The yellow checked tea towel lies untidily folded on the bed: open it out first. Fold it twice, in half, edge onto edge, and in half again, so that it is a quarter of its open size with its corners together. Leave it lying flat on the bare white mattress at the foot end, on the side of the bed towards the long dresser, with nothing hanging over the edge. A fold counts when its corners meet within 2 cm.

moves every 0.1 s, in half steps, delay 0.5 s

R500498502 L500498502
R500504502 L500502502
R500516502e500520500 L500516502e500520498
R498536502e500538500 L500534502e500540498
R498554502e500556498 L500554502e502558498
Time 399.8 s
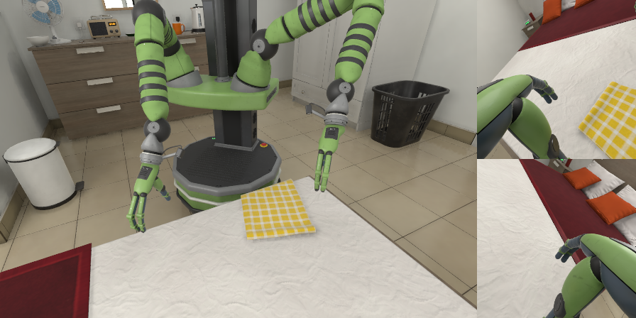C531 R432633397500600500465500406118t515472641i523610644m506610644e429505484 L561614413500600500534500594118t515527641i523390644m506390644e602489494

R498562502e502564498 L498562500e504568496
R500562502e502566498 L498562500e504568496
R500560500e502564498 L498560502e502566498
R500556502e500560500 L500554502e498558500
R500544502e496550502 L500542502e492544501
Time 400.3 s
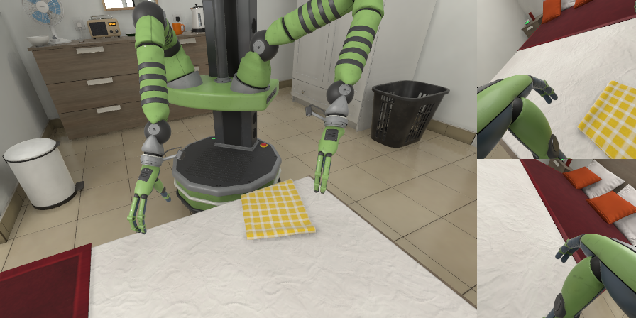C531 R432636397500600500465500406118t515472641i523610644m506610644e429508484 L561617413500600500534500594118t515527641i523390644m506390644e602491494

Re494532501 L500524502e492526499
hold
L500500502
hold
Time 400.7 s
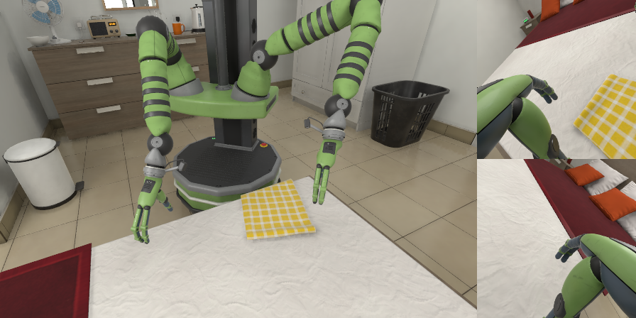C531 R432646397500600500466500406118t515472641i523610644m506610644e429518484 L561627413500600500535500594118t515527641i523390644m506390644e603502494

hold
hold
hold
R497496510t500505502i500495500m500494500 L492500499500492500500t500495502i500505500m500506500
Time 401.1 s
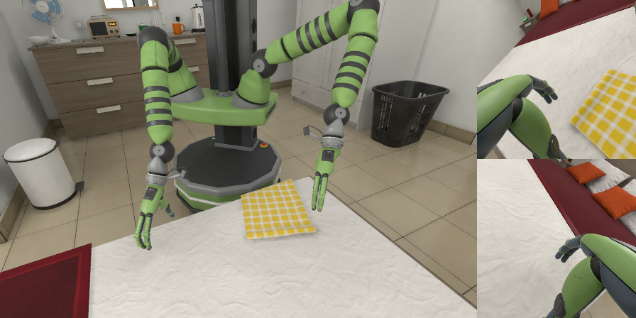C531 R432652397500600500465500406118t515472641i523610644m506610644e429524484 L561633413500600500534500594118t515527641i523390644m506390644e602507494

R494492519500502500500t500511502i500489500m500489500 L482504498500482500500t500490502i500511500m500511500
R492488533t500512502i500488500m500488500 L468508497500470500500t500489502i500512500m500512500
R490484541500504500500t500508503i500488500m500488500 L460512498500460500500t500492503i500512500m500512500
R491484547t500510500i500488500m500488500 L456512497498456500500t500490500i500512500m500512500
R489482549500504500500i500488500m500488500 L454512495498454500500i500512500m500512500e517566476
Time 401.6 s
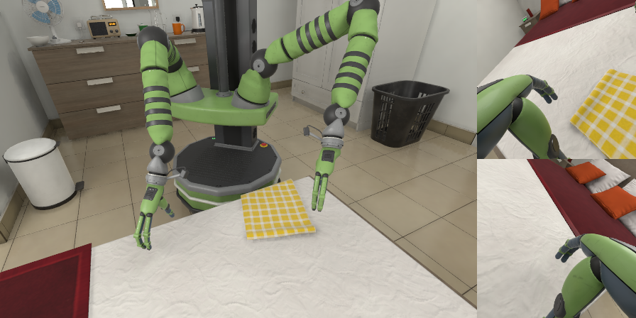C531 R432652397500600500465500406118t515472641i523610644m506610644e429524484 L561633413500600500534500594118t515527641i523390644m506390644e602508494

R489482551500504500500t500506498i500488500m500488500 L454510495498454500500t500495498i500512500m500512500e509562469
R489482551500504500500t500506500i500488500m500488500 L454510495498454498500t500495500i500512500m500512500e500562458
R489482551500504500500i500488500m500488500 L454512495500452498500t500492499i500512500m500512500e493556451
R489484551500504500500t500509499i500488500m500488500 L452512495500454498500t500490500i500512500m500512500e484556444
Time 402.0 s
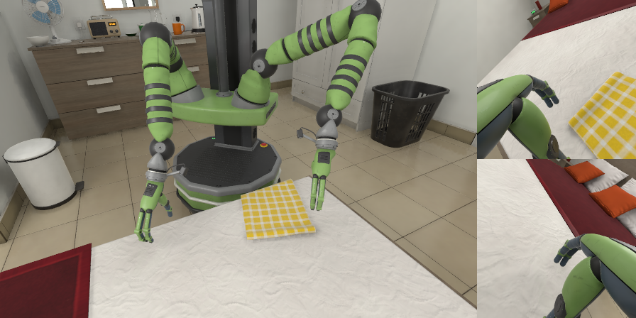C531 R431650401500600500465500406098t515484644i523597644m506597644e431521486 L557634413500600501522499598098t515517644i523403644m506403644e605513493

R487484549500504500500t500507501i500495500m500495500 L454514495500454500500t500493501i500512500m500512500e478554441
R489484549500504500500t500510502i500495500m500495500 L454514497500454500500t500491501i500505500m500505500e472554439
R489484549500504500500t500512502i500497500m500497500 L456514495498452500500t500490501i500505500m500505500e466552436
R489484547500504500500t500511501m500497500 L456514495500452498500t500489501i500503500m500503500e464554436
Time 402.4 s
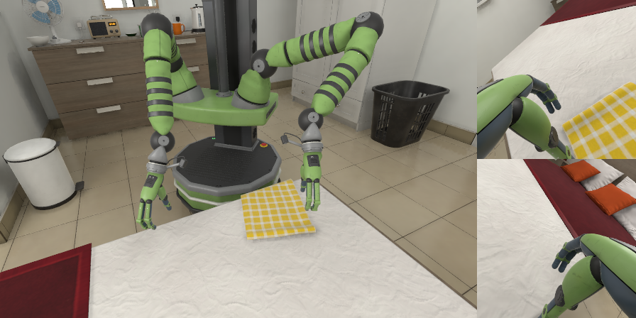C531 R429648409500600500462500407076t515490645i523581644m506581644e432514489 L550637412499600500496500600077t515511645i523419644m506419644e607522489

R489486547500504500500t500502500i500497499m500498499 L458514496500454498500t500488501
R489486547500504500500t500512501i499490497m500494498 L458514496500454498500t500498500i500503499
R488486553500506500500t500503500i500500501m500499500 L456518495500454500500t500488501i499509497m500505498
R488484557500506500500t500510501i500497500m500498500e486472517 L450522495500454500500t500497500i500500501m500501500e448560440
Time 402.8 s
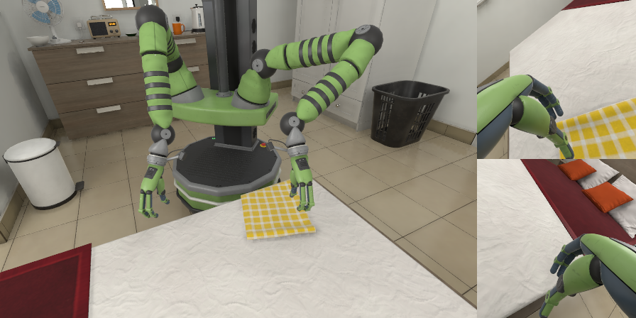C531 R427645417500600500460500408054t515502645i523570644m506571644e428508491 L543639411499600500470500595051t515499645i523433644m506433644e604531480

R486484561500508500500t500498499i501505501m500503501e488470519 L446526492502454502500t500496500i500497501m500499500e444566442
R487484563502508498500e488472519 L444528494502454502500e442568444
R485486565502508500500e486474519 L445530492502454502500e439566447
R485488565502510500500e486474517 L446532494502454502500e439566451
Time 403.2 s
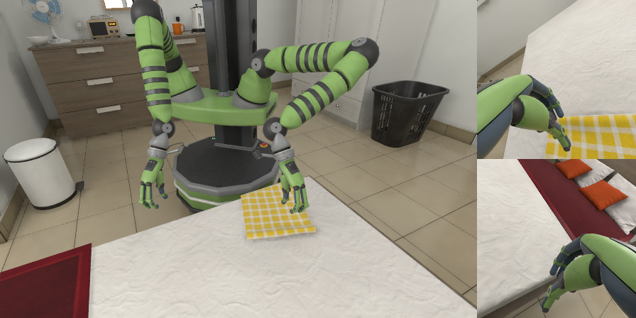C531 R426643424500600499458499409038t515512647i523564643m506566643e424504493 L536642410500600500446500584035t515486647i523437644m506436644e598539470

R485488565500510500500e486478517 L446534494502454502500e438566457
R488488561500510500500e472480513 L448534495502454502500e440562462
R488490555500508500500e463486510 L454530495502458502500
R489492547500506500500e465488508 L462524496502464502500e449532473
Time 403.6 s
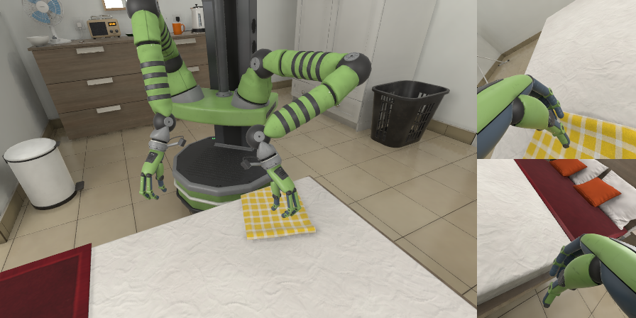C531 R424641433500600499455499411035t515516647i523566643m506567643e422499496 L528646409498600501426499567030t515482647i523437644m506437643e589549461

R490494537500506500500e477492506 L470518497502472502500e456510475
R495494528 L478512498500480502500e464496480
R496496518 L486508501500488500500
hold
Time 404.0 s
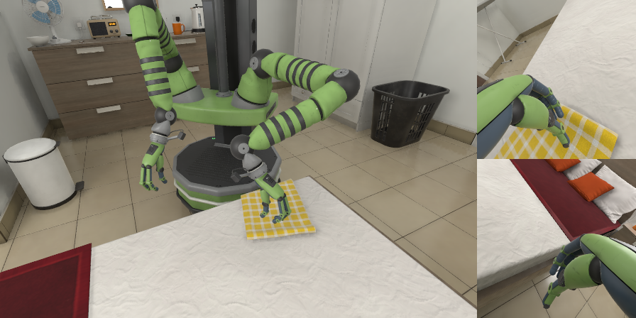C531 R422639443500600500450500413036t515516647i523567643m506567643e419495499 L519652408497600501411497545030t515482647i523436644m506436643e580559454

hold
hold
hold
hold
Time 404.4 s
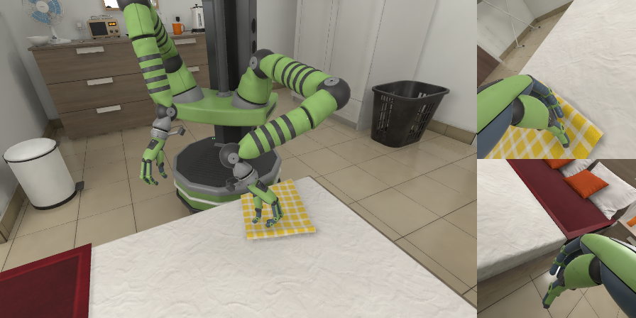C531 R420638450500600499447499415036t515516647i523567643m506567643e414493500 L514655407495600501404495529030t515482647i523436644m506436643e572563450

L500496500
R500498502 L500494500
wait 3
L498498502
L498502502
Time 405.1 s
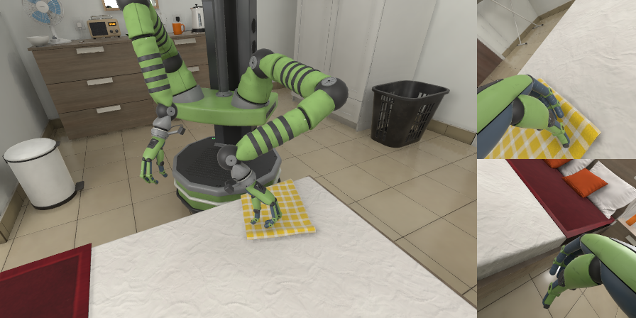C531 R420638451500600500447500415036t515516647i523567643m506567643e414492500 L513656407495600501404495526030t515482647i523436644m506436643e571563449

L498508502
L500512502
L500512502
L500512500
L500512500
L500514500
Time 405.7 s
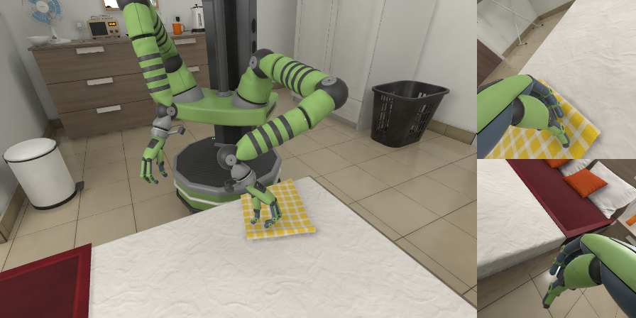C531 R420637451500600500447500415036t515516647i523567643m506567643e414492500 L513656407495600501404495526030t515482647i523436644m506436643e571562449

L500514502
L500512502
L500510502
L500496502
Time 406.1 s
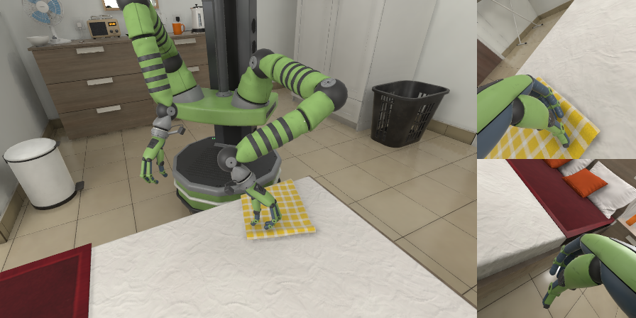C531 R420637451500600500447500415036t515516647i523567643m506567643e414492500 L513658407495600501404495526030t515482647i523436644m506436643e570564449

hold
hold
Lt499500500
Li501500501
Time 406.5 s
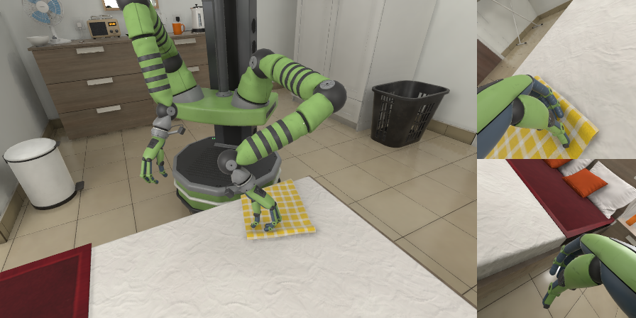C531 R420637451500600500447500415036t515516647i523567643m506567643e414492500 L513660407496600501404495526030t515482647i523437644m506436643e570565449

hold
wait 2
L494500495
L484500484500502500500i499500500
L467500468500504500500i499499499
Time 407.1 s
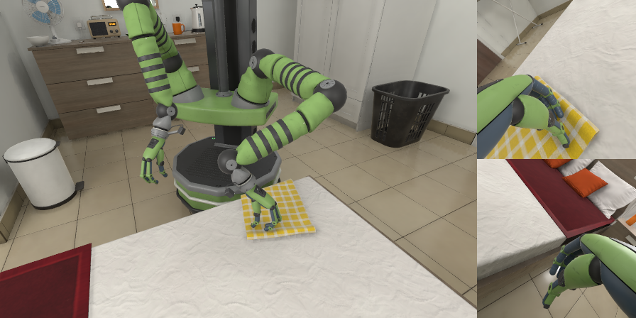C531 R420638451500600500447500415036t515516647i523567643m506567643e414492500 L513660407495600501404495526031t515482647i523437644m506436643e570564449

L451500453500506502500
L440500439500506502500t501500500
L435500433500506500500
L433498431498508500500
L433498431498508500500t502500500
L433498433498508500500m500500501
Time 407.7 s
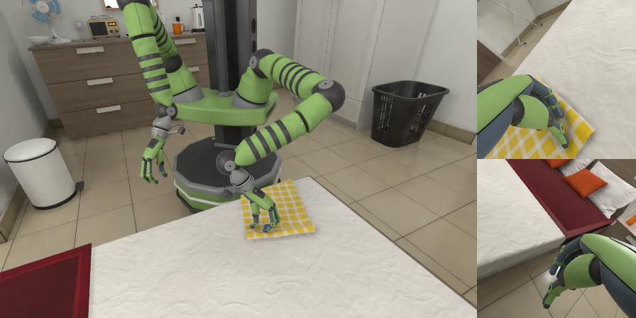C531 R420637451500600500447500415036t515516647i523567643m506567643e414492500 L511660405496600501404495527030t514482647i523437644m506436643e568564448

L433500433498508500500i501501501
L433500433498508500500
L433500433498508502500t501501500
L433500431498506502500
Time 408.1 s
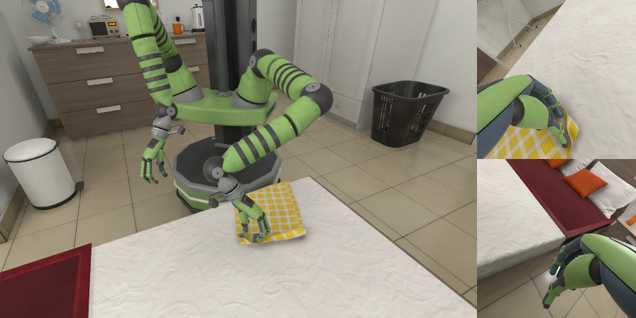C531 R420638451500600500447500415036t515516647i523567643m506567643e414492500 L501660395495600502405495530030t514481647i523436643m506436643e556565443

L433500431498506502500
L435500433498508500500t501501500
L440500439
L447500448498506500500t501501500i500499500
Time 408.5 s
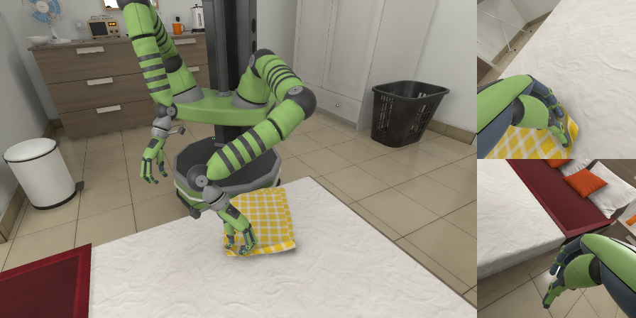C531 R420637451500600500447500415036t515516647i523567643m506567643e414492500 L490660384495600502406495535029t515481647i523437644m506437644e543566440

L458500459
L471500471498504502500
L482500484t501501500m501499500
hold
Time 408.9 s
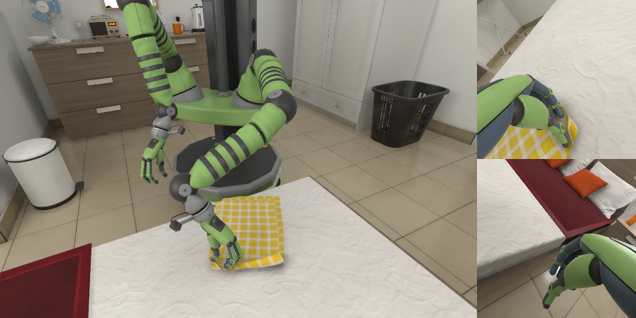C531 R420638451500600500447500415036t515516647i523567643m506567643e414492500 L480660372495600502408495538030t515481647i523437644m506437644e528568439

Li500500499
L500500500500500500500
L500500502
Lm500499500
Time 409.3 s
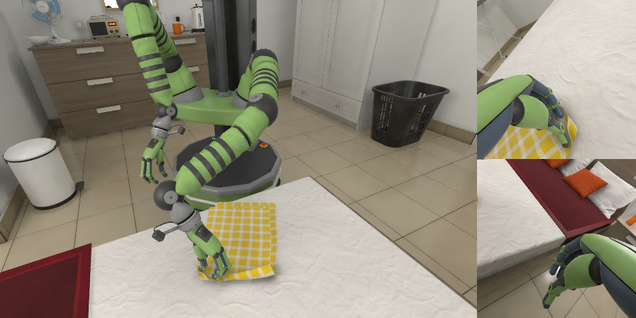C531 R420638451500600500447500415036t515516647i523567643m506567643e414492500 L472660365495600502409495540030t515482647i523437644m506437644e515571440

Lt501501500m499499500
Li500499501
hold
L502482504500496500500
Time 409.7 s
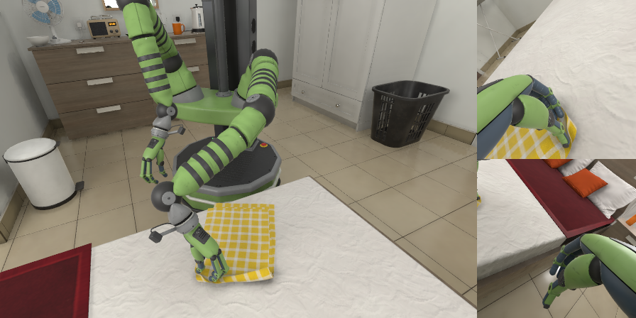C531 R420638451500600500447500415036t515516647i523567643m506567643e414492500 L471660364495600502409495541030t515482647i523437643m507436644e513571440

L503458506500488500500
L514438522500476500500
L528432539500466500500t499500500i500501500m500501500
L546446561500458500500
L561464573500454500500
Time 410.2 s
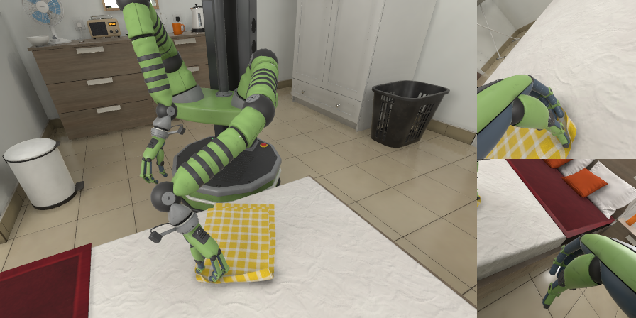C531 R420637451500600500447500415036t515516647i523567643m506567643e414492500 L471660364495600502409495541031t515482647i523436644m506436643e513571440

L570480584500452500500
L575488588502452498500e586478501
L577492590502452498500e578460502
L577494592502452498500e576448506
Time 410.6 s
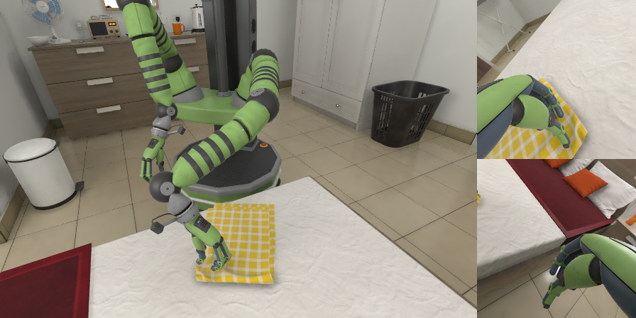C531 R420637451500600500447500415036t515516647i523567643m506567643e414492500 L473652367494600501404494529031t515482647i523436644m506436643e517567439

Re500500500 L577494592502450500500e572442507
L579494595502450500500e575452512
L577496592502450500500e581470516
L575498594502450500500
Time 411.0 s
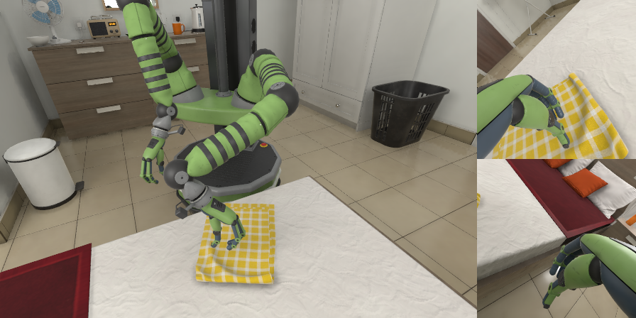C531 R420637451500600500447500415036t515516647i523567643m506567643e414492500 L484648380494600499400494503031t515482647i523437644m506437643e531562438

L572508598502452500500
L570516604502454500500
L560526601502458500500e579508528
L551530590502464500500e566518525
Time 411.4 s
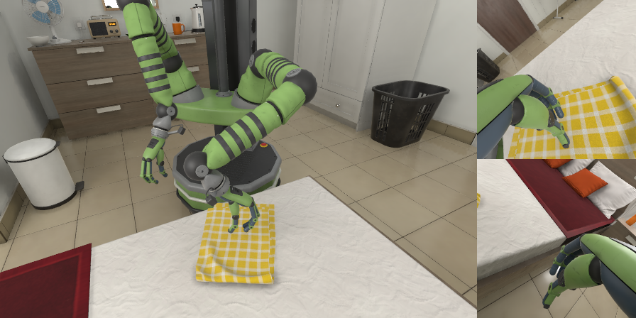C531 R420637451500600500447500415036t515516647i523567643m506567643e414492500 L496647394495600497403494476031t515482647i523437644m506437643e543553439

L537528572502472500500
L528524557502480500500
L516516538502488500500
L508508521
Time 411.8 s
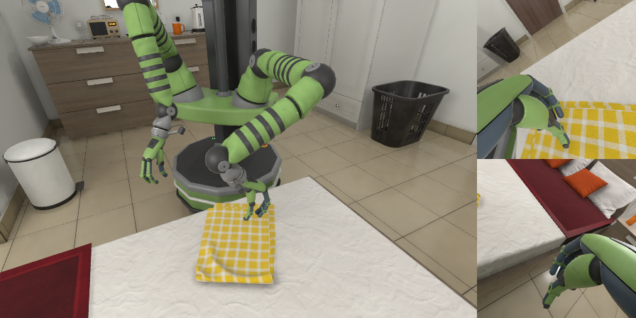C531 R420638451500600500447500415036t515516647i523567643m506567643e414492500 L508649410495600496413494452031t515482647i523437644m506437643e557551443

hold
hold
hold
hold
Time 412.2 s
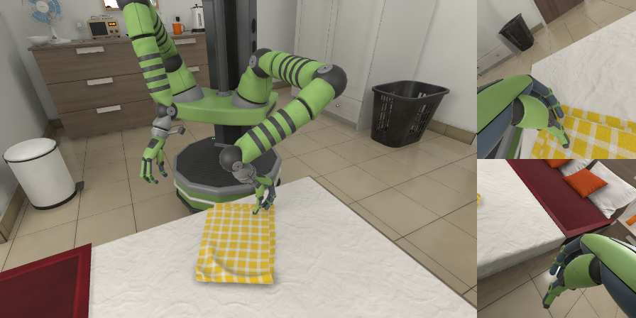C531 R420638451500600500447500415036t515516647i523567643m506567643e414492500 L514654421496600496421494439031t515482647i523437644m506437643e567553447

L500504500
L500508500
L500512500
L498512500
L498512500
L498514500
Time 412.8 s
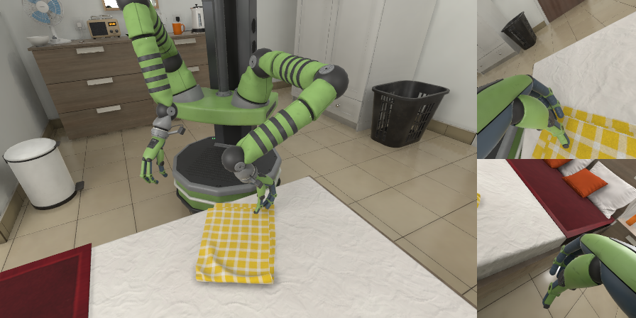C531 R420638451500600500447500415036t515516647i523567643m506567643e414492500 L515655423495600497422494438031t515482647i523437644m506437643e569553447

L500514500
L500514502
L500512502
L500512502
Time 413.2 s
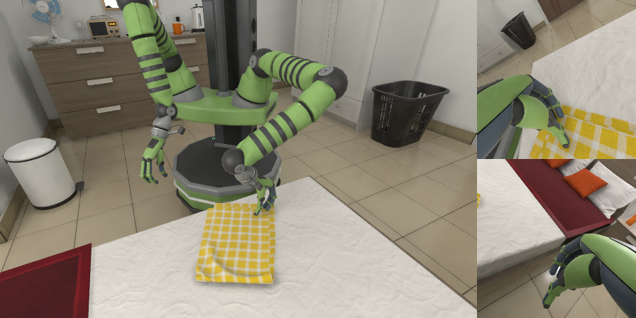C531 R420638451500600500447500415036t515516647i523567643m506567643e414492500 L515657423495600497422494438031t515482647i523437644m506437643e568554447

L500512500
L500498502i500499500
L498496500t500499500
hold
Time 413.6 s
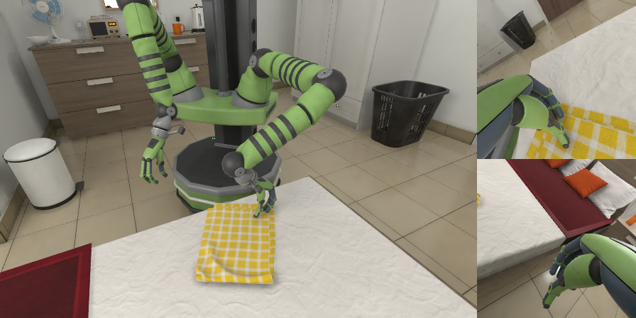C531 R420638451500600500447500415036t515516647i523567643m506567643e414492500 L515659423496600497422494438031t515482647i523437644m506437643e568556447

hold
hold
L500498502
Li500499501
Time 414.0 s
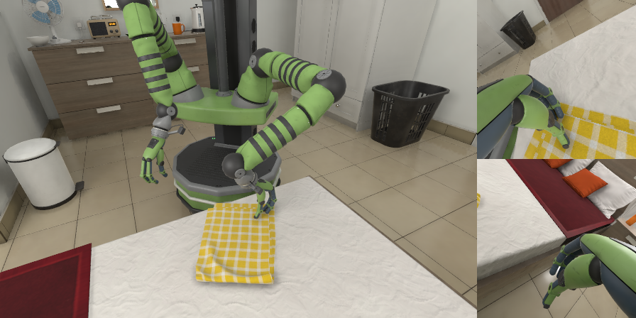C531 R420638451500600500447500415036t515516647i523567643m506567643e414492500 L515660423496600497422495438031t515483647i523437643m506437643e567556447

Lt500499500
L498498500t500495500i500505500m500504500
L496500498500500498500
L494500497t500495500i500506500m500505500
L492500497t500495500i500505500m500504500
L492500497t500495500i500505500m500504500
L492500495t500495500i500506500m500505500
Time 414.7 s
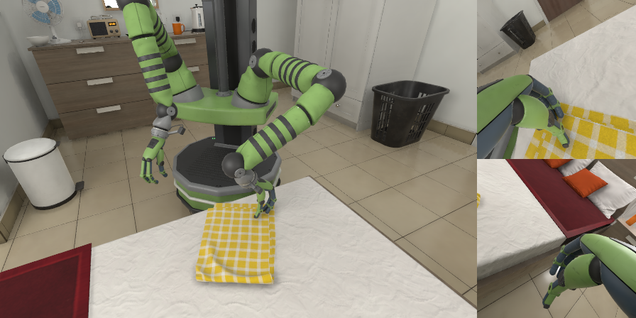C531 R420637451500600500447500415036t515516647i523567643m506567643e414492500 L515660423496600497422494438029t515481647i523437644m506437643e567556447

L494500495t500495500i500506500m500505500
L494500495i500506499m500505500
L494500497t500496499i500506499m500505500
L494500497t500496499i500505500m500505500
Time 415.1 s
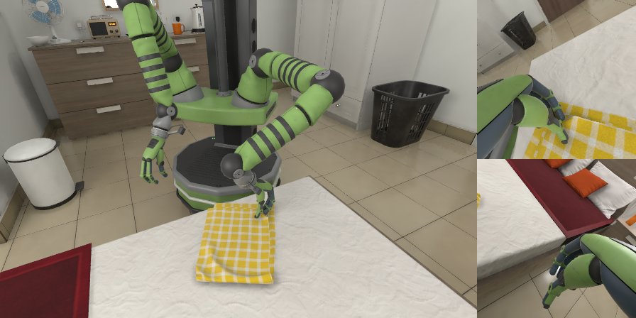C531 R420637451500600500447500415036t515516647i523567643m506567643e414492500 L514660422496600497422495438017t515475647i523443644m506443643e566556446

Lt500495499i500504500m500505500
Lt500495499i500505500m500505500
L498500500t500499500i499506500m500505500
Li499501499m500506499
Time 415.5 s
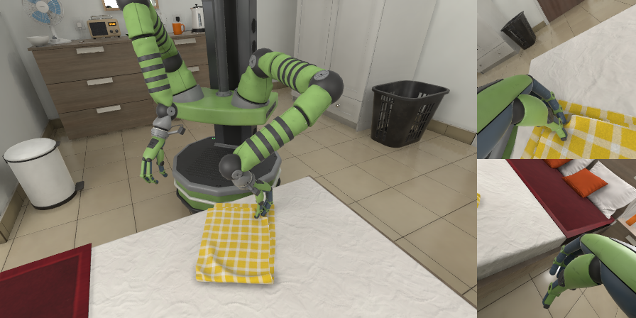C531 R420638451500600500447500415036t515516647i523567643m506567643e414492500 L513660421496600497422495438006t515471646i523450644m506449644e565557446

Lt500492500i498506497m500503498
Lt501480498i496511494m500505496
Lt502470495i495517491m500508494
Lt502469495i495517491
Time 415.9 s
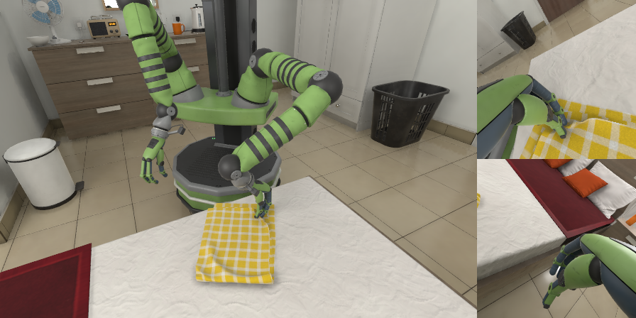C531 R420638451500600500447500415036t515516647i523567643m506567643e414492500 L513660421496600497422495438000t515468646i524454645m506454645e564557446

hold
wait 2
Li496518491
Le485478492
Le473456489
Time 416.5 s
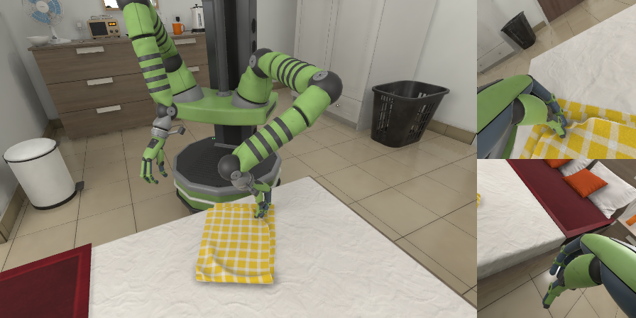C531 R420638451500600500447500415036t515516647i523567643m506567643e414492500 L512660421496600497422495438000t514467646i523455644m507455644e564557445

Le461438486
Lm498509495e451434485
Le447434486
L500500502e441432488
R514500497500502500500 L497490494e447446490
R537504492500504500500 L492476479e462456496
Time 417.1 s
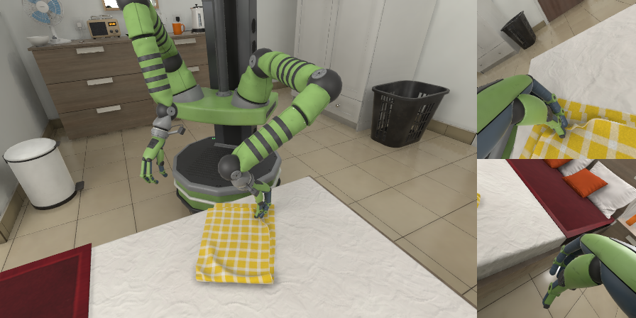C531 R420637451500600500447500415036t515516647i523567643m506567643e414492500 L512660421496600497422495438000t514467646i524456644m507455643e563554445

R570510483500508500500 L488456459
R595514476500512500500 L484440440
R614516472500514500500 L477434427
R622516470500514500500e594536486 L472438423t504475495i496511494m500513495
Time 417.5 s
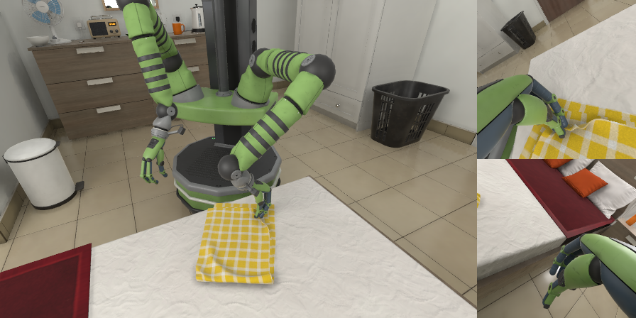C531 R420638451500600500447500415036t515516647i523567643m506567643e414492500 L512660421496600496422495438000t513467646i524456644m505455643e555543443

R625514473e588538489 L468450422496500498500
R625510473e581536492 L467462428494500495500i496512494
R625510475 L467474434491500493500t506493500i502501499m502506497
R625506475 L466480436491500493500t504503501i502494502m502503498
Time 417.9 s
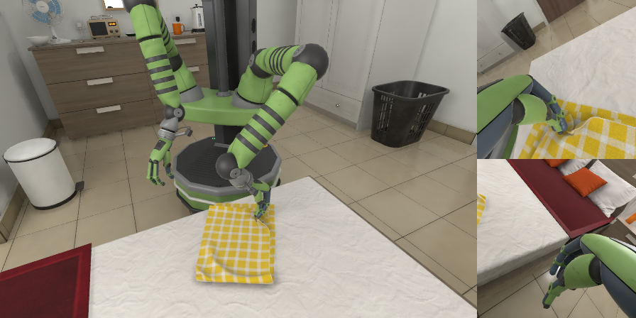C531 R429639449500600500444500417036t515516647i523567643m506567643e421495498 L511655415496600497422495438000t513460645i522462641m505454644e550537442

R625506477 L466486436491500493500m501501498
R625504475 L464490436491500493500t502498500i500497501m500504498
R625506475498498500500 L466494438489500493500t502493499i500501499m499506497
R625510473 L468496442489500493500t502499499i502498500m500504498
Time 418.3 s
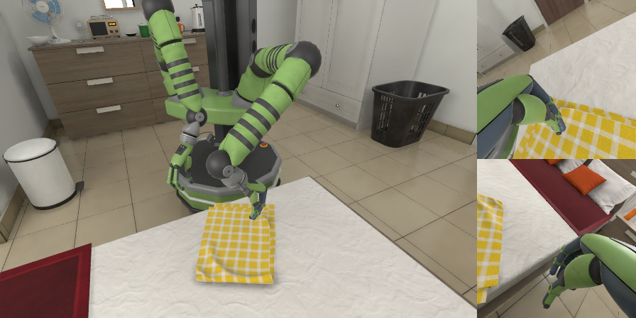C531 R449642444500600500439500421036t515516647i523567643m506567643e435500497 L506647403497600496422495438000t511460645i521462642m504453645e543535441

R624514473500500498500 L469500447489500493500t501502500i502496502m500503499
R624520469502504496500 L469504449491500493500t501503500i502495502m500502499
R618526466502506496500 L469510453490500495500t500504500m499502500
R617534462502508496500e551604489 L472516459492500495500i502496502
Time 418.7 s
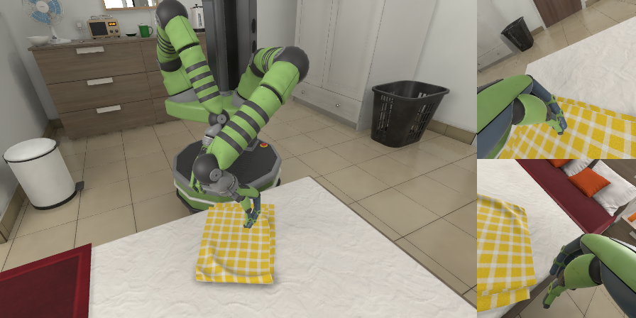C531 R469643440500600500439500421036t515516647i523567643m506567643e446507496 L501644392501600491422495438000t512461645i522459643m506452645e535538439

R606534465502508496500 L477518469492500495500t500502500i501499501
R594532468502510496500 L480518478494500495500t500500499
R575526474502508496500 L486514484494500495500m500501499
R558522480502506496500 L487512489t499501499e464518502
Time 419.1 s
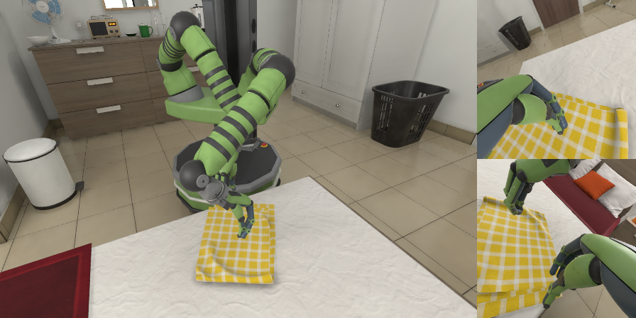C531 R489645435500600500439500421036t515516647i523567643m506567643e456516495 L496644382505599486422495438000t513461645i524458643m506452645e525543438

R538514486 L493508493t499503500i499500500
hold
L498498500498500500500t499502499i499501499
Lt499499499i499502499m500502499
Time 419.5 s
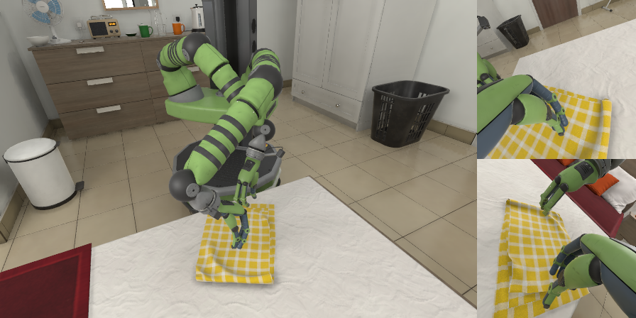C531 R507651429502600503435503424036t515516647i523567643m506567643e464533494 L493647376507598483422495438000t513462645i525455644m505453645e517549438

hold
Lt499501500
hold
hold
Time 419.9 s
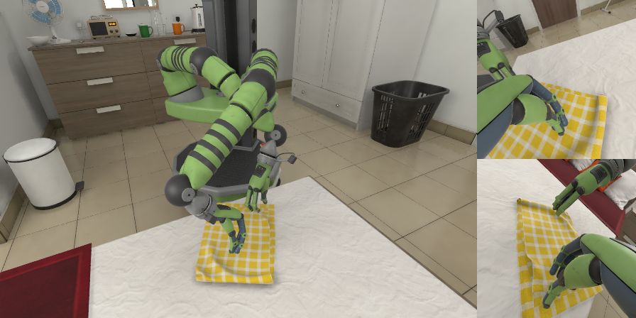C531 R515654426503600504433505426036t515516647i523567643m506567643e468543495 L491649374508598481422495438000t513463645i525454645m505453645e513551438

Lt500499499i499502499
hold
hold
Lt500501500
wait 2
Lt500499499
hold
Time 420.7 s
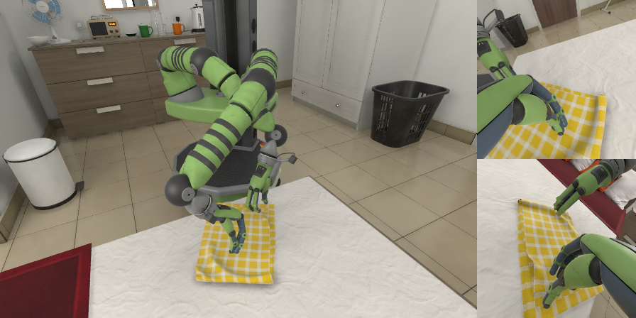C531 R515654426503600504433505426036t515516647i523567643m506567643e468543495 L491649374509598481422495438000t513463645i524456644m505453645e513551438

hold
Lt500501500
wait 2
R497508486500502500500 Lt500499499
R495516471500504500500
R494524461500506500500
R494524459498506500500 Lt499501500
R495518471
hold
Lt500499499
hold
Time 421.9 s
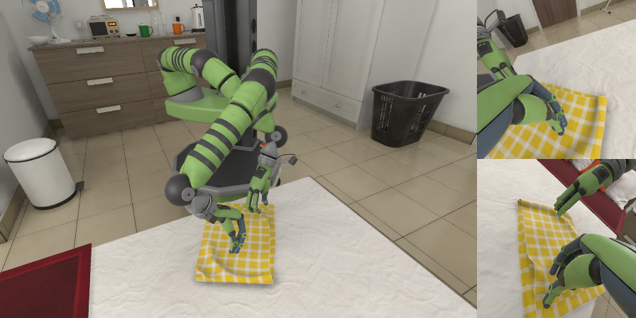C531 R515655424503600504433505426036t515516647i523567643m506567643e469545494 L491649374509598481422495438000t513462645i524456644m505453645e513551438

hold
Lt500501500
hold
hold
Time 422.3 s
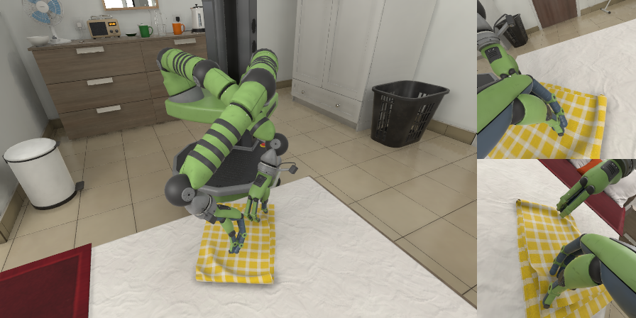C531 R514658419503600503431505428036t515516647i523567643m506567643e469554494 L491649374509598481422495438000t512463645i524456644m505453645e513551438

Lt500499499
R500502500
R500506500
R500512500 Lt500501500
R500512502
R498514502
R500498502t500498500 Lt500499499
Rt500498500
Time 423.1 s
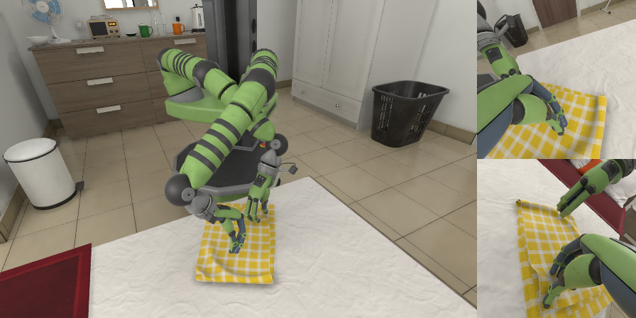C531 R514659419503600503431504428036t515516647i523567643m506567643e469554495 L491649374509598481422495438000t513462645i524456644m505453645e513551438

Rt500498500i500501501
Lt500501500
hold
hold
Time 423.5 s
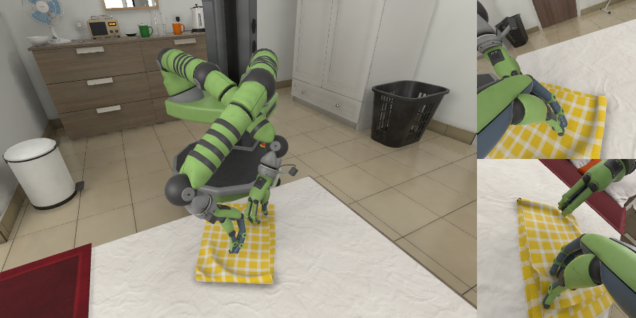C531 R515660418503600503431504428036t515516646i523567643m506567643e470556495 L491649374509598481422495438000t513463645i524456644m505453645e513551438

Lt500499499
hold
R498500502
R498500502502502498500i499501500 Lt500501500
hold
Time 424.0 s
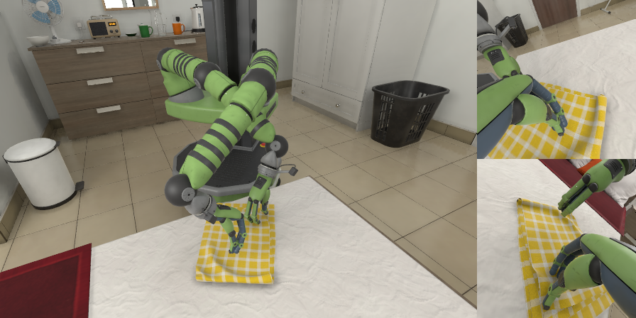C531 R515660418503600503431504428038t515514646i523567644m506567643e470556495 L491649374509598481422495438000t513462645i524456644m505453645e513551438

R498502502
Lt500499499
hold
hold
Ri501501500 Lt500501500
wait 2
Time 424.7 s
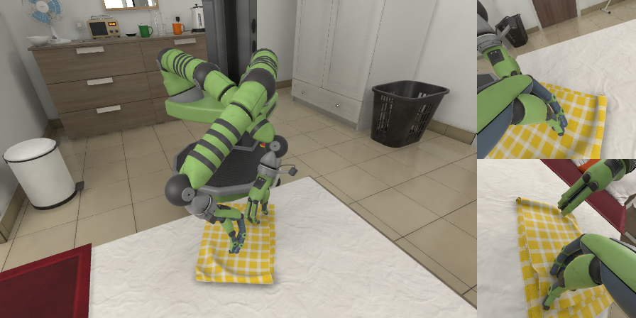C531 R514660418504600504430506429038t515514646i523567644m506567643e469556495 L491649374509598481422495438000t513463645i524456644m505453645e513551438

Lt500499499
hold
hold
Lt500501500
hold
hold
Lt500499499
Rm500501501
hold
Rt500500499 Lt500501500
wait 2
Lt500499499
hold
Ri499500501
Rt499498500 Lt500501500
Rt499497500
hold
Ri500501500m501500500 Lt500499499
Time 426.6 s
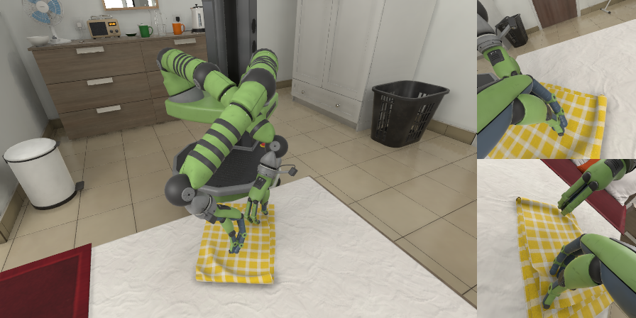C531 R514660418504600504430506429037t515516646i523568644m506568644e469556495 L491649374509598481422495438000t513462645i524456644m505453645e513551438

hold
Rt500500499i501498500m500498500
R498502502t500504500i501495500m499495500 Lt500501500
R496502500t500505500i500495500m499495500
R494502499500498502500t500505500i500494500m500494500
R494502497t500505500i500494500m500495500 Lt500499499
R494502497t500505500i500494500m500495500
R494502497500500500500t500505500i500494500m500494500 Lm501502499
R492502495t500505500i500494500m500495500 Lt500501500
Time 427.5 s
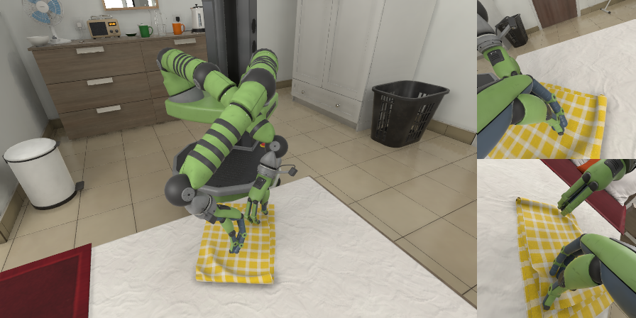C531 R514660418504600504430506429036t515515646i523565644m506565644e469556495 L491649374509598481422495438000t513462645i524456644m505453645e513551438

R492502495t500505500i500494500m500494500
R492502495t500505500i500494500m500494500 Lm500502500
R492502497t500505500i500494500m500494500 Lt500499499
R492502497t501505500i500494500m500494500
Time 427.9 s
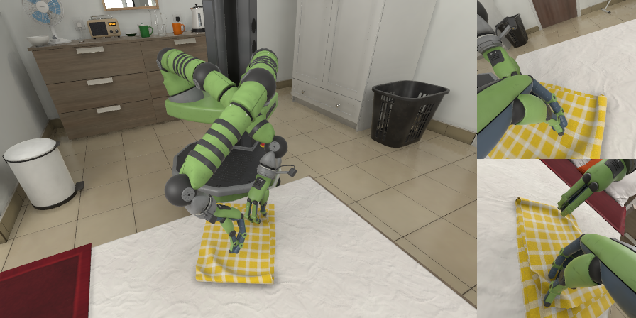C531 R514660418503600504431505428024t515519647i523559644m506558644e469556494 L491649374509598481422495438000t513462645i524456644m505453645e513551438

R492502495t501505500i499493500m500494500 Lt500500499
Rt500505500i499493500m500494500 Lt499502500i499501500m500501499
Rt500505499i500494499m500495499
Rt501503500i499497498m500499499 Lt500501499
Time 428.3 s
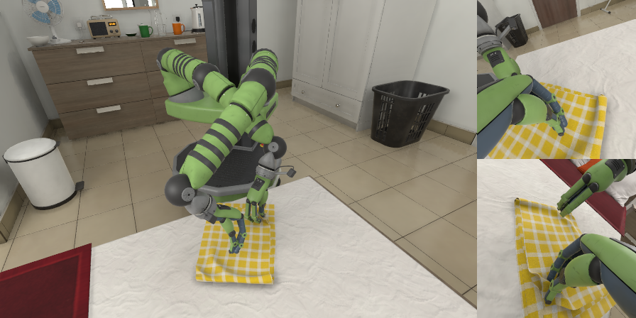C531 R513660417504600504430505428014t514523646i524552644m506551644e469556494 L491649374509598481422495438000t513463645i524456644m506453645e513551438

Rt501514500i497491495m500496497 Lt500499499i500502499m500502499
Rt502525498i495486492m499492495
Rt502531497i495483491m499491495 Lt500501499i500501499m500501499
hold
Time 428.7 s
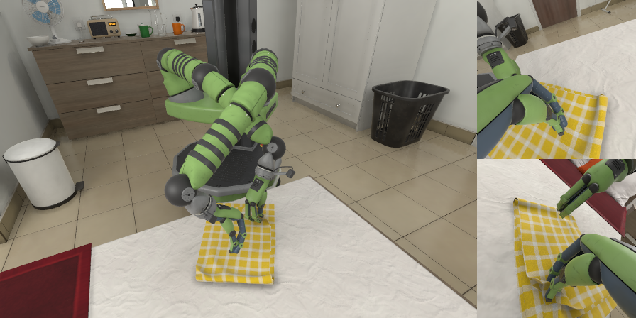C531 R512660416504600504430505428004t514525646i523544645m506544644e468557494 L491649374509598481422495438000t513462645i524455644m506453645e513551438

hold
hold
hold
Ri500482490
hold
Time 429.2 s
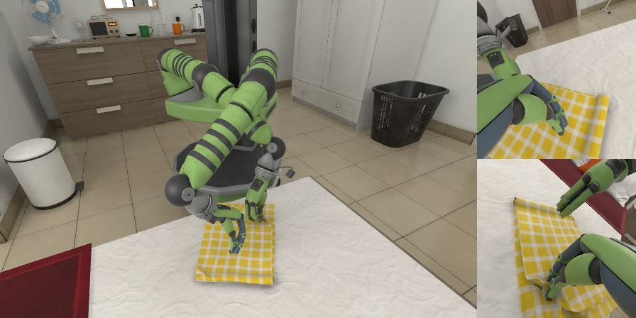C531 R512660416504600504430505428001t514527646i522543644m505542644e468557494 L491649374509598481422495438000t513462645i524455644m506453645e513551438

hold
hold
hold
hold
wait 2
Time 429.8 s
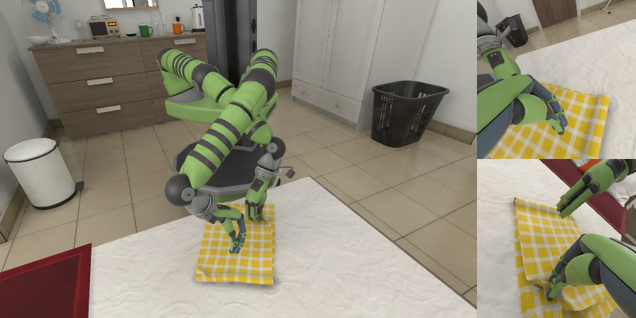C531 R512660416504600504430505428000t513528646i520544644m505542644e468557494 L491649374509598481422495438000t513461645i524455644m506452645e513551438

hold
hold
hold
Lt500502499
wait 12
R496494502 L524488499506502505500t500505500i499500500m499500500
R494486499 L551480495511504509500t499513500i501492500m499491500
R492474499 L581468490517508514500t500522500i501484500m500488500
R490466497 L596464488520510516500t500522500i501481499m500483499
R488460495 L604464487521510514500i499487500m501488500
R488462495 L608468489519510514500t500509500m500493500
R487464491 L609472493513510509500
R487466491 L611474495508510505500t501502500
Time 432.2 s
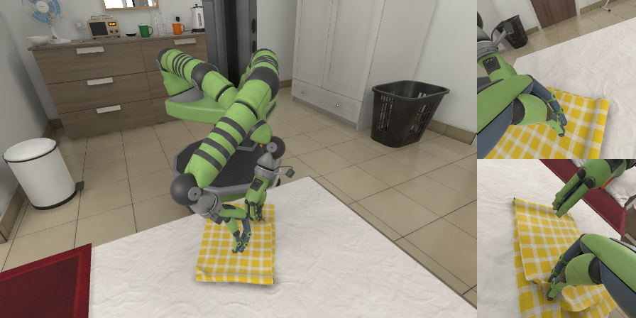C531 R511659416504600504430505428000t513528646i520544644m505542644e468556494 L495648374506599484421495439003t513467646i524450644m505447645e516550438

R485468488 L611478497502508502500m501500499
R485470488 L609482499500508500500t501499500i499499500m501501499
R485474490 L602484501500508500500
R487474491 L592486502500508500500
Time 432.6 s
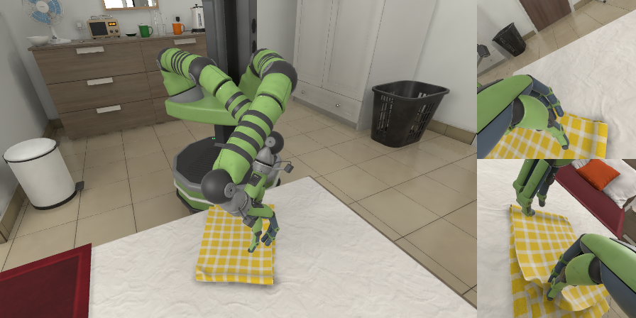C531 R510654415504600504430505428000t513528646i520544644m505542644e466550493 L511643372497600495418494443036t513484646i524434644m505433645e528546438

R489478491 L576488502500506498500
R493484493 L558490500
R494490495 L534494502500502500500
L516494502500502500500
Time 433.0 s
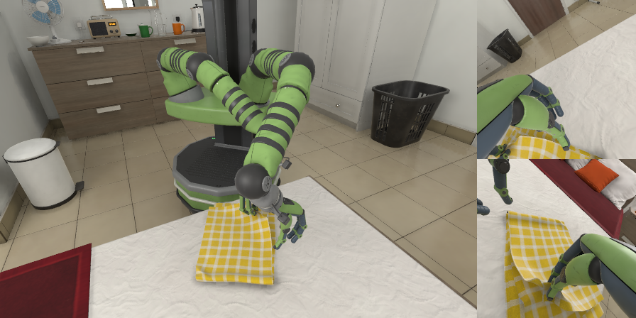C531 R508649413504600504430505428000t513528646i520544644m505542644e464547492 L529640372495600497416494447037t514485646i523434644m506433644e540542440

L506496501
hold
hold
hold
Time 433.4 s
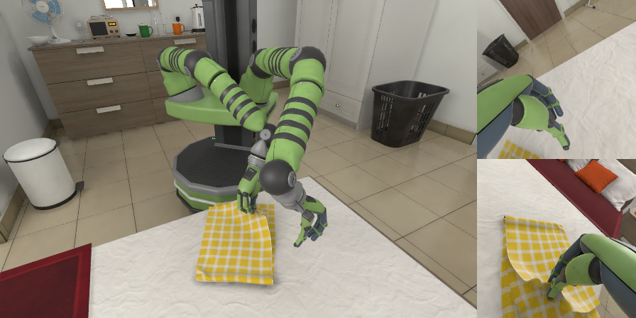C531 R506646411503600504430505428000t513528646i520544644m505542644e463544491 L541638372495600497414495450036t515485646i523433644m506434644e548539442

R477496494500492500500
R452494483500484500500
R423494470500474500500
R407500464500468500500
R403514464500464500500e419470471
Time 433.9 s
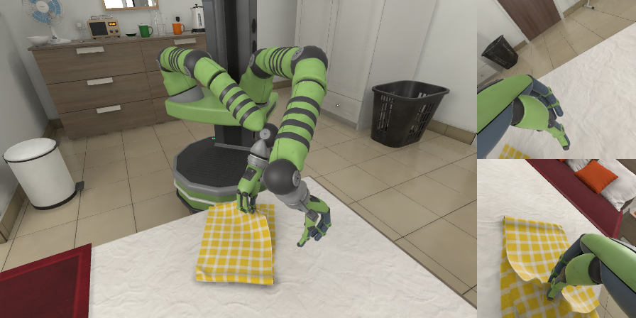C531 R506646411503600504430505428000t513528646i520544644m505542644e463544491 L543638371495600498413494450036t515485646i523433644m506434644e549538442

R403530466500466500500
R415544471500470500500
R428550474500474500500
R446546480500480500500
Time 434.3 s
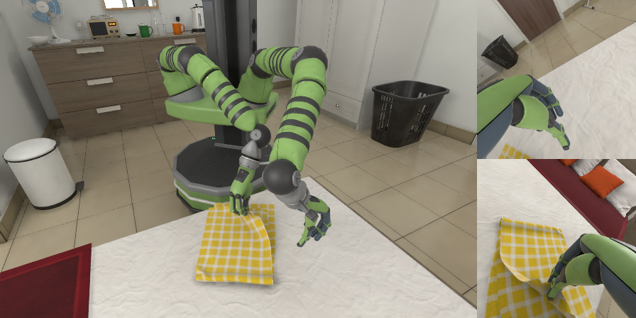C531 R498645408503600504437505422000t513528646i520544644m505542644e458540489 L543638371495600498413494450036t515485646i523433644m506434644e549538442

R459538486500486500500
R475522493
R486510497498496498500
hold
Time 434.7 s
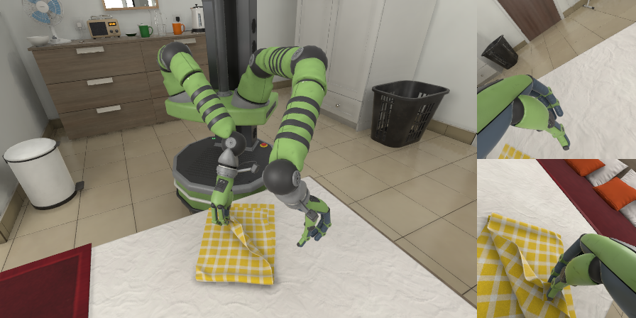C531 R483650402502600505453505412000t513528647i520544644m505542644e446537485 L543638371495600498413494450036t515485646i523433644m506434644e549538442

hold
hold
hold
hold
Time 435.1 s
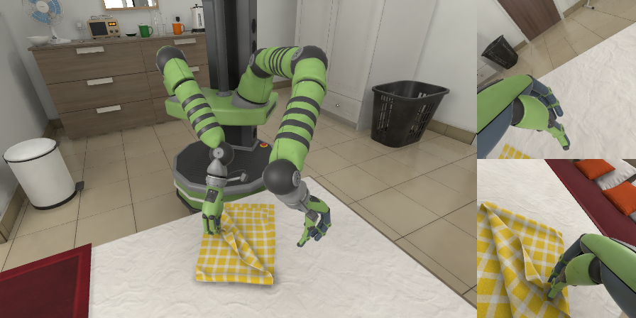C531 R477657400501600505460506409000t513528647i520544644m505542644e441540483 L543638371495600498413494450036t515485646i523433644m506434644e549538442

Rt503525498i498485492m500494496
Rt503509500i502500497m501506499
Rt502492500i504517499m501519500
Rt502485500i503522500m500523500
Rt501482499i501521500m500518500
Rt500491499i500510500m500508500
Ri500502500
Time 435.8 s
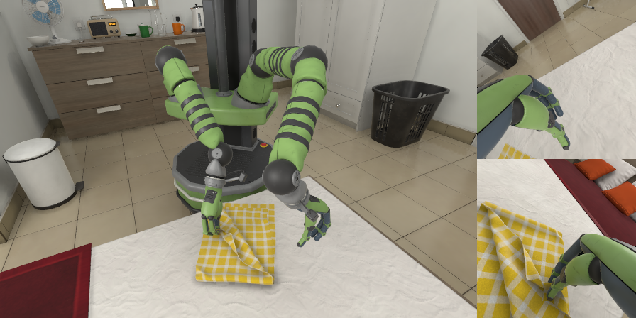C531 R477657400502600505460505408000t512528647i519544644m505543644e441540483 L543638371495600498413494450036t515485646i523433644m506434644e549538442

Rt500499500
hold
hold
R500484502
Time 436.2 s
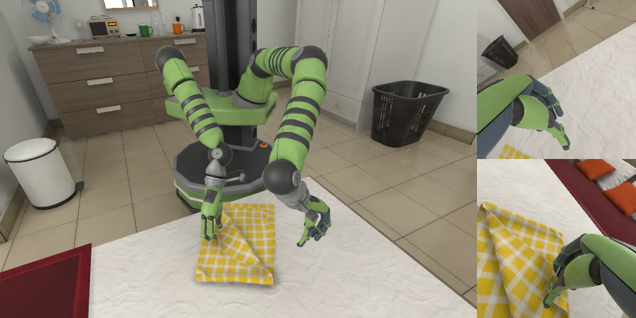C531 R477657400502600505460505408037t515515646i523567643m506567644e441540483 L543638371495600498413494450036t515485646i523433644m506434644e549538442

R500460502
R513440507500504500500
R534436522500510500500
R561450536500518500500
R579472548500526500500
R593492556500530502500e570518521
R596504558500532502500
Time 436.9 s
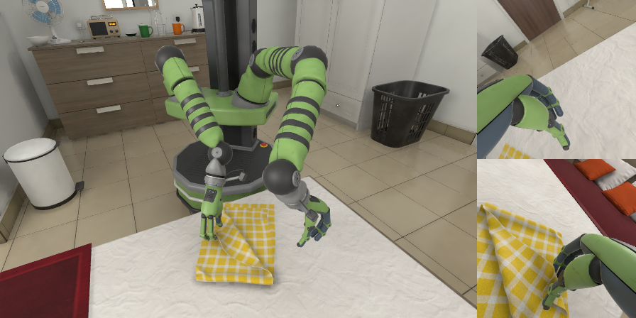C531 R477655400502600505460505408039t515514646i523568644m506568644e441538483 L543638371495600498413494450036t515485646i523433644m506434644e549538442

R598512561500530500500
R596518560500528500500
R588526559500524500500
R579532552500520500500
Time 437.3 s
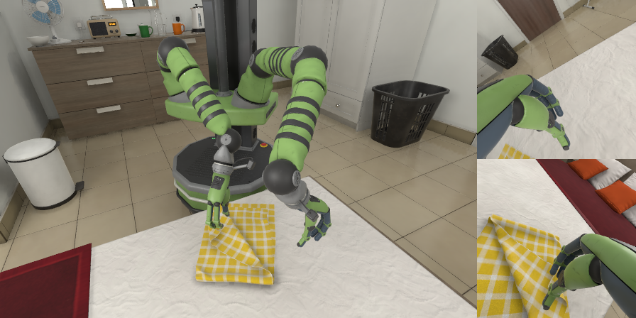C531 R484647404503600504453505412039t515514646i523568644m506568644e445532486 L543638371495600498413494450036t515485646i523433644m506434644e549538442

R564534545500514500500
R549530535500510500500
R532522525500506500500
hold
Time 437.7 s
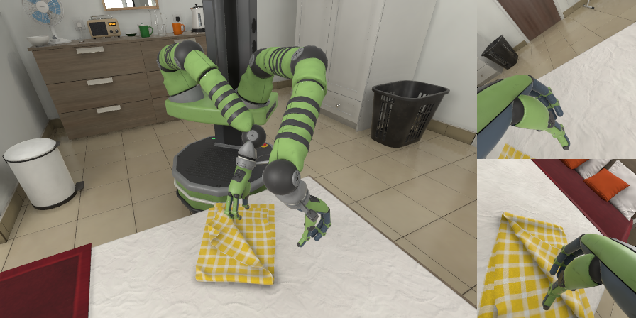C531 R500648413503600504439505421039t515514646i523568644m506568644e457537490 L543638371495600498413494450036t515485646i523433644m506434644e549538442

hold
hold
hold
R500500500
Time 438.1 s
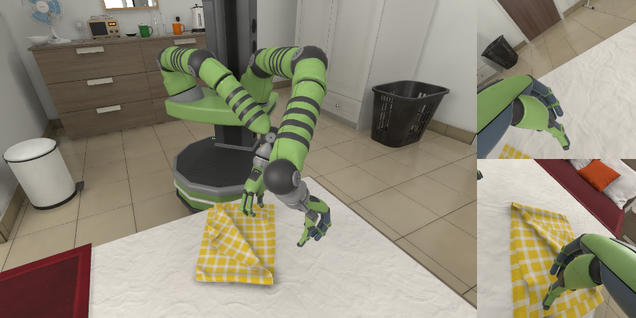C531 R512654421503600504431505428039t515514646i523568644m506568644e467545494 L543638371495600498413494450036t515485646i523433644m506434644e549538442

R500506500
R500510500
R498514502
R498512502
R498512500
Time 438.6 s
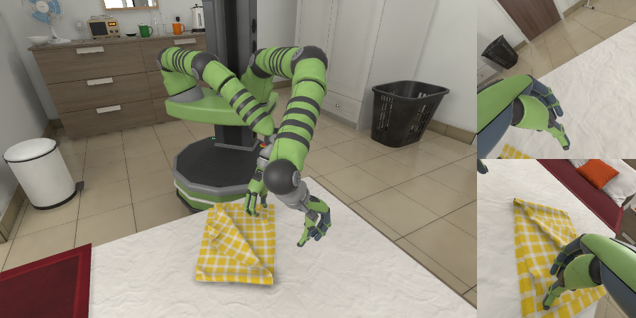C531 R514655422503600504430505428039t515514646i523568644m506568644e469547495 L543638371495600498413494450036t515485646i523433644m506434644e549538442

R498512500
R498514500
R500514502
R500514502
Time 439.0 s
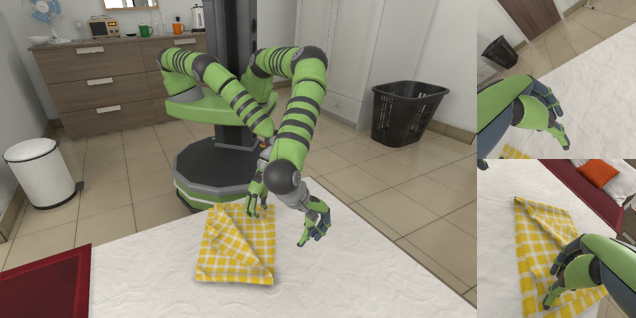C531 R514657422503600504430505428039t515514646i523568644m506568644e469548495 L543638371495600498413494450036t515485646i523433644m506434644e549538442

R500512502
R500498502
hold
hold
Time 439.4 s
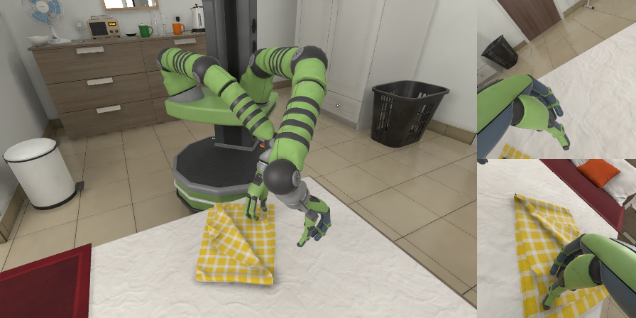C531 R514660422503600504430505428039t515514646i523568644m506568644e469550495 L543638371495600498413494450036t515485646i523433644m506434644e549538442

R500498502
Rt500501500
hold
hold
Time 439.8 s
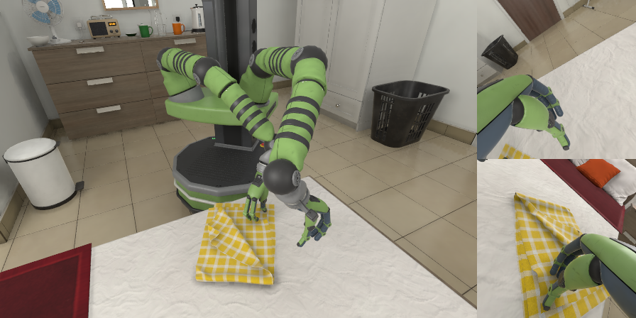C531 R514660422503600504430505429039t515514646i523567644m506567643e470551495 L543638371495600498413494450036t515485646i523433644m506434644e549538442

R502500502t501501500
hold
R502502502t501500500
hold
Ri501500501
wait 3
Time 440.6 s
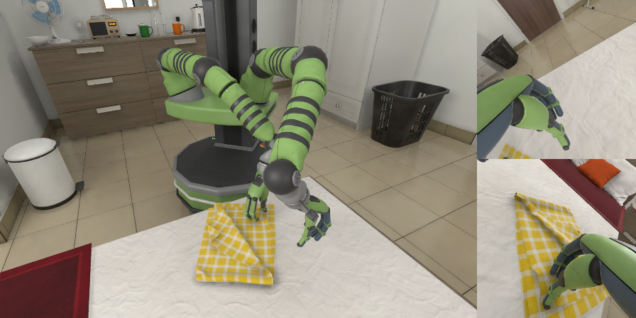C531 R514660422503600504430505428038t515515646i523568644m506568644e470551495 L543638371495600498413494450036t515485646i523433644m506434644e549538442

Rt501499500
R500502502t500505500i500494499m500495500
R498502500
R496502498t500505500i499494500m500495500
R494502495t500505500i499495500m500495500
R492502495t500505500i500495500m500495500
R492502497t501505500i500495500m500495500
R492502497t501501500i500495500m500495500
R492502495i500495500m500495500
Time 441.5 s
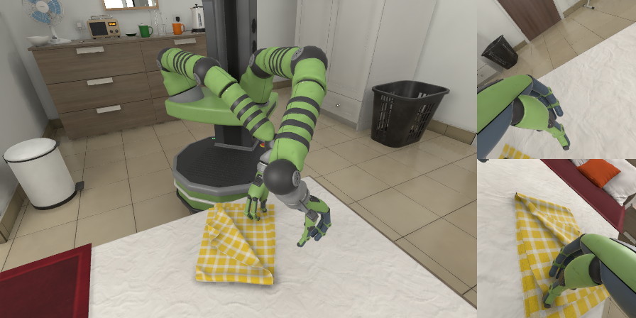C531 R514660422503600504430505428031t514517646i524562644m506563644e470551495 L543638371495600498413494450036t515485646i523433644m506434644e549538442

R492502495i500494500m500495500
R492502495i500494500m500495500
R492502495t500501500i500494500m500495500
R492502495i500494500m500495500
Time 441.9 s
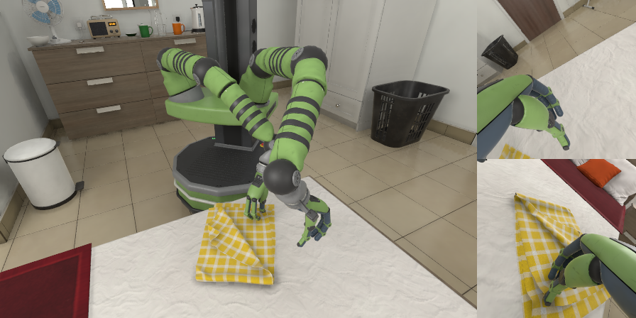C531 R513660421504600504430505428022t515520647i523557644m506557644e469552495 L543638371495600498413494450036t515485646i523433644m506434644e549538442

R492502495t500501500i500494500m500495500
R492502495t500501500i500494500m500495500
Ri500495500m500495500
Ri499498499m500499499
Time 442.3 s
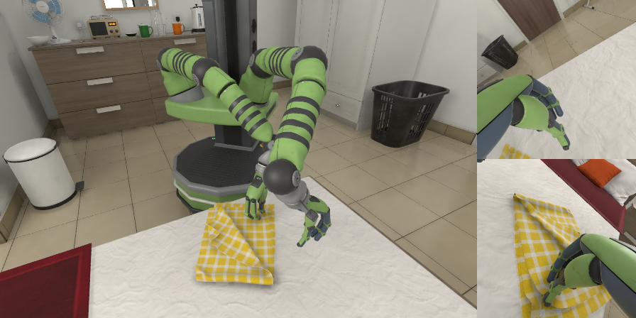C531 R513660420504600504430505428017t515519647i523550644m506551644e469552494 L543638371495600498413494450036t515485646i523433644m506434644e549538442

Rt501513501i498494497m500497498
Rt501524500i496489493m499495496
Rt502531499i496487492m499492496
Rt502529499i496488494
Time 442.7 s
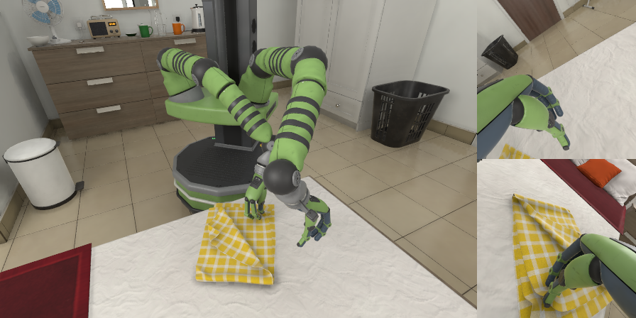C531 R512660419504600504430506428012t515517646i524543644m506545644e468552494 L543638371495600498413494450036t515485646i523433644m506434644e549538442

Ri497487493m500494498
Ri498486492
R496504502t503526498
Ri497486492
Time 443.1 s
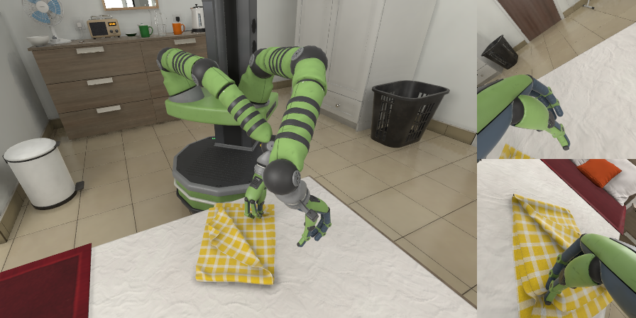C531 R512660419504600504430506428002t514522647i522538642m506541642e468552494 L543638371495600498413494450036t515485646i523433644m506434644e549538442

Rt503527498
R494500501i495488493m500494497 L502498502
R486482503t503528498 L513498511
R472458503 L526498523
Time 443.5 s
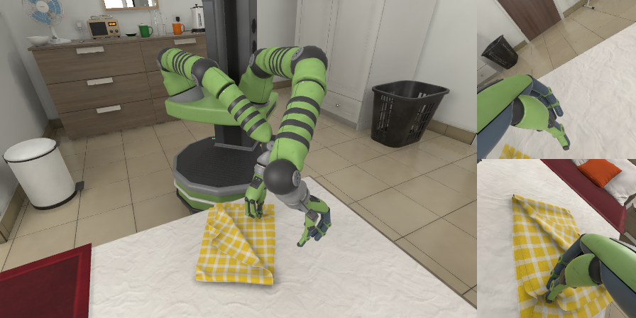C531 R512660419504600504430506428000t513524647i521539643m506539642e468552494 L543638371495600498413494450036t515485646i523433644m506434644e549538442

R451434503498498500500 L538498538
R434420499498496500500 L543498549
R416424495498484502500 L542502557500498500500
R404436492496472504500 L536504560500496502500
R395448489496462504500e424400492 L528506563
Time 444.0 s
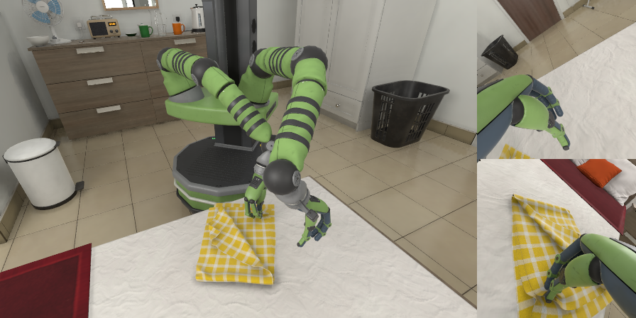C531 R511660419504600504430506428000t514524647i525537642m507539642e468551494 L543638372495600498413494450036t515485646i523433644m506434644e550538442

R387454486496458504500e418410493 L521506569500496502500
R384458478496458504500 L508506577500496502500
R386458472496458504500i494489494 L497506586498494502500
R390462460498458504500 L476508596498492502500
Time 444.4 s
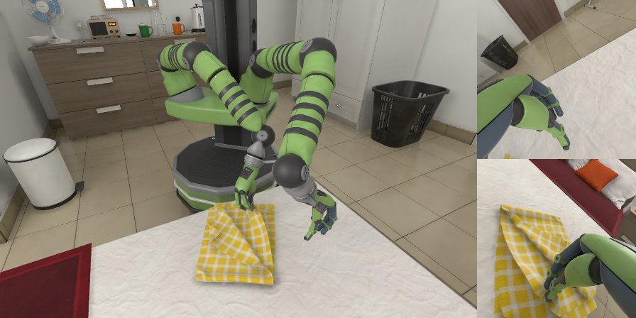C531 R502649419504600503432505427000t514525647i525537642m507539642e461535492 L550638378495600497413494450036t515485646i523433644m506434644e557533445

R396464455500458502500i496487493 L461508605500490502500
R405470448500460500500i501488493 L444510609500490502500
R415472447500462500500 L436512608500490502500
R425476448500462500500 L427516605500492502500
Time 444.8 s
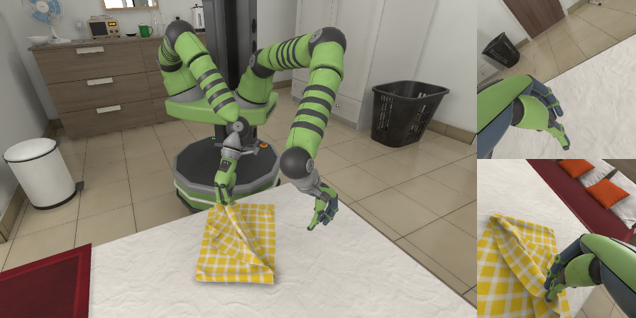C531 R485641416501600501450501413000t514525647i525537642m507539642e449519491 L554640389494600497415493448036t515485646i523433644m506434644e564527449

R431478449498464500500i496490494m498493496 L420522596500492502500
R440484454498466498500 L413532585e476518481
R450488459498470498500 L408540573
R461492468500476498500 L411544559
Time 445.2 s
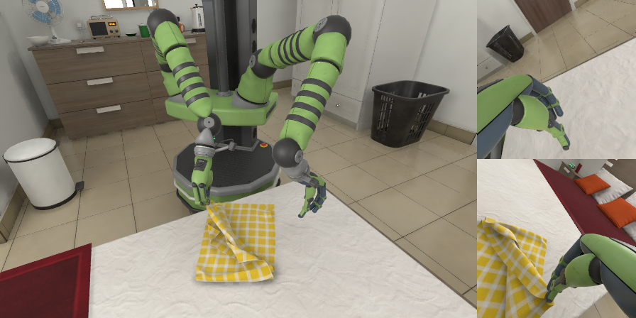C531 R467636409499600500472500404000t513525647i520536642m507540642e435512490 L549642405493600495417492444036t515485646i523433644m506434644e567520453

R470496475500480500500t503524497m500494497 L421540546
R480498482500484500500t504524497 L438534534
R485498486498488500500 L455524525
Rt504524497 L472514515
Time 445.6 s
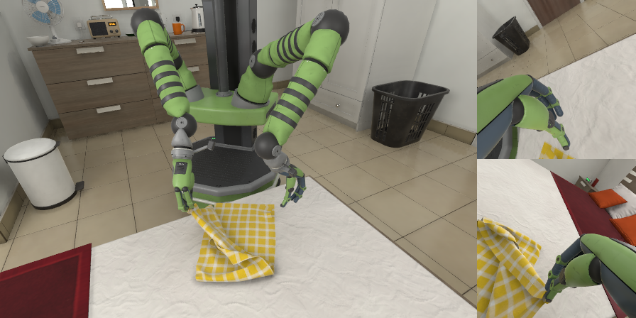C531 R456633401499600500492500400000t514525647i522535641m506540643e424511488 L536645420493600494420491441036t515485646i523433644m506434644e564518453

hold
R498498502500498500500
hold
Rt504524497
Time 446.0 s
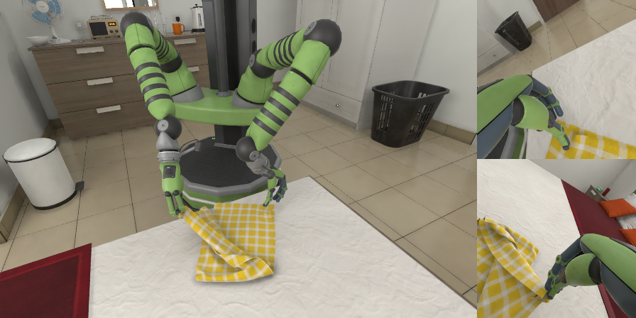C531 R451632396500600500505500400000t513530647i523536642m506539643e416514487 L523652429493600494420491440036t515485646i523433644m506434644e558523448

hold
hold
Rt504524497
L500498502
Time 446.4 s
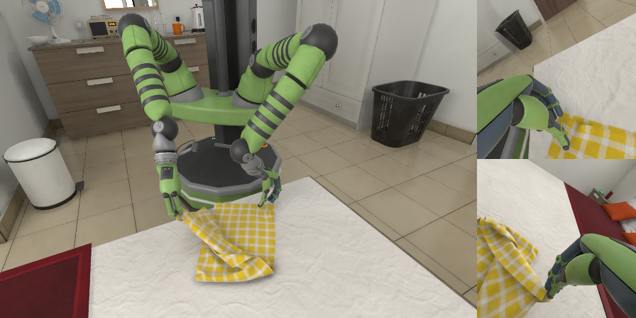C531 R449632395500600499508499400000t513531647i523537642m506540643e414515487 L520654431493600495420491440036t515485646i523433644m506434644e556525447

hold
Rt504525497
hold
hold
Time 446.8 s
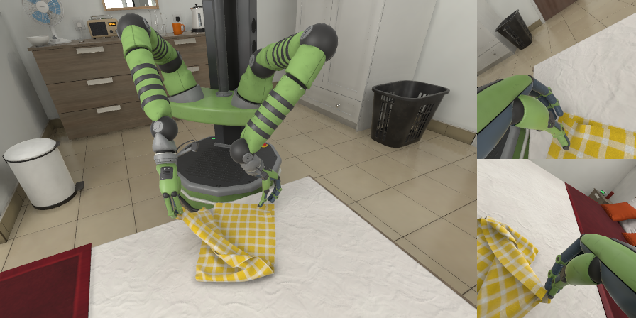C531 R449632395500600500508500400000t513531646i523537642m506540643e414515487 L519654431493600495420491440036t515485646i523433644m506434644e556525447

hold
hold
hold
hold
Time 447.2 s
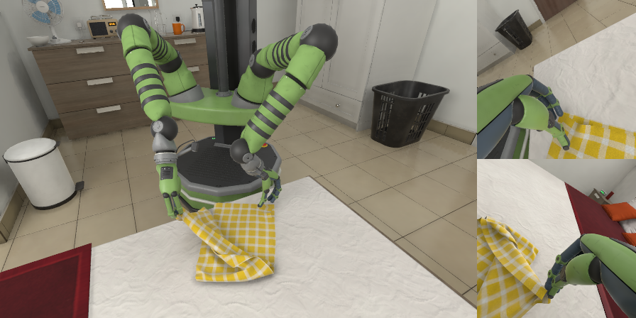C531 R449632395500600500508500400000t513531646i523537642m506540643e414515487 L519654431493600495420491440036t515485646i523433644m506434644e556525447

hold
hold
hold
hold
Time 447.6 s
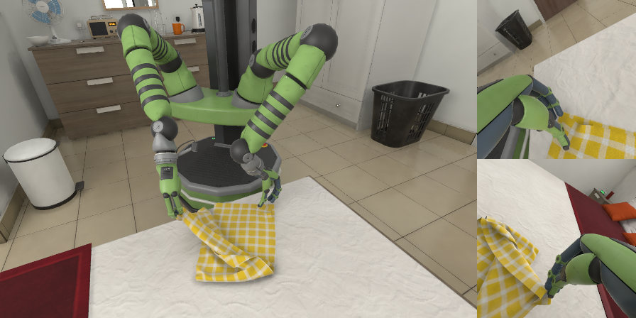C531 R449632395500600500508500400000t513532646i523537642m506540643e414515487 L520654431493600495420491440036t515485646i523433644m506434644e556525447

hold
hold
hold
hold
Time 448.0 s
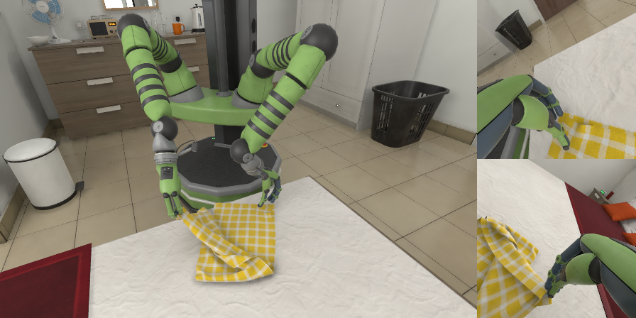C531 R449632395500600500508500400000t513532646i523537643m506540643e414515487 L520654431493600495420491440036t515485646i523433644m506434644e556525447

hold
hold
hold
hold
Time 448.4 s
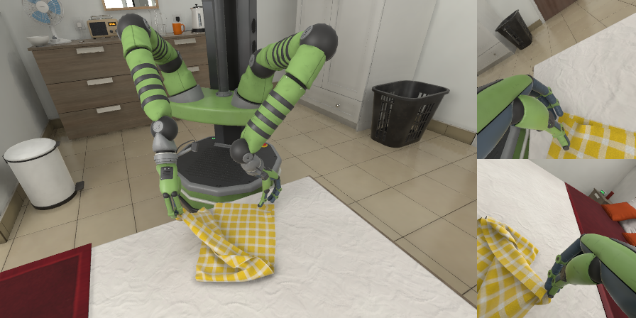C531 R449632395500600500508500400000t513532646i523537643m506540643e414515487 L520654431493600495420491440036t515485646i523433644m506434644e556525447

hold
hold
hold
hold
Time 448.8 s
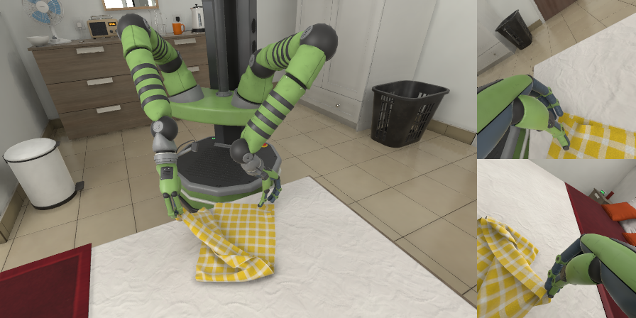C531 R449632395500600500508500400000t513532646i523537643m506540643e414515487 L520654431493600495420491440036t515485646i523433644m506434644e556525447

hold
hold
hold
hold
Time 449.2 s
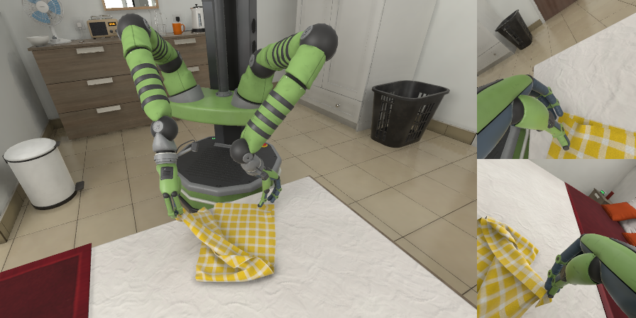C531 R449632395500600500508500400000t513532646i523537643m506540643e414515487 L520654431493600495420491440036t515485646i523433644m506434644e556525447

hold
hold
hold
hold
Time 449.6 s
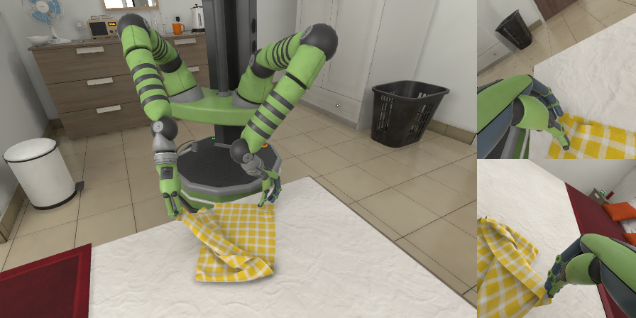C531 R449632395500600500508500400000t513532646i523537643m506540643e414515487 L520654431493600495420491440036t515485646i523433644m506434644e556525447

hold
hold
hold
hold
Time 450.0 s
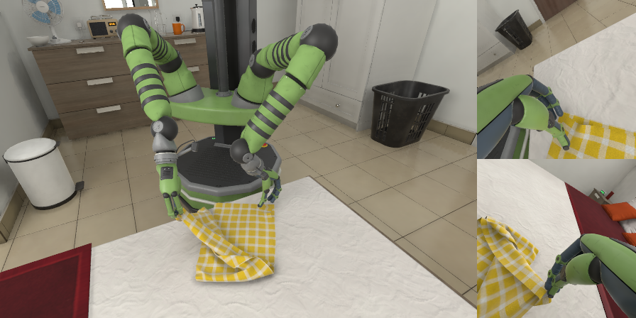C531 R449632395500600500508500400000t513532646i523537643m506540643e414515487 L520654431493600495420491440036t515485646i523433644m506434644e556525447

hold
hold
hold
hold
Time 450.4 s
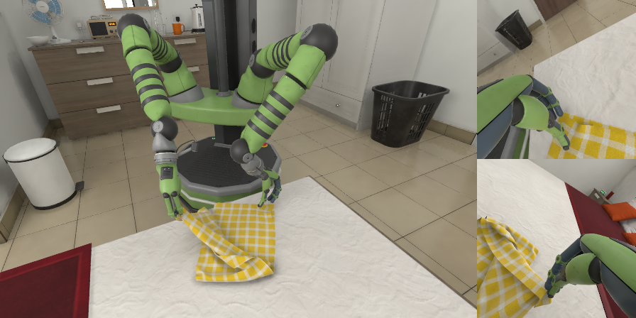C531 R449632395500600500508500400000t513532646i523537643m506540643e414515487 L520654431493600495420491440036t515485646i523433644m506434644e556525447

hold
hold
hold
hold
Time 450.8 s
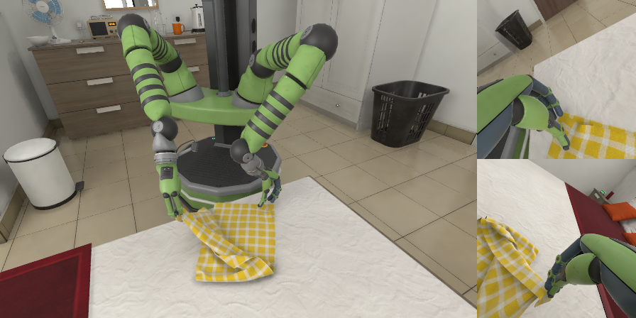C531 R449632395500600500508500400000t513532646i523537643m506540643e414515487 L520654431493600495420491440036t515485646i523433644m506434644e556525447

hold
hold
hold
hold
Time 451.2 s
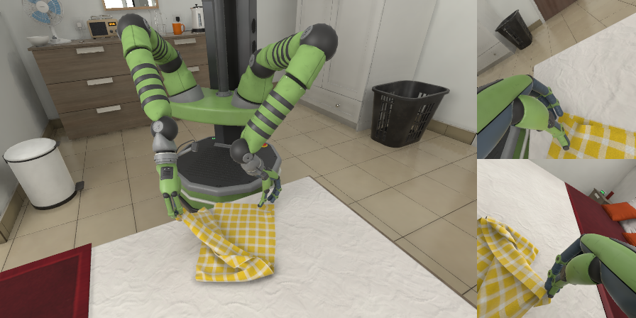C531 R449632395500600500508500400000t513532646i523537643m506540643e414515487 L520654431493600495420491440036t515485646i523433644m506434644e556525447

hold
hold
hold
hold
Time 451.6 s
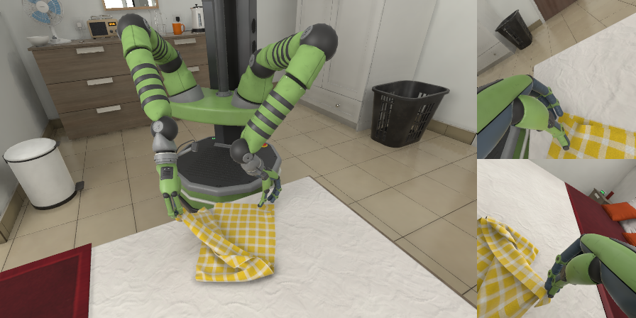C531 R449632395500600500508500400000t513532646i523537643m506540643e414515487 L520654431493600495420491440036t515485646i523433644m506434644e556525447

hold
hold
L498500500500502500500
L496504496500506500500
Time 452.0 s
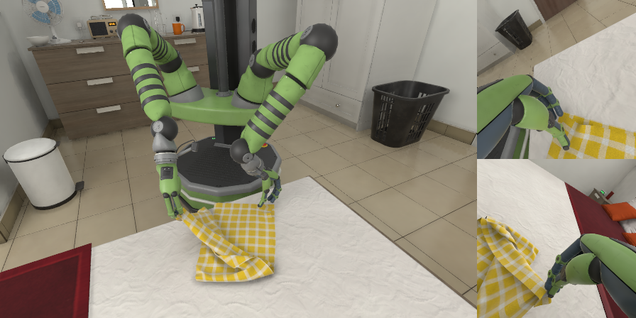C531 R449632395500600500508500400000t513533646i523537643m506540643e414515487 L520654431493600495420491440036t515485646i523433644m506434644e556525447

Rt503523497 L495508493500510498500
L495510493500512498500
L496508496
Rt503516499i497497496m499496496
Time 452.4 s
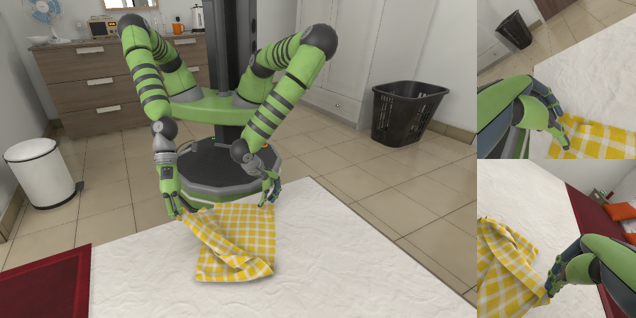C531 R449632395500600500508500400000t513533646i523537643m506541643e414515487 L520654431493600495420491440036t515485646i523433644m506434644e556525447

L500500500500502500500
Rt504519498i497494495m499494496
Rt503513499i498494496m499495497
Rt502504499i500498498m500497498
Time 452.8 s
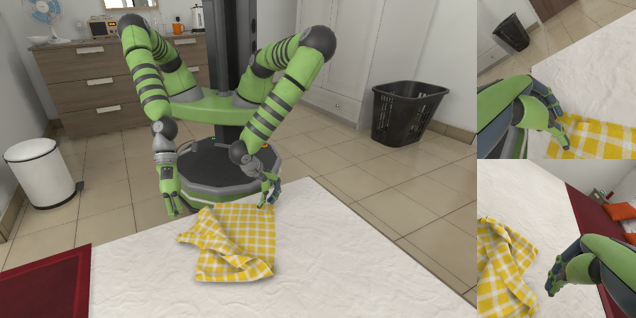C531 R449632395500600500508500400000t513534646i523536642m506542644e414515487 L519655430493600495418491444036t515485646i523433644m506434644e555526446

Rt501495500i501502501m500500499 L498498500500506500500t500495500i500505500m500505500
Rt501493500i502503501m500501500 L496498500500514498500
L494498497500518498500t500495500i500505500m500505500
Rm500500501 L492498497500514498500t500495500i500505500m500505500
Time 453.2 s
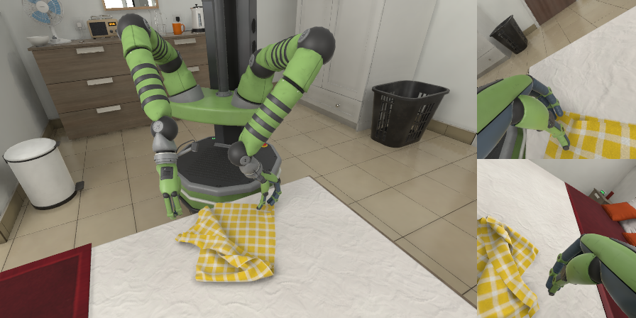C531 R449632395500600500508500400000t512537646i522540642m506544644e414515487 L519656429493600496416492446036t515485646i523433644m506434644e554527446

Rt501509500i498495498m500497499 L492498497498508500500t500495500i500505500m500505500
Rt502520498i496490495m500493497 L492498499t500495500i500505500m500505500
Rt502525497i496488493m500492496 L494496499498502502500t500495500i500505500m500505500
Rt502514498i497493496m500495497 L494496497498500504500t500495500i500505500m500505500
Rt501504500i498498499m500497499 L494496497497500506500t500496500i500505500m500505500
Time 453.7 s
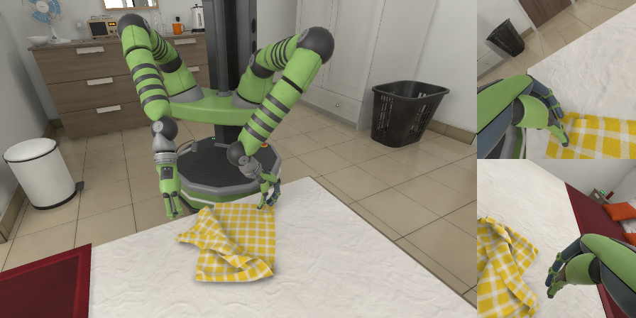C531 R449632395500600500508500400000t513531646i524543643m505545643e414515487 L518656429493600496413492451026t515480647i523438644m506439644e553527446

Rt501494500i499504502m500500499 L494498497t500496500i500505500m500505500
Rt501493500i501503501m500501500 L494498497497500506500t500496500i500505500m500505500
L494498497497500506500i500506500m500505500
L494498499495500506500t500497499m500504499
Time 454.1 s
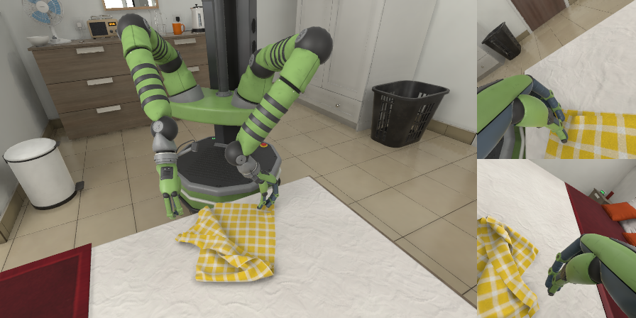C531 R449632395500600500508500400000t513536646i524540642m505544643e414515487 L517656429493600496412492454014t515474647i523444644m506445644e552527445

Rt501508500i498495498m500497499 L496500500m500503500
Rt501519498i496489495m500493497 L498502502t500497499m500501500
Rt502524497i495487493m500492496 Lt500499500i500501499
Rt502514499i497492496m500495498 L500502502t500496500i499503498m500502499
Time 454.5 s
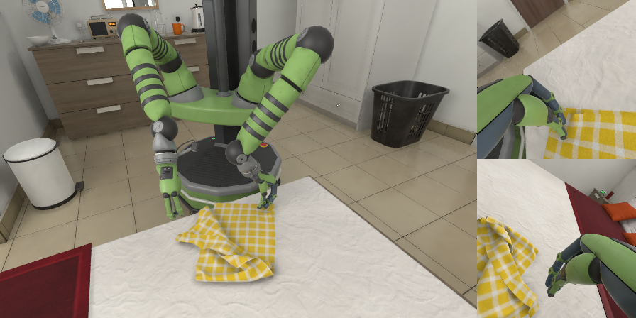C531 R449632395500600500508500400000t514532646i524543643m505544643e414515487 L516656428490599495412489454003t515469647i523451644m506451644e553526446

Rt501503500i498499499m500498499
Rt500494500i500503501m500501500
Rt500494500 Li500503499
hold
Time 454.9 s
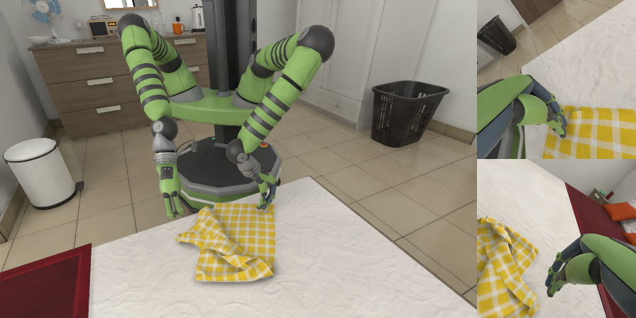C531 R449632395500600500508500400000t514535646i524542642m505543643e414515487 L515656428488599493412486454000t515466646i523454644m506455644e554526446

hold
R500504502500492500500t500503500i499498499m500499500 L500496500i499502499m500501499
R500510504500482500500t501499500i500504500m500504500 Lt500502500i500496500m500495500
R497518506502470500500t501491501i500514502m500514501 L502494500502500498500t500512501i500486501m500490500
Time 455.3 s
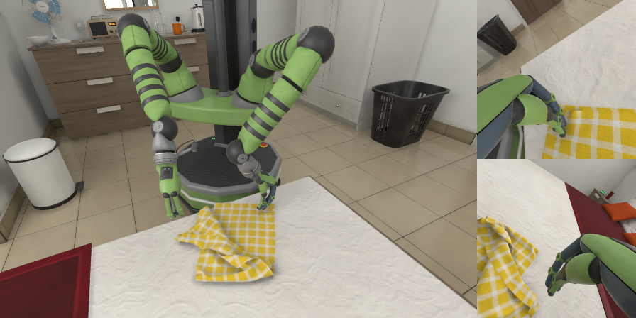C531 R449632395500600500508500400000t514534646i524543643m505544643e414515487 L515657428488599493412486454000t515466646i523455644m506456644e554526446

R497522506502462500500t501485500i501518501m500516500 L502492500t500518500i501483500m500485500
R499524506502458500500i499517501m500516501 L502490500t500516500i500483500m500484500
R499524506502456500500i499510500 L502490500500500498500m500488500
R499524506502456500500t500497500m501504500 L502492502500500496500
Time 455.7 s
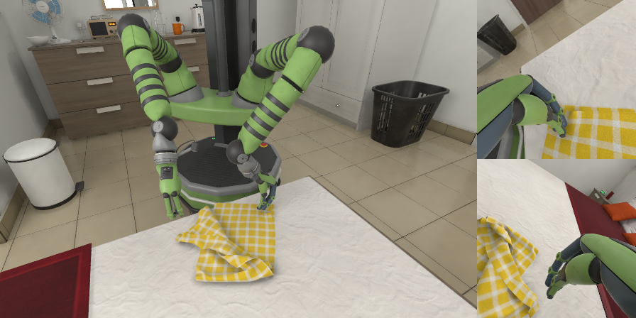C531 R449632395500600500509500400000t514531646i524543643m505544643e413515487 L515657428488599493412486454000t515466646i523455644m506456644e554526446

R497526508502456500500i499501500 L504492502502500496500
R497526506502454500500
R497526506502454500500 L504492500502500498500
R499530506502454500500
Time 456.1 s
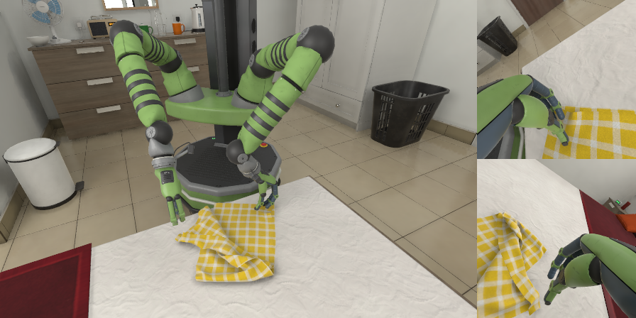C531 R449636396499600501527501404026t515520647i525561644m505561644e405520485 L516656428488599494412487454026t515481647i524438644m506440643e554526446

R499534508502454500500 L504494500502500496500
R501540508502454500500 L504496500
R501544508500456500500 L506498501502500496500
R503542508500460502500 L504498500500500496500
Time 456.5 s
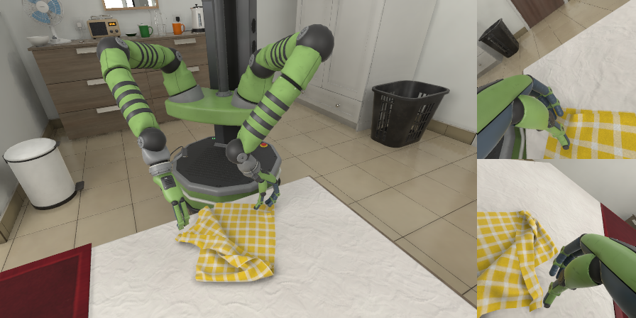C531 R449640396498600502550503413033t515517647i523565644m506565644e391532484 L517655428490599495412489454035t515484646i523433644m506434644e553525446

R503536506500466502500 L504498500500500496500
R504526504500472502500
R502520504502480500500 L502498502500500498500
R500512504500488500500
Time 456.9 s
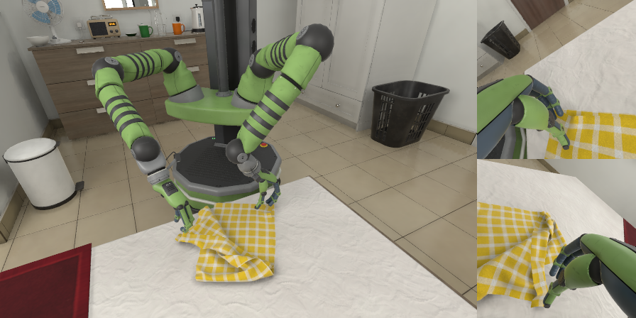C531 R449645397497600503570504429033t515517647i523565644m506565644e383548484 L517655428491600496412491454035t515484646i523433644m506434644e553525446

R500504502500494500500
hold
L500498500
hold
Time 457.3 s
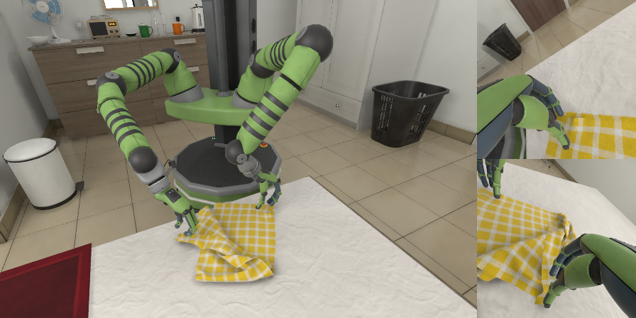C531 R450652398495600502583505445033t515517647i523565644m506565644e383560484 L518655428493600497412493454035t515484646i523433644m506434644e552526446

hold
R504518498 L500512500
R508534497 L498524500
R508536497 L498526500
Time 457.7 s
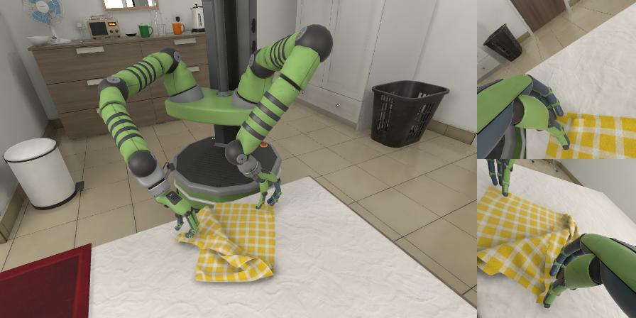C531 R450654398495600502586505450033t515517647i523565644m506565644e384563484 L518655428494600497412493454035t515484646i523433644m506434644e552526446

R506522501
R500506500
hold
hold
R500498502
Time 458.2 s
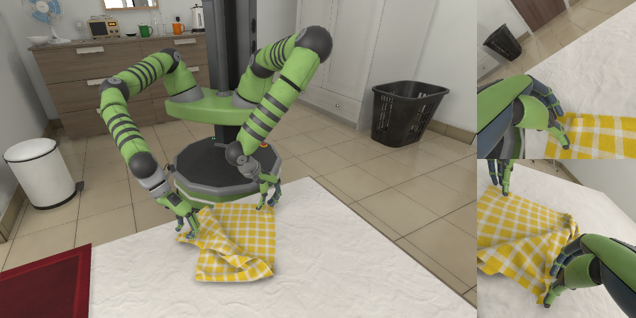C531 R450656398495600502586505450033t515517647i523565644m506565644e385565484 L518656428494600497412493454035t515484646i523433644m506434644e552527445

hold
R500500502 L500500502
R500504502 L500504500
R500510502 L500510500
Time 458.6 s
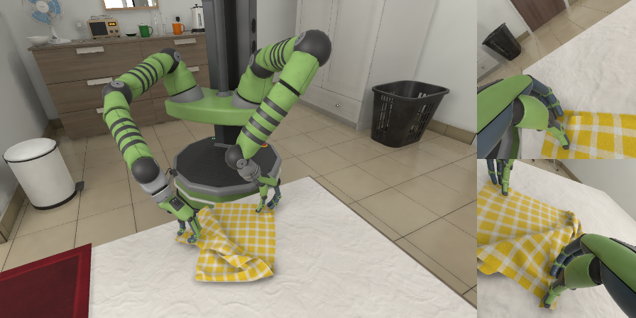C531 R451659398495600502586505450033t515517647i523565644m506565644e386567483 L518658427494600497412493454035t515484646i523433644m506434644e551529445

R500512502 L500512500
R500514502 L500514502
R500514502 L500512502
R500496502 L498496502
Rm499501500 L498494500
R498496502 Lm500499501
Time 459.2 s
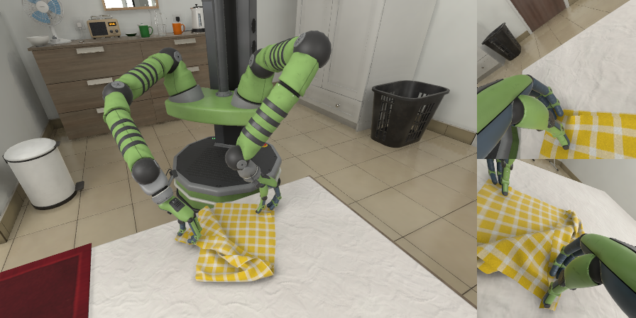C531 R451660398495600502586505450033t515517647i523565644m506565644e387567483 L518660427494600497412493454035t515484646i523433644m506434644e551529444

Rm500501500
Ri501501500
hold
R500500502 L500498502i499500500
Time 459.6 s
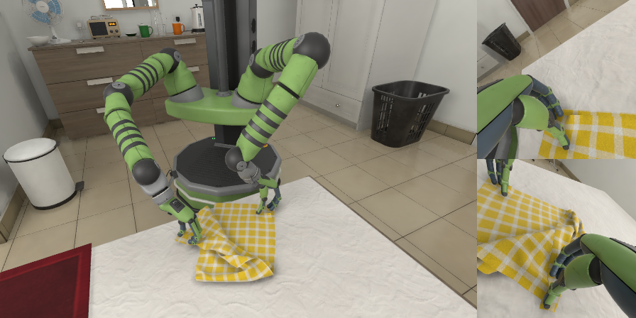C531 R451660398495600502586505450033t515516646i523564644m506564643e387568483 L518660428494600497412493453035t515484646i523434643m506434643e551530444

R502500502500500498500 L500500502
R504502502t500501500
L500502502
Li501500500
Ri499500500
hold
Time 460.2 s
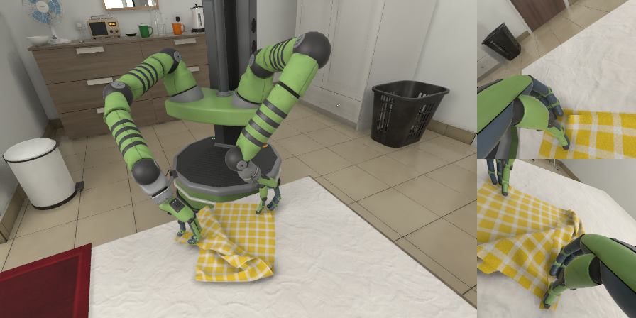C531 R451660398495600502586505450034t515517647i524565644m506565643e387567483 L518660427494600497412493454036t515484646i523433644m506434644e551530444

hold
Rt501501500 Lm500499500
R502500500t501505500i500496500m500495500 L498500500t500495500i500504500m500505500
R504502498502500500500 L496500500
R508502497t500505500i500496500m500495500 L494500497t500495500i500504500m500505500
R511502495t500505500i500495500m500495500 L492500497t500495500i500504500m500505500
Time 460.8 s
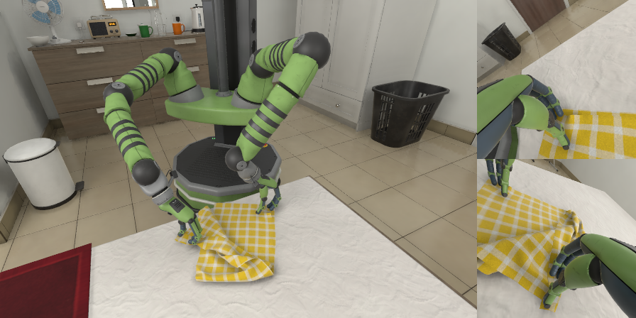C531 R451660398496600502586505450034t514517646i523565644m506565643e387568483 L518660428494600497412493454035t515484646i523434643m506434644e551530444

R511500495t500501500m500495500 L492500497498500502500t500495500i500504500m500505500
R511500495i500496500m500495500 L492500499498500504500t500495500i500504500m500505500
R511500495i500496500m500495500 L492500499t500495500i500504500m500505500
R513502495i500496500m500495500 L494500497498500504500t500495500i500504501m500505500
R513500495500500502500t500501500i500496500m500495500 L494500497498500504500t500495500i500504501m500505500
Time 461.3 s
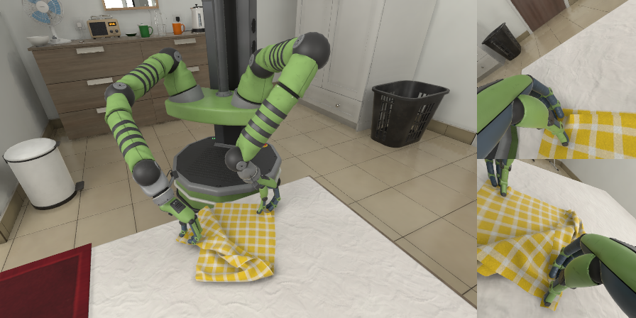C531 R452660397495600503586506450026t515519647i523560644m506560643e388568483 L518660427494600497412493453025t515479647i523438643m506439644e551530444

R513500495i500496500m500495500 L494500497497500506500i500505500m500505500
R510502497t500501500i500496500m500495500 L494500497497500506500t500496500i500506500m500505500
R510502497i500496500m500495500 L494500497497500508500i500506500m500505500
Rt500501500i500495500m500495500 L494500499t500497500i500506500m500506500
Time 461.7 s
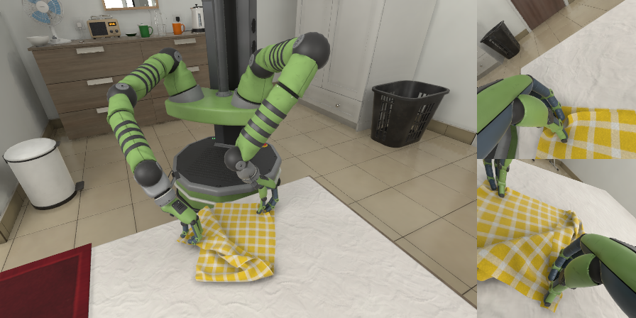C531 R453660396495600504586506450020t515519647i523555644m506553643e390569482 L516660427492600496412491454014t515473647i523443644m506446644e551530444

R506500499t501500500i500495500m500495500 L496500500498500504500t500497499i499507499m500506499
Ri500495500m500496500 Li499507499m500506499
Ri500495500 Lt501501500i499507499m500502499
Ri500499499 Lt501495500i499503498m500503498
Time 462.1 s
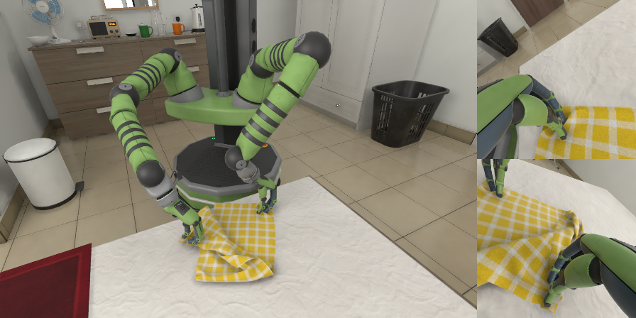C531 R455660396494600504586507450016t514518646i523550644m506547644e393569482 L516660426490599495412489454004t515469646i524448644m506452644e551530444

R502500502500500500500t501512501i498495497m500497498 Lt501484499i497508495m499507496
Rt501523500i497490494m499494496 Lt502473497i496513492m499509495
Rt502530499i496486492m499492495 Lt502469496i496515492m499511494
Rt502528499i497488494
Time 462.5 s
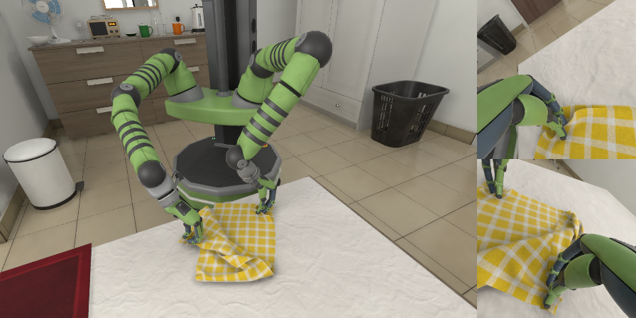C531 R456660395494600504586507450012t515516646i523545644m506541644e394569482 L515660426488599494412486454001t514470646i524454645m506455645e552529445

hold
hold
R500502500t502528498i494490495
hold
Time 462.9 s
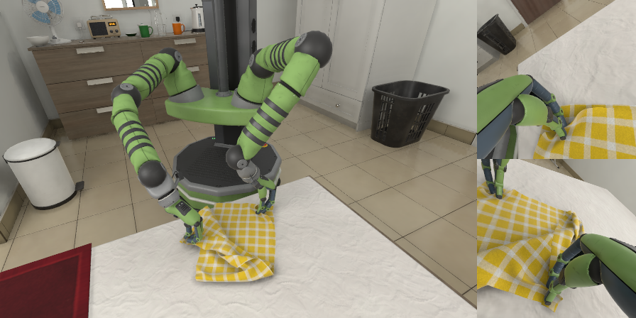C531 R456660395494600504586508450003t514521647i522540642m506540642e395569482 L515660426488599494412486454000t514470646i523457643m506455644e552529445

hold
Ri494489494
hold
hold
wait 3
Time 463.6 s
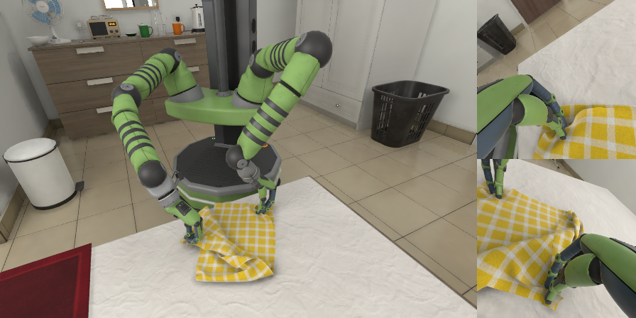C531 R456660395494600504586508449002t514522647i525538642m506539642e395569482 L515660426488599494412486454000t514469646i523458643m506455644e552529445

hold
L498498502495500510500
L498496500490500519500t502476498i497508495m499507496
L498496500485500529500t501493500i500495499m500495498
L498496500485500529500t501509501i501483501m500486499
L496494500488500521500t501514500i501482501m500485499
L494494499t500516499i500485501m500487500
L492494497t500507500m500491501
L492496497t500502500i500494501m500494501
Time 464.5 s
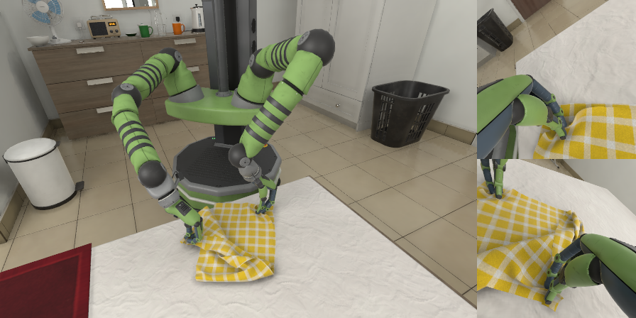C531 R456660395494600504586508449002t514522647i525538642m506539642e395569481 L515660426482598491413480454000t514469646i522456643m506454645e554528445

L492496497
L492496497
L490496497
L490498495
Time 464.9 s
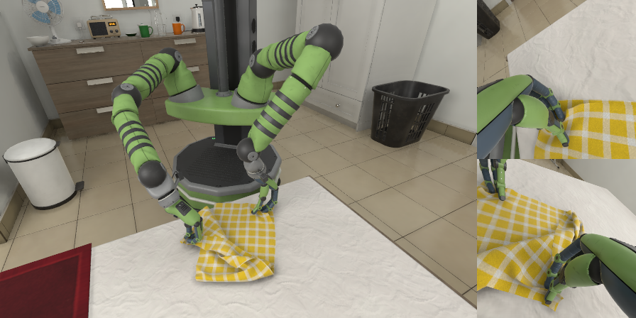C531 R456660395494600504586508449002t514522647i525538642m506539642e395569482 L513659425471595485416467456027t515481647i523438643m506438643e560526448

L488500495507500489500i500500501m501501501
L488502495512500477500i500501500
L486502495517500468500i500502500m500502500
L488504495518500464500
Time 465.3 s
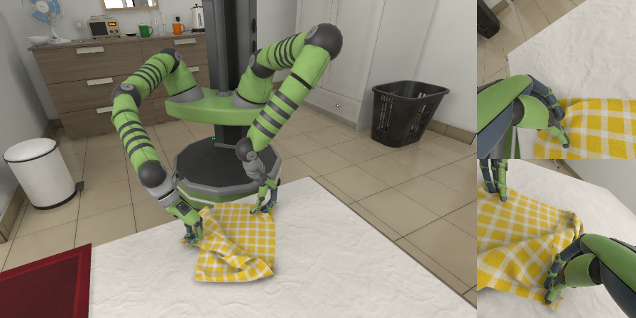C531 R456660395494600504586508449002t514522647i525538642m506539642e395569482 L512659424471595485416468456033t515482647i523434644m506434644e560525448

L492502497513500473500m500502499
Li500501500m500501500
L498500502503500494500
hold
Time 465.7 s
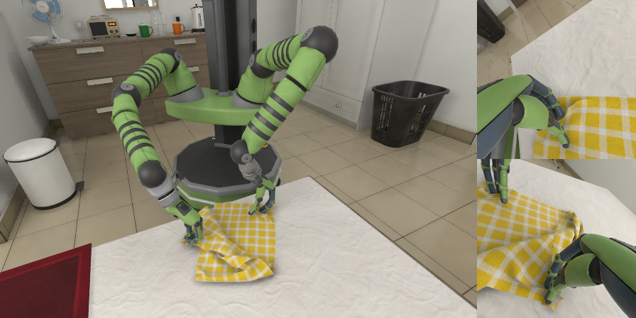C531 R456660395494600504586508449002t514522647i525538642m506539642e395569482 L511659424478597488414475455033t515482647i523434644m507435644e556527447

hold
hold
hold
hold
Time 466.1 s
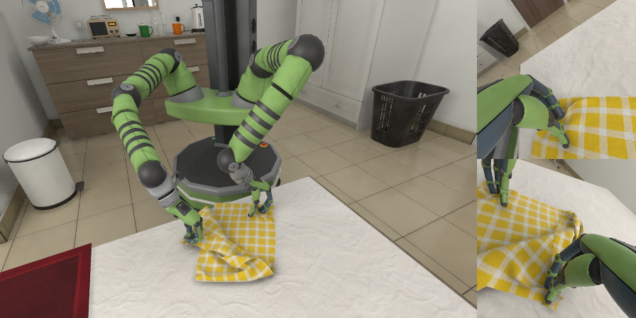C531 R456660395494600504586508449002t514522647i525538642m506539642e395569481 L511660424492600496412491453031t515482647i523436644m506436644e547531443

hold
L500500500
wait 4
Li501500499
Lm500500499
hold
hold
Li499500501
Lm500500501
hold
L498500502
L500500502500500502500t500496500i500504500m500504500
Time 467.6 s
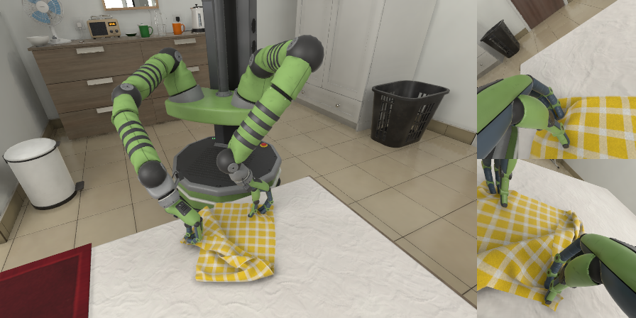C531 R456660395494600504586508449002t514522647i525538642m506539642e395569482 L511660423492600496412491453031t515482647i523437644m506436643e546532442

L504500504495500508500t500495500i500505500m500505500
L508500505493500513500t500495500i500505500m500505500
L510500505493500513500t500495500i500505500m500505500
L508502505t500495500i500505500m500505500
L504502504502502498500t500495500i500505500m500505500
L500502502505502488500t500496500i500505500m500505500
L500502502507500487500t500496499i500504500m500505500
L502502502t500496499i500504500m500505500
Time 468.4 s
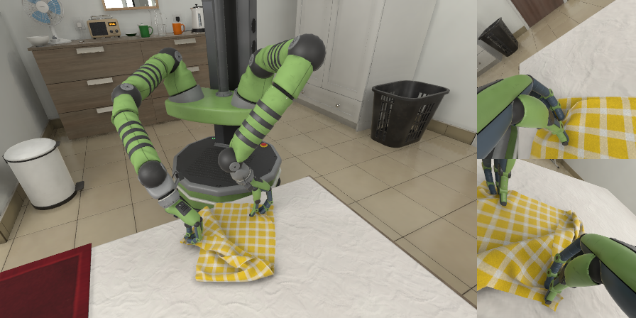C531 R456660395494600504586508449002t514522647i525538642m506539642e395569482 L511660424489599494412488454022t515478647i523441644m506441644e548531443

L506502505502500498500t500495499i500505500m500505500
L507502507498500502500t500495499m500505500
L509502507498500504500t499500500i500505500m500506500
L508502505498500504500i500505500m500506499
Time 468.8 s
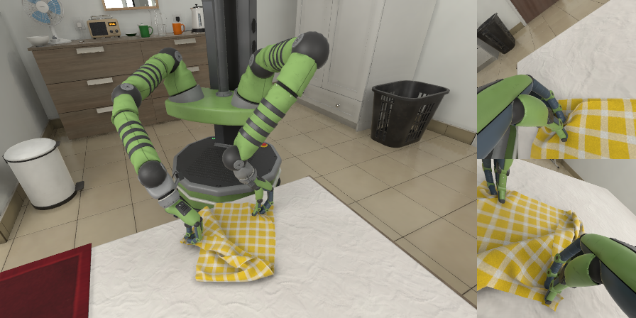C531 R456660395494600504586508449002t514522647i525538642m506539642e395569482 L512660424488599494412486454010t515472647i523447644m506447644e549530444

L506504505498500504500i500506500m500501499
Lt500497500i499501499m500502499
L500502502t501486499i498506496m499505497
Lt502475498i496511493m499509496
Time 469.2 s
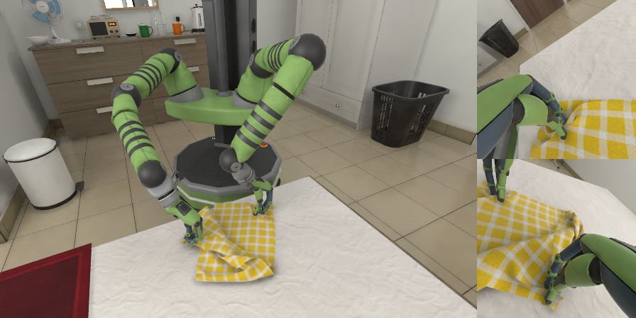C531 R456660395494600504586508449002t514522647i525538642m506539642e395569482 L512661425491599495412490454002t515469646i523452644m506453644e548531443

Lt502469497i496515492m499510495
hold
hold
Lt502470496i495513493
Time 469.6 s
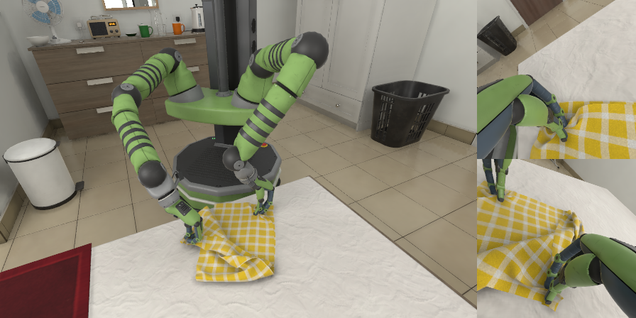C531 R456660395494600504586508449002t514522647i525538642m506539642e395569482 L513661425489599494412487454002t515473646i523456644m507455644e550530444

Li495512493
hold
Li496513493
hold
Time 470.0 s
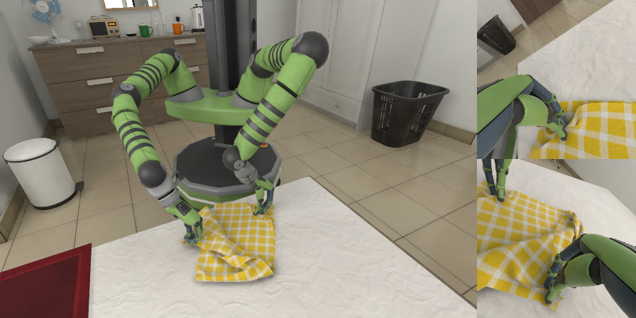C531 R456660395494600504586508449002t514522647i525538642m506539642e395569482 L513660425488599493412487454000t515471647i523457643m506455644e550530444

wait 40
R492468497496504496500 L507468491502510498500
R485432492495508493500 L512434477504520496500
R477400488491512489500 L518402464505528492500
R475394487491512489500t502528498 L516396463503528492500
R483424492495510491500 L511424473503520494500
L505456486
R498484500
Ri493488494
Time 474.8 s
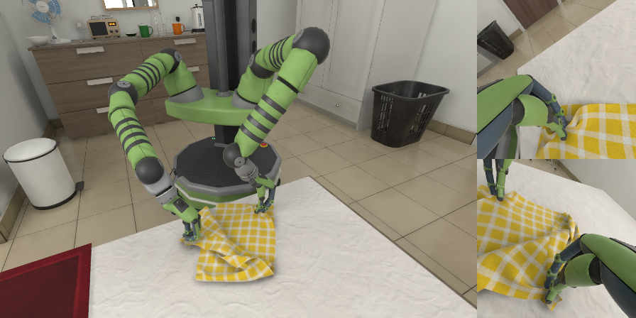C531 R455655394496600503585505447001t514523647i525538642m506539642e392567482 L514655423489599495409488459000t515471647i523458643m506455644e550527445

hold
hold
Ri494487493
hold
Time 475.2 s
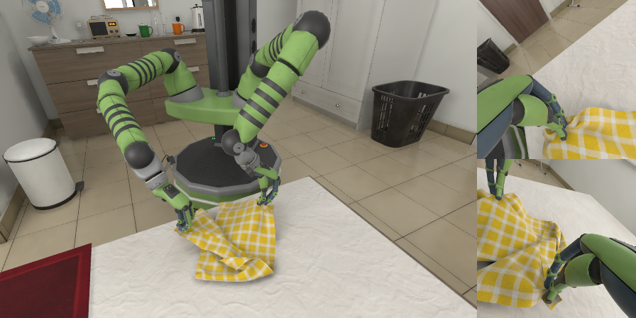C531 R452644393500600500582500443001t514523647i525538642m506540642e385557483 L516644419491600498405491469000t515471647i524458643m506455644e550517448

R496490500498502498500i495485491 L504490496498504498500
R491472493496506496500 L509472487496512496500
R481450486493510493500 L519446476495522493500
R474428479491514491500t504527498i495486492e464466514 L528424465493532491500
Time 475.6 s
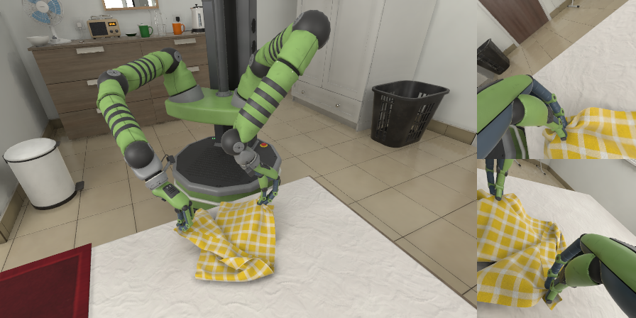C531 R452643393500600500582500443001t513524647i524539643m506540642e385557483 L516643419491600498405491469000t515471647i524458643m506455644e550517448

R470412475489518489500e460460514 L538408460491540489500e514436538
R471400469489518487500 L547398455491542487500e521430546
R473394465488520485500 L557394458489542489500
R476394463486520484500 L564396460489542491500
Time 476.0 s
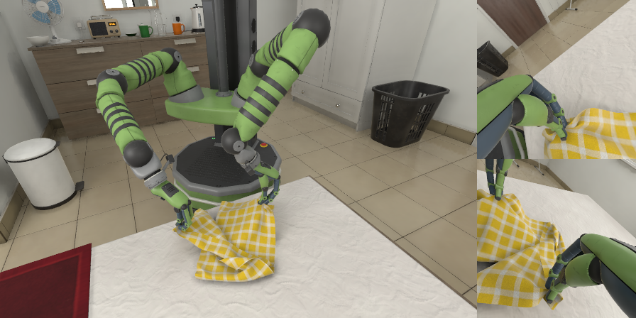C531 R452641392502600499581498441000t513524646i523539643m506540643e384557483 L517641417493600497404492473000t515471647i524458643m506455644e550516449

R478394461482520482500 L572398465489542493500
R482394460480520482500 L578400468489542493500
R482394456478520482500 L582400470488542495500
R484392456478520482500 L585400473486542495500
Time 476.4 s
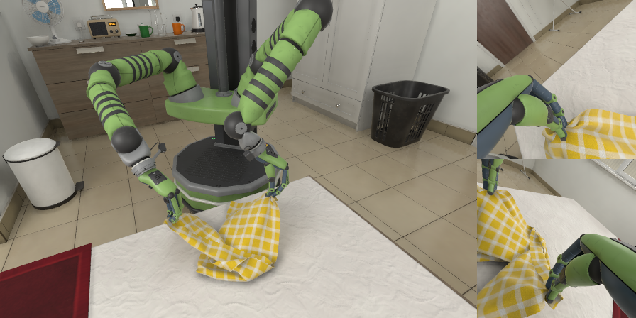C531 R448628387507600493575490434000t512525646i522540643m506540643e379550485 L524627410497600494400497494000t514471647i524458643m506455644e552506454

R487394454478518482500 L585400471486540497500
R489394453478518482500 L584398469486540497500
R491394449478518484500 L581398460488540497500
R491394449478520484500 L575396454486538497500
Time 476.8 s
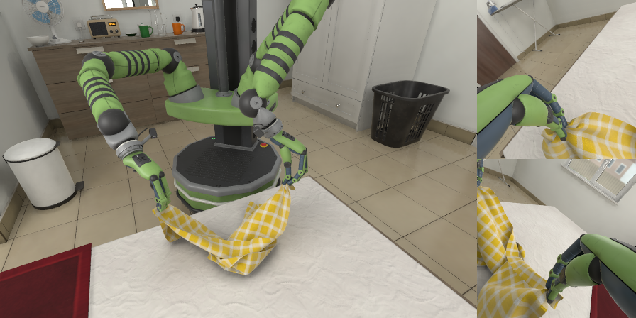C531 R445611380515597482565477428000t512525646i522540643m506541643e374542488 L535611404499599488402501517000t514471647i523458643m506455644e558493466

R493396447477518486500 L568396447484534496500
R494398445479518488500 L561394440482528496500
R496400443479516490500 L551396435482524496500
R496402443481514490500 L544396428482522496500
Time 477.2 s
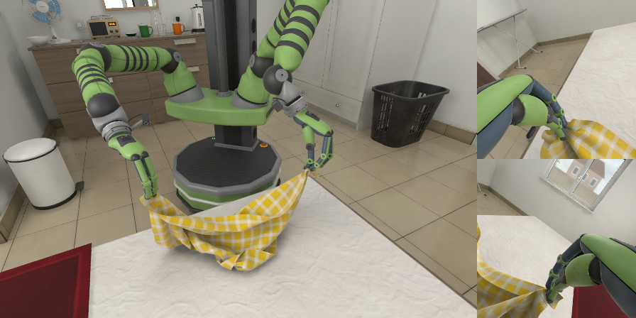C531 R443594371522592469555462425000t512525646i522540643m506541643e373535490 L549595398498598482408505539000t514471646i523458643m506455644e563481481

R498404441481514490500 L538398424482522496500
R498406441481514490500 L533398419480522496500e512502505
R500412446483514492500 L530406423482520498500
R501422452485512492500 L525416432484518498500
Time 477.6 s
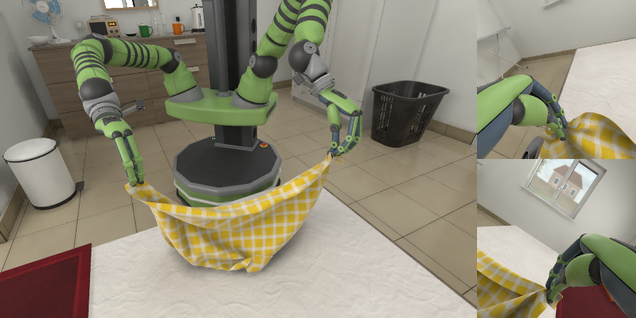C531 R442577362526586456543449426000t512525646i522540643m506541643e376528490 L560579389496597475417511555000t514471646i523458643m506455644e564474493

R500438462486510495500 L520432446486514499500
R499454472488508495500 L514446459488512499500
R498466482492506497500 L509462473
L505478486
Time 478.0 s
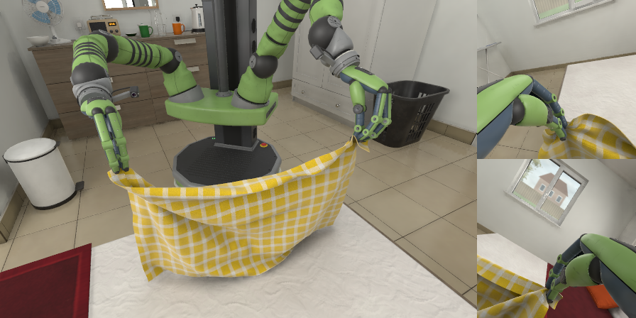C531 R442561351526580446535440428000t512525646i522540643m506541643e383526488 L566563376494594466425518564000t513471646i523458643m506455644e565472497

hold
L500496500
hold
hold
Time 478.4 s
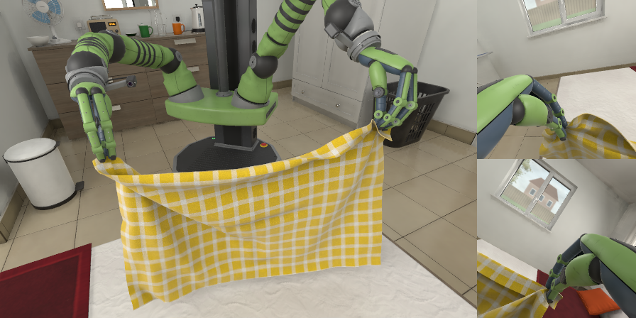C531 R442551344526575439529434431000t512525646i522540643m506541643e389526486 L569552366491591460430523568000t513471646i523458643m506455644e566473496

hold
hold
R500496504
hold
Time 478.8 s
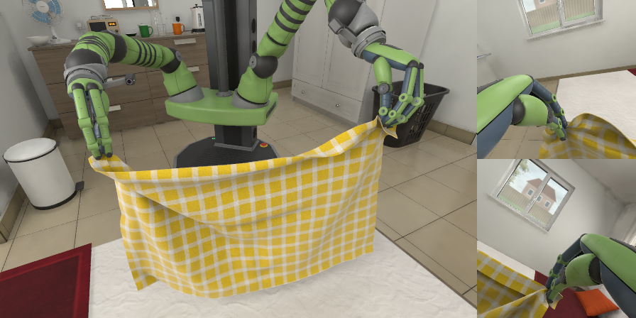C531 R442550343525574438528433431000t512525646i522540643m506541643e391526486 L570550365491591460431524569000t513471646i523458643m506455644e566473496

hold
hold
hold
hold
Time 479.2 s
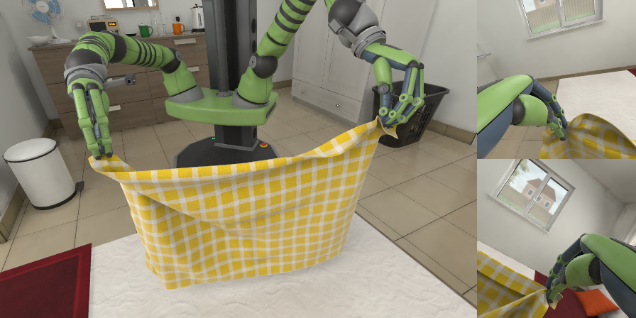C531 R442550343525574438528433431000t512525646i522540643m506541643e391526486 L570550365491591460431524569000t513471646i523458643m506455644e566473496

hold
hold
hold
hold
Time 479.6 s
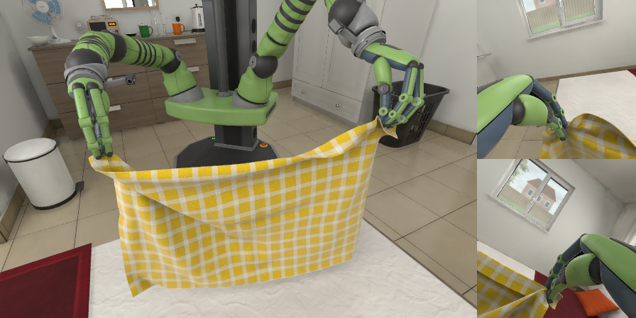C531 R442550343525574438528433431000t512525646i522540643m506541643e391525486 L570550365491591460431524569000t513471646i523458643m506455644e566473496

hold
hold
hold
hold
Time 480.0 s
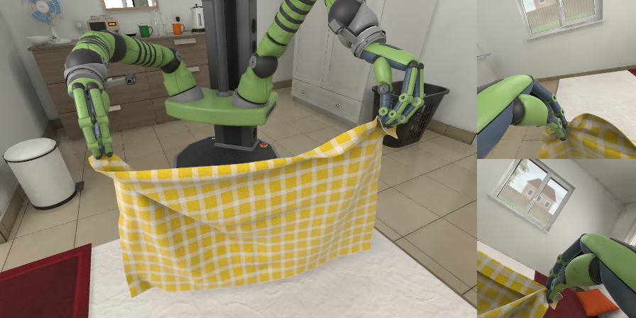C531 R442550343525574438528433431000t512525646i522540643m506541643e391525486 L570550365491591460431524569000t513471646i523458643m506455644e566473496

hold
hold
hold
hold
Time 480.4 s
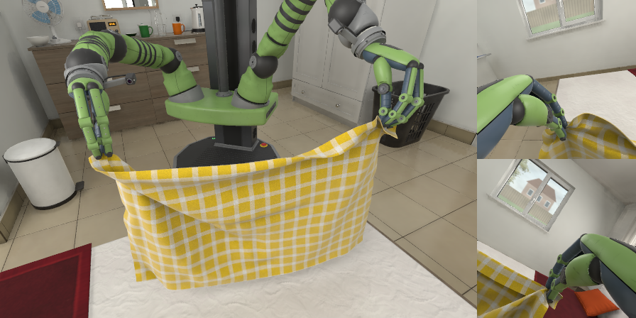C531 R442550343525574438528433431000t512525646i522540643m506541643e391525486 L570550365491591460431524569000t513471646i523458643m506455644e566473496

hold
hold
hold
hold
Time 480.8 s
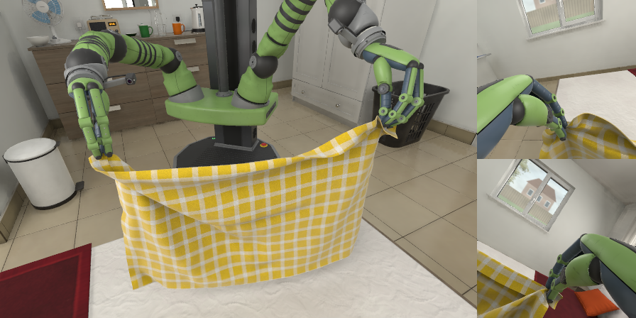C531 R442550343525574438528433431000t512525646i522540643m506541643e391525486 L570550365491591460431524569000t513471646i523458643m506455644e566473496

hold
hold
hold
hold
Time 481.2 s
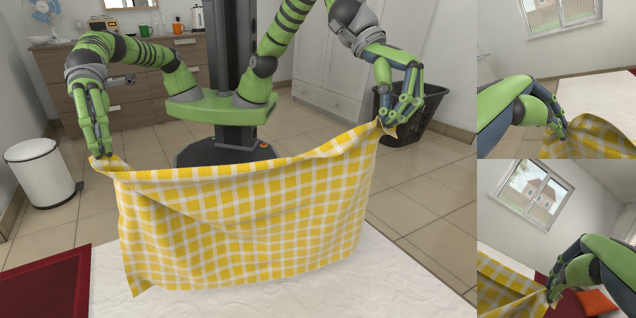C531 R442550343525574438528433431000t512525646i522540643m506541643e391525486 L570550365491591460431524569000t513471646i523458643m506455644e566473496

hold
hold
hold
hold
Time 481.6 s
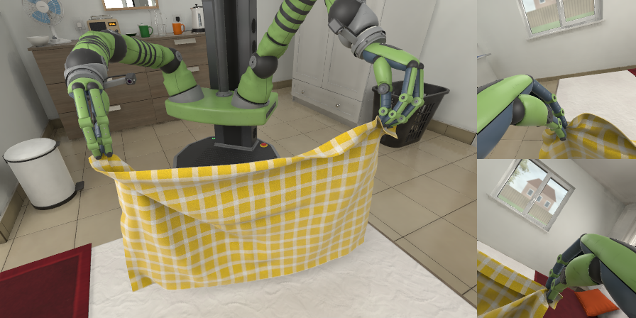C531 R442550343525574438528433431000t512525646i522540643m506541643e391525486 L570550365491591460431524569000t513471646i523458643m506455644e566473496

hold
hold
hold
hold
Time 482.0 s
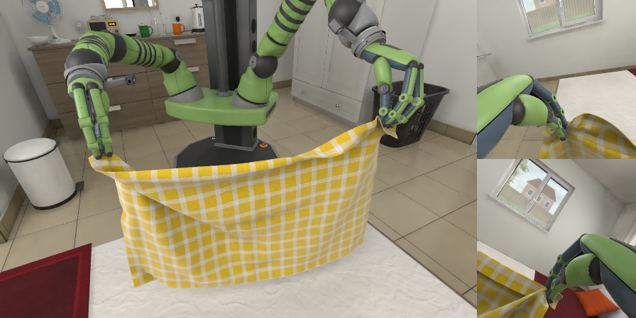C531 R442550343525574438528433431000t512525646i522540643m506541643e391525486 L570550365491591460431524569000t513471646i523458643m506455644e566473496

hold
hold
hold
hold
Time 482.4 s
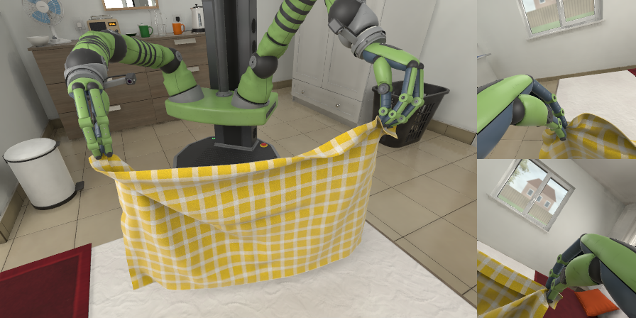C531 R442550343525574438528433431000t512525646i522540643m506541643e391525486 L570550365491591460431524569000t513471646i523458643m506455644e566473496

R500522500 L500520500500502500500
R498548500 L502548500500504500500
R497586512 L501586514500508500500
R495606530504498502500 L497606532502510500500
R490614555510496505500 L492614555504512504500
R484612573517492510500 L488612573507514507500
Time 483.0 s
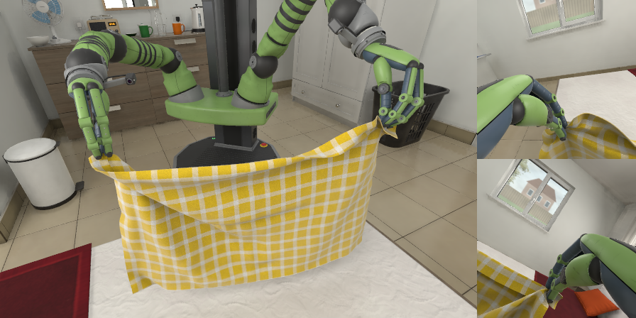C531 R442550343525574438528433431000t512525646i522540643m506541643e391525486 L570550365491591460431524569000t513471646i523458643m506455644e566473496

R481606586521492510500 L487608587509516509500
R480602592523492510500 L484604595509516509500e533510515
R484600595523492510500 L486602599509516509500e539514516
R484600597523490510500 L486600599509514509500e547520515
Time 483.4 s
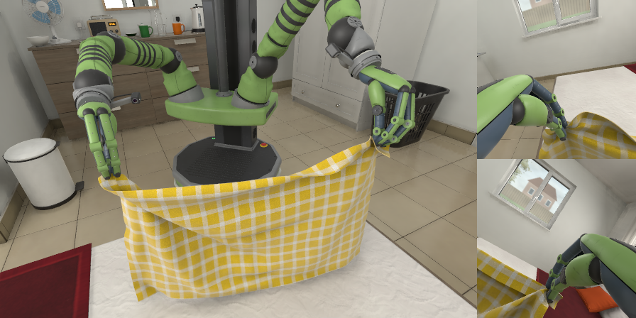C531 R442563345525575439529434431000t512525646i522540643m506541643e389527486 L570564367489591461434523571000t513471646i523458643m506455644e568475494

R484600597523490512500 L486600599511514509500e549526513
R482600597523490512500e480480518 L484600597511514509500
R484600595523492510500e489484513 L484600597511516509500
R484598595521492510500e487490511 L484600597509516507500
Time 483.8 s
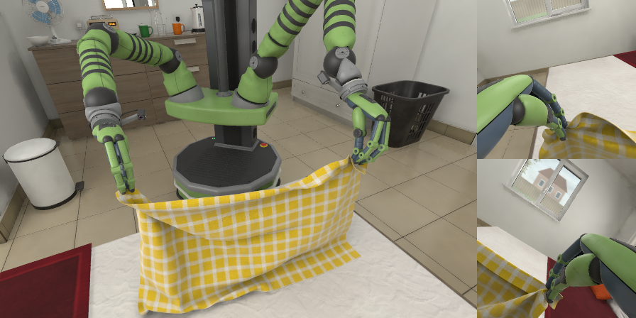C531 R439581359523582448535443426000t512525646i522540643m506541643e384520490 L567582381482592466439517578000t513470646i523458643m506455644e571476495

R484598597521492510500e485496508 L484598599509516507500
R484598599521492510500e485498507 L483598601509514509500
R483594601521490510500e489498505 L483594603509516509500
R483592603521490510500e493496505 L485592603511516509500
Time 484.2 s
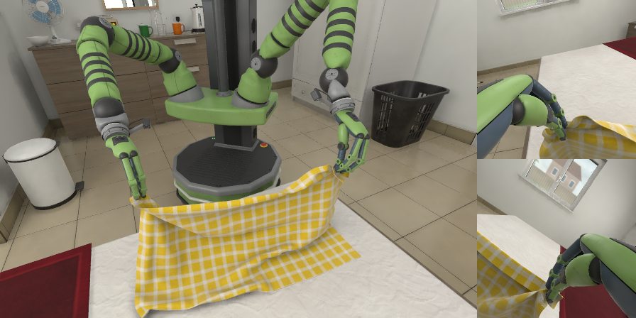C531 R436598375520589460542455421000t512525646i522540643m506541643e379516493 L565599397475593473445510583000t513470646i523458643m506455645e579480498

R483588605519490512500e500494504 L483588605511518509500
R483586609517490512500e504492502 L483586609513520509500
R482582611515490512500 L482582613513520509500
R480580615515492510500 L482578613513520509500
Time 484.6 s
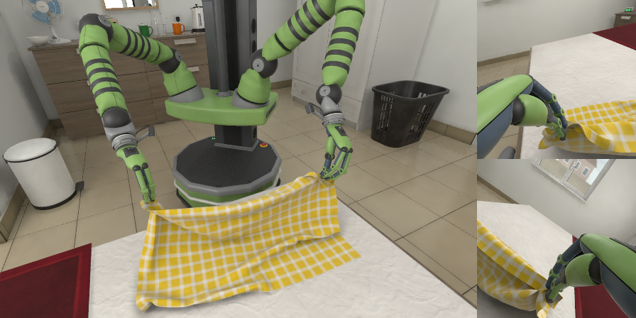C531 R434615391516594471548467419000t512525646i522540643m506541643e378513495 L562615413469593480452503588000t513470646i523458643m506455645e590488500

R480578615515492510500 L480578615515520510500
R480578615515492510500 L482578615515520510500
R480576615515490512500 L480576615515522510500
R482576613515490512500 L482576613513520509500
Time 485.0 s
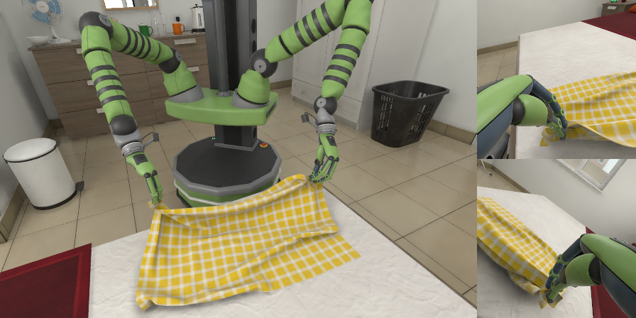C531 R431630408512598482554478419000t512525646i522540643m506541643e378512496 L559630430463592489461495592000t513470646i523458643m506455645e601498504

R485566603515490510500 L483566601511518507500
R485558587513494507500t505526498 L485556585511516507500
R489542565510494505500 L489542565510512505500m499512494
R491532549506496505500 L491530547508510505500
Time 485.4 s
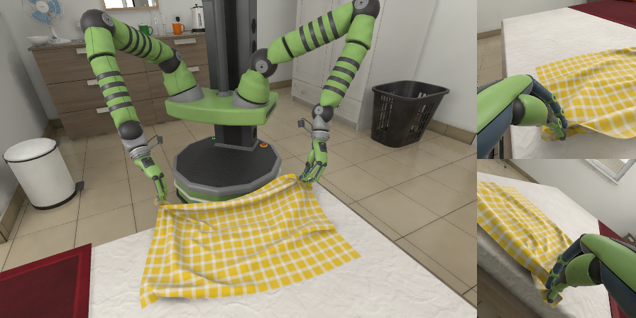C531 R427643427507599490559488420000t512525646i522540643m506541643e380511495 L556643449458591501472486595000t513470646i523458643m506454645e609508509

R495518530 L495518530
hold
R499502506502500500500
hold
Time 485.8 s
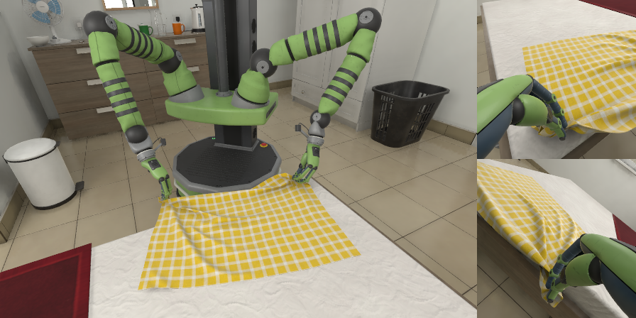C531 R424654443502600498563497422000t512526646i522540643m506541643e383512494 L553654466455588511483479596000t513470646i523458643m506454645e616519514

L500498502
R500498500t505526498
hold
hold
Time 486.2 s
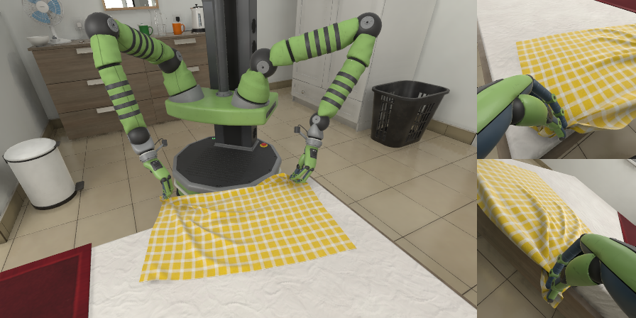C531 R424657448500600499564499423000t512526646i522540644m506541643e384513493 L552657470454587515486476596000t512470646i523458643m505454645e618523516

R501476494500498500500 L501476492498496498500
R502450484 L504450478498492498500
R505418470500496500500 L508418461496486498500
R507400456498494500500 L512400445494482497500e461406512
R510400443492492501500 L513400433491476493500e452406501
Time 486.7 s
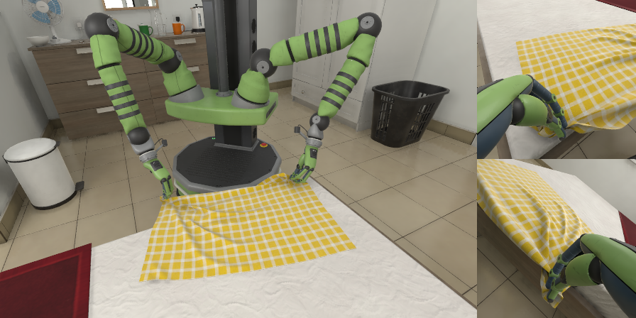C531 R424657448500600500564500423000t512526646i522540644m506541644e384513493 L552657471454587515486476596000t512470646i523458643m505454645e618523516

R511410433486492501500 L514410423487472487500
R514424421482490500500 L515424413484468480500
R515434411478490500500 L514434407482466476500
R516448403476490499500 L515446399483464474500
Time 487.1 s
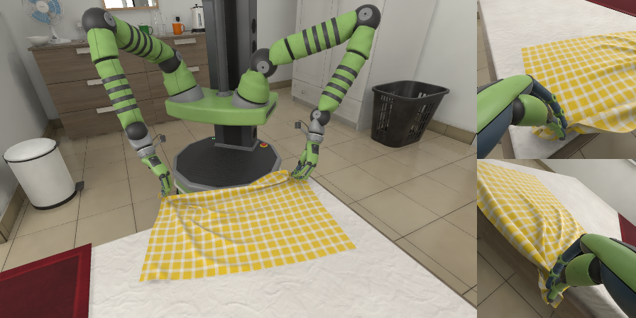C531 R424649445500600500565500424000t512526646i522540644m506541644e382509495 L553649466454588512481477595000t512470646i523458643m505454645e615516516

R519462399474490499500 L515460395483464474500
R521482396476490501500 L517480393485464470500e467508412
R519500395480490502500 L515498393489466467500e474532401
R519520393481492504500 L515518395492468465500
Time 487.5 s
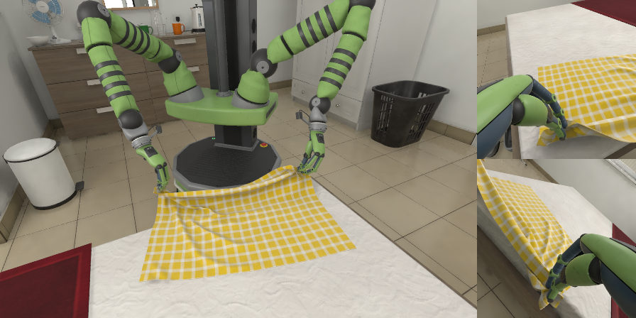C531 R426635434500600493569495428000t512526646i522540644m506541644e376504501 L556635453460591499465485593000t512470646i523458643m505454645e607502514

R517534395483492504500 L513532395494468463500
R519544399481492504500 L513544399496468463500
R518552403481490504500 L512552403496468461500
R518562407484490502500 L512562407496472463500e466616384
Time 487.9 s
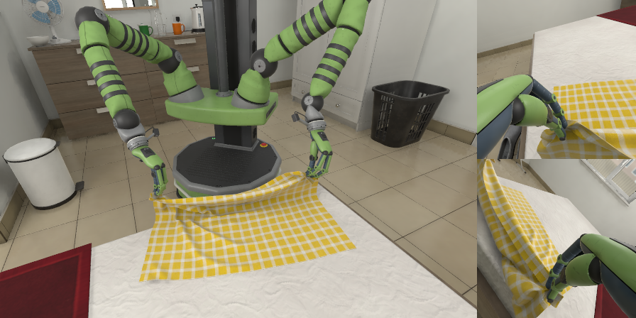C531 R429630416500598480573486433000t512526646i522540644m506541644e374508499 L559630435475596484446500584000t513470646i523458642m505455645e598496502

R516570409486492501500 L511572411498474466500e465624394
R510574421488494501500 L510576425497478472500
R507570436490494499500 L508574439499482476500
R505560454492494499500 L507560456498486482500
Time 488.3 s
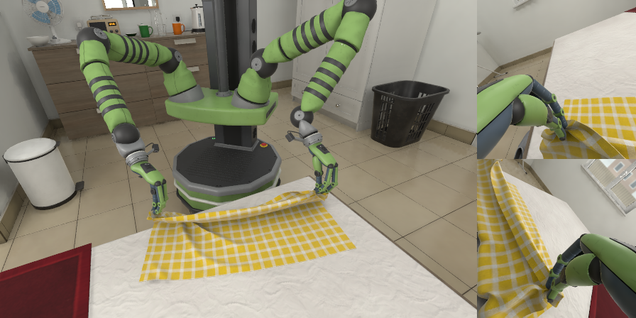C531 R432635399499596471577482438000t512526646i522540644m506541644e374523493 L563635417497598479433514573000t513470646i523458642m505455645e595506484

R503546468492496499500 L503546468499490486500
R502528482 L502526482499494492500
hold
L500502498
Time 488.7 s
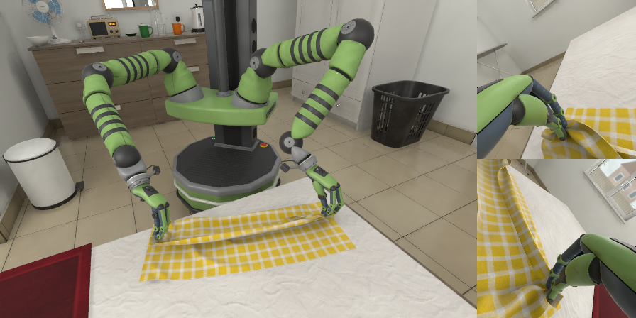C531 R435646384500594465580479443000t512526646i522540644m506541644e370552489 L566647403518596479427528563000t513470646i523458642m505455645e590525467

hold
hold
hold
hold
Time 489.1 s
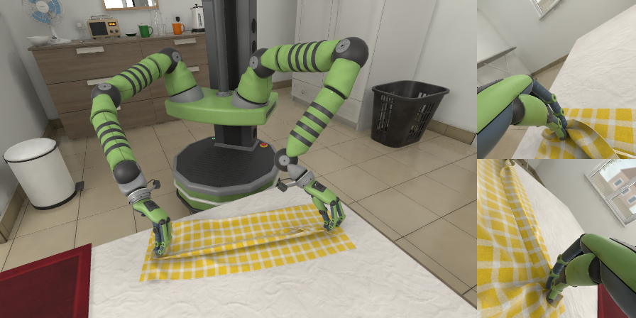C531 R436654379501592462581477446000t512526646i522540644m506541644e372570489 L567654398526594480426533559000t513470646i523458642m505455645e585536459

hold
R500496500
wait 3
R502502500504492504500 L502500498503498506500
R504504500505486509500 L504504496511498513500
R506510499510476515500 L509508495518496524500
R508512497512470521500 L509512495525498531500e526484525
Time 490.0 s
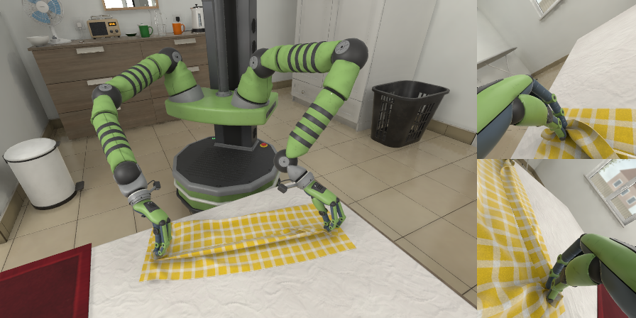C531 R436654378501592461581477446000t512526646i522540644m506541644e373571489 L567655398526594480426533559000t513470646i523458642m505455645e584537459

R508512497512464523500 L509512495527496535500e529486527
R508512499512464523500 L507512495528498537500e529492527
R506510503508466521500 L507508495525496535500e520490520
R504508502506472517500 L507504495521498530500e516496516
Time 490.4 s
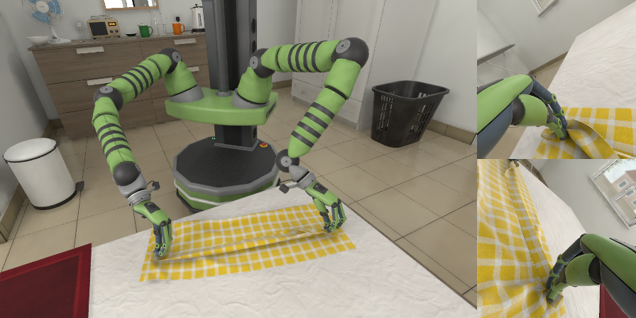C531 R436655378500593463584480449000t512526646i522540644m506541644e374573489 L567655398523596483425529559000t513470646i523458642m505455645e585536459

R502506502505480515500 L504502496516498524500
R500504500503486510500 L502500498510498517500
hold
L500498500504500504500
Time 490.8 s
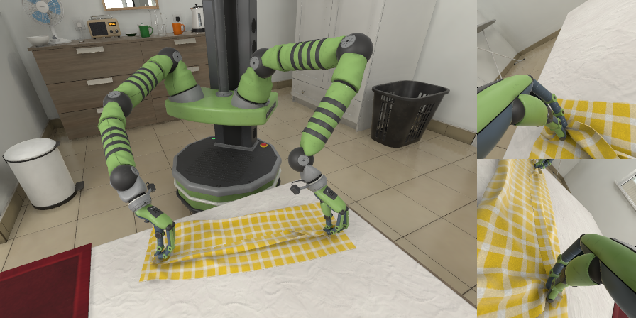C531 R437657378494595468594494466000t512526646i522540644m506541644e382577487 L568658398504600498420505560000t513470646i523458642m505455645e589534463

R500498502
R500498502500498500500
hold
hold
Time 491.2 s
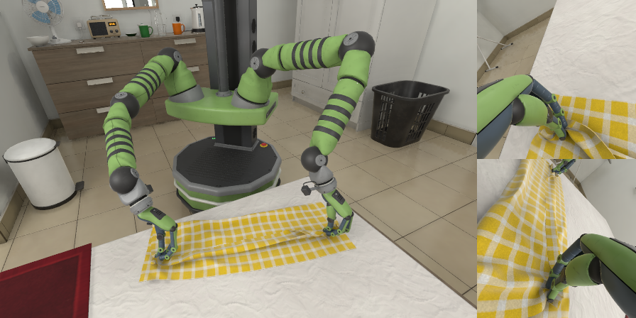C531 R438658378491595470597502477000t512526646i522540644m506541644e390578485 L568659397491599507420489559000t513470646i523458643m505454645e591533466

R500496502500500500500
hold
hold
R500500500 L500500502
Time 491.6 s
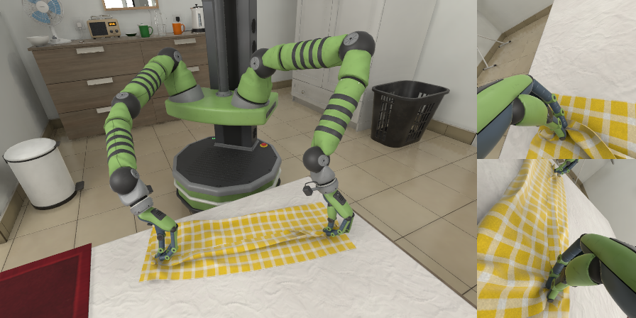C531 R438659378490595470598503478000t512526646i522540644m506541644e391578484 L568659397490599508420487559000t513470646i523458643m505454645e592533466

R500506500 L500504502
R500510502 L500510502
R500512502 L500512502
R500512502 L500512502
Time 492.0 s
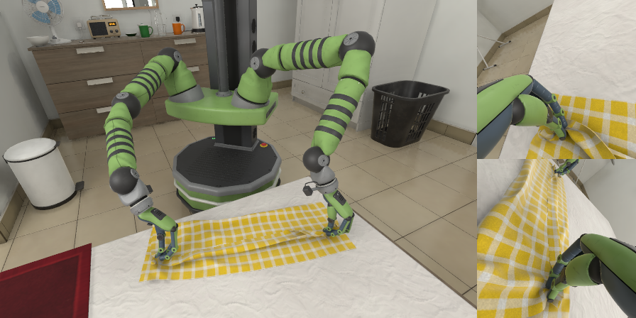C531 R438659378491595470598503478000t512526646i522540644m506541644e391578484 L568659397490599508420487559000t513470646i523458643m505454645e592533466

R500498502 L500496502
L500496502
hold
hold
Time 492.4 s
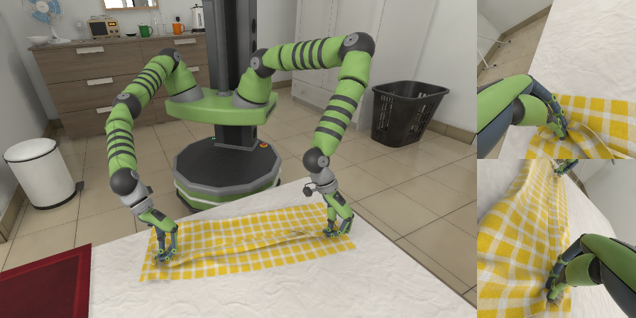C531 R438660378490595470598503478000t512526646i522540644m506541644e392578484 L568660397490599508420487559000t513470646i523458643m505454645e592533466

hold
hold
hold
R498500502
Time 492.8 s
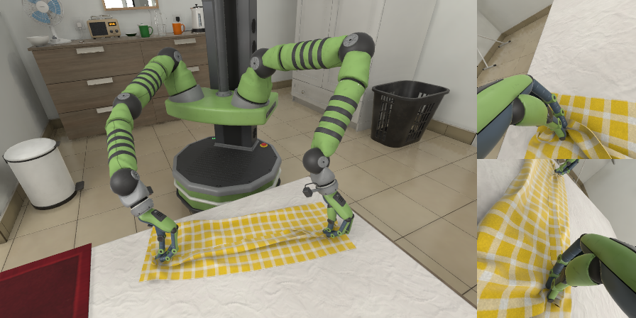C531 R438660378490595470598503478000t512526646i522540644m506541644e392579484 L568660397490599508420487559000t513470646i523458643m505455645e591534465

R496506502
R496510502500502500500
R496514502
R500498502500500500500
R498496502
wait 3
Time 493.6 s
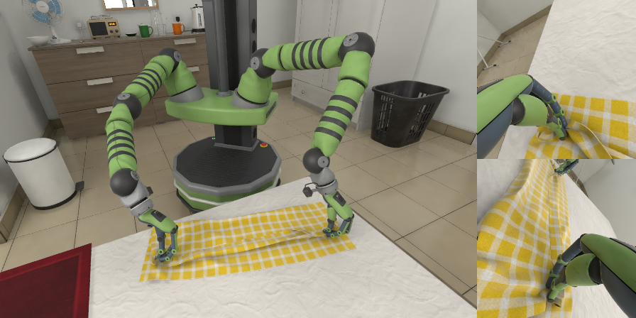C531 R437660378490595470597503478000t512526646i522540643m506541644e392579484 L568660397490599508420487559000t513470646i523458643m505455645e591534465

hold
R494498501t505525499i496486492m500491495 L500498500498500498500t504472497m500510494
R490500503500500498500t504515500i499497496m500501498 L502498498496500498500t503486500i498500498m501499497
R488500503t504498501i502517500m500514499 L504498498494500495500t502510501i501480501m501486499
R487500505t504487500i502523500m499521500 L506498497t502525499i501470501m500471500
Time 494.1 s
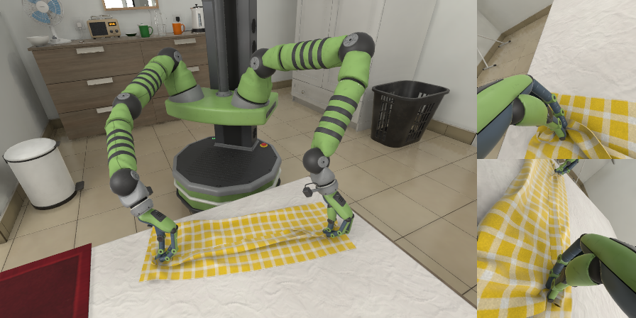C531 R437660378490595470598503478000t512526646i522540643m506541644e392579484 L568660397490599508420487559000t513470646i523458643m505455645e591534465

R487498505498500498500t503482499i500524500m500525500 L506498497t502530498i500475501m500474500
R485498505t501483499i500516501m500516501 L504498496498500498500t501524497i499482500m500481499
R485498505t501489499i500510501m500507500 L506500497t500508499i499487500m500488500
R488498503t501492499i500504501 L506500497498500498500t499500500i499489500m500492500
R489498505500500498500t501496499 L508500497t500497500
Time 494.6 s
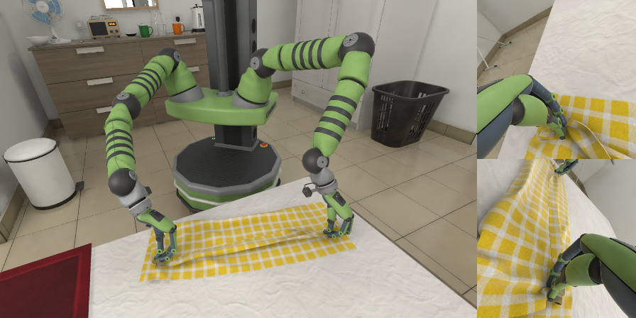C531 R436660378491595471598502478003t512528647i522545643m506547643e391579484 L568660397491599507420489559003t514469647i523452643m506450644e591534465

R487498505t500505501i500496499m500499500 L508500497
R487498505t500517502i499490498m500496499 L506500497t500499500i501496501m500499501
R487498505t500527502i499484496m500492498 L506500497i501497501m500500501
R490498503t500524501i499487497m500492498 L506500497498500498500i501498501m500501501
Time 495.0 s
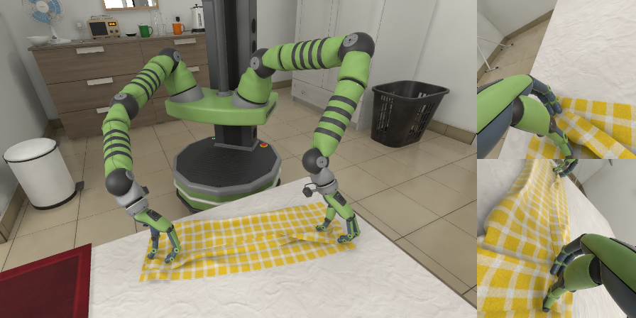C531 R434660379492595470598502478045t515510646i523569644m506570644e388579485 L569660396493600505420491559061t515499645i523425643m506422643e591534465

R490500503t500513500i500493499m500494499 L506502497
R490500503t500503499i500498501m500495500 L506502497i501499501m500500501
R492500503t500498499m500496501 L506500497m500500501
Rt500496499i501500501m500497501 L506500497
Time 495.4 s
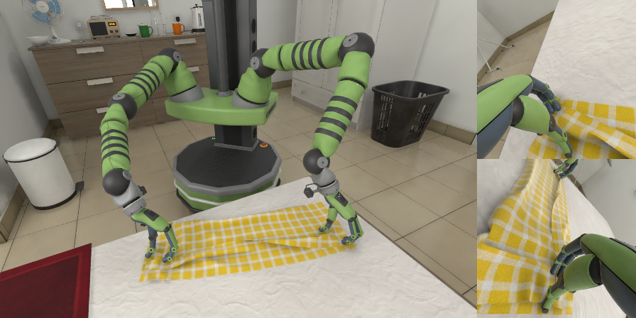C531 R432660379492595470598501478040t515513647i523566643m506569643e387579486 L570660395493600505420492559061t515495646i522420643m506419643e591534465

Ri501499501m500497501 L506500497i500498501
Rt500497500 L506502497
Rt500497500m500498501 L506502497
Ri500500501m500498500 L506502499
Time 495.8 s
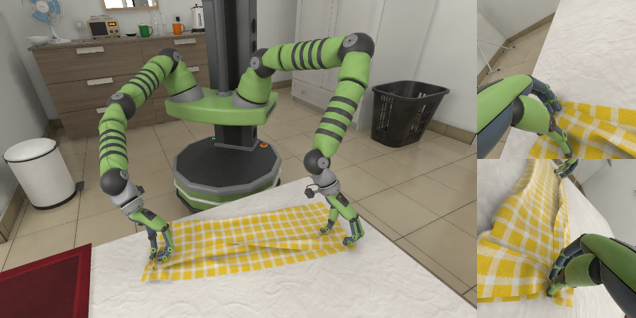C531 R431660380492595470598501478009t515533648i522554641m506560642e385579486 L571660395495600504420493559059t515495646i523421643m506422644e591534465

L506502499500498498500
Rt500498500m500499500 Li500496501
R500498502 L502500500m500498500
R500492502 L502496500500500500500i500495501
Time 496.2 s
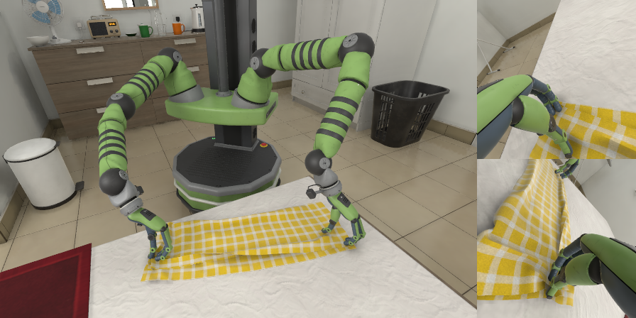C531 R430660380493595470598501478010t515530647i523553642m506556643e385579486 L572660394495600504420494559058t515495646i523423644m506423644e591534465

R500484502 L502488502
R500470502 L500472502i501495501
R500452502t500497500i500505501m500504500 L500452502m500501500e503468512
R498428500t500491500i500510501m500509500 L498426500i500501499e502450518
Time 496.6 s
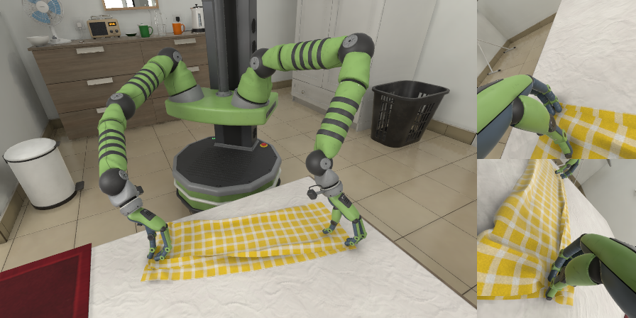C531 R430660380493595470598501478011t515528647i523553643m506555643e385579486 L573660393495600503419494559057t515495646i523424644m506423644e591534465

R498414502t500486499i500515500m500514500 L500414500i500503499
R500428500m500511500 L500430502i499503499
R500458502500498498500 L500458502
L498484502i500501500
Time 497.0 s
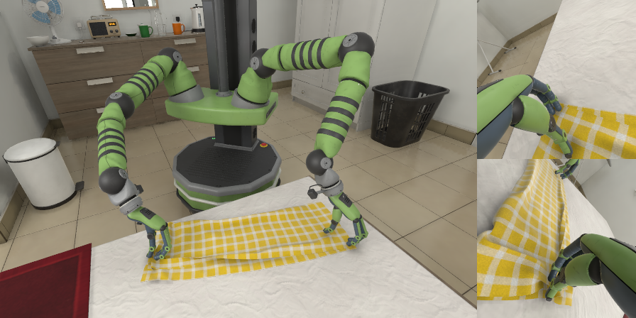C531 R430659380493595470598501478012t515527647i523553643m506554644e384578486 L573659394495600503419494559060t515495646i523420645m506421644e591533465

hold
hold
hold
Le492496495
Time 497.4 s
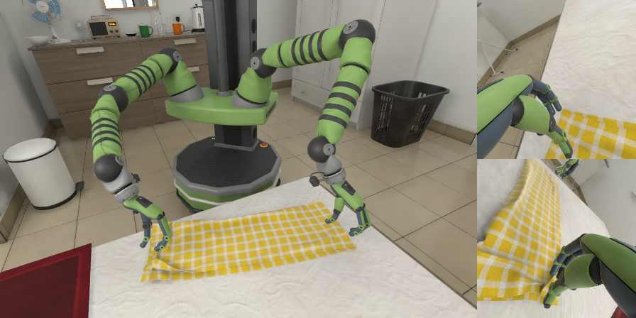C531 R430647380492595470598501478037t515515646i523568643m506568644e380570486 L573647393495600503419494559059t515495646i523421644m506422644e591524468

Le477482488
Le460468480
Le450460477
Le444460474
Le440462474
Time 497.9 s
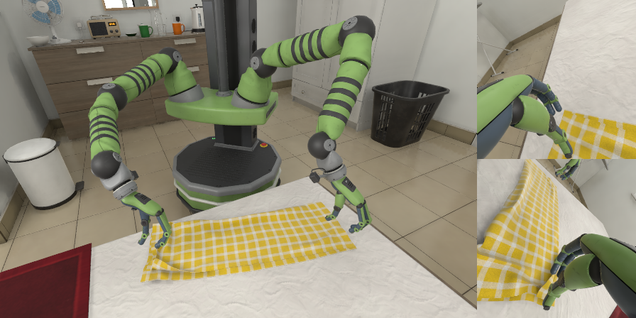C531 R430645380493595470598500479041t515514646i523569643m506570644e379570486 L573645393495600503419494559058t515495646i523422644m506422644e591523469

Le442466476
Le442470476
Le442472478
R498504504498504500500 L494496501500504500500t500495501i500505500m500505500e450476481
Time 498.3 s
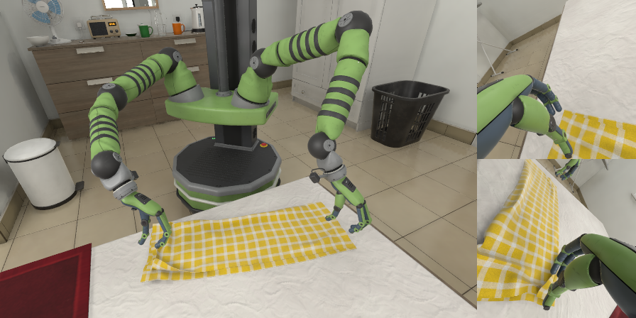C531 R430645380493595470598500479041t515514646i523569643m506570644e379570486 L573646393495600503420494559058t515495646i523422644m506422644e586518466

R495514508498506502500 L482494502498512498500
R493530511496512504500 L466490502496524498500i500505500m500505500
R490544515493516505500e474510513 L449488503494534495500t500496500i500505500m500505500
R488554517491518507500 L437486504494542495500
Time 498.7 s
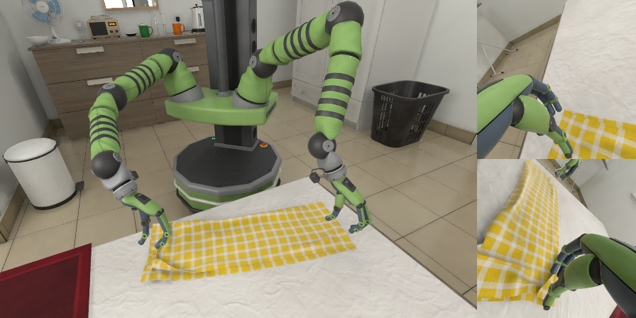C531 R430645380493595470598500479041t515514646i523569643m506570644e379570486 L573646393495600503420494559058t515495646i523422644m506422644e577512463

R486554515491520507500 L431486503495546493500t500497500i500503500m500503500
R492544499491518505500t500498500 L428486500494548495500t500494501i499504499m500503499
R498528478492516501500 L420486494496548498500t500499500i500501500m500501500
R503514454492512497500 L413486489498548500500
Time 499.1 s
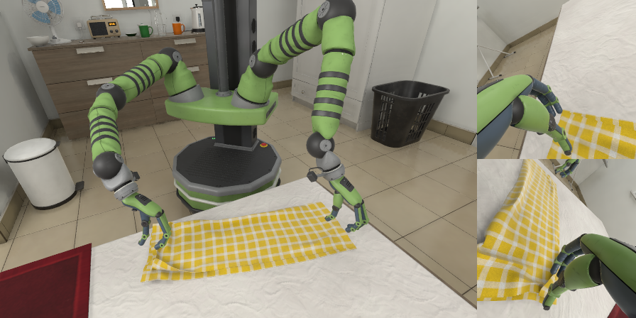C531 R429647380492595469597501476041t515514646i523569643m506570644e378570487 L571645393496600503423495563049t515491646i523427644m506427644e570509461

R506504440492510497500 L405488486500548500500
R507500434492510497500 L403488486500546500500i500499500
R509498433490510497500 L403490486500548500500e483504488
R508494445492508497500 L405488484500548500500
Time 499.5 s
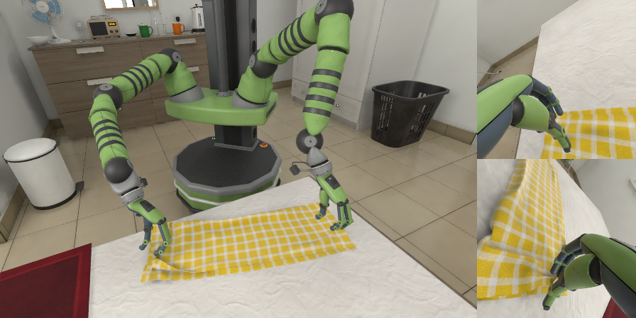C531 R427656382485593467594503466041t515514646i523569643m506570644e375570488 L561643394500600501440499580040t515487647i523432644m506432644e569506461

R504486462496504496500 L405490484500548500500
R499476488502498496500 L407492484500546500500
R495466512508494497500 L405496484498546502500
R491458529510490497500 L407498482500548502500
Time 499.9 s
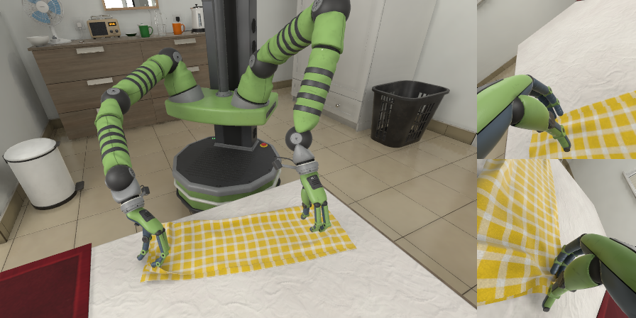C531 R428658373484592464591500459043t515512646i523569643m506570644e383575486 L546642391500600500464500593040t515487646i523432644m506432644e566505460

R490454539512490497500 L407498482500548502500
R491454543514488497500 L408496480500548500500
R491454545514488497500 L407496482500548500500
R491458545517488496500 L407498482500548500500
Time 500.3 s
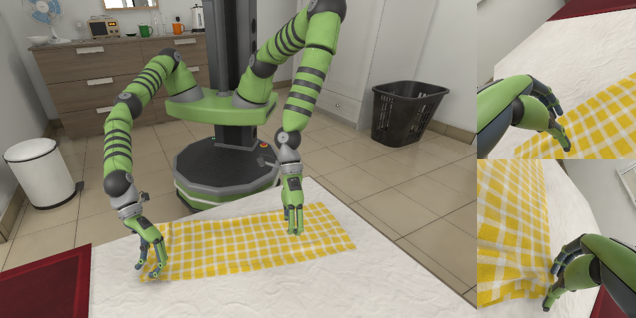C531 R429657366485592463590498457043t515512646i523569643m506570644e393578484 L531640389501600500490500599040t515487646i523432644m506432644e562506458

R493464548517488496500 L404498480500548500500
R495476552516486498500e469492513 L396502477500546500500
R496490560516484500500 L382506476500546500500
R497504566518484500500 L372508473500546500500
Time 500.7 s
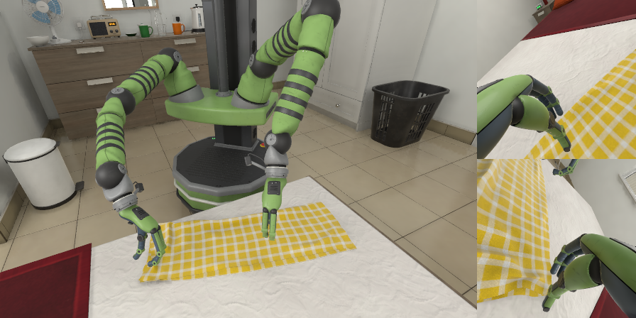C531 R428650371488594468592499462043t515512646i523569643m506570644e386573484 L516641386500600500516500599040t515487646i523432644m506432644e557508455

R497512568518484500500 L368512472500548498500
R499514568518484500500 L366510472502548498500
R499514568518484500500 L366512472502548498500
R501514568518484500500 L366512470502548498500
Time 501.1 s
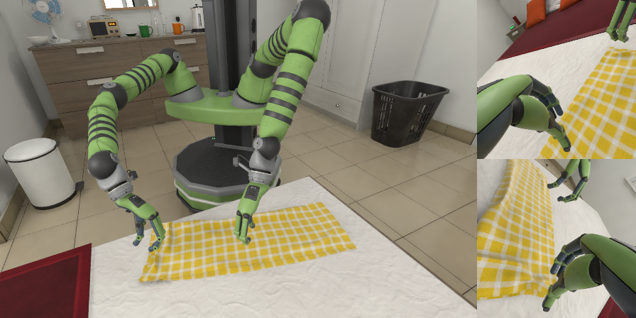C531 R427644379491596475595500468043t515512646i523569643m506570644e380568486 L501641382501600501542499591040t515487646i523432644m506432644e549510451

R501516566520484500500 L366512470500548498500e385562482
R502518557518484500500 L366518470500546498500
R501518544516488500500 L366524470500546498500
R503516530512490499500 L376530471502542496500
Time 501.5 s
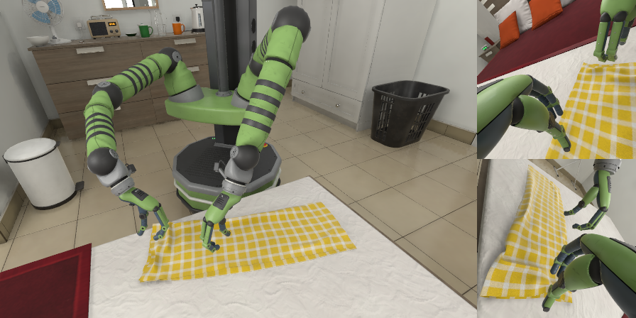C531 R426646390493598484597503477043t515512646i523569643m506570644e374568488 L480643378501600501565498576040t515487646i523432644m506432644e534515446

R502512518510494499500 L392530475502538496500
R503510510 L416526481500530496500
R501506506504498500500 L435518485500522498500
R502504504504498500500 L459512492500514498500
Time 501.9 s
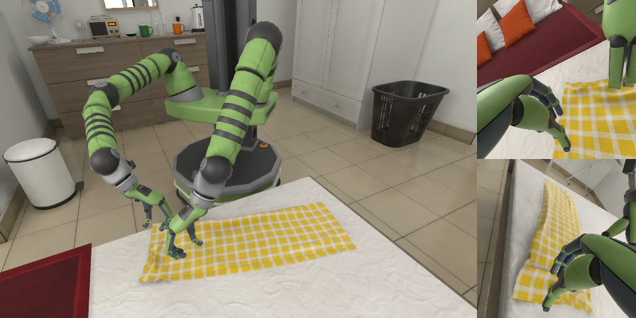C531 R427649401494600493599505486043t515512646i523569643m506570644e371569490 L458645372503600502583496556040t515487646i523432644m506432644e515524443

L476506496
hold
hold
hold
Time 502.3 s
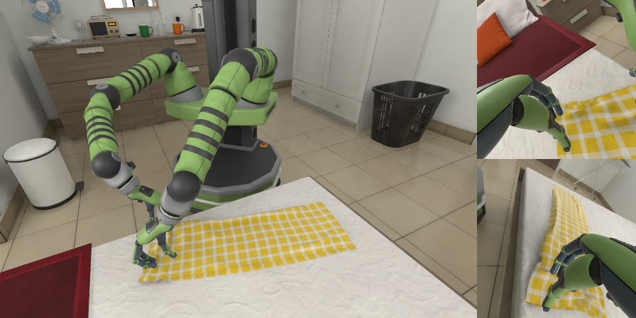C531 R427652405495600499599505491043t515512646i523569643m506570644e372570489 L440650368506600503593494536040t515487646i523432644m506432644e499540442

hold
R505520507t500505500i500496500m500495500 L496520496498516500500
R509542511 L493540493498528500500
R509544511t501500500i500500501m500501500 L493544493500528500500
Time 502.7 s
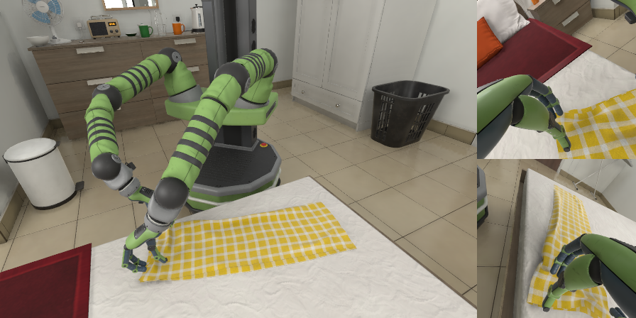C531 R427652405495600501600506492043t515512646i523569643m506570644e373571489 L435652367507600503595493531040t515487646i523432644m506432644e494547443

Rt500506501i500497500m500498500 L496526498500518500500
R502506502498500500500t500501500i500499500m500499500
Rt500501500
hold
hold
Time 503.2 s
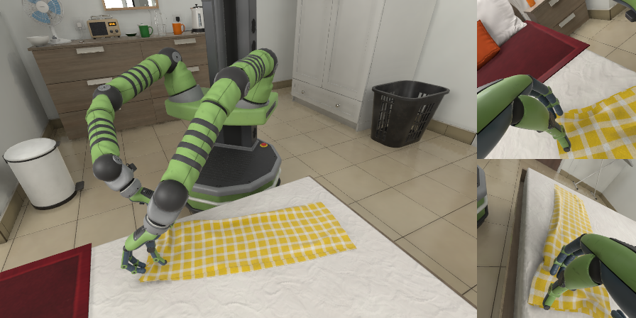C531 R428655406494600501600506492035t515516646i523566643m506566644e374572489 L434655366507600502597493525040t515487646i523432644m506432644e494553443

hold
hold
R500500502 L500500502
R500506502 L500504502
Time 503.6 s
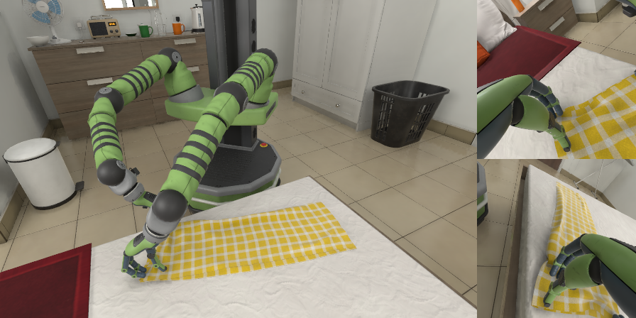C531 R429658406495600500600505492032t515518647i523565644m506565644e374574489 L433658365507600501598493517040t515487646i523432644m506432644e493562443

R500510502 L500510502
R500512500 L502512502
R500512500 L502514502
R500514500 L502512502
R500498502 L502498502
Rt499500500 L502496502m500499500
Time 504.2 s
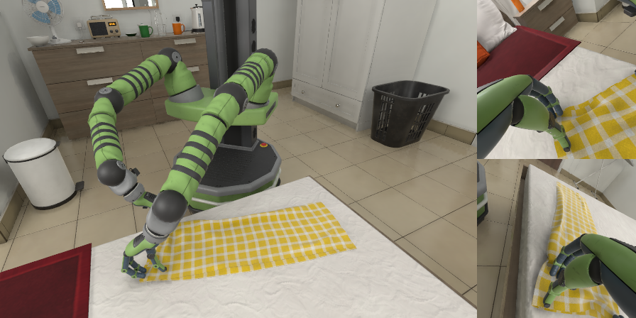C531 R428659407495600500600505492033t515517647i523565644m506565644e374574489 L433659365507600501598493517040t515487646i523432644m506432644e492562444

hold
Lm500499500
hold
hold
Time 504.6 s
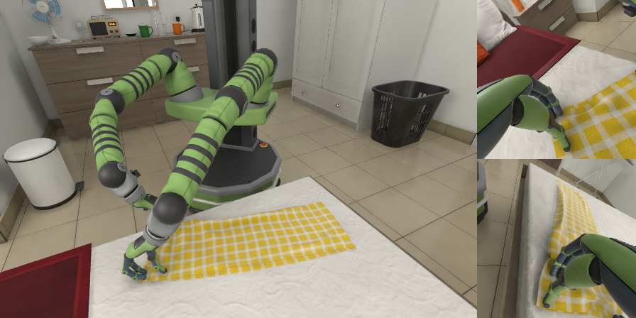C531 R429660406495600500600505492033t516517647i523565643m506565644e375575489 L433660365507600501598493517040t515487646i523432643m506433643e492565444

hold
R500500500 L502500502i500499501
R500504500 L502502504
L502504504
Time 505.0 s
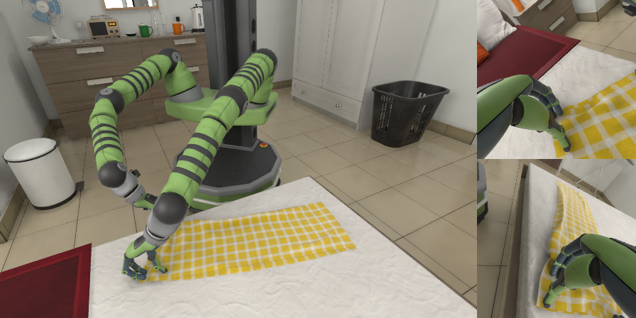C531 R429660407494600500600506492033t515517647i523565644m506565644e374575489 L433660365507600501598493517041t515487646i523432644m506432643e492564444

hold
L502506502
R500504502 L502506502500500500500
Li500499500
hold
L504504504
Rt499500500i501500501
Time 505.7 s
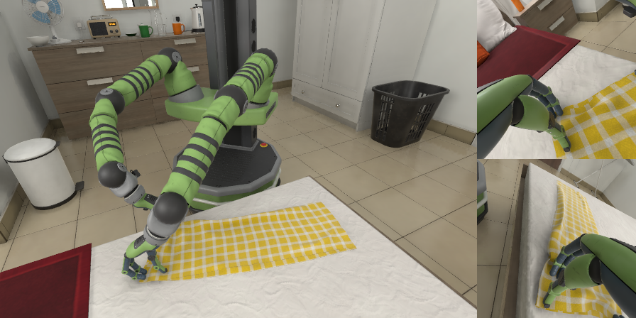C531 R429660406494600500600506492033t515517647i523565644m506565644e375575489 L433660365507600501598493517041t515487646i523432644m506432643e492564444

Li500498501
Lm500500501
hold
R502504502t499504500i500496500m500496500 Lt500496500i500503500m500503500
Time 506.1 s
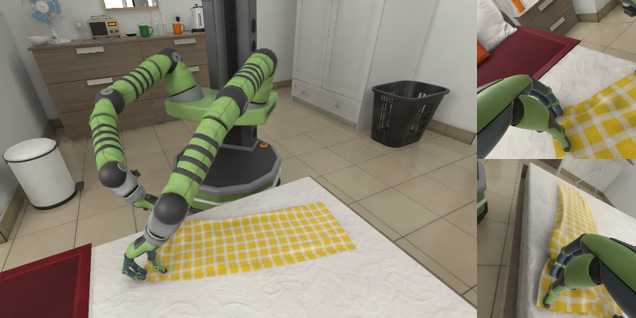C531 R429660407494600500600506492033t515517647i523565643m506565644e375575489 L433660365506600501598494517040t515487646i523432643m506432643e492565444

R504504500500498500500t500505500i500494500m500495500 L504506502500500498500t500495500i500505500m500505500
R508504501m500495500 L506506503500500496500t500495500m500505500
R512504501t500505500i500494500m500495500 L508506505501500494500t500495500i500505500m500505500
R514504501500498502500t500505500i500494500m500495500 L510506505t500495500i500505500m500505500
R514504501t500501500i500494500m500495500 L510506505501500494500t499495500m500505500
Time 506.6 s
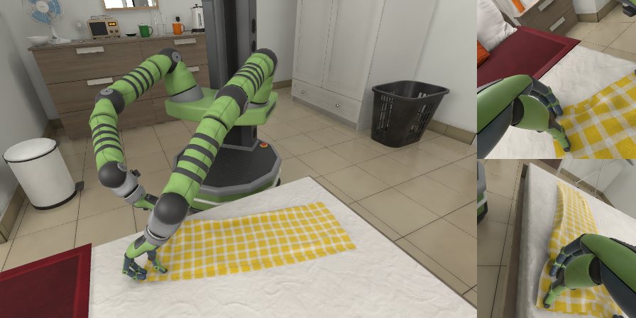C531 R429660406495600500600505492033t515516647i523564644m506565644e375575489 L433660365506600501598494517041t515487646i523432644m506431644e493564444

R514506501502500504500t500499500i500494500m500495500 L510506505501500494500t500495500i500505500m500505500
R514506501i500494500m500495500 L510506505501500494500t500495500i500505500m500505500
R516504502i500494500m500495500 L510506505501500492500t500495500m500506500
R514504501500500502500t500501500i500494500m500495500 L510506505503500492500t500495500i500504501m500506500
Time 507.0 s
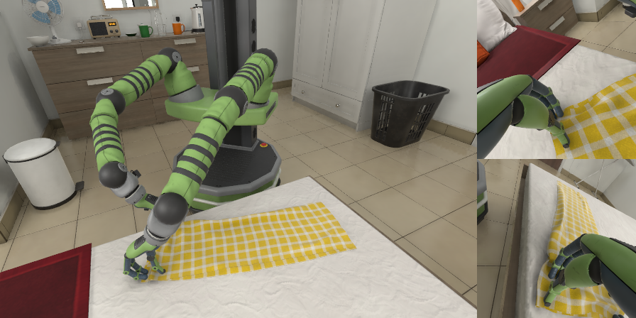C531 R429660406495600500600505493025t515519647i524558644m506559644e376575489 L434660365507600501598493517030t515481647i523436644m506437644e492565444

R514504501t500501500i500495500m500495500 L510506505503500490500t500495500i500504501m500506500
R514504501i500495500m500495500 L510506505503500488500t500496499i500505500m500506499
R512504501i500496500m500495500 L510506505501500488500t500496500i500506500m500506500
Rt501500500m500495500 L508506505501500488500t500496499i500505500m500505500
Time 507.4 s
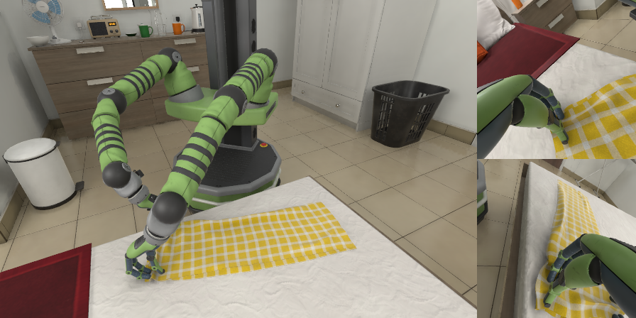C531 R431661406493600501599507493019t515517646i524550644m506552644e378574488 L434660365509600501598491517020t515476647i523441643m506442644e492564444

Rt501508501i499497499m500499499 L508506505t500495499i500505500m500505500
R504506502t501520501i497493496m500497498 L508506505i500499500m500506500
Rt502530500i495488493m499495496 L508506505500500496500t500499500i500501500m500502499
Rt502530499i496488493m499494496 Lt501488499i498508497m499505497
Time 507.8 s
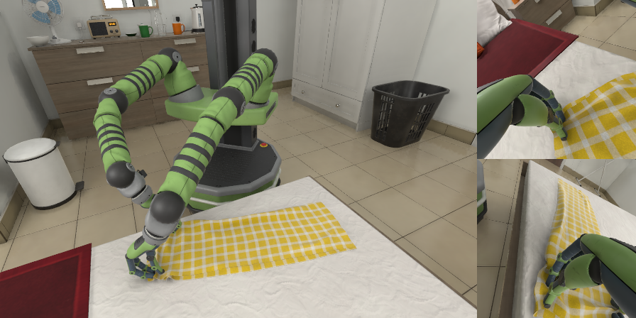C531 R434661406492600501599508493013t514517646i523542643m506546644e379574487 L435660366513599502598486517008t515471646i523446644m506449644e490566445

R504504502t502528499 Lt501477497i497514494m499508495
Ri500487493m500497499 L504504504t502470495i496516492m499510494
hold
hold
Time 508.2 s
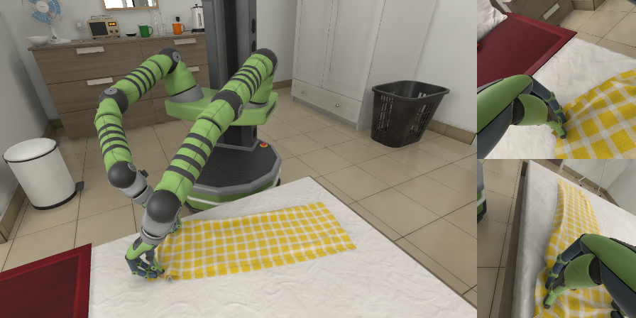C531 R434661406491600501599509493007t514517647i522538642m506541642e379574487 L436660366518598503597482517002t515468646i524450644m506453645e489569446

Rt503528498m500496498
Ri496490494 Lm500511495
hold
Rt503528498m500495498
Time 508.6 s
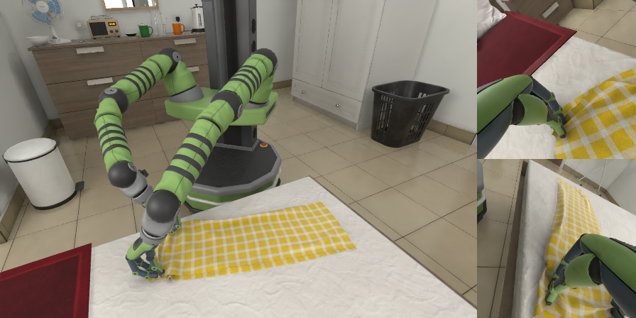C531 R434661406491600501599509493002t513521647i519538642m505538640e379574487 L436661366519598503597481517000t514467646i523453643m506453644e488569446

L504504504
hold
hold
Rm500494497
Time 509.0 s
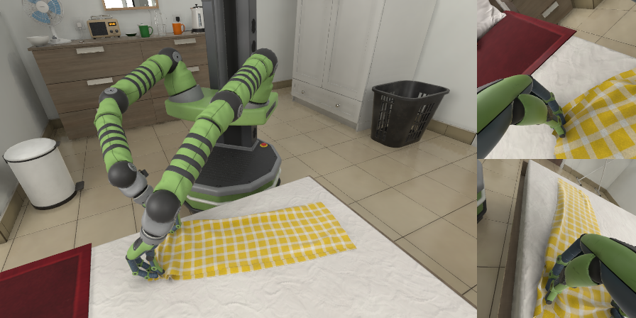C531 R434661406491600501599509493000t513523647i521536642m505538641e379574487 L436661366519598503597481517000t514466646i522453643m506452644e488569446

hold
hold
hold
hold
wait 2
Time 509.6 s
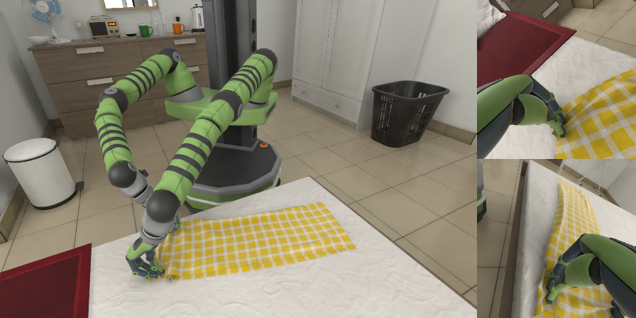C531 R434661406491600501599509493000t513523646i521537642m506539642e379574487 L437661366519598503597481517000t514466646i522453643m506452644e488569446

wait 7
L504502504502502502500t503472496
L504500504501502506500t502482499i499507496m499504497
L504498504501502508500t501504501i501491500m500490499
L504494504499500510500t501520501i501479501m500485499
L502492504499500510500t501524500i500478501m500479500
L504488502497500508500t500524499i500483501m500483501
L502490502499500508500t500510499i500489501m500491501
L502490502499500508500i500494500m500498500
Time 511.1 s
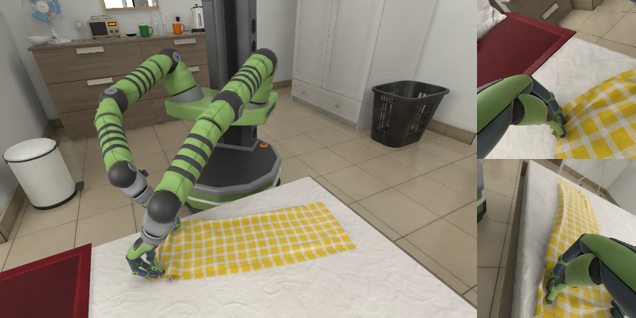C531 R434661406491600501599509493000t513523646i520537642m506539642e379574487 L437660366518598503597482516000t514466646i523452643m506451644e489569446

L502494502499500510500t500499500i500501500
L502494502t500488502i499509499m500504499
L502498504499500506500t501478502i499515497m500507498
Lt500500499i501500500m500500501
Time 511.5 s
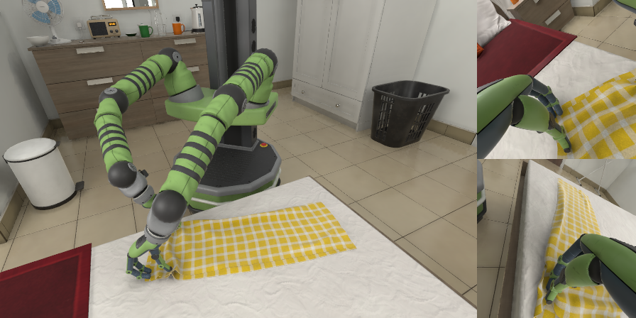C531 R434661406491600501599509493000t513523646i520537642m506538642e379574487 L437659366513599502598487516047t515491646i523429644m506429644e492563444

L500498502m500497501
Li501493502
Lm500499500
L500498502
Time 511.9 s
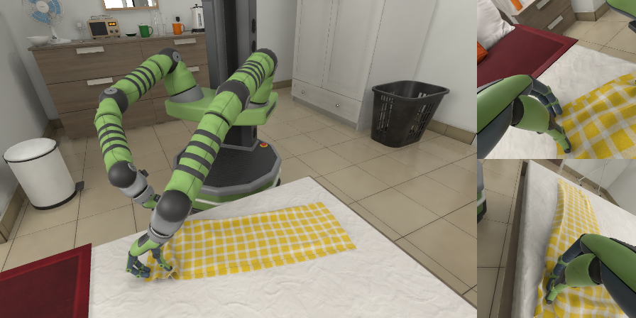C531 R434661406491600501599509493000t513523646i520537642m506538642e379574487 L437659366508600502598492516039t515485647i522432643m506431643e494560443

Lt500502500
hold
hold
hold
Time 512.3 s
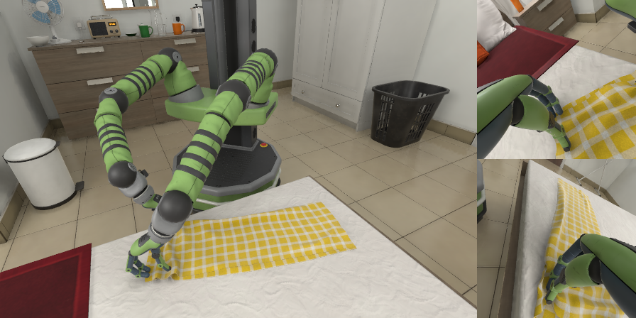C531 R434661406491600501599509493000t513523646i520537642m506539642e379574487 L436659366507600502598493516042t515487646i523430644m506429644e495560443

hold
L498500502498500502500
L496504504498500504500
L496508504
L498512502500500504500
L500514502
L500514502
R500498502500500500500 L500498502
hold
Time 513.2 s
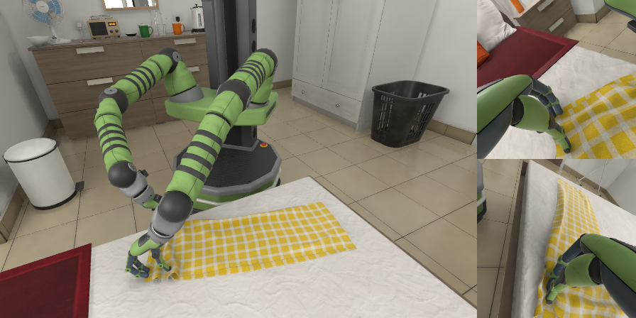C531 R434661406491600501599509493000t513523646i520537642m506539642e379574487 L436659366506600501598494516044t515489646i523430644m506429644e495560443

Li499499500
Rt503528498 Li499499500
L502498502
Li500499500
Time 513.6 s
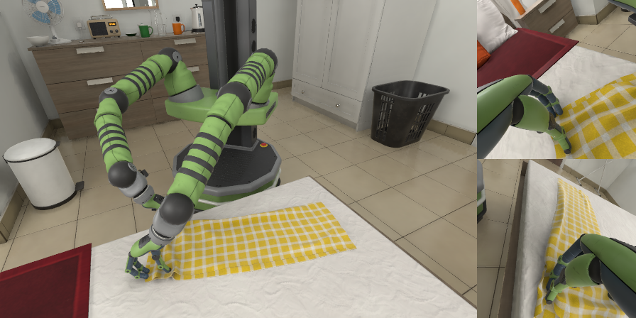C531 R434661406491600501599509493000t513523646i520537642m506539642e379574487 L435661366504600501599495516045t515490646i523431644m506430644e495561443

Lt499499500
L500500502498498500500
L498504500
L498504500
Li501500500
L500504502
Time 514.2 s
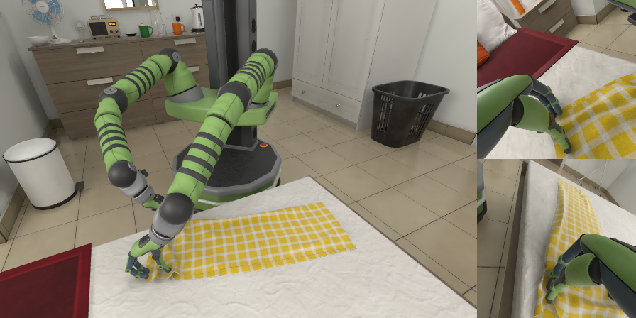C531 R434661406491600501599509493000t513524646i521537642m507539642e379573487 L436660366505600501599495516045t515489646i523429644m506430644e496561442

Lt500498500m500499500
Li500499501
hold
hold
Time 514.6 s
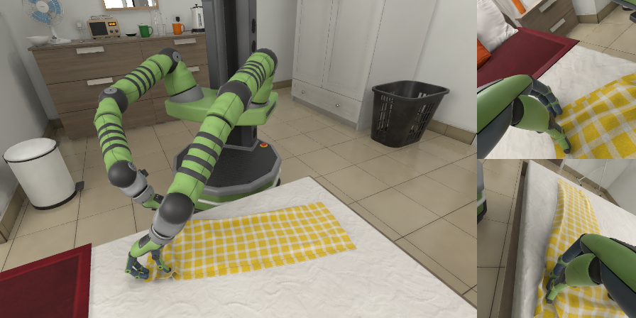C531 R434660406491600501599509493000t513524646i521537642m507539642e379573487 L435661366505600501598495517045t515490646i523430643m506430644e495561442

hold
Lt499498500i500500501m500501500
L504506502t500494500i500505500m500505500
L506506505t500495500
L508506505t500495500i500506500m500505500
L508504505t500501500i500505500m500505500
L508504505500500498500t500501500i500505500m500505500
L510504505i500506500m500505500
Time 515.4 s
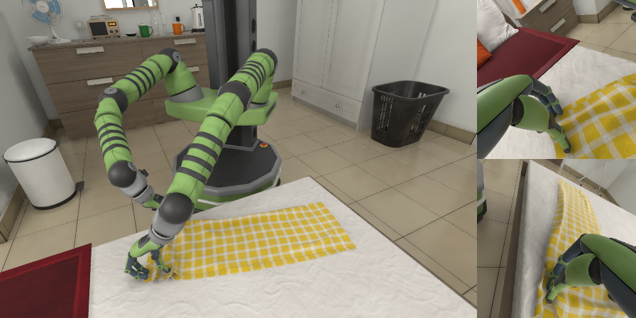C531 R434661406491600501599509493000t513524646i521537642m507539642e379574487 L435660366505600501598495517043t515488646i523431644m506430643e495561442

L510504505502500496500i500506500m500505500
L512504505i500506500m500505500
R500500500 L510504503500500496500i499506500m500505500
L512504503500502496500i499506500m500505500
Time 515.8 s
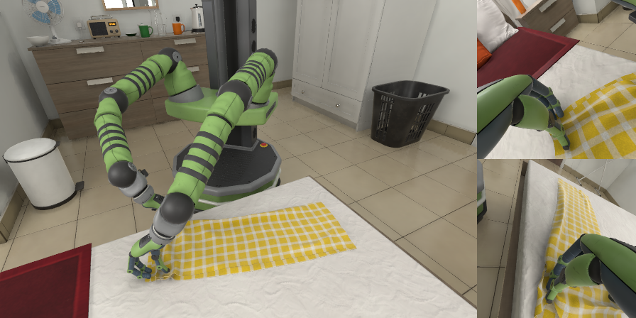C531 R434661406491600501599509493000t513524646i521537642m507539642e379574487 L436660366505600501598495517033t515485646i524436644m506437644e496560442

L510506503501502494500i500506500m500505500
L510506503501500492500i500506499m500505500
L510506505501500490500i500506499m500505500
L510504505501500490500i500506500m500505500
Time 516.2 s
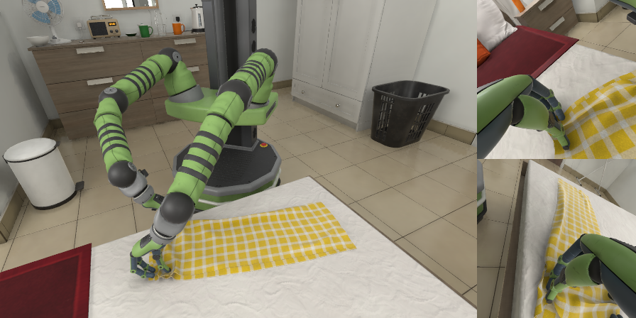C531 R434661406491600501599509493000t513524646i521537642m507539642e379574487 L437661366506600501598494517026t515484647i524443644m506443644e496560442

L510504503503500488500i500505500m500505500
L508504503503500486500i500505500m500505500
L506504503503500486500i500505500m500505500
Lt500498500i499501499m500500499
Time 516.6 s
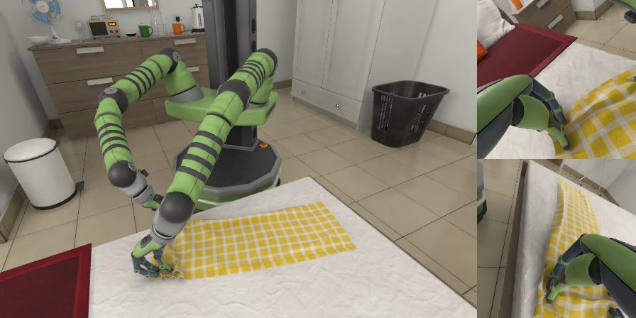C531 R434661406491600501599509493000t513524646i521537642m507539642e379574487 L438661366509600502598491517020t515484647i523450644m506450644e495560442

L506504503t501486501i498506497m500503498
Lt501475501i496511494m500506497
Lt501471500i496514493m499508496
Lt501472499i496512494m499509496
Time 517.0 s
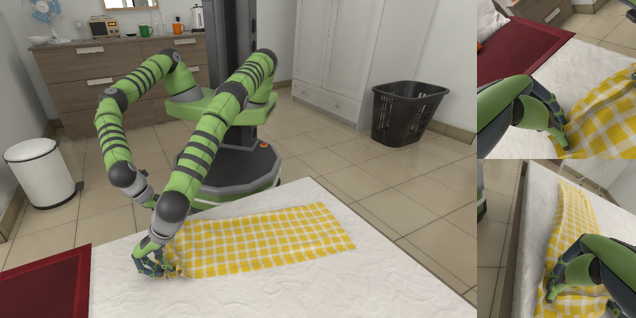C531 R434661406491600501599509493000t513524646i521537642m507539642e379574487 L439661367515599503597485517015t515485646i523456644m506456644e493561443

hold
Lt502473498i497512494
Li501513493
hold
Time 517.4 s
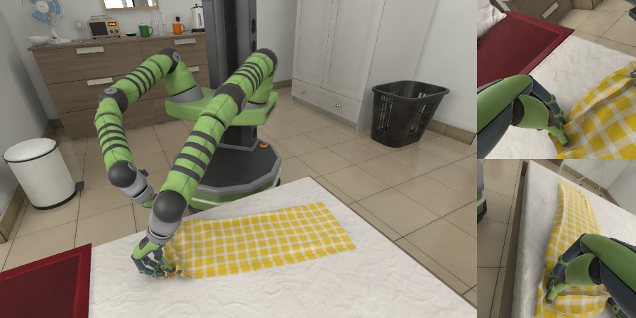C531 R434660406491600501599509493000t513524646i521537642m507539642e379574487 L440661367518598504597481517005t515479647i522461642m506457643e491563444

hold
Li498513493m499508496
Lt502473499
R508490503 L508496505
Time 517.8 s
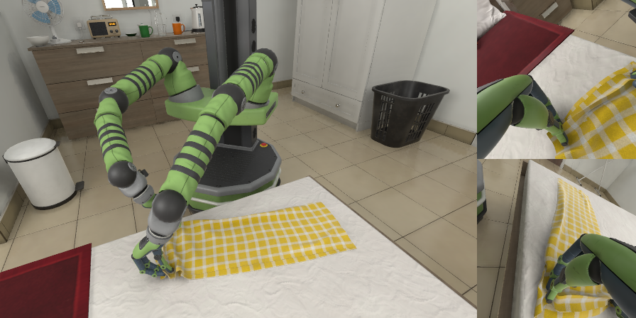C531 R434661406491600501599509493000t513524646i521537642m507539642e380574487 L440661367519598504597481517003t513479647i516461642m506459643e491563444

R521472506500500498500 L521478506498500504500t501472498m500508495
R541448508498500496500 L541454508497500506500i494512494
R561420512499500494500 L561426510497500510500
R575404516499500494500 L575408514497500512500t502474498i493512493m501507496
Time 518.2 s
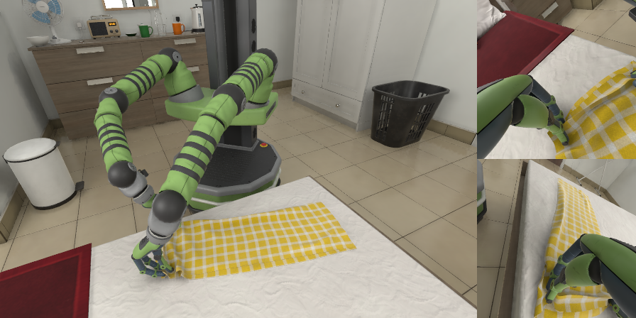C531 R434661406491600501599509493000t513524646i521537642m507539642e379574487 L440661367519598504597481517003t515478647i522462642m505460643e491563444

R583396517501500494500 L585402517499502512500
R589400517501500494500e515452490 L589402517499502512500t502474498
R595404518501500494500 L595406516499500512500
R600408521499500492500 L599412516499500512500
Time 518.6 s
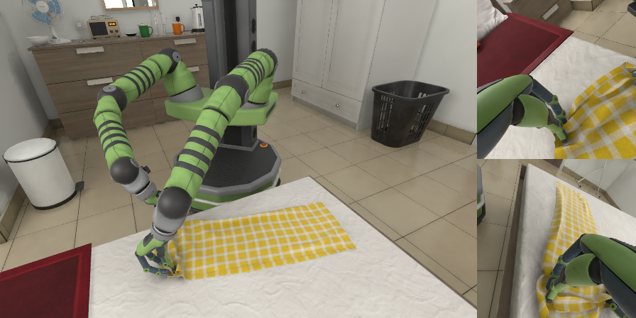C531 R438656407492600501599508493000t513525646i521537642m507539642e379572487 L444657367517599503597483517000t515474647i525462643m504461643e494556443

R602414521 L603416517499498512500
R606418521499500492500 L607422517499500512500
R610422522 L611424518499498512500
R610424522499500492500e552470483 L613428518499500510500
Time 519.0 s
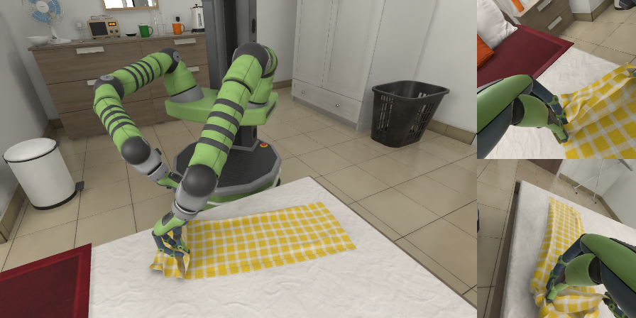C531 R452640409495600500600505493000t513525646i521538642m507539642e379562485 L457642369510599501598490516000t515474647i525462643m507460643e508534441

R612426522501500492500e556468488 L613428520499498510500
R612430522499500492500e558474488 L615434520499500510500
R616440522499500492500e568474487 L619442520499498512500
R622454523499500492500e574486488 L623458521499498512500e583476535
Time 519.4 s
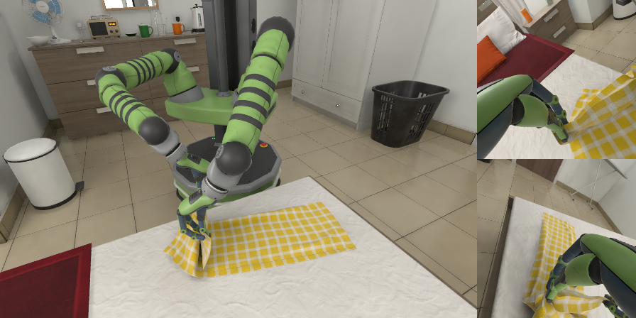C531 R469626412499600500600501493000t513525646i521538642m507539642e384554483 L473629372504600500598496517000t515474647i525462643m507460643e526520444

R626476523499502492500e580498488 L627478519499498512500e581490531
R626504525499502490500e581516490 L627504519499498512500e578508522
R622530523499502490500e583530491 L623528519499500512500
R618550522499502490500e579542496 L617546520499500512500
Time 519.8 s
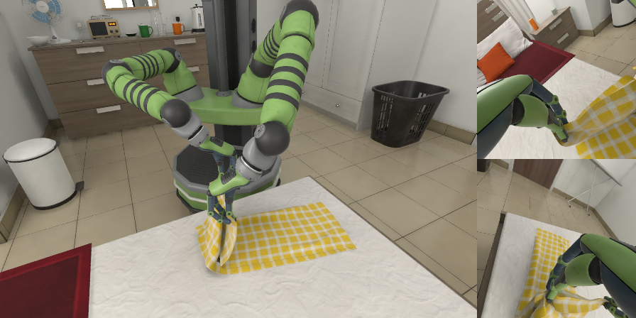C531 R487615415503600500600497493000t513525646i521538642m507540642e393548481 L491618374498600499598502518000t515474647i525462643m507460643e542510449

R614562522499502490500e583550497 L613558518499500512500
R612568522497502490500e584556501 L613564518499498510500
R610570522497502490500e586562505 L611566518497498510500
R606574521497502490500e590562509 L607570517497498510500
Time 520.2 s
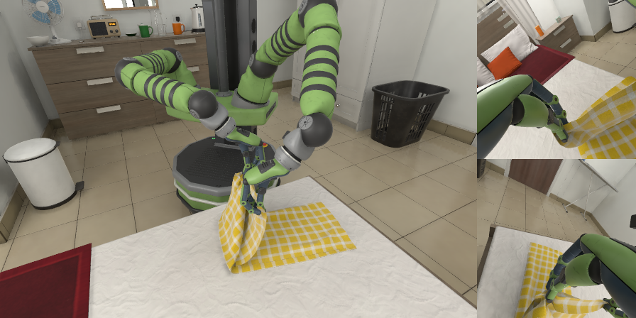C531 R508612419507600500599493492000t513525646i521538642m507540642e405547479 L511615377491600497598509519000t515474647i525462643m507460643e556507455

R602580521497502490500e589568515 L603576517497498510500
R599588518497502490500 L597582514499500510500
R593596518499502490500 L591590516499500510500
R581596516499502492500 L581590512499500508500
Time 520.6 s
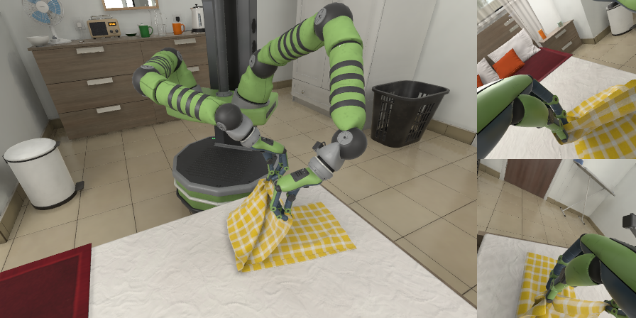C531 R527622422512599499599488491000t513525646i521538642m507540642e419554478 L529625380485599497597516519000t515474647i525462643m507460643e568513457

R567586515499502492500 L569582511497500506500
R553572514 L554568508498500504500
R539556510498502496500 L540552506
R527538507t503527498 L528536505500500502500
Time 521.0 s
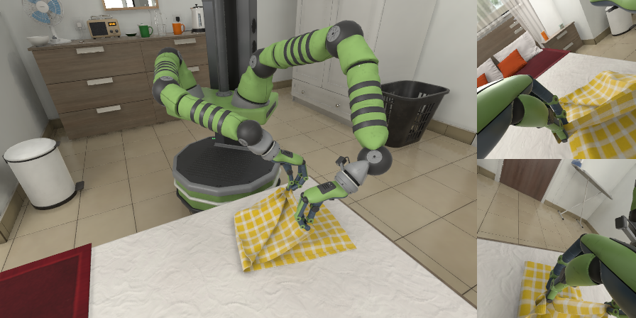C531 R544635425518598498598482491000t513525646i521538642m507540642e433564481 L546637382479598496596522519000t515474647i525462643m507460643e577525457

R514520503498502498500
R506508503
R500500502
L500498502
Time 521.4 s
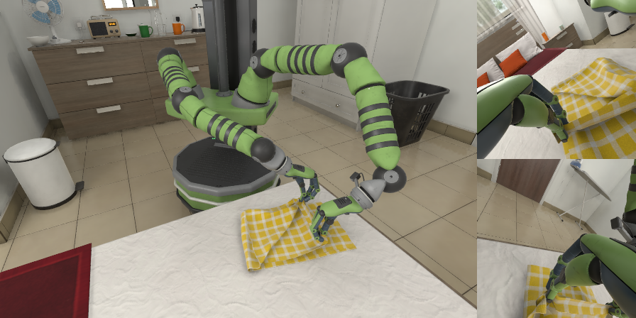C531 R555649427521598498597479490000t513525646i521538642m507540642e447576486 L557651384475597495595525519000t515474647i525462643m507460643e583539457

hold
R500498502
R504502502500500498500 L504502502500500498500
R508510505 L508510503501500494500
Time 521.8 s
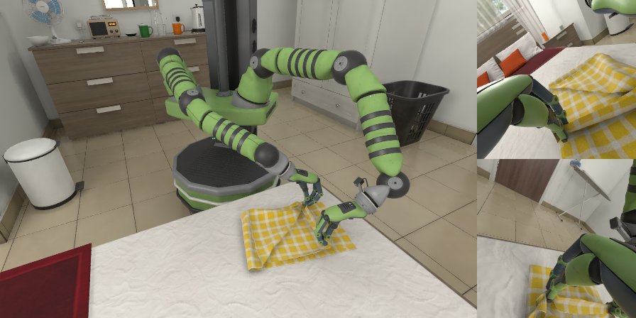C531 R558653427522597498597478489000t513525646i521538642m507540642e453579489 L559654384474597495595526519000t515474647i525462643m507460643e584545457

R512516505500500496500 L510516503501500492500
R515518508498500496500 L512518503501500490500
R515518508498500496500e533508515 L512518501501500490500
R514518505498500496500e534502518 L512518501501500488500
R510512505 L508514501
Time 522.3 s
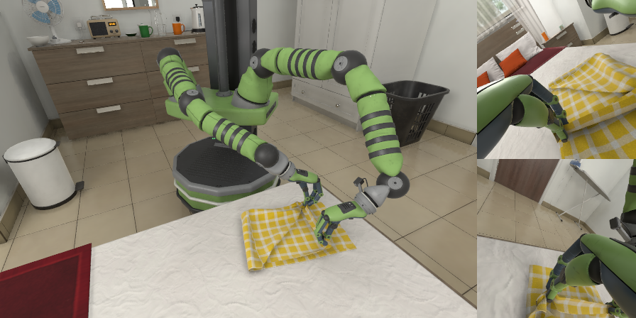C531 R558653427523597498597477489000t513525646i521538642m507540642e453580489 L559654384475597495595526519000t515474647i525462643m507460643e584545457

hold
L504502502
hold
hold
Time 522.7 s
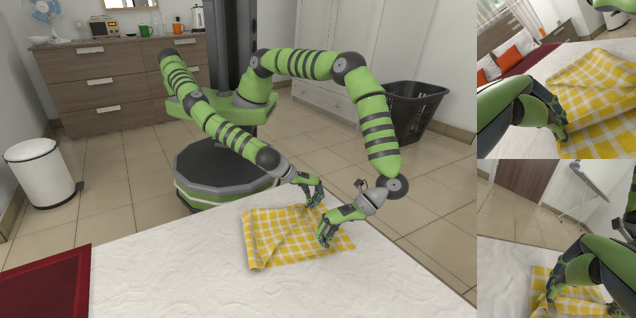C531 R561656428524597497596475489000t513525646i521538642m507540642e457582492 L562658385479598496596521519000t515474647i525462643m507460643e584546457

hold
L504498502
R502498502 L506496503
R504498504 L512494503501498494500
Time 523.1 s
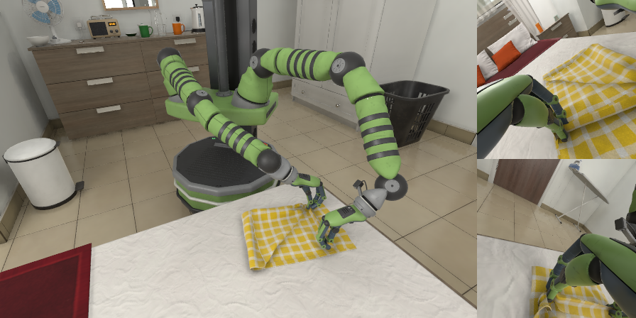C531 R562658428526597497596474490000t513525646i521538643m507540643e460581493 L563659385483598496597518519000t515473647i525461643m507460643e583546456

R506498505 L514494503503498488500
R505500507 L514496501504500482500
R505502507 L512500501504500480500
L508500501504500484500
L504498500501500490500
hold
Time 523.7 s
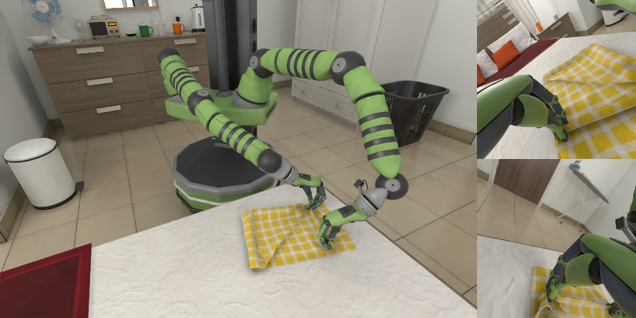C531 R562658428525597497596474490000t513525646i521538643m507540643e460582494 L564659385484599496597516520000t515473647i525461643m507460643e583545456

hold
hold
hold
R502494504t503525499i497489493m499493497 L502504500501500492500t501477498i493511494m499507496
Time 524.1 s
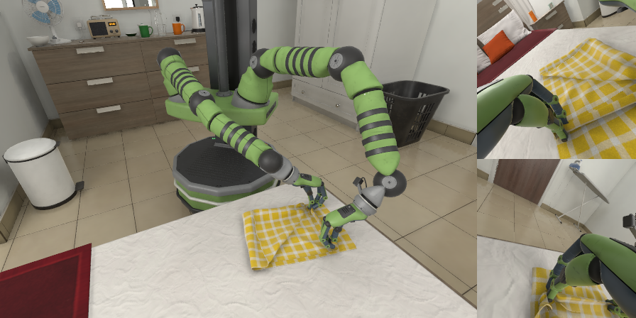C531 R563658428525597497596474490000t513526646i521538643m507540643e462582494 L566659385494600499598507520000t515473647i525461643m507460643e581542455

R502492504t502515500i500499497m499503499 L504508500504500484500t501489500i496499498m499495499
R504490504500502496500t502502500i502515500m499515500 L506508501504500478500t500505500i500483501m499486500
R504494504499502494500t501494500i501519501m500518501 L510506503504500476500t500514499i501477500m499481500
R506494503499504492500t501490500i501519501m500517501 L512504503504500476500t500518499i501476500m500481501
R508494503499504492500t500493500i500510501m500508501 L521502506504500476500t499518498i499485500m500485501
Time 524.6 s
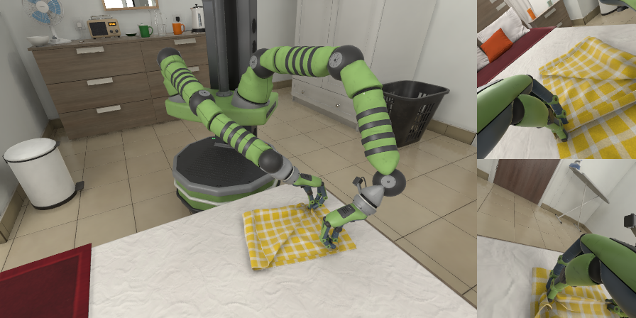C531 R563658428525597497596474490000t513526646i521538643m507540643e462582495 L566659385495600499598505520000t515473647i525461643m507460643e580541455

R514494505499504492500 L527500507504500482500t500512498i498492500
R521496510499504492500 L535500510t500503500i498495501m500495501
R527496513499504492500e515500506 L545502511t500499500m500497500
R531496513499504492500e523496510 L553502514t500497500i499500500
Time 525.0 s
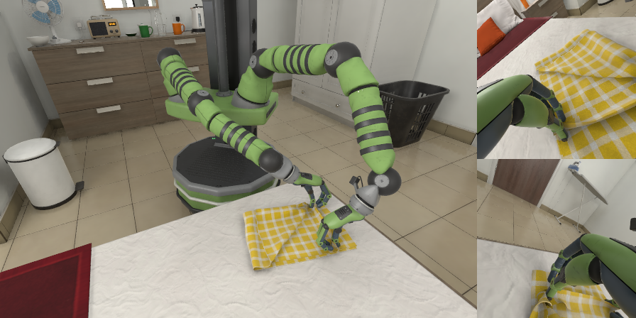C531 R564658429527596497596473489015t515525647i523555643m506556643e461582494 L568660385506600501598494520019t515476647i524441644m506443643e577538453

R535496514497504492500e529494513 L559502514i500502500m501500500
R535496514497504492500e531498515 L563502515i500504500
R539498516499504492500e536500522 L563502515m500502501
R537498516499504492500e538500522 L561500514i500504500
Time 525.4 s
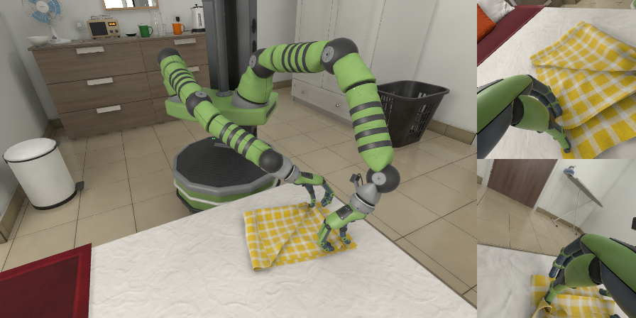C531 R567657430531595496594468487026t515521647i523561644m506561644e459582493 L572660386514599502597486520044t515489646i523429644m506431644e574535452

R537496516499504492500e538500524 L559500514i500504500m500502500
R535494516497504492500e530500519 L553498512
R529488513497504492500 L545494511
R525482513499504492500 L535488510
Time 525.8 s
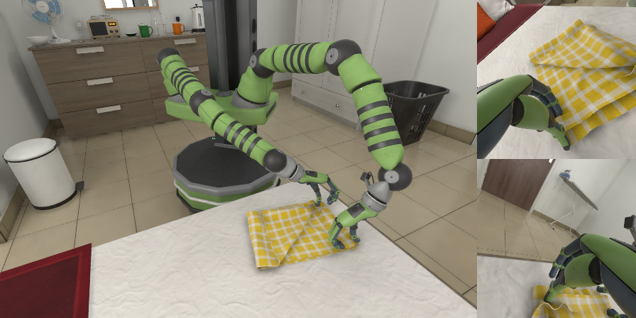C531 R573657432535593494592464485026t515521647i523561644m506561644e462582495 L581659387514599503597485520040t515485646i523430644m507430644e577537454

R513462507499502494500 L523474506
R500442504 L514462503i501499500
R470420499500502502500 L506450503
R438414496501504506500 L502444502500502502500i500499500
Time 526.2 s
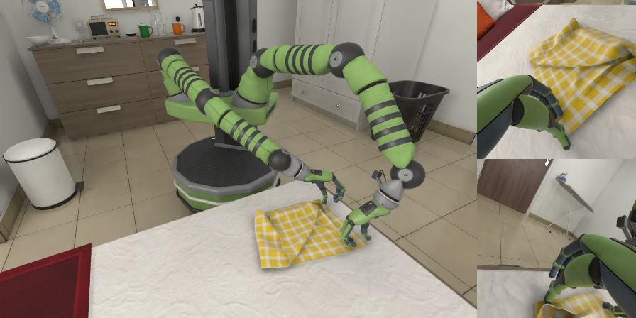C531 R579657434539592493590460483026t515521647i523561644m506561644e468581498 L590659389515599503597485520038t515485646i523433644m507432644e581539456

R403424490503506512500 L498450502500504504500
R379444487505508515500 L498458502499506506500
R367460488506510519500 L496468502499506506500
R361466487506510519500 L498472502497506506500
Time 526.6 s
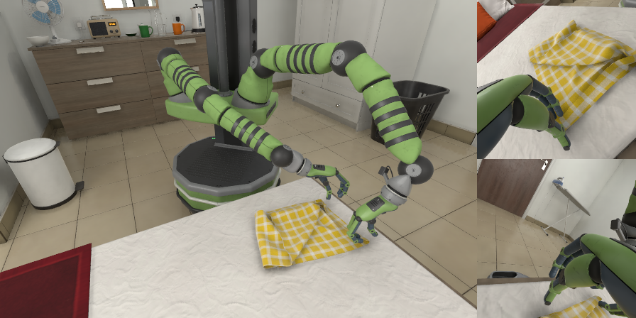C531 R581651435542590492589457483026t515521647i523561644m506561644e466578496 L594656390515599503597485520037t515485646i523434644m507433644e582538457

R361466485506510521500 L496474502
R359468483506510519500 L496476502499506506500
R361470485506510519500 L494476499
R361474485506512519500 L494476499500506504500
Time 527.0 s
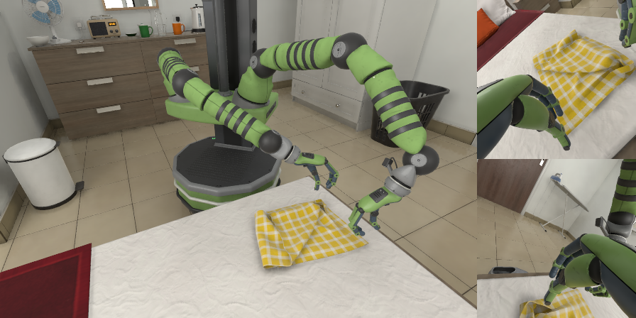C531 R566639433536593491590463479026t515521647i523561644m506561644e451559485 L594648390513599502598487518038t515485646i523433644m507433644e583533458

R361480485506516517500 L494480501500506504500
R359486485507518515500 L494480501500506502500
R359494485507520513500 L496484502500506502500
R357496487507520511500 L496484500498506500500
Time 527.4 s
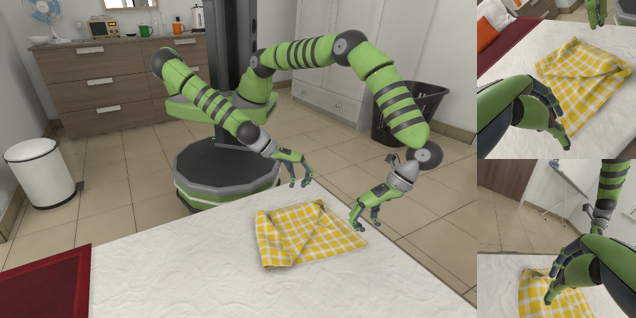C531 R543634430526596492592473472026t515521647i523561644m506561644e436541481 L594645390510599501598490515038t515485646i523433644m507433644e583531459

R359498487507522511500 L496486500498506502500
R359498485507522511500 L494486501500506502500
R359498485507522511500 L494488501500506502500
R359498485507522511500 L494488501500506500500
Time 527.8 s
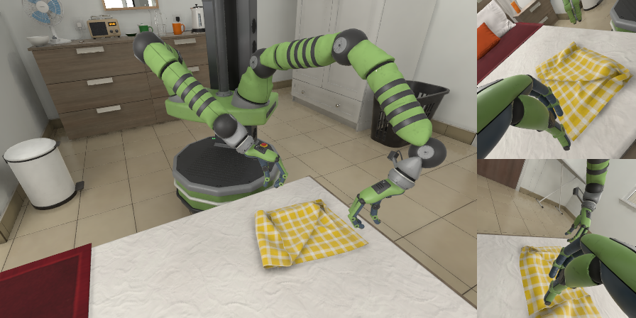C531 R520632428517598493591482464026t515521647i523561644m506561644e424528482 L593642390508600501599492512038t515485646i523433644m507433644e583530460

R357498487507522513500 L496488500500506500500
R359498487507522513500 L496486502500506500500
R374496489505518511500 L496488502
R393496489503516508500 L496490502500504500500
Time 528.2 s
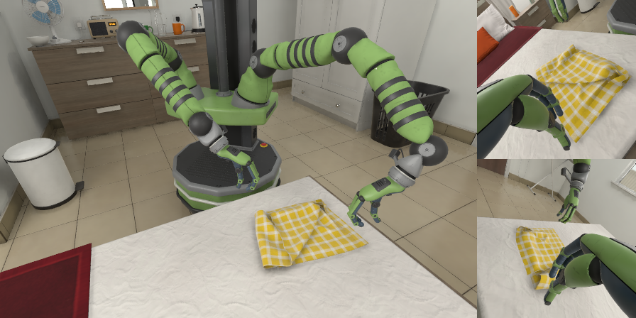C531 R497632426511599495587488452026t515521647i523561644m506561644e412520485 L592640390507600500599493508038t515485646i523433644m507433644e583529460

R418498491503512506500 L496492502500504500500
R438498494504510504500 L498494500
R462500496502506504500
R480498498
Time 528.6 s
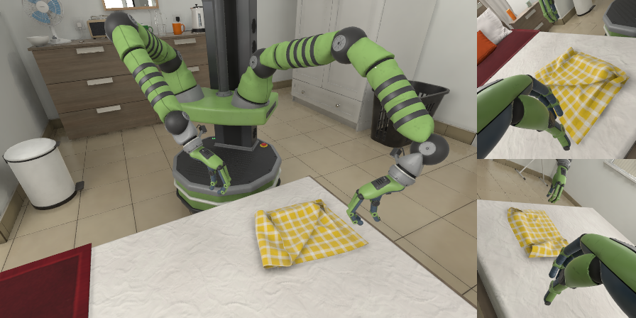C531 R474632423504600498581496442026t515521647i523561644m506561644e403513488 L591638389507600500600493505038t515485646i523433644m507433644e583529460

R494498501 L498496502
hold
hold
hold
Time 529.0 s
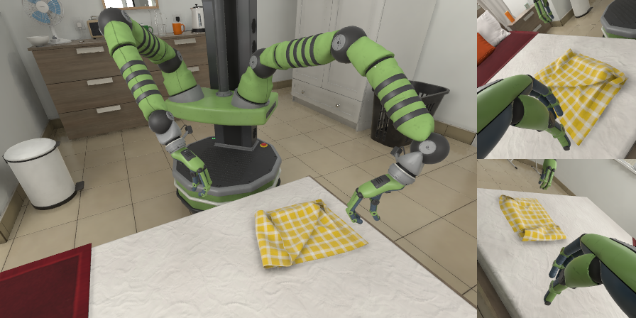C531 R460632422501600500577499436026t515521647i523561644m506561644e398510490 L591637389507600500600493503038t515485646i523433644m507433644e582529459

R524498504500496498500 L498500502500498500500
R552500507498494496500 L498504502500496502500
R587500511496488496500 L494510499500492502500
R607500513497486494500 L494512499500490502500
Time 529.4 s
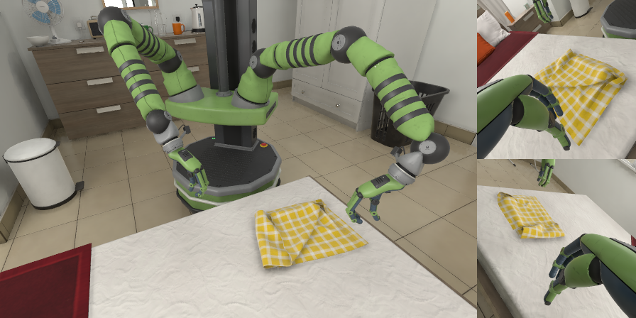C531 R459632422500600500576500435026t515521647i523561644m506561644e397509491 L590637389507600500600493503038t515485646i523433644m507433644e582529459

R621500517495484493500 L492514499498488500500
R625500519497484494500 L492514499498488500500
R627500519495482493500 L492514499498488500500
R627500517495482493500 L492514499500488502500
R627502517495482493500 L492514499500486502500e496506496
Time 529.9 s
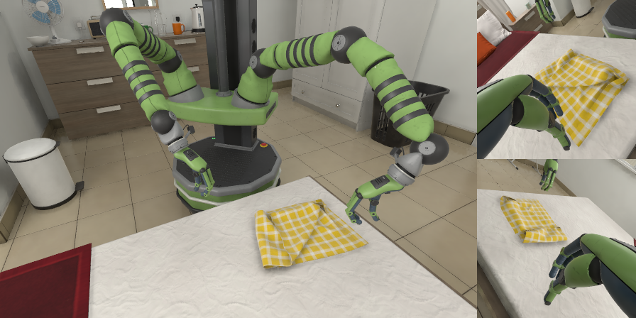C531 R465632423501600500578499438026t515521647i523561644m506561644e400510490 L590638389506600500600494505038t515485646i523433644m507433644e582529459

R627500517495484491500 L492514499500486502500
R627500517497482492500e575534492 L492514499500488500500
R625500517497482492500e575536494 L492514499500488500500
R627502517495482491500e577542494 L490514499500488500500
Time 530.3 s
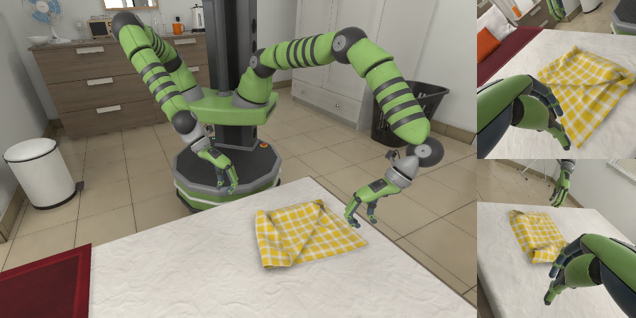C531 R485632425504600498583495445026t515521647i523561644m506561644e410513487 L589641389506600500599494511038t515485646i523433644m507433644e583529460

R625506517495484491500e577546496 L492516499500486502500
R625514517495484491500e573558496 L490518499500488502500
R623518515497484492500e571570495 L492522499498488502500
R623524513497482490500e569582497 L490524499498488502500
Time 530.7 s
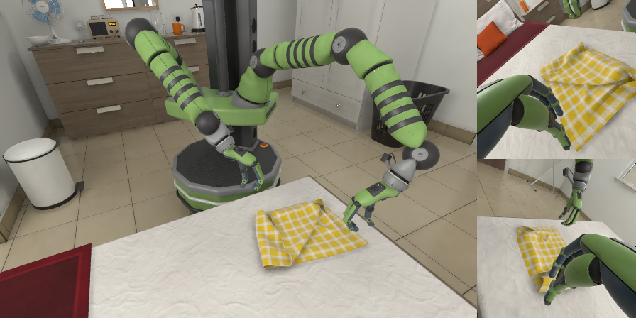C531 R506633427509600496588491454026t515521647i523561644m506561644e421519485 L588644389505600501598495519038t515485646i523433644m507433644e582530459

R623526513497482490500 L490526499498486500500
R621528513495482489500 L490526499500486500500
R619526514495482489500 L492524499500486500500
R607524513495484489500 L492522499500488502500
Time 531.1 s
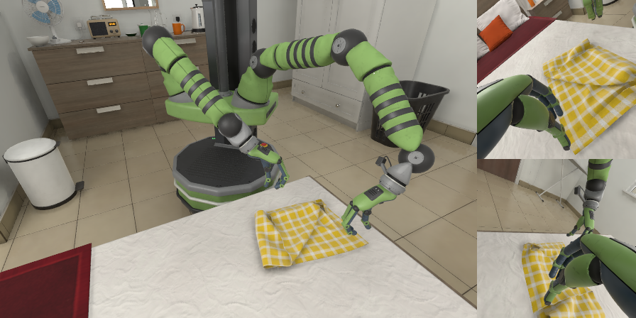C531 R527634430513599495592486463026t515521647i523561644m506561644e434525485 L587647388505600501596495526038t515485646i523433644m507433644e583531459

R593522510497486490500 L494520501498490502500
R574516508497490492500 L494514499498492502500
R556512506499492494500 L496510500
R534506506 L496504500500496500500
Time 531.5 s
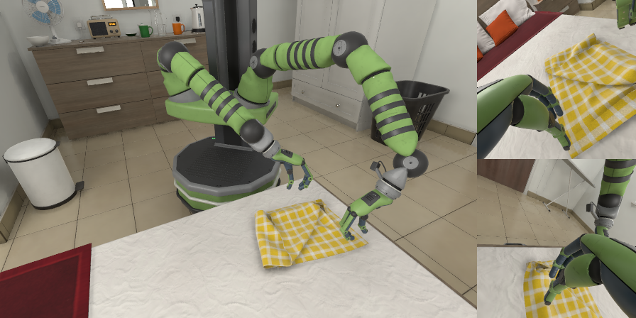C531 R547638431519598495594481472026t515521647i523561644m506561644e446538485 L585651388504600501594496533038t515485646i523433644m507433644e583532459

R516502504
hold
hold
hold
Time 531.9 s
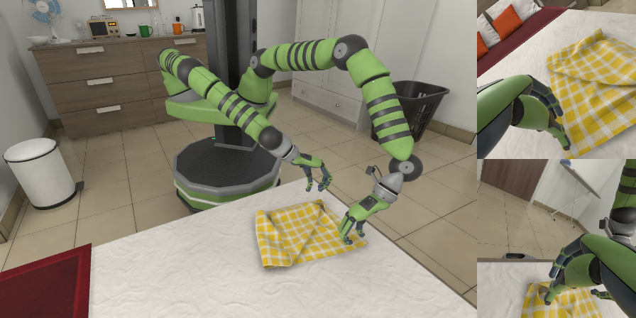C531 R564642433524597496595476481026t515521647i523561644m506561644e457552488 L584655388503600501592497539038t515485646i523433644m507433644e584534459

L500498502
L500502502
L498506500
L496510500
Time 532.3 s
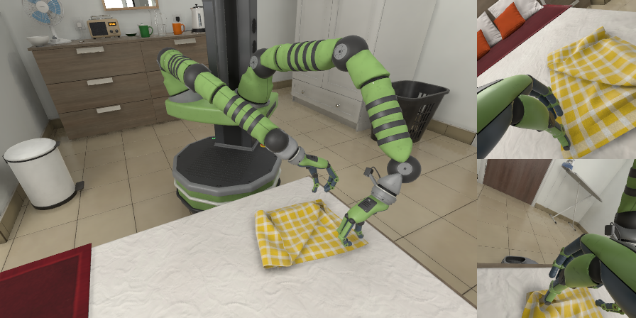C531 R568643434525597496595474483026t515521647i523561644m506561644e461556490 L584656387503600501591497540038t515485646i523433644m507433644e584535459

L496512500
L496512500
L496512500
L498512500
L498512502
L500512502
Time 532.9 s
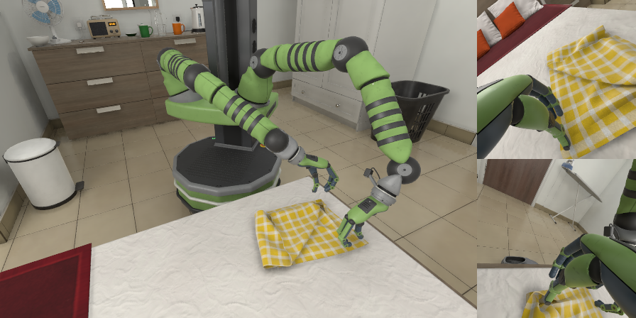C531 R568643434525597496595474483026t515521647i523561644m506561644e461556490 L583657387503600501591497540038t515485646i523433644m507433644e584536459

L500496502
L500496502
hold
Lt499501500
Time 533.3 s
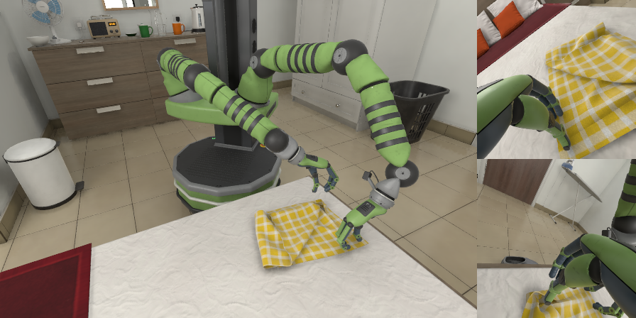C531 R568643433525597496595474483026t515521647i523561644m506561644e461556490 L583660387503600501592497540038t515485646i523433644m507433644e584538458

hold
hold
hold
hold
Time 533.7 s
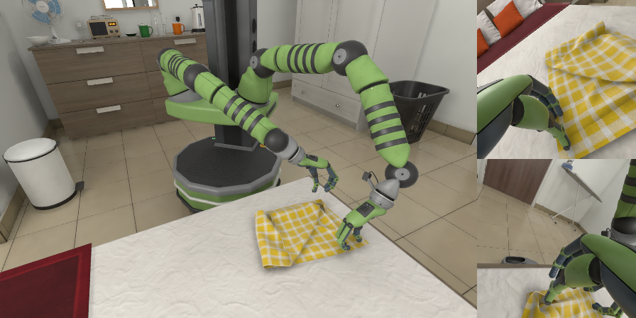C531 R568643434525597496595474483026t515521647i523561644m506561644e461556490 L583660387503600501591496540038t515485646i523433644m507433644e584538458

L500500502
hold
L500502502
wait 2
Lt500502500i501498500m500499500
L502500502t500508499i501492500m500493500
L504500502t500516498i500484500m500488500
L508500505500500502500t500523496i500478499m500484500
L508500505t500526494i499473499m499481500
L508500505t500519498i499471498m499477499
L506500505498500502500t500509501i499476498m499479499
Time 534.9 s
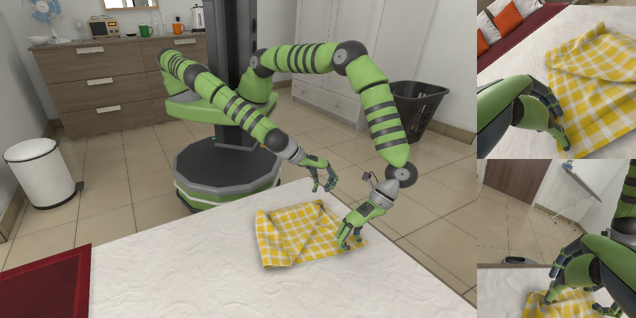C531 R568643434525597496595474483026t515521647i523561644m506561644e461556490 L583660387503600501591497540039t515486646i523432644m507432644e584538458

L506500505t501500502i500485498m500485499
L508500505t500500499i501498500
L508500505t500500499i501511502m500497500
L508500505500500502500i501514503m500500501
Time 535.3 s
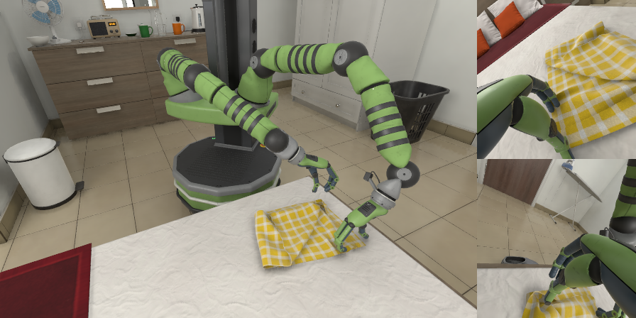C531 R568643434525597496595474483026t515521647i523561644m506561644e461556490 L584660388502600501591497540088t515512642i523406643m506411644e584539458

L508500505t500500499i500511502m500503501
L510502505i500509501m500505501
L509502507i500508501m500505501
L511500507500500500500i500507501m500505501
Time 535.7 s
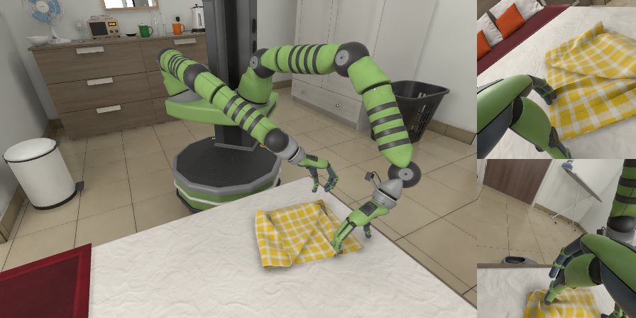C531 R568643433525597496595474483026t515521647i523561644m506561644e461556490 L585661388501600500592499540109t515515645i523389641m506394642e585539459

L511500507i499507501m500505500
L513502507m500505500
L512502505
L512502505m501502500
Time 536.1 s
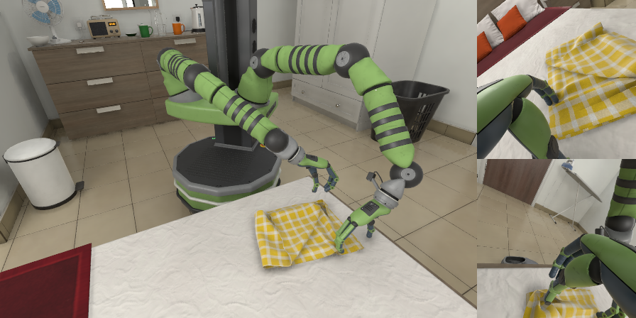C531 R568643433525597496595474483026t515521647i523561644m506561644e461556490 L586661388500600500592500540102t515515643i523400643m506397643e586540460

L512502505498500500500
L511502507
L511502507
L509500507i500504500
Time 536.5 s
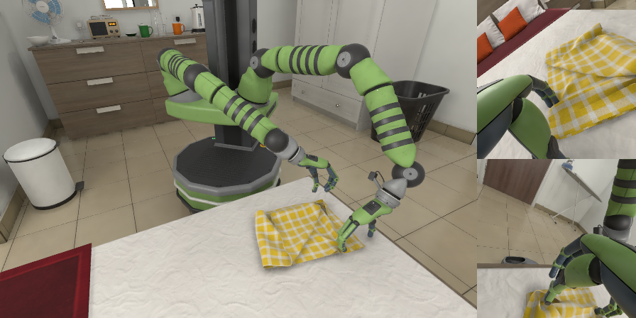C531 R568643434525597496595474483026t515521647i523561644m506561644e461556490 L587661389499600500592501540098t515515643i523403644m506402644e587541460

hold
L506500505
Lm499500500
hold
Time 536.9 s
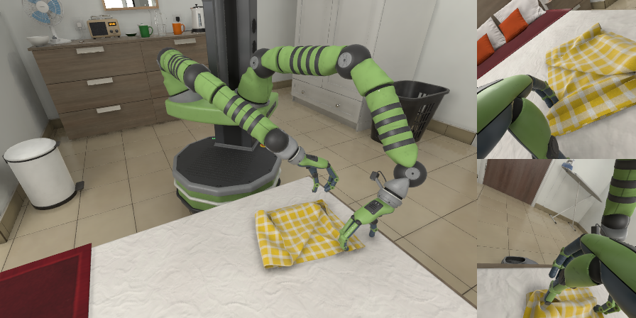C531 R568643434525597496595474483026t515521647i523561644m506561644e461556490 L589661389498600499592502540097t515515643i523403644m507403644e588541461

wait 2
R504504500493502505500 Li500503500
R510512497485502510500
R521522496476504516500 Li500502501
R523528492472506519500 Lm500499501
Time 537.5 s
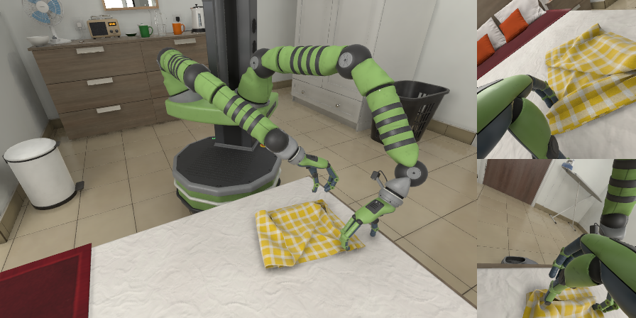C531 R568643434525597496595474483026t515521647i523561644m506561644e461556490 L590661390498600499592502540097t515515643i523403644m506403644e589541461

R527532495467506523500
R527532493467506523500
R527534495468506521500
R523534494472506517500 L500502502i500502500
R520532498481504512500 Lm500500499
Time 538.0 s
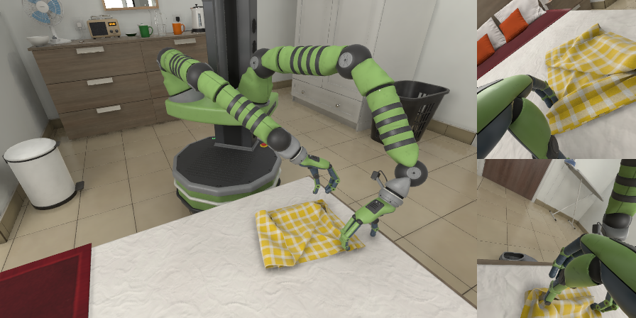C531 R569645433521597490596478483026t515521647i523561644m506561644e464555492 L590661390498600499592502540098t515515643i523403644m506403644e589541461

R514532499
R510526501
R506522503
Li500502500
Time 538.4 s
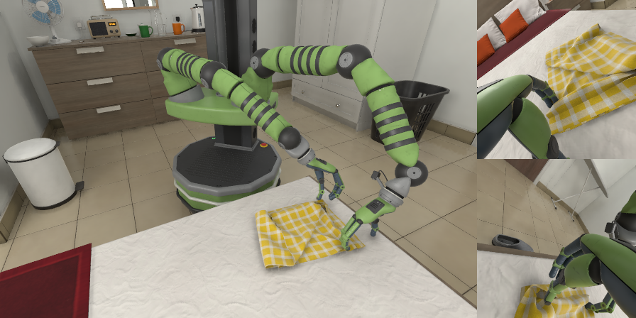C531 R573651430509596473598487483026t515521647i523561644m506561644e477556500 L590661390498600499592502540098t515515643i523403644m506402644e589541462

hold
hold
hold
R498500502t500502500i500498500m500497500 Lm500500501
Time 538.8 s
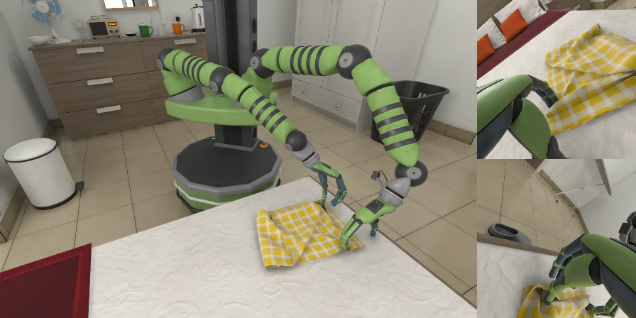C531 R575656429503594465598490482026t515521647i523561644m506561644e483564506 L590661390498600499592502540098t515515643i523403644m506402643e589541461

Rt500504500i500495500m500495500 Li500501500
R498502502t500504500m500495500
Rt500504500i500495500m500495500
Rt500504500i500495500m500495500
Ri500495500m500495500
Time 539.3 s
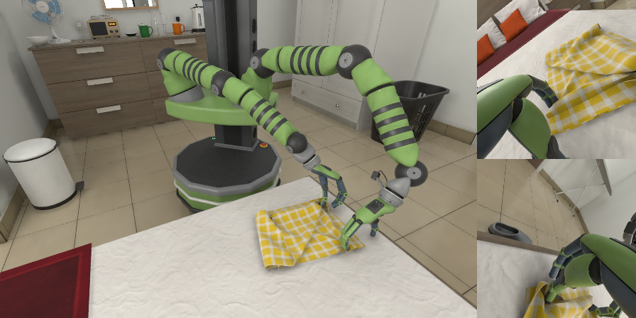C531 R576658430503594465598490482026t515521647i523561644m506561644e483567507 L590661390498600499592502540098t515515643i523403644m506402643e589541461

R498498502t500504500i500495500m500495500 Lm501500500
Rt500503499i500495500m500495500
Rt500503499i500495500m500494500
R498498500t500504500i500495500m500494500 Lm500501500
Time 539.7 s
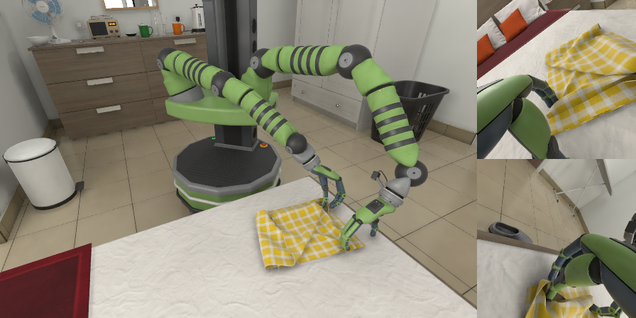C531 R576659430503594465598490482015t515525647i523555644m506555644e483567507 L590661390498600499592502540098t515515643i523403644m506402644e589541461

Rt500505499i500494499m500494499
Ri500493499m500495499 Li500501501
Rt501501500i499496499m500498499
Rt501511500i497491496m500495497
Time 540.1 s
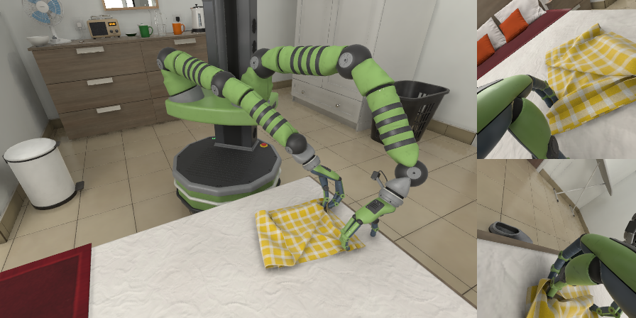C531 R576659430503594465598490482005t515529646i523549644m506548644e483567507 L590661390498600499592502540098t515515643i523403644m506402644e589541461

Rt502522498i495486492m499491495
Rt503531496i495482490m499489494
Rt503530496 Li500501500
hold
hold
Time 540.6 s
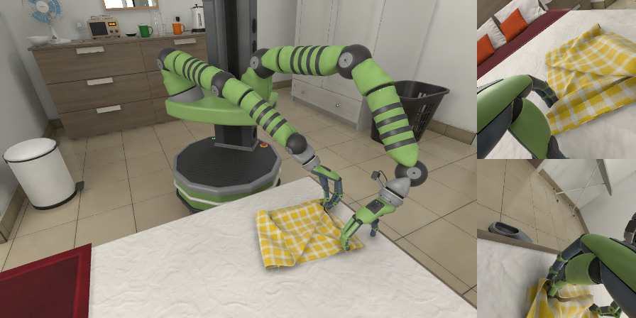C531 R576659429503594465598490482001t514529646i524547645m506544645e483567507 L590661390498600499592502540098t515515643i523403644m506403644e589541461

hold
hold
R498498502
Lm500500501
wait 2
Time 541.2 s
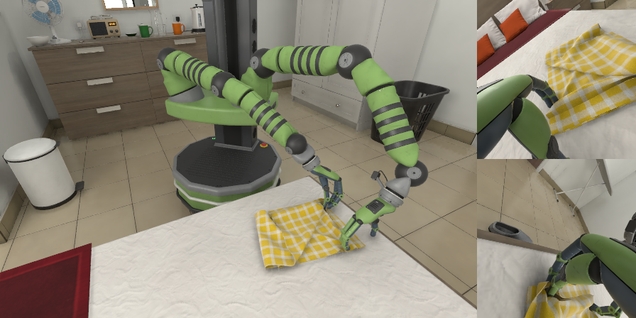C531 R576659429503594465598490482000t514532646i524542643m506545645e483567507 L590661390498600499592502540098t515515643i523403644m506403644e589541461

hold
R506480505501500494500
R514462505499500488500
R519446506500500484500 Li499501500
R521442506500498482500 Lm499500500
R523442506500498480500
R523444506498500478500
R515458506 Lm500499500
Li500501500
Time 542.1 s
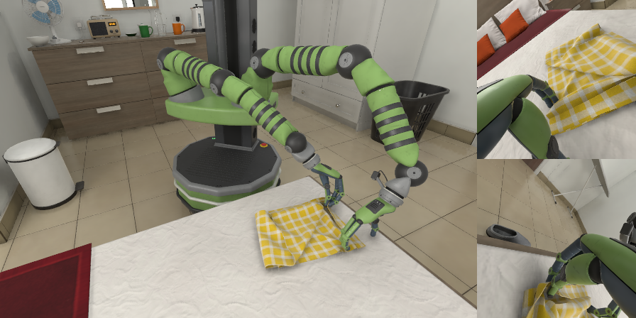C531 R577656430506593465598487482000t514532646i524542643m506545645e483565506 L590661390498600499592502540098t515515643i523403644m506403644e589541461

hold
hold
hold
Lm501500500
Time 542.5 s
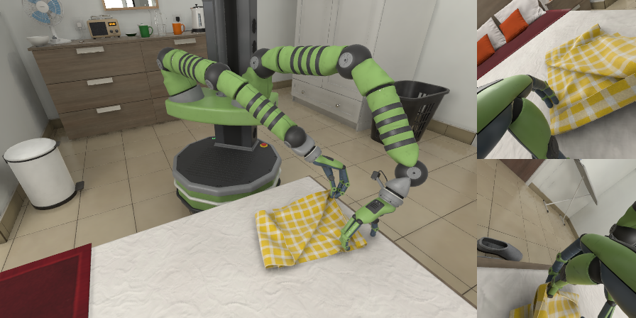C531 R582647431517592465596476483000t514532646i524542643m506545645e479558502 L590661390498600499592502540098t515515643i523403644m506403644e589541461

hold
L496496504502502496500
L489486505505506490500
L481478512508516483500i500501500
L476470522508526479500
L474470534506536479500i501500500
L479472544506540479500i500499500
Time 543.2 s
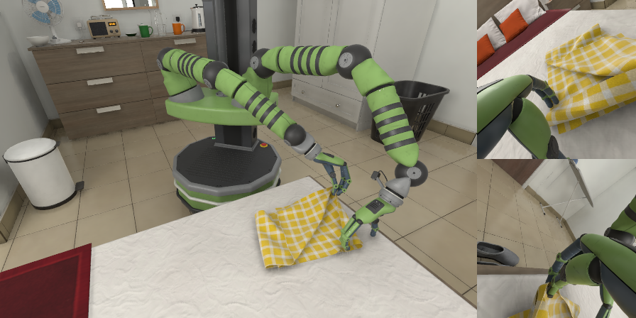C531 R582645431518592464595474483000t514532646i524542643m506545645e477556500 L590661390498600499592502540098t515515643i523402644m506402644e589541461

L487478551504542478500i500499500m499500500
L497482552504542480500
L517486546504536484500
L539492532503524490500
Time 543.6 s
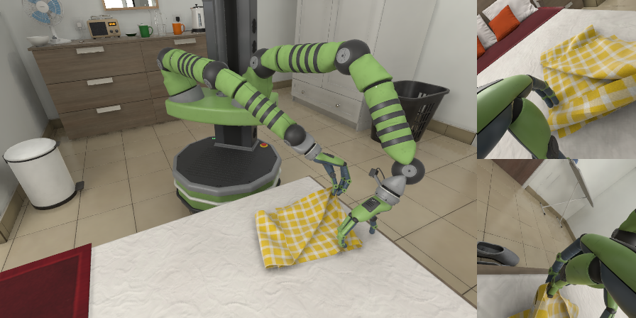C531 R582645431518592464595474483000t514532646i524542643m506545645e477556500 L588659392505600502594495534097t515515643i523403644m507402644e585537460

L555492516
L564492501
L563490491
L562488480500498500500
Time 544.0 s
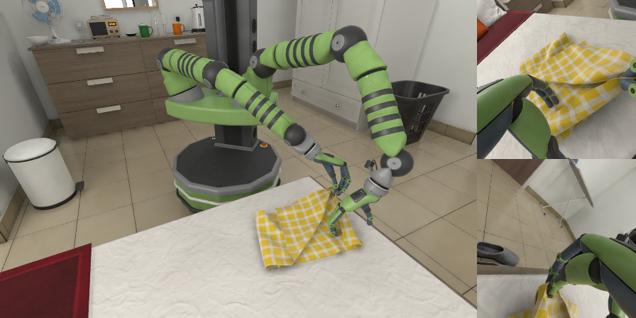C531 R582645431518592464595474483000t514532646i524542643m506545645e477556500 L586655399517598502598483511098t515515643i523403644m506402644e581527459

L561490474500494500500
L561494472500488502500
L555498472500484504500
L547500475498484504500
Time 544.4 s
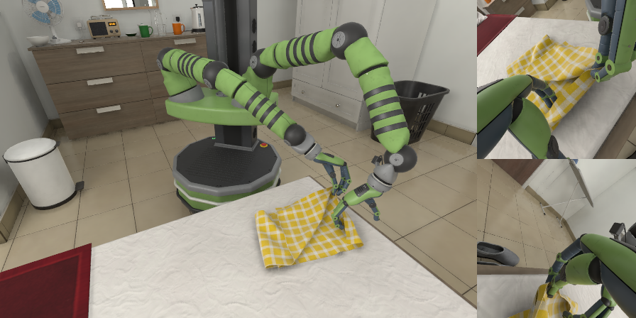C531 R582645431518592464595474483000t514532646i524542643m506545645e477556500 L594654403521598501598479501098t515515643i523403644m506402644e582527460

L539500478498486504500
L528500483498490502500
L519498490
hold
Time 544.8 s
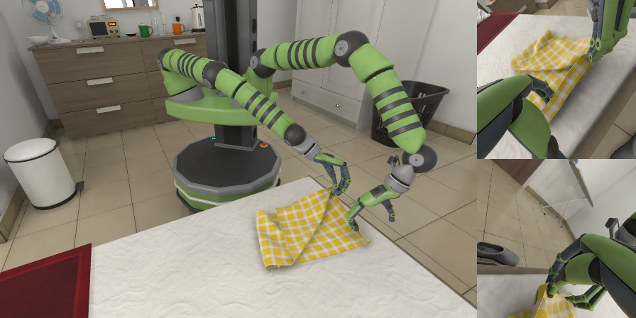C531 R582645431518592464595474483000t514532646i524542643m506545645e477556500 L604653399521598502598479503098t515515643i523403644m506402644e585533460

L504496500500498500500
hold
hold
hold
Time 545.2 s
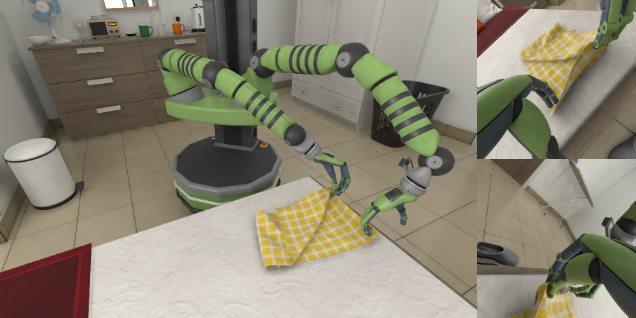C531 R582645431518592464595474483000t514532646i524542643m506545645e477556500 L610653395518598503598482511098t515515643i523403644m506402644e587540460

L498500500500502502500t500499502i500506500m500506500
L496500498500506502500t500494501i500512500m500511500
L494502497500508504500t500491500i500512500m500512500
L492500497498508504500t500490499i500512500m500512500
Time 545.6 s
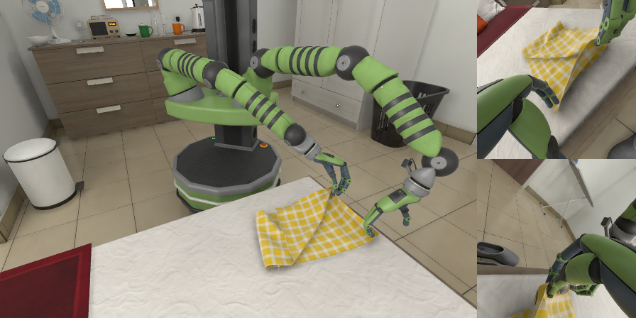C531 R582645431518592464595474483000t514532646i524542643m506545645e477556500 L612653394518598503597482513098t515515643i523403644m506402644e587542460

L492500497498508504500t500495499i500512500m500512500
L492500499500506504500t500497500i500512500m500512500
L492500499500508504500i500512500m500512500
L492500499499508506500t500496498i500512500m500512500
L492500499499508506500t500494499i500505500m500506500
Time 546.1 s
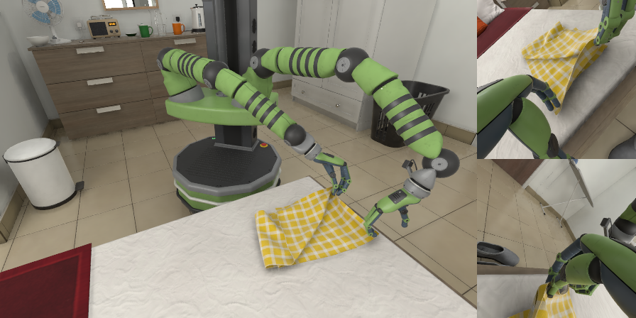C531 R582645431518592464595474483000t514532646i524542643m506545645e477556500 L611654394517599503598483511082t515509645i523413644m506412644e587544460

L492500499499506506500t500493501i500505500m500505500
L492500501499508506500t500489502m500503500
L492500499499508506500t500488501
L492502501499508506500t500488501
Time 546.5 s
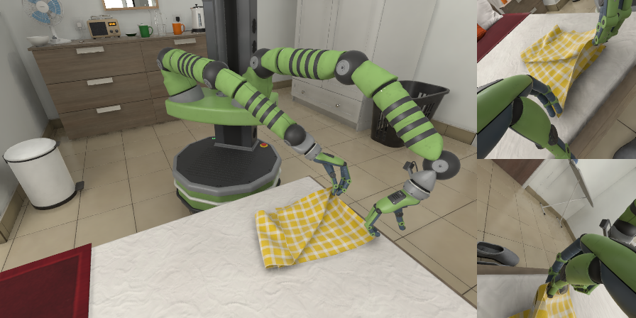C531 R582645431518592464595474483000t514532646i524542643m506545645e477556500 L610654393515599502599485507064t515507646i523428644m506428644e587546459

L492502501499508506500t500488501
L492502501499508506500t500498500i500503499m500503499
L490502503501508508500t500491501i499510498m500507499
L490502503501506508500t500497500i500499500m501500500
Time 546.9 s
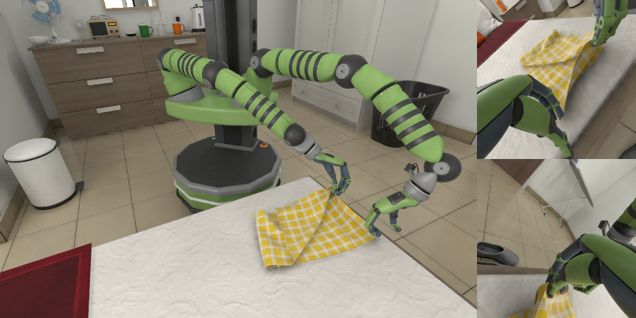C531 R582645431518592464595474483000t514532646i524542643m506545645e477556500 L609655393511599501599489503047t515498645i523436644m506436644e587548459

L492502503501506508500t500491501i500502500m500501500
L492502503499506508500t500500499i501494501m500496500
L491502505499508508500
L491502505501508510500m500498501
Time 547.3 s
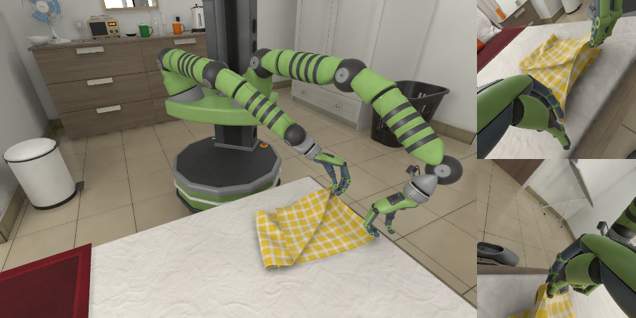C531 R582645431518592464595474483000t514532646i524542643m506545645e477556500 L608655393508600500600492498032t515484647i523438644m506438644e587552459

L491502505501508510500m500499501
L489504505501508510500
L489502505501508510500
L489502505501508512500
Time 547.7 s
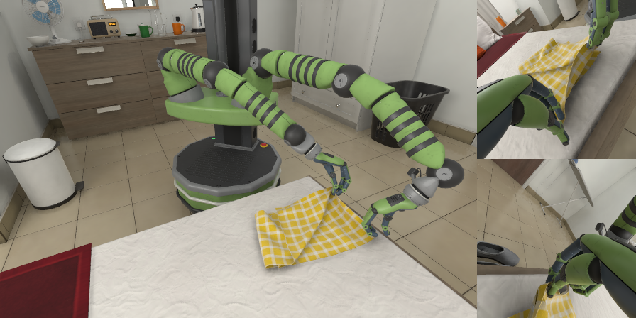C531 R582645431518592464595474483000t514532646i524542643m506545645e477556500 L606656393503600500600497494023t515478647i523441643m506440643e587556459

L491502507501506512500
L493502507501504510500
hold
hold
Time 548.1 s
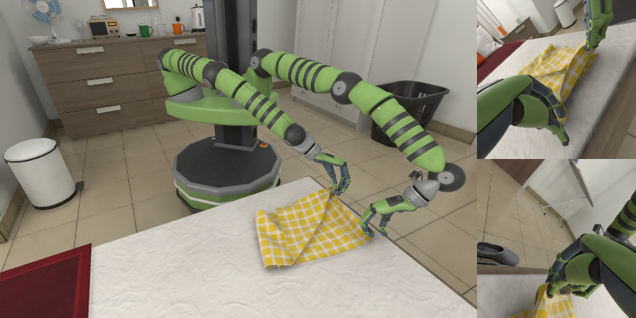C531 R582645431518592464595474483000t514532646i524542643m506545645e477556500 L604657393498600501599502490027t515479647i523437644m506438644e586562459

hold
hold
hold
hold
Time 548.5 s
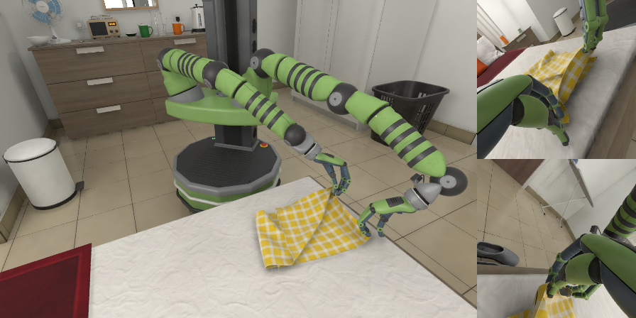C531 R582645431518592464595474483000t514532646i524542643m506545645e477556500 L603658394491600501599509486027t515479647i523437644m506438644e584571459

L498496504
L497496506
hold
hold
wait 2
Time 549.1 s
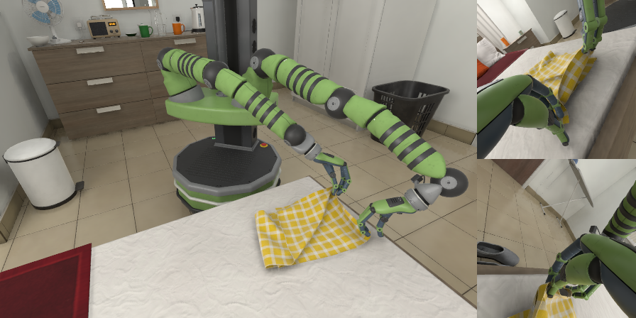C531 R582645431518592464595474483000t514532646i524542643m506545645e477556500 L602658394490600502598510486027t515479647i523437644m506438644e584574459

hold
hold
L496478502500496496500t500506500i500496500m500496500
L494462501499490492500
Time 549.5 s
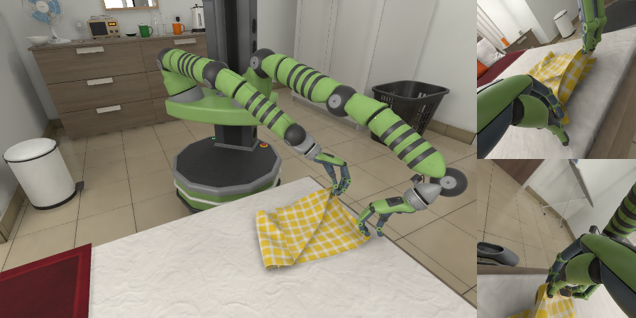C531 R582645431518592464595474483000t514532646i524542643m506545645e477556500 L602658394490600502598510486027t515479647i523437644m506438644e584572459

L484450500499484488500
L472452503497478486500
L456464501500476484500
L446470500500474482500e486380503
L452482501499478486500e480414498
L468488501e484450498
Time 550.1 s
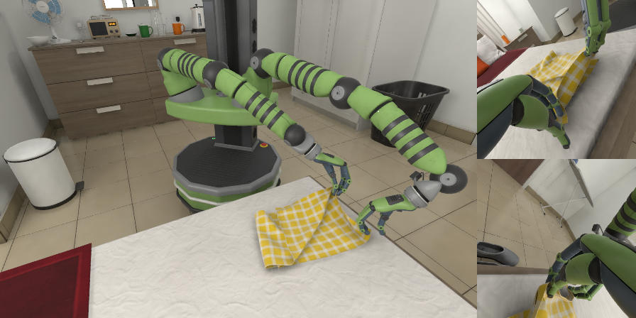C531 R582645431518592464595474483000t514532646i524542643m506545645e477556500 L602655394493600502599507489035t515484647i523434644m506434644e586565459

Le494484499
hold
hold
hold
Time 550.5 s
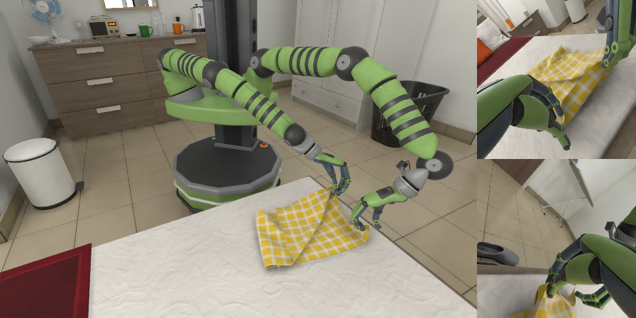C531 R582645431518592464595474483000t514532646i524542643m506545645e477556500 L596650394502600501600498502037t515485647i523433644m506434644e587542460

hold
hold
L500498500
hold
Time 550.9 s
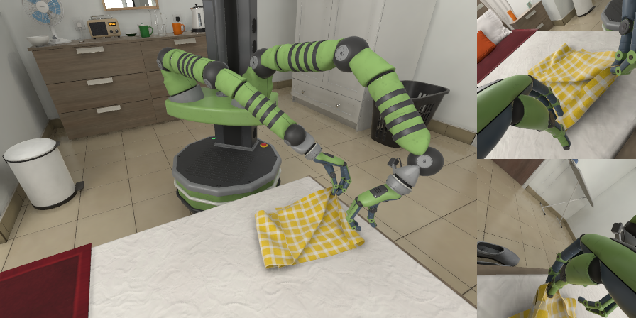C531 R582645431518592464595474483000t514532646i524542643m506545645e477556500 L593649394504600501600496506037t515485647i523433644m506434644e585535460

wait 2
R500488502 L488496503501500494500t500501500i500499500m500499500
R502478502 L473498507501502488500t500507499i500493500m500493499
R502466502 L457498510500502482500t500512499i500488500m500488500
R502460502 L450500515500504478500
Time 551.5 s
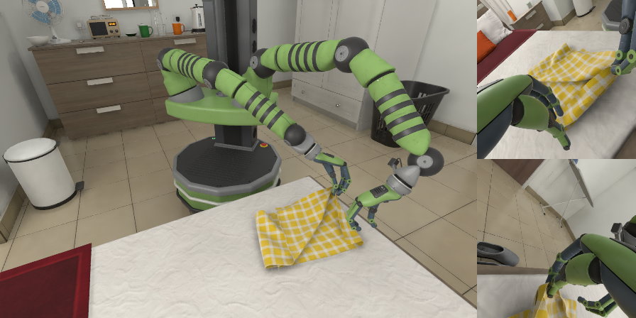C531 R582645431518592464595474483000t514532646i524542643m506545645e477556500 L593649394504600501600496506037t515485647i523433644m506434644e585536460

R502460502 L448504519500504478500
R504464502 L448510521500504482500
R504468500500500502500 L454512521502502484500
R502476502 L460514520501502488500
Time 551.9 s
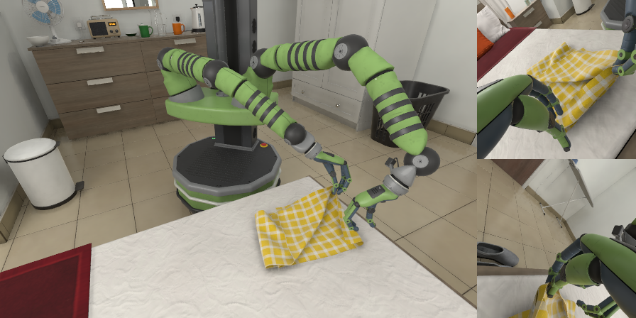C531 R582643431519592464595474483000t514532646i524542643m506545645e477555500 L591649394508600501600492506044t515488646i524429644m506429643e584534459

R500480500 L468510517501502490500
R500484502 L476508514
R500490502502502500500 L485504508
L493500505500500498500
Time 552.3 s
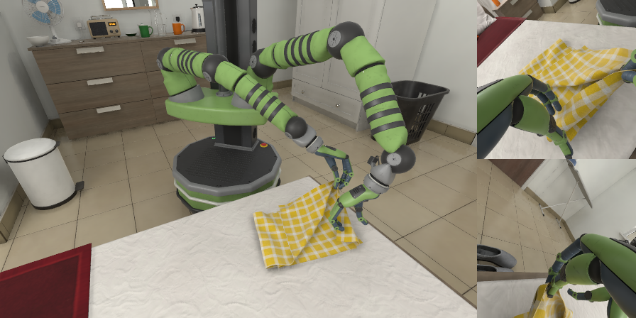C531 R583638431518592464595474483000t514532646i524542643m506545645e477550500 L584651397519598501598481504061t515497646i524421644m506422644e578525458

hold
hold
hold
L497500512
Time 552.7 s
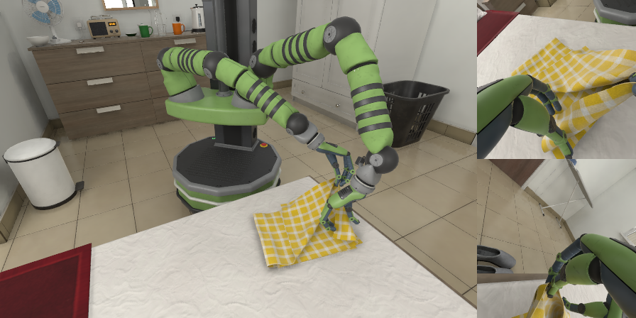C531 R583635431518592464595475483000t514532646i524542643m506545645e478548501 L579653399524597501597476503061t515497646i524421644m506422644e575522457

L498504522500500504500
L505510533499500506500
R500498502 L516512536499498508500
L529510529499496510500
L543508516499494510500
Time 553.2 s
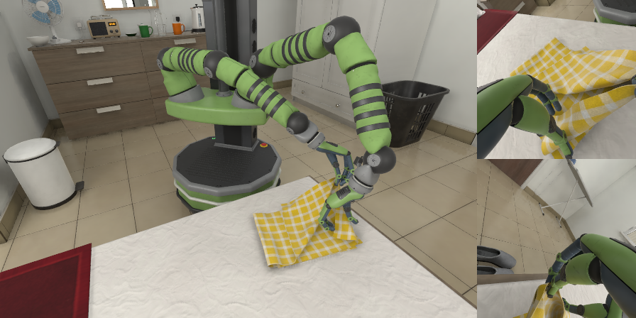C531 R583634431517592465595475482000t514532646i524542643m506545645e479547502 L579653400525597501597475503061t515497646i524421644m506422644e574522457

L548504501499496508500
L551502489499500506500
L548500479499504506500
L547500473499506506500
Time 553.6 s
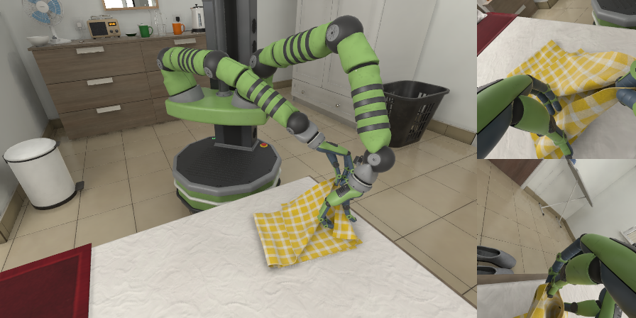C531 R583635431517592465595475482000t514532646i524542643m506545645e479547502 L580655404522598501598478503061t515497646i524421644m506422644e577522458

L545500471499506506500
L545498471499506506500
L541498472499506506500
L535498475
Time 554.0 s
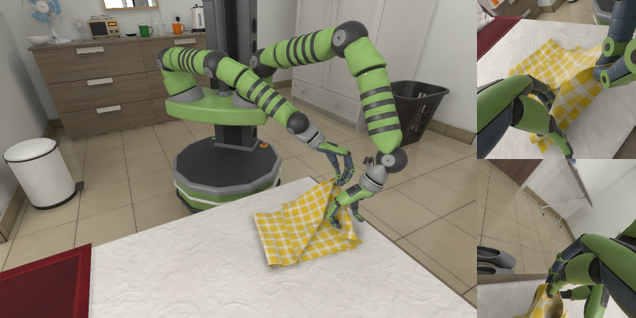C531 R583635431517592465595475482000t514532646i524542643m506545645e479547502 L587656405517598501598483505061t515497646i524421644m506422644e582525461

L528498481500504504500
L520496486
hold
L504496496
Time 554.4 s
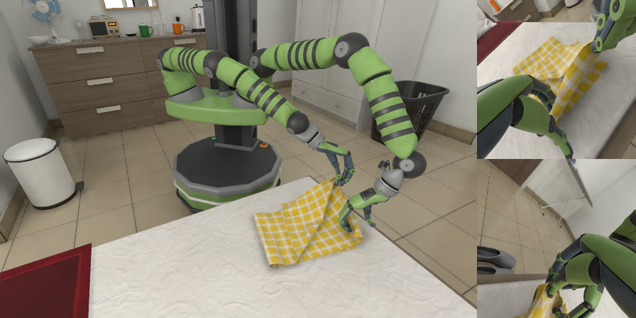C531 R583635431517592465595475482000t514532646i524542643m506545645e479547502 L594656400514599501599486501061t515497646i524421644m506422644e584533460

hold
hold
hold
L499498510500498500500
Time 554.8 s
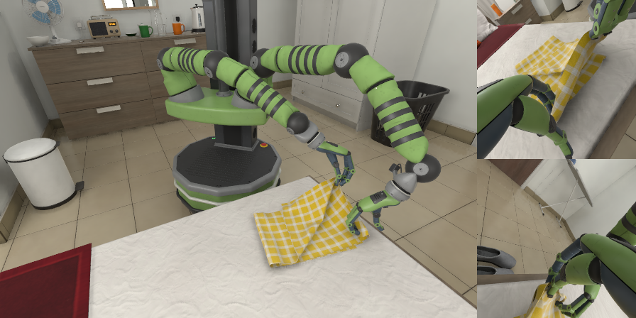C531 R583635431517592465595475482000t514532646i524542643m506545645e479547502 L599656396511599501599489499061t515497646i524421644m506422644e586540459

L500498520500496500500
L503498528500494500500
L507498531498492500500
L511500527498492500500
L516500524500490500500
L512498515
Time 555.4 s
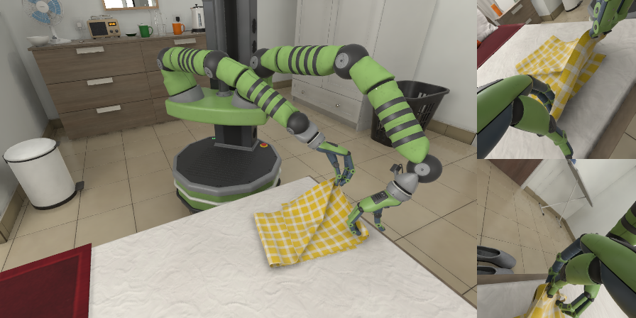C531 R583635431517592465595475482000t514532646i524542643m506545645e479547502 L599656397511599501599489500061t515497646i524421644m506422644e586541459

hold
hold
hold
hold
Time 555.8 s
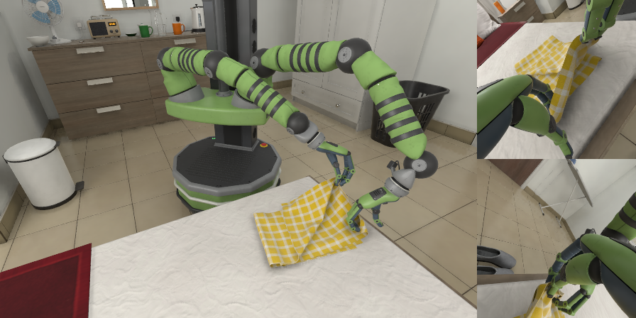C531 R583635431517592465595475482000t514532646i524542643m506545645e479547502 L600657401511599501599489504061t515497646i524421644m506422644e588537461

hold
hold
L503498490
L506498481
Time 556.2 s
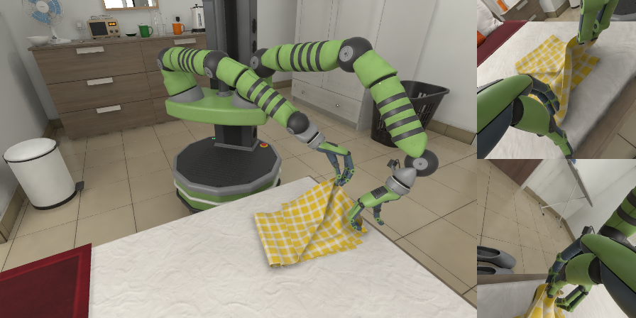C531 R583635431517592465595475482000t514532646i524542643m506545645e479547502 L602657402511599501599489506061t515497646i524421644m506422644e589536462

L507498473
L509498471
hold
L503498488
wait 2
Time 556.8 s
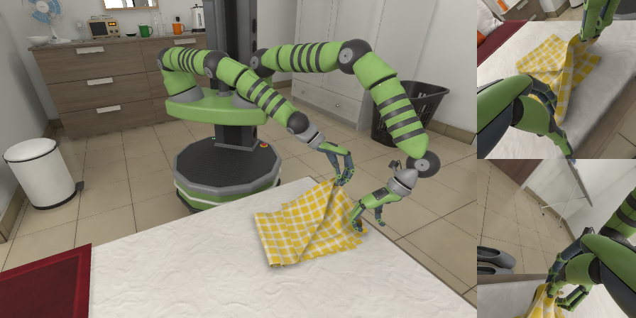C531 R583635431517592465595475482000t514532646i524542643m506545645e479547502 L602657401511599502599489506061t515497646i524421644m506422644e589538462

hold
L492498501
L484498502
L476496503
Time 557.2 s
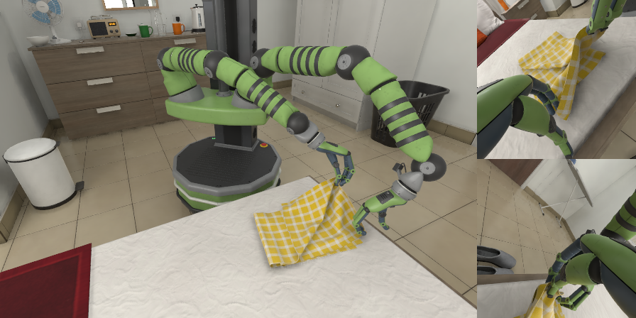C531 R583635431517592465595475482000t514532646i524542643m506545645e479547502 L603657397511599502599489506061t515497646i524421644m506422644e588542460

L473496507
L478496516498498500500
L484498522498496500500
L489498529
L493498527500496500500e501480506
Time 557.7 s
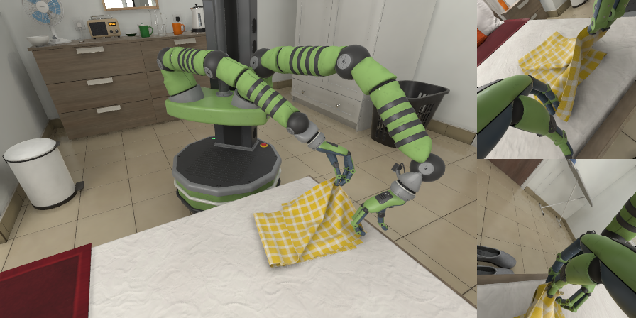C531 R583635431517592465595475482000t514532646i524542643m506545645e479547502 L602657397511599502599489506061t515497646i524421644m506422644e587541460

L496496524
L496498518500496500500
hold
hold
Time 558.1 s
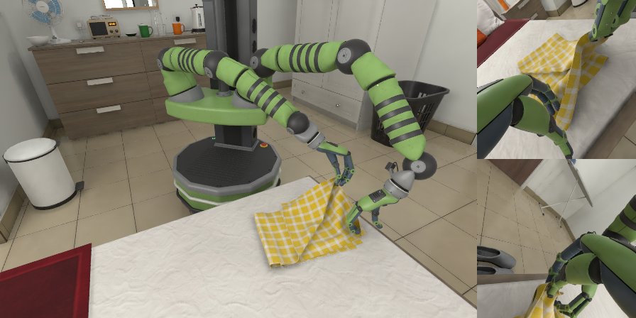C531 R583635431517592465595475482000t514532646i524542643m506545645e479547502 L599657399511599501599489508061t515497646i524421644m506422644e587537461

hold
hold
L509498507
L519498510
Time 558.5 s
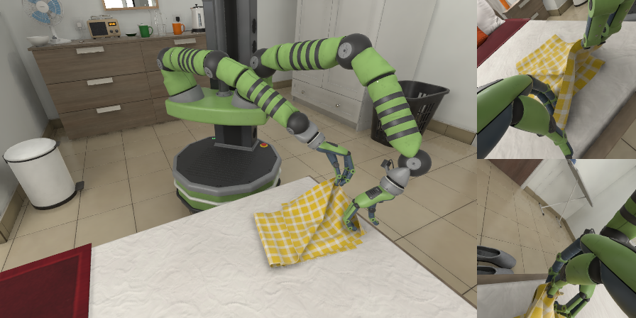C531 R583635431517592465595475482000t514532646i524542643m506545645e479547502 L598657403511599501599489509061t515497646i524421644m506422644e588534462

L531498511
L533498509
L536498506
L534498506
hold
L512498503
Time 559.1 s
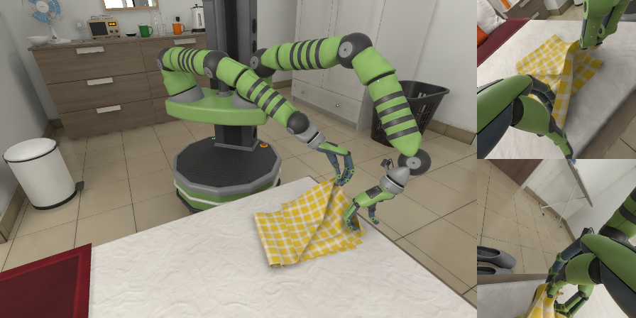C531 R583635431517592465595475482000t514532646i524542643m506545645e479547502 L599657404511599501599489510061t515497646i524421644m506422644e588533463

hold
hold
hold
hold
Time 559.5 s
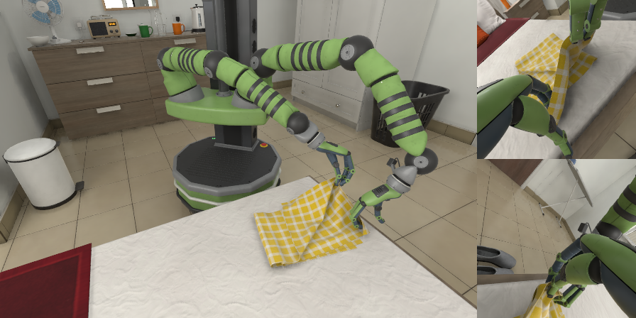C531 R583635431517592465595475482000t514532646i524542643m506545645e479547502 L605658405511599501599489510061t515497646i524421644m506422644e590536464

hold
L496496502t500497500i500503500m500504500
L494496499t500495500i500505500m500505500
L490496499m500505499
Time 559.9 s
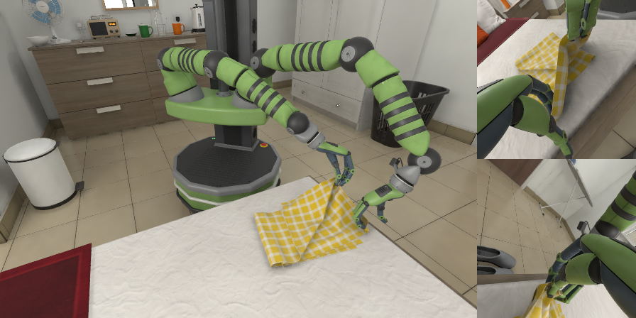C531 R583635431517592465595475482000t514532646i524542643m506545645e479547502 L606658405511599501599489510061t515497646i524421644m506422644e591536464

L490498499t500495501i500505500m500505500
L490498501t500495500i500505500m500505500
L490498501t500495500i500505500m500505500
L490498501t500495500i500505500m500505500
L490498501t499495500i500505500m500505500
L490498501t499495500i500505500m500505500
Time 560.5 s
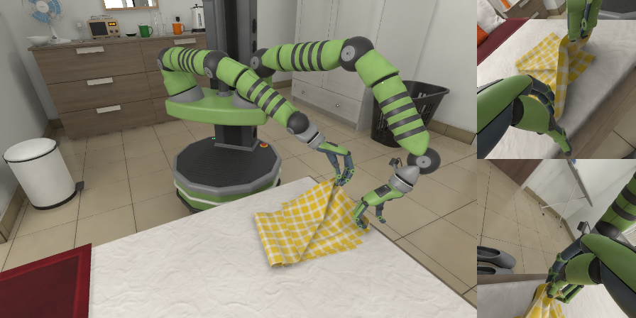C531 R583635431517592465595475482000t514532646i524542643m506545645e479547502 L606658405511599501599489510051t515492646i524425644m506426644e590536464

L490498501t500495500i500505500m500505500
L490498499t500495500i500505500m500505500
L490498499500500502500t500495500i500505500m500505500
L492498499t500495500i500505500m500505500
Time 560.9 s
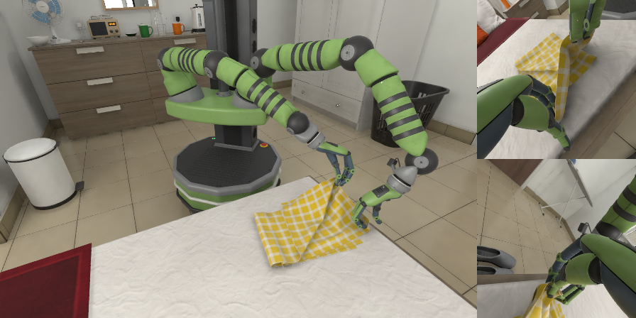C531 R583635431517592465595475482000t514532646i524542643m506545645e479547502 L604658405511599501599489510039t516485646i524431644m506433644e590535464

L492498501t500495500i500505500m500505500
L492498501t500495500i500505500m500505500
L490498501500500502500t500495500i499505500m500505500
L490498501t500496500i499505500m500505500
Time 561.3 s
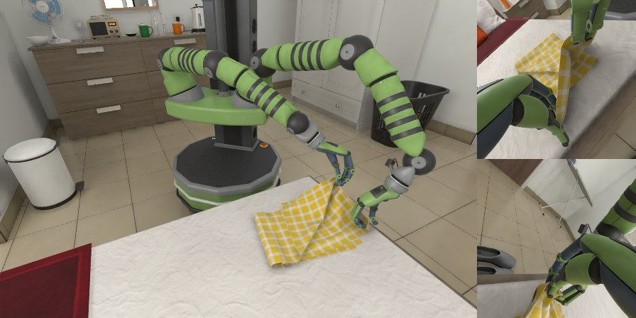C531 R583635431517592465595475482000t514532646i524542643m506545645e479547502 L602658405511599501599489510026t515479647i524438644m506439644e590535463

L490498501500500504500t500496499i500505500m500505500
L490498501t500497499i500505500m500505500
L490498499500500504500t500496499i500505500m500505500
L492498499499500506500t500495500i500506500m500505500
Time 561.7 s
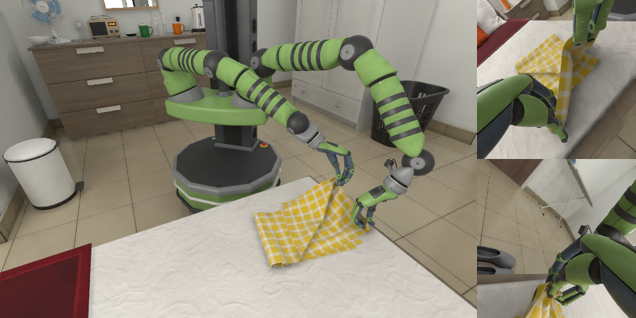C531 R583635431517592465595475482000t514532646i524542643m506545645e479547502 L601658404510599501599490510014t515473647i524444644m506445644e590535463

L492498499499500508500t500499500i500507499m500506499
Li500505499m500507499
Lt500489499i498507496m500504497
Lt501477497i496512493m500506495
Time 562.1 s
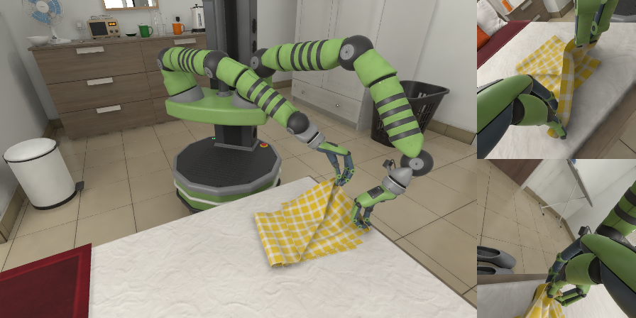C531 R583635431517592465595475482000t514532646i524542643m506545645e479547502 L599658404509600501599491510003t515468646i523450644m506452644e590535463

Lt502468496i495516491m499508494
hold
Li495517491
Lt502470495
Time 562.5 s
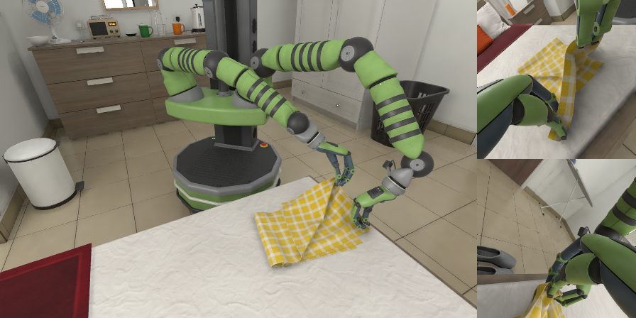C531 R583635431517592465595475482000t514532646i524542643m506545645e479547502 L598658404505600501599495510001t515470646i524453645m506455645e590537464

hold
L500496502
hold
hold
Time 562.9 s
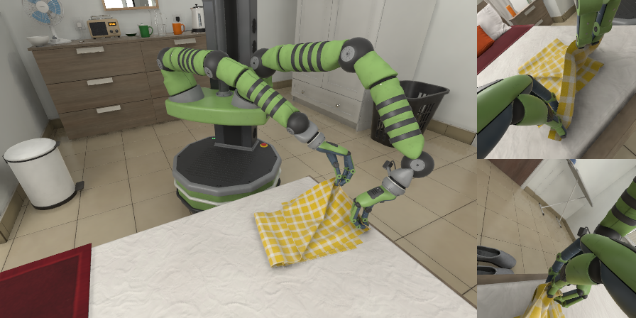C531 R583635431517592465595475482000t514532646i524542643m506545645e479547502 L598658404505600501599495510000t515467646i524453644m505453645e590537464

R486492503500500502500 L485478494500500502500
R472486503502500502500 L469456487500498502500
R453478505506500503500 L448428475500496504500
R443474506508502503500 L435408469498496504500
R433468503510502505500 L425400466499496506500
R430462499510502505500 L419394465499496506500
R422452492510500505500 L415396467
R417444489510500505500 L413398469500496502500
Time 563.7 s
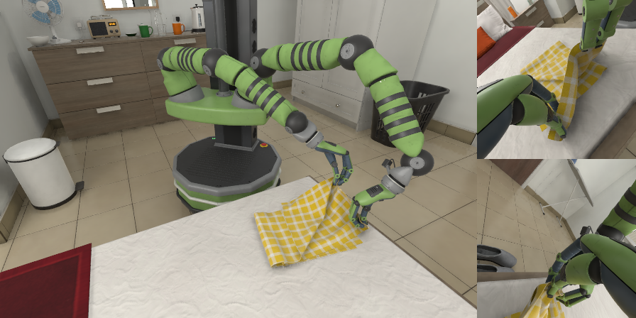C531 R581634431516592465595476482000t514532646i524542643m506545645e478545501 L595655403504600501599496510000t515468646i524453644m505453645e590535464

R413434483508498505500 L411400471
R412430481508498505500 L409402470500496500500
R410426479508498505500 L407402470
R410426479510498503500 L406402472e449440503
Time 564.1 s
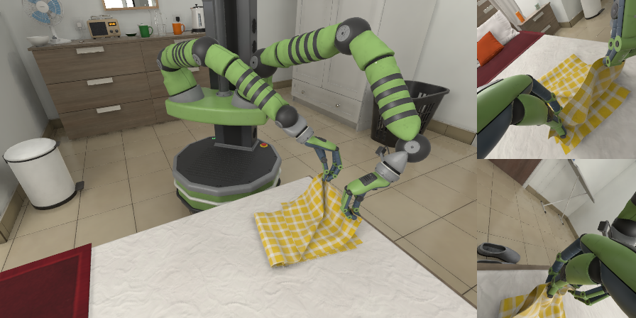C531 R570629431514594470596479480000t514532646i524542643m506545645e470535497 L583639397501600501599499513000t515468646i524453644m505453645e585523464

R410424479510498503500 L406402472500498502500e449444505
R408426476510500503500 L404404472500496502500
R406426476508500505500 L404406472
R404426476508500505500e439448506 L402408474500496500500
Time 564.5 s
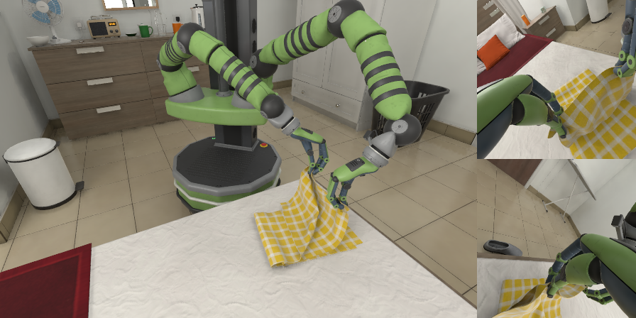C531 R557619429512596474596482480000t514532646i524542643m506545645e459523494 L569624392501600501599499515000t515468646i524453644m505453645e579511465

R402426476506498505500 L398410473
R398428475506498505500 L396412473498496500500
R396428473506498505500 L394416473
R394430473506500505500 L394418475
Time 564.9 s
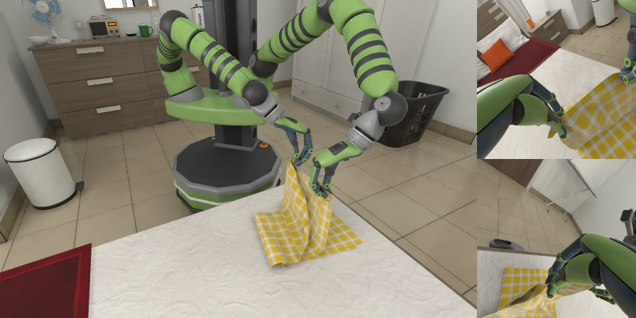C531 R542607425511597479597485480000t514532646i524542643m506545645e446514493 L554608387501600501599499516000t515468646i524453644m505453645e570502465

R390440472506500505500 L388428474500496500500
R386458474504500504500 L384446474
R382492474504500504500 L380482473
R384522476 L384518474
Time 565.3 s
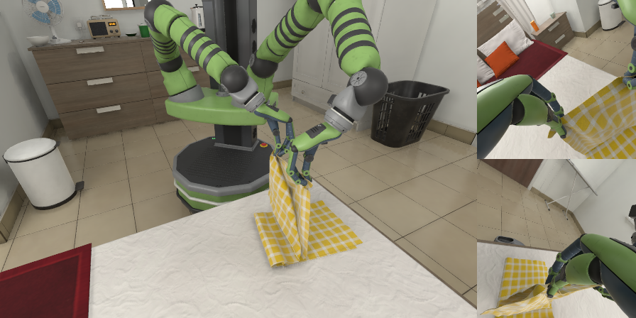C531 R526596421509598482597488480000t514532646i524542643m506545645e435505494 L537594382501600501598499518000t515468646i524453644m505453645e563495466

R396542479 L398542477
R413548483 L413548483
R433540487 L435538487
R453532491 L453530491
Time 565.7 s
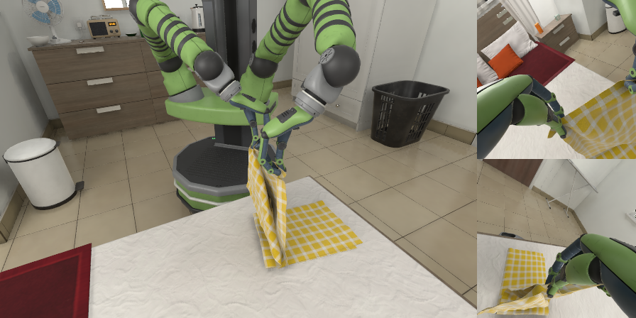C531 R508587416506599484598491480000t514532646i524542643m506545645e424500495 L519584378501600501598499520000t515468646i524453644m505453645e555491466

R470518497 L470516495
hold
hold
L500498502
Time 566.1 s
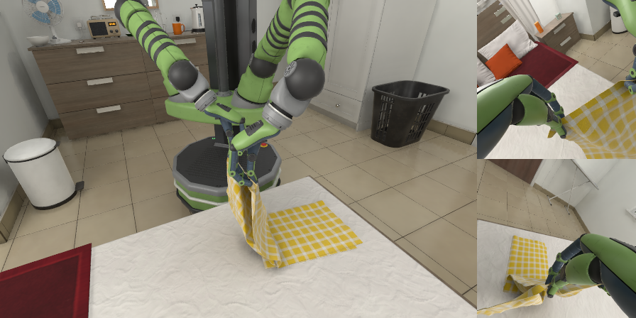C531 R492593413505599485598492480000t514532646i524542643m506545645e412501493 L503590374501600501598499520000t515468646i524453644m505453645e547494460

hold
hold
hold
hold
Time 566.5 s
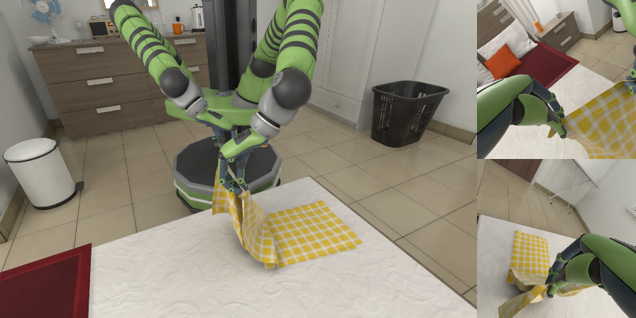C531 R487597412505599485598492480000t514532646i524542643m506545645e408504492 L498593373501600501598499520000t515468646i524453644m505453645e545497458

hold
hold
hold
hold
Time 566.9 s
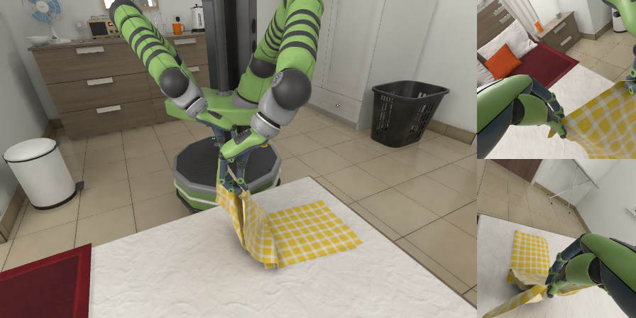C531 R487597412505599485598492480000t514532646i524542643m506545645e408504492 L498593373501600501598499520000t515468646i524453644m505453645e545497458

hold
hold
hold
hold
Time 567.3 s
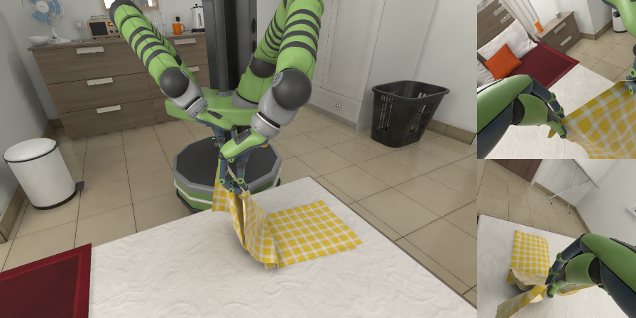C531 R487597412505599485598492480000t514532646i524542643m506545645e408504492 L498593373501600501598499520000t515468646i524453644m505453645e545497458

hold
hold
hold
hold
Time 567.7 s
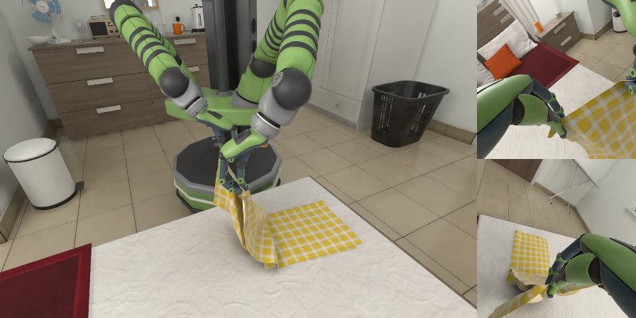C531 R487597412505599485598492480000t514532646i524542643m506545645e408504492 L498593373501600501598499520000t515468646i524453644m505453645e545497458

hold
hold
hold
hold
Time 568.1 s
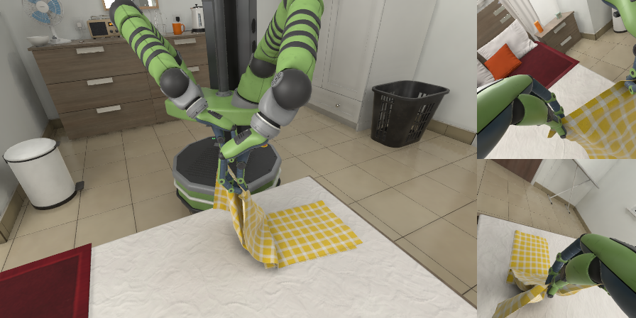C531 R487597412505599485598492480000t514532646i524542643m506545645e408504492 L498593373501600501598499520000t515468646i524453644m505453645e545497458

hold
R486488495502498500500 L483492494500498498500
R473478487504498502500 L463486484500498496500
R454470477506498503500 L438482473501498492500
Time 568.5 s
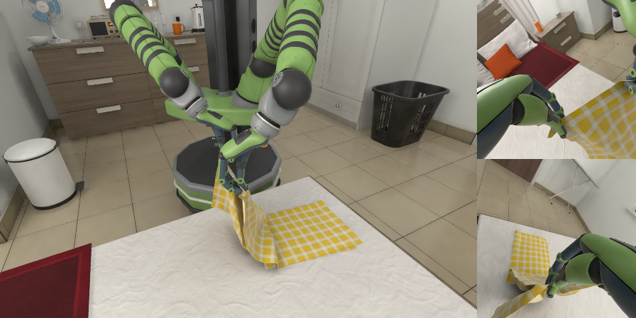C531 R487597412505599485598492480000t514532646i524542643m506545645e408504492 L498593373501600501598499520000t515468646i524453644m505453645e545497458

R441470472508498503500 L423482468501496490500
R429480470506498499500 L411490467501496486500
R424492472503496492500 L407500468501496486500
R428504476501496488500 L414508473501498486500
R438510481499496488500 L426510476501498488500
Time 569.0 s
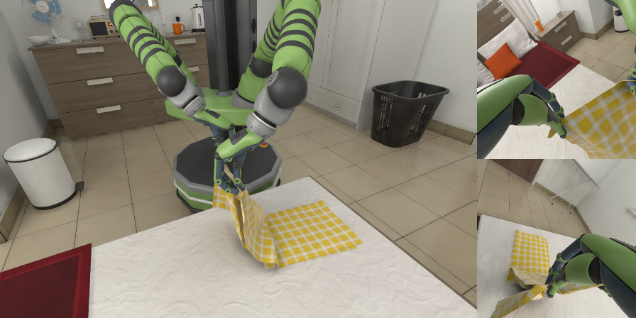C531 R484595411505599486598493481000t514532646i524542643m506545645e407504492 L495592372502600501598498521000t515468646i524453644m505453645e543497457

R451510485 L444510482501498490500
R465508490501498494500 L457506487
R478502496 L475504493
hold
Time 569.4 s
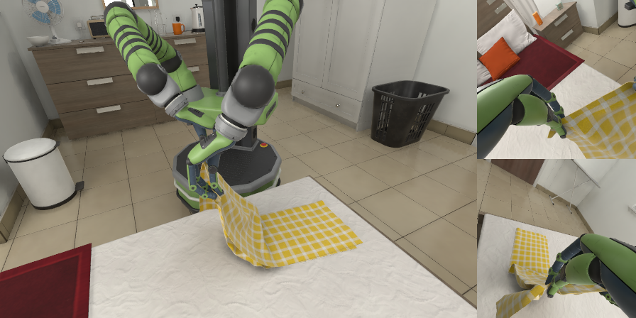C531 R474592406506599489598492482000t514532646i524542643m506545645e403506491 L482591366509600502597491522000t515468646i524453644m505453645e531501453

R496498502
hold
hold
hold
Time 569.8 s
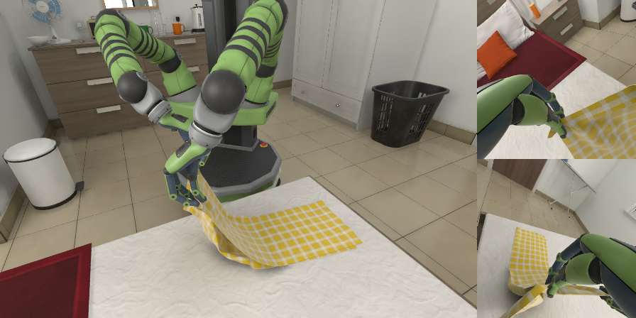C531 R466594403511599490598487484000t514532646i524542643m506545645e395511490 L473593363514599504596486523000t515468646i524453644m505453645e521507450

L500496502
hold
hold
hold
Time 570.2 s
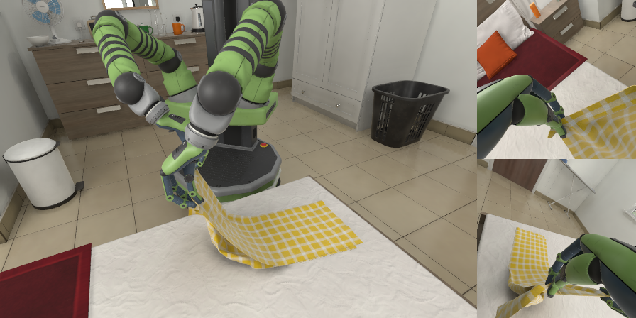C531 R465594403512599490598487484000t514532646i524542643m506545645e394511490 L472593363514599503596486523000t515468646i524453644m505453645e520508449

hold
R498498502
hold
hold
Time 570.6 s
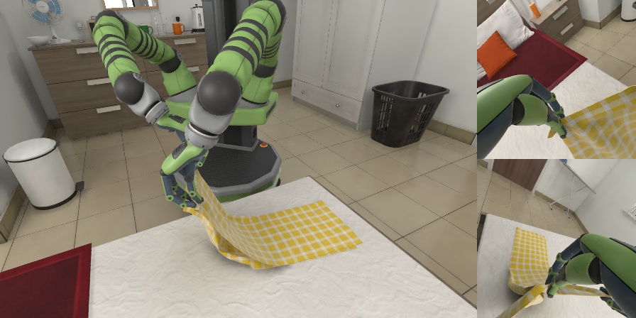C531 R465594403512599490598487484000t514532646i524542643m506545645e395511490 L472593363514599503596486523000t515468646i524453644m505453645e520507449

hold
R498500500 L490498499500498498500
R498502498 L482500496500498496500
R496502498 L473500493
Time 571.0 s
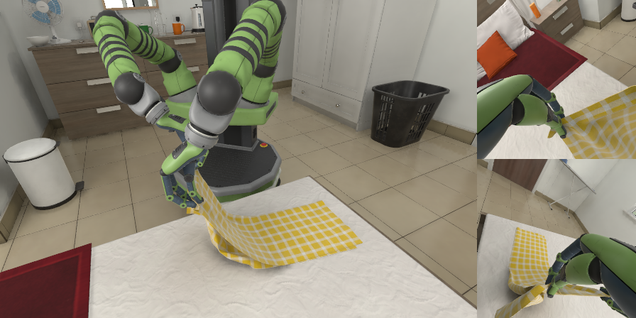C531 R465594403512599490598487484000t514532646i524542643m506545645e395511490 L472593363514599503596486523000t515468646i524453644m505453645e520507449

R494502497 L471500493500498496500
R494502497 L471500493500498496500
R494502495 L473498493500498496500
R496502498 L480500496
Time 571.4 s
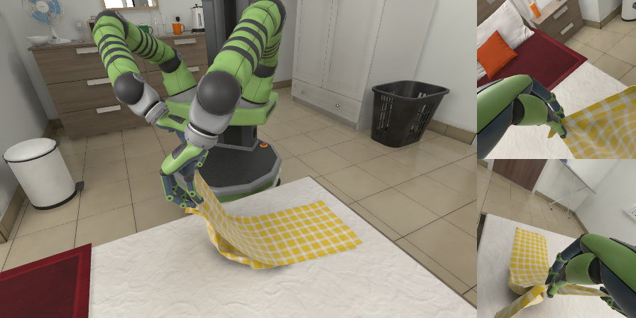C531 R465594403512599490598487484000t514532646i524542643m506545645e394512490 L472593363514599504596485524000t515468646i524453644m505453645e520507449

hold
R500498502498500500500
hold
hold
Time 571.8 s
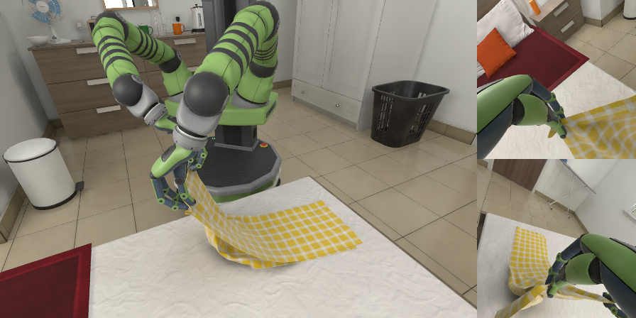C531 R465595402512599490598487484000t514532646i524542643m506545645e394512490 L467594361516599504595483524000t515468646i524453644m505453645e515510448

hold
hold
hold
hold
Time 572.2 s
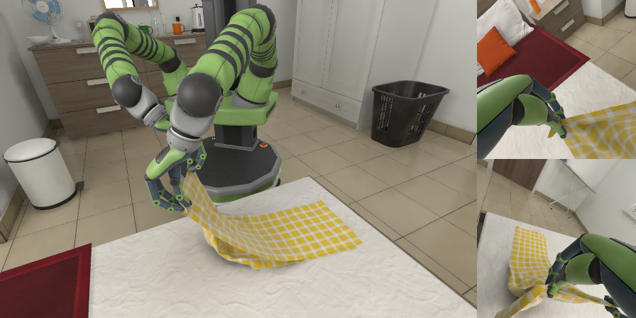C531 R464596402512599490598487484000t514532646i524542643m506545645e395513489 L466594361517598504595482525000t515468646i524453644m505453645e513512448

hold
hold
hold
R494502499 L492502499500500498500
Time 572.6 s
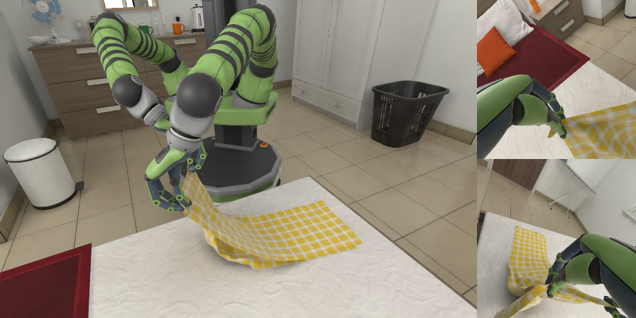C531 R464596402512599489598486484000t514532646i524542643m506545645e394513490 L465594361517598504595482525000t515468646i524453644m505453645e513512448

R486508499500500498500 L484506498
R478512496 L476512496502498496500
R474516495 L472514495503498494500
R474514495500500498500e490516497 L470516495
R474516495498500496500e488516497 L468516495501498494500
R474516495e486518497 L468516495
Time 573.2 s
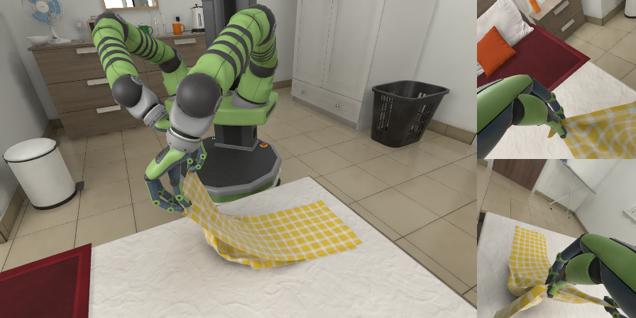C531 R464596401512599489598486484000t514532646i524542643m506545645e394513490 L465594361518598504595482525000t515468646i524453644m505453645e513512448

R474518495 L469514493501498494500
R474516495500500498500 L470516495
R476516496500500498500 L472514495500500496500
R480512496 L478512498500500496500
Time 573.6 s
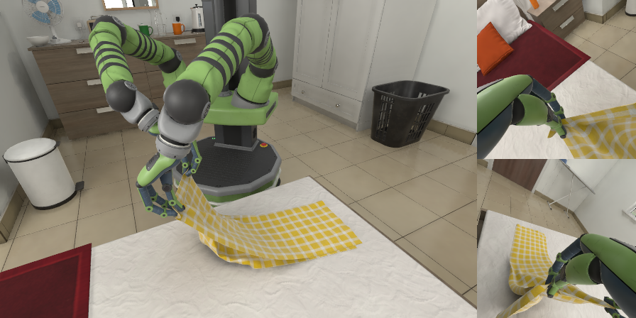C531 R460598400513599489598485484000t514532646i524542643m506545645e392515489 L461597360520598506595479525000t515468646i524453644m505453645e508517446

R486508499 L482508500
R492502499 L490504501
hold
hold
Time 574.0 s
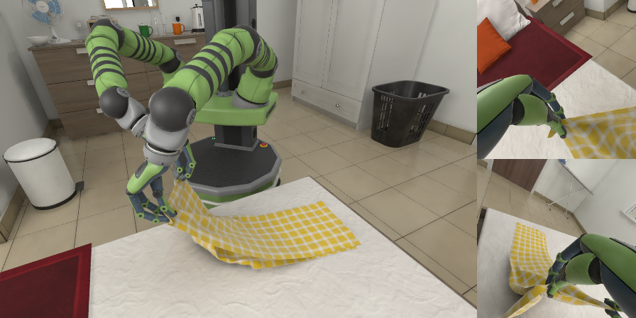C531 R456601399515598489597484484000t514532646i524542643m506545645e390518489 L456600358523597507594476526000t515468646i524453644m505453645e503524445

hold
hold
hold
hold
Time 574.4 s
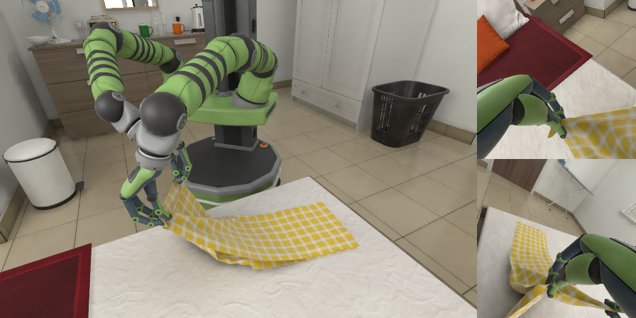C531 R454603399515598489597483484000t514532646i524542643m506545645e388519488 L453601358524597507593475526000t515468646i524453644m505453645e499529445

R502500502
hold
hold
hold
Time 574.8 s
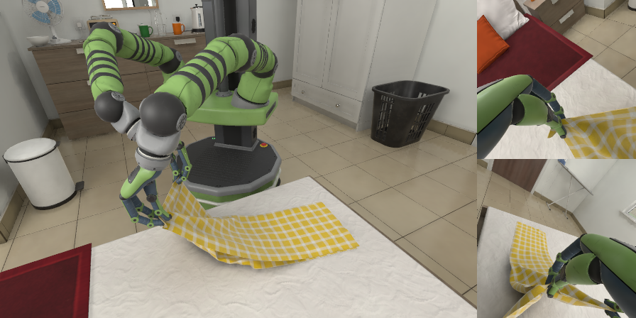C531 R454603398515598489597483484000t514532646i524542643m506545645e388520488 L453602358524597507593475526000t515468646i524453644m505453645e499529445

hold
hold
hold
hold
R494500499 L494498501
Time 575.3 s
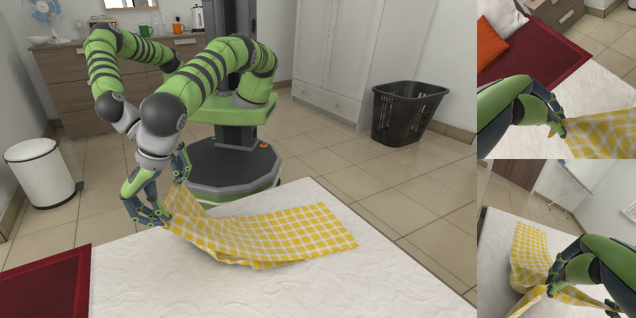C531 R454603398515598489597483484000t514532646i524542643m506545645e388520488 L453602358524597507593475526000t515468646i524453644m505453645e499529445

R488502499 L486500499
R482504498 L478502498
R480506498 L478504498
L484500498
L492500501
hold
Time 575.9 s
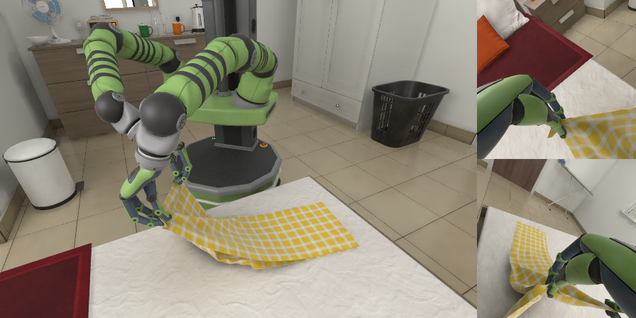C531 R454603398515598489597483484000t514532646i524542643m506544645e388520488 L453601358524597507593475526000t515468646i524453644m505453645e499529445

hold
hold
hold
hold
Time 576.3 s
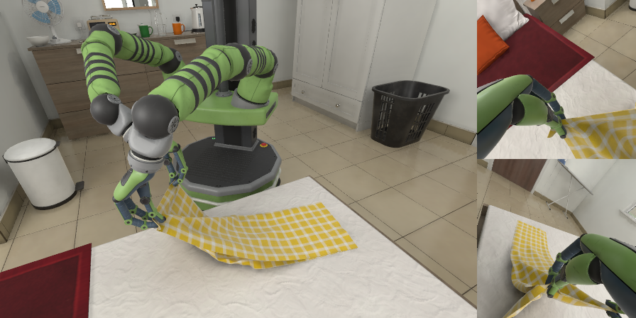C531 R451605398515598489597483484000t514532646i524542643m506544645e387521488 L450602357524597507593475526000t515468646i524453644m505453645e496535444

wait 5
R515492508 L521492508500500502500
R533484511500498502500 L545486515497500506500
R558474520500498504500 L576476522497502510500
R574466526499498506500 L595472530497502512500
R583464529499498508500 L607470533497504514500
R585462531499498508500 L615470534497504514500e604410525
R589464531499496508500 L615470534497504514500
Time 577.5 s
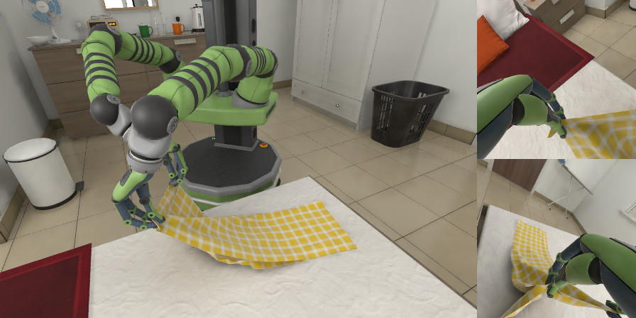C531 R451605398515598489597483484000t514532646i524542643m506544645e387521488 L450602357524597507593475526000t515468646i524453644m505453645e496535444

R591466532497496506500 L615474534497502514500
R593470530497496506500 L615478534497502514500
R595476530497496506500 L617482534499502514500
R597482530497496508500 L617486532499502514500
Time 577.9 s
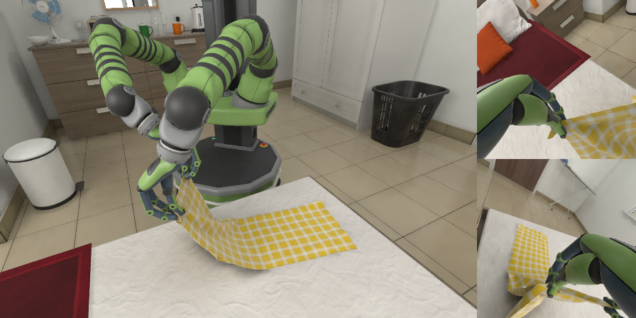C531 R462600401513599489598486485000t514532646i524542643m506545645e393515489 L463599361519598505595481525000t515468646i524453644m505453645e511516447

R599488532495496508500 L617490532499502514500
R599502532495496508500 L615504530497502514500
R599516532493498505500 L614520530497502512500
R595538530494498503500 L606542529497502512500
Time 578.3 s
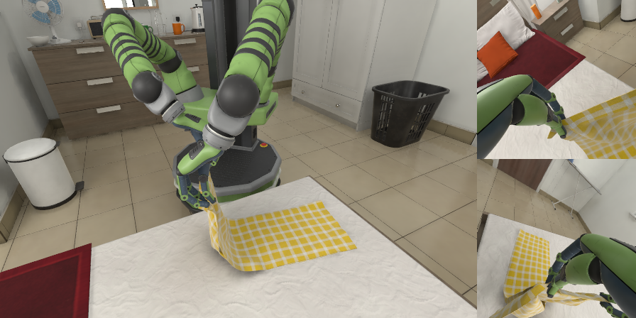C531 R476595406509599488599490487000t514532646i524542643m506545645e402509490 L481595366511599503597489524000t515468646i524453644m505453645e528503452

R594554528494498501500 L598558526499500510500
R590568527494498501500 L592570526499500510500
R588576527494498501500 L588576525499500510500
R586578527494498501500 L588578525497500510500
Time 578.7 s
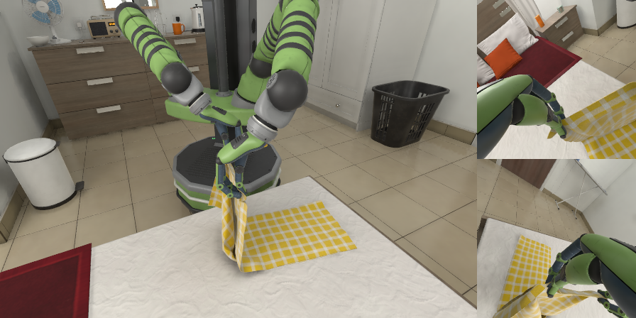C531 R492593410505599487599494490000t514533646i524542643m506545645e413506491 L500594371503600501597497523000t515468646i524453644m505453645e544498457

R584578527492498501500 L586578525497500510500
R584576527492496501500 L586578525497500510500
R586576527 L586578525499500510500e555556498
R586578527494496501500 L586578525499500510500
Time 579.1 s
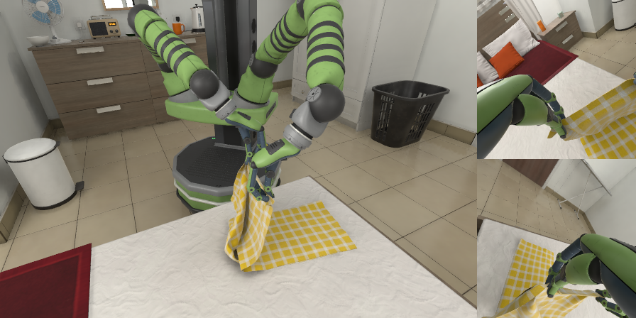C531 R507601415503599484599495491000t514533646i524542643m506545645e424509490 L516602375497600500597503522000t515468646i524453644m505453645e556501459

R586578525494498501500 L586578523499500510500
R586578527494498501500 L586578523497500510500
R584578525494498499500 L586578523497500510500
R584578525494496499500 L586578525497500510500
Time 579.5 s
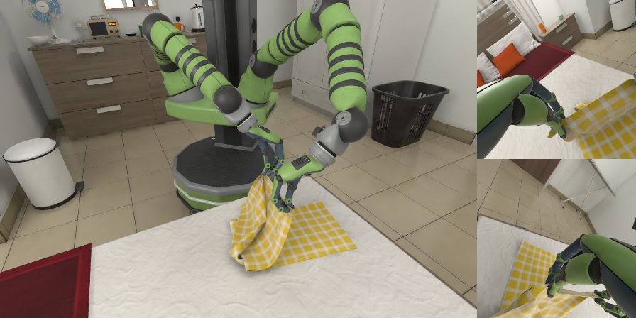C531 R521614418502598480600496492000t514533646i524542643m506545645e434516488 L530615378491600498597509522000t515468646i524453644m505453645e566508459

R584578525494496499500 L586578525497500510500
R586578527492496499500 L586578525497500510500
R582576525 L584576525497500510500
R574568524494498499500 L576570522
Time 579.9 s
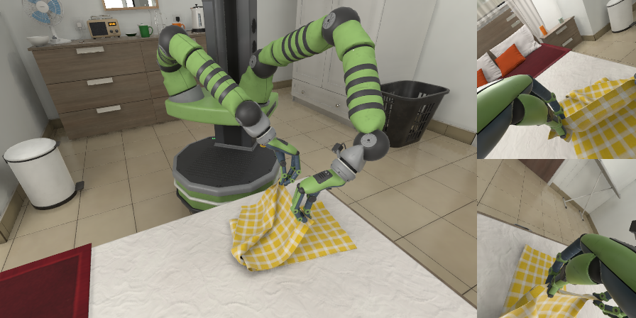C531 R535627422502597478600497494000t514533646i524542643m506545645e447526488 L544628382486599498597515522000t515468646i524453644m505453645e575518459

R560558518 L562560519499500506500
R547544515 L547544515
R533532511 L535532514
R519518508 L521518508
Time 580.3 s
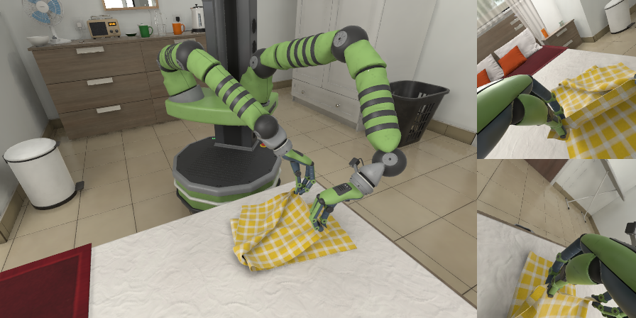C531 R549640426502597475600497496000t514533646i524542643m506545645e459538490 L558641386480598496596521521000t515468646i524453644m505453645e584530460

R510508505
L504500502498500500500
hold
hold
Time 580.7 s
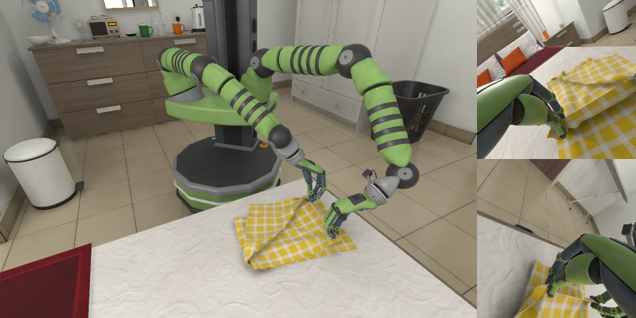C531 R560650429502596473600497497000t514533646i524542643m506545645e468551494 L569652389476597495595525521000t515468646i524453644m505453645e589542461

hold
hold
L498496500
R498496500 L496496500
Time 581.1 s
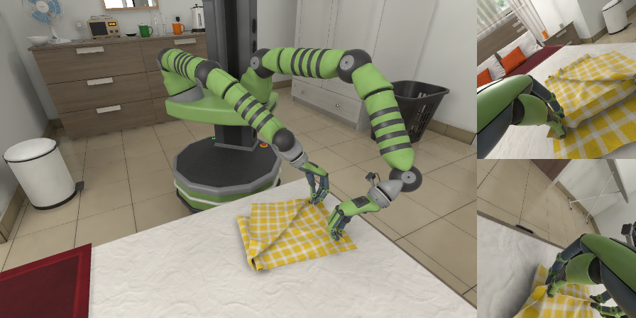C531 R563653430502596473600497497000t514533646i524542643m506545645e471554495 L571655390476597495595525521000t515468646i524453644m505453645e590545462

hold
L498496500
hold
hold
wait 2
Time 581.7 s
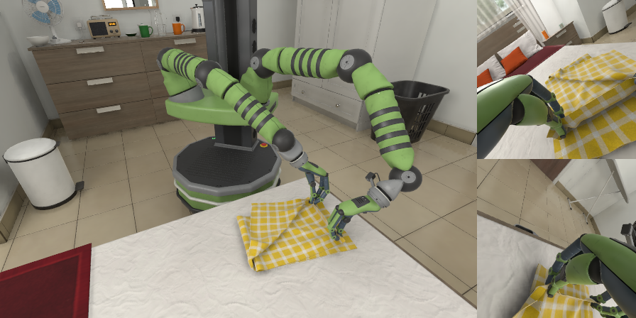C531 R563653429502596473600497497000t514533646i524542643m506545645e471554495 L571654389476597495595525521000t515468646i524453644m505453645e590545462

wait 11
R504500502 L504500502
R508504503 L508504503
R514508505 L512506503
R515510506 L514508503
R517512506 L514510505
R518512504 L514510505
R518512504 L514508505
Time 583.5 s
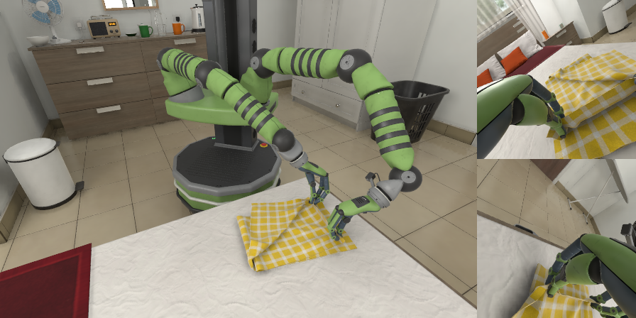C531 R563653429503596473600497497000t514533646i524542643m506545645e471554495 L571654389476597495595525521000t515468646i524453644m505453645e590545462

R514512505 L514508503
R512508503 L512506505
R508508503 L510506503
R506502503 L506502503
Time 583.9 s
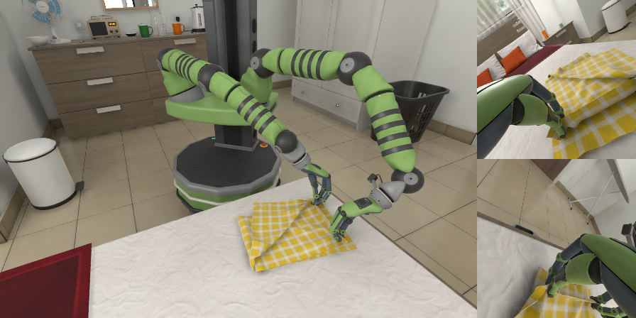C531 R565655430502596473600497497000t514533646i524542643m506545645e473558497 L574656390476597495595525521000t515468646i524453644m505453645e590547462

hold
hold
hold
R498498502499498492500i495487493 L498494502504500484500t502471495
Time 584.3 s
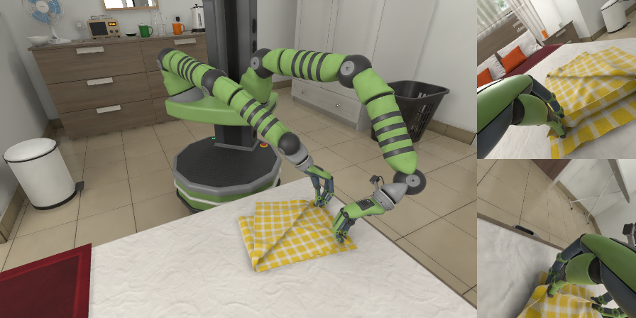C531 R568657430502596473600497497000t514533646i524542643m506545645e475563499 L576658390476597495595525521000t515468646i524453644m505453645e591549462

R498498502500494482500t502516498i497496496m500497496 L498494502507500469500t501483499i497508495m501502497
R498496502500494480500t502495501i500513500m500514499 L496490500508500461500t500505501i499490499m501487499
R500494502500494482500t501480501i501524501m500521500 L498492500508500465500t500520501i501480500m501482499
R504494502499496486500t501475500i501524501m499517499 L502492500505500472500t500525500i499478500m500483499
R504494502499498488500t500482499i499517501m500514500 L504494502504500478500t500518499i500485500m500487500
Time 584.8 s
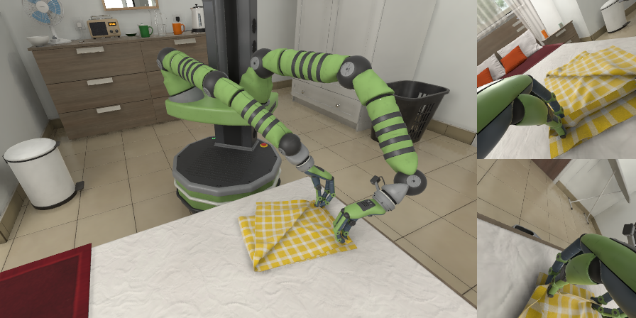C531 R568658430502596473600497497000t514533646i524542643m506545645e476565500 L576659390476597495595525521000t515468646i524453644m505453645e591550462

R506496503499498490500t500493499i499506500 L504494502504500482500t500506499i499495500
R504496502499498490500t500499500m500504500 L504494502504500484500
R504496500499498492500 L504494502503500486500
R504494500499498492500 L506492503503500488500
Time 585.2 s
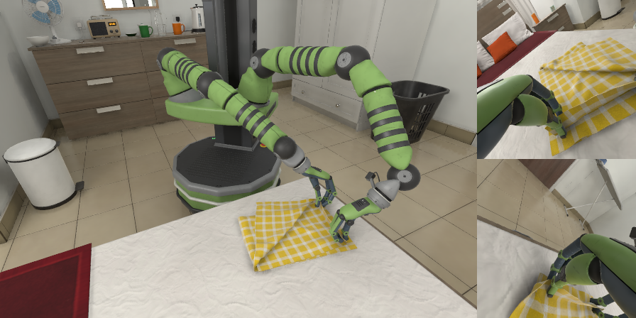C531 R569658430512595473599488500013t515528647i524555643m506557644e471564496 L577658390493600499597507522015t515472647i523443643m506442643e587541460

R504494500501498494500 L504494502501500490500
R506494503501498494500 L508494503501500492500
R506494503501498494500 L506494505501500492500
R506494503499498494500 L506494503
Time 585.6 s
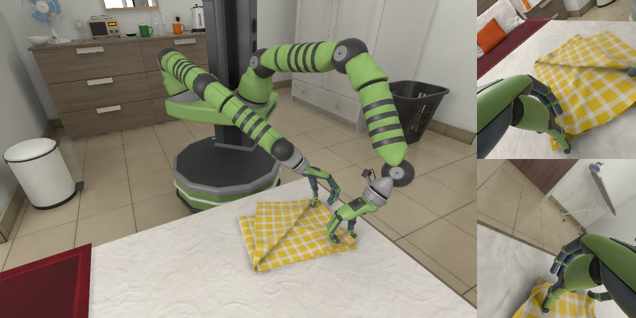C531 R570657431518594473598482501045t515511646i523571644m506571644e467566494 L578658391504600501598496522045t515490646i523429644m506429643e583536458

R504496502499498494500 L506494503501500494500
R504496502499498494500 L508494503
hold
L504496502500500498500
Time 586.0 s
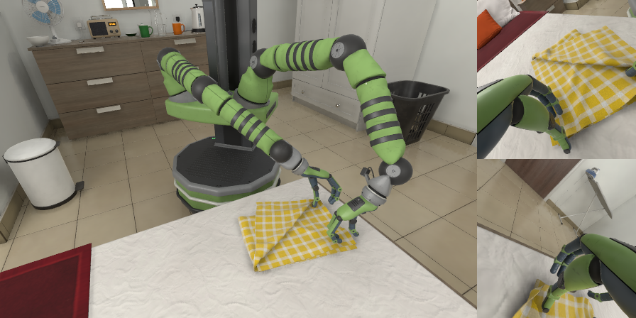C531 R571657431522594473598478502045t515511646i523571644m506571644e466568493 L580657391510599502597490522045t515489646i523429644m506429644e581534457

hold
hold
hold
hold
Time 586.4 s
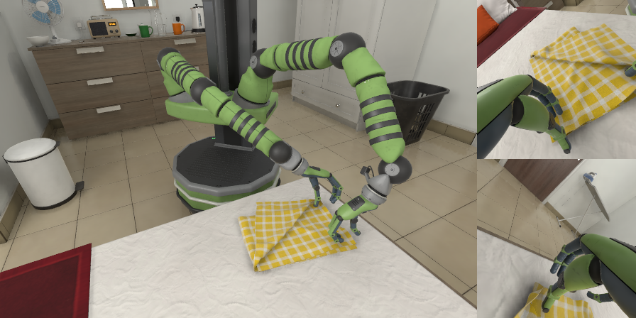C531 R572656431525593473597475504045t515511646i523571644m506571644e464569493 L581657391513599503597487522045t515489646i523429644m506429644e580532457

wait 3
R496472504502502500500 L500474502500500502500t500501500i500499500m500499500
R489446505502504502500 L496450504500502504500e497472506
R471414505504508504500 L485426508499506508500e495450514
R447404505505510507500 L470420515499510508500
R415412501508512505500 L460430522499516508500
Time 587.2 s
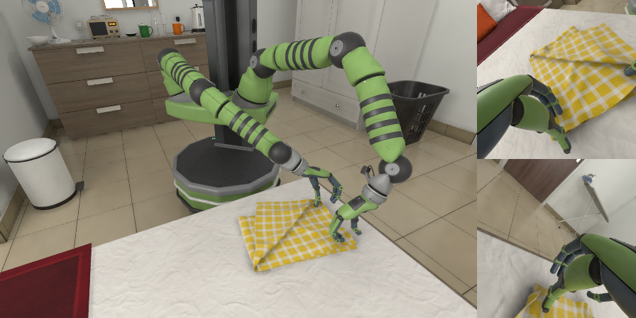C531 R573656431526593473596474504045t515511646i523571644m506571644e464570493 L581657392514599503597486522045t515489646i523429644m506429644e580532457

R392428497510512503500 L453448527499522506500
R378444495510512503500 L446466533500526504500
R374452495510510503500 L442476534500528504500
R372454495510510503500 L438478536500528502500
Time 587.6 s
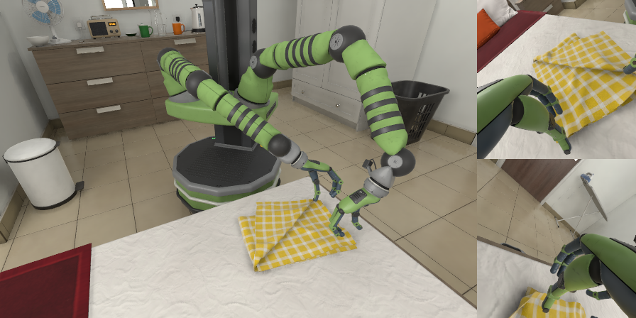C531 R571648431524593473597475501045t515511646i523571644m506571644e462562490 L580649392511599503597488520047t515490646i523429644m506428644e580528458

R372454495510510501500 L438478536502528502500
R372454495510510501500 L438480536502528502500
R372456495510510501500 L438484538502528502500
R370462492510510501500 L438490540500526502500
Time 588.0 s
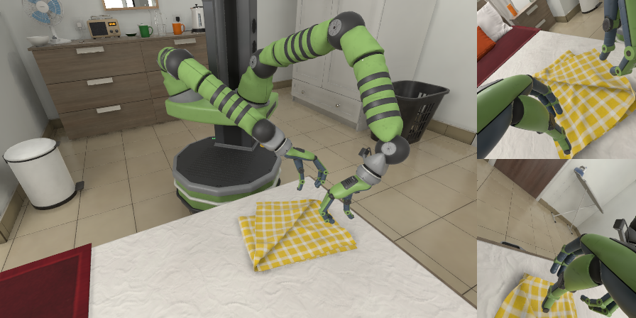C531 R554636431521595476597477494045t515511646i523571644m506571644e448542485 L573641396509600501599491508047t515490646i523429644m506428644e579519461

R368470490510510501500 L435496544500526502500
R367482488510508501500e400468510 L431506547500526502500
R365490486508508501500 L426514551502528502500
R365498484508508499500 L426520553502528502500
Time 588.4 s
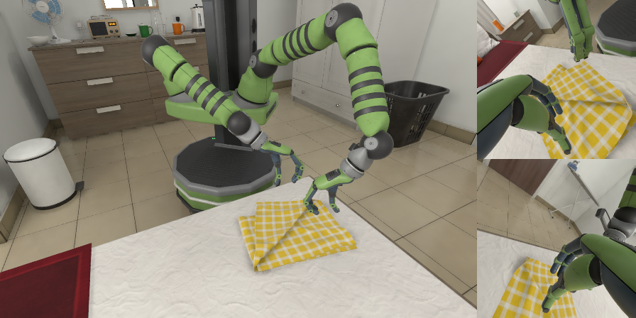C531 R533629430519596480597478487045t515511646i523571644m506571644e430531482 L563638402507600500599493492047t515490646i523429644m506428644e576514461

R365500482508508499500 L424526552500528500500
R365504482508508499500 L426528553500528500500
R365502482508506499500 L426528553500526500500
R365504482508508499500 L424528554500526500500
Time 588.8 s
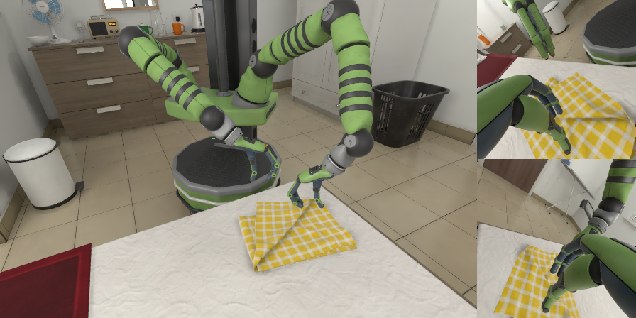C531 R511625428518597484596479481045t515511646i523571644m506571644e413523483 L552638409506600499597494478047t515490646i523429644m506428644e574510462

R365502480508508497500 L424528554500526500500
R365504482508508497500 L424530554500528500500e462510476
R367504482506508497500 L428530553500528500500e461512474
R379502483506506499500 L435526547502524500500e460512476
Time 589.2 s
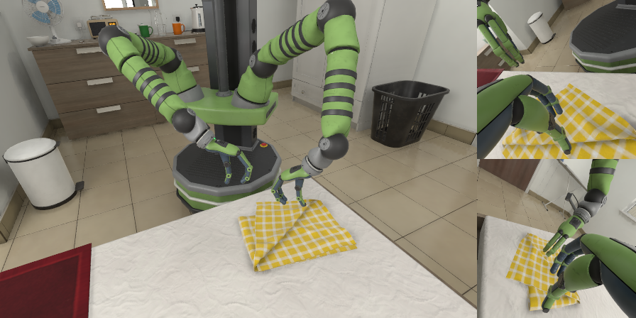C531 R490625426518597487595479475045t515511646i523571644m506571644e396522485 L540643417506600498593494463047t515490646i523429644m506428644e570510460

R397502487506506499500 L444520540500520500500
R421502490 L456516532500516500500
R440500494 L467510525500512500500
R464498496502502500500 L480506516
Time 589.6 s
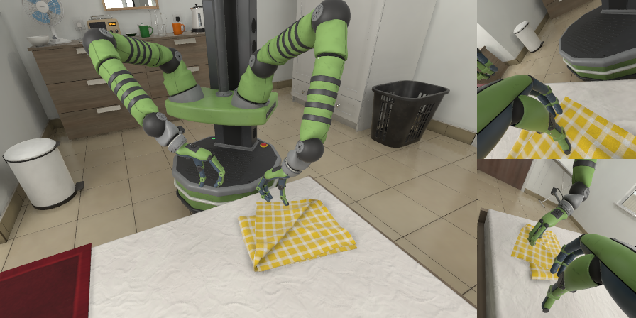C531 R468626423519598490593479470045t515511646i523571644m506571644e380524489 L528648425506600498586494449047t515490646i523429644m506428644e566511457

hold
hold
hold
hold
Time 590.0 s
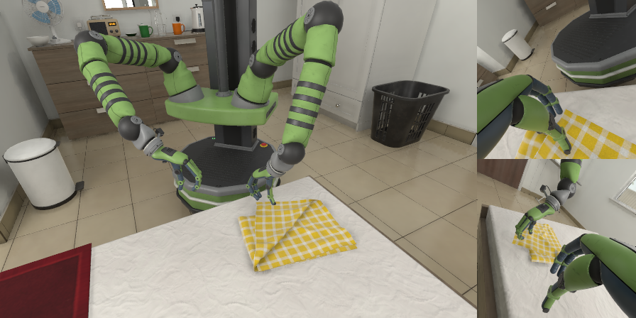C531 R452627420520598493592479467045t515511646i523571644m506571644e370526494 L519652432505600497580494440047t515490646i523429644m506428644e560512454

L508510503498502500500
L516524504498504498500
L522536504496506496500
L522536502496506496500
L518526502
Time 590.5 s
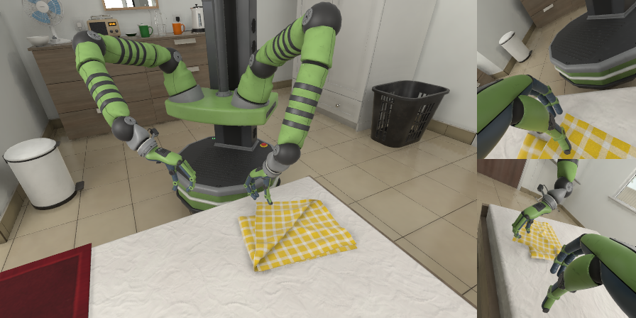C531 R448627420519598493592479466045t515511646i523571644m506571644e368526495 L517653433505600497578494438047t515490646i523429644m506428644e559513453

hold
hold
hold
hold
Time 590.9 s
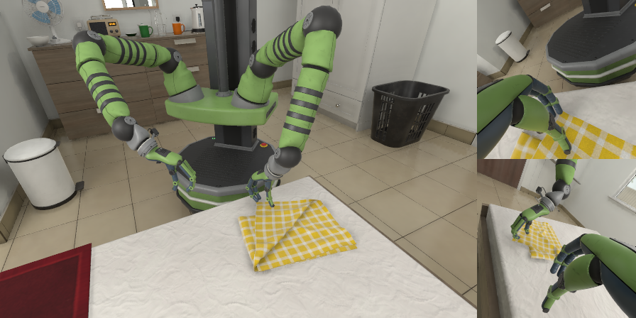C531 R449627420519598493592480466045t515511646i523571644m506571644e368526495 L519657433506600496577493436047t515490646i523429644m506428644e559515452

L498500502
L498504502
L500510502
L500512500
L500514500
L500498500
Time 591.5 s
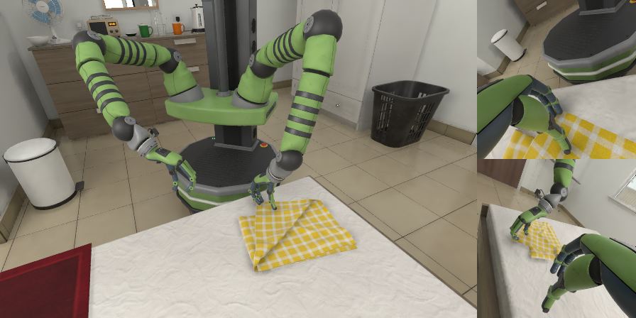C531 R449627420519598493592479466045t515511646i523571644m506571644e368526495 L521659433507600495576492436047t515490646i523429644m506428644e559517451

hold
L502496500
hold
hold
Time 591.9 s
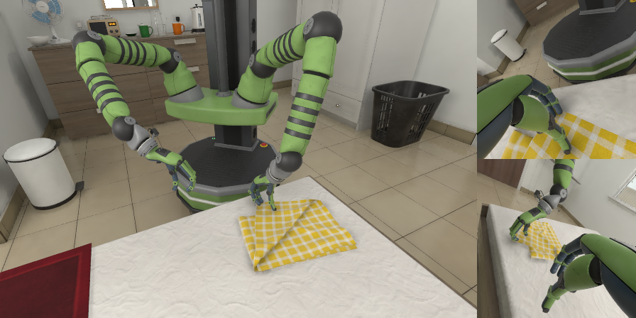C531 R449627420519598493592479466045t515511646i523571644m506571644e368526495 L521660434507600496576492436047t515490646i523429644m506428643e559518451

hold
hold
L498500498498500500500
L498500498496500500500
hold
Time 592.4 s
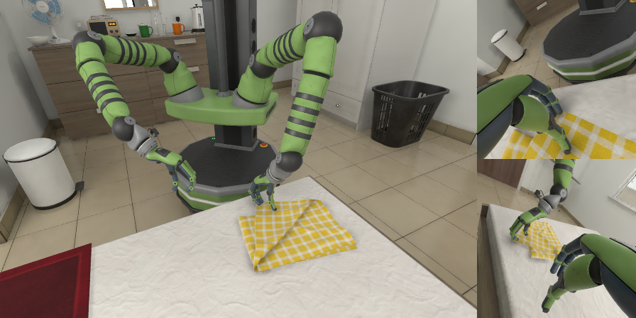C531 R449627420519598493592479466045t515511646i523571644m506571644e368526495 L521660433507600495576492436047t515490646i523428644m506428643e559518451

L498500498
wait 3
Lt500496500i500504500m500504500
L500500498t500495500i500505500m500505500
L502500498500500500500t500495500i500505500m500505500
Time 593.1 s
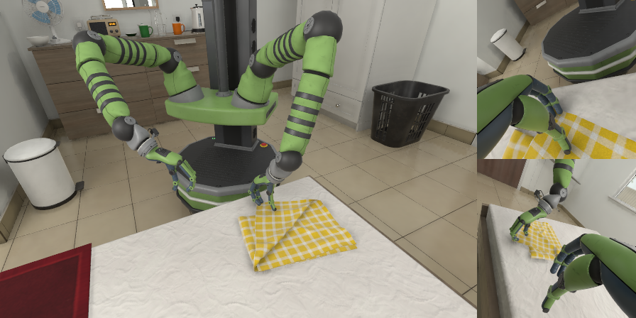C531 R449627420519598493592479466045t515511646i523571644m506571644e368526495 L521660433507600494576491436047t515490646i523428644m506428643e559518451

L504500498t500495500i500505500m500505500
L504500498t500495500i500505500m500505500
Lt500495500i500505500m500505500
L502500498500500502500t500495500i500505500m500505500
L502500498t500495500i500505500m500505500
L504500496t500495500i500505500m500505500
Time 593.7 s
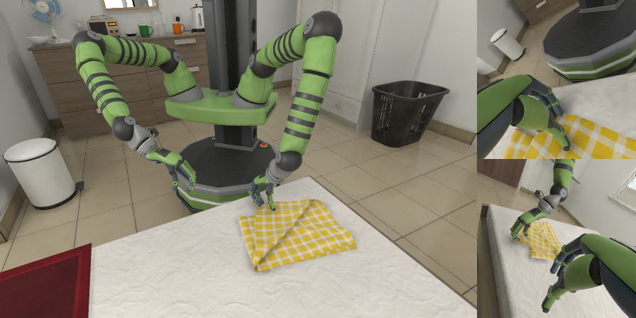C531 R449627420519598493592479466045t515511646i523571644m506571644e368526495 L521660433507600494576491436037t515485646i523432644m506433643e559518451

L504500496502500502500t500495500i500505500m500505500
Lt500495500i500505500m500505500
L502500498t500495500i500505500m500505500
L502500498502500502500i500506500m500505500
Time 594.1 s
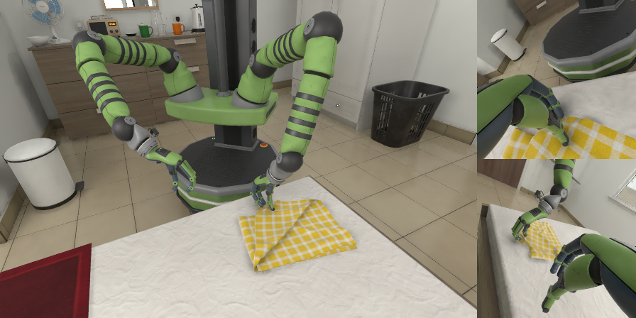C531 R449627420519598493592479466045t515511646i523571644m506571644e368526495 L521660432507600494576491436025t515479647i523438644m506439643e560518451

L502500498t500495500i500506500m500505500
L502500498502500502500i499506500m500505500
L502500500504500502500t500496500i499506500m500505500
L502500500t500496500i500506500m500505500
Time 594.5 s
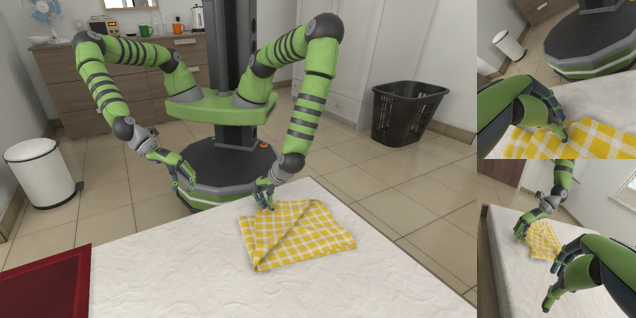C531 R449627420519598493592479466045t515511646i523571644m506571644e368526495 L522660432505600495576493436014t515474647i524444644m506446644e561519451

L502502500502500502500i500506500m500505500
Lt500495499i500505499m500505499
L500500500500500502500t500499500m500504499
Lt500492500i498507497m499504498
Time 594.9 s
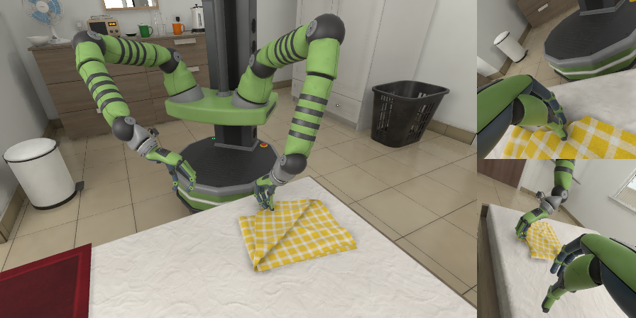C531 R449627420519598493592479466045t515511646i523571644m506571644e368526495 L523660431505600496576494436004t515471646i523451644m506452644e562520451

Lt501481499i496512494m499507496
Lt502470496i494517490m499509494
Lt502470496i494517490
hold
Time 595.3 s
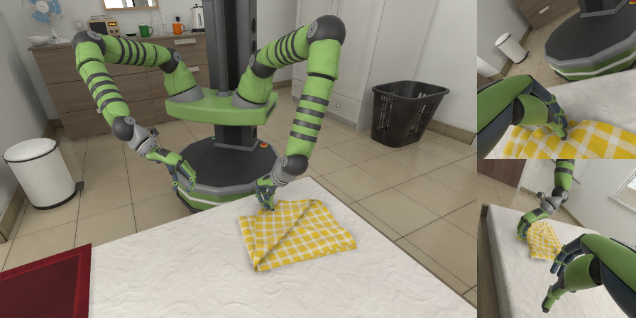C531 R448627420519598493592479466045t515511646i523571644m506571644e368526495 L523660431503600497576496435000t515471646i524456645m506457644e562521451

L498500502i496519490
hold
hold
Lm499509495
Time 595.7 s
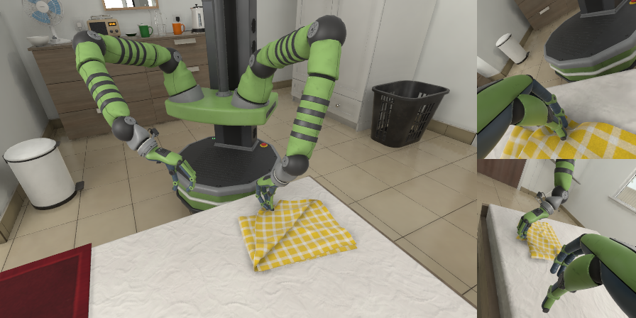C531 R449627420519598493592479466045t515511646i523571644m506571644e368526495 L523660431503600497576496435000t514470646i523457645m506458644e562521451

Li494516491
L498498502
L500486500t504471496
L502472498
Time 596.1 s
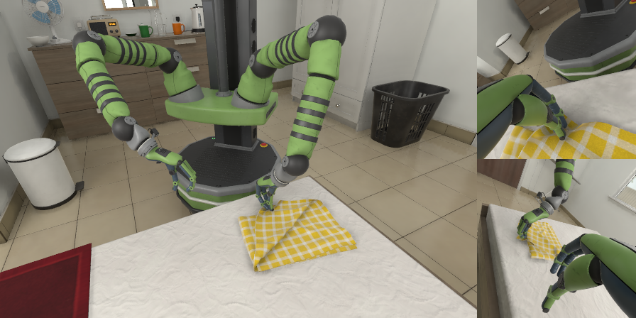C531 R449627420519598493592479466045t515511646i523571644m506571644e368526495 L523661431503600497576496435000t513469646i523458644m506458643e563521451

L509456493502500502500
L515444488
L526440483502498502500t505471496
L530440479504496502500
L530448479504494502500
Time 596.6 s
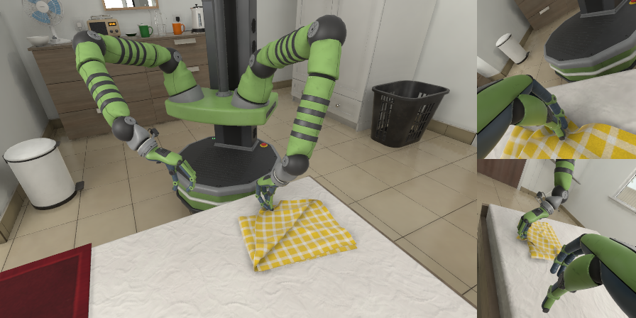C531 R449627420519598493592480466045t515511646i523571644m506571644e368526495 L523660431503600497576496435000t512469646i523459644m505458644e563521451

L528456483
L522464486502496502500
L515472490
hold
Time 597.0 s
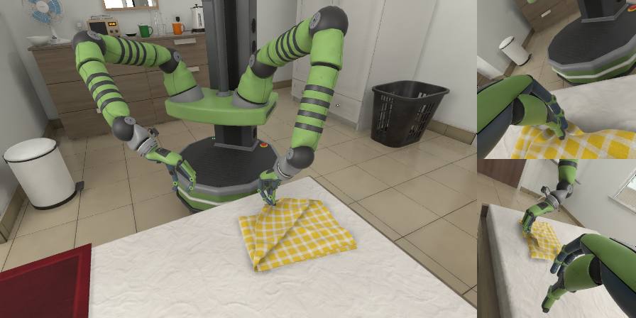C531 R449627420519598493592479466045t515511646i523571644m506571644e368526495 L526651429502600498577497436000t512469646i523459644m505458644e564515454

hold
L502496500
hold
hold
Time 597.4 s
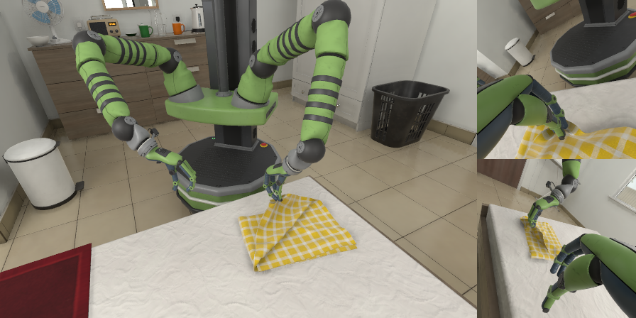C531 R449627420519598493592479466045t515511646i523571644m506571644e368526495 L530645426501600500578499438000t512469646i523459644m505458644e566511457

L500498502
L500496500
L509490493
L522482482500498502500
L537472472500496502500
L548464461
L553460457500494500500
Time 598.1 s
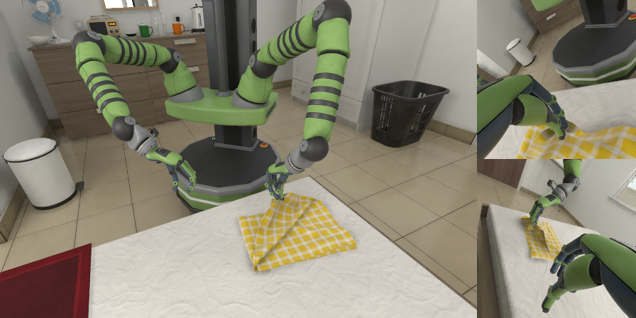C531 R449627420519598493592479466045t515511646i523571644m506571644e368526495 L531643425500600500578500438000t512469646i523459644m505458644e567511458

L555460453
L559468452500494500500
L563478450500494500500
L565498453500494500500
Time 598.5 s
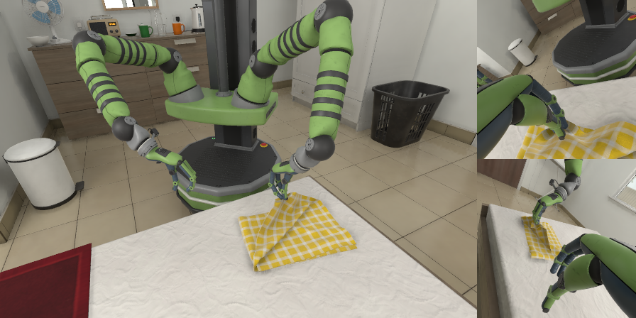C531 R449627420519598493592480466045t515511646i523571644m506571644e368526495 L535641422499600500579501439000t512469646i523459644m505458644e568510459

L563516454500494500500
L563532458502496502500
L558540460502496502500
L558544462502496502500
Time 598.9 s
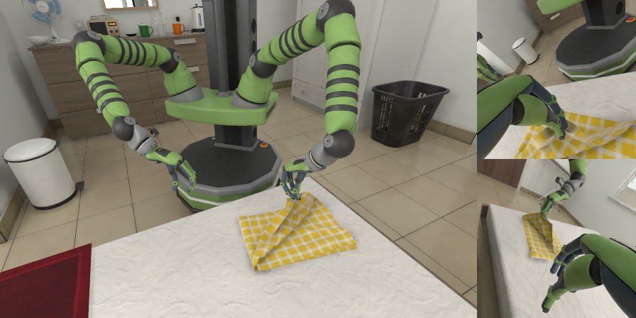C531 R449627420519598493592479466045t515511646i523571644m506571644e368526495 L544635415499600500581501441000t512469646i523459644m505458644e570510460

L558546464500496502500
L558548464500496502500
L556550466500496502500
L547548469
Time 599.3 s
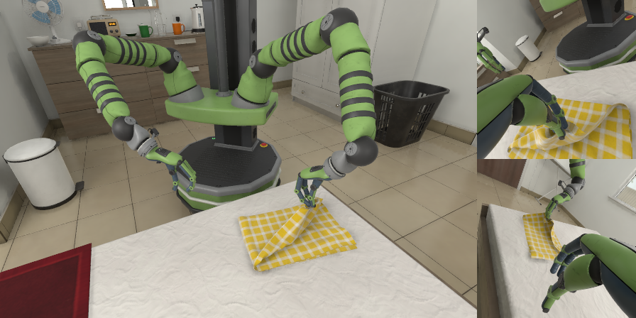C531 R449627420519598493592479466045t515511646i523571644m506571644e368526495 L554638407498600501583502444000t512468646i523459644m505458644e573517458

L539542474502498502500
L528534481
L521526488
L511514493
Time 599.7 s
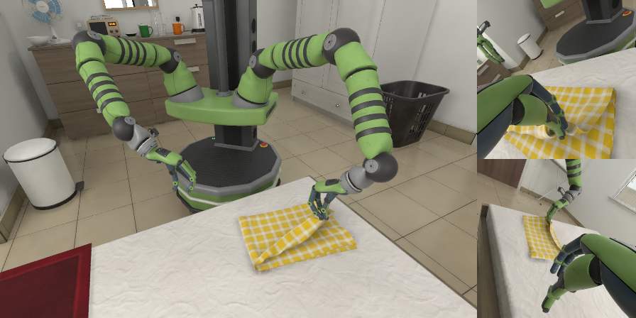C531 R449627420519598493592480466045t515511646i523571644m506571644e368526495 L564645401497600502584504445000t512468646i523459644m505458644e575529455

hold
hold
L500498502
hold
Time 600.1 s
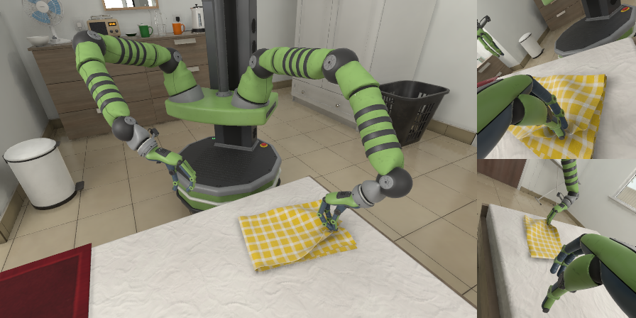C531 R449627420519598493592480466045t515511646i523571644m506571644e368526495 L570653397495600503584506446000t512468646i523459644m505458643e576542452

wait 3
L502502498
L504508498
L504512496
L504512498
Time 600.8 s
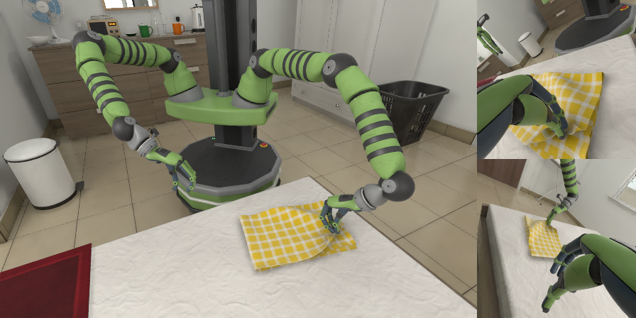C531 R449627420519598493592480466045t515511646i523571644m506571644e368526495 L571654396496600503584505446000t512468646i523459644m505458644e576546452

L502506498
hold
hold
hold
hold
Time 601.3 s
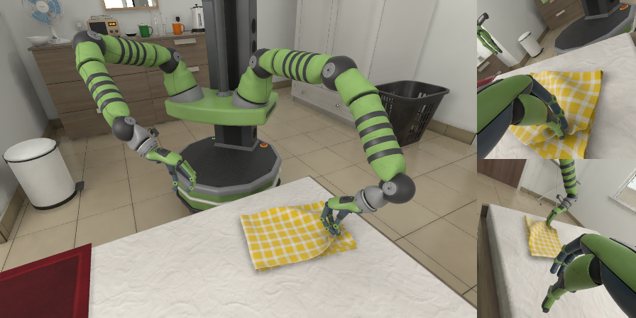C531 R449627420519598493592480466045t515511646i523571644m506571644e368526495 L571656395495600503584506446000t512468646i523459644m505458643e576547451

Lt504482499i497507495m501502497
Lt503501501i500490499m501488500
Lt503514500i502479500m501478500
Lt502518500i499478500m500480500
Lm500488501
L500498502t500506500i499495500m500497500
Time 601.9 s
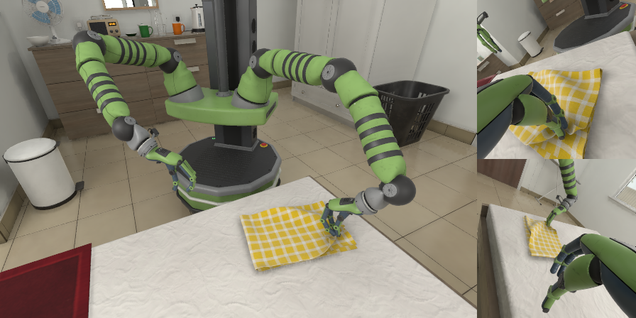C531 R449627420519598493592480466045t515511646i523571644m506571644e368526495 L572657395495600503584505446000t512468646i523459644m505458644e575549451

hold
hold
L502496500
L502494498
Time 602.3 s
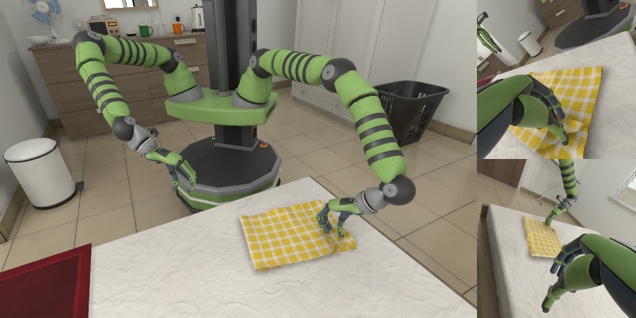C531 R449627420519598493592480466045t515511646i523571644m506571644e368526495 L572657395495600503584505446030t515480647i524436644m506435644e575549451

L504492498
L504490498
L504486498
L504480496
L504472496
L504466496
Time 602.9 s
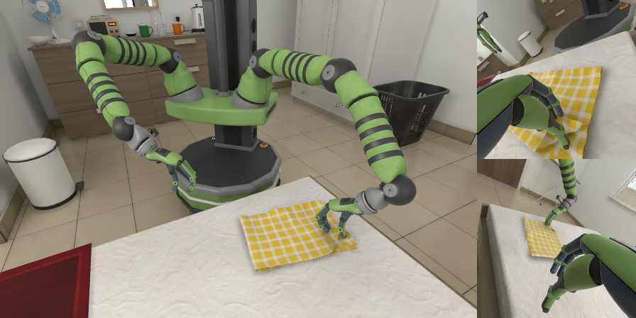C531 R449627420519598493592479466045t515511646i523571644m506571644e368526495 L572657395495600503584505446035t515484647i523434644m506434644e575549451

L504460498
L504460498
L504462498
L504470498
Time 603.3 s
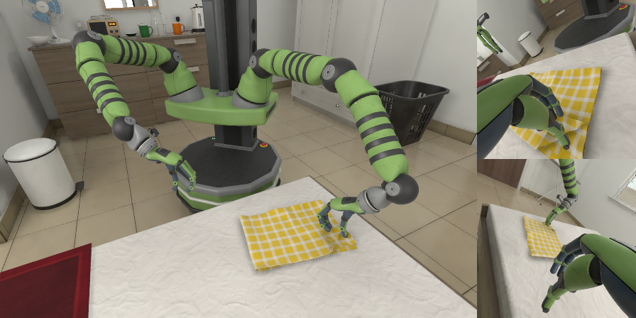C531 R449627420519598493592480466045t515511646i523571644m506571644e368526495 L573655394495600503584505446035t515484647i523434644m506434644e575549451

L504480498
hold
hold
hold
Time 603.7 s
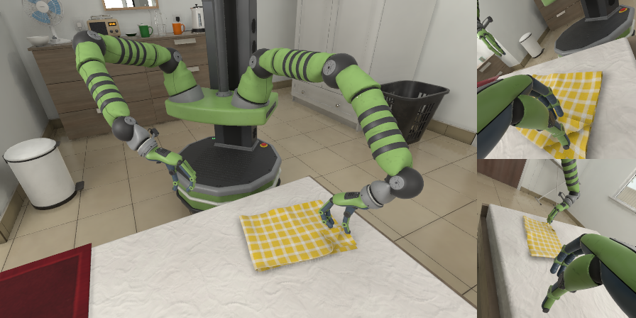C531 R449627420519598493592479466045t515511646i523571644m506571644e368526495 L574650394496600503584505446035t515484647i523434644m506434644e576545452

L496496500498494498500t500503500i500497500m500497500e492490497
L494496495497488494500t500509499i500492500m500491500e496482500
L491496491495480487500t500514499i500487500m500486500
L491496489494474483500t500517498i500484500m500484500
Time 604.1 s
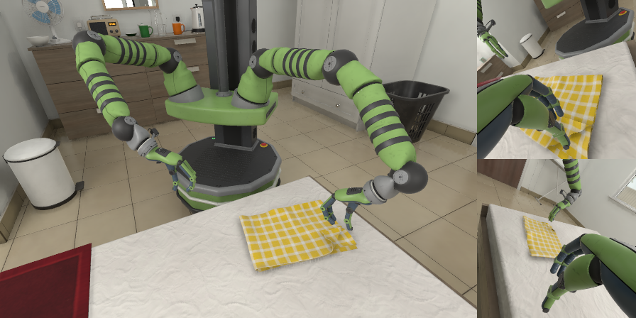C531 R449627420519598493592479466045t515511646i523571644m506571644e368526495 L574646393495600503584505446035t515484647i523434644m506434644e576543452

L489498487492470481500i500488500m500488500
L487496487492470481500
L487498487492468481500
L487500489492468481500
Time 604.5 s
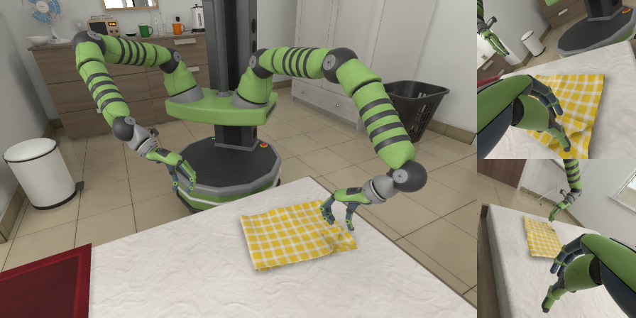C531 R449627420519598493592479466045t515511646i523571644m506571644e368526495 L574646393497600502586503450046t515489646i523429644m506428644e575542452

L487502489492468481500
L483506490494470483500
L481510490496468483500
L479514492498468484500
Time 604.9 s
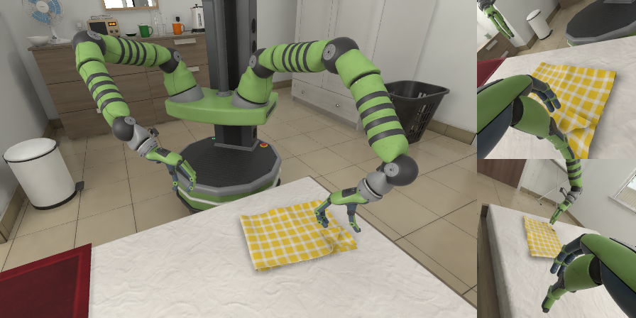C531 R449627420519598493592479466045t515511646i523571644m506571644e368526495 L573646390507600499593493464074t515504644i523415644m506414644e575535453

L479516494498466484500
L480516496498468484500
L484518498498472484500
L490520499497478486500
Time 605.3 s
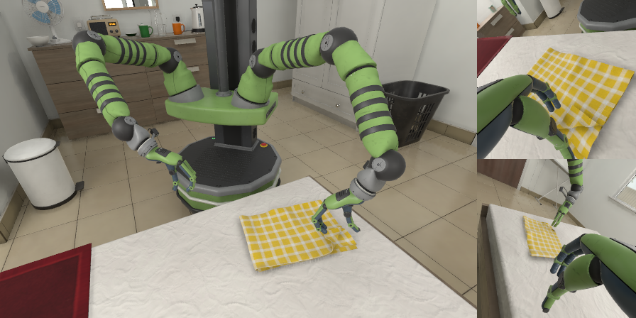C531 R449627420519598493592479466045t515511646i523571644m506571644e368526495 L571647388518598497597482482075t515504644i523415644m506414644e573529453

L496522502499484490500
L504520502499490492500
L514514505501494494500
L523506506
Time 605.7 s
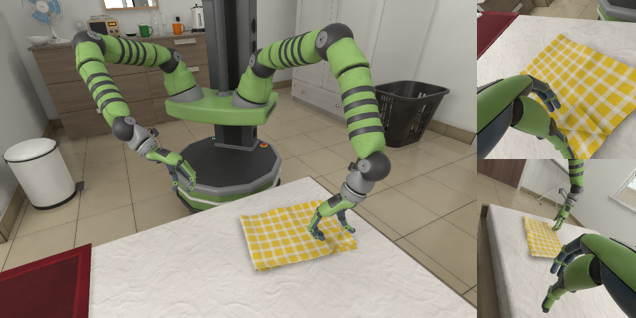C531 R449627420519598493592480466045t515511646i523571644m506571644e368526495 L569650387527596501596473500075t515504644i523415644m506414644e569526452

L533500509
L535498510
L535496510500504500500
L533496509500508500500
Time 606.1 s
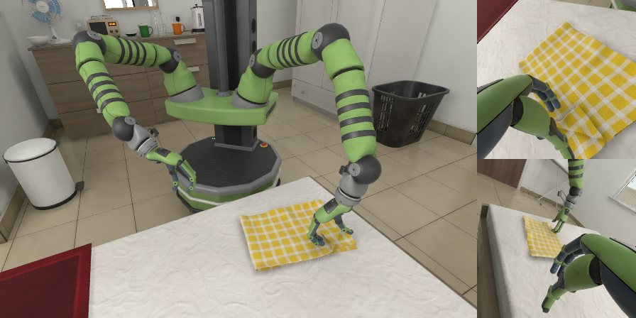C531 R449627420519598493592480466045t515511646i523571644m506571644e368526495 L569654387533594503594467509075t515504644i523415644m506414644e566526451

L531494509500510500500
L527492507500512500500
L519492506
hold
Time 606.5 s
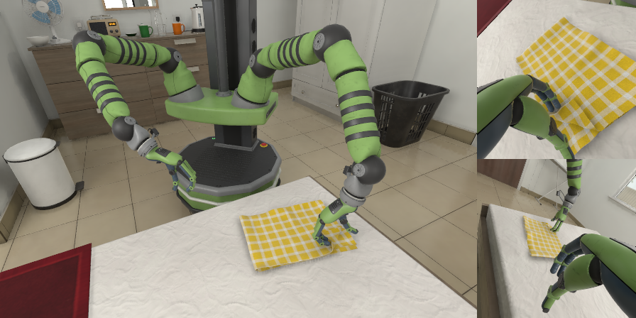C531 R449627420519598493592479466045t515511646i523571644m506571644e368526495 L573654388534594504594466509075t515504644i523415644m506414644e567526451

hold
hold
hold
hold
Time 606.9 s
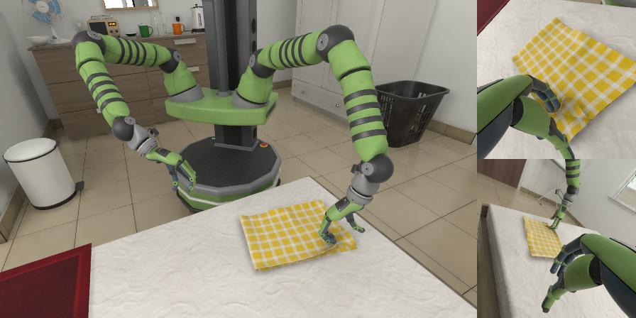C531 R449627420519598493592479466045t515511646i523571644m506571644e368526495 L579654390534594502594466504075t515504644i523415644m506414644e570527452

L497498512
L498498522e496486504
L499498532498504500500
L504496535498508500500
L513498530500516500500
L522496520500520500500
L527494509500524500500
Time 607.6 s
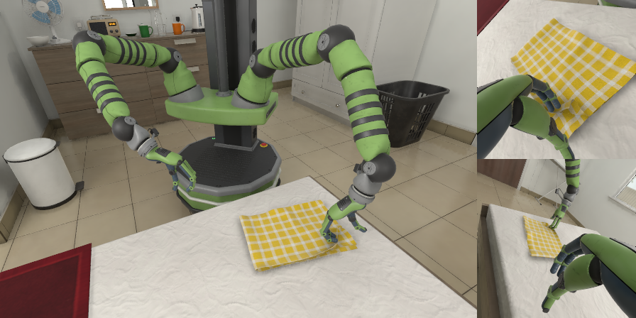C531 R449627420519598493592480466045t515511646i523571644m506571644e368526495 L579654390534594501594466503075t515504644i523415644m506414644e570527453

L532492501500522500500
L533488495500520500500
L529486489500516500500
L519486492
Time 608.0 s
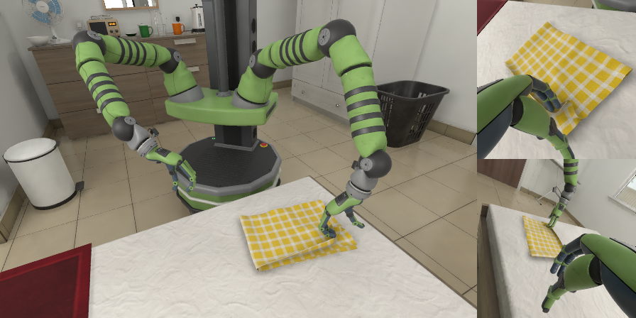C531 R449627420519598493592479466045t515511646i523571644m506571644e368526495 L580654395534594499594466499075t515504644i523415644m506414644e571523454

hold
hold
L502496500
hold
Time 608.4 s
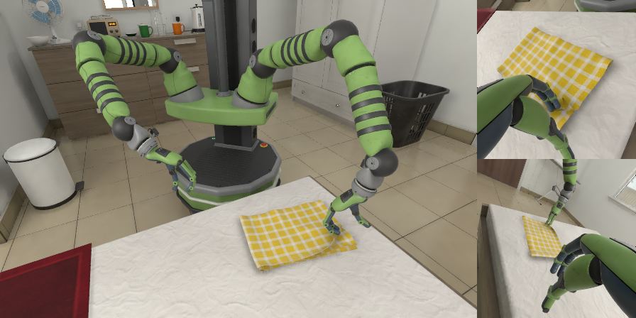C531 R449627420519598493592480466045t515511646i523571644m506571644e368526495 L585653395534594495593466488075t515504644i523415644m506414644e573524455

hold
hold
L500490498500504500500
L498482496500510500500
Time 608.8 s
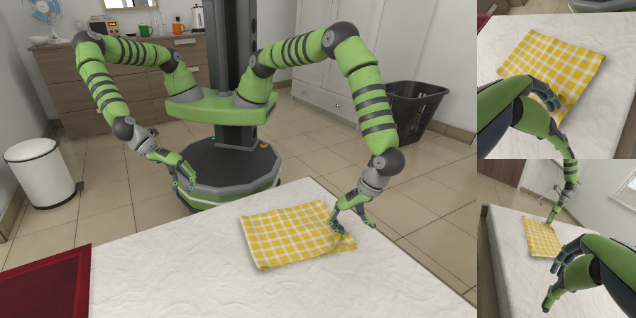C531 R449627420519598493592479466045t515511646i523571644m506571644e368526495 L587652394533594494593466483075t515504644i523415644m506414644e574525455

L486472497500516500500
L472468501500520500500
L451476507500526502500
L438490512502532504500
L434506515502534504500
L442516514502532504500
L461516510502522504500
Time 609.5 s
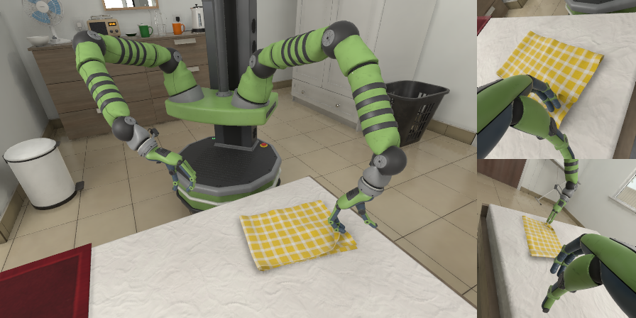C531 R449627420519598493592480466045t515511646i523571644m506571644e368526495 L587650393533594493592466480075t515504644i523415644m506414644e574524455

hold
L494502503
hold
hold
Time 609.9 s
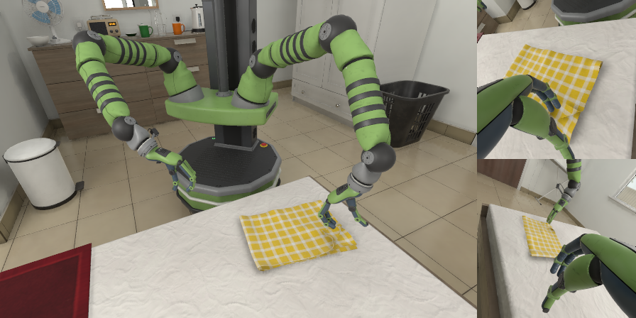C531 R449627420519598493592479466045t515511646i523571644m506571644e368526495 L578648394530595488588468465075t515504644i523415644m506414644e571521455

L489496493500484498500
L480496482498470496500
L473498471499456494500
L475502467499452494500
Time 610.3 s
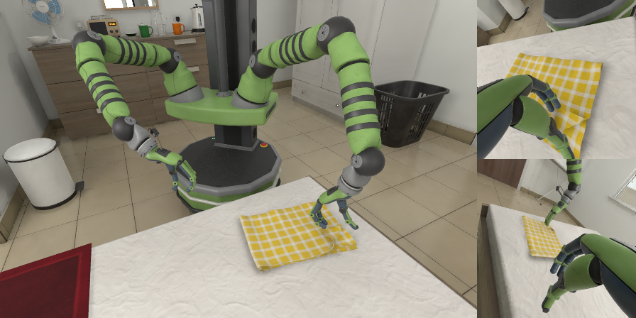C531 R449627420519598493592480466045t515511646i523571644m506571644e368526495 L573650395527595486585469456075t515504644i523415644m506414644e570522454

L483510468498450496500
L495514473498450498500
L510518485498452500500
L517518496498456500500
L526514505498466500500
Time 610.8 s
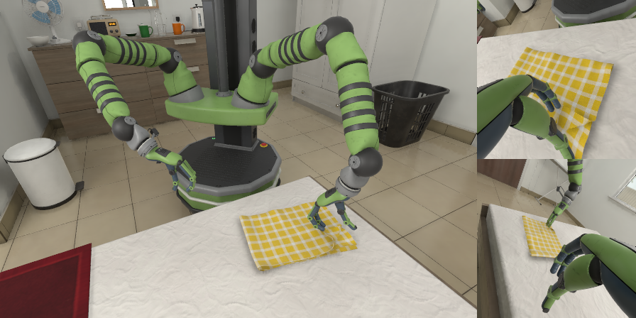C531 R449627420519598493592479466045t515511646i523571644m506571644e368526495 L571650393530595489589468467075t515504644i523415644m506414644e568522453

L531508509500476500500
L535502512
L537498512
L531496511500504500500
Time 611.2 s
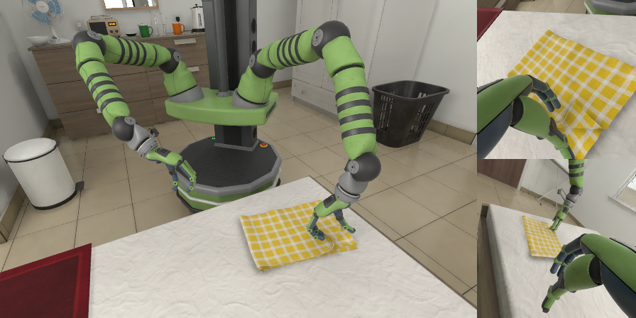C531 R449627420519598493592480466045t515511646i523571644m506571644e368526495 L570652389534594498594466493075t515504644i523415644m506414644e566524451

L525496513498508500500
L514498518498514500500
L508498523500516500500
L501498524500518500500
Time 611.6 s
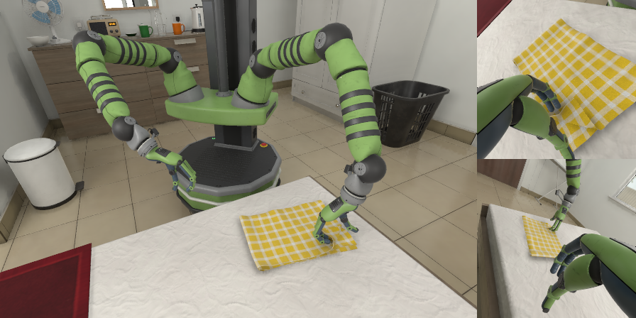C531 R449627420519598493592479466045t515511646i523571644m506571644e368526495 L574654390534594504594466509075t515504644i523415644m506414644e568526452

L499496524500518500500
hold
hold
L500498504
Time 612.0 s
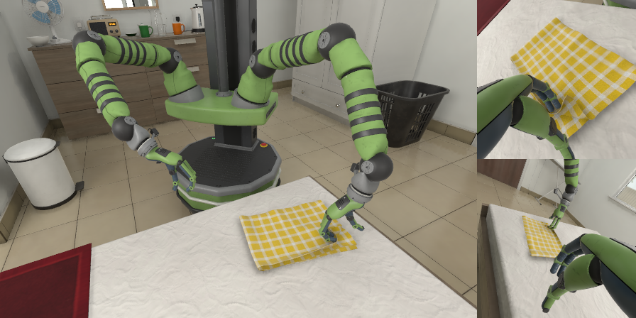C531 R449627420519598493592479466045t515511646i523571644m506571644e368526495 L579654392534594502594466506075t515504644i523415644m506414644e571526453

hold
hold
hold
L498498504t500496500i500505500m500505500
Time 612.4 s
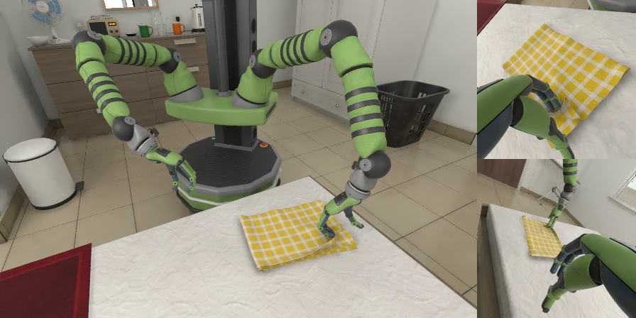C531 R449627420519598493592479466045t515511646i523571644m506571644e368526495 L579654395534594499594466497075t515504644i523415644m506414644e572524455

L496498504
L493498505t500495501i500505500m500505500
L492500503t500495501i500505500m500505500
L492500503500500498500t500495501i500505500m500505500
L492500503i500505500m500505500
L492500503t500496500i500505500m500505500
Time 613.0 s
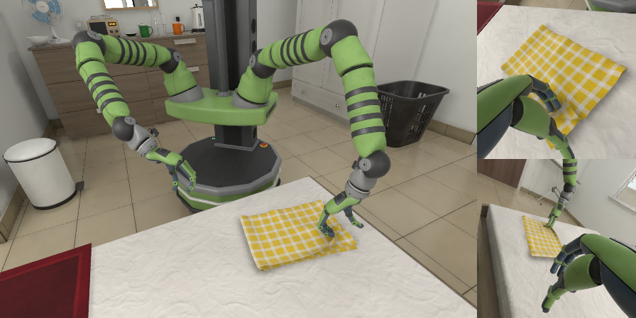C531 R449627420519598493592480466045t515511646i523571644m506571644e368526495 L579655396534594499594466496073t515503644i523416644m506415644e572524455

L492500503t500496500i500505500m500505500
L490500503t500496500i500505500m500505500
L490500503t500495500i500505500m500505500
L490500503t499495500i500505500m500505500
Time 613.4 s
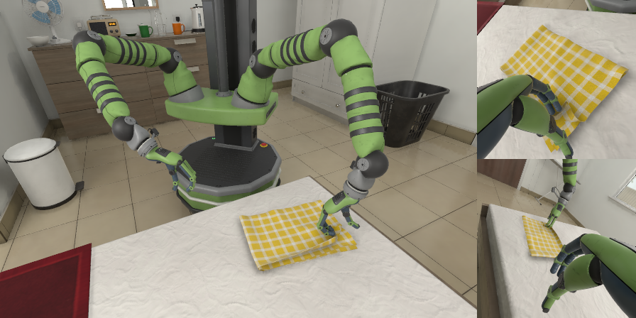C531 R449627420519598493592480466045t515511646i523571644m506571644e368526495 L578655396534594499594466496059t515496646i523423644m506422644e572524455

L492500503t499495500i500505500m500505500
L492500503t500495500i500505500m500505500e492502495
L492500503t500495500i500505500m500505500e492502495
L492500501500500502500t500495500i500505500m500505500e492502495
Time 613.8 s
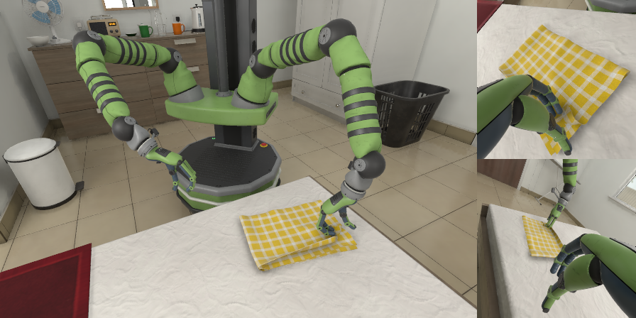C531 R449627420519598493592480466045t515511646i523571644m506571644e368526495 L577655396534594499594466496048t515491646i523429644m506428644e571523454

L492500501t500495500i500505500m500505500
L492502503t500495500i500505500m500505500
L492502503t500495500i500505500m500505500
L492500503500500502500t500495500i500505500m500505500
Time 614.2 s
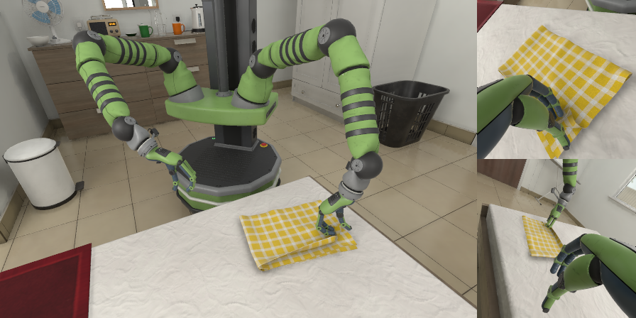C531 R449627420519598493592480466045t515511646i523571644m506571644e368526495 L575656397534594499594466496034t515484646i523435644m506434644e571523454

L492500501t500495500i500505500m500505500
L492500501t500496500i500505500m500505500
L492500501500500502500t500496500i500505500m500505500
L492500503500500504500t500496500i500505500m500506500
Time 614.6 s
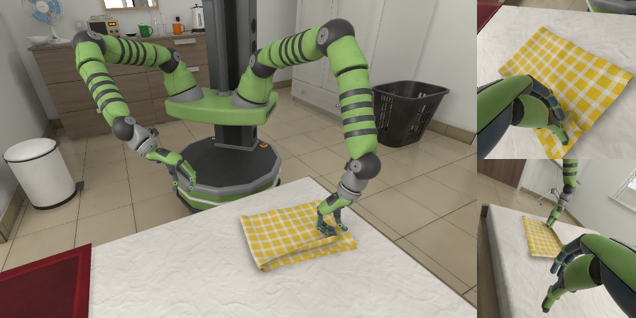C531 R449627420519598493592480466045t515511646i523571644m506571644e368526495 L574656397534594499594466496022t515477647i523442644m506440644e570523454

L492500503i500506500m500506500
L492500503499500506500t500497499i500506500m500506500
L492500501499500506500t500497499i500506499m500506499
L494500501499500508500t500497499m500506499
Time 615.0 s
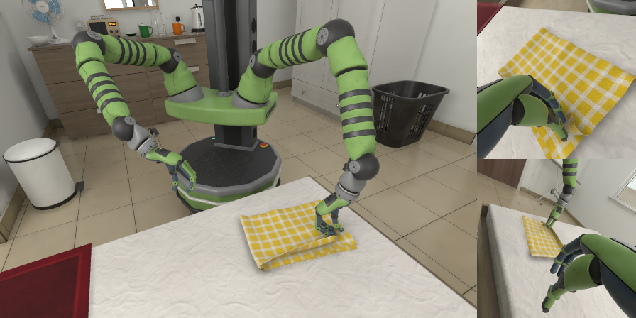C531 R449627420519598493592480466045t515511646i523571644m506571644e368526495 L573657397533594499594467496010t515472647i523448644m506446644e570523453

Lt500495499
L498498502499500506500i499503500
L498498502t500495500
Lt500495499
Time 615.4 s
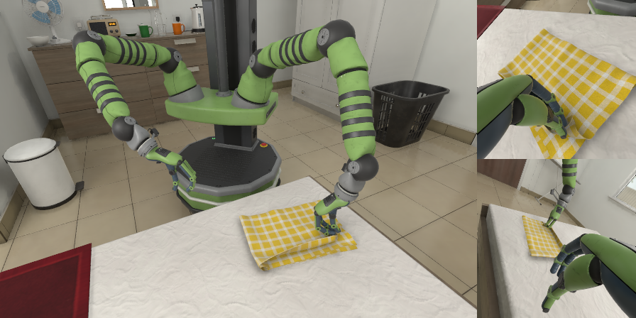C531 R449627420519598493592479466045t515511646i523571644m506571644e368526495 L571657397531595499595469496000t515468646i524455644m506453644e570524454

hold
hold
Lt500495499
hold
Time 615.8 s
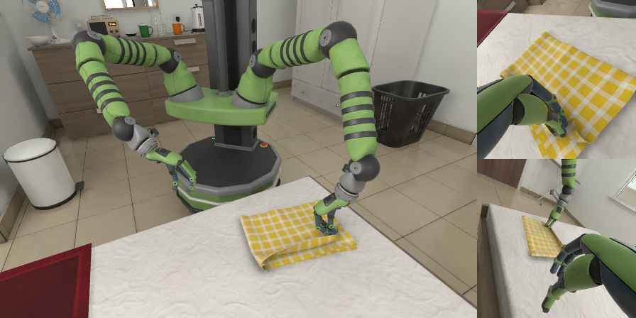C531 R449627420519598493592479466045t515511646i523571644m506571644e368526495 L570658397527596499596473496000t515466646i524456645m507457644e572525454

Lt500495499
hold
Lt500495499
L500496500
L500494500t500497500i498505498
L502490498t501487499i496510495m499506497
L502486496t502476496i494516491m499509495
L505480494t503470495i494517490m499510495
L505476490m499510494
L505478492
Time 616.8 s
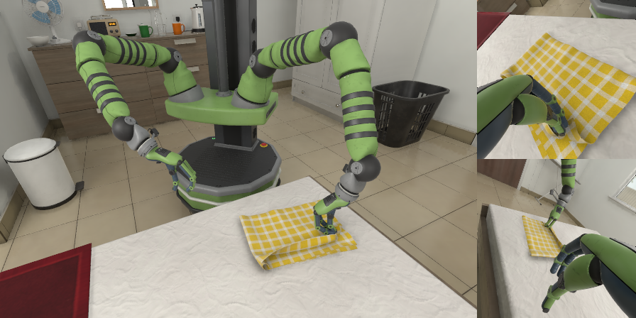C531 R449627420519598493592479466045t515511646i523571644m506571644e368526495 L570658397526596499596474496000t515464645i524456645m507457644e572525454

hold
hold
hold
hold
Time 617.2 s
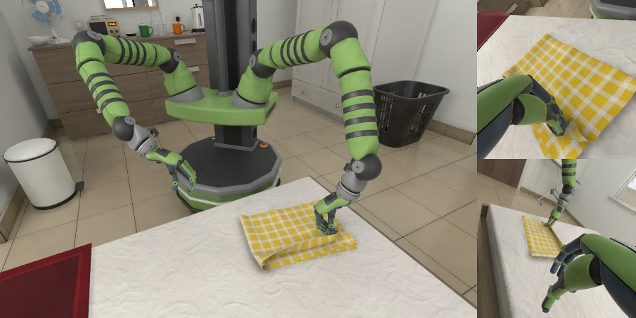C531 R449627420519598493592480466045t515511646i523571644m506571644e368526495 L570656397526596499596474496000t514463645i522458644m506457645e572524455

hold
Lt501503500i500497500m501498499
hold
Lt501496499i498502497m501501498
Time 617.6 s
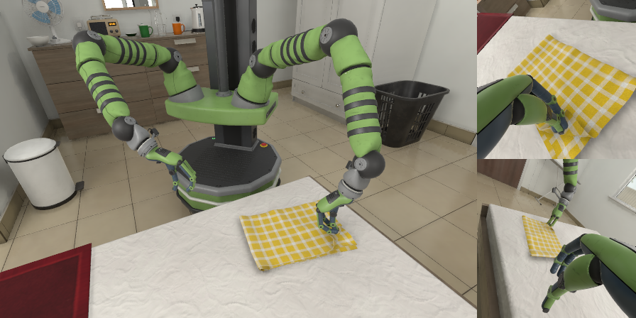C531 R449627420519598493592480466045t515511646i523571644m506571644e368526495 L571654396526596499596474496000t514461646i523459644m505457644e572523455

Lt502482498i496511494m500506497
Lt501488499i497508496m500504498
Lt501497500i499503499m500502499
Lt500501499i500501499m499501499
hold
Li500501499m499500500
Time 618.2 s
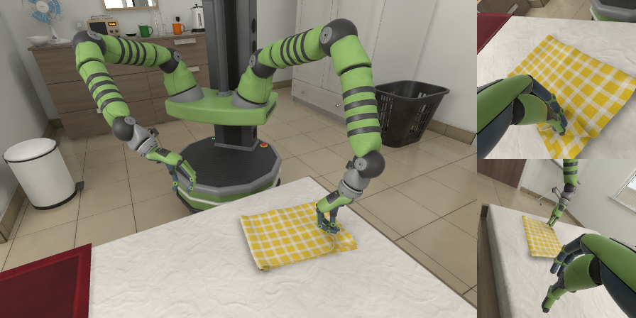C531 R449627420519598493592480466045t515511646i523571644m506571644e368526495 L571654396526596499596474496000t514462645i523455644m506455644e572523455

Lt500501500
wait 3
Lt500500499
Lm500501500
hold
Lt499502500i500501500
hold
hold
Li499502499
Lt500500499
hold
hold
Lt499502500
hold
hold
Lt500500499
Lt500499499
hold
Lt499501500
Lt499502500
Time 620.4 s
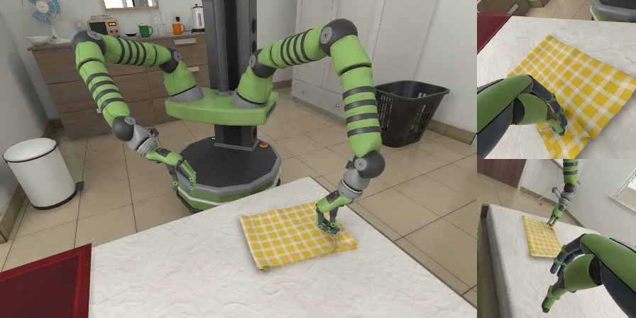C531 R449627420519598493592480466045t515511646i523571644m506571644e368526495 L571654396526596499596474496000t514462645i524454644m505454644e572523455

hold
Lt500500499
Li499502499
hold
hold
Lt499502500
Li500502500
hold
Lt500499499i500502499
Lt500499499
Lt500500499
Lt499502500
Li499501500
hold
Lt500499499i499502499
hold
hold
Lt499501499
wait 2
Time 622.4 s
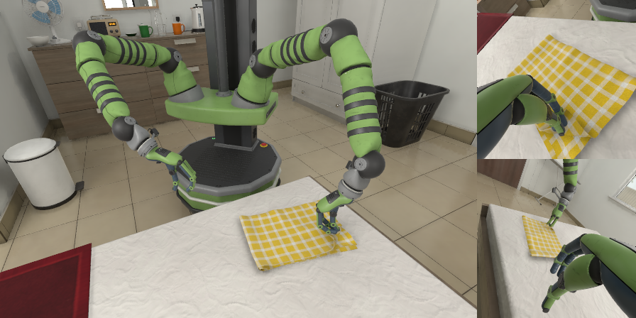C531 R449627420519598493592480466045t515511646i523571644m506571644e368526495 L571654396526596499596474496000t514462645i524454644m505454645e572523455

Lt500502499
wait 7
L500496500t499503500i500501500m500500499
L500494502t499512501i501492501m500491501
L500492502t499527500i502481501m500477501
Lt500533499i501473500m500475500
L498494502500498500500t500525499i500477499m501484499
L498494502t500514499i498485499m501487499
L498494502500498502500
L498496504t501501500
Li499500500
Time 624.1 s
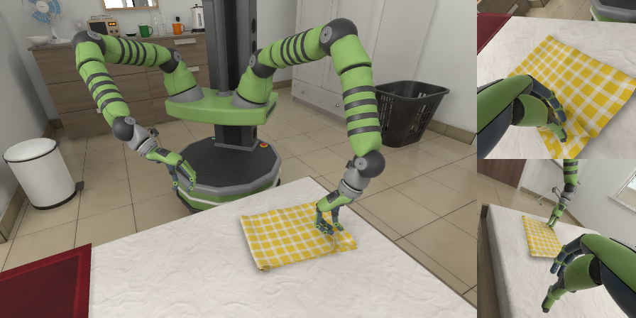C531 R449627420519598493592479466045t515511646i523571644m506571644e368526495 L571653396526596499596474496024t514478646i526441645m505438645e572523455

hold
L498500502500498500500
L498504502
L498506502
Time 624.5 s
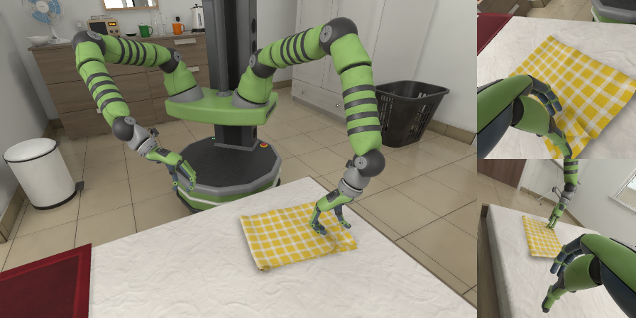C531 R449627420519598493592479466045t515511646i523571644m506571644e368526495 L571653396526597499597474497061t514497645i524421644m506422644e572522455

L500508502500498502500
L500506502
L500504504
L498502504
L498502504
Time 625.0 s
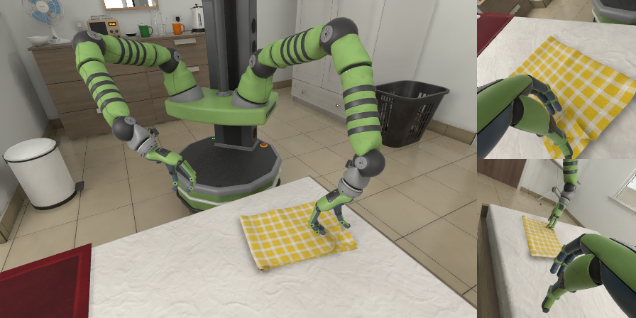C531 R449627420519598493592479466045t515511646i523571644m506571644e368526495 L571653396525597499597475498061t514497645i523422644m506421644e573523455

L498502502
L500502502500498502500
L508500503
L518500504
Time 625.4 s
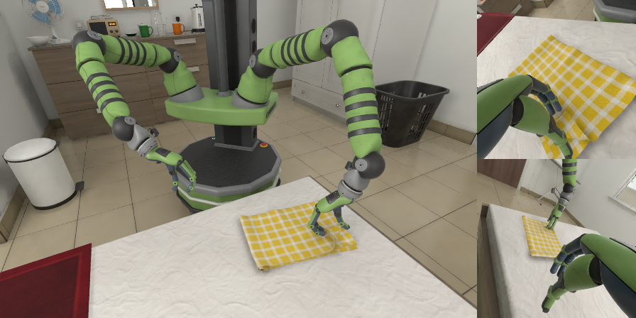C531 R449627420519598493592480466045t515511646i523571644m506571644e368526495 L570655396525597500597475499061t514497645i523422644m506421644e573524455

L528498503500504500500
L532498501500508500500
L532498499500516500500
L530498499500518500500
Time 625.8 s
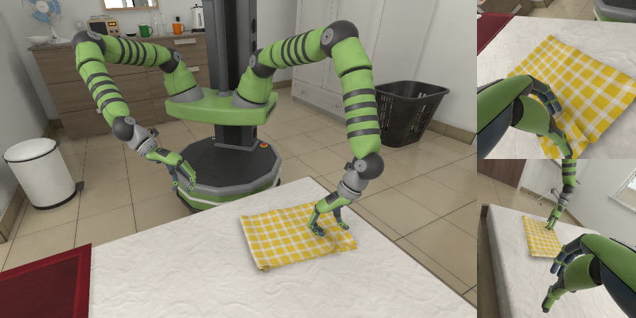C531 R449627420519598493592479466045t515511646i523571644m506571644e368526495 L570656397524597500597476499061t514497645i523422644m506421644e573524455

L520498498500516500500
L512498499
hold
hold
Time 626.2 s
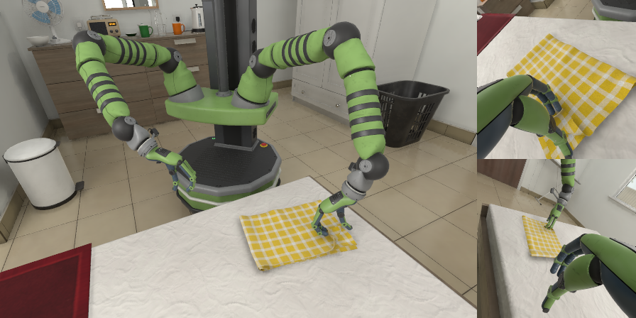C531 R449627420519598493592479466045t515511646i523571644m506571644e368526495 L574656397524597499597476498061t514497645i523422644m506421644e575526456

hold
hold
hold
L500500500
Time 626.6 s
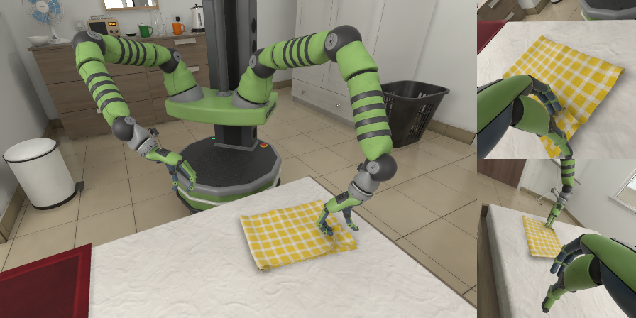C531 R449627420519598493592480466045t515511646i523571644m506571644e368526495 L578656396523597498597477490061t514497645i523422644m506421644e576528456

L500502500
L500504500
L502504502
L502504502
L502504502
hold
L500504500
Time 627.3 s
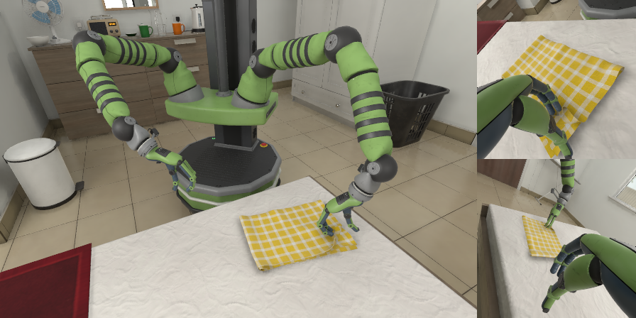C531 R449627420519598493592480466045t515511646i523571644m506571644e368526495 L578656396523597497597476489061t514497645i523422644m506421644e576528456

hold
Li500500499m500501499
L500496502
hold
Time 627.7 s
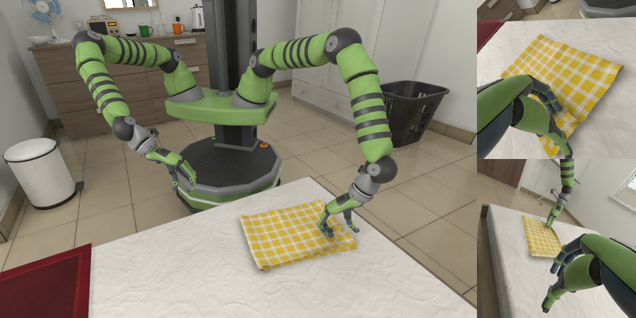C531 R449627420519598493592480466045t515511646i523571644m506571644e368526495 L578658396523597497597476489061t514497645i523422644m506421644e577529455

Lm501500500
hold
hold
hold
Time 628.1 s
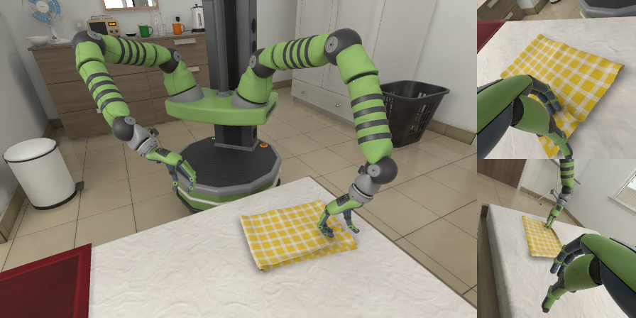C531 R449627420519598493592479466045t515511646i523571644m506571644e368526495 L578658396523597498597477489061t514497645i523422643m506422644e577530455

Li500500501
hold
L500498500500504498500i500500501
L505498494500514498500m499499500
L509498489498524498500
L512498485498532498500
L514498483498536498500
L512498483500538498500i500500499
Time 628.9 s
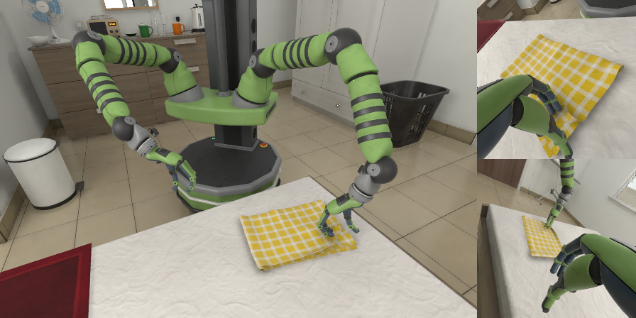C531 R449627420519598493592479466045t515511646i523571644m506571644e368526495 L578658396523597497597476489061t514497645i523422644m507422643e577529455

L514498483500538500500
L512498483500538500500
L510498485500532500500i500501500
L507498489500522498500
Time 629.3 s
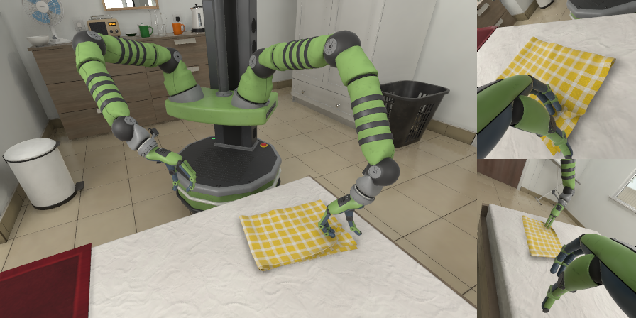C531 R449627420519598493592480466045t515511646i523571644m506571644e368526495 L579658394524597494594476477062t514497645i523421644m506421643e576531455

hold
hold
L500498500
hold
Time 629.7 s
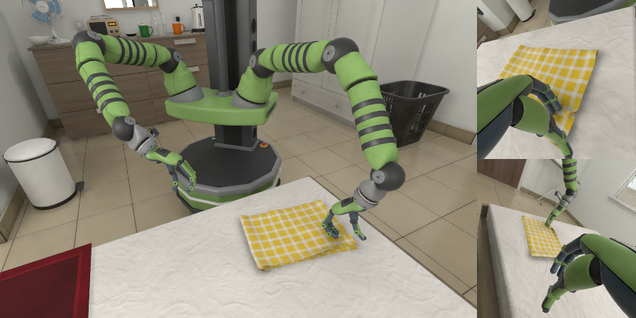C531 R449627420519598493592480466045t515511646i523571644m506571644e368526495 L582657391522597489587476457062t514497645i523421643m506421643e575535453

Li499501501
L502498496498510500500
L505498490498522500500
L510500485500534500500i500502500
L510500481500538500500
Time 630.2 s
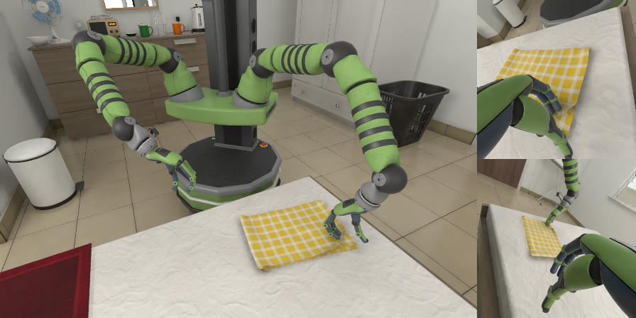C531 R449627420519598493592479466045t515511646i523571644m506571644e368526495 L582658390521597488584476451062t514497645i523421643m506421643e574537452

L510500481500540500500
L512500481498540498500
L510500483500542498500
L510500481498540498500
L507500487500532498500i501501499
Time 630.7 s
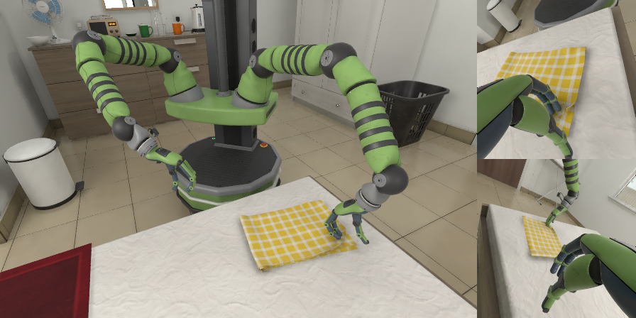C531 R449627420519598493592479466045t515511646i523571644m506571644e368526495 L583657389520597486579476444062t514497645i522421644m506421643e573539451

L505500492
Li501500500
Li500499500
hold
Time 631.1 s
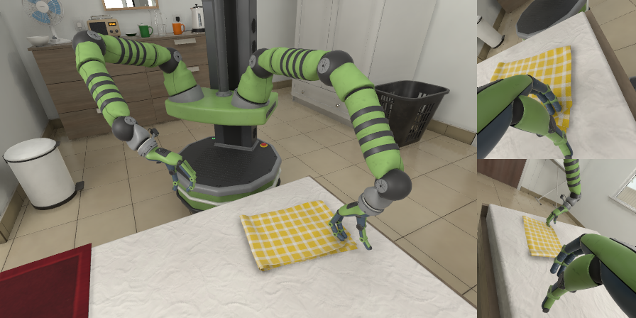C531 R449627420519598493592480466045t515511646i523571644m506571644e368526495 L584657385516597482565476428061t514497645i523422644m506421643e571544449

Lm501501501
L500498500498506500500
L499498494498518500500i500499501
L495498485498532500500
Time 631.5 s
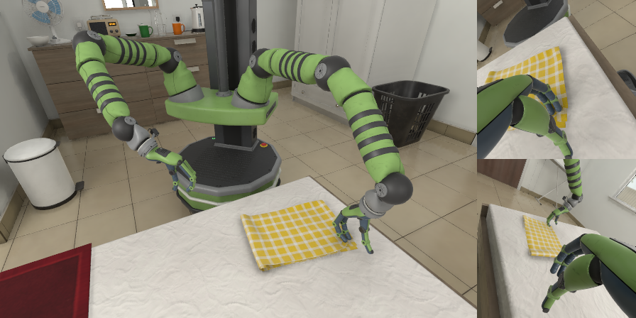C531 R449627420519598493592480466045t515511646i523571644m506571644e368526495 L585658383514597480554476420061t514497645i523423643m506421643e569547448

L494500481500540500500
L492500481500544500500
L492502481500544500500m499500500e502536500
Re500504498 L492500483498542500500e523542510
Re500504498 L495500487498530500500i500501500e531538513
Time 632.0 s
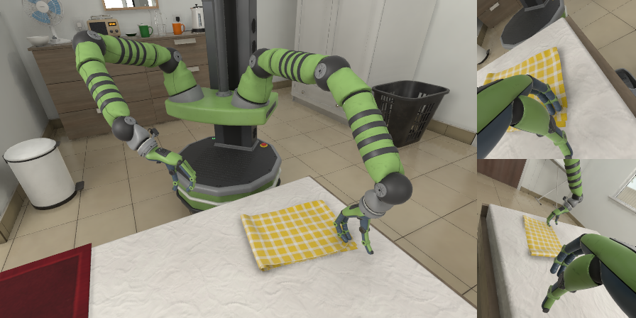C531 R449627420519598493592479466045t515511646i523571644m506571644e368526495 L585658383513597479550475417061t514497645i523421644m507422644e569547448

L499498490e519526508
Lm500500499
Li500502500
Li500501500m500499500
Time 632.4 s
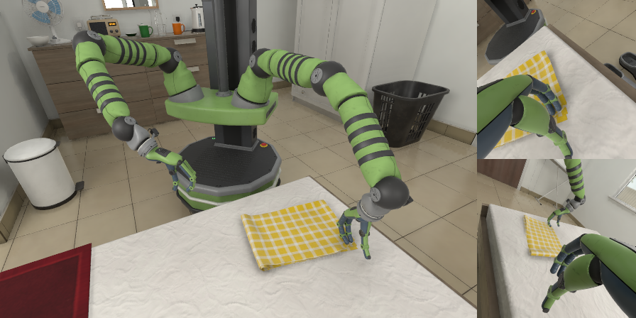C531 R449627420519598493592479466045t515511646i523571644m506571644e368526495 L583658380507597478529477407061t514497645i523420644m506422644e567550447

hold
hold
L500496500
L500494498
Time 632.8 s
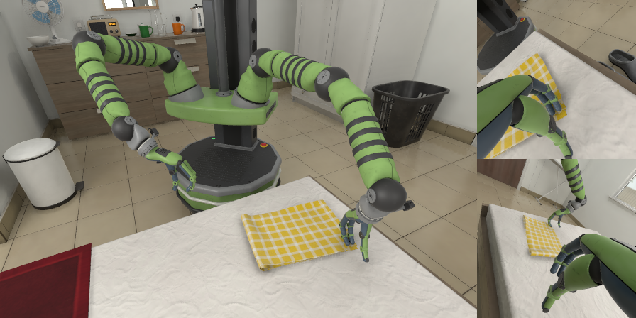C531 R449627420519598493592479466045t515511646i523571644m506571644e368526495 L583658378505597477520476405061t514497645i523421644m506422643e570555448

L501486494
L501476492500498498500
L503450490502486500500
L509428489506474501500
L517426492508464503500i500499500
L524438499508460505500
L532458505506458505500
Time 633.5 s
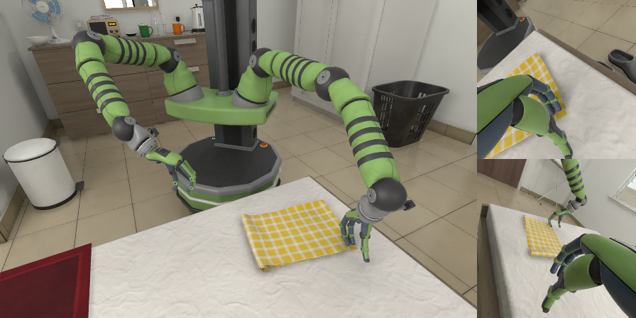C531 R449627420519598493592480466045t515511646i523571644m506571644e368526495 L583657378505597476520476405061t514497645i523422644m506421644e570555448

L537468510506458505500
L539476510506458505500
L539480512506460505500
L533482511504466504500e469580493
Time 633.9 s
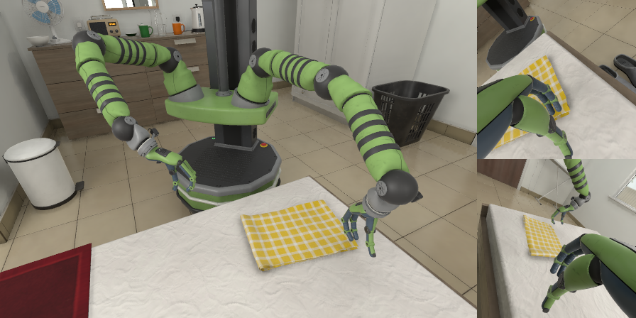C531 R449627420519598493592479466045t515511646i523571644m506571644e368526495 L584648376507598479530478407061t514497645i523422644m506421644e569554448

L519488510e474562495
hold
L501496506
hold
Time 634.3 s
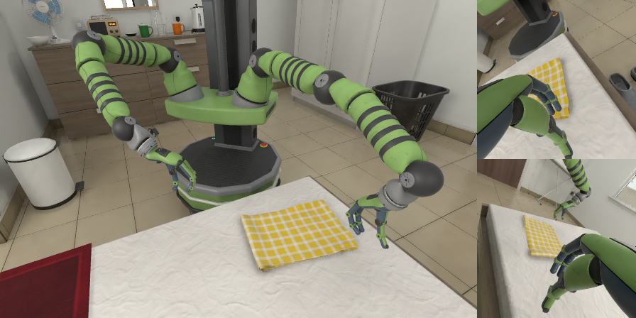C531 R449627420519598493592480466045t515511646i523571644m506571644e368526495 L590643377509598485552482416061t514497645i523421644m506421644e569558448

hold
hold
hold
hold
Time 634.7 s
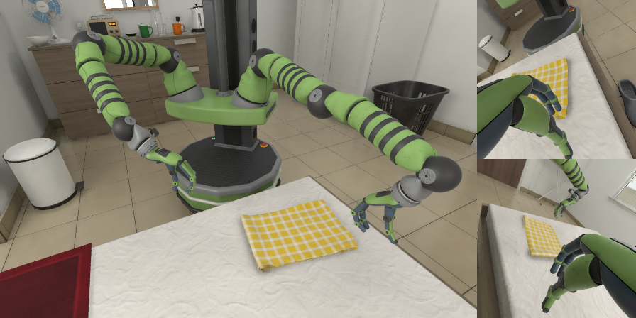C531 R449627420519598493592480466045t515511646i523571644m506571644e368526495 L594641378509599488564485424061t514497645i523421644m506421644e565568447

R510500497500506500500t500497499i500503500m500503500
R521502492502512502500t500491499i500509500m500509500
R538504484502518504500t500486498i500514500m500514500 Le504494498
R546504479504524504500t500483497i500516500m500516500
R553506475502528504500t500484499i500517500m500517500
R555506474504530504500t500483499i500517500m500517500
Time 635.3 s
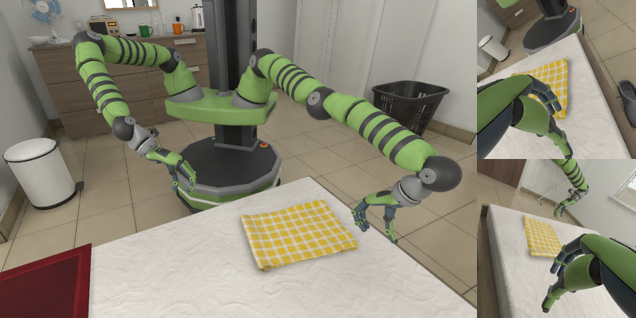C531 R449627420519598493592479466045t515511646i523571644m506571644e368526495 L594641378509599488564485424061t514497645i523421644m506421644e565569447

R557508474503530506500t501487499i500513500m500513500
R557506474503528506500t500489498
R557506476501528506500
R557506476501528506500t500498500
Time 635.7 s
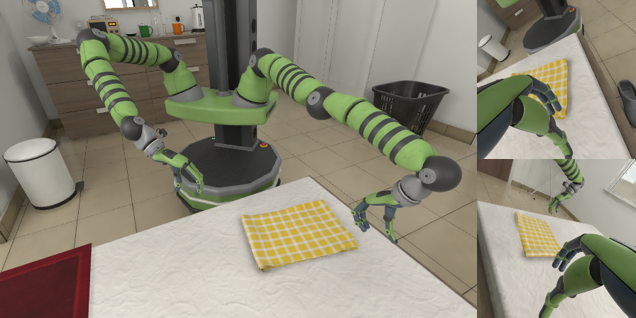C531 R454628417517598493588482457078t515495644i523588644m506588644e373524492 L594641378509599488564485424061t514497645i523421644m506421644e565569447

R557506476503530506500
R557508474503530506500
R557508474503530506500
R557510474501530506500
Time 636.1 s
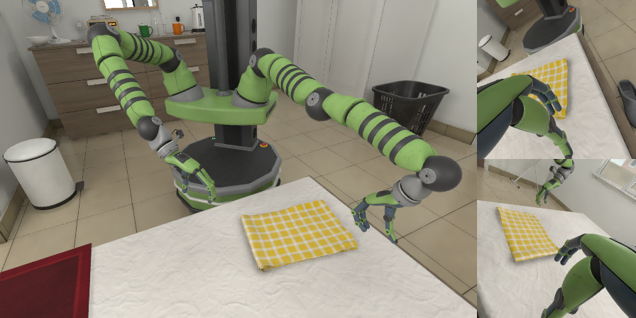C531 R463629413513599493580486442109t515479643i523603644m506603644e386520489 L594641378509599488564485424061t514497645i523421644m506421644e564570447

R557514474504528504500
R557518472504530504500
R557522472504528504500
R559524472504530504500
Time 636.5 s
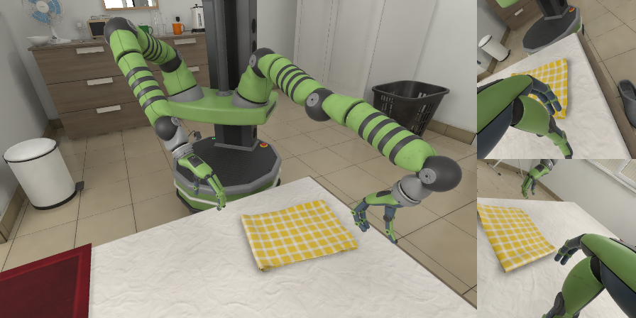C531 R472631408508599494570490429110t515478643i523603644m506603644e402517486 L594641378509599488564485424061t514497645i523421644m506421644e564570447

R559526472504528504500
R559528472506530505500
R559528472506528505500
R559528472504528504500
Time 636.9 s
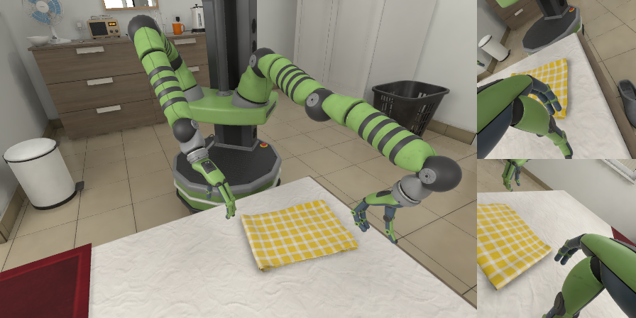C531 R481634404505600495558493419110t515478643i523603644m506603644e422516486 L594641378509599488564485424061t514497645i523421644m506421644e564570447

R557528472504528502500
R555530474504528502500
R550534479504526502500e587614533
R544538484502520502500 Le510488499
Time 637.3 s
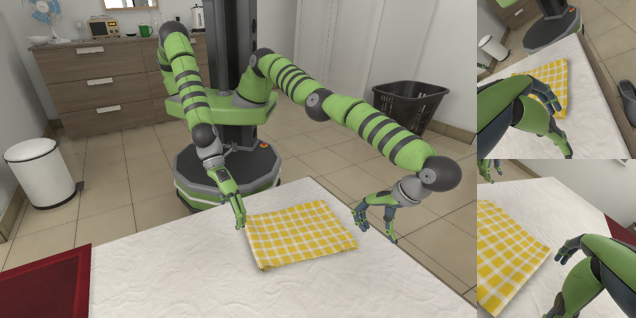C531 R490639399502600499544498410110t515478643i523603644m506603644e445521489 L594641378509599488564485424061t514497645i523421644m506421644e564570447

R531542491500512502500
R517542496
R506538499
R502530500
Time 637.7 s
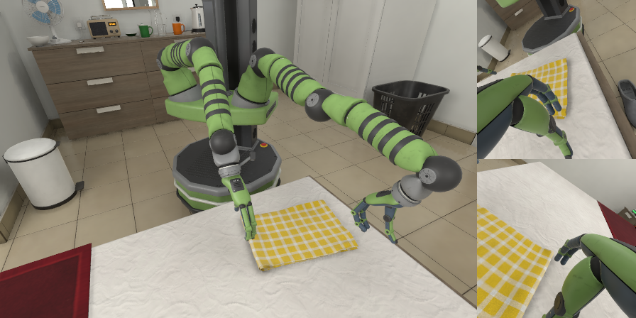C531 R499644394501600502529501404110t515478643i523603644m506603644e466535494 L594641378509599488564485424061t514497645i523421644m506421644e564570447

R500516500
hold
hold
R498498502
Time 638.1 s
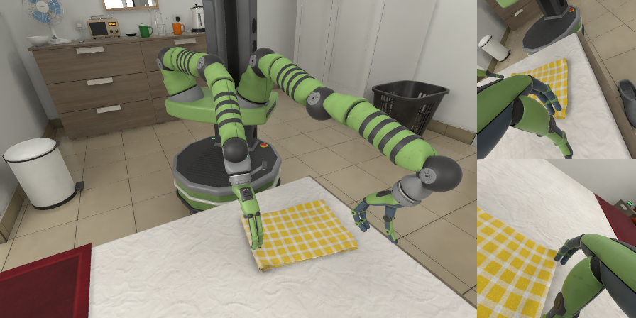C531 R505651393500600503522503403110t515478643i523603644m506603644e473549497 L594641378509599488564485424061t514497645i523421644m506421644e564569447

hold
hold
R498500502
R498504502
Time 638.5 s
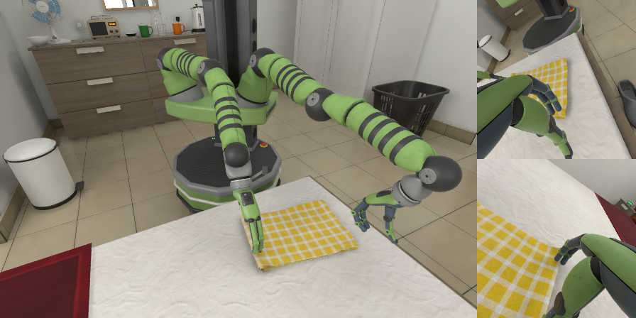C531 R505654392500600502522502403110t515478643i523603644m506603644e473553497 L594641378509599488564485424061t514497645i523421644m506421644e564570447

R500508502
R500512502
R500512502
R498514502
R500512502
R500514502
R500512502
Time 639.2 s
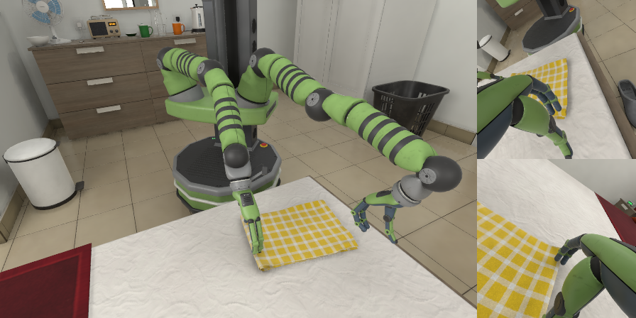C531 R505655393500600502522502402110t515478643i523603644m506603644e473554497 L594641378509599488564485424061t514497645i523421644m506421644e564570447

R500514502
R500512502
R500512502
hold
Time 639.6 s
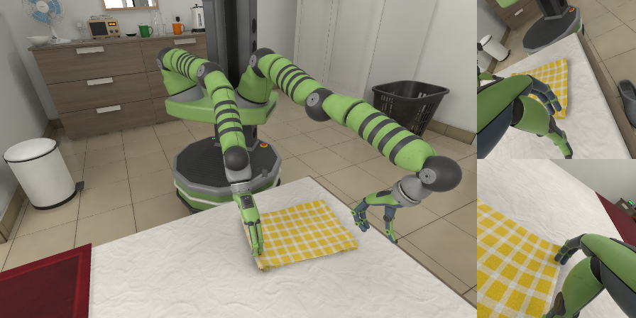C531 R505657393500600502522502402110t515478643i523603644m506603644e472556497 L594641378509599488564485424061t514497645i523421644m506421644e564570447

R498496502
R498496504m501501500
Ri500501500
hold
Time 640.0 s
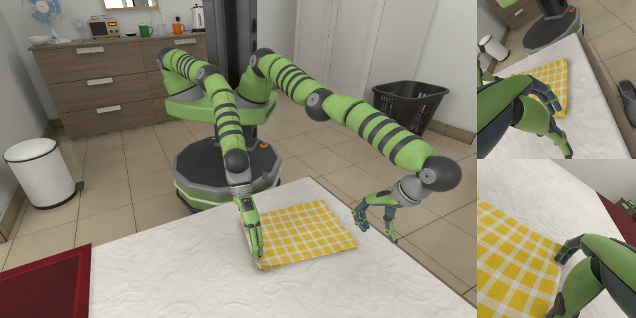C531 R505660392500600502522502402110t515478643i523603644m506603644e472559496 L594641378509599488564485424061t514497645i523421644m506421644e564570447

hold
R500498502i500501499
R500496502 L500496504
R500486502 L502490504e535446510
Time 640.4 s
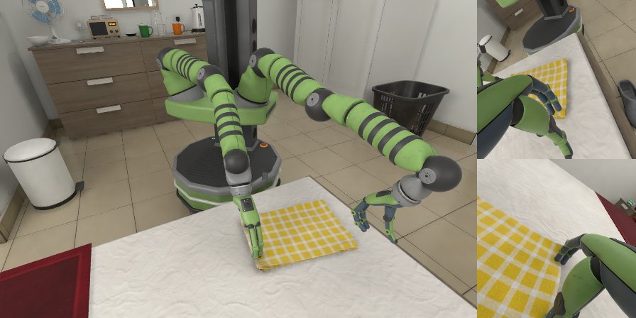C531 R505660392500600501522501402110t515478643i523603644m506603644e472559496 L594641378509599488564485424061t514497645i523421644m506421644e564570447

R500476504 L501484512e565406517
R500466502 L502476518e570394521
R496458502i500500501 L504470523e556412524
R484438502 L507458531498498500500e552410525
R469418505500498500500 L510446539498494500500
R445408506500494500500i500499500 L513444546498488498500
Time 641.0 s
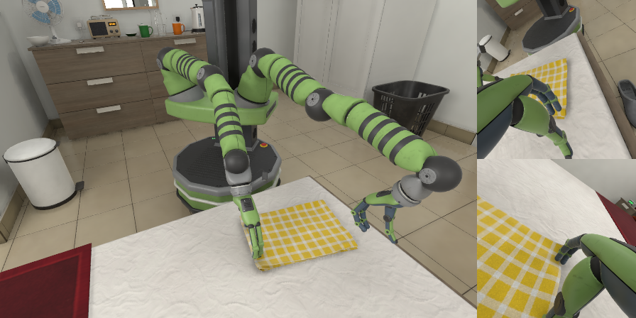C531 R505659392500600502522502402111t515478643i523604643m506604644e472558496 L594641378509599488564485424061t514497645i523421644m506421644e564569447

R425416510500492500500 L511448545498484498500
R410426511500490500500 L512456543498480498500
R404430512498490500500 L512458543498480498500
R404430512498490500500 L514458544498478496500
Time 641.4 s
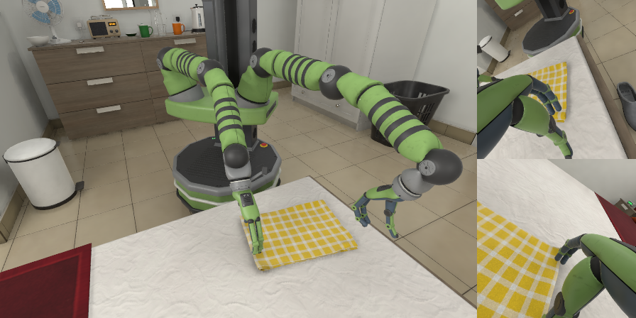C531 R504654393500600502522502403111t515478643i523604644m507604644e473552497 L595637381509599487564484424061t514497645i523421644m506421644e575552451

R404432512498490500500 L512458541498480496500
R414440511500490500500 L510462537498482496500
R429450511500492500500 L509468531498484498500
R445462508500494500500 L507476525498488498500
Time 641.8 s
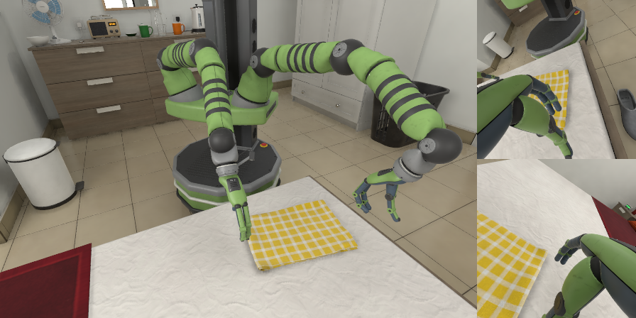C531 R494640394500600502526502403111t515478643i523603644m507604644e467533495 L598629387512598487569483430061t514497645i523421644m506421644e583535458

R461472508 L506482519498490500500
R475482505 L503488510
hold
R496496502 L500496502500500500500
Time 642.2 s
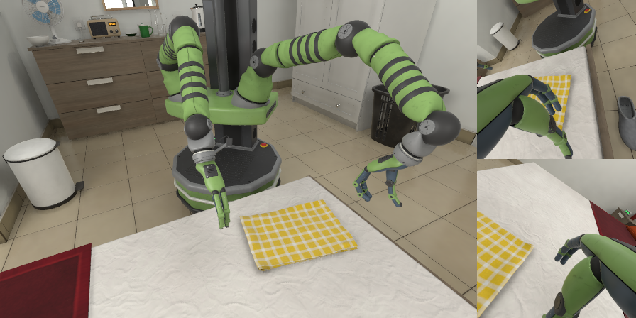C531 R479630395500600500531500405111t515478643i523603644m507604644e451517493 L600623394516598488576480438061t514497645i523421644m506421644e587524465

hold
hold
L498496502
hold
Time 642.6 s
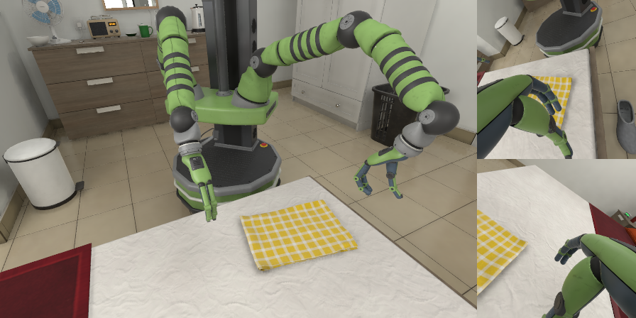C531 R471624396500600500533500406111t515478643i523603644m507604644e443510493 L601620397517598488580479444061t514497645i523421644m506421644e588519468

hold
hold
hold
hold
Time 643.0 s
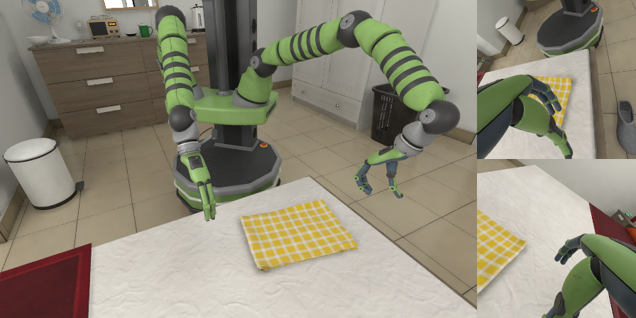C531 R471624396500600500533500406111t515478643i523603644m507604644e443510493 L601620397517598488580479444061t514497645i523421644m506421644e588519468

hold
hold
hold
hold
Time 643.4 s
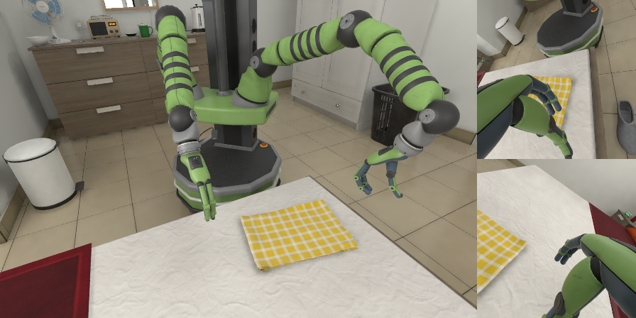C531 R471624396500600500533500406111t515478643i523603644m507604644e443510493 L601620397517598488580479444061t514497645i523421644m506421644e588519468

hold
hold
hold
hold
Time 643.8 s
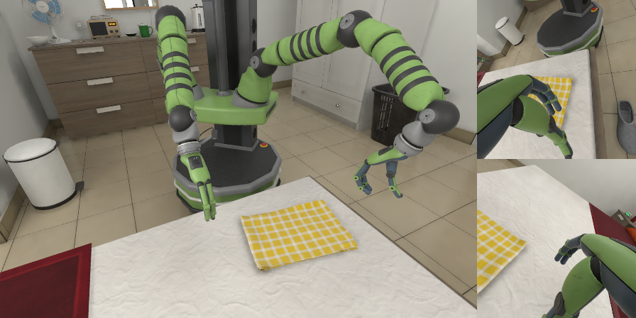C531 R471624396500600500533500406111t515478643i523603644m507604644e443510493 L601620397517598488580479444061t514497645i523421644m506421644e588519468

done
